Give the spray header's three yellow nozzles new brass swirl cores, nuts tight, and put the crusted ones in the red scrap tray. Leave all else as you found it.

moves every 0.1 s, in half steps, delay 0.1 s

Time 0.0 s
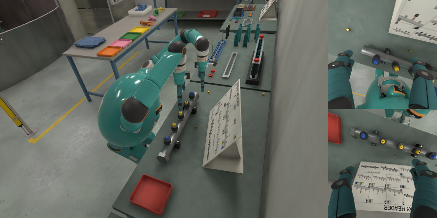C540 R504639432501600501511499599126t500425646i512574647m488574647e462605375 L538664495499600500489500401126t500575645i512426647m488426647e524618567

hold
R500494500e490488504 L500494500
R498482501e470466512 L500482500e511506498
R496468500501500497500e456442521 L498466501499500498500e517506497
R496454500e449430525 L498454501e511492495
R497442499e449424532 L497442499501500497500e505476492
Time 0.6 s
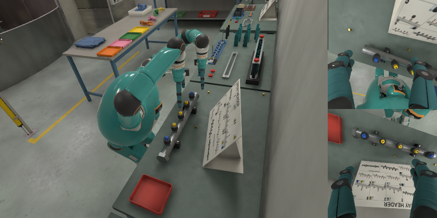C540 R504634432502600501511499599126t500425646i512574647m488574647e457599378 L538658495500600500489500401126t500575645i512426647m488426647e526619567

R499444498499502498500e458428531 L497446499e501472490
R497452499e469436522 L498452501e497468495
R498456501e480444513 L498454501500500500500e493464497
R500456500e488450507 L500456500e491464496
R500458500501500497500e492454503 L500458500e491464496
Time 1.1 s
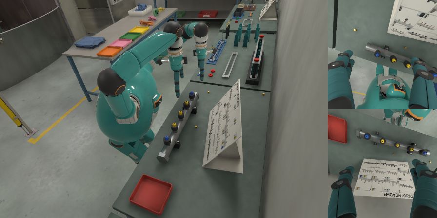C540 R503620432502600500511500599126t500425646i512574647m488574647e447581384 L538644496501600500489500401126t500575645i512426647m488426647e525611565

R498460501e493456500 L499460498e488464496
R497462499500500500500e497456499 L499460498e483464496
R502462499e503458501 L500462500e482466495
R504470500499498503500e507462500 L503472501e480470494
R509488499e510472501 L507490500501500502500e482482495
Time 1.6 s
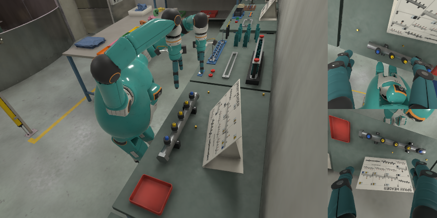C540 R503608432502600500511500599126t500425646i512574647m488574647e446567385 L538633495501600500489500401126t500575645i512426647m488426647e520599564

R512502500502500503500e512490500 L507506500500500504500e494502494
R509508499e511504498 L504512500
Re505506497
R496494500
R494492502499500498500
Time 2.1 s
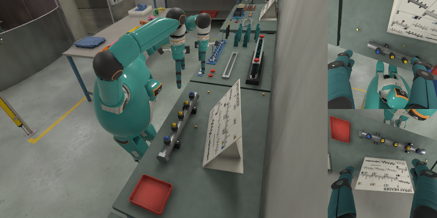C540 R505609432500600501511499599126t500425646i512574647m488574647e448566385 L539634495499600500489500401126t500575645i512426647m488426647e520600563

B500500499
R500500500 B498497495
B496492486
B493486476
B490481467
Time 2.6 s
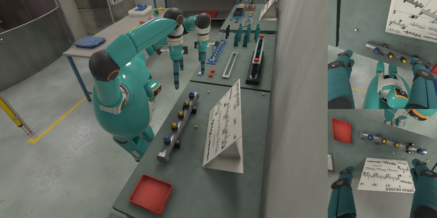C540 R502609428500600500514500599126t500425646i512574647m488574647e445565383 L538634491499600500486500401126t500575645i512426647m488426647e520600560

B488477460
B486473453
B483469447
B481467442
B481466438
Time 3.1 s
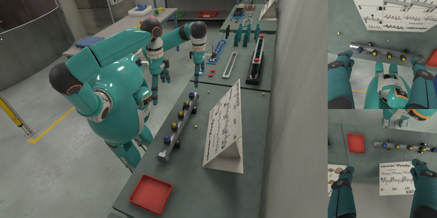C540 R481609404501600500530500595126t500425646i512574647m488574647e420565370 L527634459499600500470500405126t500575645i512426647m488426647e522600533

B480465436
B480464436
B480465438
B481466440
R499498502 B483468444
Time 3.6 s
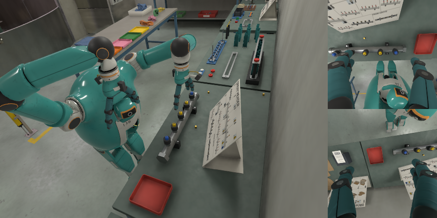C540 R442609375501600500554499584126t500425646i512574647m488574647e371565358 L501634417499600501446500416126t500575645i512426647m488426647e514600486

B485471449
B486475456
B489480463
B492484472
B494489481
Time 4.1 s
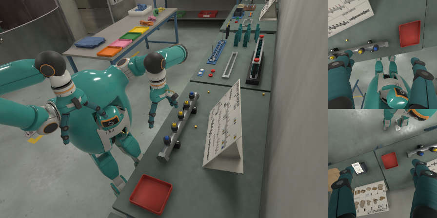C540 R416609363501600500566499575126t500425646i512574647m488574647e343565357 L481633395500600501434500425126t500575645i512426647m488426647e504600461

B497494490
hold
hold
hold
hold
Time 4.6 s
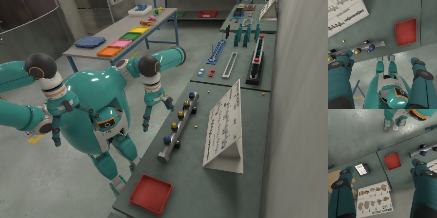C540 R414609362501600500567500574126t500425646i512574647m488574647e340565357 L479634393499600501433500426126t500575645i512426647m488426647e503600459

hold
Rt500505500i500495500m500495500 L508512523500512500500t500495500i500505500m500505500e509492532
Rt500512500i500488500m500488500 L519526549500526500500t500488500i500512500m500512500e515484564
L529534574500538500500t500488500i500512500m500512500e522494586
Rt500510499i500490499m500490499 L531538585500544500500t500490500i500511500m500511500e523510593
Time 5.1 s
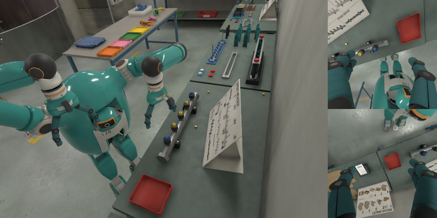C540 R413609361501600500567499574116t500433646i512565647m488565647e340565357 L481637399500600501424500435116t500567646i512434647m488434647e505598465

R500502500t500507500i500489500m500489500 L534546589502546501500t500493500i500511500m500511500
Rt500506500i500489500m500489500 L534544589500548500500t500494500i500511500m500511500
Rt500505500i500488500m500488500 L535544589500548500500t500495500i500511500m500511500
Rt500506500i500489500m500489500 L536544589501546498500t500494500i500511500m500511500
Rt500507500i500489500m500489500 L534544589503546499500t500493500i500511500m500511500
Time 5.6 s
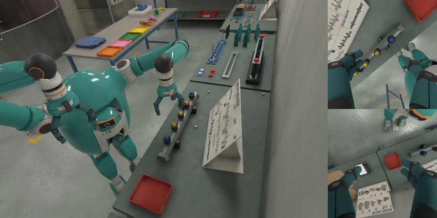C540 R413609361501600500567499574089t500444646i512550647m488550647e340565357 L490649424500600500404500473089t500556646i512450647m488450647e510604491

Rt500508500i500488500m500488500 L533544591502548501500t500492500i500511500m500511500
Rt500509500i500488500m500488500 L534544589502548501500t500491500i500512500m500512500
Rt500509500i500488500m500488500 L536544589501548498500t500491500i500510500m500510500
Rt500509500i500488500m500488500 L536544589501548498500t500491500i500505500m500505500
Rt500509500i500489500m500489500 L533544591502548501500t500492500i500503500m500503500
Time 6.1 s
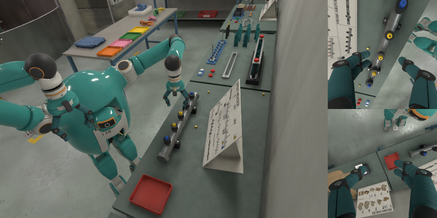C540 R413609362501600500567499574058t500457646i512531647m488531647e340565357 L500662450501600501402501521060t500543646i512466647m488466647e501607524

Rt500511500i500495500m500495500 L534544589502548501500t500490500
Rt500512500i500496500m500496500 L534544589500548500500t500494499i500507499m500507499
Rt500512500i500498500m500498500 L534542587500548500500t500498500i500501500m500501500
Rt500503499i500495499m500495499 L531540583501544498500t500495499i500503499m500503499
Rt500510497i500490497m500490497 L527532569501538498500t500498500i500498500m500498500
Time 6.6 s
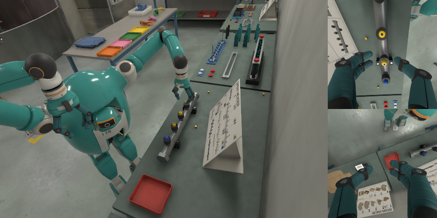C540 R413609362501600500567499574036t500471646i512524647m488524647e340565357 L508673471500600500418500557048t500535646i512470647m488470647e488602540

Rt500503499i500498499m500498499 L520524553501528498500i500498500m500498500
Rt500510498i500495499m500495499 L512514529502516501500
Rt500500502i500505502m500505502
Rt500499501 L500500500
hold
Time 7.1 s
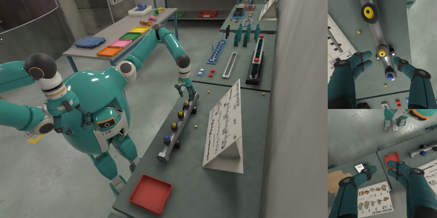C540 R413609362501600500567499574025t500478645i512520646m488520646e340565357 L512677481500600501429500570048t500533646i512468647m488468647e481598545

L498502499
Ri500501500m500501500 L499522497
L499542497
L500552500
L499550502
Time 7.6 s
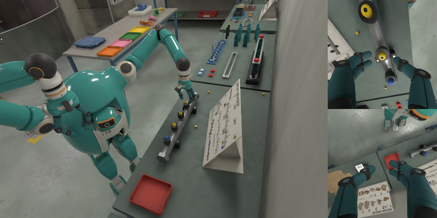C540 R413609362501600500567499574031t500476645i512523647m488523647e340565357 L512683481500600501429500570048t500533646i512468647m488468647e482599545

L498540499
L498528499
L500514500
L500504500
hold
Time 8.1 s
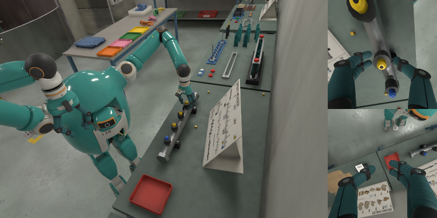C540 R413609362501600500567499574031t500476645i512523647m488523647e340565357 L511691481500600501429500570048t500533646i512468647m488468647e485602543

hold
Lt500492500i500508500m500508500
L500500500498498499500t500488500i500512500m500512500
Lt500488500i500512500m500512500
Lt500497499i500502499m500502499
Lt500488495i500507497m500509496
Lt500477490i500515494m500518493
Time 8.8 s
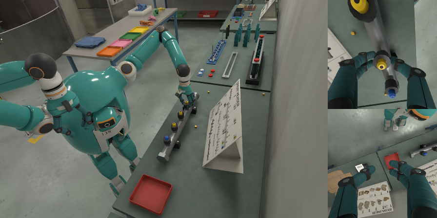C540 R413609362501600500567499574031t500476645i512523647m488523647e340565357 L511691481501600500428501570031t500525646i512477647m488475647e485601543

Lt500472487i500520493m500523492
L500498500500492500500t500476489i500517494m500520493
L500498500500454500500t500480492i500515496m500518495
L501498498500412500500t500481493i500514496m500517495
L499498497500390500500
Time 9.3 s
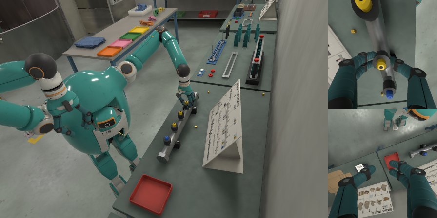C540 R413609362501600500567499574031t500476645i512523647m488523647e340565357 L511691481501600500419500559028t500522644i512478646m488476646e485601543

L498498499499386502500
L498498499499384502500t500478491i500516495m500519494
L498498499499384502500t500476490i500519494m500522493
L498498499500384500500t500473487i500521492m500524491
L498498499500384500500t500474488
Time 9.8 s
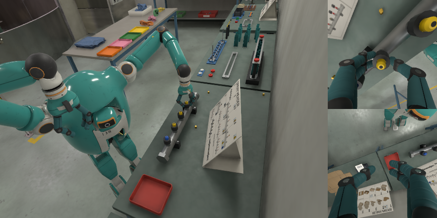C540 R413609361501600500567500574031t500476645i512523647m488523647e340565357 L512691480500600501413500451028t500522645i512478646m488476646e486602543

L497498501497384501500
L497498501497384501500
L496498500499382502500
L496498500499384502500e499506504
L496498500497384501500
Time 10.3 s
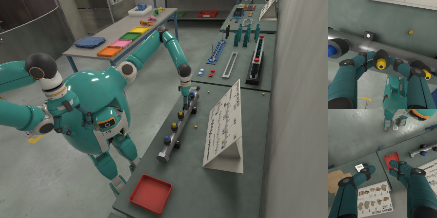C540 R413609362501600500567500574031t500476645i512523647m488523647e340565357 L512691480500600501491500400028t500522645i512478646m488476646e485601542

L494498500497384501500
L494498500497384501500
L494498498499384502500
L494498498499384502500
L494498498497384501500
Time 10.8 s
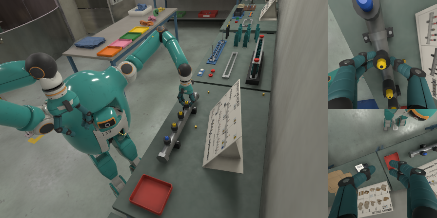C540 R414609362501600500567500574031t500476645i512523647m488523647e340566357 L513691481499600500589501454028t500522645i512479646m488477646e485601543

L495498496498384499500
L495498496498384499500
L495498496498384499500
L497498497498384499500
L498498495498384499500
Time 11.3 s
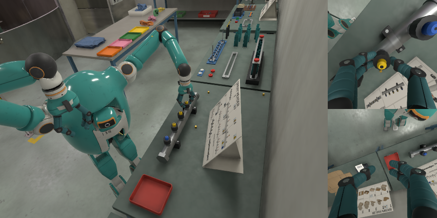C540 R413609362501600500567500574031t500476645i512523647m488523647e340566357 L512691481500600500589500546028t500523645i512479646m488477646e484601543

L498498495498384499500
L498498495498384499500
L499498497498392499500
L499498497498432499500
L501498498500474500500e503510503
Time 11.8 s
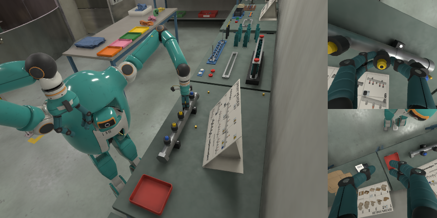C540 R413609362501600500567500574031t500476645i512523647m488523647e340566357 L512691481501600500497500600028t500523645i512479646m488477646e484600543

Lt500475489i500517494m500520493
Lt500476490i500516495m500519494
Lt500475489i500517494m500520493
Lt500480492i500514496m500516495
L501498498500502500500t500493498i500505499m500506499
Lt500501500i500499500m500499500
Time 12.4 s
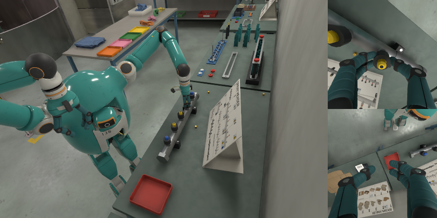C540 R413609362501600500567500574031t500476645i512523647m488523647e340565357 L512691481501600500493500600028t500523645i512479646m488477646e484601544

L501500498500502500500t500502500i500498500m500498500
L501500498500510500500t500502500i500497500m500497500
L500500500500548500500i500497500m500497500
L500500500500592500500m500498500
L502500501500614500500
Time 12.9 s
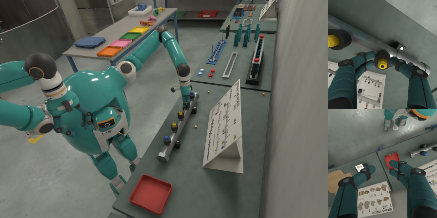C540 R413609362501600500567499574031t500476645i512523647m488523647e340565357 L512690481501600500517500598036t500527645i512476646m488474646e484601544

L503500499501620498500t500500499
L501500498501620498500
L501500498503620499500
L500500500502620501500
L500500500502622501500
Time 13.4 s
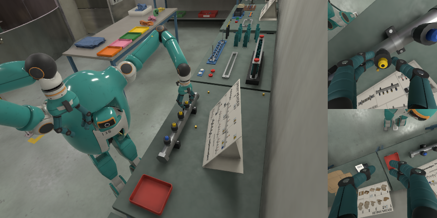C540 R413609362501600500567499574031t500476645i512523647m488523647e340565357 L512690481500600499596500529037t500528645i512475646m488473646e484601543

L501500498500622500500
L499500497500620500500
L498500499501620498500i500499500
L498500499501620498500
L500500500500620500500
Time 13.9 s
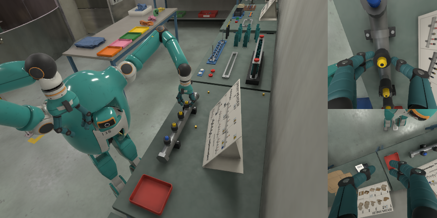C540 R413609362501600500567499574031t500476645i512523647m488523647e340565357 L512690480499600499576500435037t500528644i512475646m488473646e485601543

L500500500502620501500
L498500499503620499500t500501501i500499500
L498500499501622498500
L498500499500622500500
L500500500500620500500
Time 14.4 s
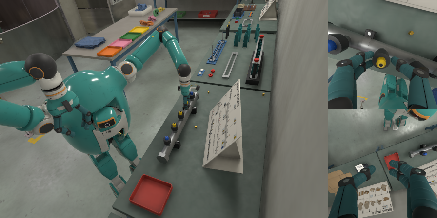C540 R413609362501600500567499574031t500476645i512523647m488523647e340565357 L512691480499600501475500403038t500528645i512473646m488473646e485601543

L500500500500620500500m500499500
L499500502500620500500
L499500502503620499500i500499500
L499500502503612499500e500508504
L500500500500572500500
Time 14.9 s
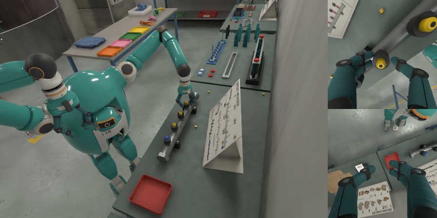C540 R413609362501600500567499574031t500476645i512523647m488523647e340565357 L511691481500600501401500489039t500529645i512473646m488472646e485602543

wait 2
L500500500500500500500
hold
Lt500496500i500503500m500504500
L500500500500498500500t500490500i500510500m500510500
Lt500493498i500505499m500505499
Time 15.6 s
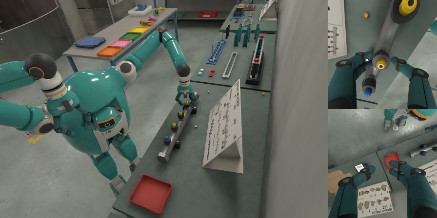C540 R413609362501600500567499574031t500476645i512523647m488523647e340565357 L511691480500600501401500511038t500528645i512472646m488473646e485602543

Lt500485495i500511497m500512497
L500502500500490500500t500477489i500517494m500519493
L500500500500450500500t500482493i500513496m500515495
L500500500500408500500t500481493i500515496m500518495
L500498500499386502500
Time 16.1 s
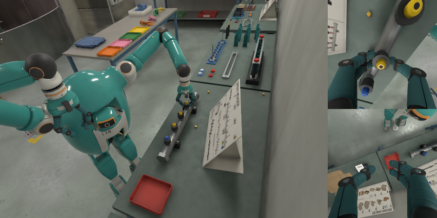C540 R413609361501600500567499574031t500476645i512523647m488523647e340565357 L512691480500600501401500486029t500522644i512477646m488476646e485602543

L499498502499380502500
L497500501500380500500t500478491i500517494m500520493
L497500501500380500500t500475489i500519493m500522492
L497500501497380501500t500473487i500521492m500524491
L497500501497380501500
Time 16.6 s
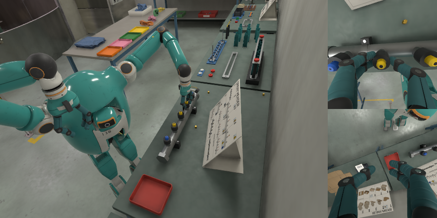C540 R413609361501600500567500574031t500476645i512523647m488523647e340565357 L512691480500600501457501410029t500523645i512478646m488476646e486602543

L496498500499380502500
L496498500499378502500i500520493
L494500500497378501500
L494498498498380499500
L494498498497380501500
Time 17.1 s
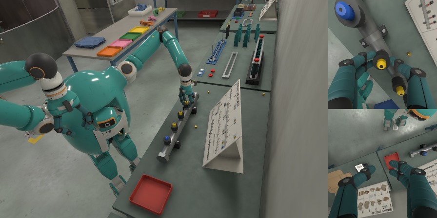C540 R414609362501600500567500574031t500476645i512523647m488523647e340565357 L513691481499600500562500422028t500522645i512478646m488476646e485601543

L494500498497380501500
L494498498497380501500
L495498496498380499500
L495498496498380499500
L497498497498380499500e499506502
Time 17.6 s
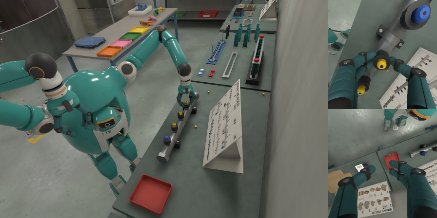C540 R413609362501600500567500574031t500476645i512523647m488523647e340565357 L512690481500600499598500521028t500523645i512478646m488477646e484600543

L498498495497380501500
L498498495498380499500
L500498496498378499500
L500498496498388499500
L500498496500430500500
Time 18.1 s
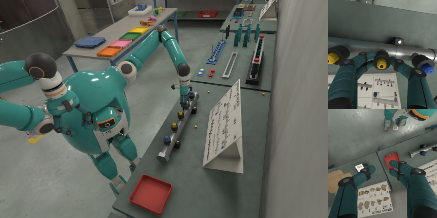C540 R413609362501600500567500574031t500476645i512523647m488523647e340565357 L512690481501600500524500597028t500523645i512479646m488477646e484601544

L501500498500474500500
hold
hold
Lt500479491i500515495m500517494
Lt500493498i500505499m500506499
L501498498500502500500t500501500i500499500m500499500
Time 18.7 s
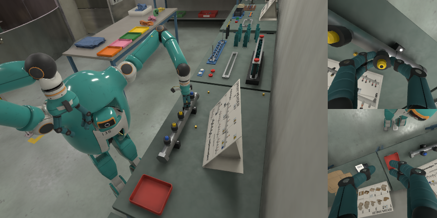C540 R413609362501600500567499574031t500476645i512523647m488523647e340565357 L512690481501600500493500600029t500524645i512479646m488477646e484601543

L501500498500510500500t500502500i500498500m500498500
L503500499500548500500t500502500i500497500m500497500
L503500499501592498500m500497500
L502500501501614498500m500498500
L500500500500620500500
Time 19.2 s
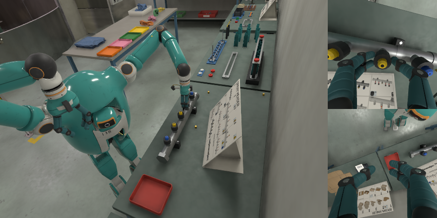C540 R413609362501600500567499574031t500476645i512523647m488523647e340565357 L512690481501600499538500592035t500527645i512476646m488474646e484601543

L501500498502620501500
L501500498503620499500
L501500498501620498500
L500500500500622500500
L498500499502622501500
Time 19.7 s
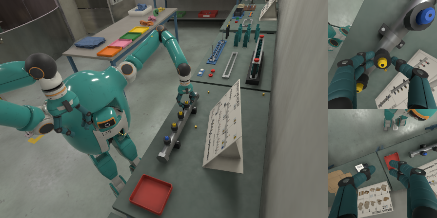C540 R413609362501600500567499574031t500476645i512523647m488523647e340565357 L512690481500600499600500507036t500527645i512475646m488473646e484600543

L499500497502620501500
L501500498500620500500
L500500500501620498500
L498500499501620498500
L498500499500620500500e501506503
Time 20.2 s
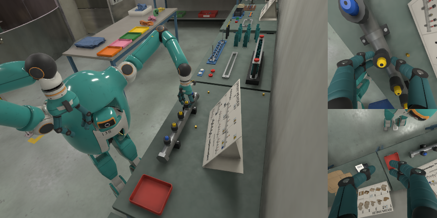C540 R413609362501600500567499574031t500476645i512523647m488523647e340565357 L512690480499600500551500414036t500527645i512475646m488473646e485601543

L500500500500622500500
L500500500501622498500
L497500501503620499500
L498500499502620501500
L498500499500620500500
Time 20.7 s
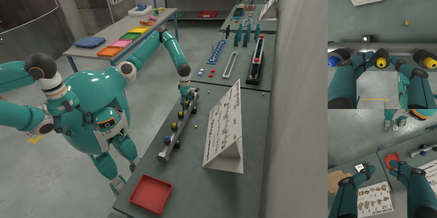C540 R413609362501600500567499574031t500476645i512523647m488523647e340565357 L512690480499600501436500423036t500527645i512474646m488473646e485602543

L500500500500620500500
L499500502501620498500
L499500502503612499500
L500500500500572500500i500499500
hold
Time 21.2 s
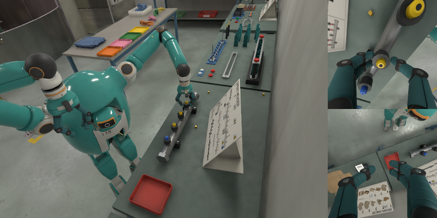C540 R413609362501600500567499574031t500476645i512523647m488523647e340565357 L511690480500600501400500509036t500527645i512474646m488473646e485601543

L500500500500504500500t500501500
Li500499500m500499500
Lt500497500i500503500m500504500
L500500500500498500500i500504500
Lt500496500m500505500
Lt500496500i500504500m500499500
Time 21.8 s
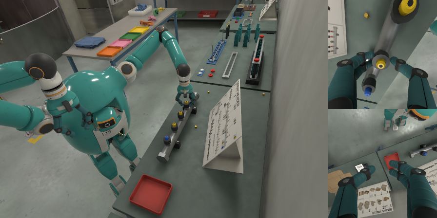C540 R413609362501600500567499574031t500476645i512523647m488523647e340565357 L511690481500600501401500511034t500525645i512475646m488474647e485601543

L500500500500492500500t500496499m500504499
L500500500500450500500t500485495i500511497m500513496
L500500500500408500500t500475489i500519493m500522492
L500500500499386502500t500473487i500522491m500523491
L500500500499380502500t500473487i500523491m500524491
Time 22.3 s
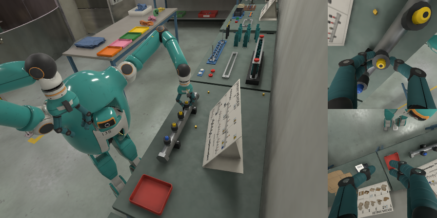C540 R413609361501600500567499574031t500476645i512523647m488523647e340565357 L512690480500600501403501476029t500522645i512477646m488476646e485601543

L500498500500378500500i500522492m500523492
L499498502498380499500t500473488e499504504
L497498501498380499500
L497498501499380502500
L497500501499378502500
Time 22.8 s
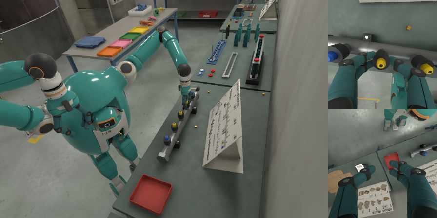C540 R413609362501600500567499574031t500476645i512523647m488523647e340565357 L512690480500600500478500402028t500522644i512478646m488477646e485602543

L497498501499378502500
L496498500497380501500
L496498500498380499500
L496498500498380499500
L496498499497380501500
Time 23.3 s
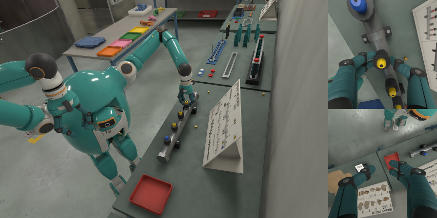C540 R414609362501600500567500574031t500476645i512523647m488523647e340565357 L513690481500600500578500437028t500522645i512478646m488477646e485601543

L496498499497378501500
L496498499499378502500
L494498498500380500500
L495498496498380499500
L497498497498380499500
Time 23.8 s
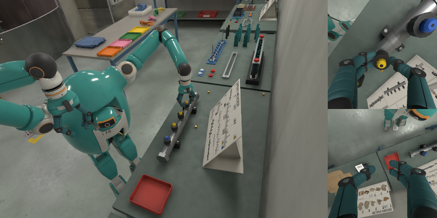C540 R413609362501600500567500574031t500476645i512523647m488523647e340565357 L512690481500600500585500552028t500523645i512479646m488477646e484600543

L497498497497380501500e499506502
L497498497497380501500
L497498497498388499500
L499500497500428500500
L499500497500472500500
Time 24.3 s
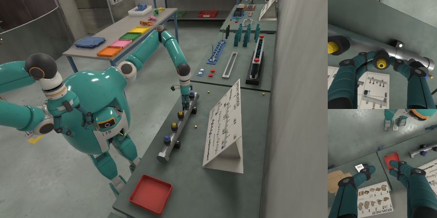C540 R413609362501600500567500574031t500476645i512523647m488523647e340566357 L512690481501600500505500600028t500523645i512478646m488477646e484601544

hold
hold
L499500497500504500500t500478491i500516495m500517495
Lt500492498i500506499m500506499
Lt500501500i500499500m500499500
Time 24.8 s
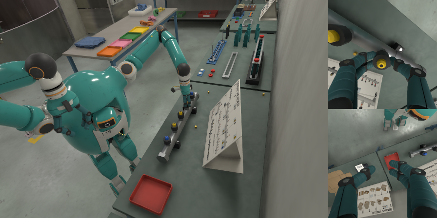C540 R413609362501600500567499574031t500476645i512523647m488523647e340565357 L512690481501600500493500600028t500523645i512478646m488477646e484601543

L501500498498510499500t500502500i500498500m500498500
L501500498500550500500t500503500i500497500m500497500
L501500498500592500500i500497500m500497500
L503500499500614500500
L502500501501620498500m500499500
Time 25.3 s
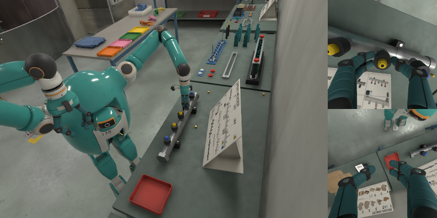C540 R413609362501600500567499574031t500476645i512523647m488523647e340565357 L512690481501600499538501593036t500528645i512475646m488474646e484600544

L500500500501620498500
L501500498503620499500
L501500498502620501500
L501500498502622501500
L500500500500622500500
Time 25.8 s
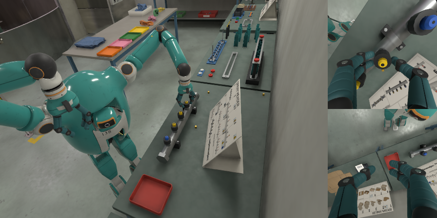C540 R413609362501600500567499574031t500476645i512523647m488523647e340565357 L512690481500600499600500507037t500528645i512474646m488473646e484601543

L500500500500620500500i500499500
L500500500501620498500t500501500
L499500497501620498500m500499500
L498500499501620498500i500499500
L498500499502620501500t500501500
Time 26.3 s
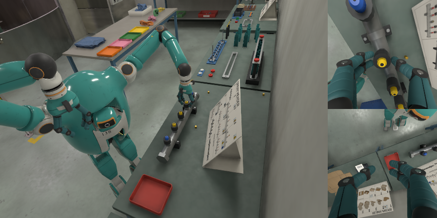C540 R413609362501600500567499574031t500476645i512523647m488523647e340565357 L512690480499600499560500420038t500528645i512473646m488473646e485601543

L498500499502622501500e503508503
L500500500500622500500i500499500
L500498500500620500500
L497500501503620499500
L498500499501620498500
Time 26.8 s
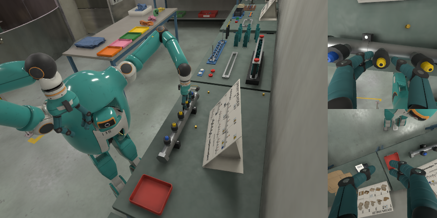C540 R413609362501600500567499574031t500476645i512523647m488523647e340565357 L512690480499600501445500416039t500529645i512472646m488472646e485602543

L499500502500620500500
L499500502500620500500
L500500500500612500500
L500500500500572500500
hold
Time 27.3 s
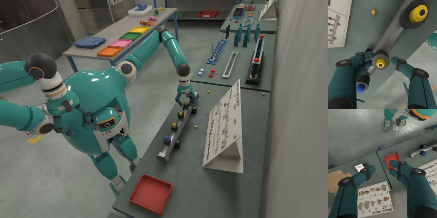C540 R413609362501600500567499574031t500476645i512523647m488523647e340565357 L511690481500600501400500506039t500529645i512472646m488472646e485601543

L500500500500504500500
hold
Lt500496500i500504500m500504500
Lt500492500i500507500m500507500
L500500500500498500500t500493498i500505499m500505499
Lt500485495i500511497m500512497
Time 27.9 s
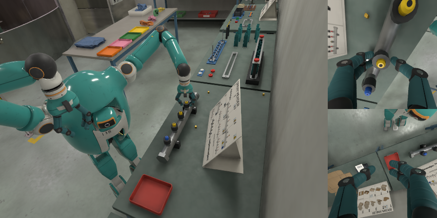C540 R413609362501600500567499574031t500476645i512523647m488523647e340565357 L511690481500600501401500511032t500524645i512476646m488475647e484601543

L500500500500492500500t500483493i500513496m500515495
L500500500500454500500
L500498500500414500500t500481493i500515496m500517495
L500498500500394500500
L500498500499390502500
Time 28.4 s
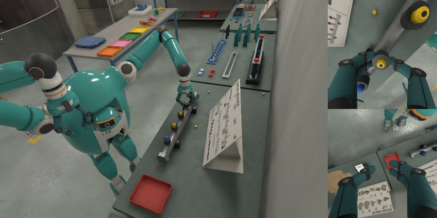C540 R413609361501600500567499574031t500476645i512523647m488523647e340565357 L512690480500600501405500469028t500522644i512477646m488476646e485601543

L500498500499388502500t500479491i500517494m500519494
L498498499500388500500t500476490i500519493m500521493
L497498501500388500500t500473488i500521492m500523492
L497498501497388501500
L497496501497388501500e496502505
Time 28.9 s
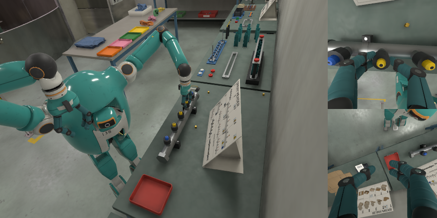C540 R413609362501600500567500574031t500476645i512523647m488523647e340565357 L512690480500600501468501405028t500522644i512478646m488477646e485601543

L497496501499388502500
L496496500499388502500
L496496500500388500500
L496496499500388500500
L496496499497388501500
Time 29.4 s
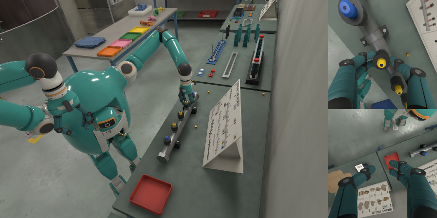C540 R414609362501600500567500574031t500476645i512523647m488523647e340565357 L513690481499600500565500424028t500522645i512478646m488477646e485601543

L496496499497388501500
L496496499498388499500
L494494498498388499500
L494494498498388499500
L497494497499388502500
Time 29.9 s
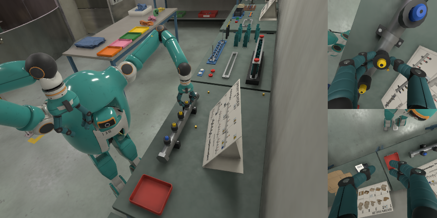C540 R414609362501600500567500574031t500476645i512523647m488523647e340565357 L512690481500600499596500527028t500523645i512479646m488477646e483600544

L497494497499388502500
L496498499498388499500e499504504
L498500499498396499500
L499500497500434500500
hold
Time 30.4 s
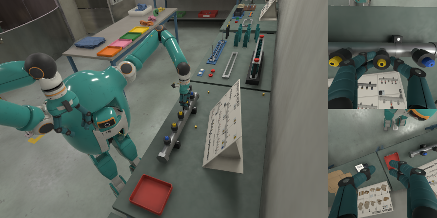C540 R413609362501600500567499574031t500476645i512523647m488523647e340565357 L512689481501600499538500593027t500523645i512479646m488477646e483600544

L500500500500496500500t500475489i500518494m500520493
Lt500480492i500514495m500516495
L500496500t500478491i500516495m500517494
L500486500
L500472500m500518494
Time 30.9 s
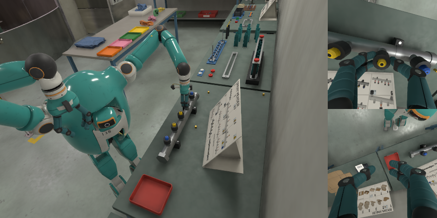C540 R413609362501600500567500574031t500476645i512523647m488523647e340565357 L512689481501600500527500596028t500523645i512478646m488477646e484600544

L500458500
L503446503500502500500
L521448513500510500500
L542464525500520500500
L561496537500526500500
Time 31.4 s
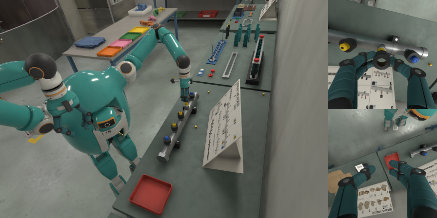C540 R413609362501600500567499574031t500476645i512523647m488523647e340565357 L513678482501600500530500595028t500522645i512478646m488477646e480597546

L569528543500530500500
L569552543500530500500
L564564540500528500500t500476489i500518493m500520493
L559570536501526498500t500473488i500521492m500522492
L556572533501524498500
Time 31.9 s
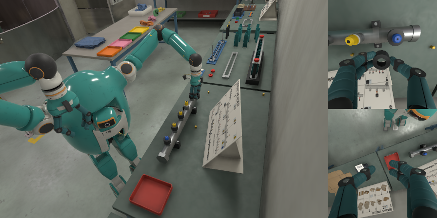C540 R413609362501600500567499574031t500476645i512523647m488523647e340565357 L531685492500600499553501585028t500522645i512478646m488477646e483600544

L556572533501524498500
L553572534501524498500
L546572529501522498500
L537566521501516498500
L521550513501508498500
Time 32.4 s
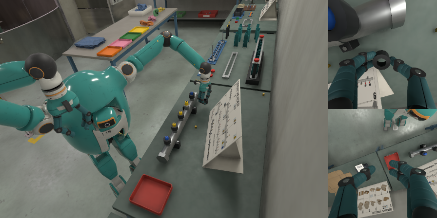C540 R413609362501600500567499574031t500476645i512523647m488523647e340565357 L545705501500600499571501571027t500522645i512478646m488477646e492609540

L507532505
L502520501
L500514500500500500500
hold
hold
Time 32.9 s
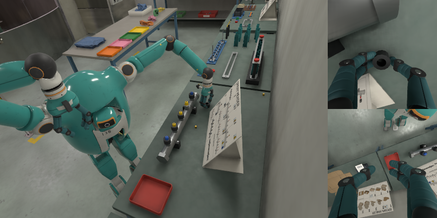C540 R413609362501600500567499574031t500476645i512523647m488523647e340565357 L548714503501600499573500568027t500522645i512478646m488477646e495614537

Lt500480492i500516495m500517495
L498504499500498500500t500493498i500505499m500506499
Lt500501500i500499500m500499500
Lt500502500i500498500m500498500
L499496502t500503500i500497500m500497500
L499486502
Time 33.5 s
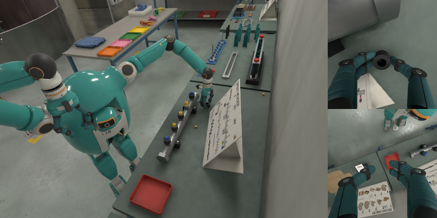C540 R413609361501600500567499574031t500476645i512523647m488523647e340565357 L548714503501600499573500569031t500525645i512477646m488475647e495614538

L500474500i500498500m500498500
L497462497i500498500
L481444488t500501500
L462426476t500502500i500498500
L446418468
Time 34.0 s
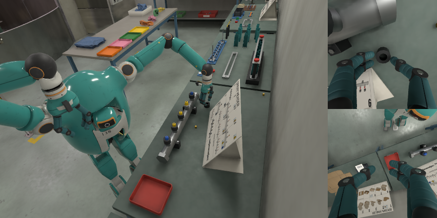C540 R413609362501600500567500574031t500476645i512523647m488523647e340565357 L546705502501600499573500569036t500527645i512474646m488473647e492610539

L438418462502498501500
L433420458
L431422457499498502500e467476519
L425432455
L420448451
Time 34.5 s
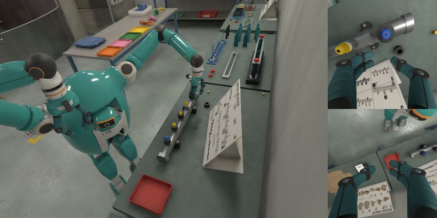C540 R413609361501600500567500574031t500476645i512523647m488523647e340565357 L530684492501600500572499570039t500528645i512473646m488473647e482599545

L424488453499498502500
L435522457t500500501
L461538474
L487536490
L500530500
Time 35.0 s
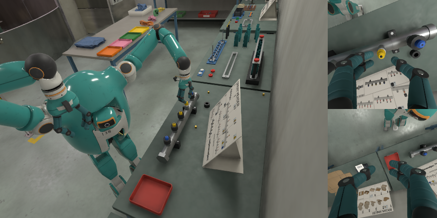C540 R413609361501600500567500574031t500476645i512523647m488523647e340565357 L512682481501600499571500570039t500529646i512473646m488473647e481598545

L502522501
L500512500
L500504500
hold
hold
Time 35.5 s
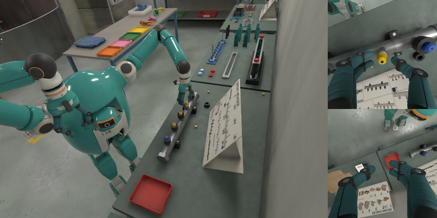C540 R413609362501600500567499574031t500476645i512523647m488523647e340565357 L512687481500600499571500570039t500529646i512473646m488473647e483600544

hold
Lt500495500i500503501m500504500
L503500499500498500500t500494500i500504501m500505500
Li500504500m500505500
Lt500494500i500506500m500505500
Lt500494500i500506500m500505500
Lt500494500m500505500
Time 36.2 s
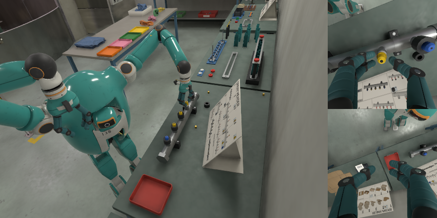C540 R413609362501600500567499574031t500476645i512523647m488523647e340565357 L512687481500600499570500571028t500522646i512477647m488478647e483600544

Lt500494500i500506500m500505500
Lt500494500i500506500m500505500
Lt500494500i500506500m500505500
Lt500494500i500506500m500505500
Lt500499500i500501500m500505500
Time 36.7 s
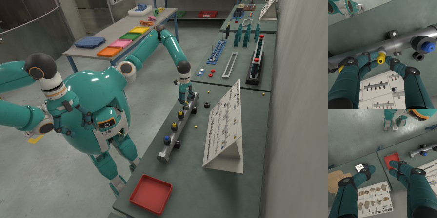C540 R413609362501600500567499574031t500476645i512523647m488523647e340565357 L512687481500600499570500571012t500514646i512485647m488485647e483600544

L500498500t500496498i500503498m500502499
L500494500t500492496i500505497m500504498
L500488500t500489495i500508497m500506497
L500480500
L503476499
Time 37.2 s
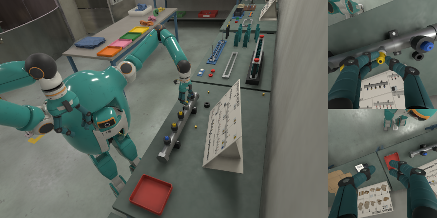C540 R413609362501600500567499574031t500476645i512523647m488523647e340565357 L512685481500600499570501571010t500512646i512486647m488486647e482599544

L523480490500510500500
L547488480500520500500
L566506468500528500500
L574524465502530501500
L566546468503528499500
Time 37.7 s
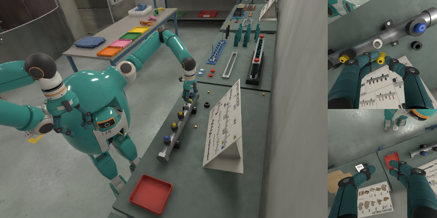C540 R413609362501600500567499574031t500476645i512523647m488523647e340565357 L521682477500600499579501561009t500512645i512486647m488486647e487603541

L553564474501522498500
L532580485499514497500
L516588493
L504588500500502500500
L500578500
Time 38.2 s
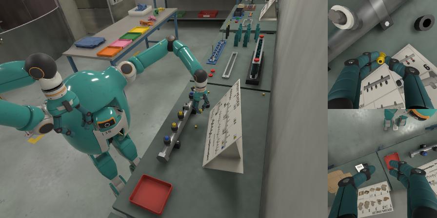C540 R413609362501600500567499574031t500476645i512523647m488523647e340565357 L533702471500600499588500547009t500512645i512486647m488486647e499617532

L500556500e511520487
L500534500e505506493
L500520500
L500512500
L497514501500500500500
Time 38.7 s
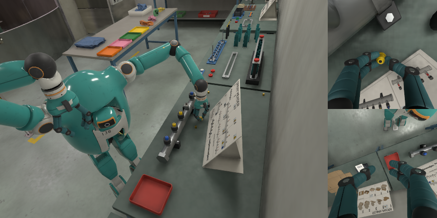C540 R413608362501600500567499574031t500476645i512523647m488523647e340565357 L533713471500600499588500547009t500512645i512486647m488486647e501620530

hold
L500502500
hold
Lt500493497i500505498m500505498
L500502500500498500500t500498499i500502499m500502499
Lt500501500i500499500m500499500
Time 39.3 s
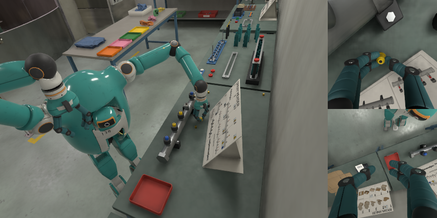C540 R413609362501600500567499574031t500476645i512523647m488523647e340565357 L533714471500600499588500547009t500512645i512486646m488486646e501620530

Lt500502500i500498500m500498500
L499500502t500503500i500496500m500496500
L499494502t500504500i500495500m500495500
L500484500t500506500i500494501m500494500
L501472498i500498501m500498501
L500460500t500503500
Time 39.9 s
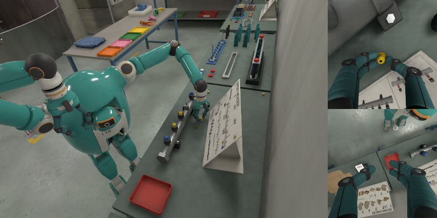C540 R413609362501600500567500574031t500476645i512523647m488523647e340565357 L533713471500600499588500547019t500518646i512481646m488481646e501620530

L499436502m500501500
L492412503
L472404510500498500500
L451406519
L433416527502496501500
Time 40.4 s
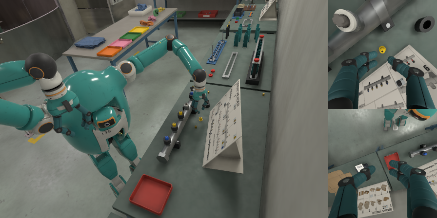C540 R413609361501600500567499574031t500476645i512523647m488523647e340565357 L529692473501600499588500548022t500520646i512481647m488481646e493608537

L424432530502496501500
L432474525499496502500
L450514519
L474532511
L492528503
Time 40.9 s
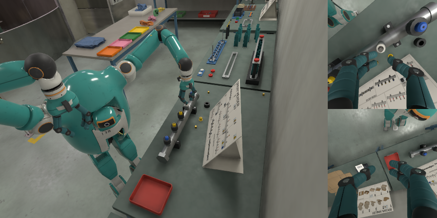C540 R413609362501600500567499574031t500476645i512523647m488523647e340565357 L514682479501600499586500551022t500520646i512481647m488481646e484600544

L499522502
L500516500
L500508500
hold
hold
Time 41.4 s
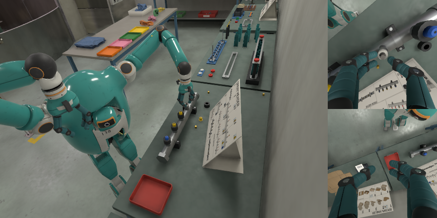C540 R413609362501600500567499574031t500476645i512523647m488523647e340565357 L513688479500600499586501551022t500520646i512481647m488481646e484601543

R488500482 L500500500500498500500t500495500i500505500m500504500
R474500464e476520480 Lt500494500i500506500m500505500
R459500445 L500500500i500506500
R453500434 Lt500494500i500506500m500505500
R450498431 Lm500505500
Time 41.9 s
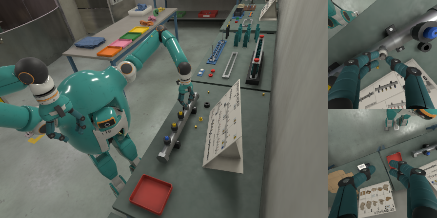C540 R407609353501600500568499574031t500476645i512523647m488523647e333570353 L513688479500600499586501551012t500515646i512486647m488485646e484601543

R451500433 Lt500499499i500502499m500501500
R458500443 Lt500497498i500504498m500501499
R468500455 Lt500495497i500505497m500502498
R482500476e489514489 Lt500495498m500502499
L500498500i500505498
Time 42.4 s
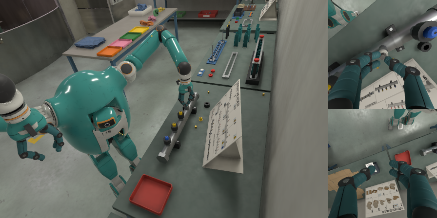C540 R397609339501600500568499574031t500476645i512523647m488523647e327574349 L513688479500600499586501551007t500512645i512488647m488489646e484601543

R500500500 L500486500m500501500
L498472495i500506498
L488464471500502500500
L475462443500504500500
L467466420502506501500
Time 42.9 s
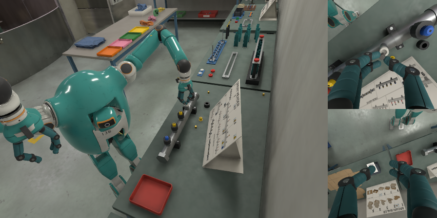C540 R396609338501600500568500574031t500476645i512523647m488523647e326575348 L512683477500600498586500551005t500511644i512488647m488490645e484600543

L462474405502508501500
L460478400500508500500e569540429
L457478401498508499500e564536420
L457478401500508500500e562534408
L457480401499508502500
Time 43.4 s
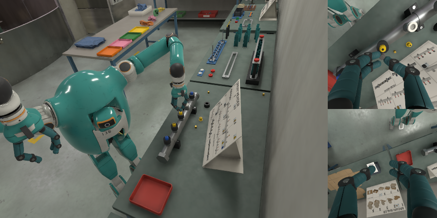C540 R396609338501600500568500574031t500476645i512523647m488523647e326575348 L502675453501600499589500545005t500511644i512488647m488490645e500610528

L460478400500508500500
L459480402500508500500
L457486401500508500500
L457492401500508500500
L459508402498508499500
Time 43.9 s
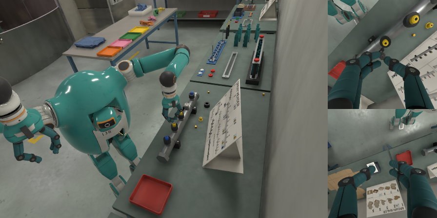C540 R396609338501600500568500574031t500476645i512523647m488523647e326576348 L490670426500600500593500538005t500511644i512488646m488490645e512617498

L459522402497508501500
L460536405499508502500
L463544408500508500500e485524403
L463548410498508499500e478524409
L462548412498508499500
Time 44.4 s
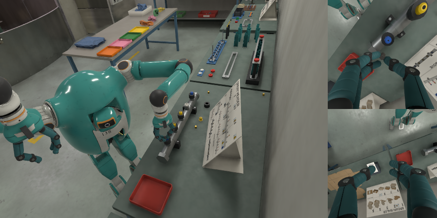C540 R396609338501600500568500574031t500476645i512523647m488523647e326576348 L480677400500600500595500531005t500511644i512488646m488490645e511623468

L462550412498506499500
L463550410498506499500
L463548410498508499500
L463548410497508501500
L464546412497508501500
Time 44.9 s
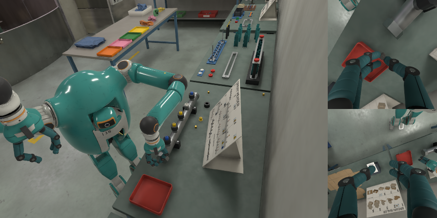C540 R396609338501600500568500574031t500476645i512523647m488523647e326576348 L469690376500600500597500525005t500511644i512488646m488490645e501631444

L466546418498508499500
L472538431498506499500
L478528446
L490514470498502499500
hold
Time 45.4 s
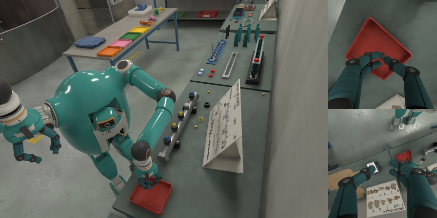C540 R396609338501600500568500574031t500476645i512523647m488523647e326576348 L461701356500600499598500519005t500511644i512488646m488490645e485637427

L502500501
hold
hold
hold
L501520503500502500500
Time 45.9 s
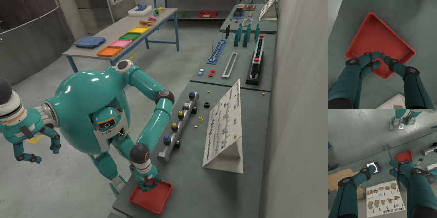C540 R396609338501600500568500574031t500476645i512523647m488523647e326576348 L461701355500600499598500518005t500511644i512488646m488490645e485637427

L502540505500506500500
L501546503
L500538500
L500528500
L499520502
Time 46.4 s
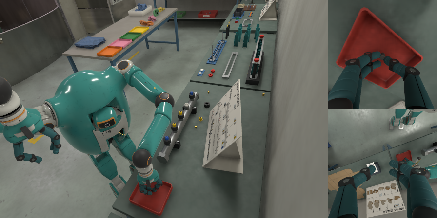C540 R396609338501600500568500574031t500476645i512523647m488523647e326576348 L461711356500600499599500516005t500511644i512488646m488490645e484641427

L500510500
hold
hold
L500500500500498500500t500498500i500505498
Lt500499500i500502500
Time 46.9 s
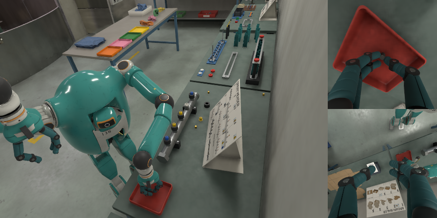C540 R396609338501600500568500574031t500476645i512523647m488523647e326576348 L461712356500600499599500516005t500511645i512488646m488490645e484643427

Lt500501500i500499500m500499500
Lt500502499i500497500m500497500
L500494500t500503500i500496500m500496500
L500486500t500504500i500495500m500495500
L500474500t500510501i500491500m500490501
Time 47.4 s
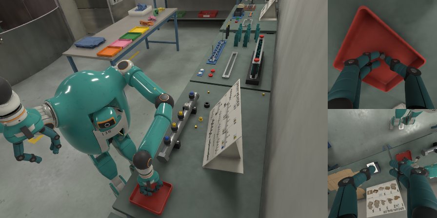C540 R396609338501600500568500574031t500476645i512523647m488523647e326576348 L461711356500600499599500517012t500515645i512485647m488487645e484642427

L503468503i500492500m500490501
L518460524t500507500
L539456548
L557460568t500502500
L563468579
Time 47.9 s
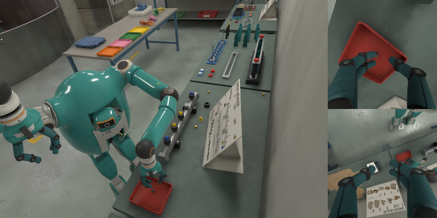C540 R396609338501600500568500574031t500476645i512523647m488523647e326576348 L466702363500600499599500517030t500524645i512477647m488477646e490638432

L566472584
L566470582
L566470582
L566472582
L568472583
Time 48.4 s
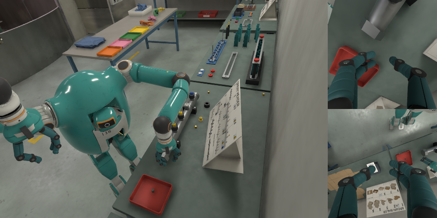C540 R396609338501600500568500574031t500476645i512523647m488523647e326576348 L484694385500600498599500517031t500524645i512477647m488477646e506632454

L568470583
L566472582
L566470582
L566470582
L566470582
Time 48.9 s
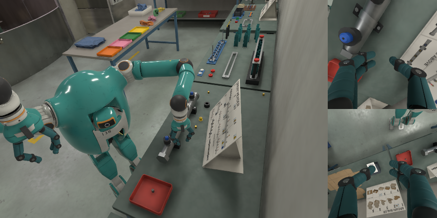C540 R396609338501600500568500574031t500476645i512523647m488523647e326576348 L502686407500600499599500517031t500524645i512477647m488477646e513627480

L566472582
L566472582e491468582
L566472584
L565476586
L558486592
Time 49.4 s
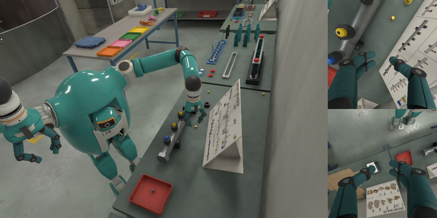C540 R396609338501600500568500574031t500476645i512523647m488523647e326576348 L520678430500600498599501517031t500524645i512477647m488477646e511619503

L552498596
L543510599
L537520601501502498500
L533524601
L530526602
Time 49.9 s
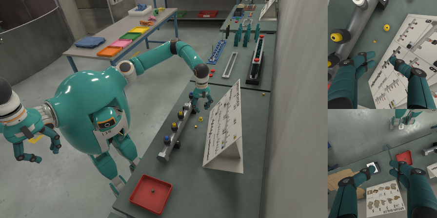C540 R396609338501600500568500574031t500476645i512523647m488523647e326576348 L533680459500600499599500516031t500524645i512477647m488477646e502613527

L530528602
L532526603
L531526601
L531526601
L530526602
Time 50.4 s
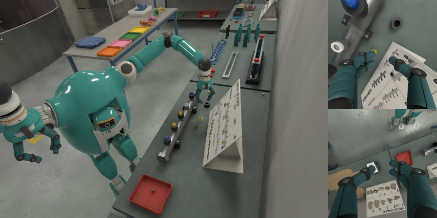C540 R396609338501600500568500574031t500476645i512523647m488523647e326576348 L542688486500600499599500516031t500524645i512477647m488477646e492607538

L532528603
L533528601
L531526601
L530526602
L530526602
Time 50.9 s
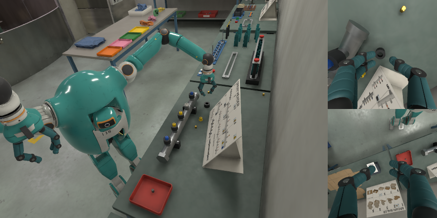C540 R396609338501600500568500574031t500476645i512523647m488523647e326576348 L549694511500600498599500516031t500524645i512477647m488477646e488605542

L531526601
L529526595
L524522581
L518516559
L509508532
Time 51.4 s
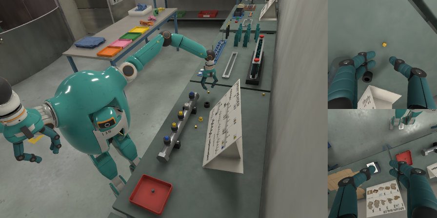C540 R396609338501600500568500574031t500476645i512523647m488523647e326576348 L557700535500600498599500516031t500524645i512477647m488477646e489608542

hold
L502500501
hold
hold
L498526499
L498550499
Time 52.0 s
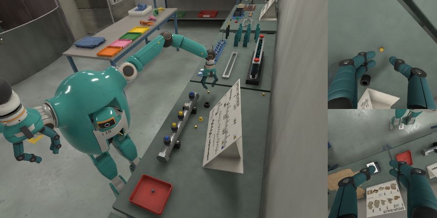C540 R396609338501600500568500574031t500476645i512523647m488523647e326576348 L557701538500600499599500516031t500524645i512477647m488477646e490610541

L496558499
L499550497
L499538497
L498526499
L498514499
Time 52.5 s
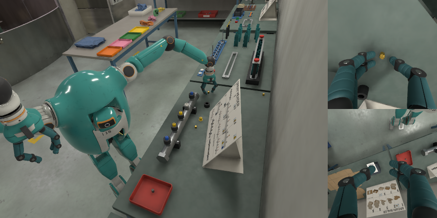C540 R396609338501600500568500574031t500476645i512523647m488523647e326576348 L557714537500600499599500516031t500524645i512477647m488477646e493616540

hold
L500506500
Li500499501m500499501
Lt500496500i500503501m500503501
L500500500t500495500m500504500
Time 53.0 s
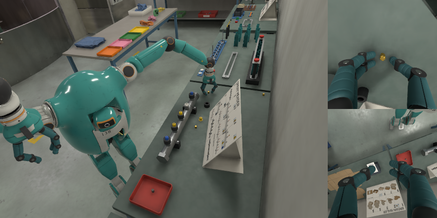C540 R396609337501600500568500574031t500476645i512523647m488523647e326576348 L557715537500600499599500516030t500525645i512477646m488477646e493616540

L502494501i500504500m500505500
L502494501500498500500t500495500i500505500m500505500
Lt500495500i500505500m500505500
L500498500500500500500i500505500m500505500
Lt500495500i500505500m500505500
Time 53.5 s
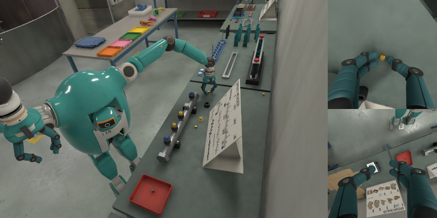C540 R396609338501600500568500574031t500476645i512523647m488523647e326576348 L557714538500600499599500517018t500518645i512482647m488483647e493616540

Lt500495500i500505500m500505500
Li500505500m500505500
Lt500498499i500502499m500502499
Lt500496498i500504498m500503498
hold
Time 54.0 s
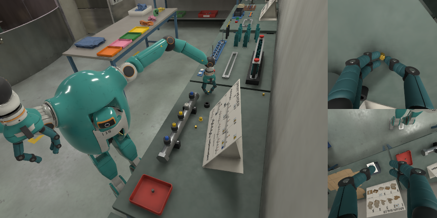C540 R396609338501600500568500574031t500476645i512523647m488523647e326576348 L557714538500600499599500517007t500513645i512487647m488489647e493616540

L500498500t500495498m500503499
L500488500t500496499i500504499
L497474497
L486454481i500505498
L473436466i500506498
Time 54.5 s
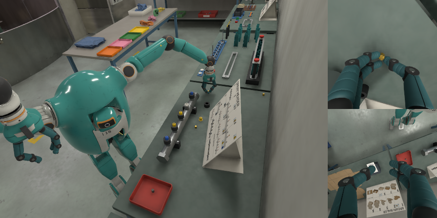C540 R396609338501600500568500574031t500476645i512523647m488523647e326576348 L556710537500600499599500517004t500511645i512487647m488493645e491612541

L462426450
L455426441
L452428438e458458518
L452430438
L450432435
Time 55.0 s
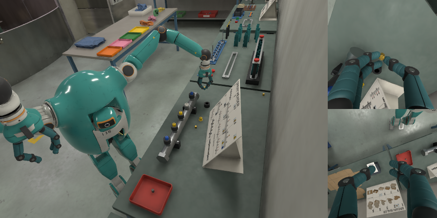C540 R396609338501600500568500574031t500476645i512523647m488523647e326576348 L545691522501600499599499517004t500511645i512487646m488493645e480599545

L449434434
L444446428
L440462423
L437484419
L438498417
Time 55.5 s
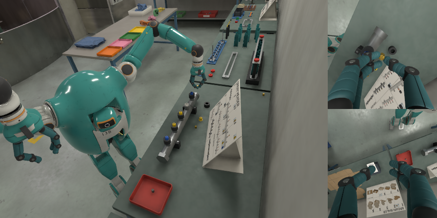C540 R396609338501600500568500574031t500476645i512523647m488523647e326576348 L532677505501600499599500517004t500511645i512487646m488493645e475593547

L437508415
L436514417499498502500
L443524426
L455530439
L474530464
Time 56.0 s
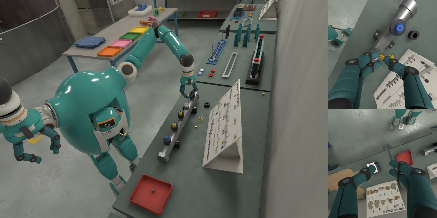C540 R396609338501600500568500574031t500476645i512523647m488523647e326576348 L515680484500600499598500518004t500511645i512487646m488493645e480596545

L490524487
L498514499
hold
hold
hold
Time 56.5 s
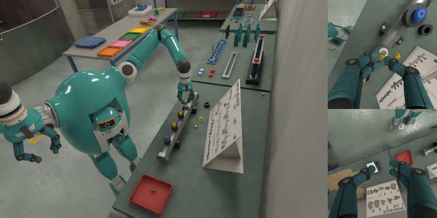C540 R396609338501600500568500574031t500476645i512523647m488523647e326576348 L512685479500600499598500518004t500511645i512487646m488493645e483599543

hold
hold
L502500501
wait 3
L503502503
L504506506
L503506503
L500506500
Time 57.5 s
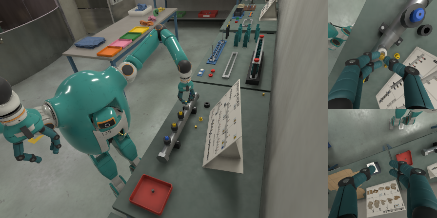C540 R396609338501600500568500574031t500476645i512523647m488523647e326576348 L513685480500600499598501517004t500511645i512487646m488493645e483599543

L500508500
L500508500
L500510500
L500510500
L500506500
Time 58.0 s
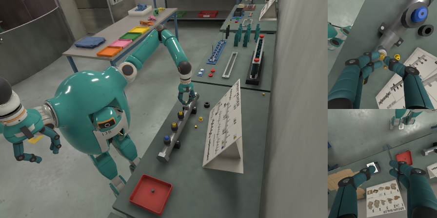C540 R396609338501600500568500574031t500476645i512523647m488523647e326576348 L513687480500600499598501518004t500511645i512487646m488493645e484599543

hold
hold
Lt500498499i500502499
L502504501500498500500t500499500i500500501
Lt500502500i500498500m500498500
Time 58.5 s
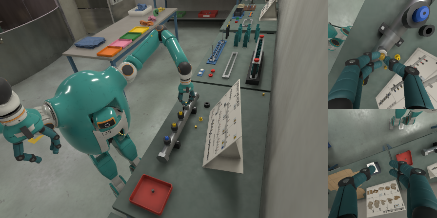C540 R396609338501600500568500574031t500476645i512523647m488523647e326576348 L513688480499600499598501518004t500511645i512488646m488493645e484600543

L500502500t500503500i500497500m500497500
L500498500t500504500i500496500m500495500
L500490500t500509500i500490501m500490501
L500480500t500510500i500489501m500488501
L501472498i500493500m500490501
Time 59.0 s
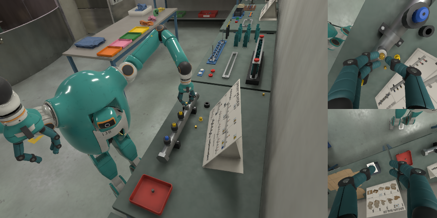C540 R396609338501600500568500574031t500476645i512523647m488523647e326576348 L513687480499600499598501519013t500516645i512484646m488488645e484599543

L510460496500496500500i500497500m500493501
L525454491500488500500
L551480479500478500500
L570516470500472500500
L573544467500470500500
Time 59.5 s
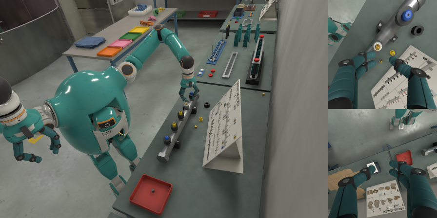C540 R395609338501600500568500574031t500476645i512523647m488523647e326576348 L518678477500600499596500527030t500524645i512477646m488478646e485600542

L565556472500472500500
L544568481501480498500e537544472
L523574490501490498500e525532480
L510564496499496497500
L502554501
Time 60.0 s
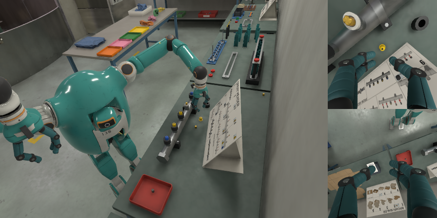C540 R396608338501600500568500574031t500476645i512523647m488523647e326575348 L533694471500600499589500546030t500524645i512477646m488477646e497614534

L500528500
hold
hold
hold
L500522500
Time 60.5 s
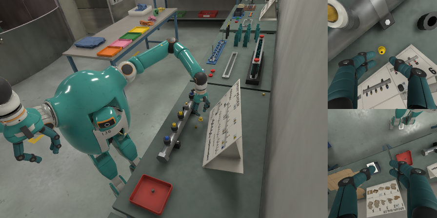C540 R396609338501600500568500574031t500476645i512523647m488523647e326575348 L533701471500600499589500547030t500524645i512477646m488477646e499617533

L499544502
L499552502
L499544502
L500532500
L500522500
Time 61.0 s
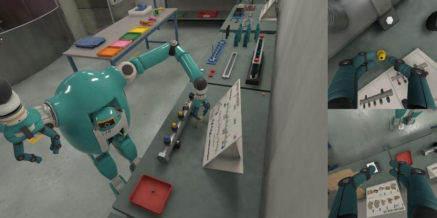C540 R396609338501600500568500574031t500476645i512523647m488523647e326575348 L533711471500600499589500546030t500524645i512477646m488477646e500621532

L500512500
hold
hold
Lt500497500i500504500m500504500
L500500500500498500500t500496500
Li500504500m500504500
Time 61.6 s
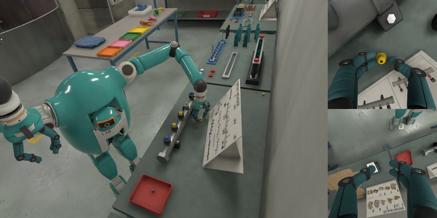C540 R396609338501600500568500574031t500476645i512523647m488523647e326575348 L533714471500600499588500547027t500523645i512478646m488479646e500622531

Lt500496500i500504500m500504500
Lt500496500i500504500m500504500
Lt500496500i500504500m500504500
Lt500496500i500504500m500504500
Lt500496500i500504500m500504500
Lt500496500i500504500m500504500
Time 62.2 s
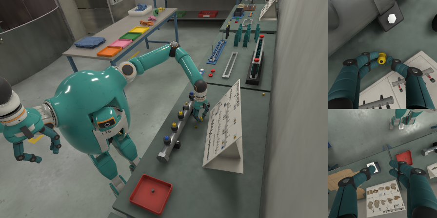C540 R396609338501600500568500574031t500476645i512523647m488523647e326575348 L533714471500600499588500547015t500516645i512484646m488485646e500622531

L500498500t500501500i500505500m500500501
L500488500i500502500m500499500
L498474499t500497499i500502499m500503499
L496446500t500492497i500503498m500506497
L488422502500502500500t500494498i500501499m500504498
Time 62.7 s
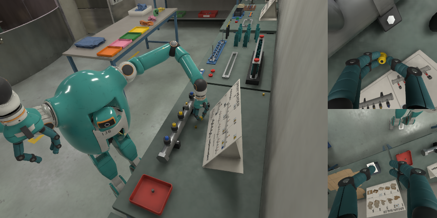C540 R396609338501600500568500574031t500476645i512523647m488523647e326575348 L532710471500600499588500547012t500516645i512488647m488486647e499619532

L472410506500504500500m500503499
L451410509500506500500t500495499i500503499m500503499
L441416513502506501500i500504499m500504499
L441422513501506503500t500494498i500505498m500505498
L449438510499506502500t500493497m500506498
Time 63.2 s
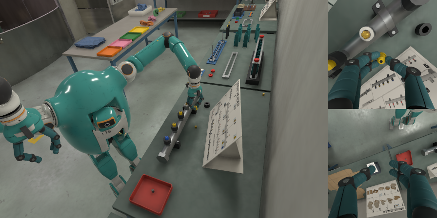C540 R396609338501600500568500574031t500476645i512523647m488523647e326575348 L523688473501600499590499544010t500514645i512487646m488487646e492608538

L463454507t500492497i500506498m500507498
L480476503
Lt500493497
L500500500
hold
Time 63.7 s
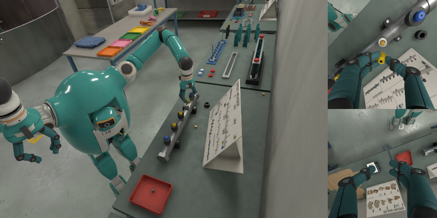C540 R396609338501600500568500574031t500476645i512523647m488523647e326575348 L515678475501600499591500542009t500513645i512487646m488487647e486601542

L499500502
L493506517
L488514530
L487524533
L490530526
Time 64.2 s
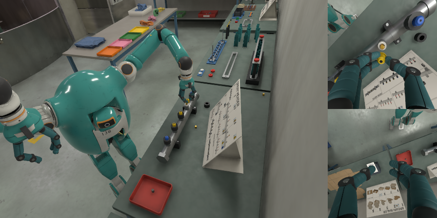C540 R396609338501600500568500574031t500476645i512523647m488523647e326575348 L514680479500600499591500542009t500513645i512488646m488487647e482598544

L494530515
L499526504
L500520500
L500514500
hold
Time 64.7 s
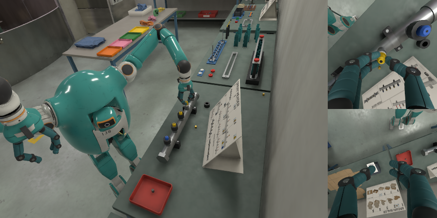C540 R396609338501600500568500574031t500476645i512523647m488523647e326575348 L512686481500600499591500542009t500513645i512488646m488487647e482598544

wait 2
Lt500494498i500504498m500504498
Lt500498500i500501500m500501500
Lt500501500i500499500m500499500
Lt500502500i500498500m500498500
L500496500t500503500i500496500m500497500
L500486500t500504500i500495500m500495500
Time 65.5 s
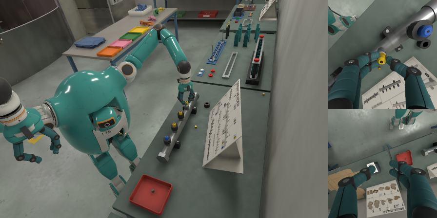C540 R396609338501600500568500574031t500476645i512523647m488523647e326575348 L512687481500600499591500542013t500516645i512486646m488486646e482598544

L500474500t500513500i500486500m500486500
L503466503500498500500t500516500i500484500m500483500
L526460517500492500500
L552462531500486500500m500493500e489498506
L573490544500482500500
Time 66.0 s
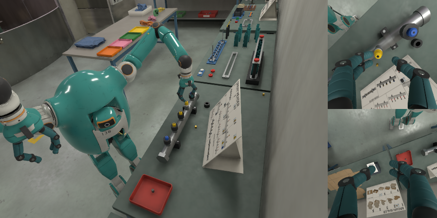C540 R396609338501600500568500574031t500476645i512523647m488523647e326575348 L516679484501600499589500545045t500532645i512470646m488469646e480595545

L581526550500480500500
L580554549500482500500
L575568545500482500500
L570572541500482500500
L566570539501484498500
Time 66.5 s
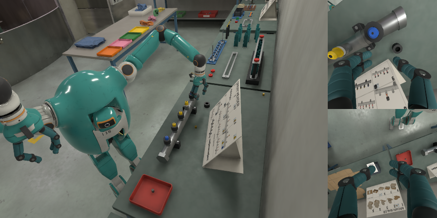C540 R396609338501600500568500574031t500476645i512523647m488523647e326576348 L537689496500600498580501560047t500533645i512468646m488468646e484600543

L555560535501486498500
L541544527501490498500
L521524513
hold
L500500500
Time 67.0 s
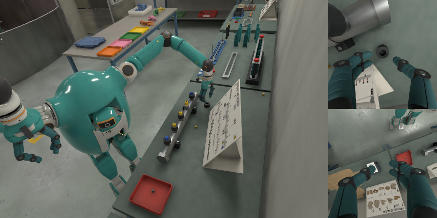C540 R396609338501600500568500574031t500476645i512523647m488523647e326576348 L547701503500600499575501567047t500533645i512468646m488468646e491609540

hold
L500504500
L500522500
L499542502
L501548503
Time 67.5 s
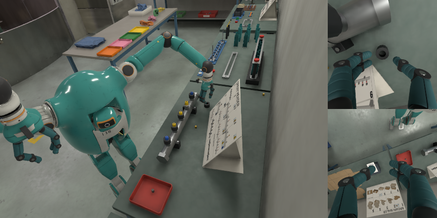C540 R396609338501600500568500574031t500476645i512523647m488523647e326576348 L547704503501600499575500567047t500533645i512468646m488468646e491609540

L501542503500498500500
L500534500
L500524500
L500512500
hold
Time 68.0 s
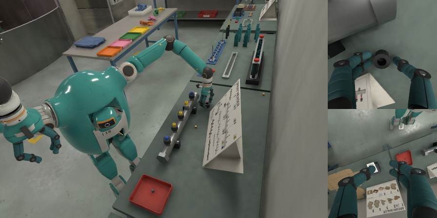C540 R396609338501600500568500574031t500476645i512523647m488523647e326576348 L547713503501600499574500567047t500533645i512468646m488468646e494614538

hold
Lt500496500i500503500m500504500
L500500500500498500500t500488500i500511500m500512500
hold
Lt500489500i500511500m500511500
Lt500495498i500503499m500504498
L500498500t500485494i500509497m500511496
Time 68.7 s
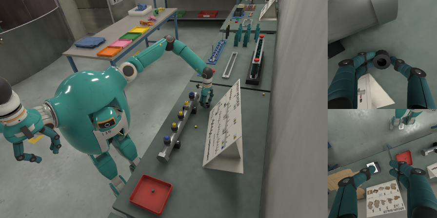C540 R396609338501600500568500574031t500476645i512523647m488523647e326576348 L547713503501600499573500568031t500524646i512477646m488476647e494614538

L500488500t500476489i500515494m500518493
L499474497i500516494m500519493
L487454490500492500500t500478491m500520493
L471438482500482500500t500481493i500515495m500518494
L456428474500472500500
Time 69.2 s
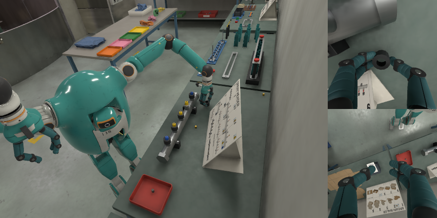C540 R396609338501600500568500574031t500476645i512523647m488523647e326576348 L546706502501600499571500571028t500522645i512478646m488477646e491609540

L448428469500466500500t500479492i500516495m500519494
L444430467499464502500t500476490i500518494m500521493
L444430467499464502500t500474488i500520493m500523491
L445430465499464502500t500472487i500521492m500524491
L441432464499462502500e473478513
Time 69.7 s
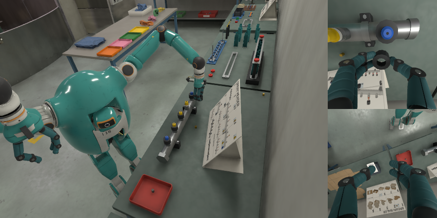C540 R396609338501600500568500574031t500476645i512523647m488523647e326576348 L531687493501600500545500589028t500522645i512478646m488477646e482598544

L434446461499458502500
L431464457499456502500
L436498460499458502500
L447524466499464502500
L469542481499478502500
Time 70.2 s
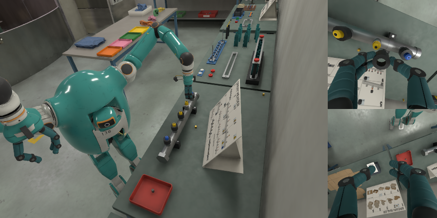C540 R396609338501600500568500574031t500476645i512523647m488523647e326575348 L516677484501600500512500599027t500522644i512478646m488477646e479595545

L490544492t500475489i500519493m500522492
L498538499t500481493i500514495m500518494
L500528500
L500514500
hold
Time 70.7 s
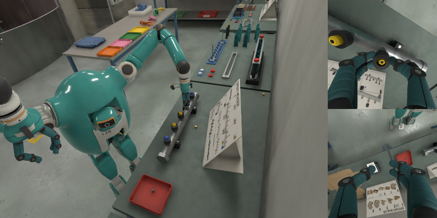C540 R396609338501600500568500574031t500476645i512523647m488523647e326575348 L512687481501600500503500600028t500522645i512478646m488477646e483598544

L500500500
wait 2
L500502500
L500506500
L500512500
L500516500500508500500
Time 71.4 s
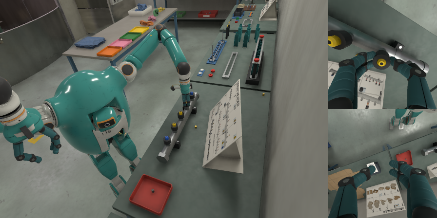C540 R396609338501600500568500574031t500476645i512523647m488523647e326575348 L512689481501600500503500600028t500523645i512478646m488477646e483599543

L500512500501548498500
L500506500501592498500t500479491i500515495m500518494
L500506500502616501500t500476490i500517495m500520493
L500506500502620501500t500473488i500519494m500522492
L500506500502620501500t500472487i500520493m500523491
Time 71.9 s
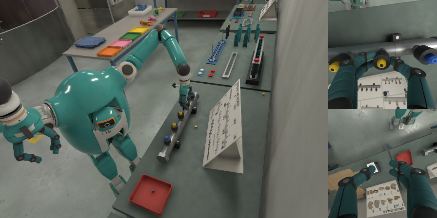C540 R396609338501600500568500574031t500476645i512523647m488523647e326575348 L512690481501600499564500577028t500523645i512478645m488478646e484599543

L500506500502622501500
L500506500502622501500
L500506500500622500500
L498506499501620498500
L498506499503620499500
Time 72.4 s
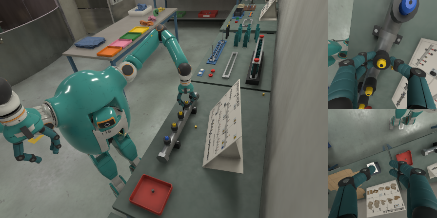C540 R396609338501600500568500574031t500476645i512523647m488523647e326575348 L512690481500600499594500467027t500522645i512478645m488478646e484599543

L498506499503622499500
L498506499502622501500
L498506499500620500500
L498506499500620500500
L498506499500620500500
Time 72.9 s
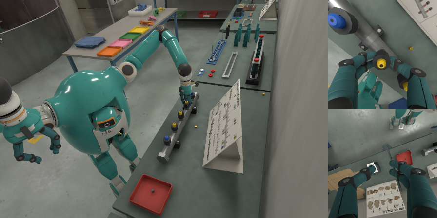C540 R396609338501600500568500574031t500476645i512523647m488523647e326575348 L512690481499600500524500403027t500522645i512478645m488478646e485600542

L498506499502622501500
L498506499503622499500
L498506499500620500500
L497506501500620500500
L497506501500622500500e499506504
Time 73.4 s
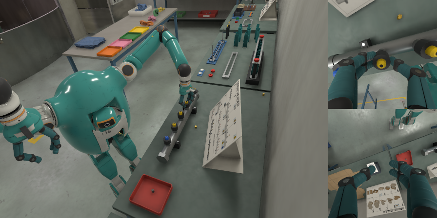C540 R396609338501600500568500574031t500476645i512523647m488523647e326575348 L512690480499600501425500434027t500522645i512478645m488477646e485601542

L497506501502622501500
L497506501502620501500
L499506502500620500500
L499506502500622500500
L499506502502622501500
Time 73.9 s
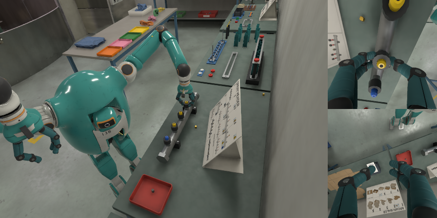C540 R396609338501600500568500574031t500476645i512523647m488523647e326576348 L512690481501600501407500538027t500522644i512478645m488477646e485601543

L500506500502612501500
L500506500500572500500
L498504499500528500500
hold
hold
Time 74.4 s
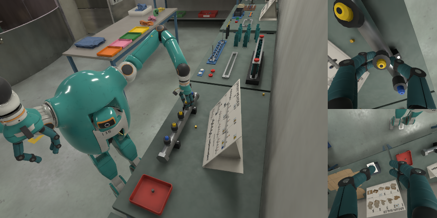C540 R396609338501600500568500574031t500476645i512523647m488523647e326576348 L512690481501600500449500586027t500522644i512478645m488477646e484600543

Lt500479491i500516495m500518494
Lt500493498i500505499m500506499
L498506499500498500500t500501500i500499500m500499500
L498504499500490500500t500502500i500498500m500498500
L500502500499452502500t500503500i500497500m500497500
L500498500499410502500t500502500
L500496500500388500500i500498500
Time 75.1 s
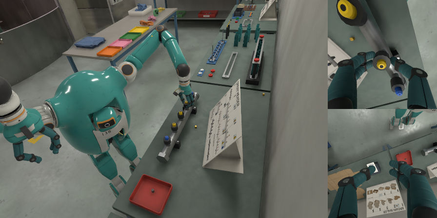C540 R396609338501600500568500574031t500476645i512523647m488523647e326576348 L511691481501600500437500577033t500525645i512476646m488475646e484600543

L500498500500382500500
L500500500498382499500t500501500
L500500500498382499500
L501500498499380502500i500499500m500499500
L501500498499380502500
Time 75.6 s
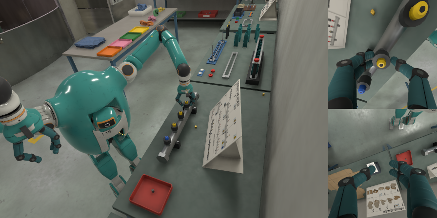C540 R396609338501600500568500574031t500476645i512523647m488523647e326576348 L512690481500600501404501472036t500527645i512474646m488474646e485600542

L501502498500382500500t500501500
L500500500498382499500
L502500501498382499500i500499501e499504504
L502500501500382500500t500501501
L501500498500382500500
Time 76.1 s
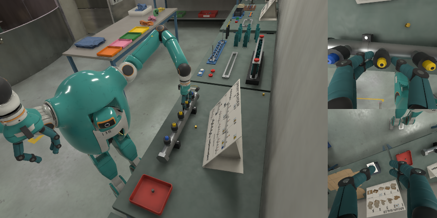C540 R396609338501600500568500574031t500476645i512523647m488523647e326576348 L512690481499600500471500404038t500528645i512473646m488473646e485600543

L500502500499380502500m500499500
L502500501497380501500
L502500501500382500500
L500500500500382500500
L500500500500380500500
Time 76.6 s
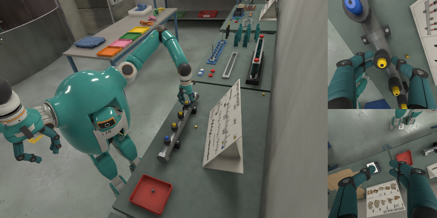C540 R396609338501600500568500574031t500476645i512523647m488523647e326576348 L512690481499600499572500430040t500529646i512472647m488472646e485600543

L501500503498380499500
L499500502498382499500
L499500502499382502500
L500500500499382502500
L500502500500382500500
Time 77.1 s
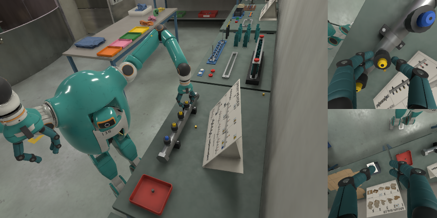C540 R396609338501600500568500574031t500476645i512523647m488523647e326576348 L512690481500600499591500542040t500529646i512472647m488472646e484599543

L497500501500388500500
L499500502498428499500
hold
hold
hold
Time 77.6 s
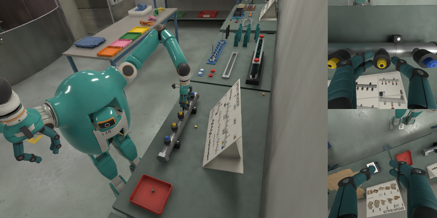C540 R396609338501600500568500574031t500476645i512523647m488523647e326576348 L512690481501600499547500588040t500529646i512472647m488472646e484599543

Lt500494500i500505500m500508501
L500500500500502500500m500510501
Lt500494500i500505500m500506500
L500500500500508500500t500499500i500505500m500501500
L500500500502548501500i500502500m500500499e503510503
L501500498502590501500t500488496i500508498m500511497
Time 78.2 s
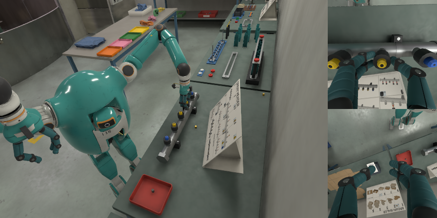C540 R396609338501600500568500574031t500476645i512523647m488523647e326576348 L512690481501600499550500587031t500525646i512477647m488477647e483599543

L501500498500614500500t500477491i500516494m500520493
L500500500500618500500t500476490i500517494m500520493
L501500498501618498500t500477491i500515495m500518494
L499500497503620499500t500475490i500517494m500520493
L499500497503620499500t500473488i500519493m500522492
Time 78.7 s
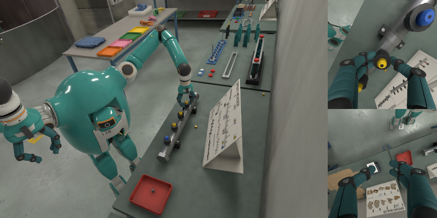C540 R396609338501600500568500574031t500476645i512523647m488523647e326575348 L512690481500600499600500497028t500523645i512478646m488478647e484600543

L499500497500620500500t500472487i500520492m500523491
L498500499500620500500
L498500499500618500500
L498500499501618498500
L498500499501620498500
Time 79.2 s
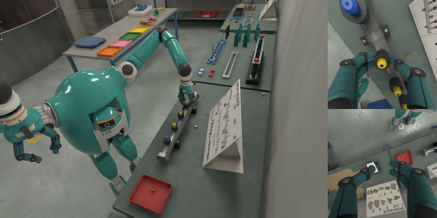C540 R396609338501600500568500574031t500476645i512523647m488523647e326575348 L512690481499600500553500415028t500523645i512479646m488479647e485600543

L498498499501620498500
L498498499502618501500
L498500499502618501500
L497500501500620500500t500474489i500519493m500521492
L497498501500620500500m500522492
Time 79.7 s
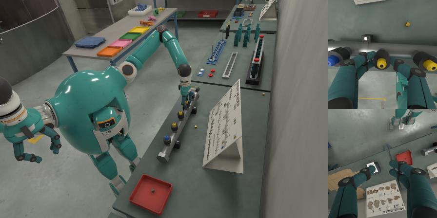C540 R396609338501600500568500574031t500476645i512523647m488523647e326575348 L512691481499600501439500421027t500523645i512478646m488478647e485601542

L497498501500620500500t500472487i500521492m500523491
L497500501500620500500
L497500501501618498500
L499498502501618498500e496502505
L499498502502618501500
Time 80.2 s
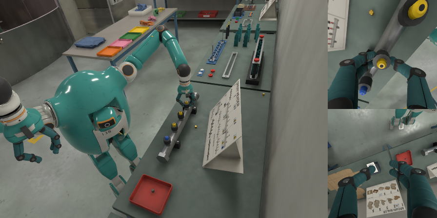C540 R396609338501600500568500574031t500476645i512523647m488523647e326575348 L512691481501600501400500507027t500523645i512478646m488478647e485600542

L500500500502620501500
L500500500500612500500
L500498500500570500500
L500498500500526500500t500474489i500520493m500522492
Lt500479492i500516494m500519494
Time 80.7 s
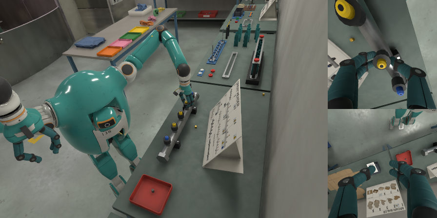C540 R396609338501600500568500574031t500476645i512523647m488523647e326576348 L512691481501600500448500585027t500523645i512478646m488478647e484600543

Lt500480492m500518494
Li500515494
Lm500518494
L498498499
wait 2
Lt500489497i500508498m500509498
L498498499500498500500t500499500i500501500m500501500
Lt500502500i500499500m500499500
L498498499500492500500t500503500i500497500m500498500
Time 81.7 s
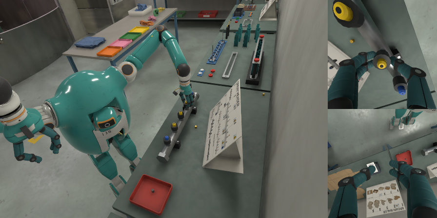C540 R396609338501600500568500574031t500476645i512523647m488523647e326576348 L512691481501600500449500586029t500524645i512478647m488477647e484600543

L498500499500452500500t500503499i500496499m500497499
L498500499500410500500t500503500m500497500
L500500500499388502500t500502500i500498500
L500500500497382501500m500499500
L500500500498380499500m500498500
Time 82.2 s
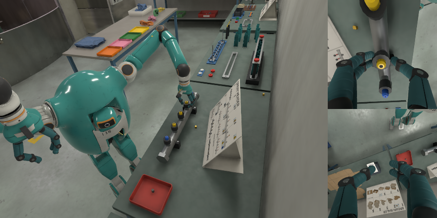C540 R396609338501600500568500574031t500476645i512523647m488523647e326576348 L511690481500600501411500546038t500528645i512473646m488473647e485600543

L500500500500382500500i500499500
L501500498499382502500m500499499
L501500498499380502500t500501500
L501500498500380500500
L500500500500382500500
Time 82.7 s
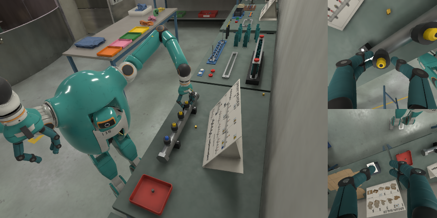C540 R396609338501600500568500574031t500476645i512523647m488523647e326576348 L512690481499600501425500433039t500528645i512472646m488472646e485600542

L500500500498382499500
L502500501498382499500e499504504
L502500501500382500500
L503498499500382500500
L500502500499380502500
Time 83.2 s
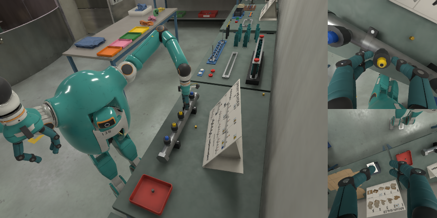C540 R396609338501600500568500574031t500476645i512523647m488523647e326575348 L512690480499600500514500401040t500529645i512472646m488472646e485601543

L500500500498380499500
L500500500500382500500
L500500500500382500500
L501500503498380499500
L501500503498380499500
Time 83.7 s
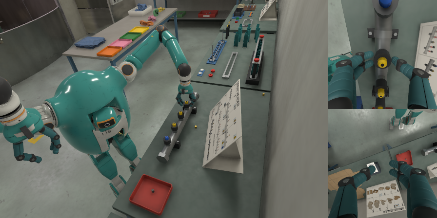C540 R396609338501600500568500574031t500476645i512523647m488523647e326575348 L512690481499600500594500467040t500529645i512472646m488472646e485600543

L499500502499382502500
L500500500499390502500
L500500500500430500500
L500500500500474500500
hold
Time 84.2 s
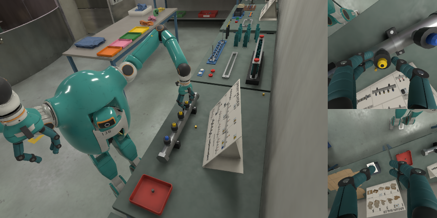C540 R396609338501600500568500574031t500476645i512523647m488523647e326575348 L512690481500600499581500558040t500529645i512472646m488472646e484599543

hold
Lt500492500i500508500m500508500
L500500500500502500500t500497500i500502500m500502500
Lt500488497i500509498m500509498
L498500499500510500500t500479492i500514495m500514495
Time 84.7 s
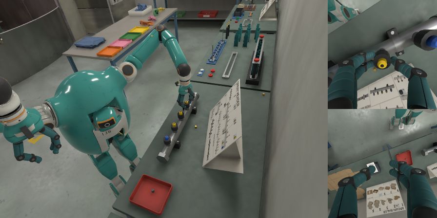C540 R396609338501600500568500574031t500476645i512523647m488523647e326575348 L512690481500600499581500559032t500525645i512476646m488476646e484599543

L498500499500548500500t500472487i500520493m500520493
L498500499500590500500
L499498497500614500500t500472487i500520493m500520493
L499498497500620500500
L497498497501620498500
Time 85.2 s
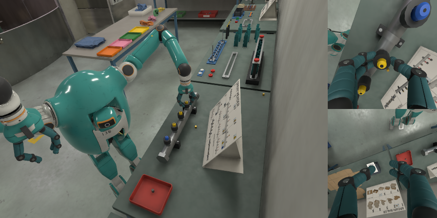C540 R396609338501600500568500574031t500476645i512523647m488523647e326575348 L512691481499600499600500497028t500523644i512479645m488478645e484599543

L497498497501620498500
L496498499500620500500
L496498499500620500500
L496498499501620498500
L496498499501620498500
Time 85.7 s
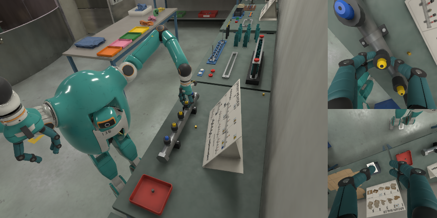C540 R396609338501600500568500574031t500476645i512523647m488523647e326575348 L512691481499600500533500406028t500523644i512478645m488478645e485600542

L496498499502622501500
L496498499502622501500e501506503
L496498500500620500500
L496498500500620500500
L496498500500620500500
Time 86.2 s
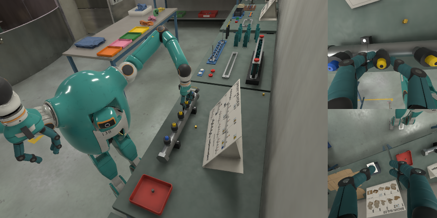C540 R396609338501600500568500574031t500476645i512523647m488523647e326576348 L512691481499600501439500421028t500523644i512478645m488478645e485601542

L497498501500620500500
L497498501500620500500
L497498501501618498500
L499498502501618498500
L499498502502620501500
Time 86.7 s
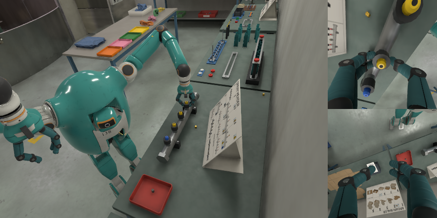C540 R396609338501600500568500574031t500476645i512523647m488523647e326576348 L512691481501600501402501518027t500522644i512478646m488478646e485600543

L500498500502620501500
L500500500502610501500
L500498500500570500500
hold
L498498499500504500500
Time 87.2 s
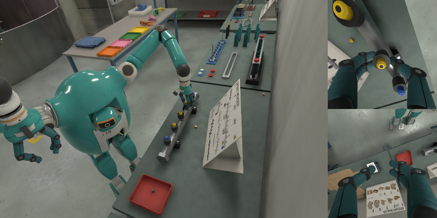C540 R396609338501600500568500574031t500476645i512523647m488523647e326576348 L512691481501600500449500586027t500522644i512478646m488478646e484600543

hold
Lt500480492i500516495m500517495
Lt500493498i500506499m500506499
Lt500501500i500499500m500499500
Lt500502500i500498500m500498500
L498500499500490500500t500502500i500497500m500497500e501506503
L498500499500452500500e503508503
L500500500500410500500
L500500500499388502500t500501500
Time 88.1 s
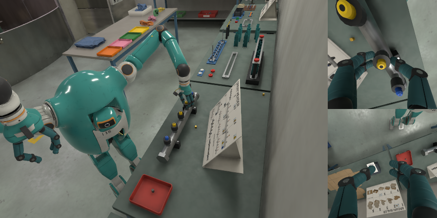C540 R396609338501600500568500574031t500476645i512523647m488523647e326576348 L511691481501600500437500578034t500526645i512475646m488474646e484600543

L500502500499382502500
L501500498500380500500
L501500498500380500500
L501500498498382499500
L500500500498382499500
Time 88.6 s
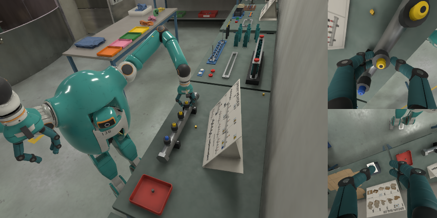C540 R396609338501600500568500574031t500476645i512523647m488523647e326575348 L511691481500600501402500482036t500527645i512474646m488474646e485601543

L500500500500382500500
L500500500499380502500t500501500i500499500m500499500
L501500498497380501500
L503498499498382499500i500499500
L502500501500382500500t500501500
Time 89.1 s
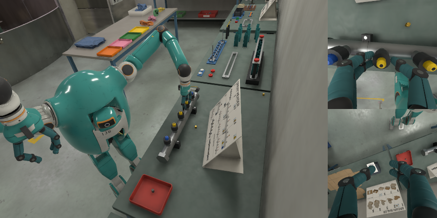C540 R396609338501600500568500574031t500476645i512523647m488523647e326575348 L512691480499600500481500402037t500527645i512473646m488473646e485600542

L502500501500382500500i500499500
L500500500500380500500
L500500500500380500500
L500500500498382499500t500501500
L501500503498382499500e496502505
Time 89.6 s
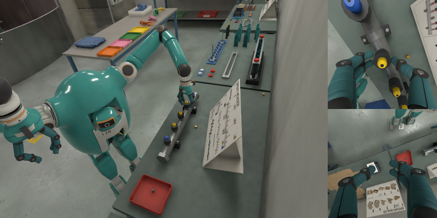C540 R396609338501600500568500574031t500476645i512523647m488523647e326575348 L512691480499600500579500439038t500528645i512473646m488473646e485600542

L501500503499382502500m500499500
L500500500499382502500
L499500502500380500500
L499500502498388499500
L500500500498430499500
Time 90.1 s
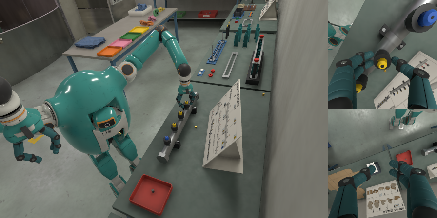C540 R396609338501600500568500574031t500476645i512523647m488523647e326575348 L512691481500600499595500532040t500529645i512472646m488472646e484600543

L500500500500474500500
hold
hold
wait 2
Lt500493500i500508500m500508500
L500498500500502500500t500498500i500501500m500502500
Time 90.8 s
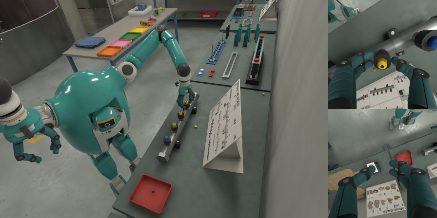C540 R396609338501600500568500574031t500476645i512523647m488523647e326575348 L512691481501600499580500560040t500529645i512472646m488472646e484600543

Lt500489497i500509498m500509498
L500500500500510500500t500480492i500515495m500515495
L501500498500548500500t500472488i500521493m500521493
L499500497500590500500t500474489i500519493m500519493
L499500497500612500500t500473488i500520493m500520493
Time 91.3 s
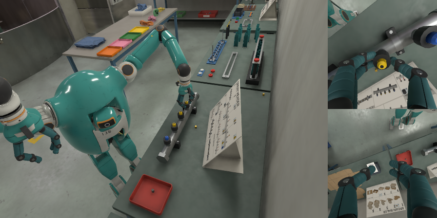C540 R396609338501600500568500574031t500476645i512523647m488523647e326575348 L512691481500600499592500538028t500524644i512479645m488478645e484600543

L499498497502618501500
L499498497503618499500m500520493
L497500497501618498500
L497500497500620500500
L497498497500620500500
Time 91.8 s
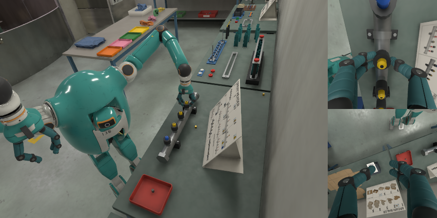C540 R396609338501600500568500574031t500476645i512523647m488523647e326575348 L512691481500600500584500446028t500523644i512479645m488478645e485600543

L496500499500618500500
L496500499500618500500
L496500499500618500500
L496500499501620498500
L496500500501620498500
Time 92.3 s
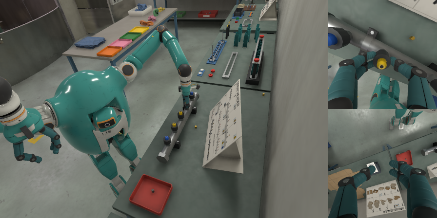C540 R396609338501600500568500574031t500476645i512523647m488523647e326575348 L512691481499600500490500400028t500523644i512479646m488478646e485601542

L496500500502618501500
L496500500502618501500
L496498500500618500500
L497498501500618500500e496504505
L497500501502620501500
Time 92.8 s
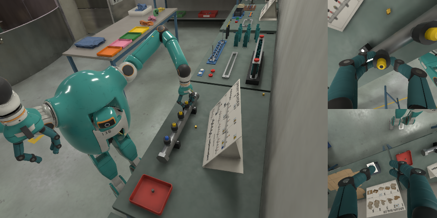C540 R396609338501600500568500574031t500476645i512523647m488523647e326575348 L512691481500600501407500463028t500523644i512478646m488478646e485600542

L497498501502620501500
L499498502500612500500
L499498502500572500500t500474489i500522492m500521492
hold
hold
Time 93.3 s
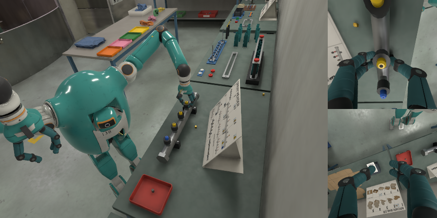C540 R396609338501600500568500574031t500476645i512523647m488523647e326576348 L512691481501600501416500554028t500522644i512477646m488479646e484601543

L497500497500504500500
hold
Lt500481493i500518494m500515495
Lt500493498i500506498m500505498
L497498497500502500500t500501500i500499500m500499500
Lt500502500i500498500m500498500
Lt500503500i500497500m500497500
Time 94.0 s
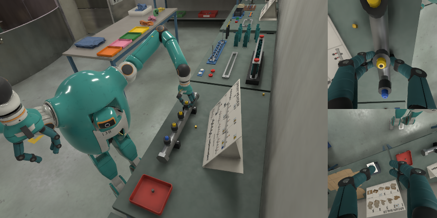C540 R396609338501600500568500574031t500476645i512523647m488523647e326576348 L512691481501600501416500554030t500523644i512476646m488477646e484601543

L499488497t500504500i500496500m500497500
L498474499t500508500i500494500m500493500
L499458502t500506501m500493500
L497450497500502500500t500505501m500495500
L489454474500518500500i500498500
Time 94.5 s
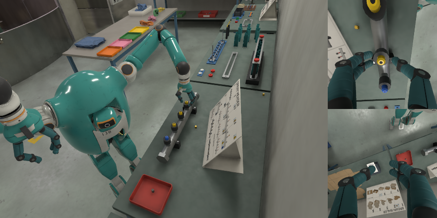C540 R396609338501600500568500574031t500476645i512523647m488523647e326576348 L511686481501600501417500555044t500531645i512470646m488470646e483599544

L477468450500538500500
L468482429502552501500
L465494419502560501500
L466510422500558500500
L471524437500546500500
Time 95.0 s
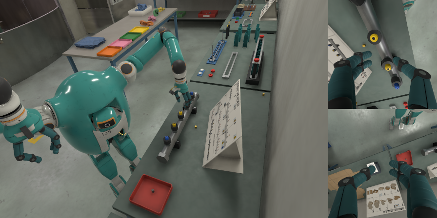C540 R396609338501600500568500574031t500476645i512523647m488523647e326576348 L505678467501600501441500581048t500533645i512468646m488468646e491605538

L482540463500526500500
L494552487
L500550500499502502500
L499536502
L500518500
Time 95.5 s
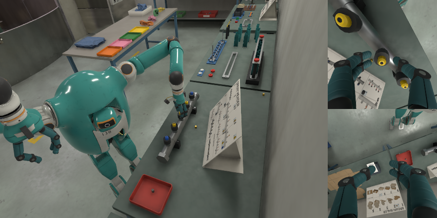C540 R396609338501600500568500574031t500476645i512523647m488523647e326576348 L501689458501600501461500592048t500533645i512468646m488468646e499614531

L500506500
hold
hold
L500500500500498500500t500492500i500508500m500508500
Lt500488500i500512500m500511500
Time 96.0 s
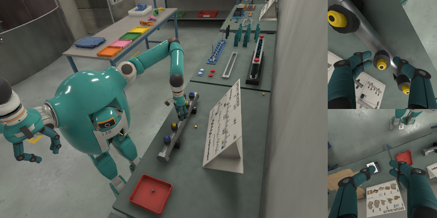C540 R396609338501600500568500574031t500476645i512523647m488523647e326576348 L501691458501600500461500592048t500533645i512468646m488468646e500615531

Lt500488500i500512500m500511500
Lt500497500i500502500m500501500
Lt500489496i500506498m500508498
Lt500478490i500515494m500516494
Lt500472487i500521492m500522492
L501498498498492499500
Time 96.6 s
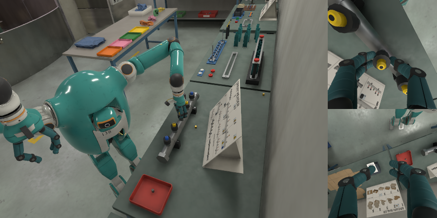C540 R396609338501600500568500574031t500476645i512523647m488523647e326576348 L501691458501600501460500592029t500523645i512478646m488476646e500615531

L501498498498452499500t500472487i500521492m500523492
L501498498500410500500t500477491i500517495m500519494e502496494
L501498498500390500500t500480492i500514495m500516495
L501498498500386500500
L500498500497384501500t500479492i500515495m500517495
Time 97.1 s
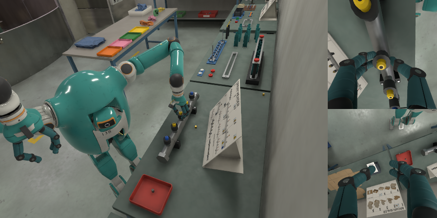C540 R396609338501600500568500574031t500476645i512523647m488523647e326576348 L501691458501600501413500549028t500523645i512478646m488477646e500615530

L500498500497382501500t500476490i500518494m500520494
L500498500500382500500t500473488i500520493m500522492
L500498500500384500500t500472487i500521492m500523491
L497498501499384502500t500475489i500519493m500521492
L497498501499384502500t500473487i500521492m500523491
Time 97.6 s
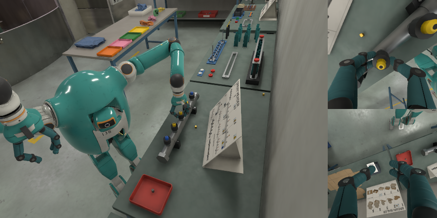C540 R396609338501600500568500574031t500476645i512523647m488523647e326576348 L501691458500600501415501447028t500522645i512478646m488477646e500616530

L497498501499384502500e499492497
L497498501499384502500
L497498501497384501500
L496498500497384501500
L496498500499384502500
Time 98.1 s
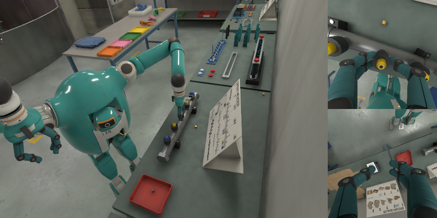C540 R396609338501600500568500574031t500476645i512523647m488523647e326576348 L502691458499600500496500400027t500522645i512478646m488477646e500615530

L496498500499382502500
L496498500500382500500
L494498500498384499500
L494498500497384501500
L494498498497384501500
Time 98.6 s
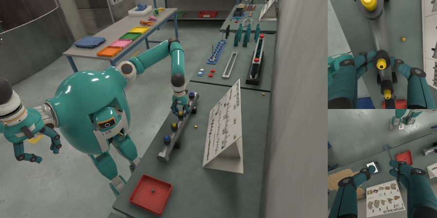C540 R396609338501600500568500574031t500476645i512523647m488523647e326576348 L502691458500600500586500449027t500522645i512479646m488477646e499615531

L494498498497384501500e498492499
L494498498498384499500
L497498497498384499500
L497498497497384501500
L497498497497384501500
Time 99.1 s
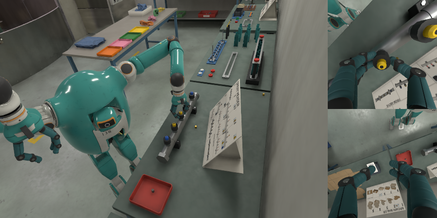C540 R396609338501600500568500574031t500476645i512523647m488523647e326576348 L502691459501600499586500551027t500523645i512479646m488477646e499614531

L497498497500392500500
L497498497500432500500
L499498497
L499498497498496499500
hold
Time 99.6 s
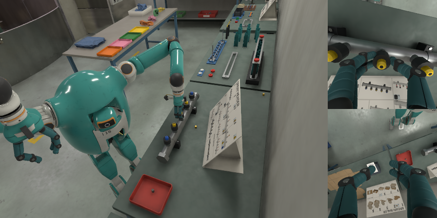C540 R396609338501600500568500574031t500476645i512523647m488523647e326576348 L501691459501600500529500596027t500523645i512479646m488477646e499614531

hold
L499498497500502500500t500479492i500515495m500517495
L499498497500504500500t500492498i500505499m500506499
Lt500501500i500499500m500499500
L501498498500510500500t500502500i500498500m500498500
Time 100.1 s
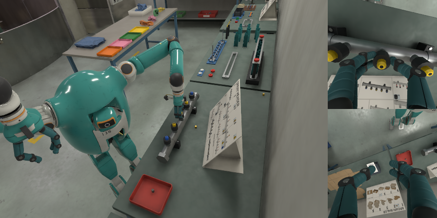C540 R396609338501600500568500574031t500476645i512523647m488523647e326576348 L501691459501600500530500595029t500524645i512478646m488477646e499614531

L501500498500550500500t500503500i500497500m500497500
L501500498500592500500i500497500m500497500
L501500498502614501500m500498500
L501500498503620499500t500500499e502494501
L501500498501620498500
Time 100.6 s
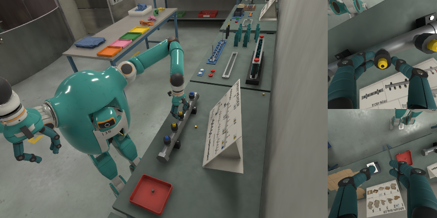C540 R396609338501600500568500574031t500476645i512523647m488523647e326576348 L501691458500600499583500555036t500528645i512475646m488473646e499614531

L501500498500620500500t500499499
L500500500500620500500
L500500500501620498500
L500500500501620498500
L499500497503620499500
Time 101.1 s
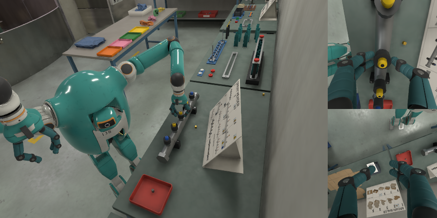C540 R396609338501600500568500574031t500476645i512523647m488523647e326576348 L501691458499600499581500441036t500527644i512474646m488473646e499614531

L498500499503620499500
L500500500500620500500t500501501i500499500
L500500500500620500500e500496500
L500500500500620500500i500499500
L498500499501622498500i500499500m500499500
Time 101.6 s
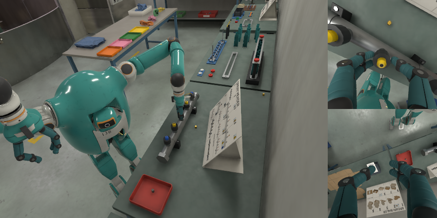C540 R396609338501600500568500574031t500476645i512523647m488523647e326576348 L501691458499600500494500400038t500528645i512474646m488473646e500615530

L497498501501622498500i500499500
L497500501503620499500t500501500
L499500502502620501500
L500500500500620500500
L502500501500620500500e498492499
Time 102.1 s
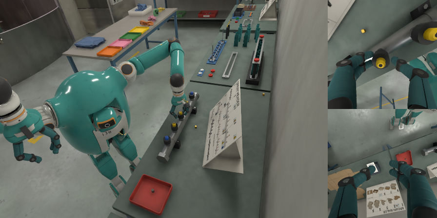C540 R396609338501600500568500574031t500476645i512523647m488523647e326576348 L501691458500600501408500461039t500529645i512473646m488472646e500616530

L499500502501620498500
L499500502501612498500
L499502502502572501500
hold
L501500498500504500500
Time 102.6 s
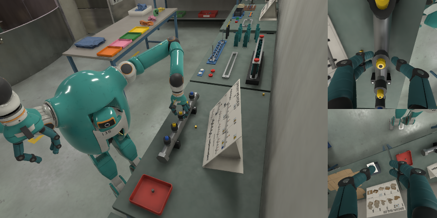C540 R396609338501600500568500574031t500476645i512523647m488523647e326576348 L501691458500600501411500546040t500529645i512473646m488472646e500615530

L500500500
Lt500496500i500504500m500504500
L500500500500498500500t500492500i500507500m500507500
L500500500t500493498i500505499m500505499
L500500500500498500500t500484495i500511497m500512497
L500500500500490500500t500476489i500519493m500520493
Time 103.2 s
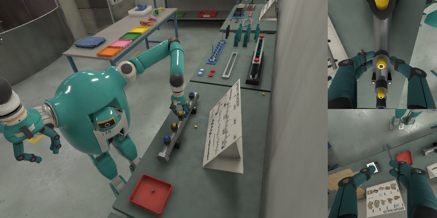C540 R396609338501600500568500574031t500476645i512523647m488523647e326576348 L501691458501600501411500545032t500524645i512476646m488475647e500615530

L498498499500452500500t500481492i500515495m500516495
L498498499500408500500t500481493i500515495m500517495
L500498500497386501500
L500498500497380501500t500479492i500518494m500519494
L500498500499380502500t500476490i500520493m500521493
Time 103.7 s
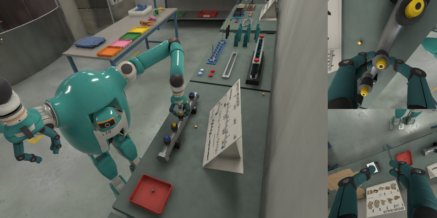C540 R396609338501600500568500574031t500476645i512523647m488523647e326576348 L501691458500600501400500490028t500522644i512478646m488476646e500615530

L498498499499380502500t500473488i500522492m500523492
L498498499500380500500e500492500
L497498501500380500500
L497498501499380502500
L497498501499380502500
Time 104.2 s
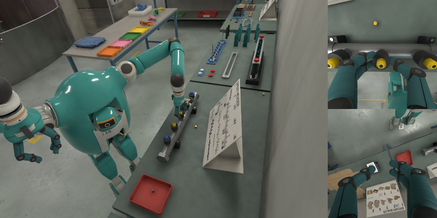C540 R396609338501600500568500574031t500476645i512523647m488523647e326576348 L502691458500600501475500403028t500522644i512478646m488477646e500615530

L497498501497378501500
L496498500497378501500
L496498500499380502500
L496498500499380502500
L496498500498380499500
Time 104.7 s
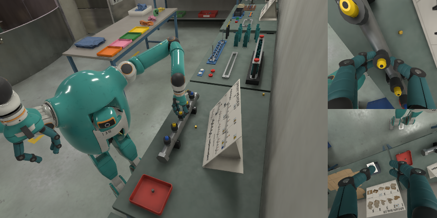C540 R396609338501600500568500574031t500476645i512523647m488523647e326576348 L502691458499600500576501435028t500522645i512478646m488477646e499614531

L496498499498380499500
L496498499497380501500e498492499
L496498499497380501500
L496498499498380499500
L496498499500380500500
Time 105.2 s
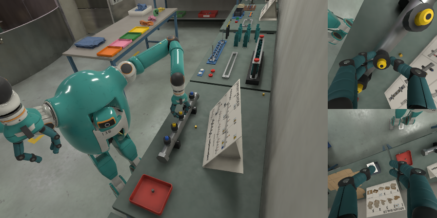C540 R396609338501600500568500574031t500476645i512523647m488523647e326575348 L502690459500600499596500528028t500523645i512479646m488477646e499613531

L496498499499380502500
L497498497497388501500
L497498497498430499500
L499498497500474500500
hold
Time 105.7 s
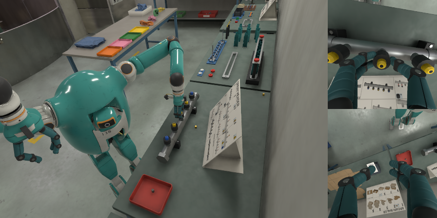C540 R396609338501600500568500574031t500476645i512523647m488523647e326575348 L501690459501600500532500595028t500523645i512479646m488477646e499614531

hold
Lt500486495i500511497m500512497
L499498497498502499500t500499500i500501500m500501500
Lt500501500i500499500m500499500
L498500499500510500500t500502500i500497500m500497500
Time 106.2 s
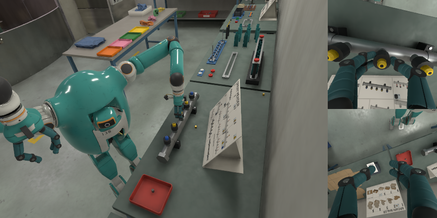C540 R396609338501600500568500574031t500476645i512523647m488523647e326575348 L501690458501600499530501595031t500525645i512478646m488476647e499614531

L500500500500550500500t500502500i500496500m500496500
L501500498501592498500
L503500499501614498500t500501499i500498500m500499500
L500500500503618499500t500500499e501496496
L501500498503620499500
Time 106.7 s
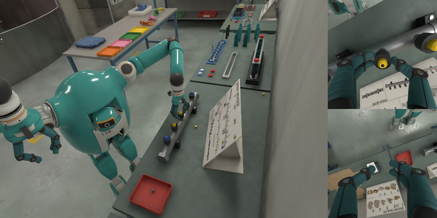C540 R396609338501600500568500574031t500476645i512523647m488523647e326576348 L501690458500600499589500546037t500528645i512474646m488473647e499614531

L501500498502620501500
L500500500500620500500
L500500500500620500500t500499500
L500500500501620498500t500500501i500499500m500499500
L499500497501620498500
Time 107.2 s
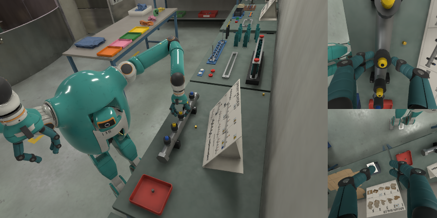C540 R396609338501600500568500574031t500476645i512523647m488523647e326576348 L502690458499600499581500441037t500527645i512474646m488473647e499614531

L498500499501622498500t500501500
L498500499503622499500t500501500i500499500e503498499
L498500499502620501500
L498500499500620500500
L499500502500620500500
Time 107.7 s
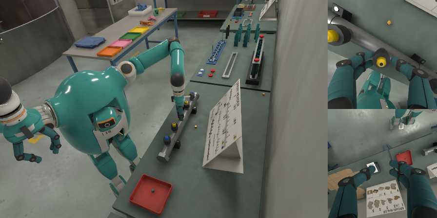C540 R396609338501600500568500574031t500476645i512523647m488523647e326576348 L501690458499600500494500400039t500528645i512473646m488472647e500615530

L500498500501620498500
L500500500501620498500
L499502502503620499500t500501500
L499500502503620499500e500494500
L500500500500620500500
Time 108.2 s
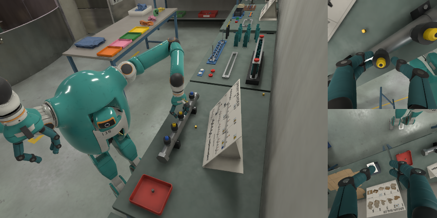C540 R396609338501600500568500574031t500476645i512523647m488523647e326576348 L501690458500600501404501472039t500529645i512473646m488472647e500615530

L500498500500620500500
L499502502502612501500
L501500503500572500500
hold
L500500500500504500500
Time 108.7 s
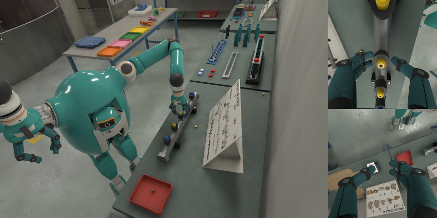C540 R396609338501600500568500574031t500476645i512523647m488523647e326575348 L501690458500600500411500546040t500529645i512473646m488472647e500615531

hold
Lt500496500i500503500m500504500
Lt500492500i500507500m500507500
L500498500500498500500t500493499i500505500m500506499
Lt500484495i500512497m500513496
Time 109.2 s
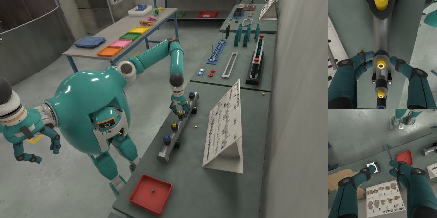C540 R396609338501600500568500574031t500476645i512523647m488523647e326575348 L501690458500600501411500546033t500525645i512476646m488475647e500615531

L498500499500490500500t500475489i500519493m500521492
L498500499500452500500t500474488i500521492m500522492
L500498500500408500500t500478491i500518494m500520494
L500498500500386500500t500482493i500515495m500518494
L500498500499380502500t500480492i500517495m500519494
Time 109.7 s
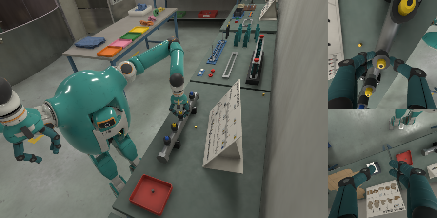C540 R396609338501600500568500574031t500476645i512523647m488523647e326575348 L501690458500600501400500501029t500522644i512478646m488476646e500615530

L499498502499380502500t500477491i500519494m500521493
L497498501500380500500t500475489i500521493m500523492e500494500
L497498501500380500500t500473488i500522492m500524491
L497498501497380501500
L497498501497378501500
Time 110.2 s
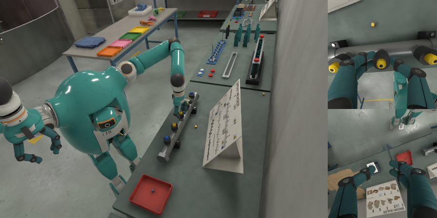C540 R396609337501600500568500574031t500476645i512523647m488523647e326576348 L502690458500600501454501411028t500522645i512478646m488476646e500615530

L496498500499378502500
L496498500499380502500
L496498500497380501500
L494498500497380501500
L494498500497380501500e497490501
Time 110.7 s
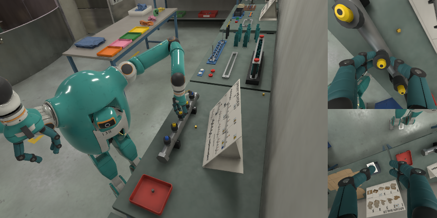C540 R396609338501600500568500574031t500476645i512523647m488523647e326576348 L502690458500600500559500420028t500523645i512478646m488477646e499615531

L494498498497380501500
L494498498497380501500
L494498498497380501500
L494498498497380501500
L497498497497380501500
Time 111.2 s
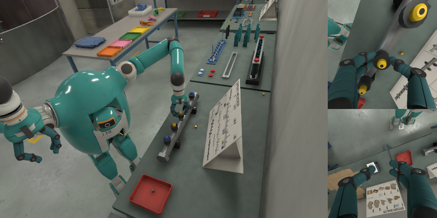C540 R396609338501600500568500574031t500476645i512523647m488523647e326576348 L502690459500600499596500528028t500523645i512479646m488477646e499613532

L497498497500380500500
L497498497500380500500
L497498497498388499500
L499498497498428499500
hold
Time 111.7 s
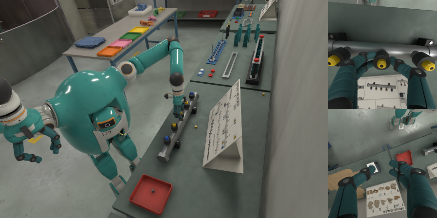C540 R396609338501600500568500574031t500476645i512523647m488523647e326576348 L501690459501600500532500595028t500523645i512479646m488477646e499614531

Lt500475489i500519493m500521493
Lt500481493i500514496m500516495
Lt500484494i500511496m500513496
Lt500494498i500504499m500505499
Lt500501500i500499500m500499500
Lt500502500i500498500m500498500
L501500498500510500500t500502500i500497500m500497500
L501500498500550500500m500497500e499492502
L500500500500592500500m500498500
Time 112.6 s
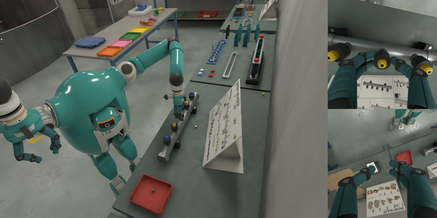C540 R396609338501600500568500574031t500476645i512523647m488523647e326576348 L501690458501600500533500595034t500527645i512476646m488475646e499614531

L500500500501614498500
L500502500503618499500
L501500498502620501500t500500499
L501500498502620501500
L501500498500620500500
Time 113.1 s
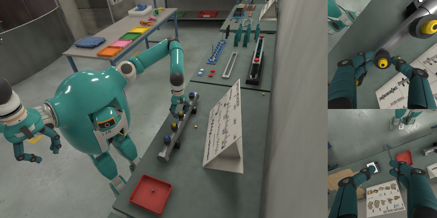C540 R396609338501600500568500574031t500476645i512523647m488523647e326576348 L501690458500600499597500525037t500528645i512475646m488473647e499614531

L500500500501620498500
L498500499501620498500
L498500499500622500500t500500501i500498500e501498498
L500500500500622500500t500501501
L500498500501620498500
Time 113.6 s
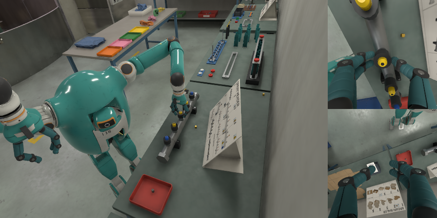C540 R396609338501600500568500574031t500476645i512523647m488523647e326576348 L501690458499600499565500424037t500528644i512475646m488473647e499614531

L498498499501620498500i500499500m500499500
L498500499503620499500i500499500
L500502500503620499500e503498499
L500500500500620500500
L500498500500620500500
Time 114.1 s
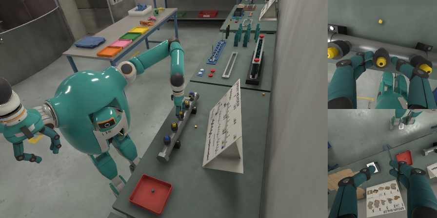C540 R396609338501600500568500574031t500476645i512523647m488523647e326576348 L501690458499600501451500413039t500528645i512473646m488472647e500614530

L499500502503620499500
L499500502503620499500
L499500502500620500500
L499500502500620500500
L499500502500612500500t500501500
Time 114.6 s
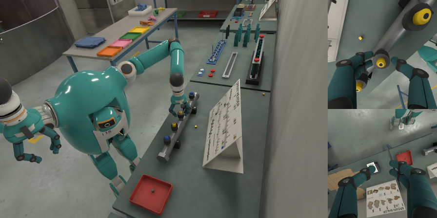C540 R396609338501600500568500574031t500476645i512523647m488523647e326576348 L501690458500600501400500505039t500528645i512472646m488472647e500615531

L500500500500572500500
hold
L500500500500504500500
hold
Lt500496500i500504500m500504500
Lt500492500i500507500m500507500
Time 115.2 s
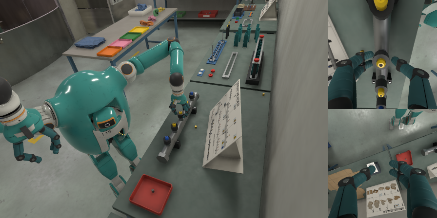C540 R396609338501600500568500574031t500476645i512523647m488523647e326576348 L501690458500600500411500546040t500529645i512472646m488472647e499615531

L500500500500498500500t500493498i500505499m500506499
Lt500485495i500512497m500513497
L500500500500492500500t500476489i500519493m500520492
L500500500500454500500t500475489i500520493m500522492e501496498
L498498499500414500500t500473488i500522492m500524491
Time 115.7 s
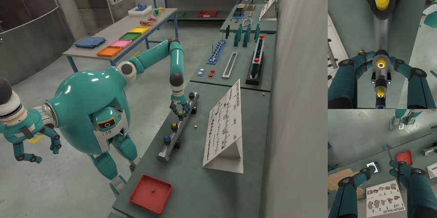C540 R396609338501600500568500574031t500476645i512523647m488523647e326576348 L501690458500600500408500540028t500522644i512478646m488477646e500615531

L498498499500394500500m500523492
L500498500499390502500
L500498500499388502500
L500498500500388500500
L500496500500388500500e499492502
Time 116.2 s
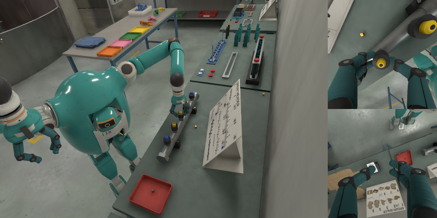C540 R396609338501600500568500574031t500476645i512523647m488523647e326576348 L501690458500600501416500446028t500522644i512478646m488477646e500615530

L497496501497388501500
L497496501497388501500
L497496501499388502500
L497496501499388502500
L497496501499388502500
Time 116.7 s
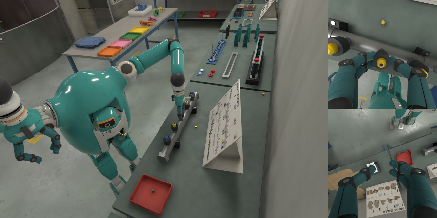C540 R396609338501600500568500574031t500476645i512523647m488523647e326576348 L502690458499600500503500400028t500522644i512478646m488477646e500614530

L496496500497388501500
L496496500498388499500
L496496500497388501500
L496496500497388501500
L496494499499388502500e500490500
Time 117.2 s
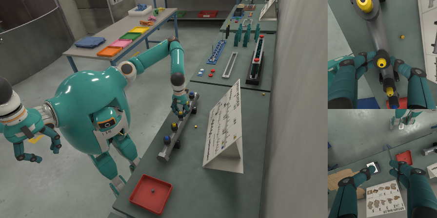C540 R396609338501600500568500574031t500476645i512523647m488523647e326576348 L502690458499600499587500451028t500523644i512479646m488478646e499614531

L496494499499388502500
L496494499498388499500
L496494499498388499500
L496498499497388501500
L498500499499396502500
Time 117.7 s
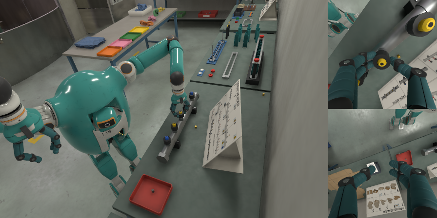C540 R396609338501600500568500574031t500476645i512523647m488523647e326576348 L502689458501600499591500541028t500523644i512479646m488478646e499613531

L498500499500434500500
L498500499500476500500
hold
hold
L500486500
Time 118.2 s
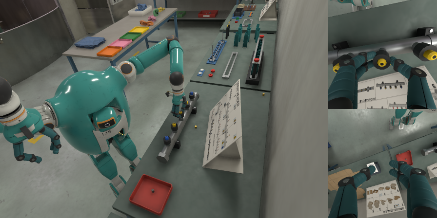C540 R396609338501600500568500574031t500476645i512523647m488523647e326576348 L501689458501600500560500580028t500523644i512479646m488478646e499613531

L500472500
L500454500
L501446498
L509448484500504500500
L519464469500508500500
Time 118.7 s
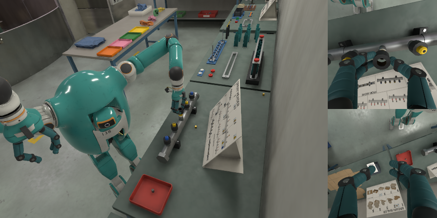C540 R396609338501600500568500574031t500476645i512523647m488523647e326576348 L501680458501600499561500580028t500523644i512479646m488478646e497610532

L533508449500512500500
L541552435500514500500e546548434
L544574432500516500500
L544576432500516500500
L541580435500514500500
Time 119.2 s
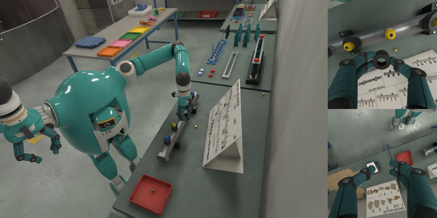C540 R396609338501600500568500574031t500476645i512523647m488523647e326576348 L510685444500600499569500572028t500523644i512479646m488478646e506619519

L537582439499514497500
L526588456499510497500
L516590476
L507568492498502499500
L501538498
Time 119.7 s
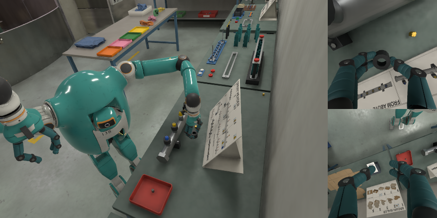C540 R396609338501600500568500574031t500476645i512523647m488523647e326576348 L518708431500600500576500565028t500523644i512479646m488478646e511635505

L500520500
L500514500
L500508500
hold
hold
Lt500486495i500510497m500512497
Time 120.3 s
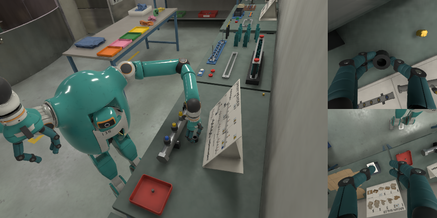C540 R396609338501600500568500574031t500476645i512523647m488523647e326576348 L518714431500600499576501565028t500523644i512478646m488477646e511638504

L500502500500498500500t500499500i500501500m500501500
Lt500501500i500499500m500499500
Lt500502500i500498500m500497500
L500496500t500503500i500497500m500497500
L500486500
L500472500i500498500
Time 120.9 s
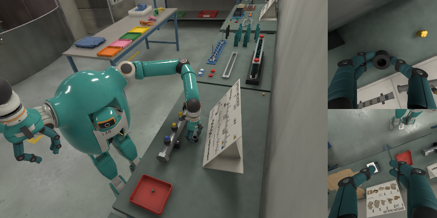C540 R396609338501600500568500574031t500476645i512523647m488523647e326576348 L518713431500600499576501565035t500526645i512475646m488474647e511638504

L499462502t500501500i500498500m500499500
L495446507t500501500m500499500
L490434515t500502501i500498501m500499500
L480432533500498500500m500499500
L469436552m500499500
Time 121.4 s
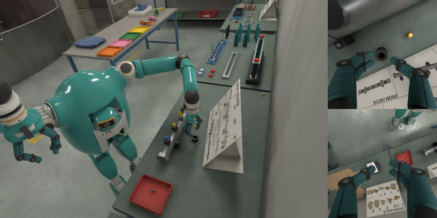C540 R396609338501600500568500574031t500476645i512523647m488523647e326576348 L516698435501600499575500566039t500529645i512472647m488473647e510629510

L462442562502498501500e478444560
L460446564502496501500
L460448564
L462452564
L464464559500498500500
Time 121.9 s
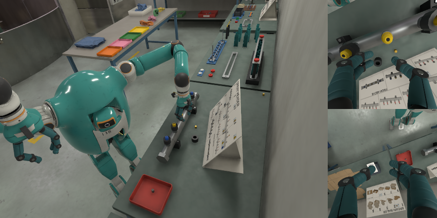C540 R396609338501600500568500574031t500476645i512523647m488523647e326576348 L506683452501600499574500568040t500529646i512472647m488472647e502615526

L470482548
L483508528501498503500
L494528509
L502530501
L502520501
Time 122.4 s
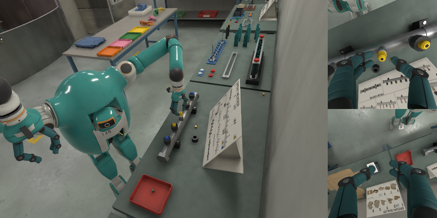C540 R396609338501600500568500574031t500476645i512523647m488523647e326576348 L502685458500600499573500569040t500529646i512472647m488472647e498611532

L500510500
L498504499
hold
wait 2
Lt500495500i500505500m500504500
L502500501500498500500t500494500i500506500m500505500
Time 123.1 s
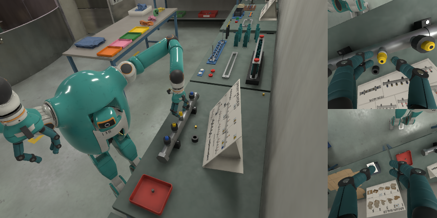C540 R396609338501600500568500574031t500476645i512523647m488523647e326576348 L501686458500600499573500569040t500529646i512472647m488472647e498612532

Lm500505500
Lt500494500i500506500m500505500
Lt500494500i500506500m500505500
Lt500494500i500506500m500505500
Lt500494500i500506500m500505500
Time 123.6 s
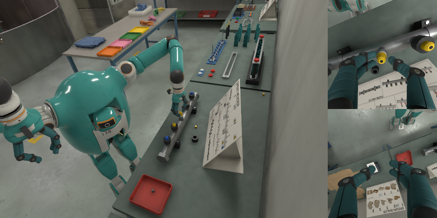C540 R396609338501600500568500574031t500476645i512523647m488523647e326576348 L502686458500600499572500569023t500520646i512481647m488479647e498612532

Lt500494500i500506500m500505500
Lt500494500i500506500m500505500
Lt500494500i500506500m500505500
Lt500500499i500501500m500505500
Lt500497498i500503498m500502499
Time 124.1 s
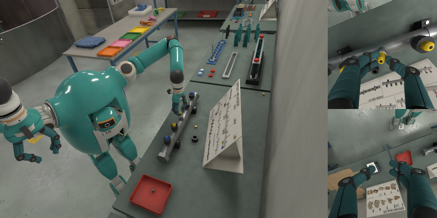C540 R396609338501600500568500574031t500476645i512523647m488523647e326576348 L502686458500600499572500569011t500514646i512486648m488485647e498612532

L500494500t500493497i500506497m500504498
L500488500t500490496i500507497m500504498
L500480500t500492497i500505498
L501474498
L506470479500504500500t500494498
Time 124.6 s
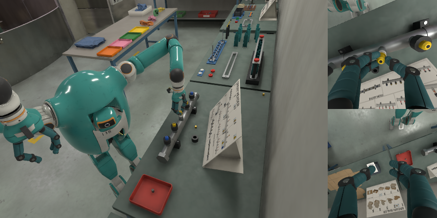C540 R396609338501600500568500574031t500476645i512523647m488523647e326576348 L502684459500600499572500569009t500513645i512487647m488486647e498611532

L513472458500510500500
L518500432500516500500
L524530417500520500500
L527548412500520500500e545554413
L527550410501520498500t500493497i500506498m500505498
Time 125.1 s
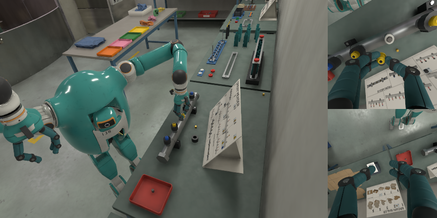C540 R396609338501600500568500574031t500476645i512523647m488523647e326576348 L505682445500600499579501561010t500513645i512487647m488486647e506619520

L525548409499520497500t500492497m500506498
L524550413498522499500t500491497i500507498
L525554415498520499500
L522562423500518500500
L516572444501514498500m500507497
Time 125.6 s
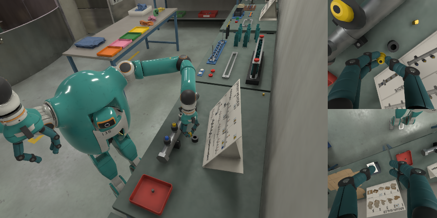C540 R396609338501600500568500574031t500476645i512523647m488523647e326576348 L512696422500600499589501545009t500513645i512487647m488486647e513632497

L509578471
L504562491498502499500
L501538498
L500520500498500499500t500493497i500506498m500505498
L500514500t500494498i500505498
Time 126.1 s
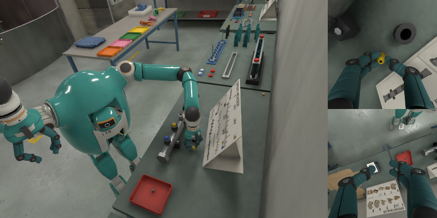C540 R396609338501600500568500574031t500476645i512523647m488523647e326576348 L514713414500600500592500539009t500513646i512487647m488486646e512642488

hold
L500502500
Lt500493497i500506498
hold
Lt500494498i500504499m500504499
Lt500498500i500502500m500501500
L500502500500498500500t500501500i500499500m500499500
Lt500502500i500498500m500498500
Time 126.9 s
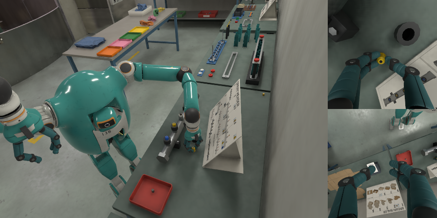C540 R396609338501600500568500574031t500476645i512523647m488523647e326576348 L514714414500600499592500539011t500514646i512487647m488485646e512642488

Lt500503500i500496500m500497500
L500494500t500504500i500495500m500495500
L500482500t500506500i500495500m500494500
L500470500t500504499m500498500
L500462500
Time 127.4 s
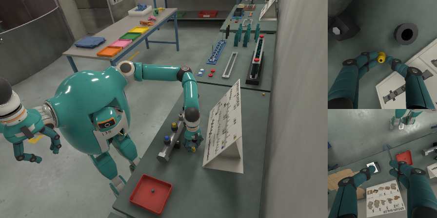C540 R396609338501600500568500574031t500476645i512523647m488523647e326576348 L514712414500600499592500540021t500519646i512482647m488480646e512642488

L499444502
L498426506m500501500
L492420525
L485428548
L480446572e493454571
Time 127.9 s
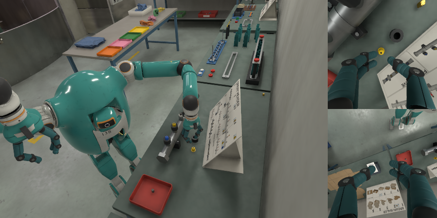C540 R396609337501600500568500574031t500476645i512523647m488523647e326576348 L513694417500600499592500540023t500520645i512481647m488481646e513634491

L477464585
L473472590500502500500
L472476592
L473476590
L473478588
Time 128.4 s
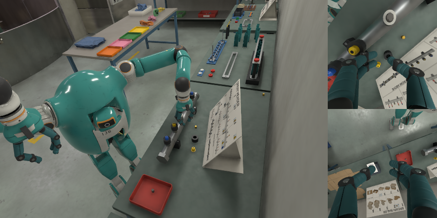C540 R396609338501600500568500574031t500476645i512523647m488523647e326575348 L506684443501600498592500539023t500520645i512481647m488481646e507620518

L476490581
L480502567502502501500
L489516539
L497522512
L500522500
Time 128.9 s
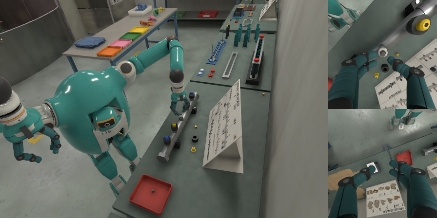C540 R396609338501600500568500574031t500476645i512523647m488523647e326575348 L502685457501600499592500538023t500520645i512481647m488481646e499613531

L501516498
hold
hold
hold
hold
R487500484 L502500501t500496500i500506499m500504500
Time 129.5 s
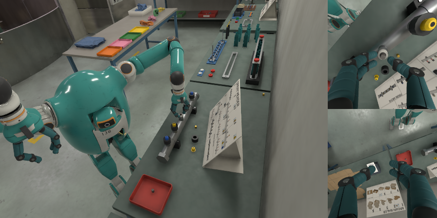C540 R396609338501600500568500574031t500476645i512523647m488523647e326575348 L502687457500600499592500538023t500520645i512481647m488481646e500614530

R475500471 L502500501500498500500
R468500466 Lt500496500m500504500
R470500467 Lt500496500i500505500m500505500
R482500480 Lt500496500i500504500
R494500493 Lt500496500i500504500m500505500
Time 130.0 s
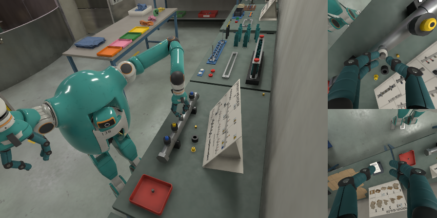C540 R390609331501600500568499574031t500476645i512523647m488523647e322578347 L502687457501600499592500539013t500516645i512486646m488485646e500614530

Lt500499500i500501500m500501500
Lt500497499i500503499m500502499
Lt500496498i500504498m500502499
L500498500t500495498i500505498m500503499
L500486500
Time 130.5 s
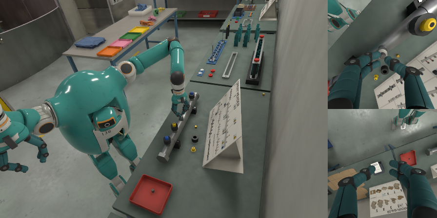C540 R389609330501600500568500574031t500476645i512523647m488523647e322579347 L502687457500600499592500539007t500513645i512488647m488489646e500614530

L497472497
L487458473500504500500
L475450445500506500500
L465450421500510500500e544522421
L457456408499512502500e547522403
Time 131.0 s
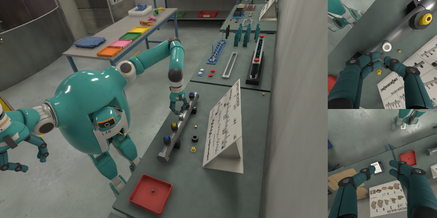C540 R389609330501600500568500574031t500476645i512523647m488523647e322579347 L499679451501600499593500537005t500512645i512489646m488491645e502615526

L455462402500512500500e543520386
L453468402500512500500
L453486402500514500500
L454506400500514500500
L454522400500512500500
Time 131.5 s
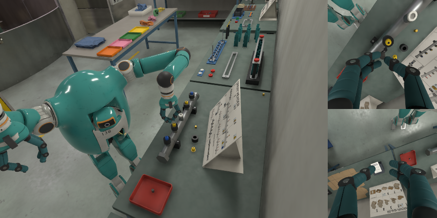C540 R389609330501600500568500574031t500476645i512523647m488523647e322579347 L486670423500600499597500524005t500512645i512489646m488491645e513622489

L455534402499512502500
L456542405499512502500
L456544405498512499500
L456542405498512499500
L456542405498512499500
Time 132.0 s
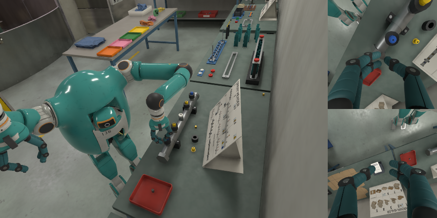C540 R389609330501600500568500574031t500476645i512523647m488523647e322579347 L475679399500600500599500515005t500512645i512489646m488491645e510628465

L456542405498512499500
L455544407498514499500
L455544407498514499500
L456544405498512499500
L456542405497512501500
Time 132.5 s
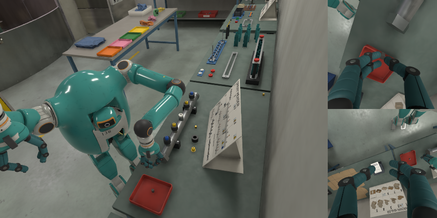C540 R389609330501600500568500574031t500476645i512523647m488523647e322579347 L462692371500600500600500501005t500512645i512489646m488491645e494636436

L458540410497512501500
L467534427498510499500
L475524445498508499500
L487512469
L497504490
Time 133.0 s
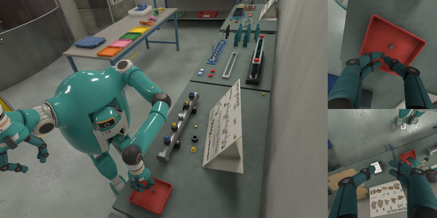C540 R389609330501600500568500574031t500476645i512523647m488523647e322579347 L453701353500600500600500493005t500512645i512489646m488491645e479638423

L503500499
hold
L500504500
L500518500
L500534500
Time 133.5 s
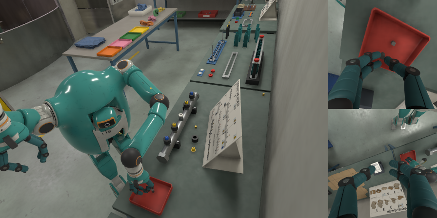C540 R389609330501600500568500574031t500476645i512523647m488523647e322579347 L453702351500600499600500492005t500512645i512489646m488491645e478639422

L501542498500502500500
L501540498
L500532500
L500524500
L500512500
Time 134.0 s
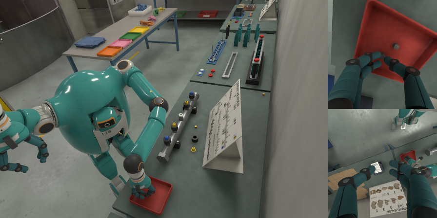C540 R389609330501600500568500574031t500476645i512523647m488523647e322579347 L453711351500600499600500492005t500512645i512489646m488491645e477644422

hold
hold
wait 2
Lt500499500i500503499
L500502500500498500500t500501500i500501500
Lt500502500i500498500m500498500
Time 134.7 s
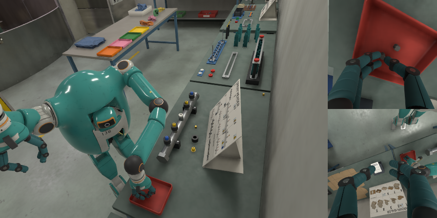C540 R389609330501600500568500574031t500476645i512523647m488523647e322579347 L453712351500600499600500492005t500513645i512489646m488491645e476644422

L500500500t500503500i500497500m500497500
L500494500t500504500i500495500m500495500
L500484500t500508500i500491500m500490501
L500474500t500509500i500491500m500489501
L505468504i500493500m500491501
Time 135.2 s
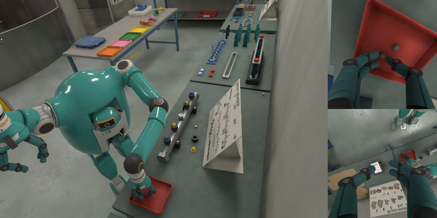C540 R389609330501600500568500574031t500476645i512523647m488523647e322579347 L453710351500600499600500492018t500519645i512482646m488485646e477644422

L525462519500494500500i500496500m500494500
L550458537500488500500m500497500
L572460552500484500500
L581468562502482501500
L584474566502482501500
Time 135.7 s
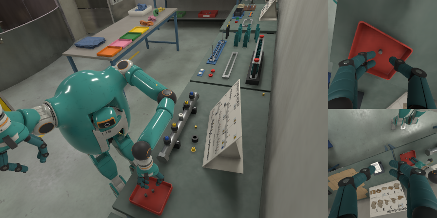C540 R389609330501600500568500574031t500476645i512523647m488523647e322579347 L464700360500600498600500502030t500524645i512477646m488477646e487639429

L584474566502482501500
L586472564500482500500
L586474564500480500500
L586474566502480501500
L584474566502482501500
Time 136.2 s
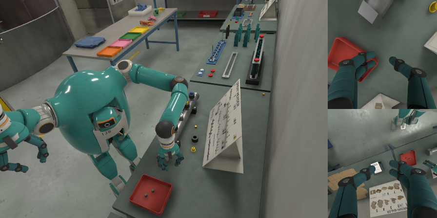C540 R389609330501600500568500574031t500476645i512523647m488523647e322579347 L490692379500600499598500521030t500524645i512477646m488477646e505634453

L580478570500482500500
L572486578500480500500
L561498589500480500500
L550508595502480501500
L540516600502480501500
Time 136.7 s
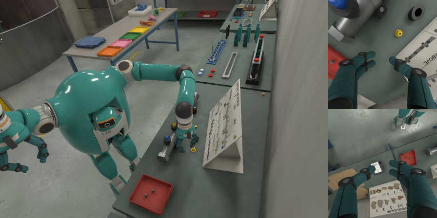C540 R389609330501600500568500574031t500476645i512523647m488523647e322579347 L506690399500600498593500536030t500524645i512477646m488477646e511632471

L535520602500482500500
L532522603500482500500
L532524603500480500500
L530524602502480501500
L530522602502482501500
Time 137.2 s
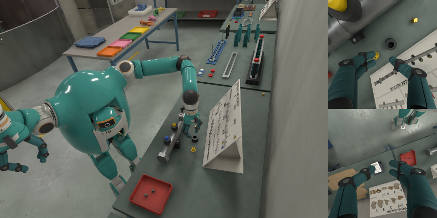C540 R389609330501600500568500574031t500476645i512523647m488523647e322579347 L516696429500600499584500554030t500524645i512477646m488477646e511630504

L531522601500482500500e477470585
L531522596500482500500
L524518581500486500500
L519512559500490500500
L511506532500494500500
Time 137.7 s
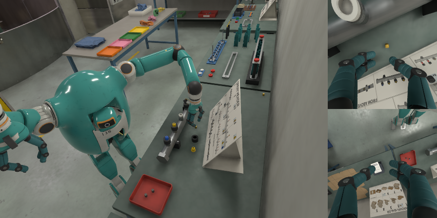C540 R389609330501600500568500574031t500476645i512523647m488523647e322579347 L523701452501600499576500565030t500524645i512477646m488477646e505623523

hold
L500500500
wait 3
L500502500
hold
hold
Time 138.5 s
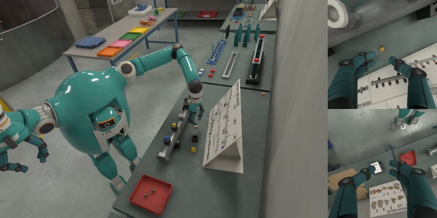C540 R389609330501600500568500574031t500476645i512523647m488523647e322579347 L524701453501600499575500566030t500524645i512477646m488477646e505623523

hold
L498526499
L498550499
L497558501
L499550502
L499538502
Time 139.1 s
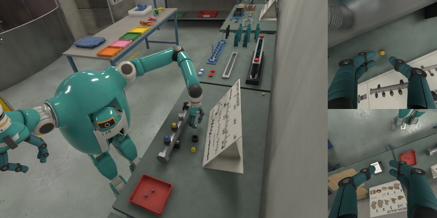C540 R389609330501600500568500574031t500476645i512523647m488523647e322579347 L524709453500600499575500566030t500524645i512477646m488477646e506627522

L500526500
L498514499
hold
Lt500501501i500499501
hold
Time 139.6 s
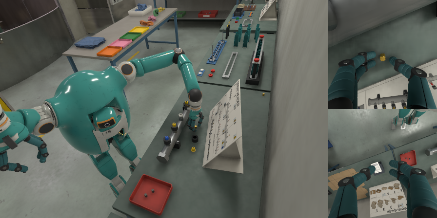C540 R389609330501600500568500574031t500476645i512523647m488523647e322579347 L523715453501600499575500566030t500524645i512478646m488477646e506629522

L499504502t500497501i500502501m500503501
L499498502t500496501i500504501m500504501
L502494501502498501500t500495500
L502494501t500494500i500505500m500506500
Lt500494500i500506500m500506500
Lt500495500i500506500m500506500
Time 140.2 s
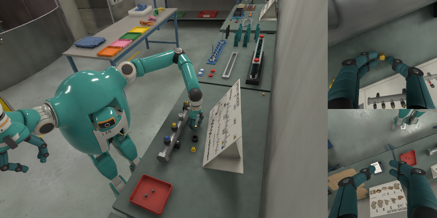C540 R389609330501600500568500574031t500476645i512523647m488523647e322579347 L523714453500600500574500567018t500518646i512483647m488483647e506629521

Lt500494500i500505500m500506500
Lt500495500i500506500m500506500
Lt500496499i500503499m500504499
Lt500494498i500505498m500505498
hold
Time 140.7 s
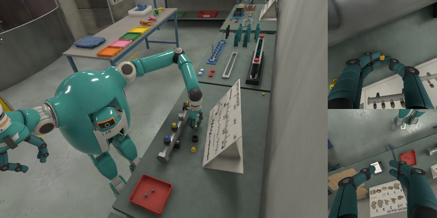C540 R389609330501600500568500574031t500476645i512523647m488523647e322579347 L523714453500600500574500567006t500512646i512488647m488490647e506629522

Lt500494498i500506498m500504499
L500498500
L500488500i500507498
L500472500t500496498i500506498
L498450499t500497499m500499500
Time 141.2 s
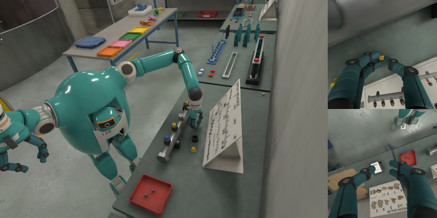C540 R389609330501600500568500574031t500476645i512523647m488523647e322579347 L523711453500600500574500567002t500510645i512487647m488494645e506628522

L498430499t500498499i500505498
L491416501
L477414504t500498499m500499500
L460420508500498500500
L446428511t500497499i500506498
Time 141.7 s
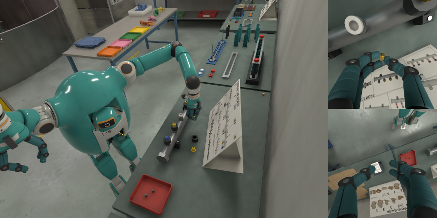C540 R389609330501600500568500574031t500476645i512523647m488523647e322579347 L519690454501600499574500567004t500511645i512488647m488493645e503618526

L435436511t500496499m500501500
L431448511i500507498
L442480509499498502500t500495498
L458512507t500496498i500506498
L479528505t500497499i500505498m500499500
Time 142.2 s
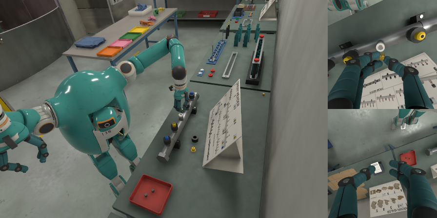C540 R389609330501600500568500574031t500476645i512523647m488523647e322579347 L504680457501600499573500568003t500511645i512488647m488494645e499611531

L493524502t500498499i500504498
L498514499t500499499
hold
Lt500497499i500505498
Lt500495499i500506498m500501500
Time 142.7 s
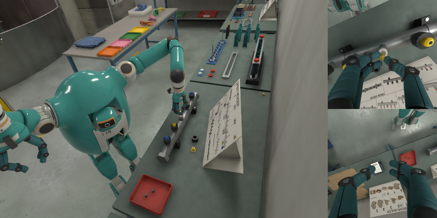C540 R389609330501600500568500574031t500476645i512523647m488523647e322579347 L502685457500600499573500568004t500512645i512488647m488493645e499613531

L502502501t500495498
L501504503
L500506504t500496498
L501506503t500497499
L500506500
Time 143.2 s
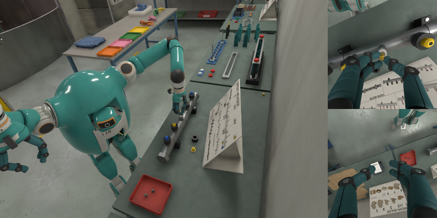C540 R389609330501600500568500574031t500476645i512523647m488523647e322579347 L502685457500600499573501568003t500511645i512488647m488494645e499613531

L500508500
L500508500
L500510500
L500510500
hold
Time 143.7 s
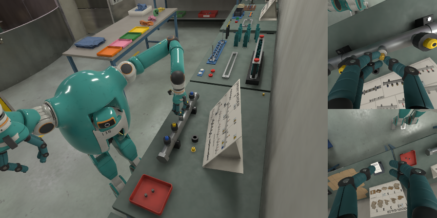C540 R389609330501600500568500574031t500476645i512523647m488523647e322579347 L502688457500600499573501568003t500511645i512488647m488494645e499613531

Li500505499
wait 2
Lt500498499i500502499
L500506500501498498500t500501500i500501500
Lt500502500i500498500m500498500
L502504501t500503500i500497500m500497500
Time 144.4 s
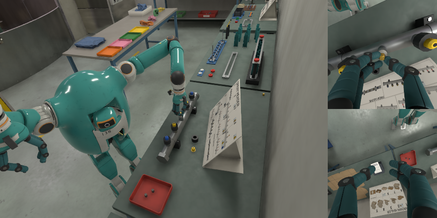C540 R389609330501600500568500574031t500476645i512523647m488523647e322579347 L502688457501600499573500569004t500512646i512488646m488494645e499614531

L502498501t500503500i500495501m500495500
L499490502t500507500i500490501m500490501
L500480500500500500500t500510500i500487501m500487501
L501476496t500508500i500492500m500488501
L506478474500506500500i500497500e514502475
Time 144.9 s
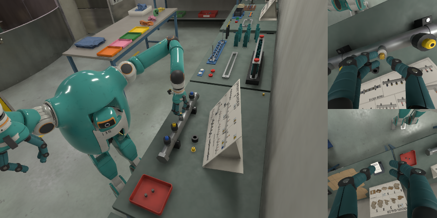C540 R389609330501600500568500574031t500476645i512523647m488523647e322579347 L502686458501600499573500569020t500520646i512480647m488485646e499613531

L514484448500512500500
L521500425500518500500
L523518415500520500500
L524524408500520500500
L524526408500522500500
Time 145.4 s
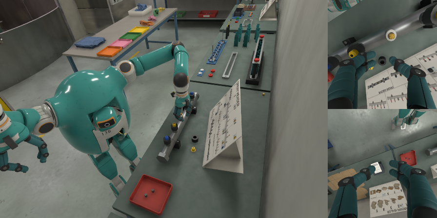C540 R389609330501600500568500574031t500476645i512523647m488523647e322579347 L506684443500600499580500560030t500524646i512477647m488477647e507619518

L524526408500522500500
L523528410501520498500
L522536416499520497500
L519544430498516499500
L512548459498510499500
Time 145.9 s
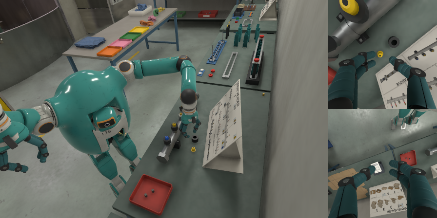C540 R389609330501600500568500574031t500476645i512523647m488523647e322579347 L513692419500600500590500543030t500524646i512477647m488477647e513631494

L504544484
L501530498
hold
hold
hold
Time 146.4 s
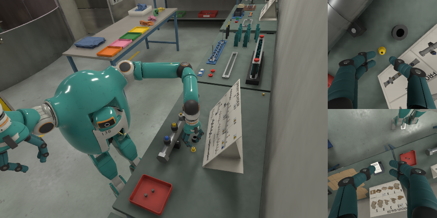C540 R389609330501600500568500574031t500476645i512523647m488523647e322579347 L514701413500600499592500539030t500524646i512477647m488477647e513636488

L500522500
L500544500
L499550502
L502542501
L500534500
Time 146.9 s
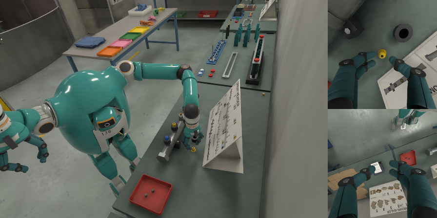C540 R389609330501600500568500574031t500476645i512523647m488523647e322579347 L514708413500600499592500539030t500524646i512477647m488477647e512640488

L499524502e501506498
L500512500e503498499
hold
hold
hold
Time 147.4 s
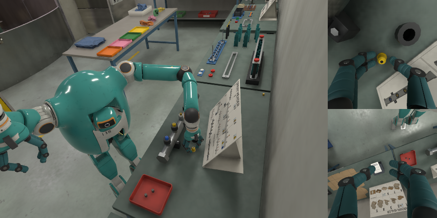C540 R389609330501600500568500574031t500476645i512523647m488523647e322579346 L514714414500600499592500539030t500524646i512477647m488477647e512641488

Lt500495500i500504500m500504500
L500500500500498500500t500494500i500505500m500505500
Lt500494500i500505500m500505500
Lt500494500i500505500m500505500
Lt500494500i500505500m500505500
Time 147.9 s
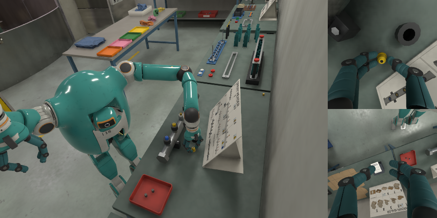C540 R389609330501600500568500574031t500476645i512523647m488523647e322579347 L514713413500600499592500540020t500518646i512482647m488482647e512641488

Lt500494500i500505500m500505500
Lt500494500i500505500m500505500
Lt500499500i500505500m500501500
Lt500497499i500501500m500502499
L500500500t500494497i500503498m500504498
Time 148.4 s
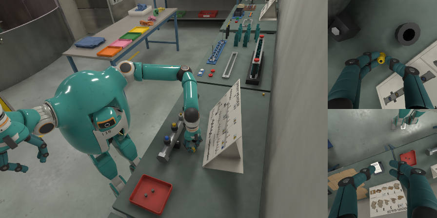C540 R389609330501600500568500574031t500476645i512523647m488523647e322579347 L514713413500600499592500540011t500514647i512487647m488485647e512641488

L500490500t500490496i500504498m500507498
L499474502i500505498m500507498
L498442510i500505498
L495420524m500508497
L488418551i500506498
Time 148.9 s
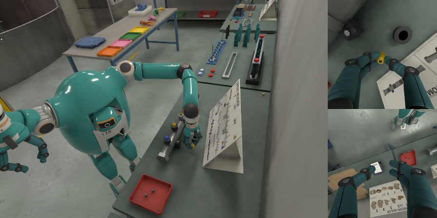C540 R389609330501600500568500574031t500476645i512523647m488523647e322579347 L514702416501600499592500540009t500512646i512487646m488485647e513636491

L480430578m500509497
L476438592
L475444596502502501500t500491496
L475446596
L476448594
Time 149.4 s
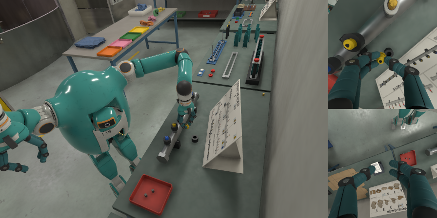C540 R389609330501600500568500574031t500476645i512523647m488523647e322579347 L508687437501600499592500539009t500512646i512487646m488485647e510625509

L480458578
L485470559
L492482531
hold
hold
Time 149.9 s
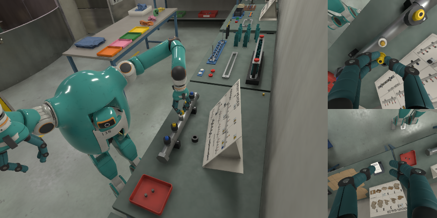C540 R389609330501600500568500574031t500476645i512523647m488523647e322579347 L504678452501600499592500539009t500512645i512487646m488485647e501613527

hold
L495508517
L489514532
L488524536
L491530529
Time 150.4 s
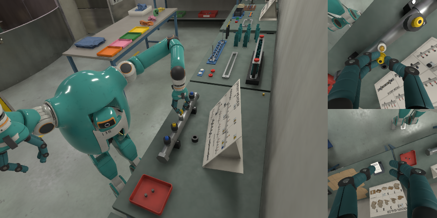C540 R389609330501600500568500574031t500476645i512523647m488523647e322579346 L503680456500600499592500539009t500512645i512487646m488485647e499612530

L496530516
L500526504
L500520500
L500514500
hold
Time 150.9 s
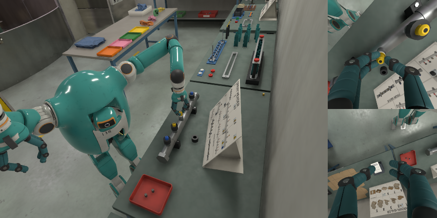C540 R389609330501600500568500574031t500476645i512523647m488523647e322579346 L502686459500600499592500539009t500512645i512487646m488485647e498612532

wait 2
Lt500496498i500503499m500504498
Lt500500501i500500501m500500501
Lt500501500i500498500m500498500
L500504500500498500500t500503500i500497500m500497500
L500496500t500503500i500496500m500496500
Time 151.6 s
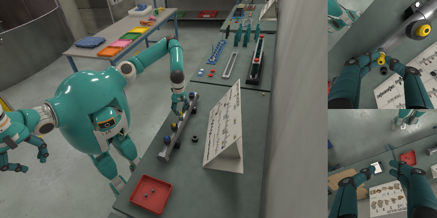C540 R389609330501600500568500574031t500476645i512523647m488523647e322579346 L502687459500600499592500539011t500514646i512487646m488484647e498612532

L500486500500500500500t500509500i500490501m500492500
L500474500t500517500i500483501m500485500
L501466496t500516500i500485500
L512466481
L522476461500502500500
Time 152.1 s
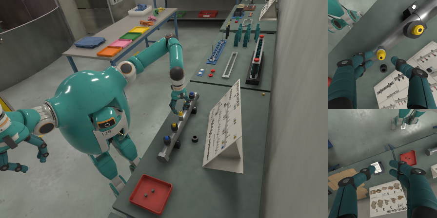C540 R389609330501600500568500574031t500476645i512523647m488523647e322579347 L502681458500600499592500540043t500530646i512471647m488470647e497610533

L532504442500504500500i500498500e540534449
L540530427500506500500e546546432
L544546423500506500500e544552423
L543550425500504500500
L541552430500504500500
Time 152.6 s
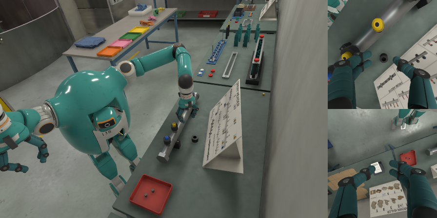C540 R389609330501600500568500574031t500476645i512523647m488523647e322579346 L512686441500600499593501536048t500533646i512468647m488468647e507620518

L534560442500504500500
L520558465499502497500
L508550486
L501530498
hold
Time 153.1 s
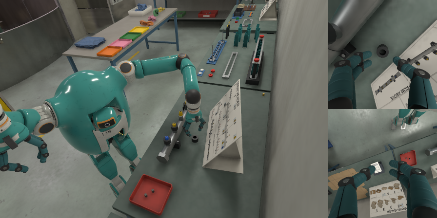C540 R389609330501600500568500574031t500476645i512523647m488523647e322579347 L518700431500600499594500534048t500533646i512468647m488468647e511631505

hold
hold
L502522501
L503544499
L503552499
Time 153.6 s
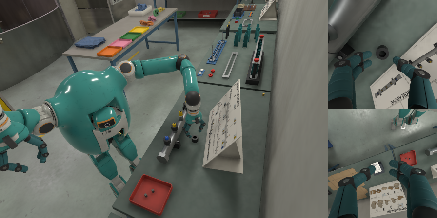C540 R389609330501600500568500574031t500476645i512523647m488523647e322579347 L518704431500600499594500534048t500533646i512468647m488468647e511632505

L500544500
L500532500
L500522500
L500512500
hold
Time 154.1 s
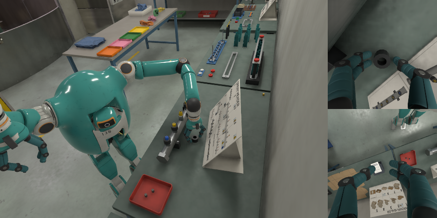C540 R389609330501600500568500574031t500476645i512523647m488523647e322579347 L518713431500600499594500534048t500533646i512468647m488468647e511638504

hold
L500500500
Lt500495500i500504500m500504500
Lt500487500i500512500m500512500
L500500500500498500500i500512500m500512500
Lt500494500i500511500m500511500
Lt500497499i500501499m500501499
Lt500486495i500508497m500508497
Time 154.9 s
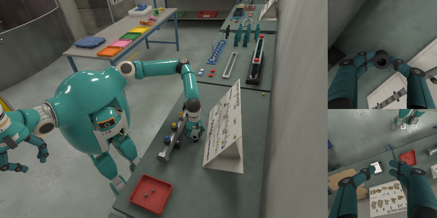C540 R389609330501600500568500574031t500476645i512523647m488523647e322579347 L518713431500600499594500535031t500525647i512477647m488476648e511638504

L500500500t500475490i500515494m500515494
L500488500t500471486i500521492m500521492
L497474503500498500500t500471486i500522491m500523491
L490450513500490500500i500523492m500524491
L485430526500478500500m500525491
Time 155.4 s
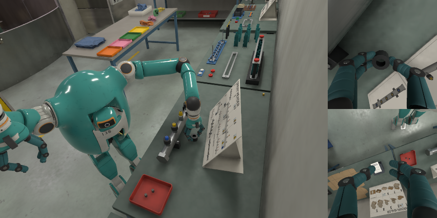C540 R389609330501600500568500574031t500476645i512523647m488523647e322579347 L518709431500600499593500536028t500521645i512477646m488475647e511637505

L477418541500468500500t500472487i500523492e491444544
L471416546499462502500t500474489i500521493m500523492e485440548
L467416549499458502500t500477491i500518494m500521493
L469416552500456500500t500474489i500521493m500523492
L464426559501452503500t500472486i500523491m500525490
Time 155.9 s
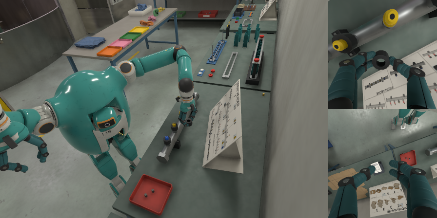C540 R389609330501600500568500574031t500476645i512523647m488523647e322579347 L510685444501600499574500567028t500522645i512477646m488476647e506620519

L463438561501448503500
L463476561501448503500
L465516555500454500500t500472487
L478540534500472500500t500474488i500521492m500523491
L494544510t500480492i500516495m500519494
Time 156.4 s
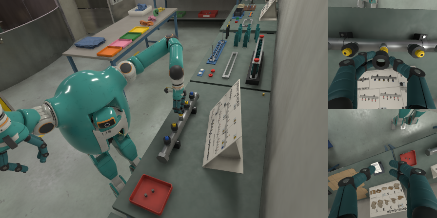C540 R389609330501600500568500574031t500476645i512523647m488523647e322579347 L501682458502600499541500591028t500521645i512477646m488476647e497610532

L502538501
L503528499
L500514500
hold
hold
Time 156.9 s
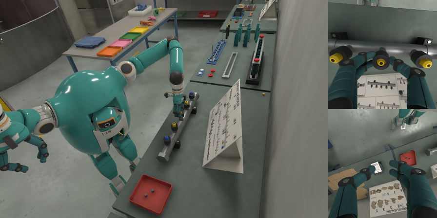C540 R389609330501600500568500574031t500476645i512523647m488523647e322579347 L501688458501600500541500591028t500522645i512477646m488476647e498613532

hold
L502502501
L502506501
L502512501
L500516500500508500500
L501510498500548500500
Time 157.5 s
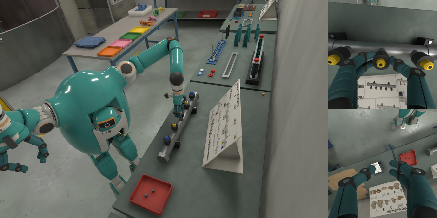C540 R389609330501600500568500574031t500476645i512523647m488523647e322579347 L501690459501600500541500591029t500522645i512477646m488476647e499613532

L501506496500594500500t500478491i500517494
L501506496502616501500t500475489i500519493m500521492
L501506496502620501500t500472487i500521492m500523491
L500506496500620500500t500470486m500524491e502498494
L500506496500622500500
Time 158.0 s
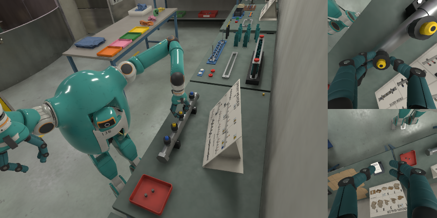C540 R389609330501600500568500574031t500476645i512523647m488523647e322579347 L502690459500600499597500526028t500523645i512478646m488477646e499614532

L498506495500622500500
L498506495500622500500
L496506494500622500500
L494506493501620498500
L493506495501620498500
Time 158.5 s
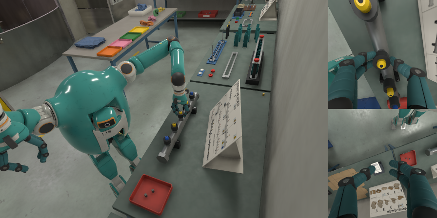C540 R389609330501600500568500574031t500476645i512523647m488523647e322579347 L502690458499600499567500426028t500522645i512478646m488477646e499614531

L493506497502622501500
L493506497502622501500
L492506499502622501500e503498493
Re501502498 L492506499502622501500
L493506502502622501500
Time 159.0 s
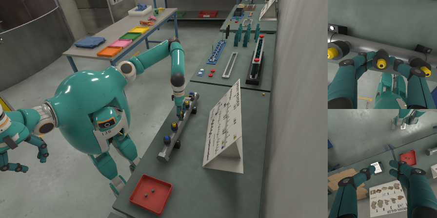C540 R389609330501600500568500574031t500476645i512523647m488523647e322579347 L502690457500600501464501407028t500522645i512478646m488476646e500615530

L493506502502622501500
L494506504502620501500
L494506504502620501500
L496506505502622501500
L498506506502622501500
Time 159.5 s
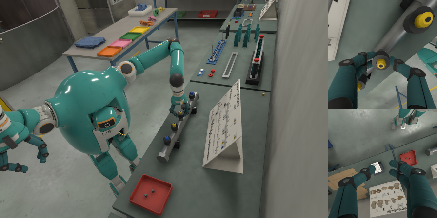C540 R389609330501600500568500574031t500476645i512523647m488523647e322579346 L501690458501600501400501501028t500522645i512478646m488476646e500615530

L498506506502620501500
L500506504502620501500
L500506504502622501500
L501506503500622500500e497492503
L501506503500612500500
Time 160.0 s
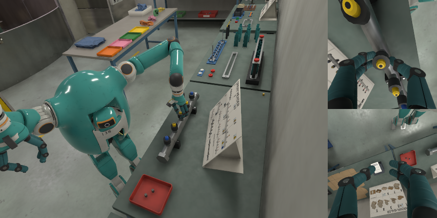C540 R389609330501600500568500574031t500476645i512523647m488523647e322579346 L501690458501600500446500584028t500522645i512478646m488476646e499615531

L502506501500572500500
hold
L500506500500506500500
hold
Lt500478492i500516495m500519494
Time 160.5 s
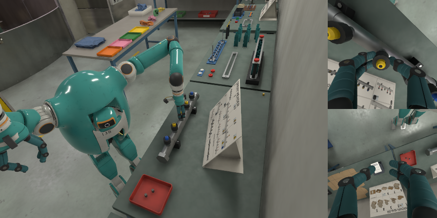C540 R389609330501600500568500574031t500476645i512523647m488523647e322579346 L501690459501600499486501599028t500522645i512478646m488476646e499614532

L501506498502500501500t500492498i500506499m500507499
L501506498502498501500t500501500i500499500m500499500
Lt500502500i500498500m500498500
L500506500500492500500t500502500i500497500m500497500
L500500500498454499500t500502500i500497500m500497500
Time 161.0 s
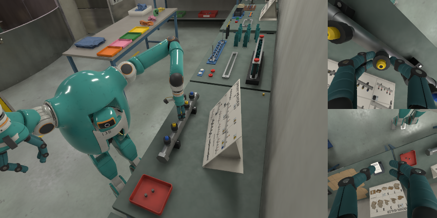C540 R389609330501600500568500574031t500476645i512523647m488523647e322580346 L501691459501600500485500599033t500525645i512476646m488474646e499614531

L501494498498410499500
L501494498499388502500t500502500m500499500
L499500497499382502500t500502500i500499500
L498502499500380500500t500502500i500499500
L500500500500380500500
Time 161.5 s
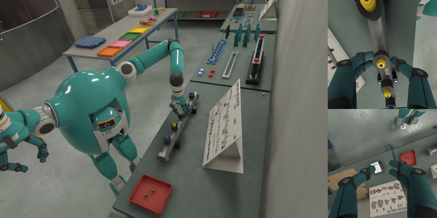C540 R389609330501600500568500574031t500476645i512523647m488523647e322579346 L501690458501600501414500552038t500527645i512474646m488472647e499615531

L500500500498382499500t500501500i500499500
L501500498497382501500e500494496
L501500498499382502500
L503500499500380500500
L500502500500380500500
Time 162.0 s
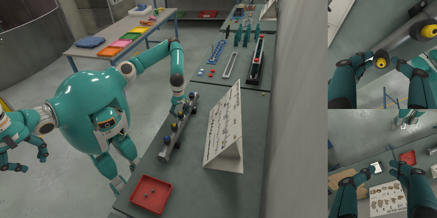C540 R389609330501600500568500574031t500476645i512523647m488523647e322579346 L501690458499600501415500447039t500529645i512473646m488472647e500614530

L500500500498382499500
L500500500497382501500
L502500501499382502500
L502500501499380502500
L500500500500380500500
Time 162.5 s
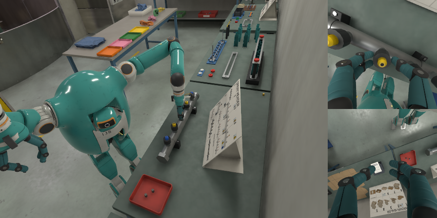C540 R389609330501600500568500574031t500476645i512523647m488523647e322579346 L501690458499600500519500402039t500529645i512473646m488472647e499615531

L500500500500382500500
L500502500500382500500e499492502
L502502501497382501500
L502500501498382499500
L499500502499380502500
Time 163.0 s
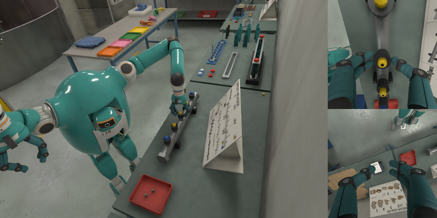C540 R389609330501600500568500574031t500476645i512523647m488523647e322579346 L502690458500600499592500461039t500529645i512473646m488472647e499614531

L500500500499380502500
L500500500500382500500
L499500502500390500500
L499500502500430500500
L500500500500474500500
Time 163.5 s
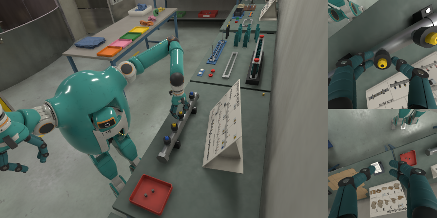C540 R389609330501600500568500574031t500476645i512523647m488523647e322579346 L501690458501600499580500560039t500529645i512473646m488472647e499614531

hold
hold
Lt500496500i500503500m500504500
Lt500493500i500507501m500507500
L500500500500502500500t500493498i500505499m500506499
L500500500500510500500t500484495i500511497m500511497
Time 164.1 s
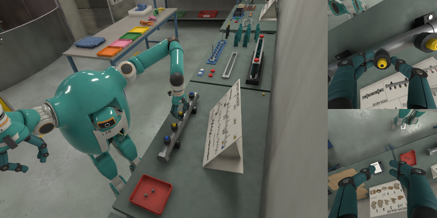C540 R389609330501600500568500574031t500476645i512523647m488523647e322579346 L501690458501600500578500563033t500526646i512476647m488476647e499614531

L500500500500548500500t500474489i500517493m500518493
L499500497500590500500t500473488i500519493m500519493
L499500497500612500500t500471487i500521493m500522492
L499498497500618500500e501496498
L497498497500620500500
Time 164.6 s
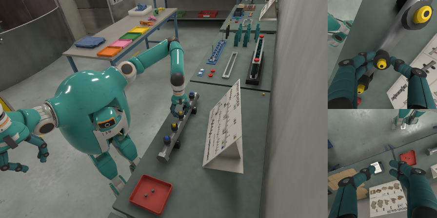C540 R389609330501600500568500574031t500476645i512523647m488523647e322579346 L502690458500600499600500491029t500524645i512478646m488478646e499614531

L497498497501620498500
L497498497501620498500
L497498497502620501500
L494498498502620501500
L494498498500620500500
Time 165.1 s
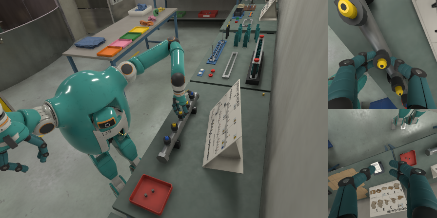C540 R389609330501600500568500574031t500476645i512523647m488523647e322579346 L502690458499600500547501412028t500523645i512478646m488478646e499615531

L494498498500620500500e501494498
L494498500500620500500
L496500500501620498500
L496500500501620498500
L496498500502618501500
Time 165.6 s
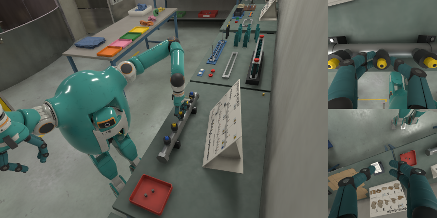C540 R389609330501600500568500574031t500476645i512523647m488523647e322579346 L501690458500600501443500418028t500523645i512478646m488477646e500615530

L495498502502618501500
L497500503500620500500
L497500503500620500500
L497498501503620499500
L499498502503620499500e499494502
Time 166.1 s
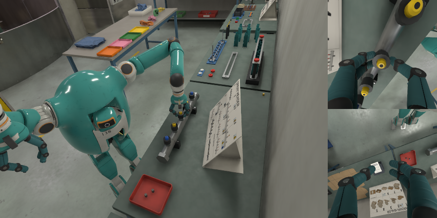C540 R389609330501600500568500574031t500476645i512523647m488523647e322579346 L501691458501600501403500524028t500523645i512478646m488477646e500615530

L499500502500620500500
L499500502500618500500
L500498500502618501500
L500498500503612499500
L500500500500570500500
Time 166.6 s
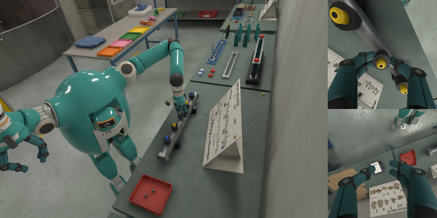C540 R389609330501600500568500574031t500476645i512523647m488523647e322579346 L501691459501600500475500597028t500523645i512478646m488477646e499615531

L500498500500526500500
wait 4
L499498497
hold
hold
Lt500486495i500511496m500512496
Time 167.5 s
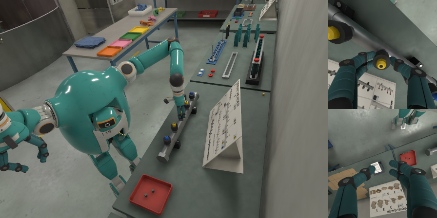C540 R389609330501600500568500574031t500476645i512523647m488523647e322579346 L501691458501600500486500599029t500524645i512478646m488477646e499615531

Lt500499500i500501500m500501500
L498496499500498500500t500501500i500499500m500499500
L498498499500490500500t500502500i500497500m500497500
L498498499500452500500t500502500i500497500m500497500
L498500499500410500500
L500500500500388500500e502496501
L500500500500382500500i500498500m500499500
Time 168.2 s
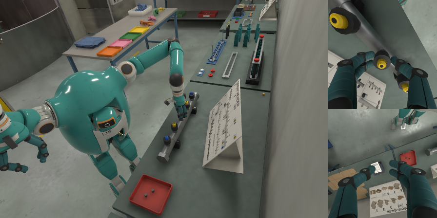C540 R389609330501600500568500574031t500476645i512523647m488523647e322579346 L501690458501600500453500588036t500527645i512475646m488474646e500615531

L500500500497382501500t500501500
L500500500497382501500
L500500500500380500500t500501500
L501500498500380500500t500501500
L501500498498382499500m500499500
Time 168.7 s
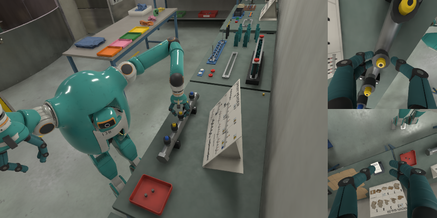C540 R389609330501600500568500574031t500476645i512523647m488523647e322580346 L501690458500600501400500499038t500528645i512473646m488473646e500615530

L501500498497382501500e498494499
L500500500499382502500
L502500501500380500500
L500504500500380500500
L503500499498382499500
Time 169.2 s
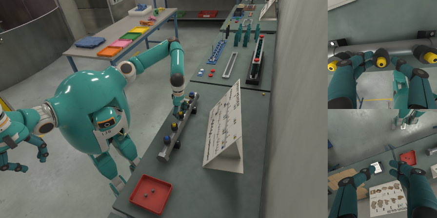C540 R389609330501600500568500574031t500476645i512523647m488523647e322579346 L501690458499600501455500411039t500528645i512473646m488472647e500615530

L502498501497382501500
L500498500499382502500
L500500500499380502500
L500500500500380500500e499492502
L502500501500382500500
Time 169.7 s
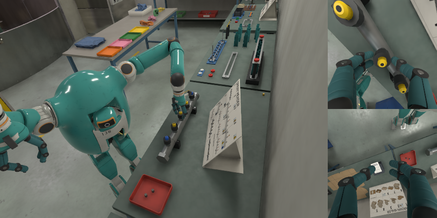C540 R389609330501600500568500574031t500476645i512523647m488523647e322579346 L501690458499600499567500426039t500529645i512473646m488472647e499614531

L502500501500382500500
L499500502497380501500
L499500502497390501500
L499500502500430500500
hold
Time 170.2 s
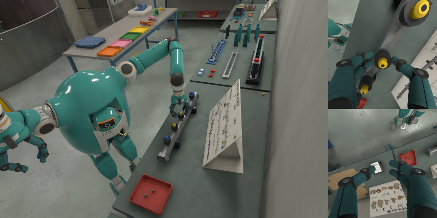C540 R389609330501600500568500574031t500476645i512523647m488523647e322580346 L501690458500600499598500520039t500529645i512473646m488472647e499614531

L500500500500496500500
hold
Lt500496500i500504500m500504500
Lt500493500i500507500m500507500
L500500500500502500500t500493498i500505499m500506499
Lt500484495i500511497m500511497
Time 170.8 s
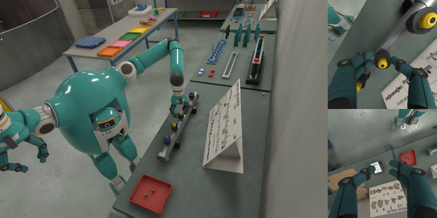C540 R389609330501600500568500574031t500476645i512523647m488523647e322580346 L502690458500600499597500524033t500526646i512477646m488476647e499614531

L498500499500510500500t500475489i500517493m500517493
L499500497500548500500t500473488i500519493m500519493
L499498497502590501500t500471487i500521492m500521492
L497498497502614501500i500520493m500521493
L497498497500620500500
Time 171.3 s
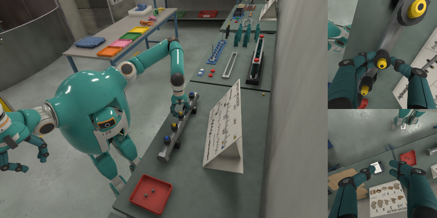C540 R389609330501600500568500574031t500476645i512523647m488523647e322580346 L502690458500600499600500491029t500524644i512479645m488478645e499614531

L497498497500620500500e501498496
L497498497501620498500
L496498499501620498500
L494498498500620500500
L494498498500622500500
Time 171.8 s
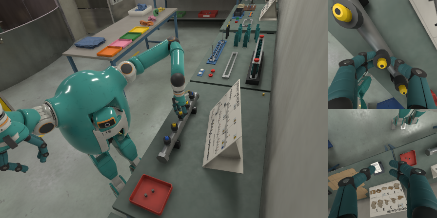C540 R389609330501600500568500574031t500476645i512523647m488523647e322579346 L502690458499600500528500404028t500523644i512478646m488478646e500615530

L494498498500622500500
L496498500500620500500e500498500
L496498500500620500500
L496498500501620498500
L496498500501620498500t500473488i500522492m500522492
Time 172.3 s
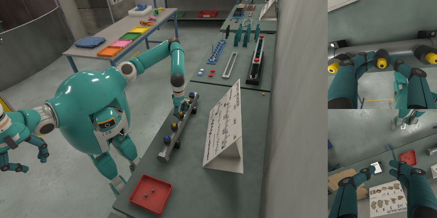C540 R389609330501600500568500574031t500476645i512523647m488523647e322580346 L501691458499600501435500424028t500523644i512478646m488477646e500615530

L496500500502620501500
L497498501502620501500e499492497
L497498501500620500500
L497500501500622500500
L497500501502620501500
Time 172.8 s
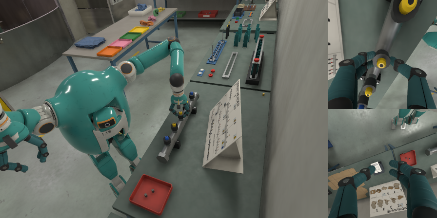C540 R389609330501600500568500574031t500476645i512523647m488523647e322579347 L501691458501600501406501534028t500523644i512478646m488477646e500614531

L498498499502618501500
L498498499500620500500
L498498499500612500500
L498498499500570500500
L498498499500526500500
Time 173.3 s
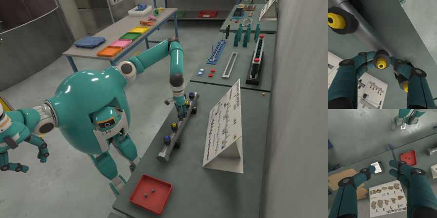C540 R389609330501600500568500574031t500476645i512523647m488523647e322579347 L501691459501600500475500597028t500523644i512478646m488477646e499615531

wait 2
Lt500480492i500517494m500517494
L496498499500498500500t500493498i500506498m500506498
Lt500501500i500499500m500499500
L498498499502490501500t500502500i500498500m500498500
L498500499500450500500t500503500i500497500m500497500
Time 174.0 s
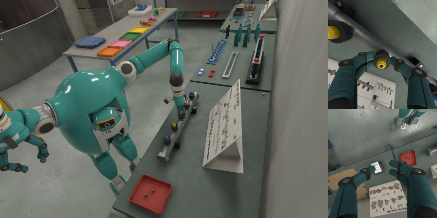C540 R389609330501600500568500574031t500476645i512523647m488523647e322579347 L501691458501600500483500599032t500525645i512476646m488475646e499615531

L498500499500408500500
L498500499499388502500i500498500
L499500497497382501500e501494498
L500500500498380499500
L500498500500380500500i500499500
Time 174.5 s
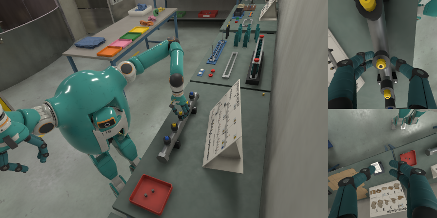C540 R389609330501600500568500574031t500476645i512523647m488523647e322579346 L501691458501600501414500551036t500527645i512474646m488473646e500615531

L500498500499382502500m500499500
L501500498499382502500i500499500
L501500498500382500500
L501500498500380500500t500501500
L500500500498380499500
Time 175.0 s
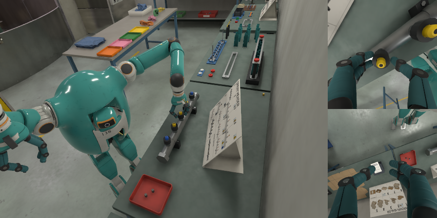C540 R389609330501600500568500574031t500476645i512523647m488523647e322579346 L501690458499600501415500447037t500527645i512473646m488472646e500615530

L500500500498382499500
L502500501500382500500i500499500e499492502
L503500499499382502500
L501500498497382501500t500501500
L500498500498380499500
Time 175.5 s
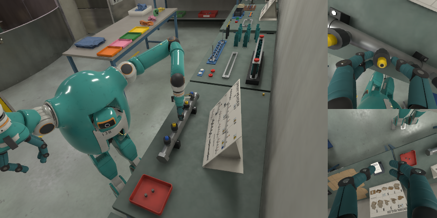C540 R389609330501600500568500574031t500476645i512523647m488523647e322580346 L501691458499600500508500400039t500528645i512472646m488472646e500615530

L501500503500380500500
L502500501499382502500
L502500501499382502500
L500500500500380500500
L499500502500380500500
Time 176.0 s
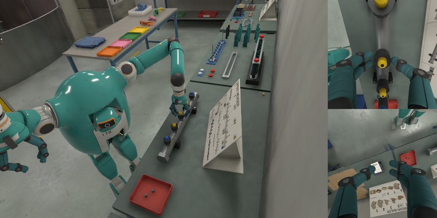C540 R389609330501600500568500574031t500476645i512523647m488523647e322580346 L502690458499600499593500462040t500529645i512472646m488472646e499614531

L499500502499390502500
L500500500500430500500
L500500500500474500500
hold
hold
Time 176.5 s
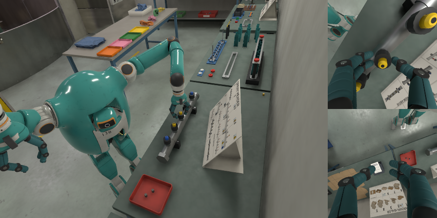C540 R389609330501600500568500574031t500476645i512523647m488523647e322580346 L501690458500600499597500525040t500529645i512472646m488472646e499614531

hold
hold
L500502500
hold
L500502500
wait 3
Lt500493500i500508500m500508500
L500500500500502500500t500498500i500502500m500502500
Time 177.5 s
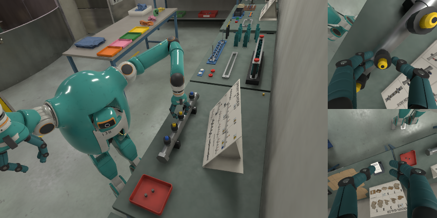C540 R389609330501600500568500574031t500476645i512523647m488523647e322580346 L501691458500600499597500525040t500529645i512472646m488472646e499615531

Lt500489497i500509498m500509498
L500500500500508500500t500480492i500514495m500514495
L500500500500548500500t500472488i500520493m500520492e499492497
L499498497500590500500t500474489i500517494m500519493
L499498497501612498500t500473489i500519494m500521493
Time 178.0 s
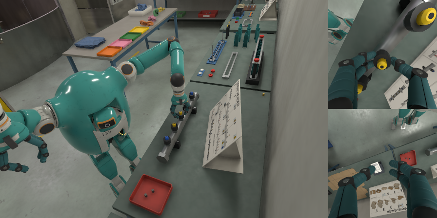C540 R389609330501600500568500574031t500476645i512523647m488523647e322580346 L502691458500600499599500510028t500524644i512479645m488478645e499614531

L497498497501618498500
L496498499500620500500
L496498499500620500500i500520493
L496500499500618500500
L496500499501618498500
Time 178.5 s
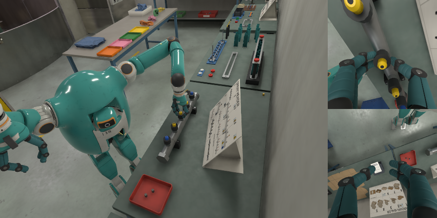C540 R389609330501600500568500574031t500476645i512523647m488523647e322579346 L502691458499600500557500418028t500524644i512479646m488479646e499615531

L496500499501620498500
L496500499500620500500
L496498499500620500500e500496494
L496498500500618500500
L496500500501618498500
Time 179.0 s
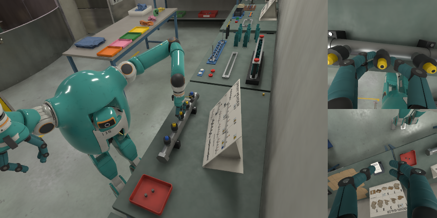C540 R389609330501600500568500574031t500476645i512523647m488523647e322579346 L501691458499600501453500412028t500523644i512479646m488478646e500615530

L496500500502620501500
L496500500502620501500
L497500501500618500500
L497498501500618500500
L497498501500620500500
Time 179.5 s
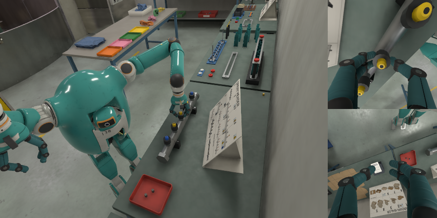C540 R389609330501600500568500574031t500476645i512523647m488523647e322578347 L501691458500600501401500512028t500523644i512478646m488478646e500615530

L497500501502620501500e499494502
L497500501503612499500
L498498499500572500500
L498498499500530500500
hold
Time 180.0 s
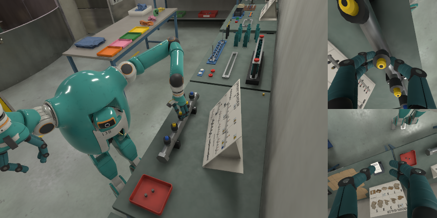C540 R389609330501600500568500574031t500476645i512523647m488523647e322579346 L501691459501600500442500582028t500523644i512477646m488478646e499615531

Li500523491
Lt500480493i500518494m500515495
L494500498499502502500t500493498i500506498m500505498
L494500498499500502500t500501500i500499500m500499500
Lt500502500i500498500m500498500
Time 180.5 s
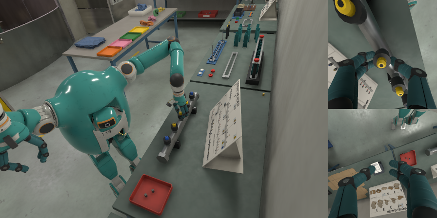C540 R389609330501600500568500574031t500476645i512523647m488523647e322579346 L502691459501600501444500583029t500524645i512476646m488478646e499615531

L494498498t500503500i500497500m500497500
L496488499t500504500i500496500m500497500
L498474499t500508500i500494500m500492500
L500458500t500506501m500492500
L497448497500502500500m500495500
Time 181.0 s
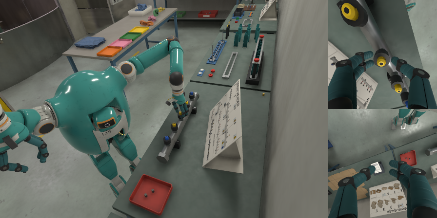C540 R389609330501600500568500574031t500476645i512523647m488523647e322579346 L501687458501600500444500583042t500530645i512471647m488471647e499614531

L489450474500518500500
L476460445500534500500i500499500
L466472422500548500500e548532422
L461486414500554500500e550538408
L466512424500548500500e540540410
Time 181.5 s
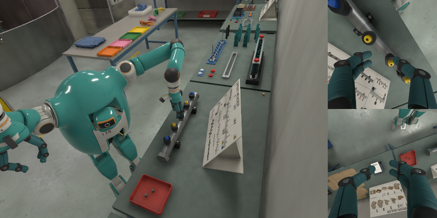C540 R389609330501600500568500574031t500476645i512523647m488523647e322579346 L495677446501600500469500595048t500533646i512468646m488468647e504616522

L475536443500536500500e527538433
L486554471500520500500
L496556490
L500550500
L499534502
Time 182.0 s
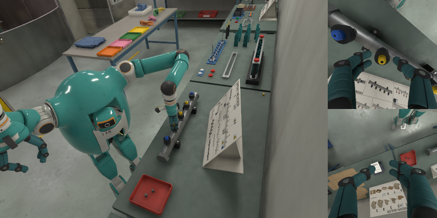C540 R389609330501600500568500574031t500476645i512523647m488523647e322579346 L491688436501600500491500600048t500533646i512468646m488468647e511625507

L500518500
hold
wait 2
Lt500491500i500508500m500508500
L502500501500498500500t500488500i500512500m500512500
Lt500488500i500512500m500512500
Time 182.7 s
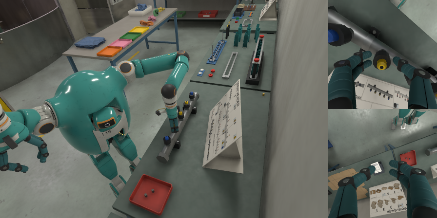C540 R389609330501600500568500574031t500476645i512523647m488523647e322579346 L491691436501600500491500600045t500531646i512469647m488469647e511628508

L500500500t500497499i500502499m500502499
Lt500489495i500506497m500507497
Lt500478490i500514494m500515494
Lt500472487i500520493m500521493
L501498498500492500500m500521493
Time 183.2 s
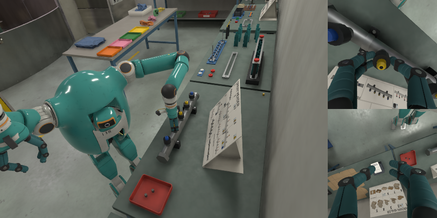C540 R389609330501600500568500574031t500476645i512523647m488523647e322579346 L491691436501600500490500599030t500523645i512477646m488476646e511628508

L501498498500454500500t500472487i500520493m500522492
L501498498500412500500m500522492
L501498498500390500500
L500496500500384500500
L500496500500382500500e501496498
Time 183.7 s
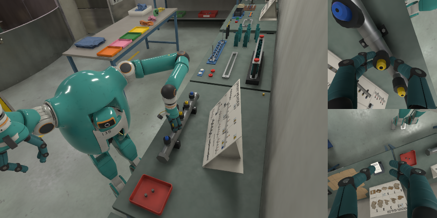C540 R389609330501600500568500574031t500476645i512523647m488523647e322579346 L490691436501600501440500580028t500523644i512478645m488476646e511629507

L500498500499382502500
L500498500497382501500
L499498502500384500500
L499498502500384500500
L499498502499384502500e499496502
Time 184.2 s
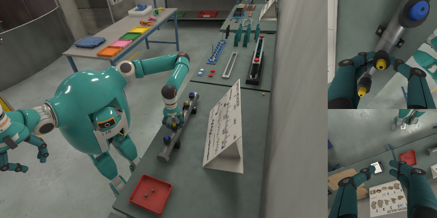C540 R389609330501600500568500574031t500476645i512523647m488523647e322579346 L491691435500600501401500485028t500522644i512478645m488476646e511629506

L499498502499382502500
L499498504499382502500
L497498503499384502500
L497498503499384502500
L497498503499384502500e499494504
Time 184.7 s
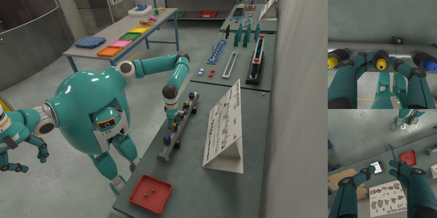C540 R389609330501600500568500574031t500476645i512523647m488523647e322579346 L491691435500600500477500403028t500522645i512478645m488476646e511630507

L495498502499384502500
L495498502499382502500
L496498500497382501500
L496498500497384501500
L496496500497384501500
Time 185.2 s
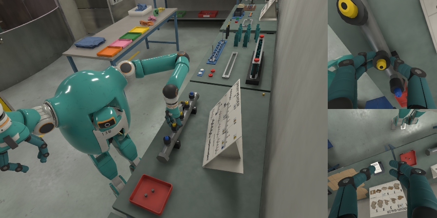C540 R389609330501600500568500574031t500476645i512523647m488523647e322579346 L492691435499600500567500426028t500522645i512478645m488476646e511629508

L496496500499384502500e500494500
L494498498499384502500
L494498498498384499500
L496496499498384499500
L497496497497384501500
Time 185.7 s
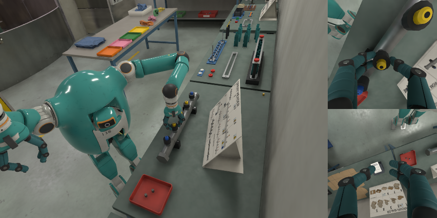C540 R389609330501600500568500574031t500476645i512523647m488523647e322579346 L491691436500600499594500534028t500523645i512478645m488476646e510629508

L497498497497390501500
L497498497500430500500
hold
hold
L499498497498500499500
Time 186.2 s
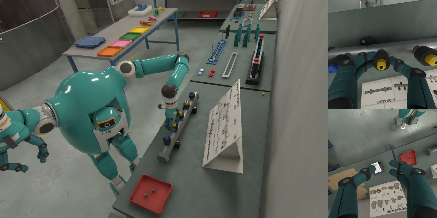C540 R389609330501600500568500574031t500476645i512523647m488523647e322579346 L491691436500600500555500583028t500523645i512478645m488477646e511630508

hold
hold
L500498496500504500500t500479492i500515496m500517495
Lt500493498i500505499m500506499
Lt500501500i500499500m500499500
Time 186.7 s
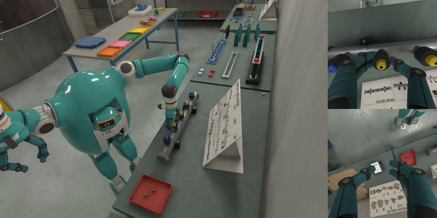C540 R389609330501600500568500574031t500476645i512523647m488523647e322579346 L491691436501600499556500583028t500523645i512478645m488477646e510630508

L499498497500510500500t500502500i500498500m500498500
L501498498500550500500t500502500i500497500m500497500e501492498
L501498498501594498500
L501500498501614498500t500500499m500499500
L501500498500620500500
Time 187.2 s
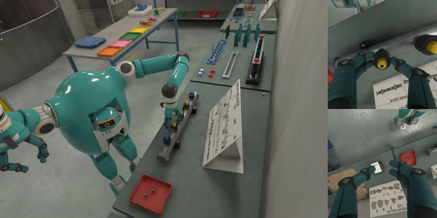C540 R389609330501600500568500574031t500476645i512523647m488523647e322579346 L491691436500600499581500559035t500527645i512475646m488474646e511629508

L500500500502620501500
L498500499503620499500e501494498
L499500497501620498500
L499500497501620498500t500499500
L498502499500620500500t500500501
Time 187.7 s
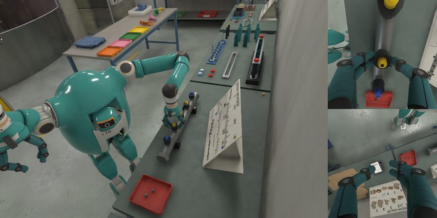C540 R389609330501600500568500574031t500476645i512523647m488523647e322579347 L491690435500600499589500454036t500527644i512475646m488474646e511629508

L500500500500620500500
L500500500501620498500
L498500499501620498500
L497500501501620498500e501494496
L499500502503620499500
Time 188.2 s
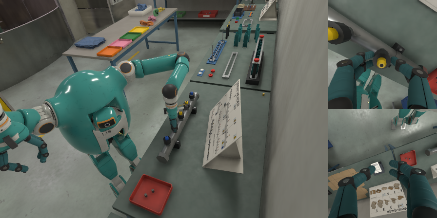C540 R389609330501600500568500574031t500476645i512523647m488523647e322579346 L491691435499600500488500401036t500527645i512474646m488474646e511629507

L500498500502620501500
L500498500500620500500t500501500i500499500m500499500
L499500502500620500500
L499500502501620498500
L500500500501620498500t500501500e500492500
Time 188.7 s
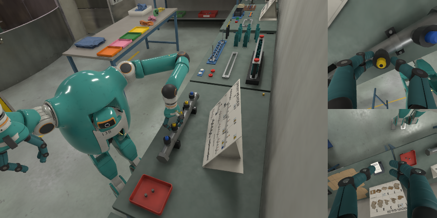C540 R389609330501600500568500574031t500476645i512523647m488523647e322579346 L491691435500600501410500457037t500527645i512473646m488473646e511629507

L500500500500620500500t500501500
L499500502502620501500t500501500i500499500
L499502502503612499500
L500500500500572500500
L500498500500528500500
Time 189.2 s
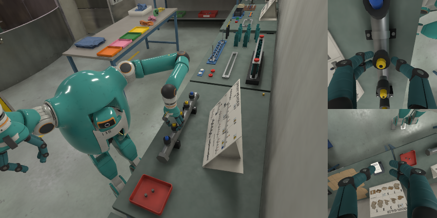C540 R389609330501600500568500574031t500476645i512523647m488523647e322579346 L490691436501600501420500560039t500528645i512473646m488473646e511628507

hold
L500500500
Lt500496500i500503500m500503500
L500500500500498500500t500490500i500510500m500510500
Lt500493498i500504499m500505499
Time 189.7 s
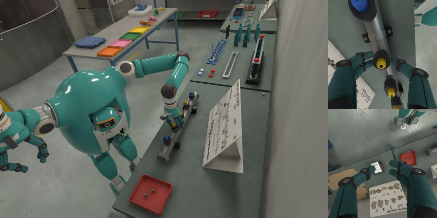C540 R389609330501600500568500574031t500476645i512523647m488523647e322579346 L491691436501600501427500569033t500525645i512475646m488475646e511628507

L500500500500498500500t500484495i500511497m500512497
L500500500500490500500t500475488i500518493m500520492
L500500500500452500500t500473488i500520493m500522492
L498500499497408501500t500472488i500521493m500523492
L501498498497386501500t500473488i500521493m500523492e500496500
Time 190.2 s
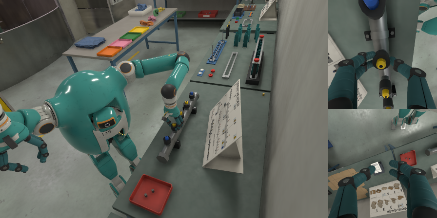C540 R389609330501600500568500574031t500476645i512523647m488523647e322579346 L490691436501600501413500549028t500522644i512477645m488477646e511629507

L501498498499382502500
L500498500500380500500
L500498500500380500500
L500498500499380502500
L500498500499378502500e499496504
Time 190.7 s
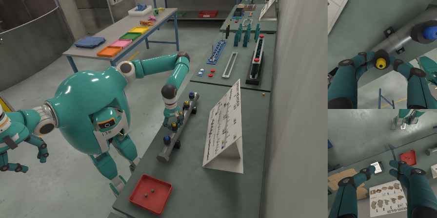C540 R389609330501600500568500574031t500476645i512523647m488523647e322580346 L491691435500600501416501445028t500522644i512477646m488477646e511629506

L499498502499378502500
L499498502499380502500
L499500502499380502500
L497498501498380499500
L497498501498380499500e500496504
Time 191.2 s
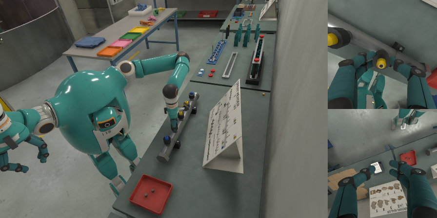C540 R389609330501600500568500574031t500476645i512523647m488523647e322579346 L491691435499600500512500401028t500522645i512478646m488477646e511629507

L497498501497380501500
L497498501499380502500
L496498500499380502500
L496500500497380501500
L496498500497380501500e499494504
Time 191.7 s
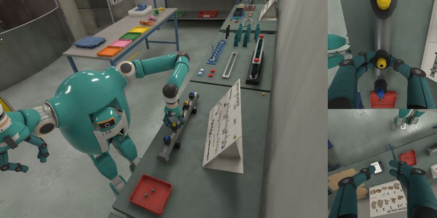C540 R389609330501600500568500574031t500476645i512523647m488523647e322579346 L492690436500600499597500477028t500522645i512478646m488478646e511629508

L496498500497380501500
L496500500500380500500
L496498499500380500500
L496498499497388501500
L496500499497430501500
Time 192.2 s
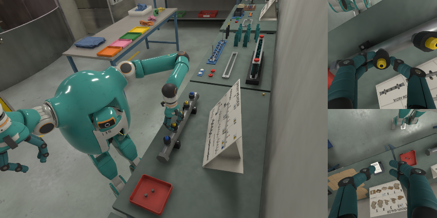C540 R389609330501600500568500574031t500476645i512523647m488523647e322579346 L491690436501600500572500569028t500522645i512478646m488478646e511629508

L496500499500474500500
hold
L499500497500500500500
Lt500479491i500515495m500517494
Lt500493498i500505499m500506499
L499500497500504500500t500501500i500499500m500499500
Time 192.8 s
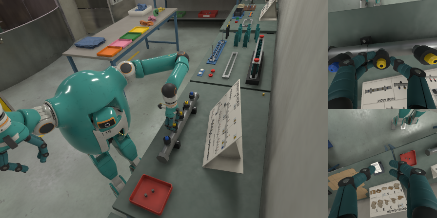C540 R389609330501600500568500574031t500476645i512523647m488523647e322579346 L491690436501600499556500583028t500523645i512478646m488477646e511630508

Lt500502500i500498500m500498500
L498500499500510500500t500502500i500497500m500496500
L500500500500548500500t500502500i500497500
L501500498500592500500i500498500e499492502
L501500498501614498500
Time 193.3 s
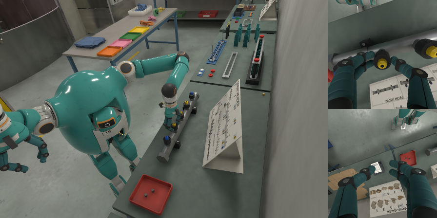C540 R389609330501600500568500574031t500476645i512523647m488523647e322579346 L491690436500600499581500558036t500527645i512475646m488474646e511629508

L501500498501618498500
L500500500500620500500i500499500
L500500500500620500500
L500500500501620498500
L499500497501620498500t500501500m500499500
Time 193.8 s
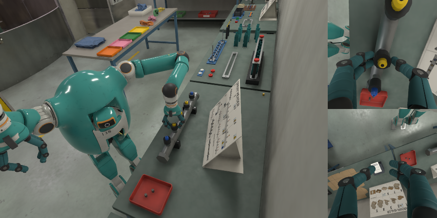C540 R389609330501600500568500574031t500476645i512523647m488523647e322579346 L491690435499600499589500454037t500528645i512474646m488473646e510629508

L499500497501620498500e502494494
L498500499503620499500i500499500
L500500500503620499500
L500498500500620500500
L500500500500620500500
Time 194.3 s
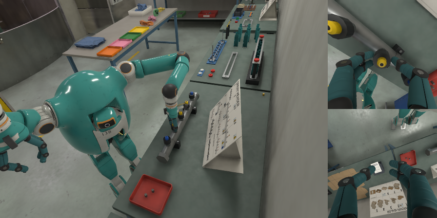C540 R389609330501600500568500574031t500476645i512523647m488523647e322579346 L491690435499600500509501400039t500528645i512473646m488472646e511629507

L498500499501620498500
L498500499501620498500e501494498
L499500502500620500500
L499500502500620500500
L499502502501620498500
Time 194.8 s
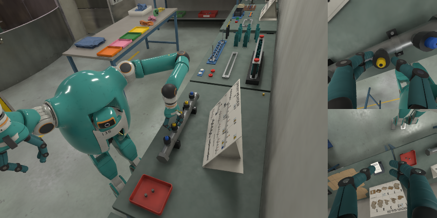C540 R389609330501600500568500574031t500476645i512523647m488523647e322579346 L490690435499600501415500447039t500528645i512473646m488472646e511628507

L500500500501622498500
L499500502503622499500
L499500502502620501500
L499500502500612500500e499492504
L502500501500570500500
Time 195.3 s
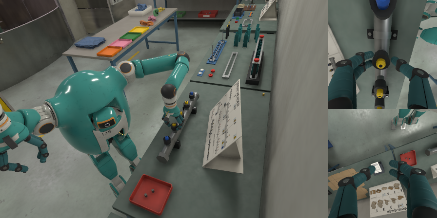C540 R389609330501600500568500574031t500476645i512523647m488523647e322579346 L490690436500600501415500552039t500528645i512473646m488472646e511629507

L502498501500526500500
L500500500
hold
Lt500496500i500503500m500504500
Lt500493500i500506501m500507500
L500500500500498500500t500493498i500505499m500505499
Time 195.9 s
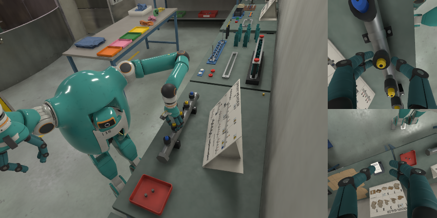C540 R389609330501600500568500574031t500476645i512523647m488523647e322579346 L491690436501600500428500569038t500528645i512473646m488473646e511628507

Lt500484495i500512497m500512497
L500500500500492500500t500481492i500514495m500515495
L498498499500452500500t500482493i500513496
L499498497500408500500t500481493i500515496m500517495
L501498498500386500500
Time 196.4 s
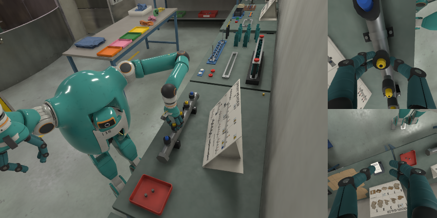C540 R389609330501600500568500574031t500476645i512523647m488523647e322579346 L490690436501600500418500557029t500522644i512477646m488476646e511628507

L500498500499380502500t500480492i500516495m500518494
L500498500499380502500t500477490i500518494m500519493e500496500
L500498500500380500500t500474489i500520493m500522493
L500498500500380500500t500473488i500521492m500523492
L500498500497378501500
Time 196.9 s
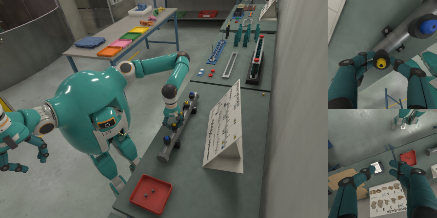C540 R389609330501600500568500574031t500476645i512523647m488523647e322579346 L491690435500600501416501445028t500522645i512478646m488477646e511629506

L499498502497378501500
L499498502499380502500
L497498501499380502500e499494502
L497498501499380502500
L497498501499380502500
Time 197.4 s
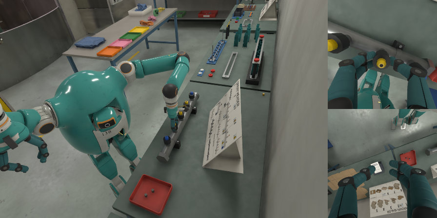C540 R389609330501600500568500574031t500476645i512523647m488523647e322579346 L491690435499600500501500400028t500522645i512478646m488477646e511629507

L497498501499380502500
L497498501498380499500
L496498500498380499500
L496498500499380502500e499494502
L496498500499380502500
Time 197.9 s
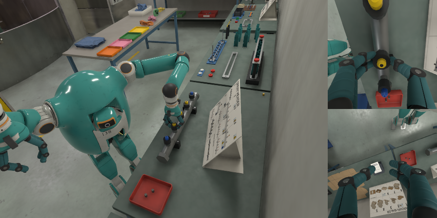C540 R389609330501600500568500574031t500476645i512523647m488523647e322579346 L491690435500600499590500456028t500522645i512478646m488477646e511629508

L496498500498380499500
L496498500498380499500
L496498499497380501500
L496498499499388502500
L496498499500428500500
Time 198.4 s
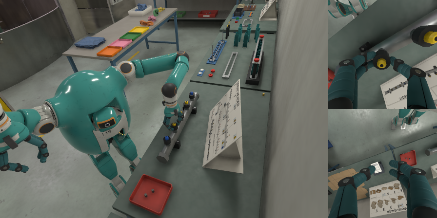C540 R389609330501600500568500574031t500476645i512523647m488523647e322579346 L491690436501600499572500569027t500522645i512478646m488478646e511629508

hold
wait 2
Lt500485495i500510497m500511497
Lt500501500i500501500m500501500
Lt500502500i500499500m500499500
L498500499500510500500t500502500i500497500m500497500
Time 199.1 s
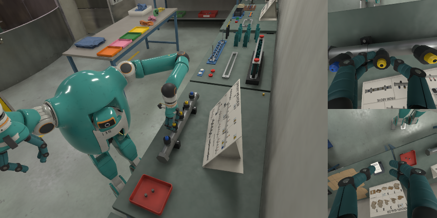C540 R389609330501600500568500574031t500476645i512523647m488523647e322579346 L491690436501600500556500583029t500524645i512478646m488477646e511629508

L500500500500550500500t500502500i500496500m500496500e499492502
L501500498500594500500
L501500498500614500500
L501500498502618501500t500500499
L501500498501620498500
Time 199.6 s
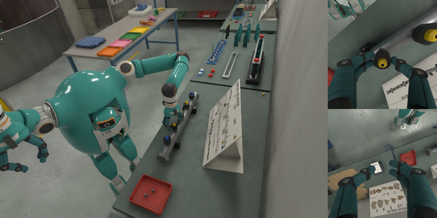C540 R389609330501600500568500574031t500476645i512523647m488523647e322579346 L491690436500600499596500529037t500528645i512474646m488473647e511629508

L501500498501620498500
L500500500501620498500e501494498
L500500500500620500500
L498500499501620498500t500501501i500499500
L498500499501620498500
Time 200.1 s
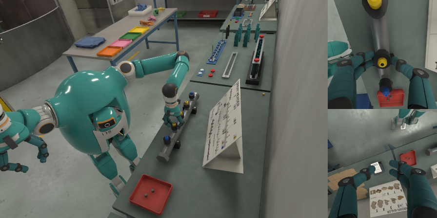C540 R389609330501600500568500574031t500476645i512523647m488523647e322579346 L491690435499600499576500436037t500527644i512474646m488473647e511628508

L498500499501622498500
L500500500502620501500
L500500500503620499500m500499500e501494496
L500500500501620498500t500501500i500499501
L500498500500620500500
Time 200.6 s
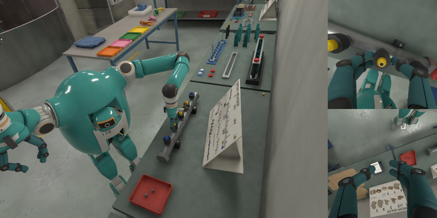C540 R389609330501600500568500574031t500476645i512523647m488523647e322579346 L491690435499600501465501406039t500528645i512473646m488472647e511628507

L497500501500620500500
L499500502500620500500
L499500502501620498500
L500500500501620498500
L500500500501620498500e500494500
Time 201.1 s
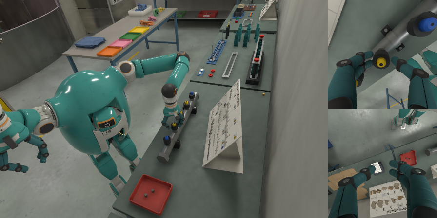C540 R389609330501600500568500574031t500476645i512523647m488523647e322579346 L490690435500600501401500489040t500529645i512472647m488472647e511629507

L499500502502620501500
L499500502502612501500
L500500500500572500500
hold
L500500500500504500500
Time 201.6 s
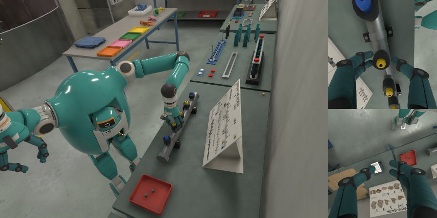C540 R389609330501600500568500574031t500476645i512523647m488523647e322579346 L490690436501600500428500569040t500529645i512472647m488472647e511628507

hold
Lt500496500i500505500m500504500
Lt500489500i500506500m500510500
L500500500500498500500t500490500m500510500
Lt500495500i500506500m500499500
L500500500500492500500t500495498i500506498m500505498
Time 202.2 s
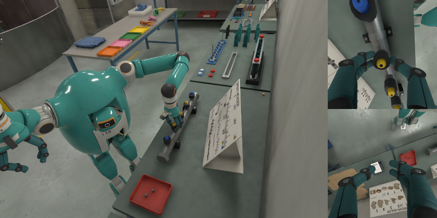C540 R389609330501600500568500574031t500476645i512523647m488523647e322579346 L490690436501600500427500569031t500524646i512476647m488475647e511628507

L500500500500454500500t500484493i500514495m500514495
L500500500500414500500t500481492i500516494m500518494
L500498500500394500500t500481492e500496500
L500498500499390502500t500479491i500517494m500519494
L500498500497388501500t500476490i500519493m500521493
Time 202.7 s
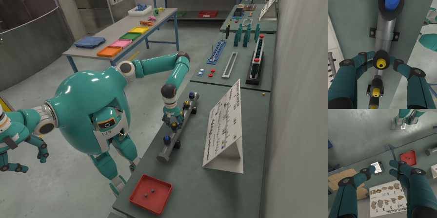C540 R389609330501600500568500574031t500476645i512523647m488523647e322579346 L490690435500600501403500523029t500522645i512477647m488476646e511628506

L499498502500388500500t500474488i500522492m500523492
L499496502500388500500t500473487i500523491m500524491
L499496502499388502500e499494502
L499496502499388502500
L497496501499388502500
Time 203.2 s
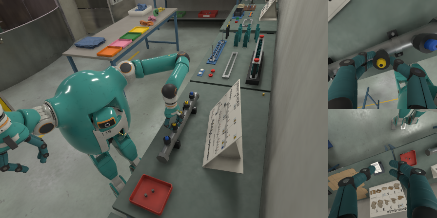C540 R389609330501600500568500574031t500476645i512523647m488523647e322579346 L491690435499600501438500422028t500522645i512478646m488476646e511628507

L497496501500388500500
L497496501500388500500
L497496503497388501500
L495494502497388501500e499492508
L496494500497390501500
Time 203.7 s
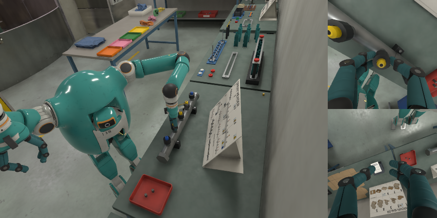C540 R389609330501600500568500574031t500476645i512523647m488523647e322579346 L492690435499600500536500407028t500522645i512478646m488477646e511628508

L496494500499390502500
L496494500499388502500
L496494499498388499500
L496494499498388499500e500494500
L496494499497388501500
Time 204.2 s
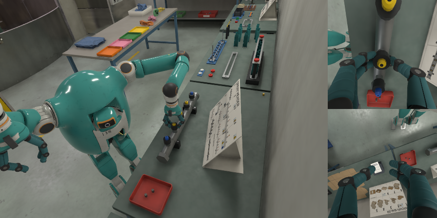C540 R389609330501600500568500574031t500476645i512523647m488523647e322579346 L492690436500600500596500472028t500523645i512478646m488477646e511629508

L496496499497388501500
L498498499500396500500
L498500499500434500500
hold
hold
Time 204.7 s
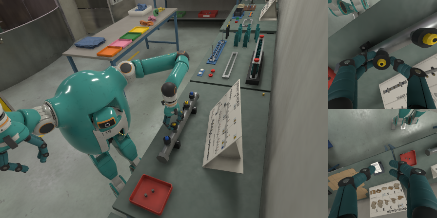C540 R389609330501600500568500574031t500476645i512523647m488523647e322579346 L491689436501600499582500558028t500523645i512478646m488477646e511628508

hold
L500486500
L500472500
L500456500
L501446498
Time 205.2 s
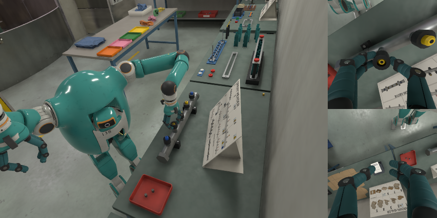C540 R389609330501600500568500574031t500476645i512523647m488523647e322579346 L491685436501600499581500559028t500522645i512478646m488477646e511626508

L513450490
L526468478
L537512465499498502500e506508474
L549556457
L554578455
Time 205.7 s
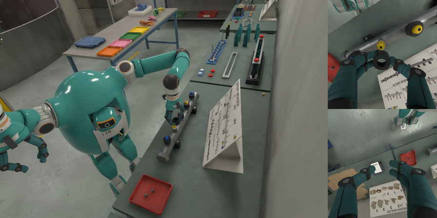C540 R389609330501600500568500574031t500476645i512523647m488523647e322579346 L496678431500600499581500559028t500522645i512478646m488477646e511624505

L553582454
L553582454501498498500
L552582456
L546582460
L536578469
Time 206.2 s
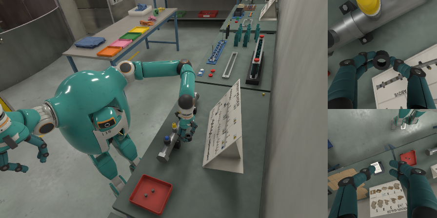C540 R389609330501600500568500574031t500476645i512523647m488523647e322579346 L511702418500600500580500560028t500522645i512478646m488477646e512639492

L520558482
L507534494
L500520500
L500514500498500499500
L500508500
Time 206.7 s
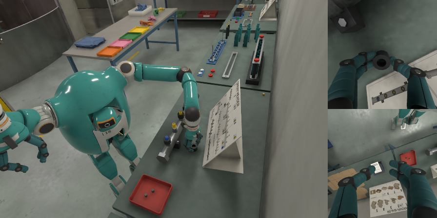C540 R389609330501600500568500574031t500476645i512523647m488523647e322579346 L515713415500600500580500560028t500522645i512478646m488477646e512644489

hold
Lt500472487i500521492m500523492
L500502500
Lt500478491i500516495m500518495
L500502500500498500500t500492498i500506499m500506499
Lt500501500i500499500m500499500
Lt500502500i500498500m500498500
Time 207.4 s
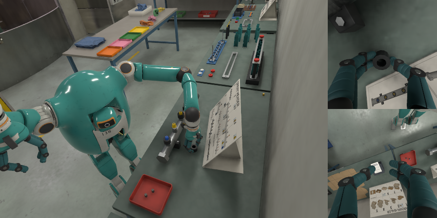C540 R389609330501600500568500574031t500476645i512523647m488523647e322579346 L515714415500600499579500561029t500523645i512478647m488476647e512644489

L500502500t500503500i500497500m500497500
L500494500
L500484500i500498500
L500472500t500501500i500498500
L497464501t500502500
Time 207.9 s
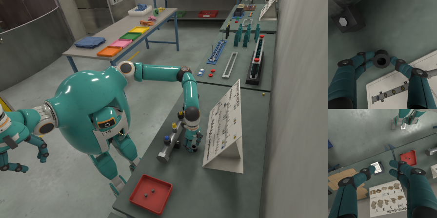C540 R389609330501600500568500574031t500476645i512523647m488523647e322579346 L515711415501600499579500561036t500527645i512474647m488473647e512643490

L493446506
L486430514500498500500i500499500
L470426527
L454430540e500456537
L447436548502498501500e498456542
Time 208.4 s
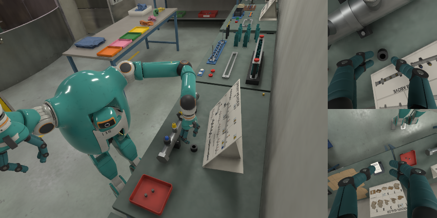C540 R389609330501600500568500574031t500476645i512523647m488523647e322579346 L510695419501600499579500562038t500528645i512473647m488473647e513636493

L444440549e496458542
L441442550501496503500
L443446551
L450468545
L460498536502498501500
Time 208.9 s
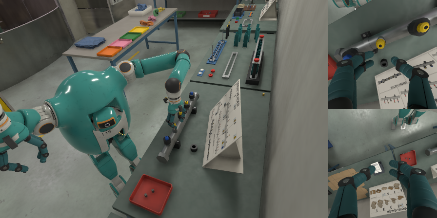C540 R389609330501600500568500574031t500476645i512523647m488523647e322579346 L494680433501600499577500564039t500528645i512473647m488473647e511624507

L477522519
L494532504
L500530500
L501520498
L500510500
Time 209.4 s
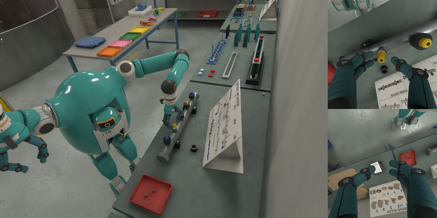C540 R389609330501600500568500574031t500476645i512523647m488523647e322579346 L491686436500600500577500564039t500528645i512473647m488473647e511626508

hold
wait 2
Lt500495500i500505500m500505500
L501500498498498499500
Li500505500m500505500
Lt500495500i500505500m500505500
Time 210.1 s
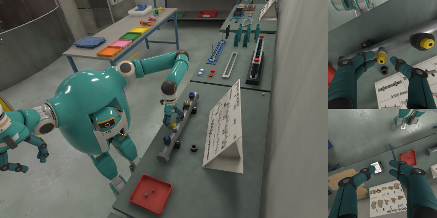C540 R389609330501600500568500574031t500476645i512523647m488523647e322579346 L491686436501600499576500565031t500524645i512476647m488476647e510627508

Lt500495500i500505500m500505500
Lt500495500i500505500m500505500
Lt500495500i500505500m500505500
Lt500495500i500505500m500505500
Lt500495500i500505500m500505500
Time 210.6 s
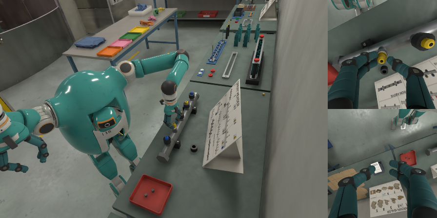C540 R389609330501600500568500574031t500476645i512523647m488523647e322579346 L491686436501600499576500565018t500518645i512483647m488483647e511627508

Lt500495500i500505500m500505500
Lt500495500i500506500m500505500
Lt500498499i500502499m500502499
L500496500t500495498i500504498m500504498
L500488500t500492496i500506497m500506497
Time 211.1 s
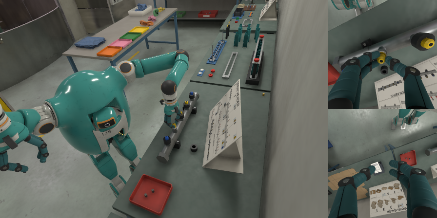C540 R389609330501600500568500574031t500476645i512523647m488523647e322579346 L491686436501600499576500565011t500515646i512487647m488487647e510627508

L500480500t500491496
L504474501500502500500i500507498m500507498
L520470499502510501500
L541474495502520501500
L564504491500530500500m500507497
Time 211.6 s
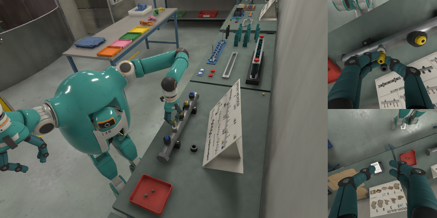C540 R389609330501600500568500574031t500476645i512523647m488523647e322579346 L494680435500600499579500561009t500513645i512488647m488487647e510624509

L579536491500538500500
L585556491500540500500
L582562489501538498500
L566574492501532498500
L545584494499524497500
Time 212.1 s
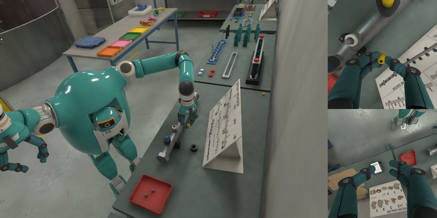C540 R389609330501600500568500574031t500476645i512523647m488523647e322579346 L513690433500600499594501534009t500513645i512488647m488487646e511629508

L525590497498512499500
L508586497498504499500
L500564500
L500536500e500510496
L500520500
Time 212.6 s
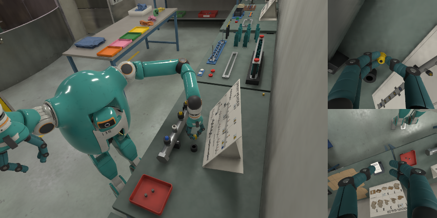C540 R389609330501600500568500574031t500476645i512523647m488523647e322579346 L519711432500600499597501524009t500513645i512488647m488487646e510639506

L498514499
hold
hold
Lt500494498i500505498m500505499
Lt500498499i500502499m500502499
L500502500500498500500t500501500i500499500m500499500
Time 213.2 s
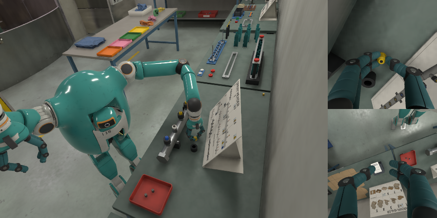C540 R389609330501600500568500574031t500476645i512523647m488523647e322579346 L519714432500600499597500524009t500514645i512488647m488487646e510640506

Lt500502500i500498500m500498500
L500496500t500503500i500496500m500496500
L500486500t500504500i500495500m500495500
L500472500t500505500i500494500m500495500
L500462500t500503500
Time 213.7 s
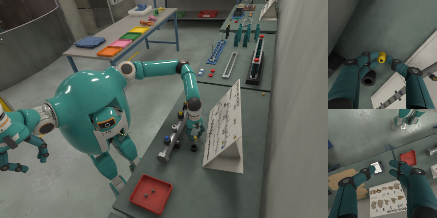C540 R389609330501600500568500574031t500476645i512523647m488523647e322579346 L519711432500600498597500525019t500519645i512483647m488482646e511638506

L500442500
L496422500i500499500
L478414502
L458416503502502501500
L436428505
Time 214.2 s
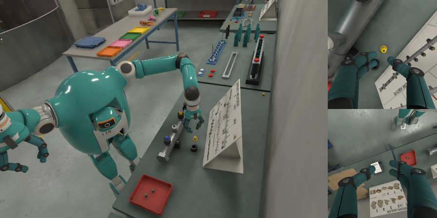C540 R389609330501600500568500574031t500476645i512523647m488523647e322579346 L516694432500600498597500525023t500520645i512480647m488481646e511632508

L423438504500502500500
L416448505500502500500
L419456504502504501500
L434492504
L454526501
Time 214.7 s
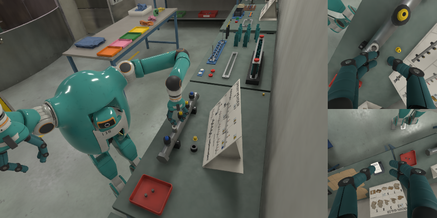C540 R389609330501600500568500574031t500476645i512523647m488523647e322579346 L496679434501600499598499522023t500520645i512480647m488481646e511625508

L476540501
L494532500
L500522500
L500514500e500498504
L500508500
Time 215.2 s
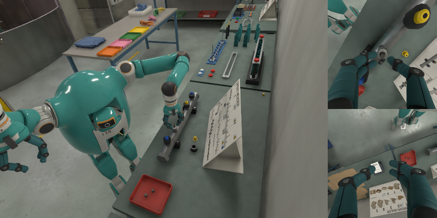C540 R389609330501600500568500574031t500476645i512523647m488523647e322579346 L491687434500600499598500522023t500520645i512480647m488481646e511628506

hold
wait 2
Lt500495500i500505500m500505500
L502500501500498500500
Li500505500
Lt500495500i500505500m500505500
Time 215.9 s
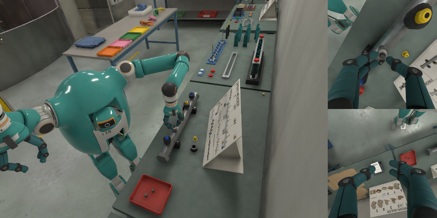C540 R389609330501600500568500574031t500476645i512523647m488523647e322579346 L491688434500600499597500523014t500516645i512485647m488485646e511628506

Lt500496500i500505500m500505500
Lt500496500i500505500m500505500
Lt500498499i500502499m500502499
Lt500496498i500504498m500502499
hold
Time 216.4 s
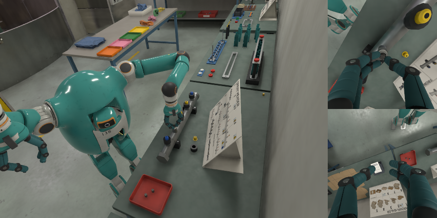C540 R389609330501600500568500574031t500476645i512523647m488523647e322579346 L491688434500600499597500523007t500512645i512487647m488490646e511628506

L500498500t500495498i500506498m500503499
L500486500t500496499
L498472495
L491462473500494500500
L485460445500488500500
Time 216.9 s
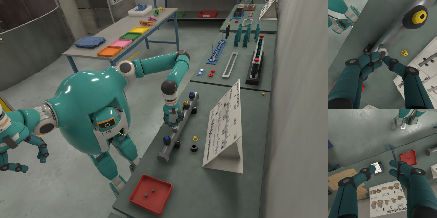C540 R389609330501600500568500574031t500476645i512523647m488523647e322579346 L491684433500600499597500523004t500511645i512488647m488492645e511627506

L480466421500484500500
L479476408500482500500
L476490402500480500500
L474502402498480499500
L474516404498482499500
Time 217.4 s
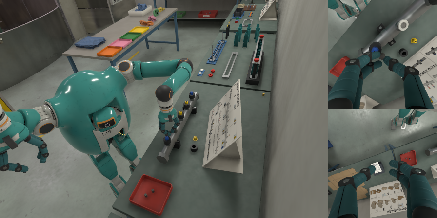C540 R389609330501600500568500574031t500476645i512523647m488523647e322579346 L486678410500600500592500539004t500511645i512488647m488492645e513628482

L475528406497482501500
L477536407499480502500
L478540409500482500500
L478542409498482499500
L478540409498482499500
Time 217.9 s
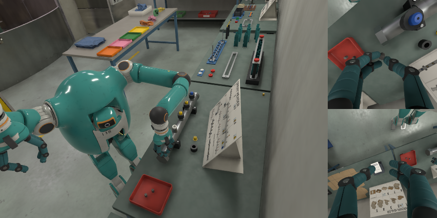C540 R389609330501600500568500574031t500476645i512523647m488523647e322579346 L479686385500600500584500554004t500511645i512488647m488492645e507634457

L478540409498482499500
L478542409498482499500
L477542411498482499500
L479538416498484499500
L484532431498486499500
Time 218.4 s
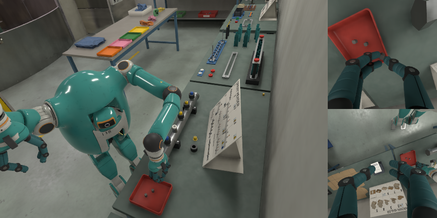C540 R389609330501600500568500574031t500476645i512523647m488523647e322579346 L472698359500600500573500568004t500511645i512488647m488492645e490639432

L488522450498490499500
L493512474498494499500
hold
hold
hold
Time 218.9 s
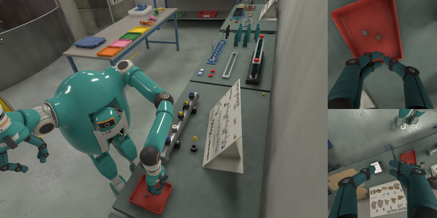C540 R389609330501600500568500574031t500476645i512523647m488523647e322579346 L471701353501600500569500572004t500511645i512488647m488492645e483640426

L490520487
L480540479
L483546484
L494538493
L501530498
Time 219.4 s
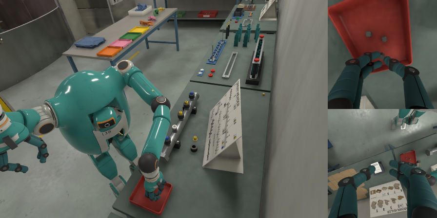C540 R389609330501600500568500574031t500476645i512523647m488523647e322579346 L468709350501600500569500572004t500511645i512488647m488492645e479643423

L500522500
hold
hold
hold
hold
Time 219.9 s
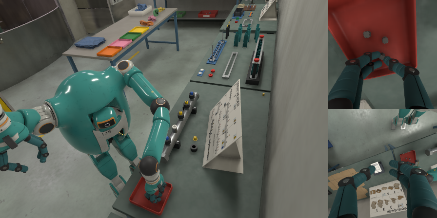C540 R389609330501600500568500574031t500476645i512523647m488523647e322579346 L468712349501600500570500572004t500511645i512488647m488492645e478645423

L500502500500498500500t500498500i500503499
Lt500501500i500501500
Lt500502500i500498500m500498500
L500500500t500503500i500497500m500497500
L500494500t500503500i500495500m500495500
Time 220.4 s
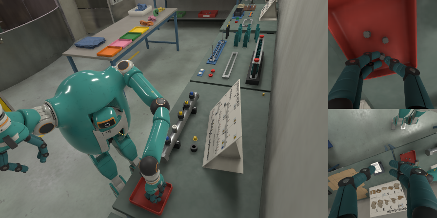C540 R389609330501600500568500574031t500476645i512523647m488523647e322579346 L468713350501600500569500572007t500513645i512486647m488491645e478645423

L500484500t500504500i500495500m500494501
L500474500t500504500i500497500m500494501
L499466502m500495501
L494444510500504500500t500502500m500496501
L486420518500510500500
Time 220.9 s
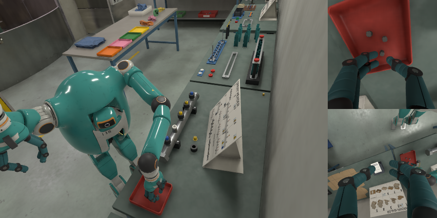C540 R389609330501600500568500574031t500476645i512523647m488523647e322579346 L467704350501600499570500572018t500518645i512482647m488484646e481641424

L479406526500514500500
L474404533500516500500
L473404535500518500500
L473406535502518501500
L477418530502514501500
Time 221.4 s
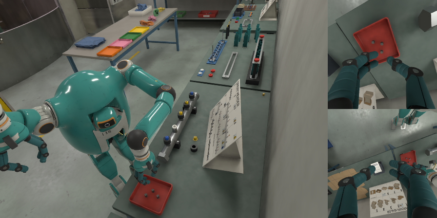C540 R389609330501600500568500574031t500476645i512523647m488523647e322579346 L461679359501600499580500561019t500518645i512482647m488483646e488629428

L482438523502512501500
L490466513
L496488505
hold
hold
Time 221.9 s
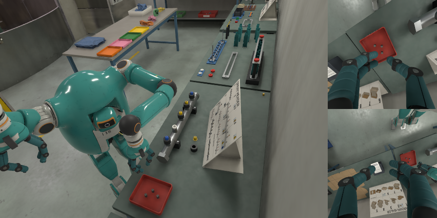C540 R389609330501600500568500574031t500476645i512523647m488523647e322579346 L458670362501600499583500556019t500518645i512482647m488483646e489625429

B500501500
B501503500
B501507500
B502510500
B502513500
B503517500
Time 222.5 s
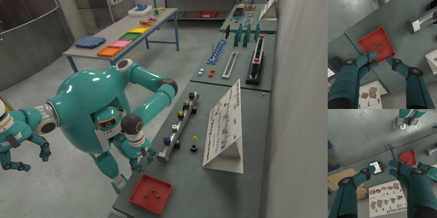C540 R391609332501600500568500574031t500476645i512523647m488523647e324579348 L460670363501600499583500556019t500518645i512482647m488483646e491625431

B504520501
B504523501
B504525500
B505528500
B506530500
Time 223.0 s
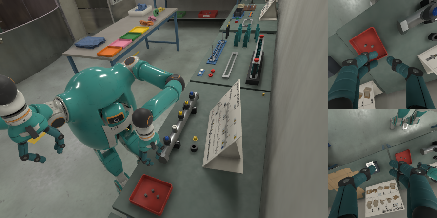C540 R400609338501600500568500574031t500476645i512523647m488523647e333579355 L469670370501600499583500556019t500518645i512482647m488483646e499625438

B506532500
B506534500
B506536500
B507537500
B507538501
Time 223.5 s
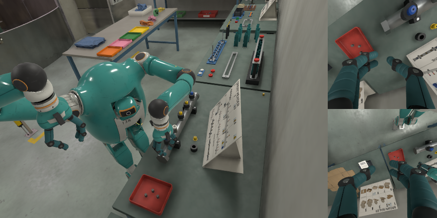C540 R414609349501600500568500574031t500476645i512523647m488523647e347579365 L484670381501600499583500556019t500518645i512482647m488483646e514625449

B507539501
B507540500
B507540500
B507540500
B507539501
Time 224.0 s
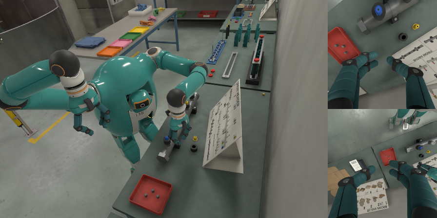C540 R433609364501600500567500574031t500476645i512523647m488523647e368579381 L503670396501600499582500557019t500518645i512482647m488483646e534625465

B507538500
B507537500
B507536500
B506535501
B506533501
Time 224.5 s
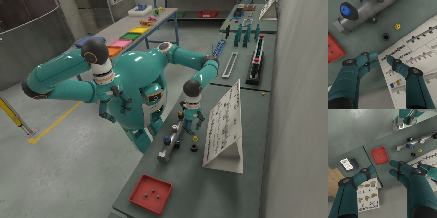C540 R448609375501600500567500574031t500476645i512523647m488523647e381579391 L517670407501600499582500557019t500518645i512482647m488483646e547625474

B506530500
B505528500
B504525500
B504523500
B504520500
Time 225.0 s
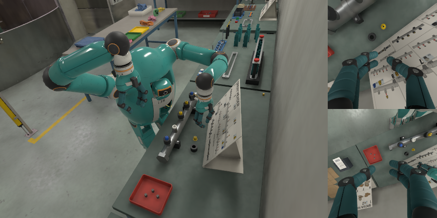C540 R461609385501600500567500574031t500476645i512523647m488523647e394579401 L530670417501600499582500557019t500518645i512482647m488483646e560625485

B503517500
B502514500
B502510500
B502507500
hold
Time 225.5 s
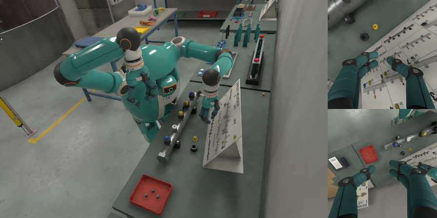C540 R468609391501600500567500574031t500476645i512523647m488523647e402579406 L538670423501600499582500557019t500518645i512482647m488483646e567625490

hold
hold
hold
hold
hold
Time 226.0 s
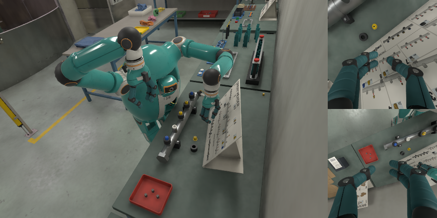C540 R468609391501600500567500574031t500476645i512523647m488523647e402579407 L538670423501600499582500557019t500518645i512482647m488483646e568625490

hold
hold
R487500484 L510502528498496499500t500505500i500495500m500494500
R475500466 L522504557497494497500t500506500i500494500
R464500451 L532506580497490497500e560488571
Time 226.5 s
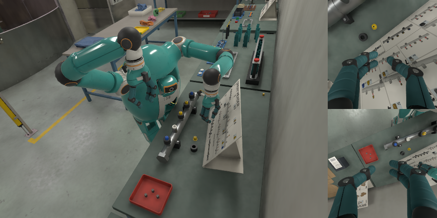C540 R468609389501600500567500574031t500476645i512523647m488523647e401580406 L539670425501600499582500558020t500519645i512482647m488482646e569625492

R458498444 L536506592497488497500m500497500e561482585
R460500449 L539506600495488496500
R469500459 L539506602495488496500
R484500476 L541508603497488497500
R495500491 L538508597497488497500
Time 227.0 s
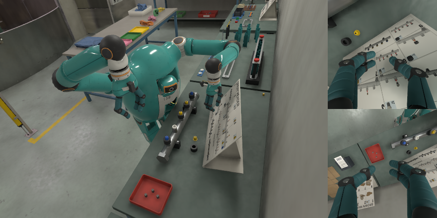C540 R458609377501600500567499574031t500476645i512523647m488523647e397584404 L548672449505600494576500566031t500524645i512476647m488477646e585624515

L532506582497490497500e524528581
L523504565499494497500e511586554
L522506557498494499500e501610539
L528506563498490499500e499586551
L534506583497488497500e503544583
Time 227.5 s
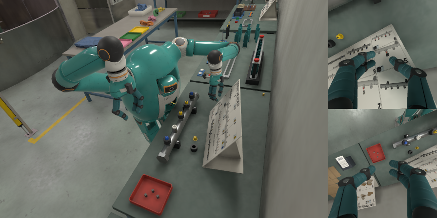C540 R457609376501600500567500574031t500476645i512523647m488523647e397584404 L556673470508599491570501571031t500524645i512476647m488476646e590638535

L539506596496488494500e503510616
L545512598495488496500
L557514590495488496500
L571520574495488496500
L585524558495488496500
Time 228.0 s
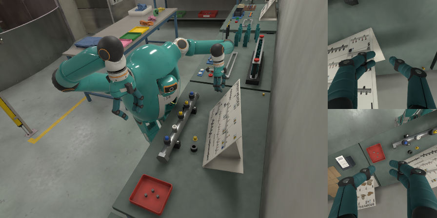C540 R457609376501600500567500574031t500476645i512523647m488523647e397584404 L570676496513598487561502579031t500524645i512476647m488476646e588640573

L594528540495488496500
L598532529494488498500
L601532523493488497500
L601532523493490495500
L600532525493490495500
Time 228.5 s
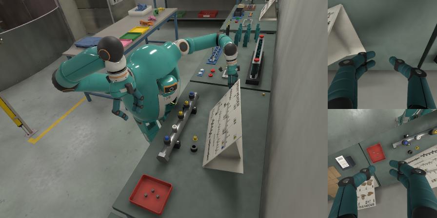C540 R457609376501600500567500574031t500476645i512523647m488523647e397584404 L593683504516597484553505585031t500524645i512476647m488476646e582637588

L600532525493488495500
L600532525493488497500
L601532523493488497500
L601532523493488497500
L598532524493490497500
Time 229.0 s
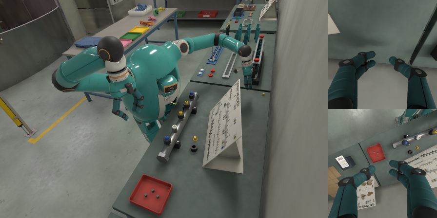C540 R457609376501600500567500574031t500476645i512523647m488523647e397584404 L620692511521596480544509589031t500524645i512476647m488476646e579640592

L596532524493490497500
L587530520495490496500
L569524515497492497500
R500500500 L546514510496494499500
L520506504
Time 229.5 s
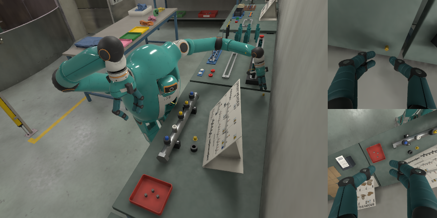C540 R457609376501600500567500574031t500476645i512523647m488523647e397584404 L644700517525594477536513592031t500524645i512476647m488476646e581646587

hold
hold
hold
hold
hold
hold
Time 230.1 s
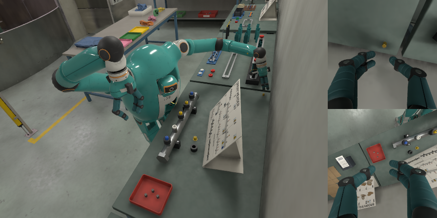C540 R457609376501600500567500574031t500476645i512523647m488523647e397584404 L647701517525594476535514593031t500524645i512476647m488476646e581647586

L501500498
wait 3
L500524500
L498548499
L498558499
L501550498
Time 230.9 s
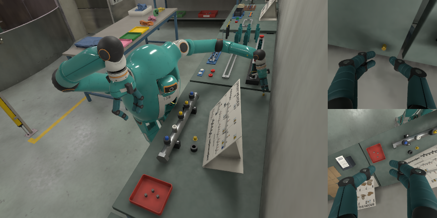C540 R457609376501600500567500574031t500476645i512523647m488523647e397584404 L647707517525594476535514593031t500524645i512476647m488476646e581650585

L501540498
L500526500
L500514500
hold
hold
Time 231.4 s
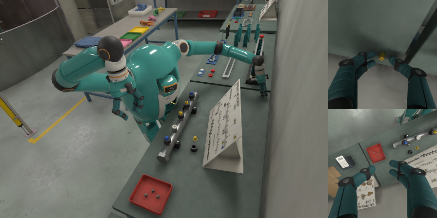C540 R457609376501600500567500574031t500476645i512523647m488523647e397584404 L647714517526594476535514593030t500523645i512476647m488476646e580653584

Lt500502501
R499500497 L498506499t500498501i500505500m500504500
R488498487 L496500499t500497501i500506500m500505500
R476498473 L496494499499498502500
R470498466 L496494499t500496500i500506500m500505500
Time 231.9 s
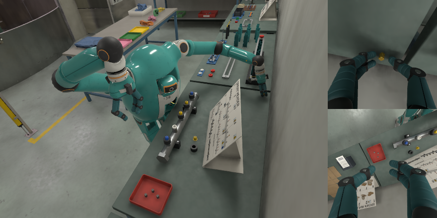C540 R456609375501600500567500574031t500476645i512523647m488523647e397585404 L647714517526594476535514593026t500522645i512479647m488479647e580653584

R470500466e492500503 Lt500495500i500506500m500505500
R480500479e493496506 Lt500495500i500506500m500505500
Lt500495500i500506500m500505500
Lt500495500m500505500
L500500500t500495500m500505500
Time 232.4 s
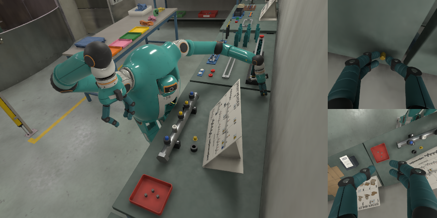C540 R450609368501600500567499574031t500476645i512523647m488523647e395585405 L646713517525594476534514593012t500515645i512487647m488486647e580653585

Lt500497499i500503499m500502499
Lt500496498i500505498m500503499
Lt500497498m500501499
L500498500t500496499i500507498m500502500
L500488500
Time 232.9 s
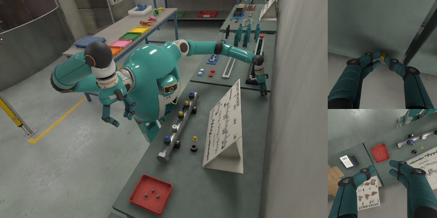C540 R450609368501600500567500574031t500476645i512523647m488523647e395585405 L646713517525594476534514593005t500512645i512489647m488490646e580653585

L496476499m500502500
L473460491500504500500
L447448483502510501500t500495498
L424448476502516501500
L410454472504518501500t500496499i500505498
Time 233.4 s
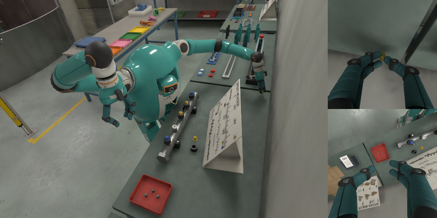C540 R450609368501600500567500574031t500476645i512523647m488523647e395585405 L641705515525594476537514592004t500512645i512490647m488492646e580648588

L405458468504518501500t500497499
L405458468503518503500
L405458468501518503500t500498499m500499500
L405456468501520503500
L402456469501520503500i500504498
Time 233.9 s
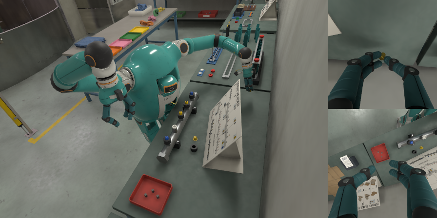C540 R450609368500600500567500574031t500476645i512523647m488523647e395585405 L613692506519595474553512584004t500512645i512490647m488492646e579640592

L404456470501518503500
L405458468501518503500t500496499i500505498
L405458468501518503500t500496498i500506498m500501500
L405458468501520503500t500495498
L405458468501520503500
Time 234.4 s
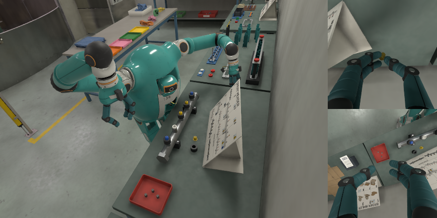C540 R450609368500600500567500574031t500476645i512523647m488523647e395585405 L590681499514595473565512575004t500512645i512490647m488492646e581638588

L405458468501518503500
L406460466501518503500t500496499
L406466460501520503500t500497499
L407474452499520502500
L412484441499520502500i500505498
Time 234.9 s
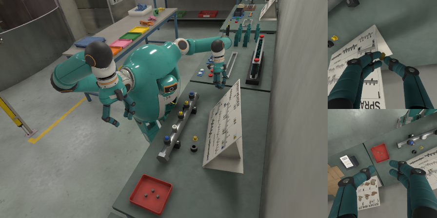C540 R450609368500600500567500574031t500476645i512523647m488523647e395585405 L561670488508595471578512561003t500511645i512490647m488492646e590640564

L416494431499520502500t500498499m500499500
L418502426499520502500e504488377
L420506425500520500500e495482384
L421506427500520500500t500497499e484496386
L420504425497520501500t500496499i500506498m500501500e473506390
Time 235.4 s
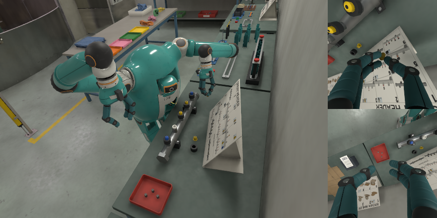C540 R450609368500600500567500574031t500476645i512523647m488523647e395585405 L539669470502596471588512545004t500512645i512490647m488492646e589639531

L420508425497520503500e467508396
L422506426497520501500
L422506425497520501500
L420504425496520500500t500497499i500505498m500499500
L420506427496520500500t500498499i500504498
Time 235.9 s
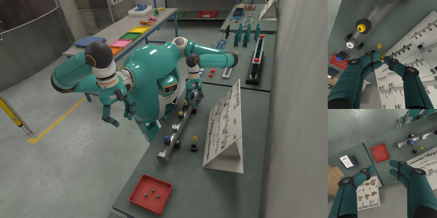C540 R450609368500600500567500574031t500476645i512523647m488523647e395585404 L518671450496595469595513528003t500512646i512490647m488493646e577640504

L421506427496520500500t500499499m500498500
L424506426496520500500i500504499
L427506430496520500500t500498499i500504499
L437504442496516500500t500495498i500506498m500502500e448504453
L454502458497512501500t500494498e458512466
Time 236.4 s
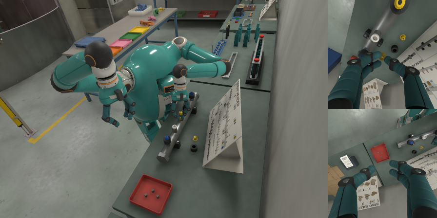C540 R450609368500600500567500574031t500476645i512523647m488523647e395585404 L499673432491594468598513512005t500513646i512490647m488491646e565639489

L477502478497506501500
L492500493
Lt500496499
Lt500497499i500505498m500499500
L501504503t500498499
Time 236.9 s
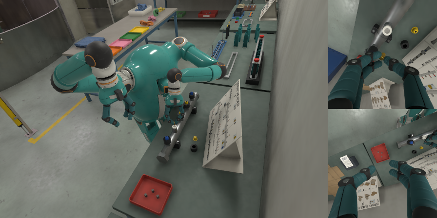C540 R450609368501600500567500574031t500476645i512523647m488523647e395586404 L492673426489594467599514506003t500511645i512490647m488493646e559641484

L500516515t500499499i500504498m500498500
L500530532i500504499
L501538539t500498499
L500540537t500496499i500504498
L499536523i500505498m500501500
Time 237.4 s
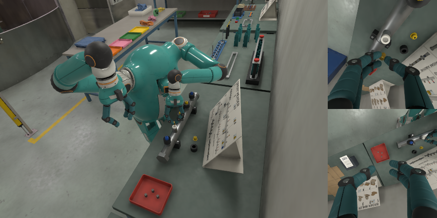C540 R450609368501600500567500574031t500476645i512523647m488523647e395586404 L492679433489594467599514506005t500512645i512490647m488491646e562646488

L498528510
L499514502t500497499
L500504500
L500500500
hold
hold
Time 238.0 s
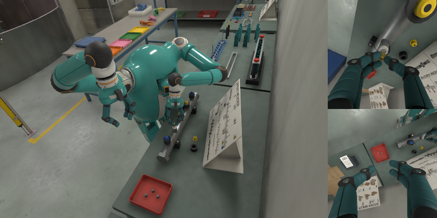C540 R450609368501600500567500574031t500476645i512523647m488523647e395586404 L492684435489594467599514506004t500512646i512490647m488492646e562649489

L499502502
L499506504
L499506504
L499506502i500504498m500499500
L500506500
L500508500
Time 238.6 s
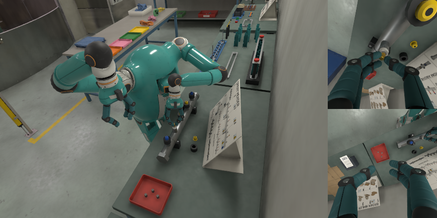C540 R450609368501600500567500574031t500476645i512523647m488523647e395586404 L492686435489594467599514506004t500512646i512490647m488492646e562650489

L500510500i500505498
L500510500
L500506500
Lm500501500
hold
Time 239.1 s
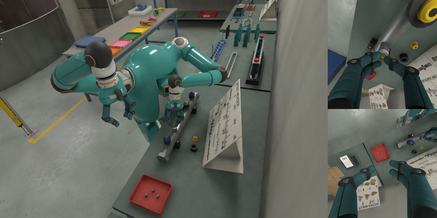C540 R450609368501600500567500574031t500476645i512523647m488523647e395586404 L492687436489594467599514506004t500512646i512490647m488491646e562651490

hold
L503504499t500498499i500502499
L503504499500498500500t500501500i500501500m500499500
Lt500502500i500499500m500498500
Lt500503500i500497500m500496500
L500498500t500504500i500496500m500495500
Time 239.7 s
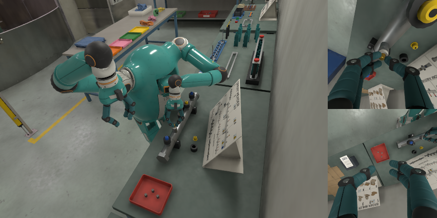C540 R450609368501600500567500574031t500476645i512523647m488523647e395586404 L492687436488594467599515507006t500513646i512490646m488491646e562651490

L500490500t500507500i500490501m500491501
L500480500t500509500i500487501m500489501
L503472499502500501500i500491500
L514464497506498500500
L530464495512496498500m500497500
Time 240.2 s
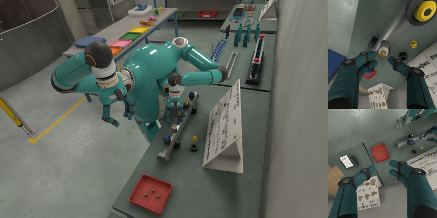C540 R450609368501600500567500574031t500476645i512523647m488523647e395586404 L492684435488594467599515507026t500523646i512478647m488480647e562649489

L553492491519494495500
L572526488525492491500
L580548489530490490500
L578554488529490492500
L569558489525490493500
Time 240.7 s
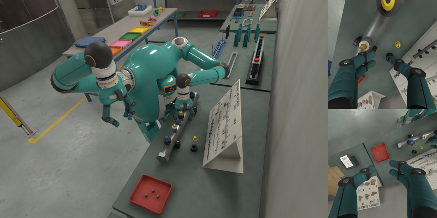C540 R450609368501600500567500574031t500476645i512523647m488523647e395586404 L507685433495599485599507515030t500524646i512477647m488477647e565645490

L555560492518492492500
L532556496510496496500
L512548498
L503528499
hold
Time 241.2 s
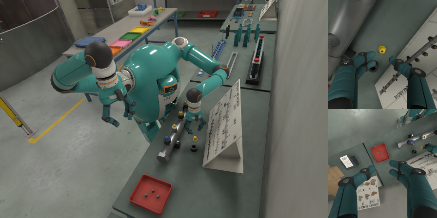C540 R450609368501600500567500574031t500476645i512523647m488523647e395586404 L519700432500600499598500521030t500524646i512477647m488477647e565649491

L500500500
hold
L500504500
L500522500
L500542500
L499548502
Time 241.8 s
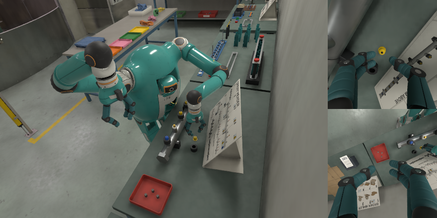C540 R450609368501600500567500574031t500476645i512523647m488523647e395586404 L519703432500600499598500521030t500524646i512477647m488477647e564650492

L499544502
L500534500
L502524501
hold
hold
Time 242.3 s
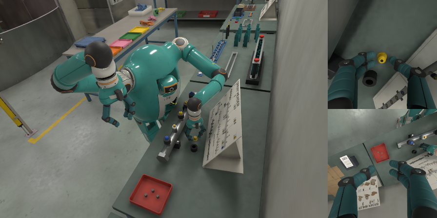C540 R450609368501600500567500574031t500476645i512523647m488523647e395586404 L519713432500600499598500521030t500524646i512477647m488477647e563656493

L500500500
hold
Lt500495500i500504500m500504500
Li500505500m500505500
L501500498501498498500t500494500i500505500m500505500
Lt500494500i500505500m500505500
Lt500495500i500505500m500505500
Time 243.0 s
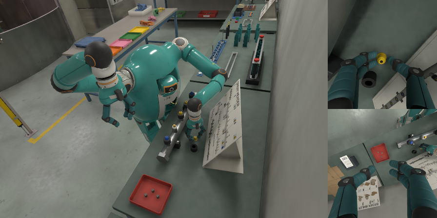C540 R450609368501600500567500574031t500476645i512523647m488523647e395586404 L519713432501600499598500522020t500519646i512482647m488482647e563656493

Lt500495500i500505500m500505500
Lt500495500i500505500m500505500
Lt500499500i500505500m500505500
Lt500498499i500501499m500502499
Lt500494497i500503498m500504498
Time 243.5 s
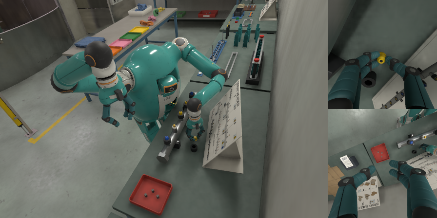C540 R450609368501600500567500574031t500476645i512523647m488523647e395586404 L519713432501600499598499522011t500515646i512487647m488487647e563656493

L500498500t500490496i500505498m500505498
L500488500t500490496i500506498m500506498
L500474500
L500448500i500507497m500507497
L496424500
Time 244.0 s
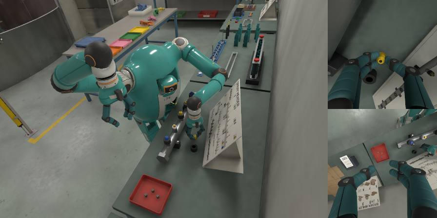C540 R450609368501600500567500574031t500476645i512523647m488523647e395586404 L519707432501600499598499522009t500513645i512486647m488486647e564653492

L481412499500504500500
L463414496502508501500
L440424493502512501500e472444463
L425438489500514500500e463438457
L416448488500516500500e453448455
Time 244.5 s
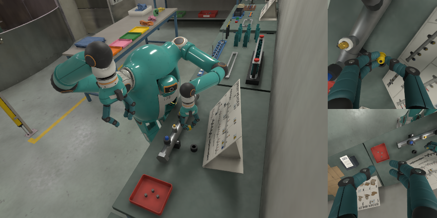C540 R450609368501600500567500574031t500476645i512523647m488523647e395585404 L510688431501600499599499515009t500513645i512487646m488487646e561642486

L419458491500516500500e449464460
L434464493500514500500e456462469
L448474494499510502500e468458478
L471486497499506502500e483472489
hold
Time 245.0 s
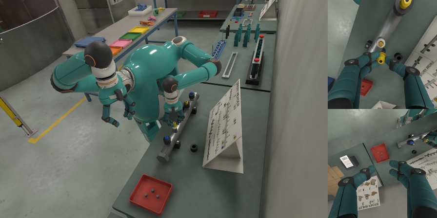C540 R450609368501600500567500574031t500476645i512523647m488523647e395585404 L492678429500600499600500503009t500513645i512487646m488487646e550630477

hold
hold
L502508516
L503516531
L502526533
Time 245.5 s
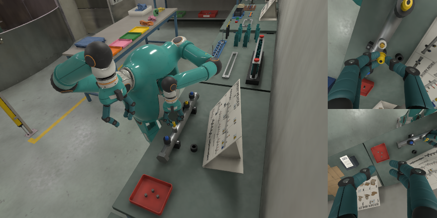C540 R450609368501600500567500574031t500476645i512523647m488523647e395585404 L492679431500600499600500503009t500513645i512487646m488487646e550629477

L501530524
L501530513
L501524503
L500518500502500501500
L500514500
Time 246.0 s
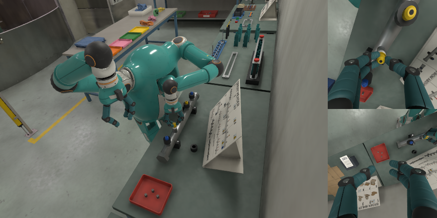C540 R450609368501600500567500574031t500476645i512523647m488523647e395585404 L492686435500600499600500503009t500513645i512487646m488487646e553634479

L500508500
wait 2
Lt500496498i500503499m500503499
L500504500500498500500t500500501i500500501m500500501
Lt500502500i500498500m500498500
Lt500503500i500497500m500497500
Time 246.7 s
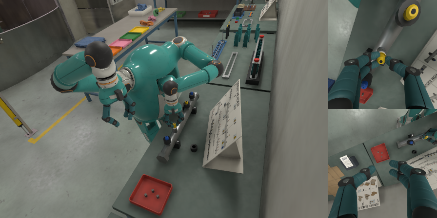C540 R450609368500600500567500574031t500476645i512523647m488523647e395585404 L492687435500600499600501504011t500514646i512486646m488486647e553635479

L502496501t500503500i500496500m500496500
L502486501t500509500i500491500m500491500
L500474500t500516500i500484500m500483500
L503466497501498498500t500515500m500485500
L518458483500490500500
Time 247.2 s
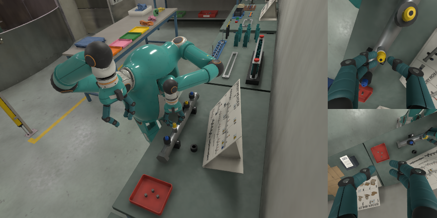C540 R450609368501600500567500574031t500476645i512523647m488523647e395585404 L492684436500600499600500504027t500523646i512478646m488478646e553633479

L534462469500482500500
L548494457500474500500
L553532450500470500500
L553558450500470500500
L548568455500474500500t500501500
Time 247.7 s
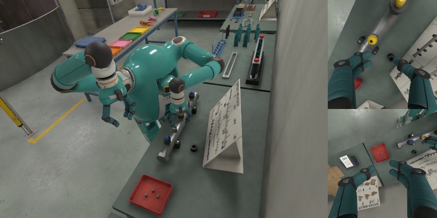C540 R450609368501600500567500574031t500476645i512523647m488523647e395585404 L502681427500600499598500522047t500533646i512468646m488468646e554630480

L544570461498476499500
L540566464498478499500
L532554470498482499500
L524540477498488499500
L513522488498494499500
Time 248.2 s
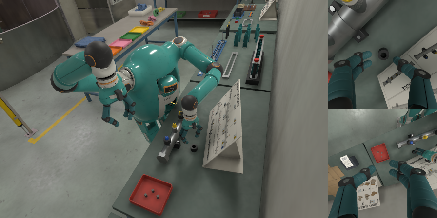C540 R450609368501600500567500574031t500476645i512523647m488523647e395585404 L513698416500600500591500542048t500533646i512468646m488468646e553638480

L506508496500498500500
hold
hold
L498522499
L501544498
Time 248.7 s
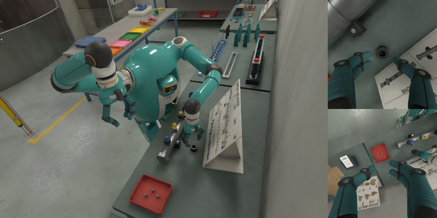C540 R450609368501600500567500574031t500476645i512523647m488523647e395585404 L515701415500600499589500545048t500533646i512468646m488468646e552640480

L501550498
L503542499
L500534500
L500524500
L500512500
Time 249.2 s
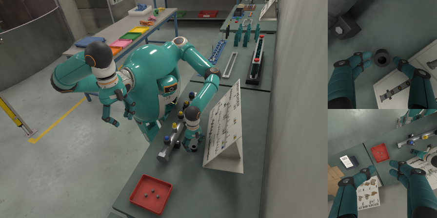C540 R450609368501600500567500574031t500476645i512523647m488523647e395585404 L515713415500600500589500545048t500533646i512468646m488468646e550646480

hold
hold
hold
L503500499500498500500t500491500i500508501m500508501
Lt500488500i500511501m500511501
L501500498500498500500t500488500i500512500m500512500
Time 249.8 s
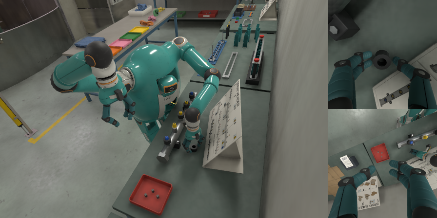C540 R450609368501600500567500574031t500476645i512523647m488523647e395585404 L515713414500600499589500545042t500530646i512471647m488471647e550646480

Lt500496499i500503499m500503499
Lt500486495i500510497m500509497
L500498500t500476489i500518493m500517493
L500488500t500471487i500522492m500522492
L499474502t500473487i500523491m500522492
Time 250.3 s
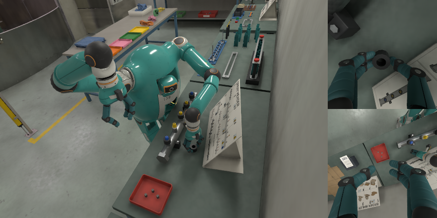C540 R450609368501600500567500574031t500476645i512523647m488523647e395585404 L515713414500600499589500546029t500522645i512477647m488477646e550646480

L489450511500504500500t500472487i500524491m500523491
L477430521500510500500
L466418531500514500500
L459416537500514500500
L456416539500516500500
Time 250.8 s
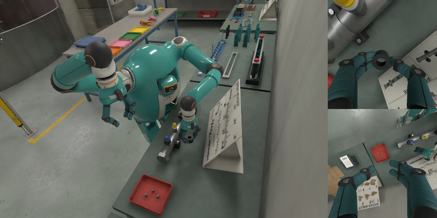C540 R450609368501600500567500574031t500476645i512523647m488523647e395585404 L510697419501600499592500539028t500522644i512477646m488477646e553639480

L456418539502518501500
L452424543502520501500
L446436547502520501500
L446476547502520501500e490496494
L452516543502518501500e490520494
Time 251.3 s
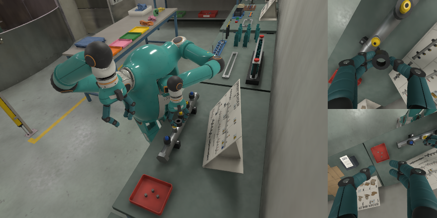C540 R450609368501600500567500574031t500476645i512523647m488523647e395585404 L496678432500600499598500521028t500522644i512477646m488477646e553629479

L470540527500512500500
L490546509
L500538500
L500528500
L500514500
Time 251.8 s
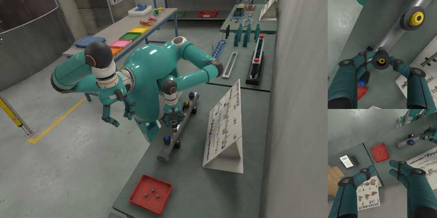C540 R450609368501600500567500574031t500476645i512523647m488523647e395585404 L492687436500600499599500516028t500522644i512477646m488477646e553634479

hold
hold
L503502499
L503506499
L503512499
L500516500500508500500
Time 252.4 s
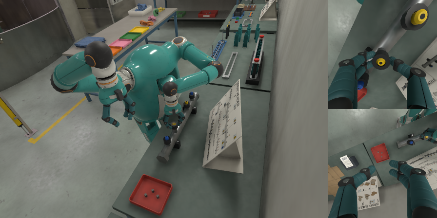C540 R450609368501600500567500574031t500476645i512523647m488523647e395585404 L492689436500600499599500516028t500522644i512477646m488477646e553636479

L500512500501548498500
L499504497501592498500
L499504497501614498500
L499504497500620500500
L499504497501622498500
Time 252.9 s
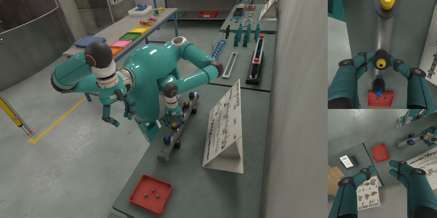C540 R450609368501600500567500574031t500476645i512523647m488523647e395585404 L492690435499600499587500451028t500522644i512477646m488477646e553635479

L498504499501622498500
L498504499501620498500
L498504499498620499500
L497504501498620499500
L497504501500620500500
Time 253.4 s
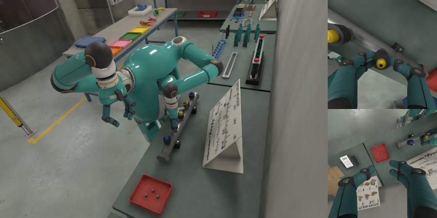C540 R450609368500600500567500574031t500476645i512523647m488523647e395585404 L491690435499600500496500400028t500522644i512477646m488477646e553632479

L497504501501620498500
L497504503498622499500
L497504503498622499500
L499504504500620500500
L499504504501620498500e498504499
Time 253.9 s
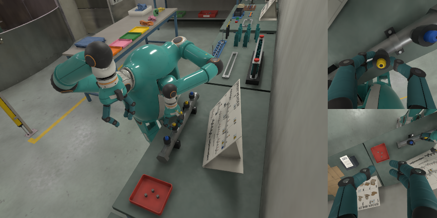C540 R450609368501600500567500574031t500476645i512523647m488523647e395585404 L491690435500600501405500468028t500522644i512477646m488477646e552630478

L499504504500622500500
L500504504500622500500
L501504503500620500500
L501504503501620498500
L501504503501620498500
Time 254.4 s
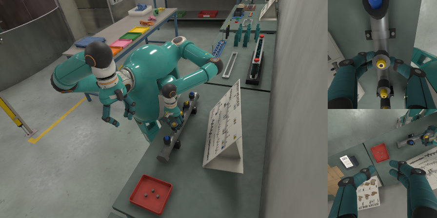C540 R450609368501600500567500574031t500476645i512523647m488523647e395585404 L491690436500600500421500562028t500522644i512477646m488477646e552630478

L504504501500620500500
L504504501502622501500
L502504501501622498500
L503504499501620498500
L503504499501620498500
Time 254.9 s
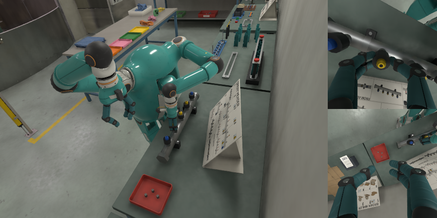C540 R450609368501600500567500574031t500476645i512523647m488523647e395585404 L491691436501600499520500598028t500522644i512477646m488477646e552628479

L503504499501612498500
L503504499501572498500
L500504500500528500500
hold
hold
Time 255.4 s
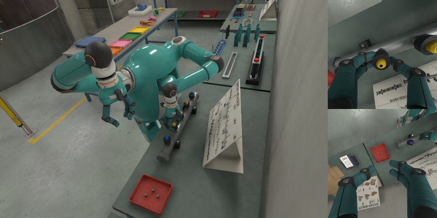C540 R450609368501600500567500574031t500476645i512523647m488523647e395585404 L492691436501600499575500567028t500522644i512477646m488477646e553627479

Lt500486495i500512496m500512497
L500504500503498499500t500501500i500501500m500501500
Lt500501500i500499500m500499500
L500504500500492500500t500502500i500497500m500497500
L500500500500452500500t500502500i500497500m500497500
L498496499500410500500
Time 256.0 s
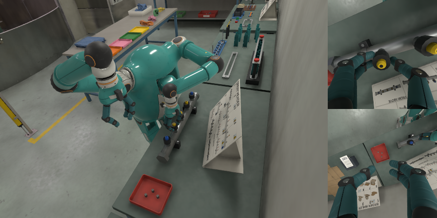C540 R450609368500600500567500574031t500476645i512523647m488523647e395585404 L492691436501600500564500577034t500525645i512474646m488474646e553628479

L496496499500388500500
L497498501499382502500t500502500e498508499
L500500500499380502500
L500500500500380500500
L498500499500382500500t500501500i500499500m500499500
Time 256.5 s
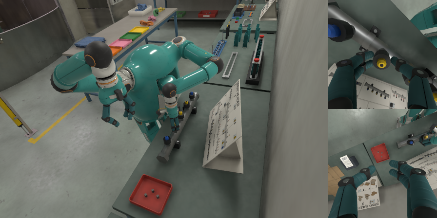C540 R450609368501600500567500574031t500476645i512523647m488523647e395585404 L491690436501600500473500596037t500527645i512473646m488473646e552628478

L498500499500382500500
L500500500499382502500
L500500500499380502500t500501500
L501500498499380502500
L499500497500382500500
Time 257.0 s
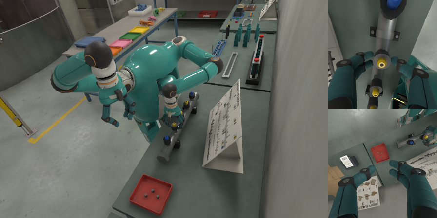C540 R450609368501600500567500574031t500476645i512523647m488523647e395585404 L491690436500600501400500509039t500529645i512472646m488472646e552629478

L501500498500382500500
L500500500500382500500e502512501
L500500500499380502500
L500502500500380500500
L503500499500382500500
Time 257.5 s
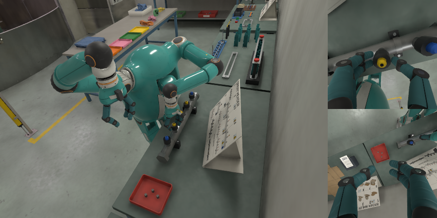C540 R450609368501600500567500574031t500476645i512523647m488523647e395586404 L491690435499600500446500416039t500529645i512472646m488472646e552631479

L503500499500382500500
L502500501499380502500
L500500500499380502500
L500500500500382500500
L500500500500382500500
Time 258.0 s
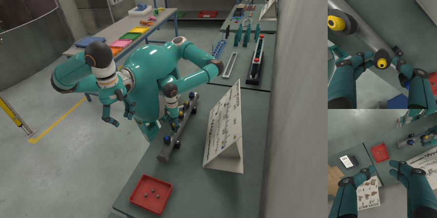C540 R450609368501600500567500574031t500476645i512523647m488523647e395586404 L492690435499600499550500413039t500529645i512472646m488472646e553632479

L502500501499380502500
L502500501499388502500
L502500501500430500500
hold
L500502500500496500500
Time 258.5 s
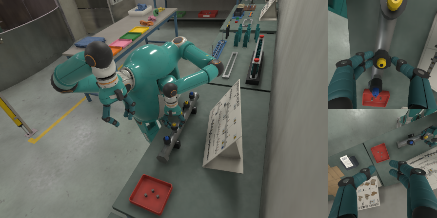C540 R450609368501600500567500574031t500476645i512523647m488523647e395586404 L492690435500600499596500471039t500529645i512472646m488472646e553633479

hold
hold
L500498500t500497500i500504500m500504500
L499498502500502500500t500490500i500510500m500510500
Lt500494499i500505499m500505499
L500500500500510500500t500501500i500502500m500502500
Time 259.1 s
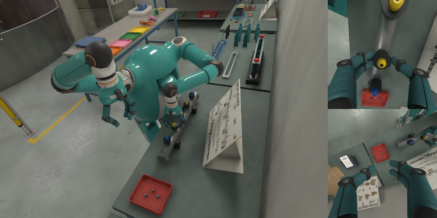C540 R450609368501600500567500574031t500476645i512523647m488523647e395586404 L492690436500600499596500471032t500525645i512476647m488476647e553633479

L500500500502548501500t500491497i500507498m500507498
L498500499501590498500t500479492i500515495m500515495
L499500497501612498500t500470487i500522492m500522492
L498500499500618500500
L498500499500620500500i500521492m500522492
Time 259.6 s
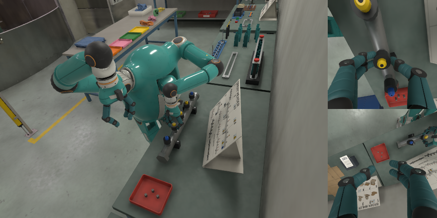C540 R450609368501600500567500574031t500476645i512523647m488523647e395586404 L492690435500600500566500425028t500523644i512478646m488478646e553632479

L497500501500620500500
L497500501500620500500
L497500501500620500500
L497500501501618498500
L497500501499618497500
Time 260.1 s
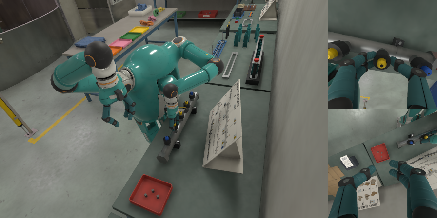C540 R450609368501600500567500574031t500476645i512523647m488523647e395586404 L491690435499600501453500412027t500523644i512479646m488478646e552630478

L497500503500620500500e498502499
L499500504500620500500
L499500504500620500500
L499500504500620500500
L499500502501618498500
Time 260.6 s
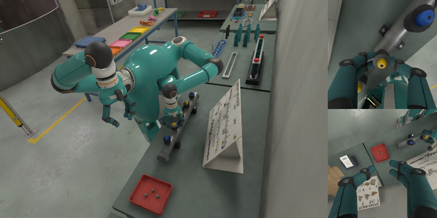C540 R450609368501600500567500574031t500476645i512523647m488523647e395586404 L491690435500600501400500491027t500523644i512479646m488478646e552630478

L499500502501618498500
L501500503500620500500
L501500503500620500500
L501500503500618500500
L502500501501618498500
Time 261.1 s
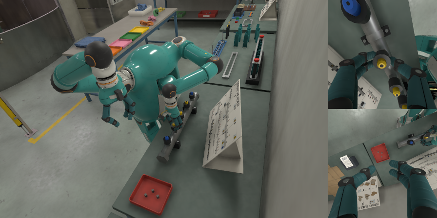C540 R450609368501600500567500574031t500476645i512523647m488523647e395586404 L491691436501600500447500584027t500523644i512478646m488478646e552628478

L502500501501620498500
L502500501501620498500
L502500501500620500500
L500500500500610500500
L500500500500570500500
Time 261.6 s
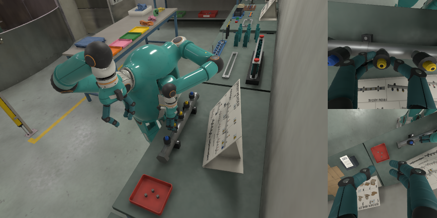C540 R450609368501600500567500574031t500476645i512523647m488523647e395586404 L492691436501600499551500586027t500523644i512479646m488478646e552627478

hold
L500498500500504500500
hold
Lt500479492i500516495m500517494
Lt500493498i500506499m500506499
Lt500501500i500499500m500499500
L500500500500498500500t500502500i500498500m500498500
L500500500500490500500t500503500i500497500m500497500
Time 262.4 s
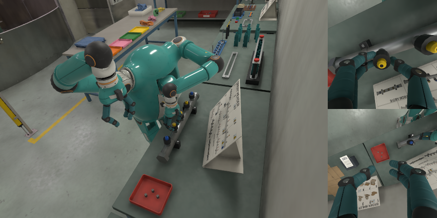C540 R450609368501600500567500574031t500476645i512523647m488523647e395586404 L492690436501600499575500567031t500525645i512477646m488476647e553627479

L500500500500452500500
L500500500500410500500
L498500499500388500500e496510499
L497500501499382502500
L499502502499382502500i500498500m500499500
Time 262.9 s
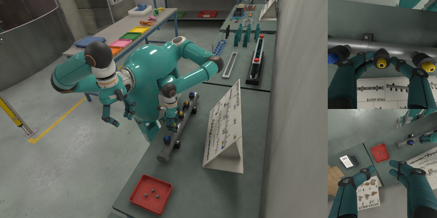C540 R450609368501600500567500574031t500476645i512523647m488523647e395585404 L491690436501600500528500596035t500527645i512475646m488474647e552628478

L500500500500382500500t500501500m500498500
L499500497500380500500
L499500497499380502500
L500500500499382502500t500501501i500499500
L500500500499382502500
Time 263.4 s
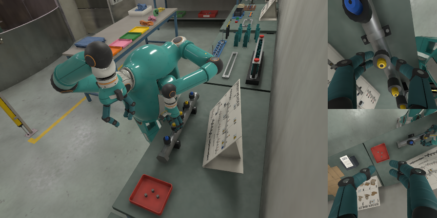C540 R450609368501600500567500574031t500476645i512523647m488523647e395585404 L491691436501600501427500569038t500528645i512473646m488472647e552629478

L500500500500380500500
L501500498500380500500t500501500
L501500498499382502500
L501500498499382502500
L500500500500382500500
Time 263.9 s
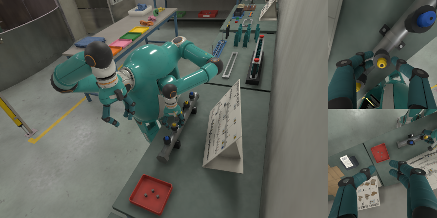C540 R450609368501600500567500574031t500476645i512523647m488523647e395585404 L491691435499600501406500467040t500529646i512472646m488472647e552630478

L500500500500380500500
L500500500500380500500
L503500499500382500500e501512503
L503500499499382502500
L502500501499380502500
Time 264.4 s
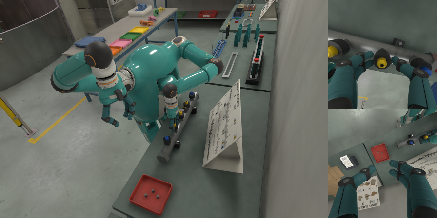C540 R450609368501600500567500574031t500476645i512523647m488523647e395585404 L491690435499600500487500401040t500529645i512472646m488472647e553631479

L500500500500380500500
L500500500500390500500
L500500500500430500500
hold
L500500500500496500500
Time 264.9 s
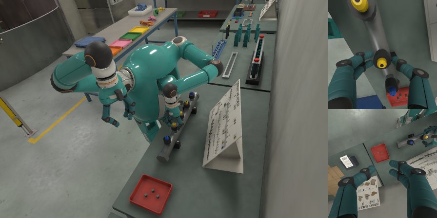C540 R450609368501600500567500574031t500476645i512523647m488523647e395585404 L492690435500600499574500433040t500529645i512472646m488472647e553633479

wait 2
Lt500496500i500504500m500504500
L500500500500502500500t500492500i500507500m500507500
Lt500492498i500506499m500506499
L500500500500508500500t500498500i500502500m500502500
L500500500500548500500t500494498i500504499m500504499
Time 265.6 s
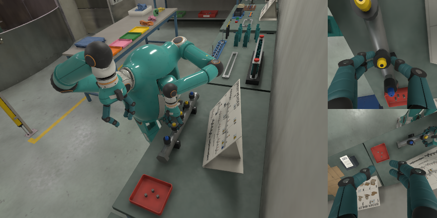C540 R450609368501600500567500574031t500476645i512523647m488523647e395585404 L492690435500600499574499433032t500525646i512476647m488477647e553633479

L500500500500592500500t500483494i500513496m500513496
L500500500500612500500t500472488i500521492m500521492
L498500499501618498500t500471487i500522492m500522492
L497498501501620498500
L497498501501620498500m500522492
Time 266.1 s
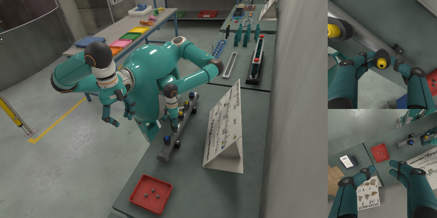C540 R450609368501600500567500574031t500476645i512523647m488523647e395585404 L491691435499600500495500400028t500523645i512478646m488478646e552631479

L499500502500618500500
L499498502500618500500
L499498502500618500500
L499500502500620500500
L499498502500620500500
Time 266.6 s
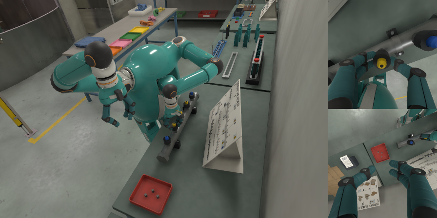C540 R450609368501600500567500574031t500476645i512523647m488523647e395585404 L491691435499600501414500449027t500523645i512478646m488478646e552630479

L499498502501620498500
L499498502501618498500
L499498502500618500500
L501500503500620500500
L502500501500620500500
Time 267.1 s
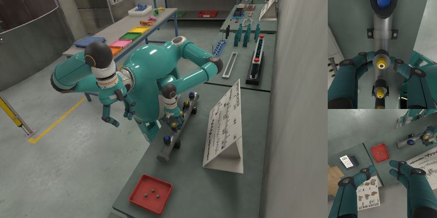C540 R450609368501600500567500574031t500476645i512523647m488523647e395585404 L491691436501600501415500553027t500522645i512478646m488478646e552629478

L500498500500618500500e502504501
L500498500500618500500
L500500500500620500500
L500500500500620500500
L500498500501618498500
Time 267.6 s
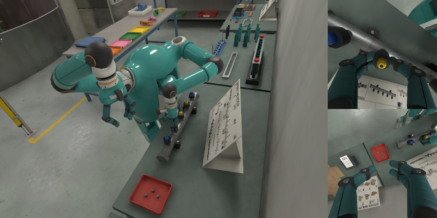C540 R451609368500600500567500574031t500476645i512523647m488523647e395585404 L491691436501600500509500600027t500522645i512478646m488478646e552629478

L500498500501610498500
L500498500500570500500
L500498500500528500500
hold
L497498501500500500500
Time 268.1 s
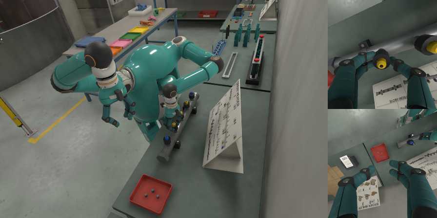C540 R450609368501600500567500574031t500476645i512523647m488523647e395585404 L492691436501600500575500566027t500522645i512478646m488478646e552628479

Lt500479491i500517494m500517494
Lt500493498i500506499m500506499
L500498500500498500500t500501500i500499500m500499500
Lt500502500i500498500m500498500
L499500502500490500500t500503500i500497500m500497500
L499500502500452500500i500497500m500497500
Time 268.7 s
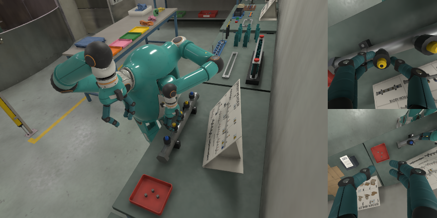C540 R450609368501600500567500574031t500476645i512523647m488523647e395585404 L492691436501600500574500568032t500525645i512476646m488476647e552628479

L500500500500410500500
L498500499500388500500
L498500499499382502500
L500500500499380502500t500501500i500499500m500499500
L500500500500380500500t500502500
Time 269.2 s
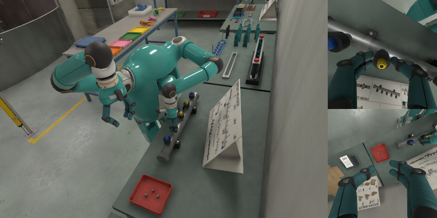C540 R450609368501600500567500574031t500476645i512523647m488523647e395585404 L491691436501600500484500599037t500527645i512473647m488473647e552628478

L500500500500382500500m500499500
L498500499500382500500i500499500
L500500500500380500500e502512501
L500500500499380502500
L501500498499382502500
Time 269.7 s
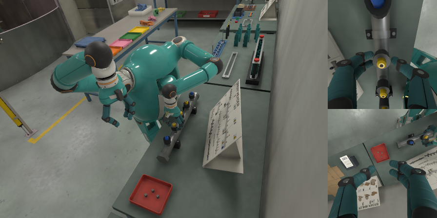C540 R450609368500600500567500574031t500476645i512523647m488523647e395585404 L491691436500600501409500541039t500529645i512472647m488472647e552629478

L501500498500382500500
L501500498500382500500
L501500498500380500500
L501500498500380500500
L500500500500382500500
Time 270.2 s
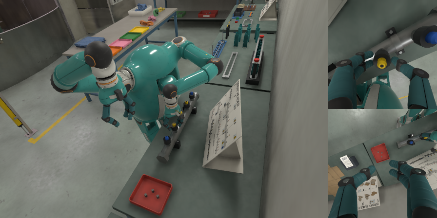C540 R450609368501600500567500574031t500476645i512523647m488523647e395586404 L491691435499600501430500429039t500529645i512472647m488472647e552631479

L500500500500382500500
L502500501500380500500
L502500501500380500500
L502500501499382502500e501512503
L500500500499382502500
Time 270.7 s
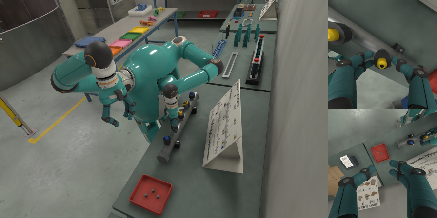C540 R450609368501600500567500574031t500476645i512523647m488523647e395586404 L491691435499600500520500402039t500529645i512472647m488472647e553632479

L500500500500390500500
L500500500500430500500
L500500500500472500500
hold
hold
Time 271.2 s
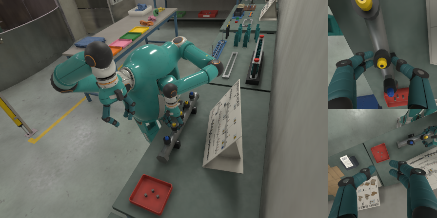C540 R450609368501600500567500574031t500476645i512523647m488523647e395585404 L492691435499600499575500434039t500529645i512472647m488472647e553633479

L500500500500502500500t500497500i500504500m500504500
L500500500500504500500t500490500i500510500m500505500
Lm500505500
L500500500500508500500t500501500i500505500m500505500
L500500500500548500500t500499499i500502499m500501499
L500502500500590500500t500487496i500510497m500508498
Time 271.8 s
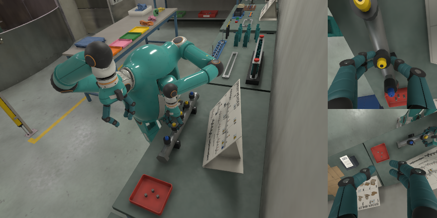C540 R450609368501600500567500574031t500476645i512523647m488523647e395585404 L491691435499600499570500428032t500526646i512477647m488477647e553633479

L501502498501612498500t500475491i500517494m500515495
L498500499501618498500t500468486i500523491m500522492
L497500501500620500500t500470486i500524491
L497500501500620500500
L499500502500618500500t500472487
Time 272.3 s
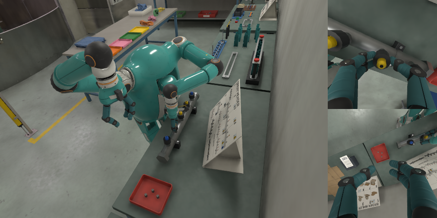C540 R450609368501600500567500574031t500476645i512523647m488523647e395585404 L491691435499600500474500404027t500523645i512478647m488478646e552631479

L499500502500618500500i500523491
L499500502500620500500
L499500502498620499500
L499500502498618499500
L499500502501618498500
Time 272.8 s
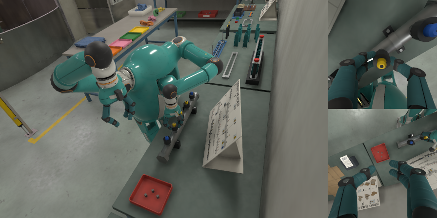C540 R450609368501600500567500574031t500476645i512523647m488523647e395585404 L491691435499600501402500479027t500523645i512478647m488478646e552629478

L499500502501620498500
L501500503500620500500e502504501
L501500503500618500500
L501500503500618500500
L502500501501620498500
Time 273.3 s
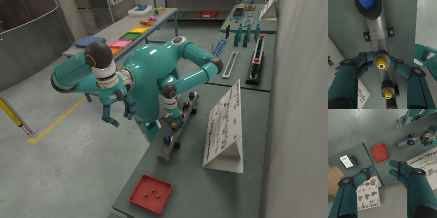C540 R450609368500600500567500574031t500476645i512523647m488523647e395585404 L491691436501600501437500577027t500522645i512478647m488478646e552629478

L502498501501620498500
L500498500500618500500
L500498500500610500500
L500498500500570500500
L500498500500528500500
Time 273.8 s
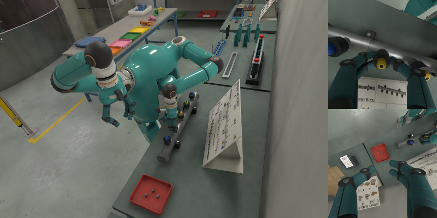C540 R450609368501600500567500574031t500476645i512523647m488523647e395585404 L492691436501600500527500596027t500522645i512478647m488478646e552628478

hold
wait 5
L497498501
hold
hold
Lt500486495i500512496m500511497
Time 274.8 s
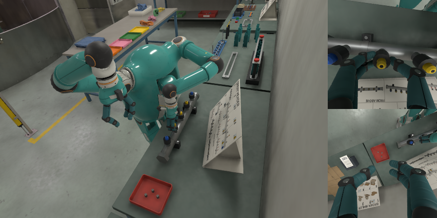C540 R451609368501600500567500574031t500476645i512523647m488523647e395585404 L492691436501600500537500593028t500522645i512478647m488478646e552628478

L497498501500502500500t500501500i500501500m500501500
Lt500502500i500499500m500499500
L499496502t500502500i500498500m500497500
L499486502t500503500i500496500m500496500
L500474500t500507500i500492500m500493500
L500458500t500513500i500486499m500485499
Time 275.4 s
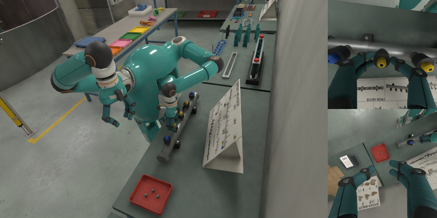C540 R450609368501600500567500574031t500476645i512523647m488523647e395585404 L491689436501600500538500593036t500527645i512474647m488474647e552627478

L500446500i500489500m500489500
L497434503
L491424505i500497500m500498500
L486416507
L482416508
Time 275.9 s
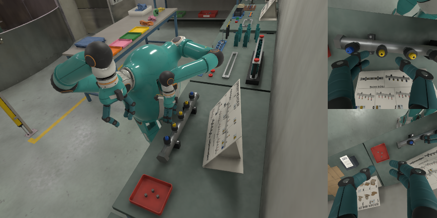C540 R450609368501600500567500574031t500476645i512523647m488523647e395585404 L490670437501600499538500593059t500539645i512462647m488462647e551616479

L484428508
L487444506500502500500
L494468504
hold
L500500500
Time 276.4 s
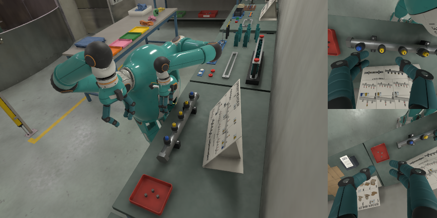C540 R450609368501600500567500574031t500476645i512523647m488523647e395585404 L487657438501600499539500592060t500539645i512462647m488462647e549609478

hold
hold
hold
hold
hold
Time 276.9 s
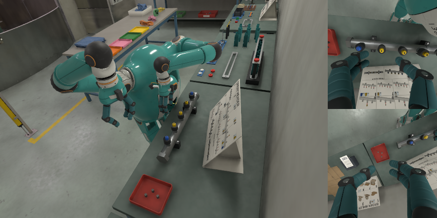C540 R450609368501600500567500574031t500476645i512523647m488523647e395585404 L487657438501600499539500592060t500539645i512462647m488462647e549609478

hold
hold
hold
hold
hold
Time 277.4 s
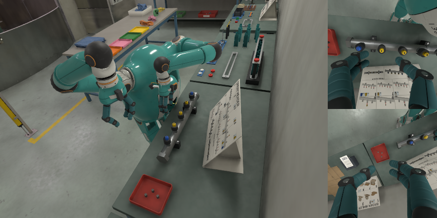C540 R450609368501600500567500574031t500476645i512523647m488523647e395585404 L487657438501600499539500592060t500539645i512462647m488462647e549609478

done
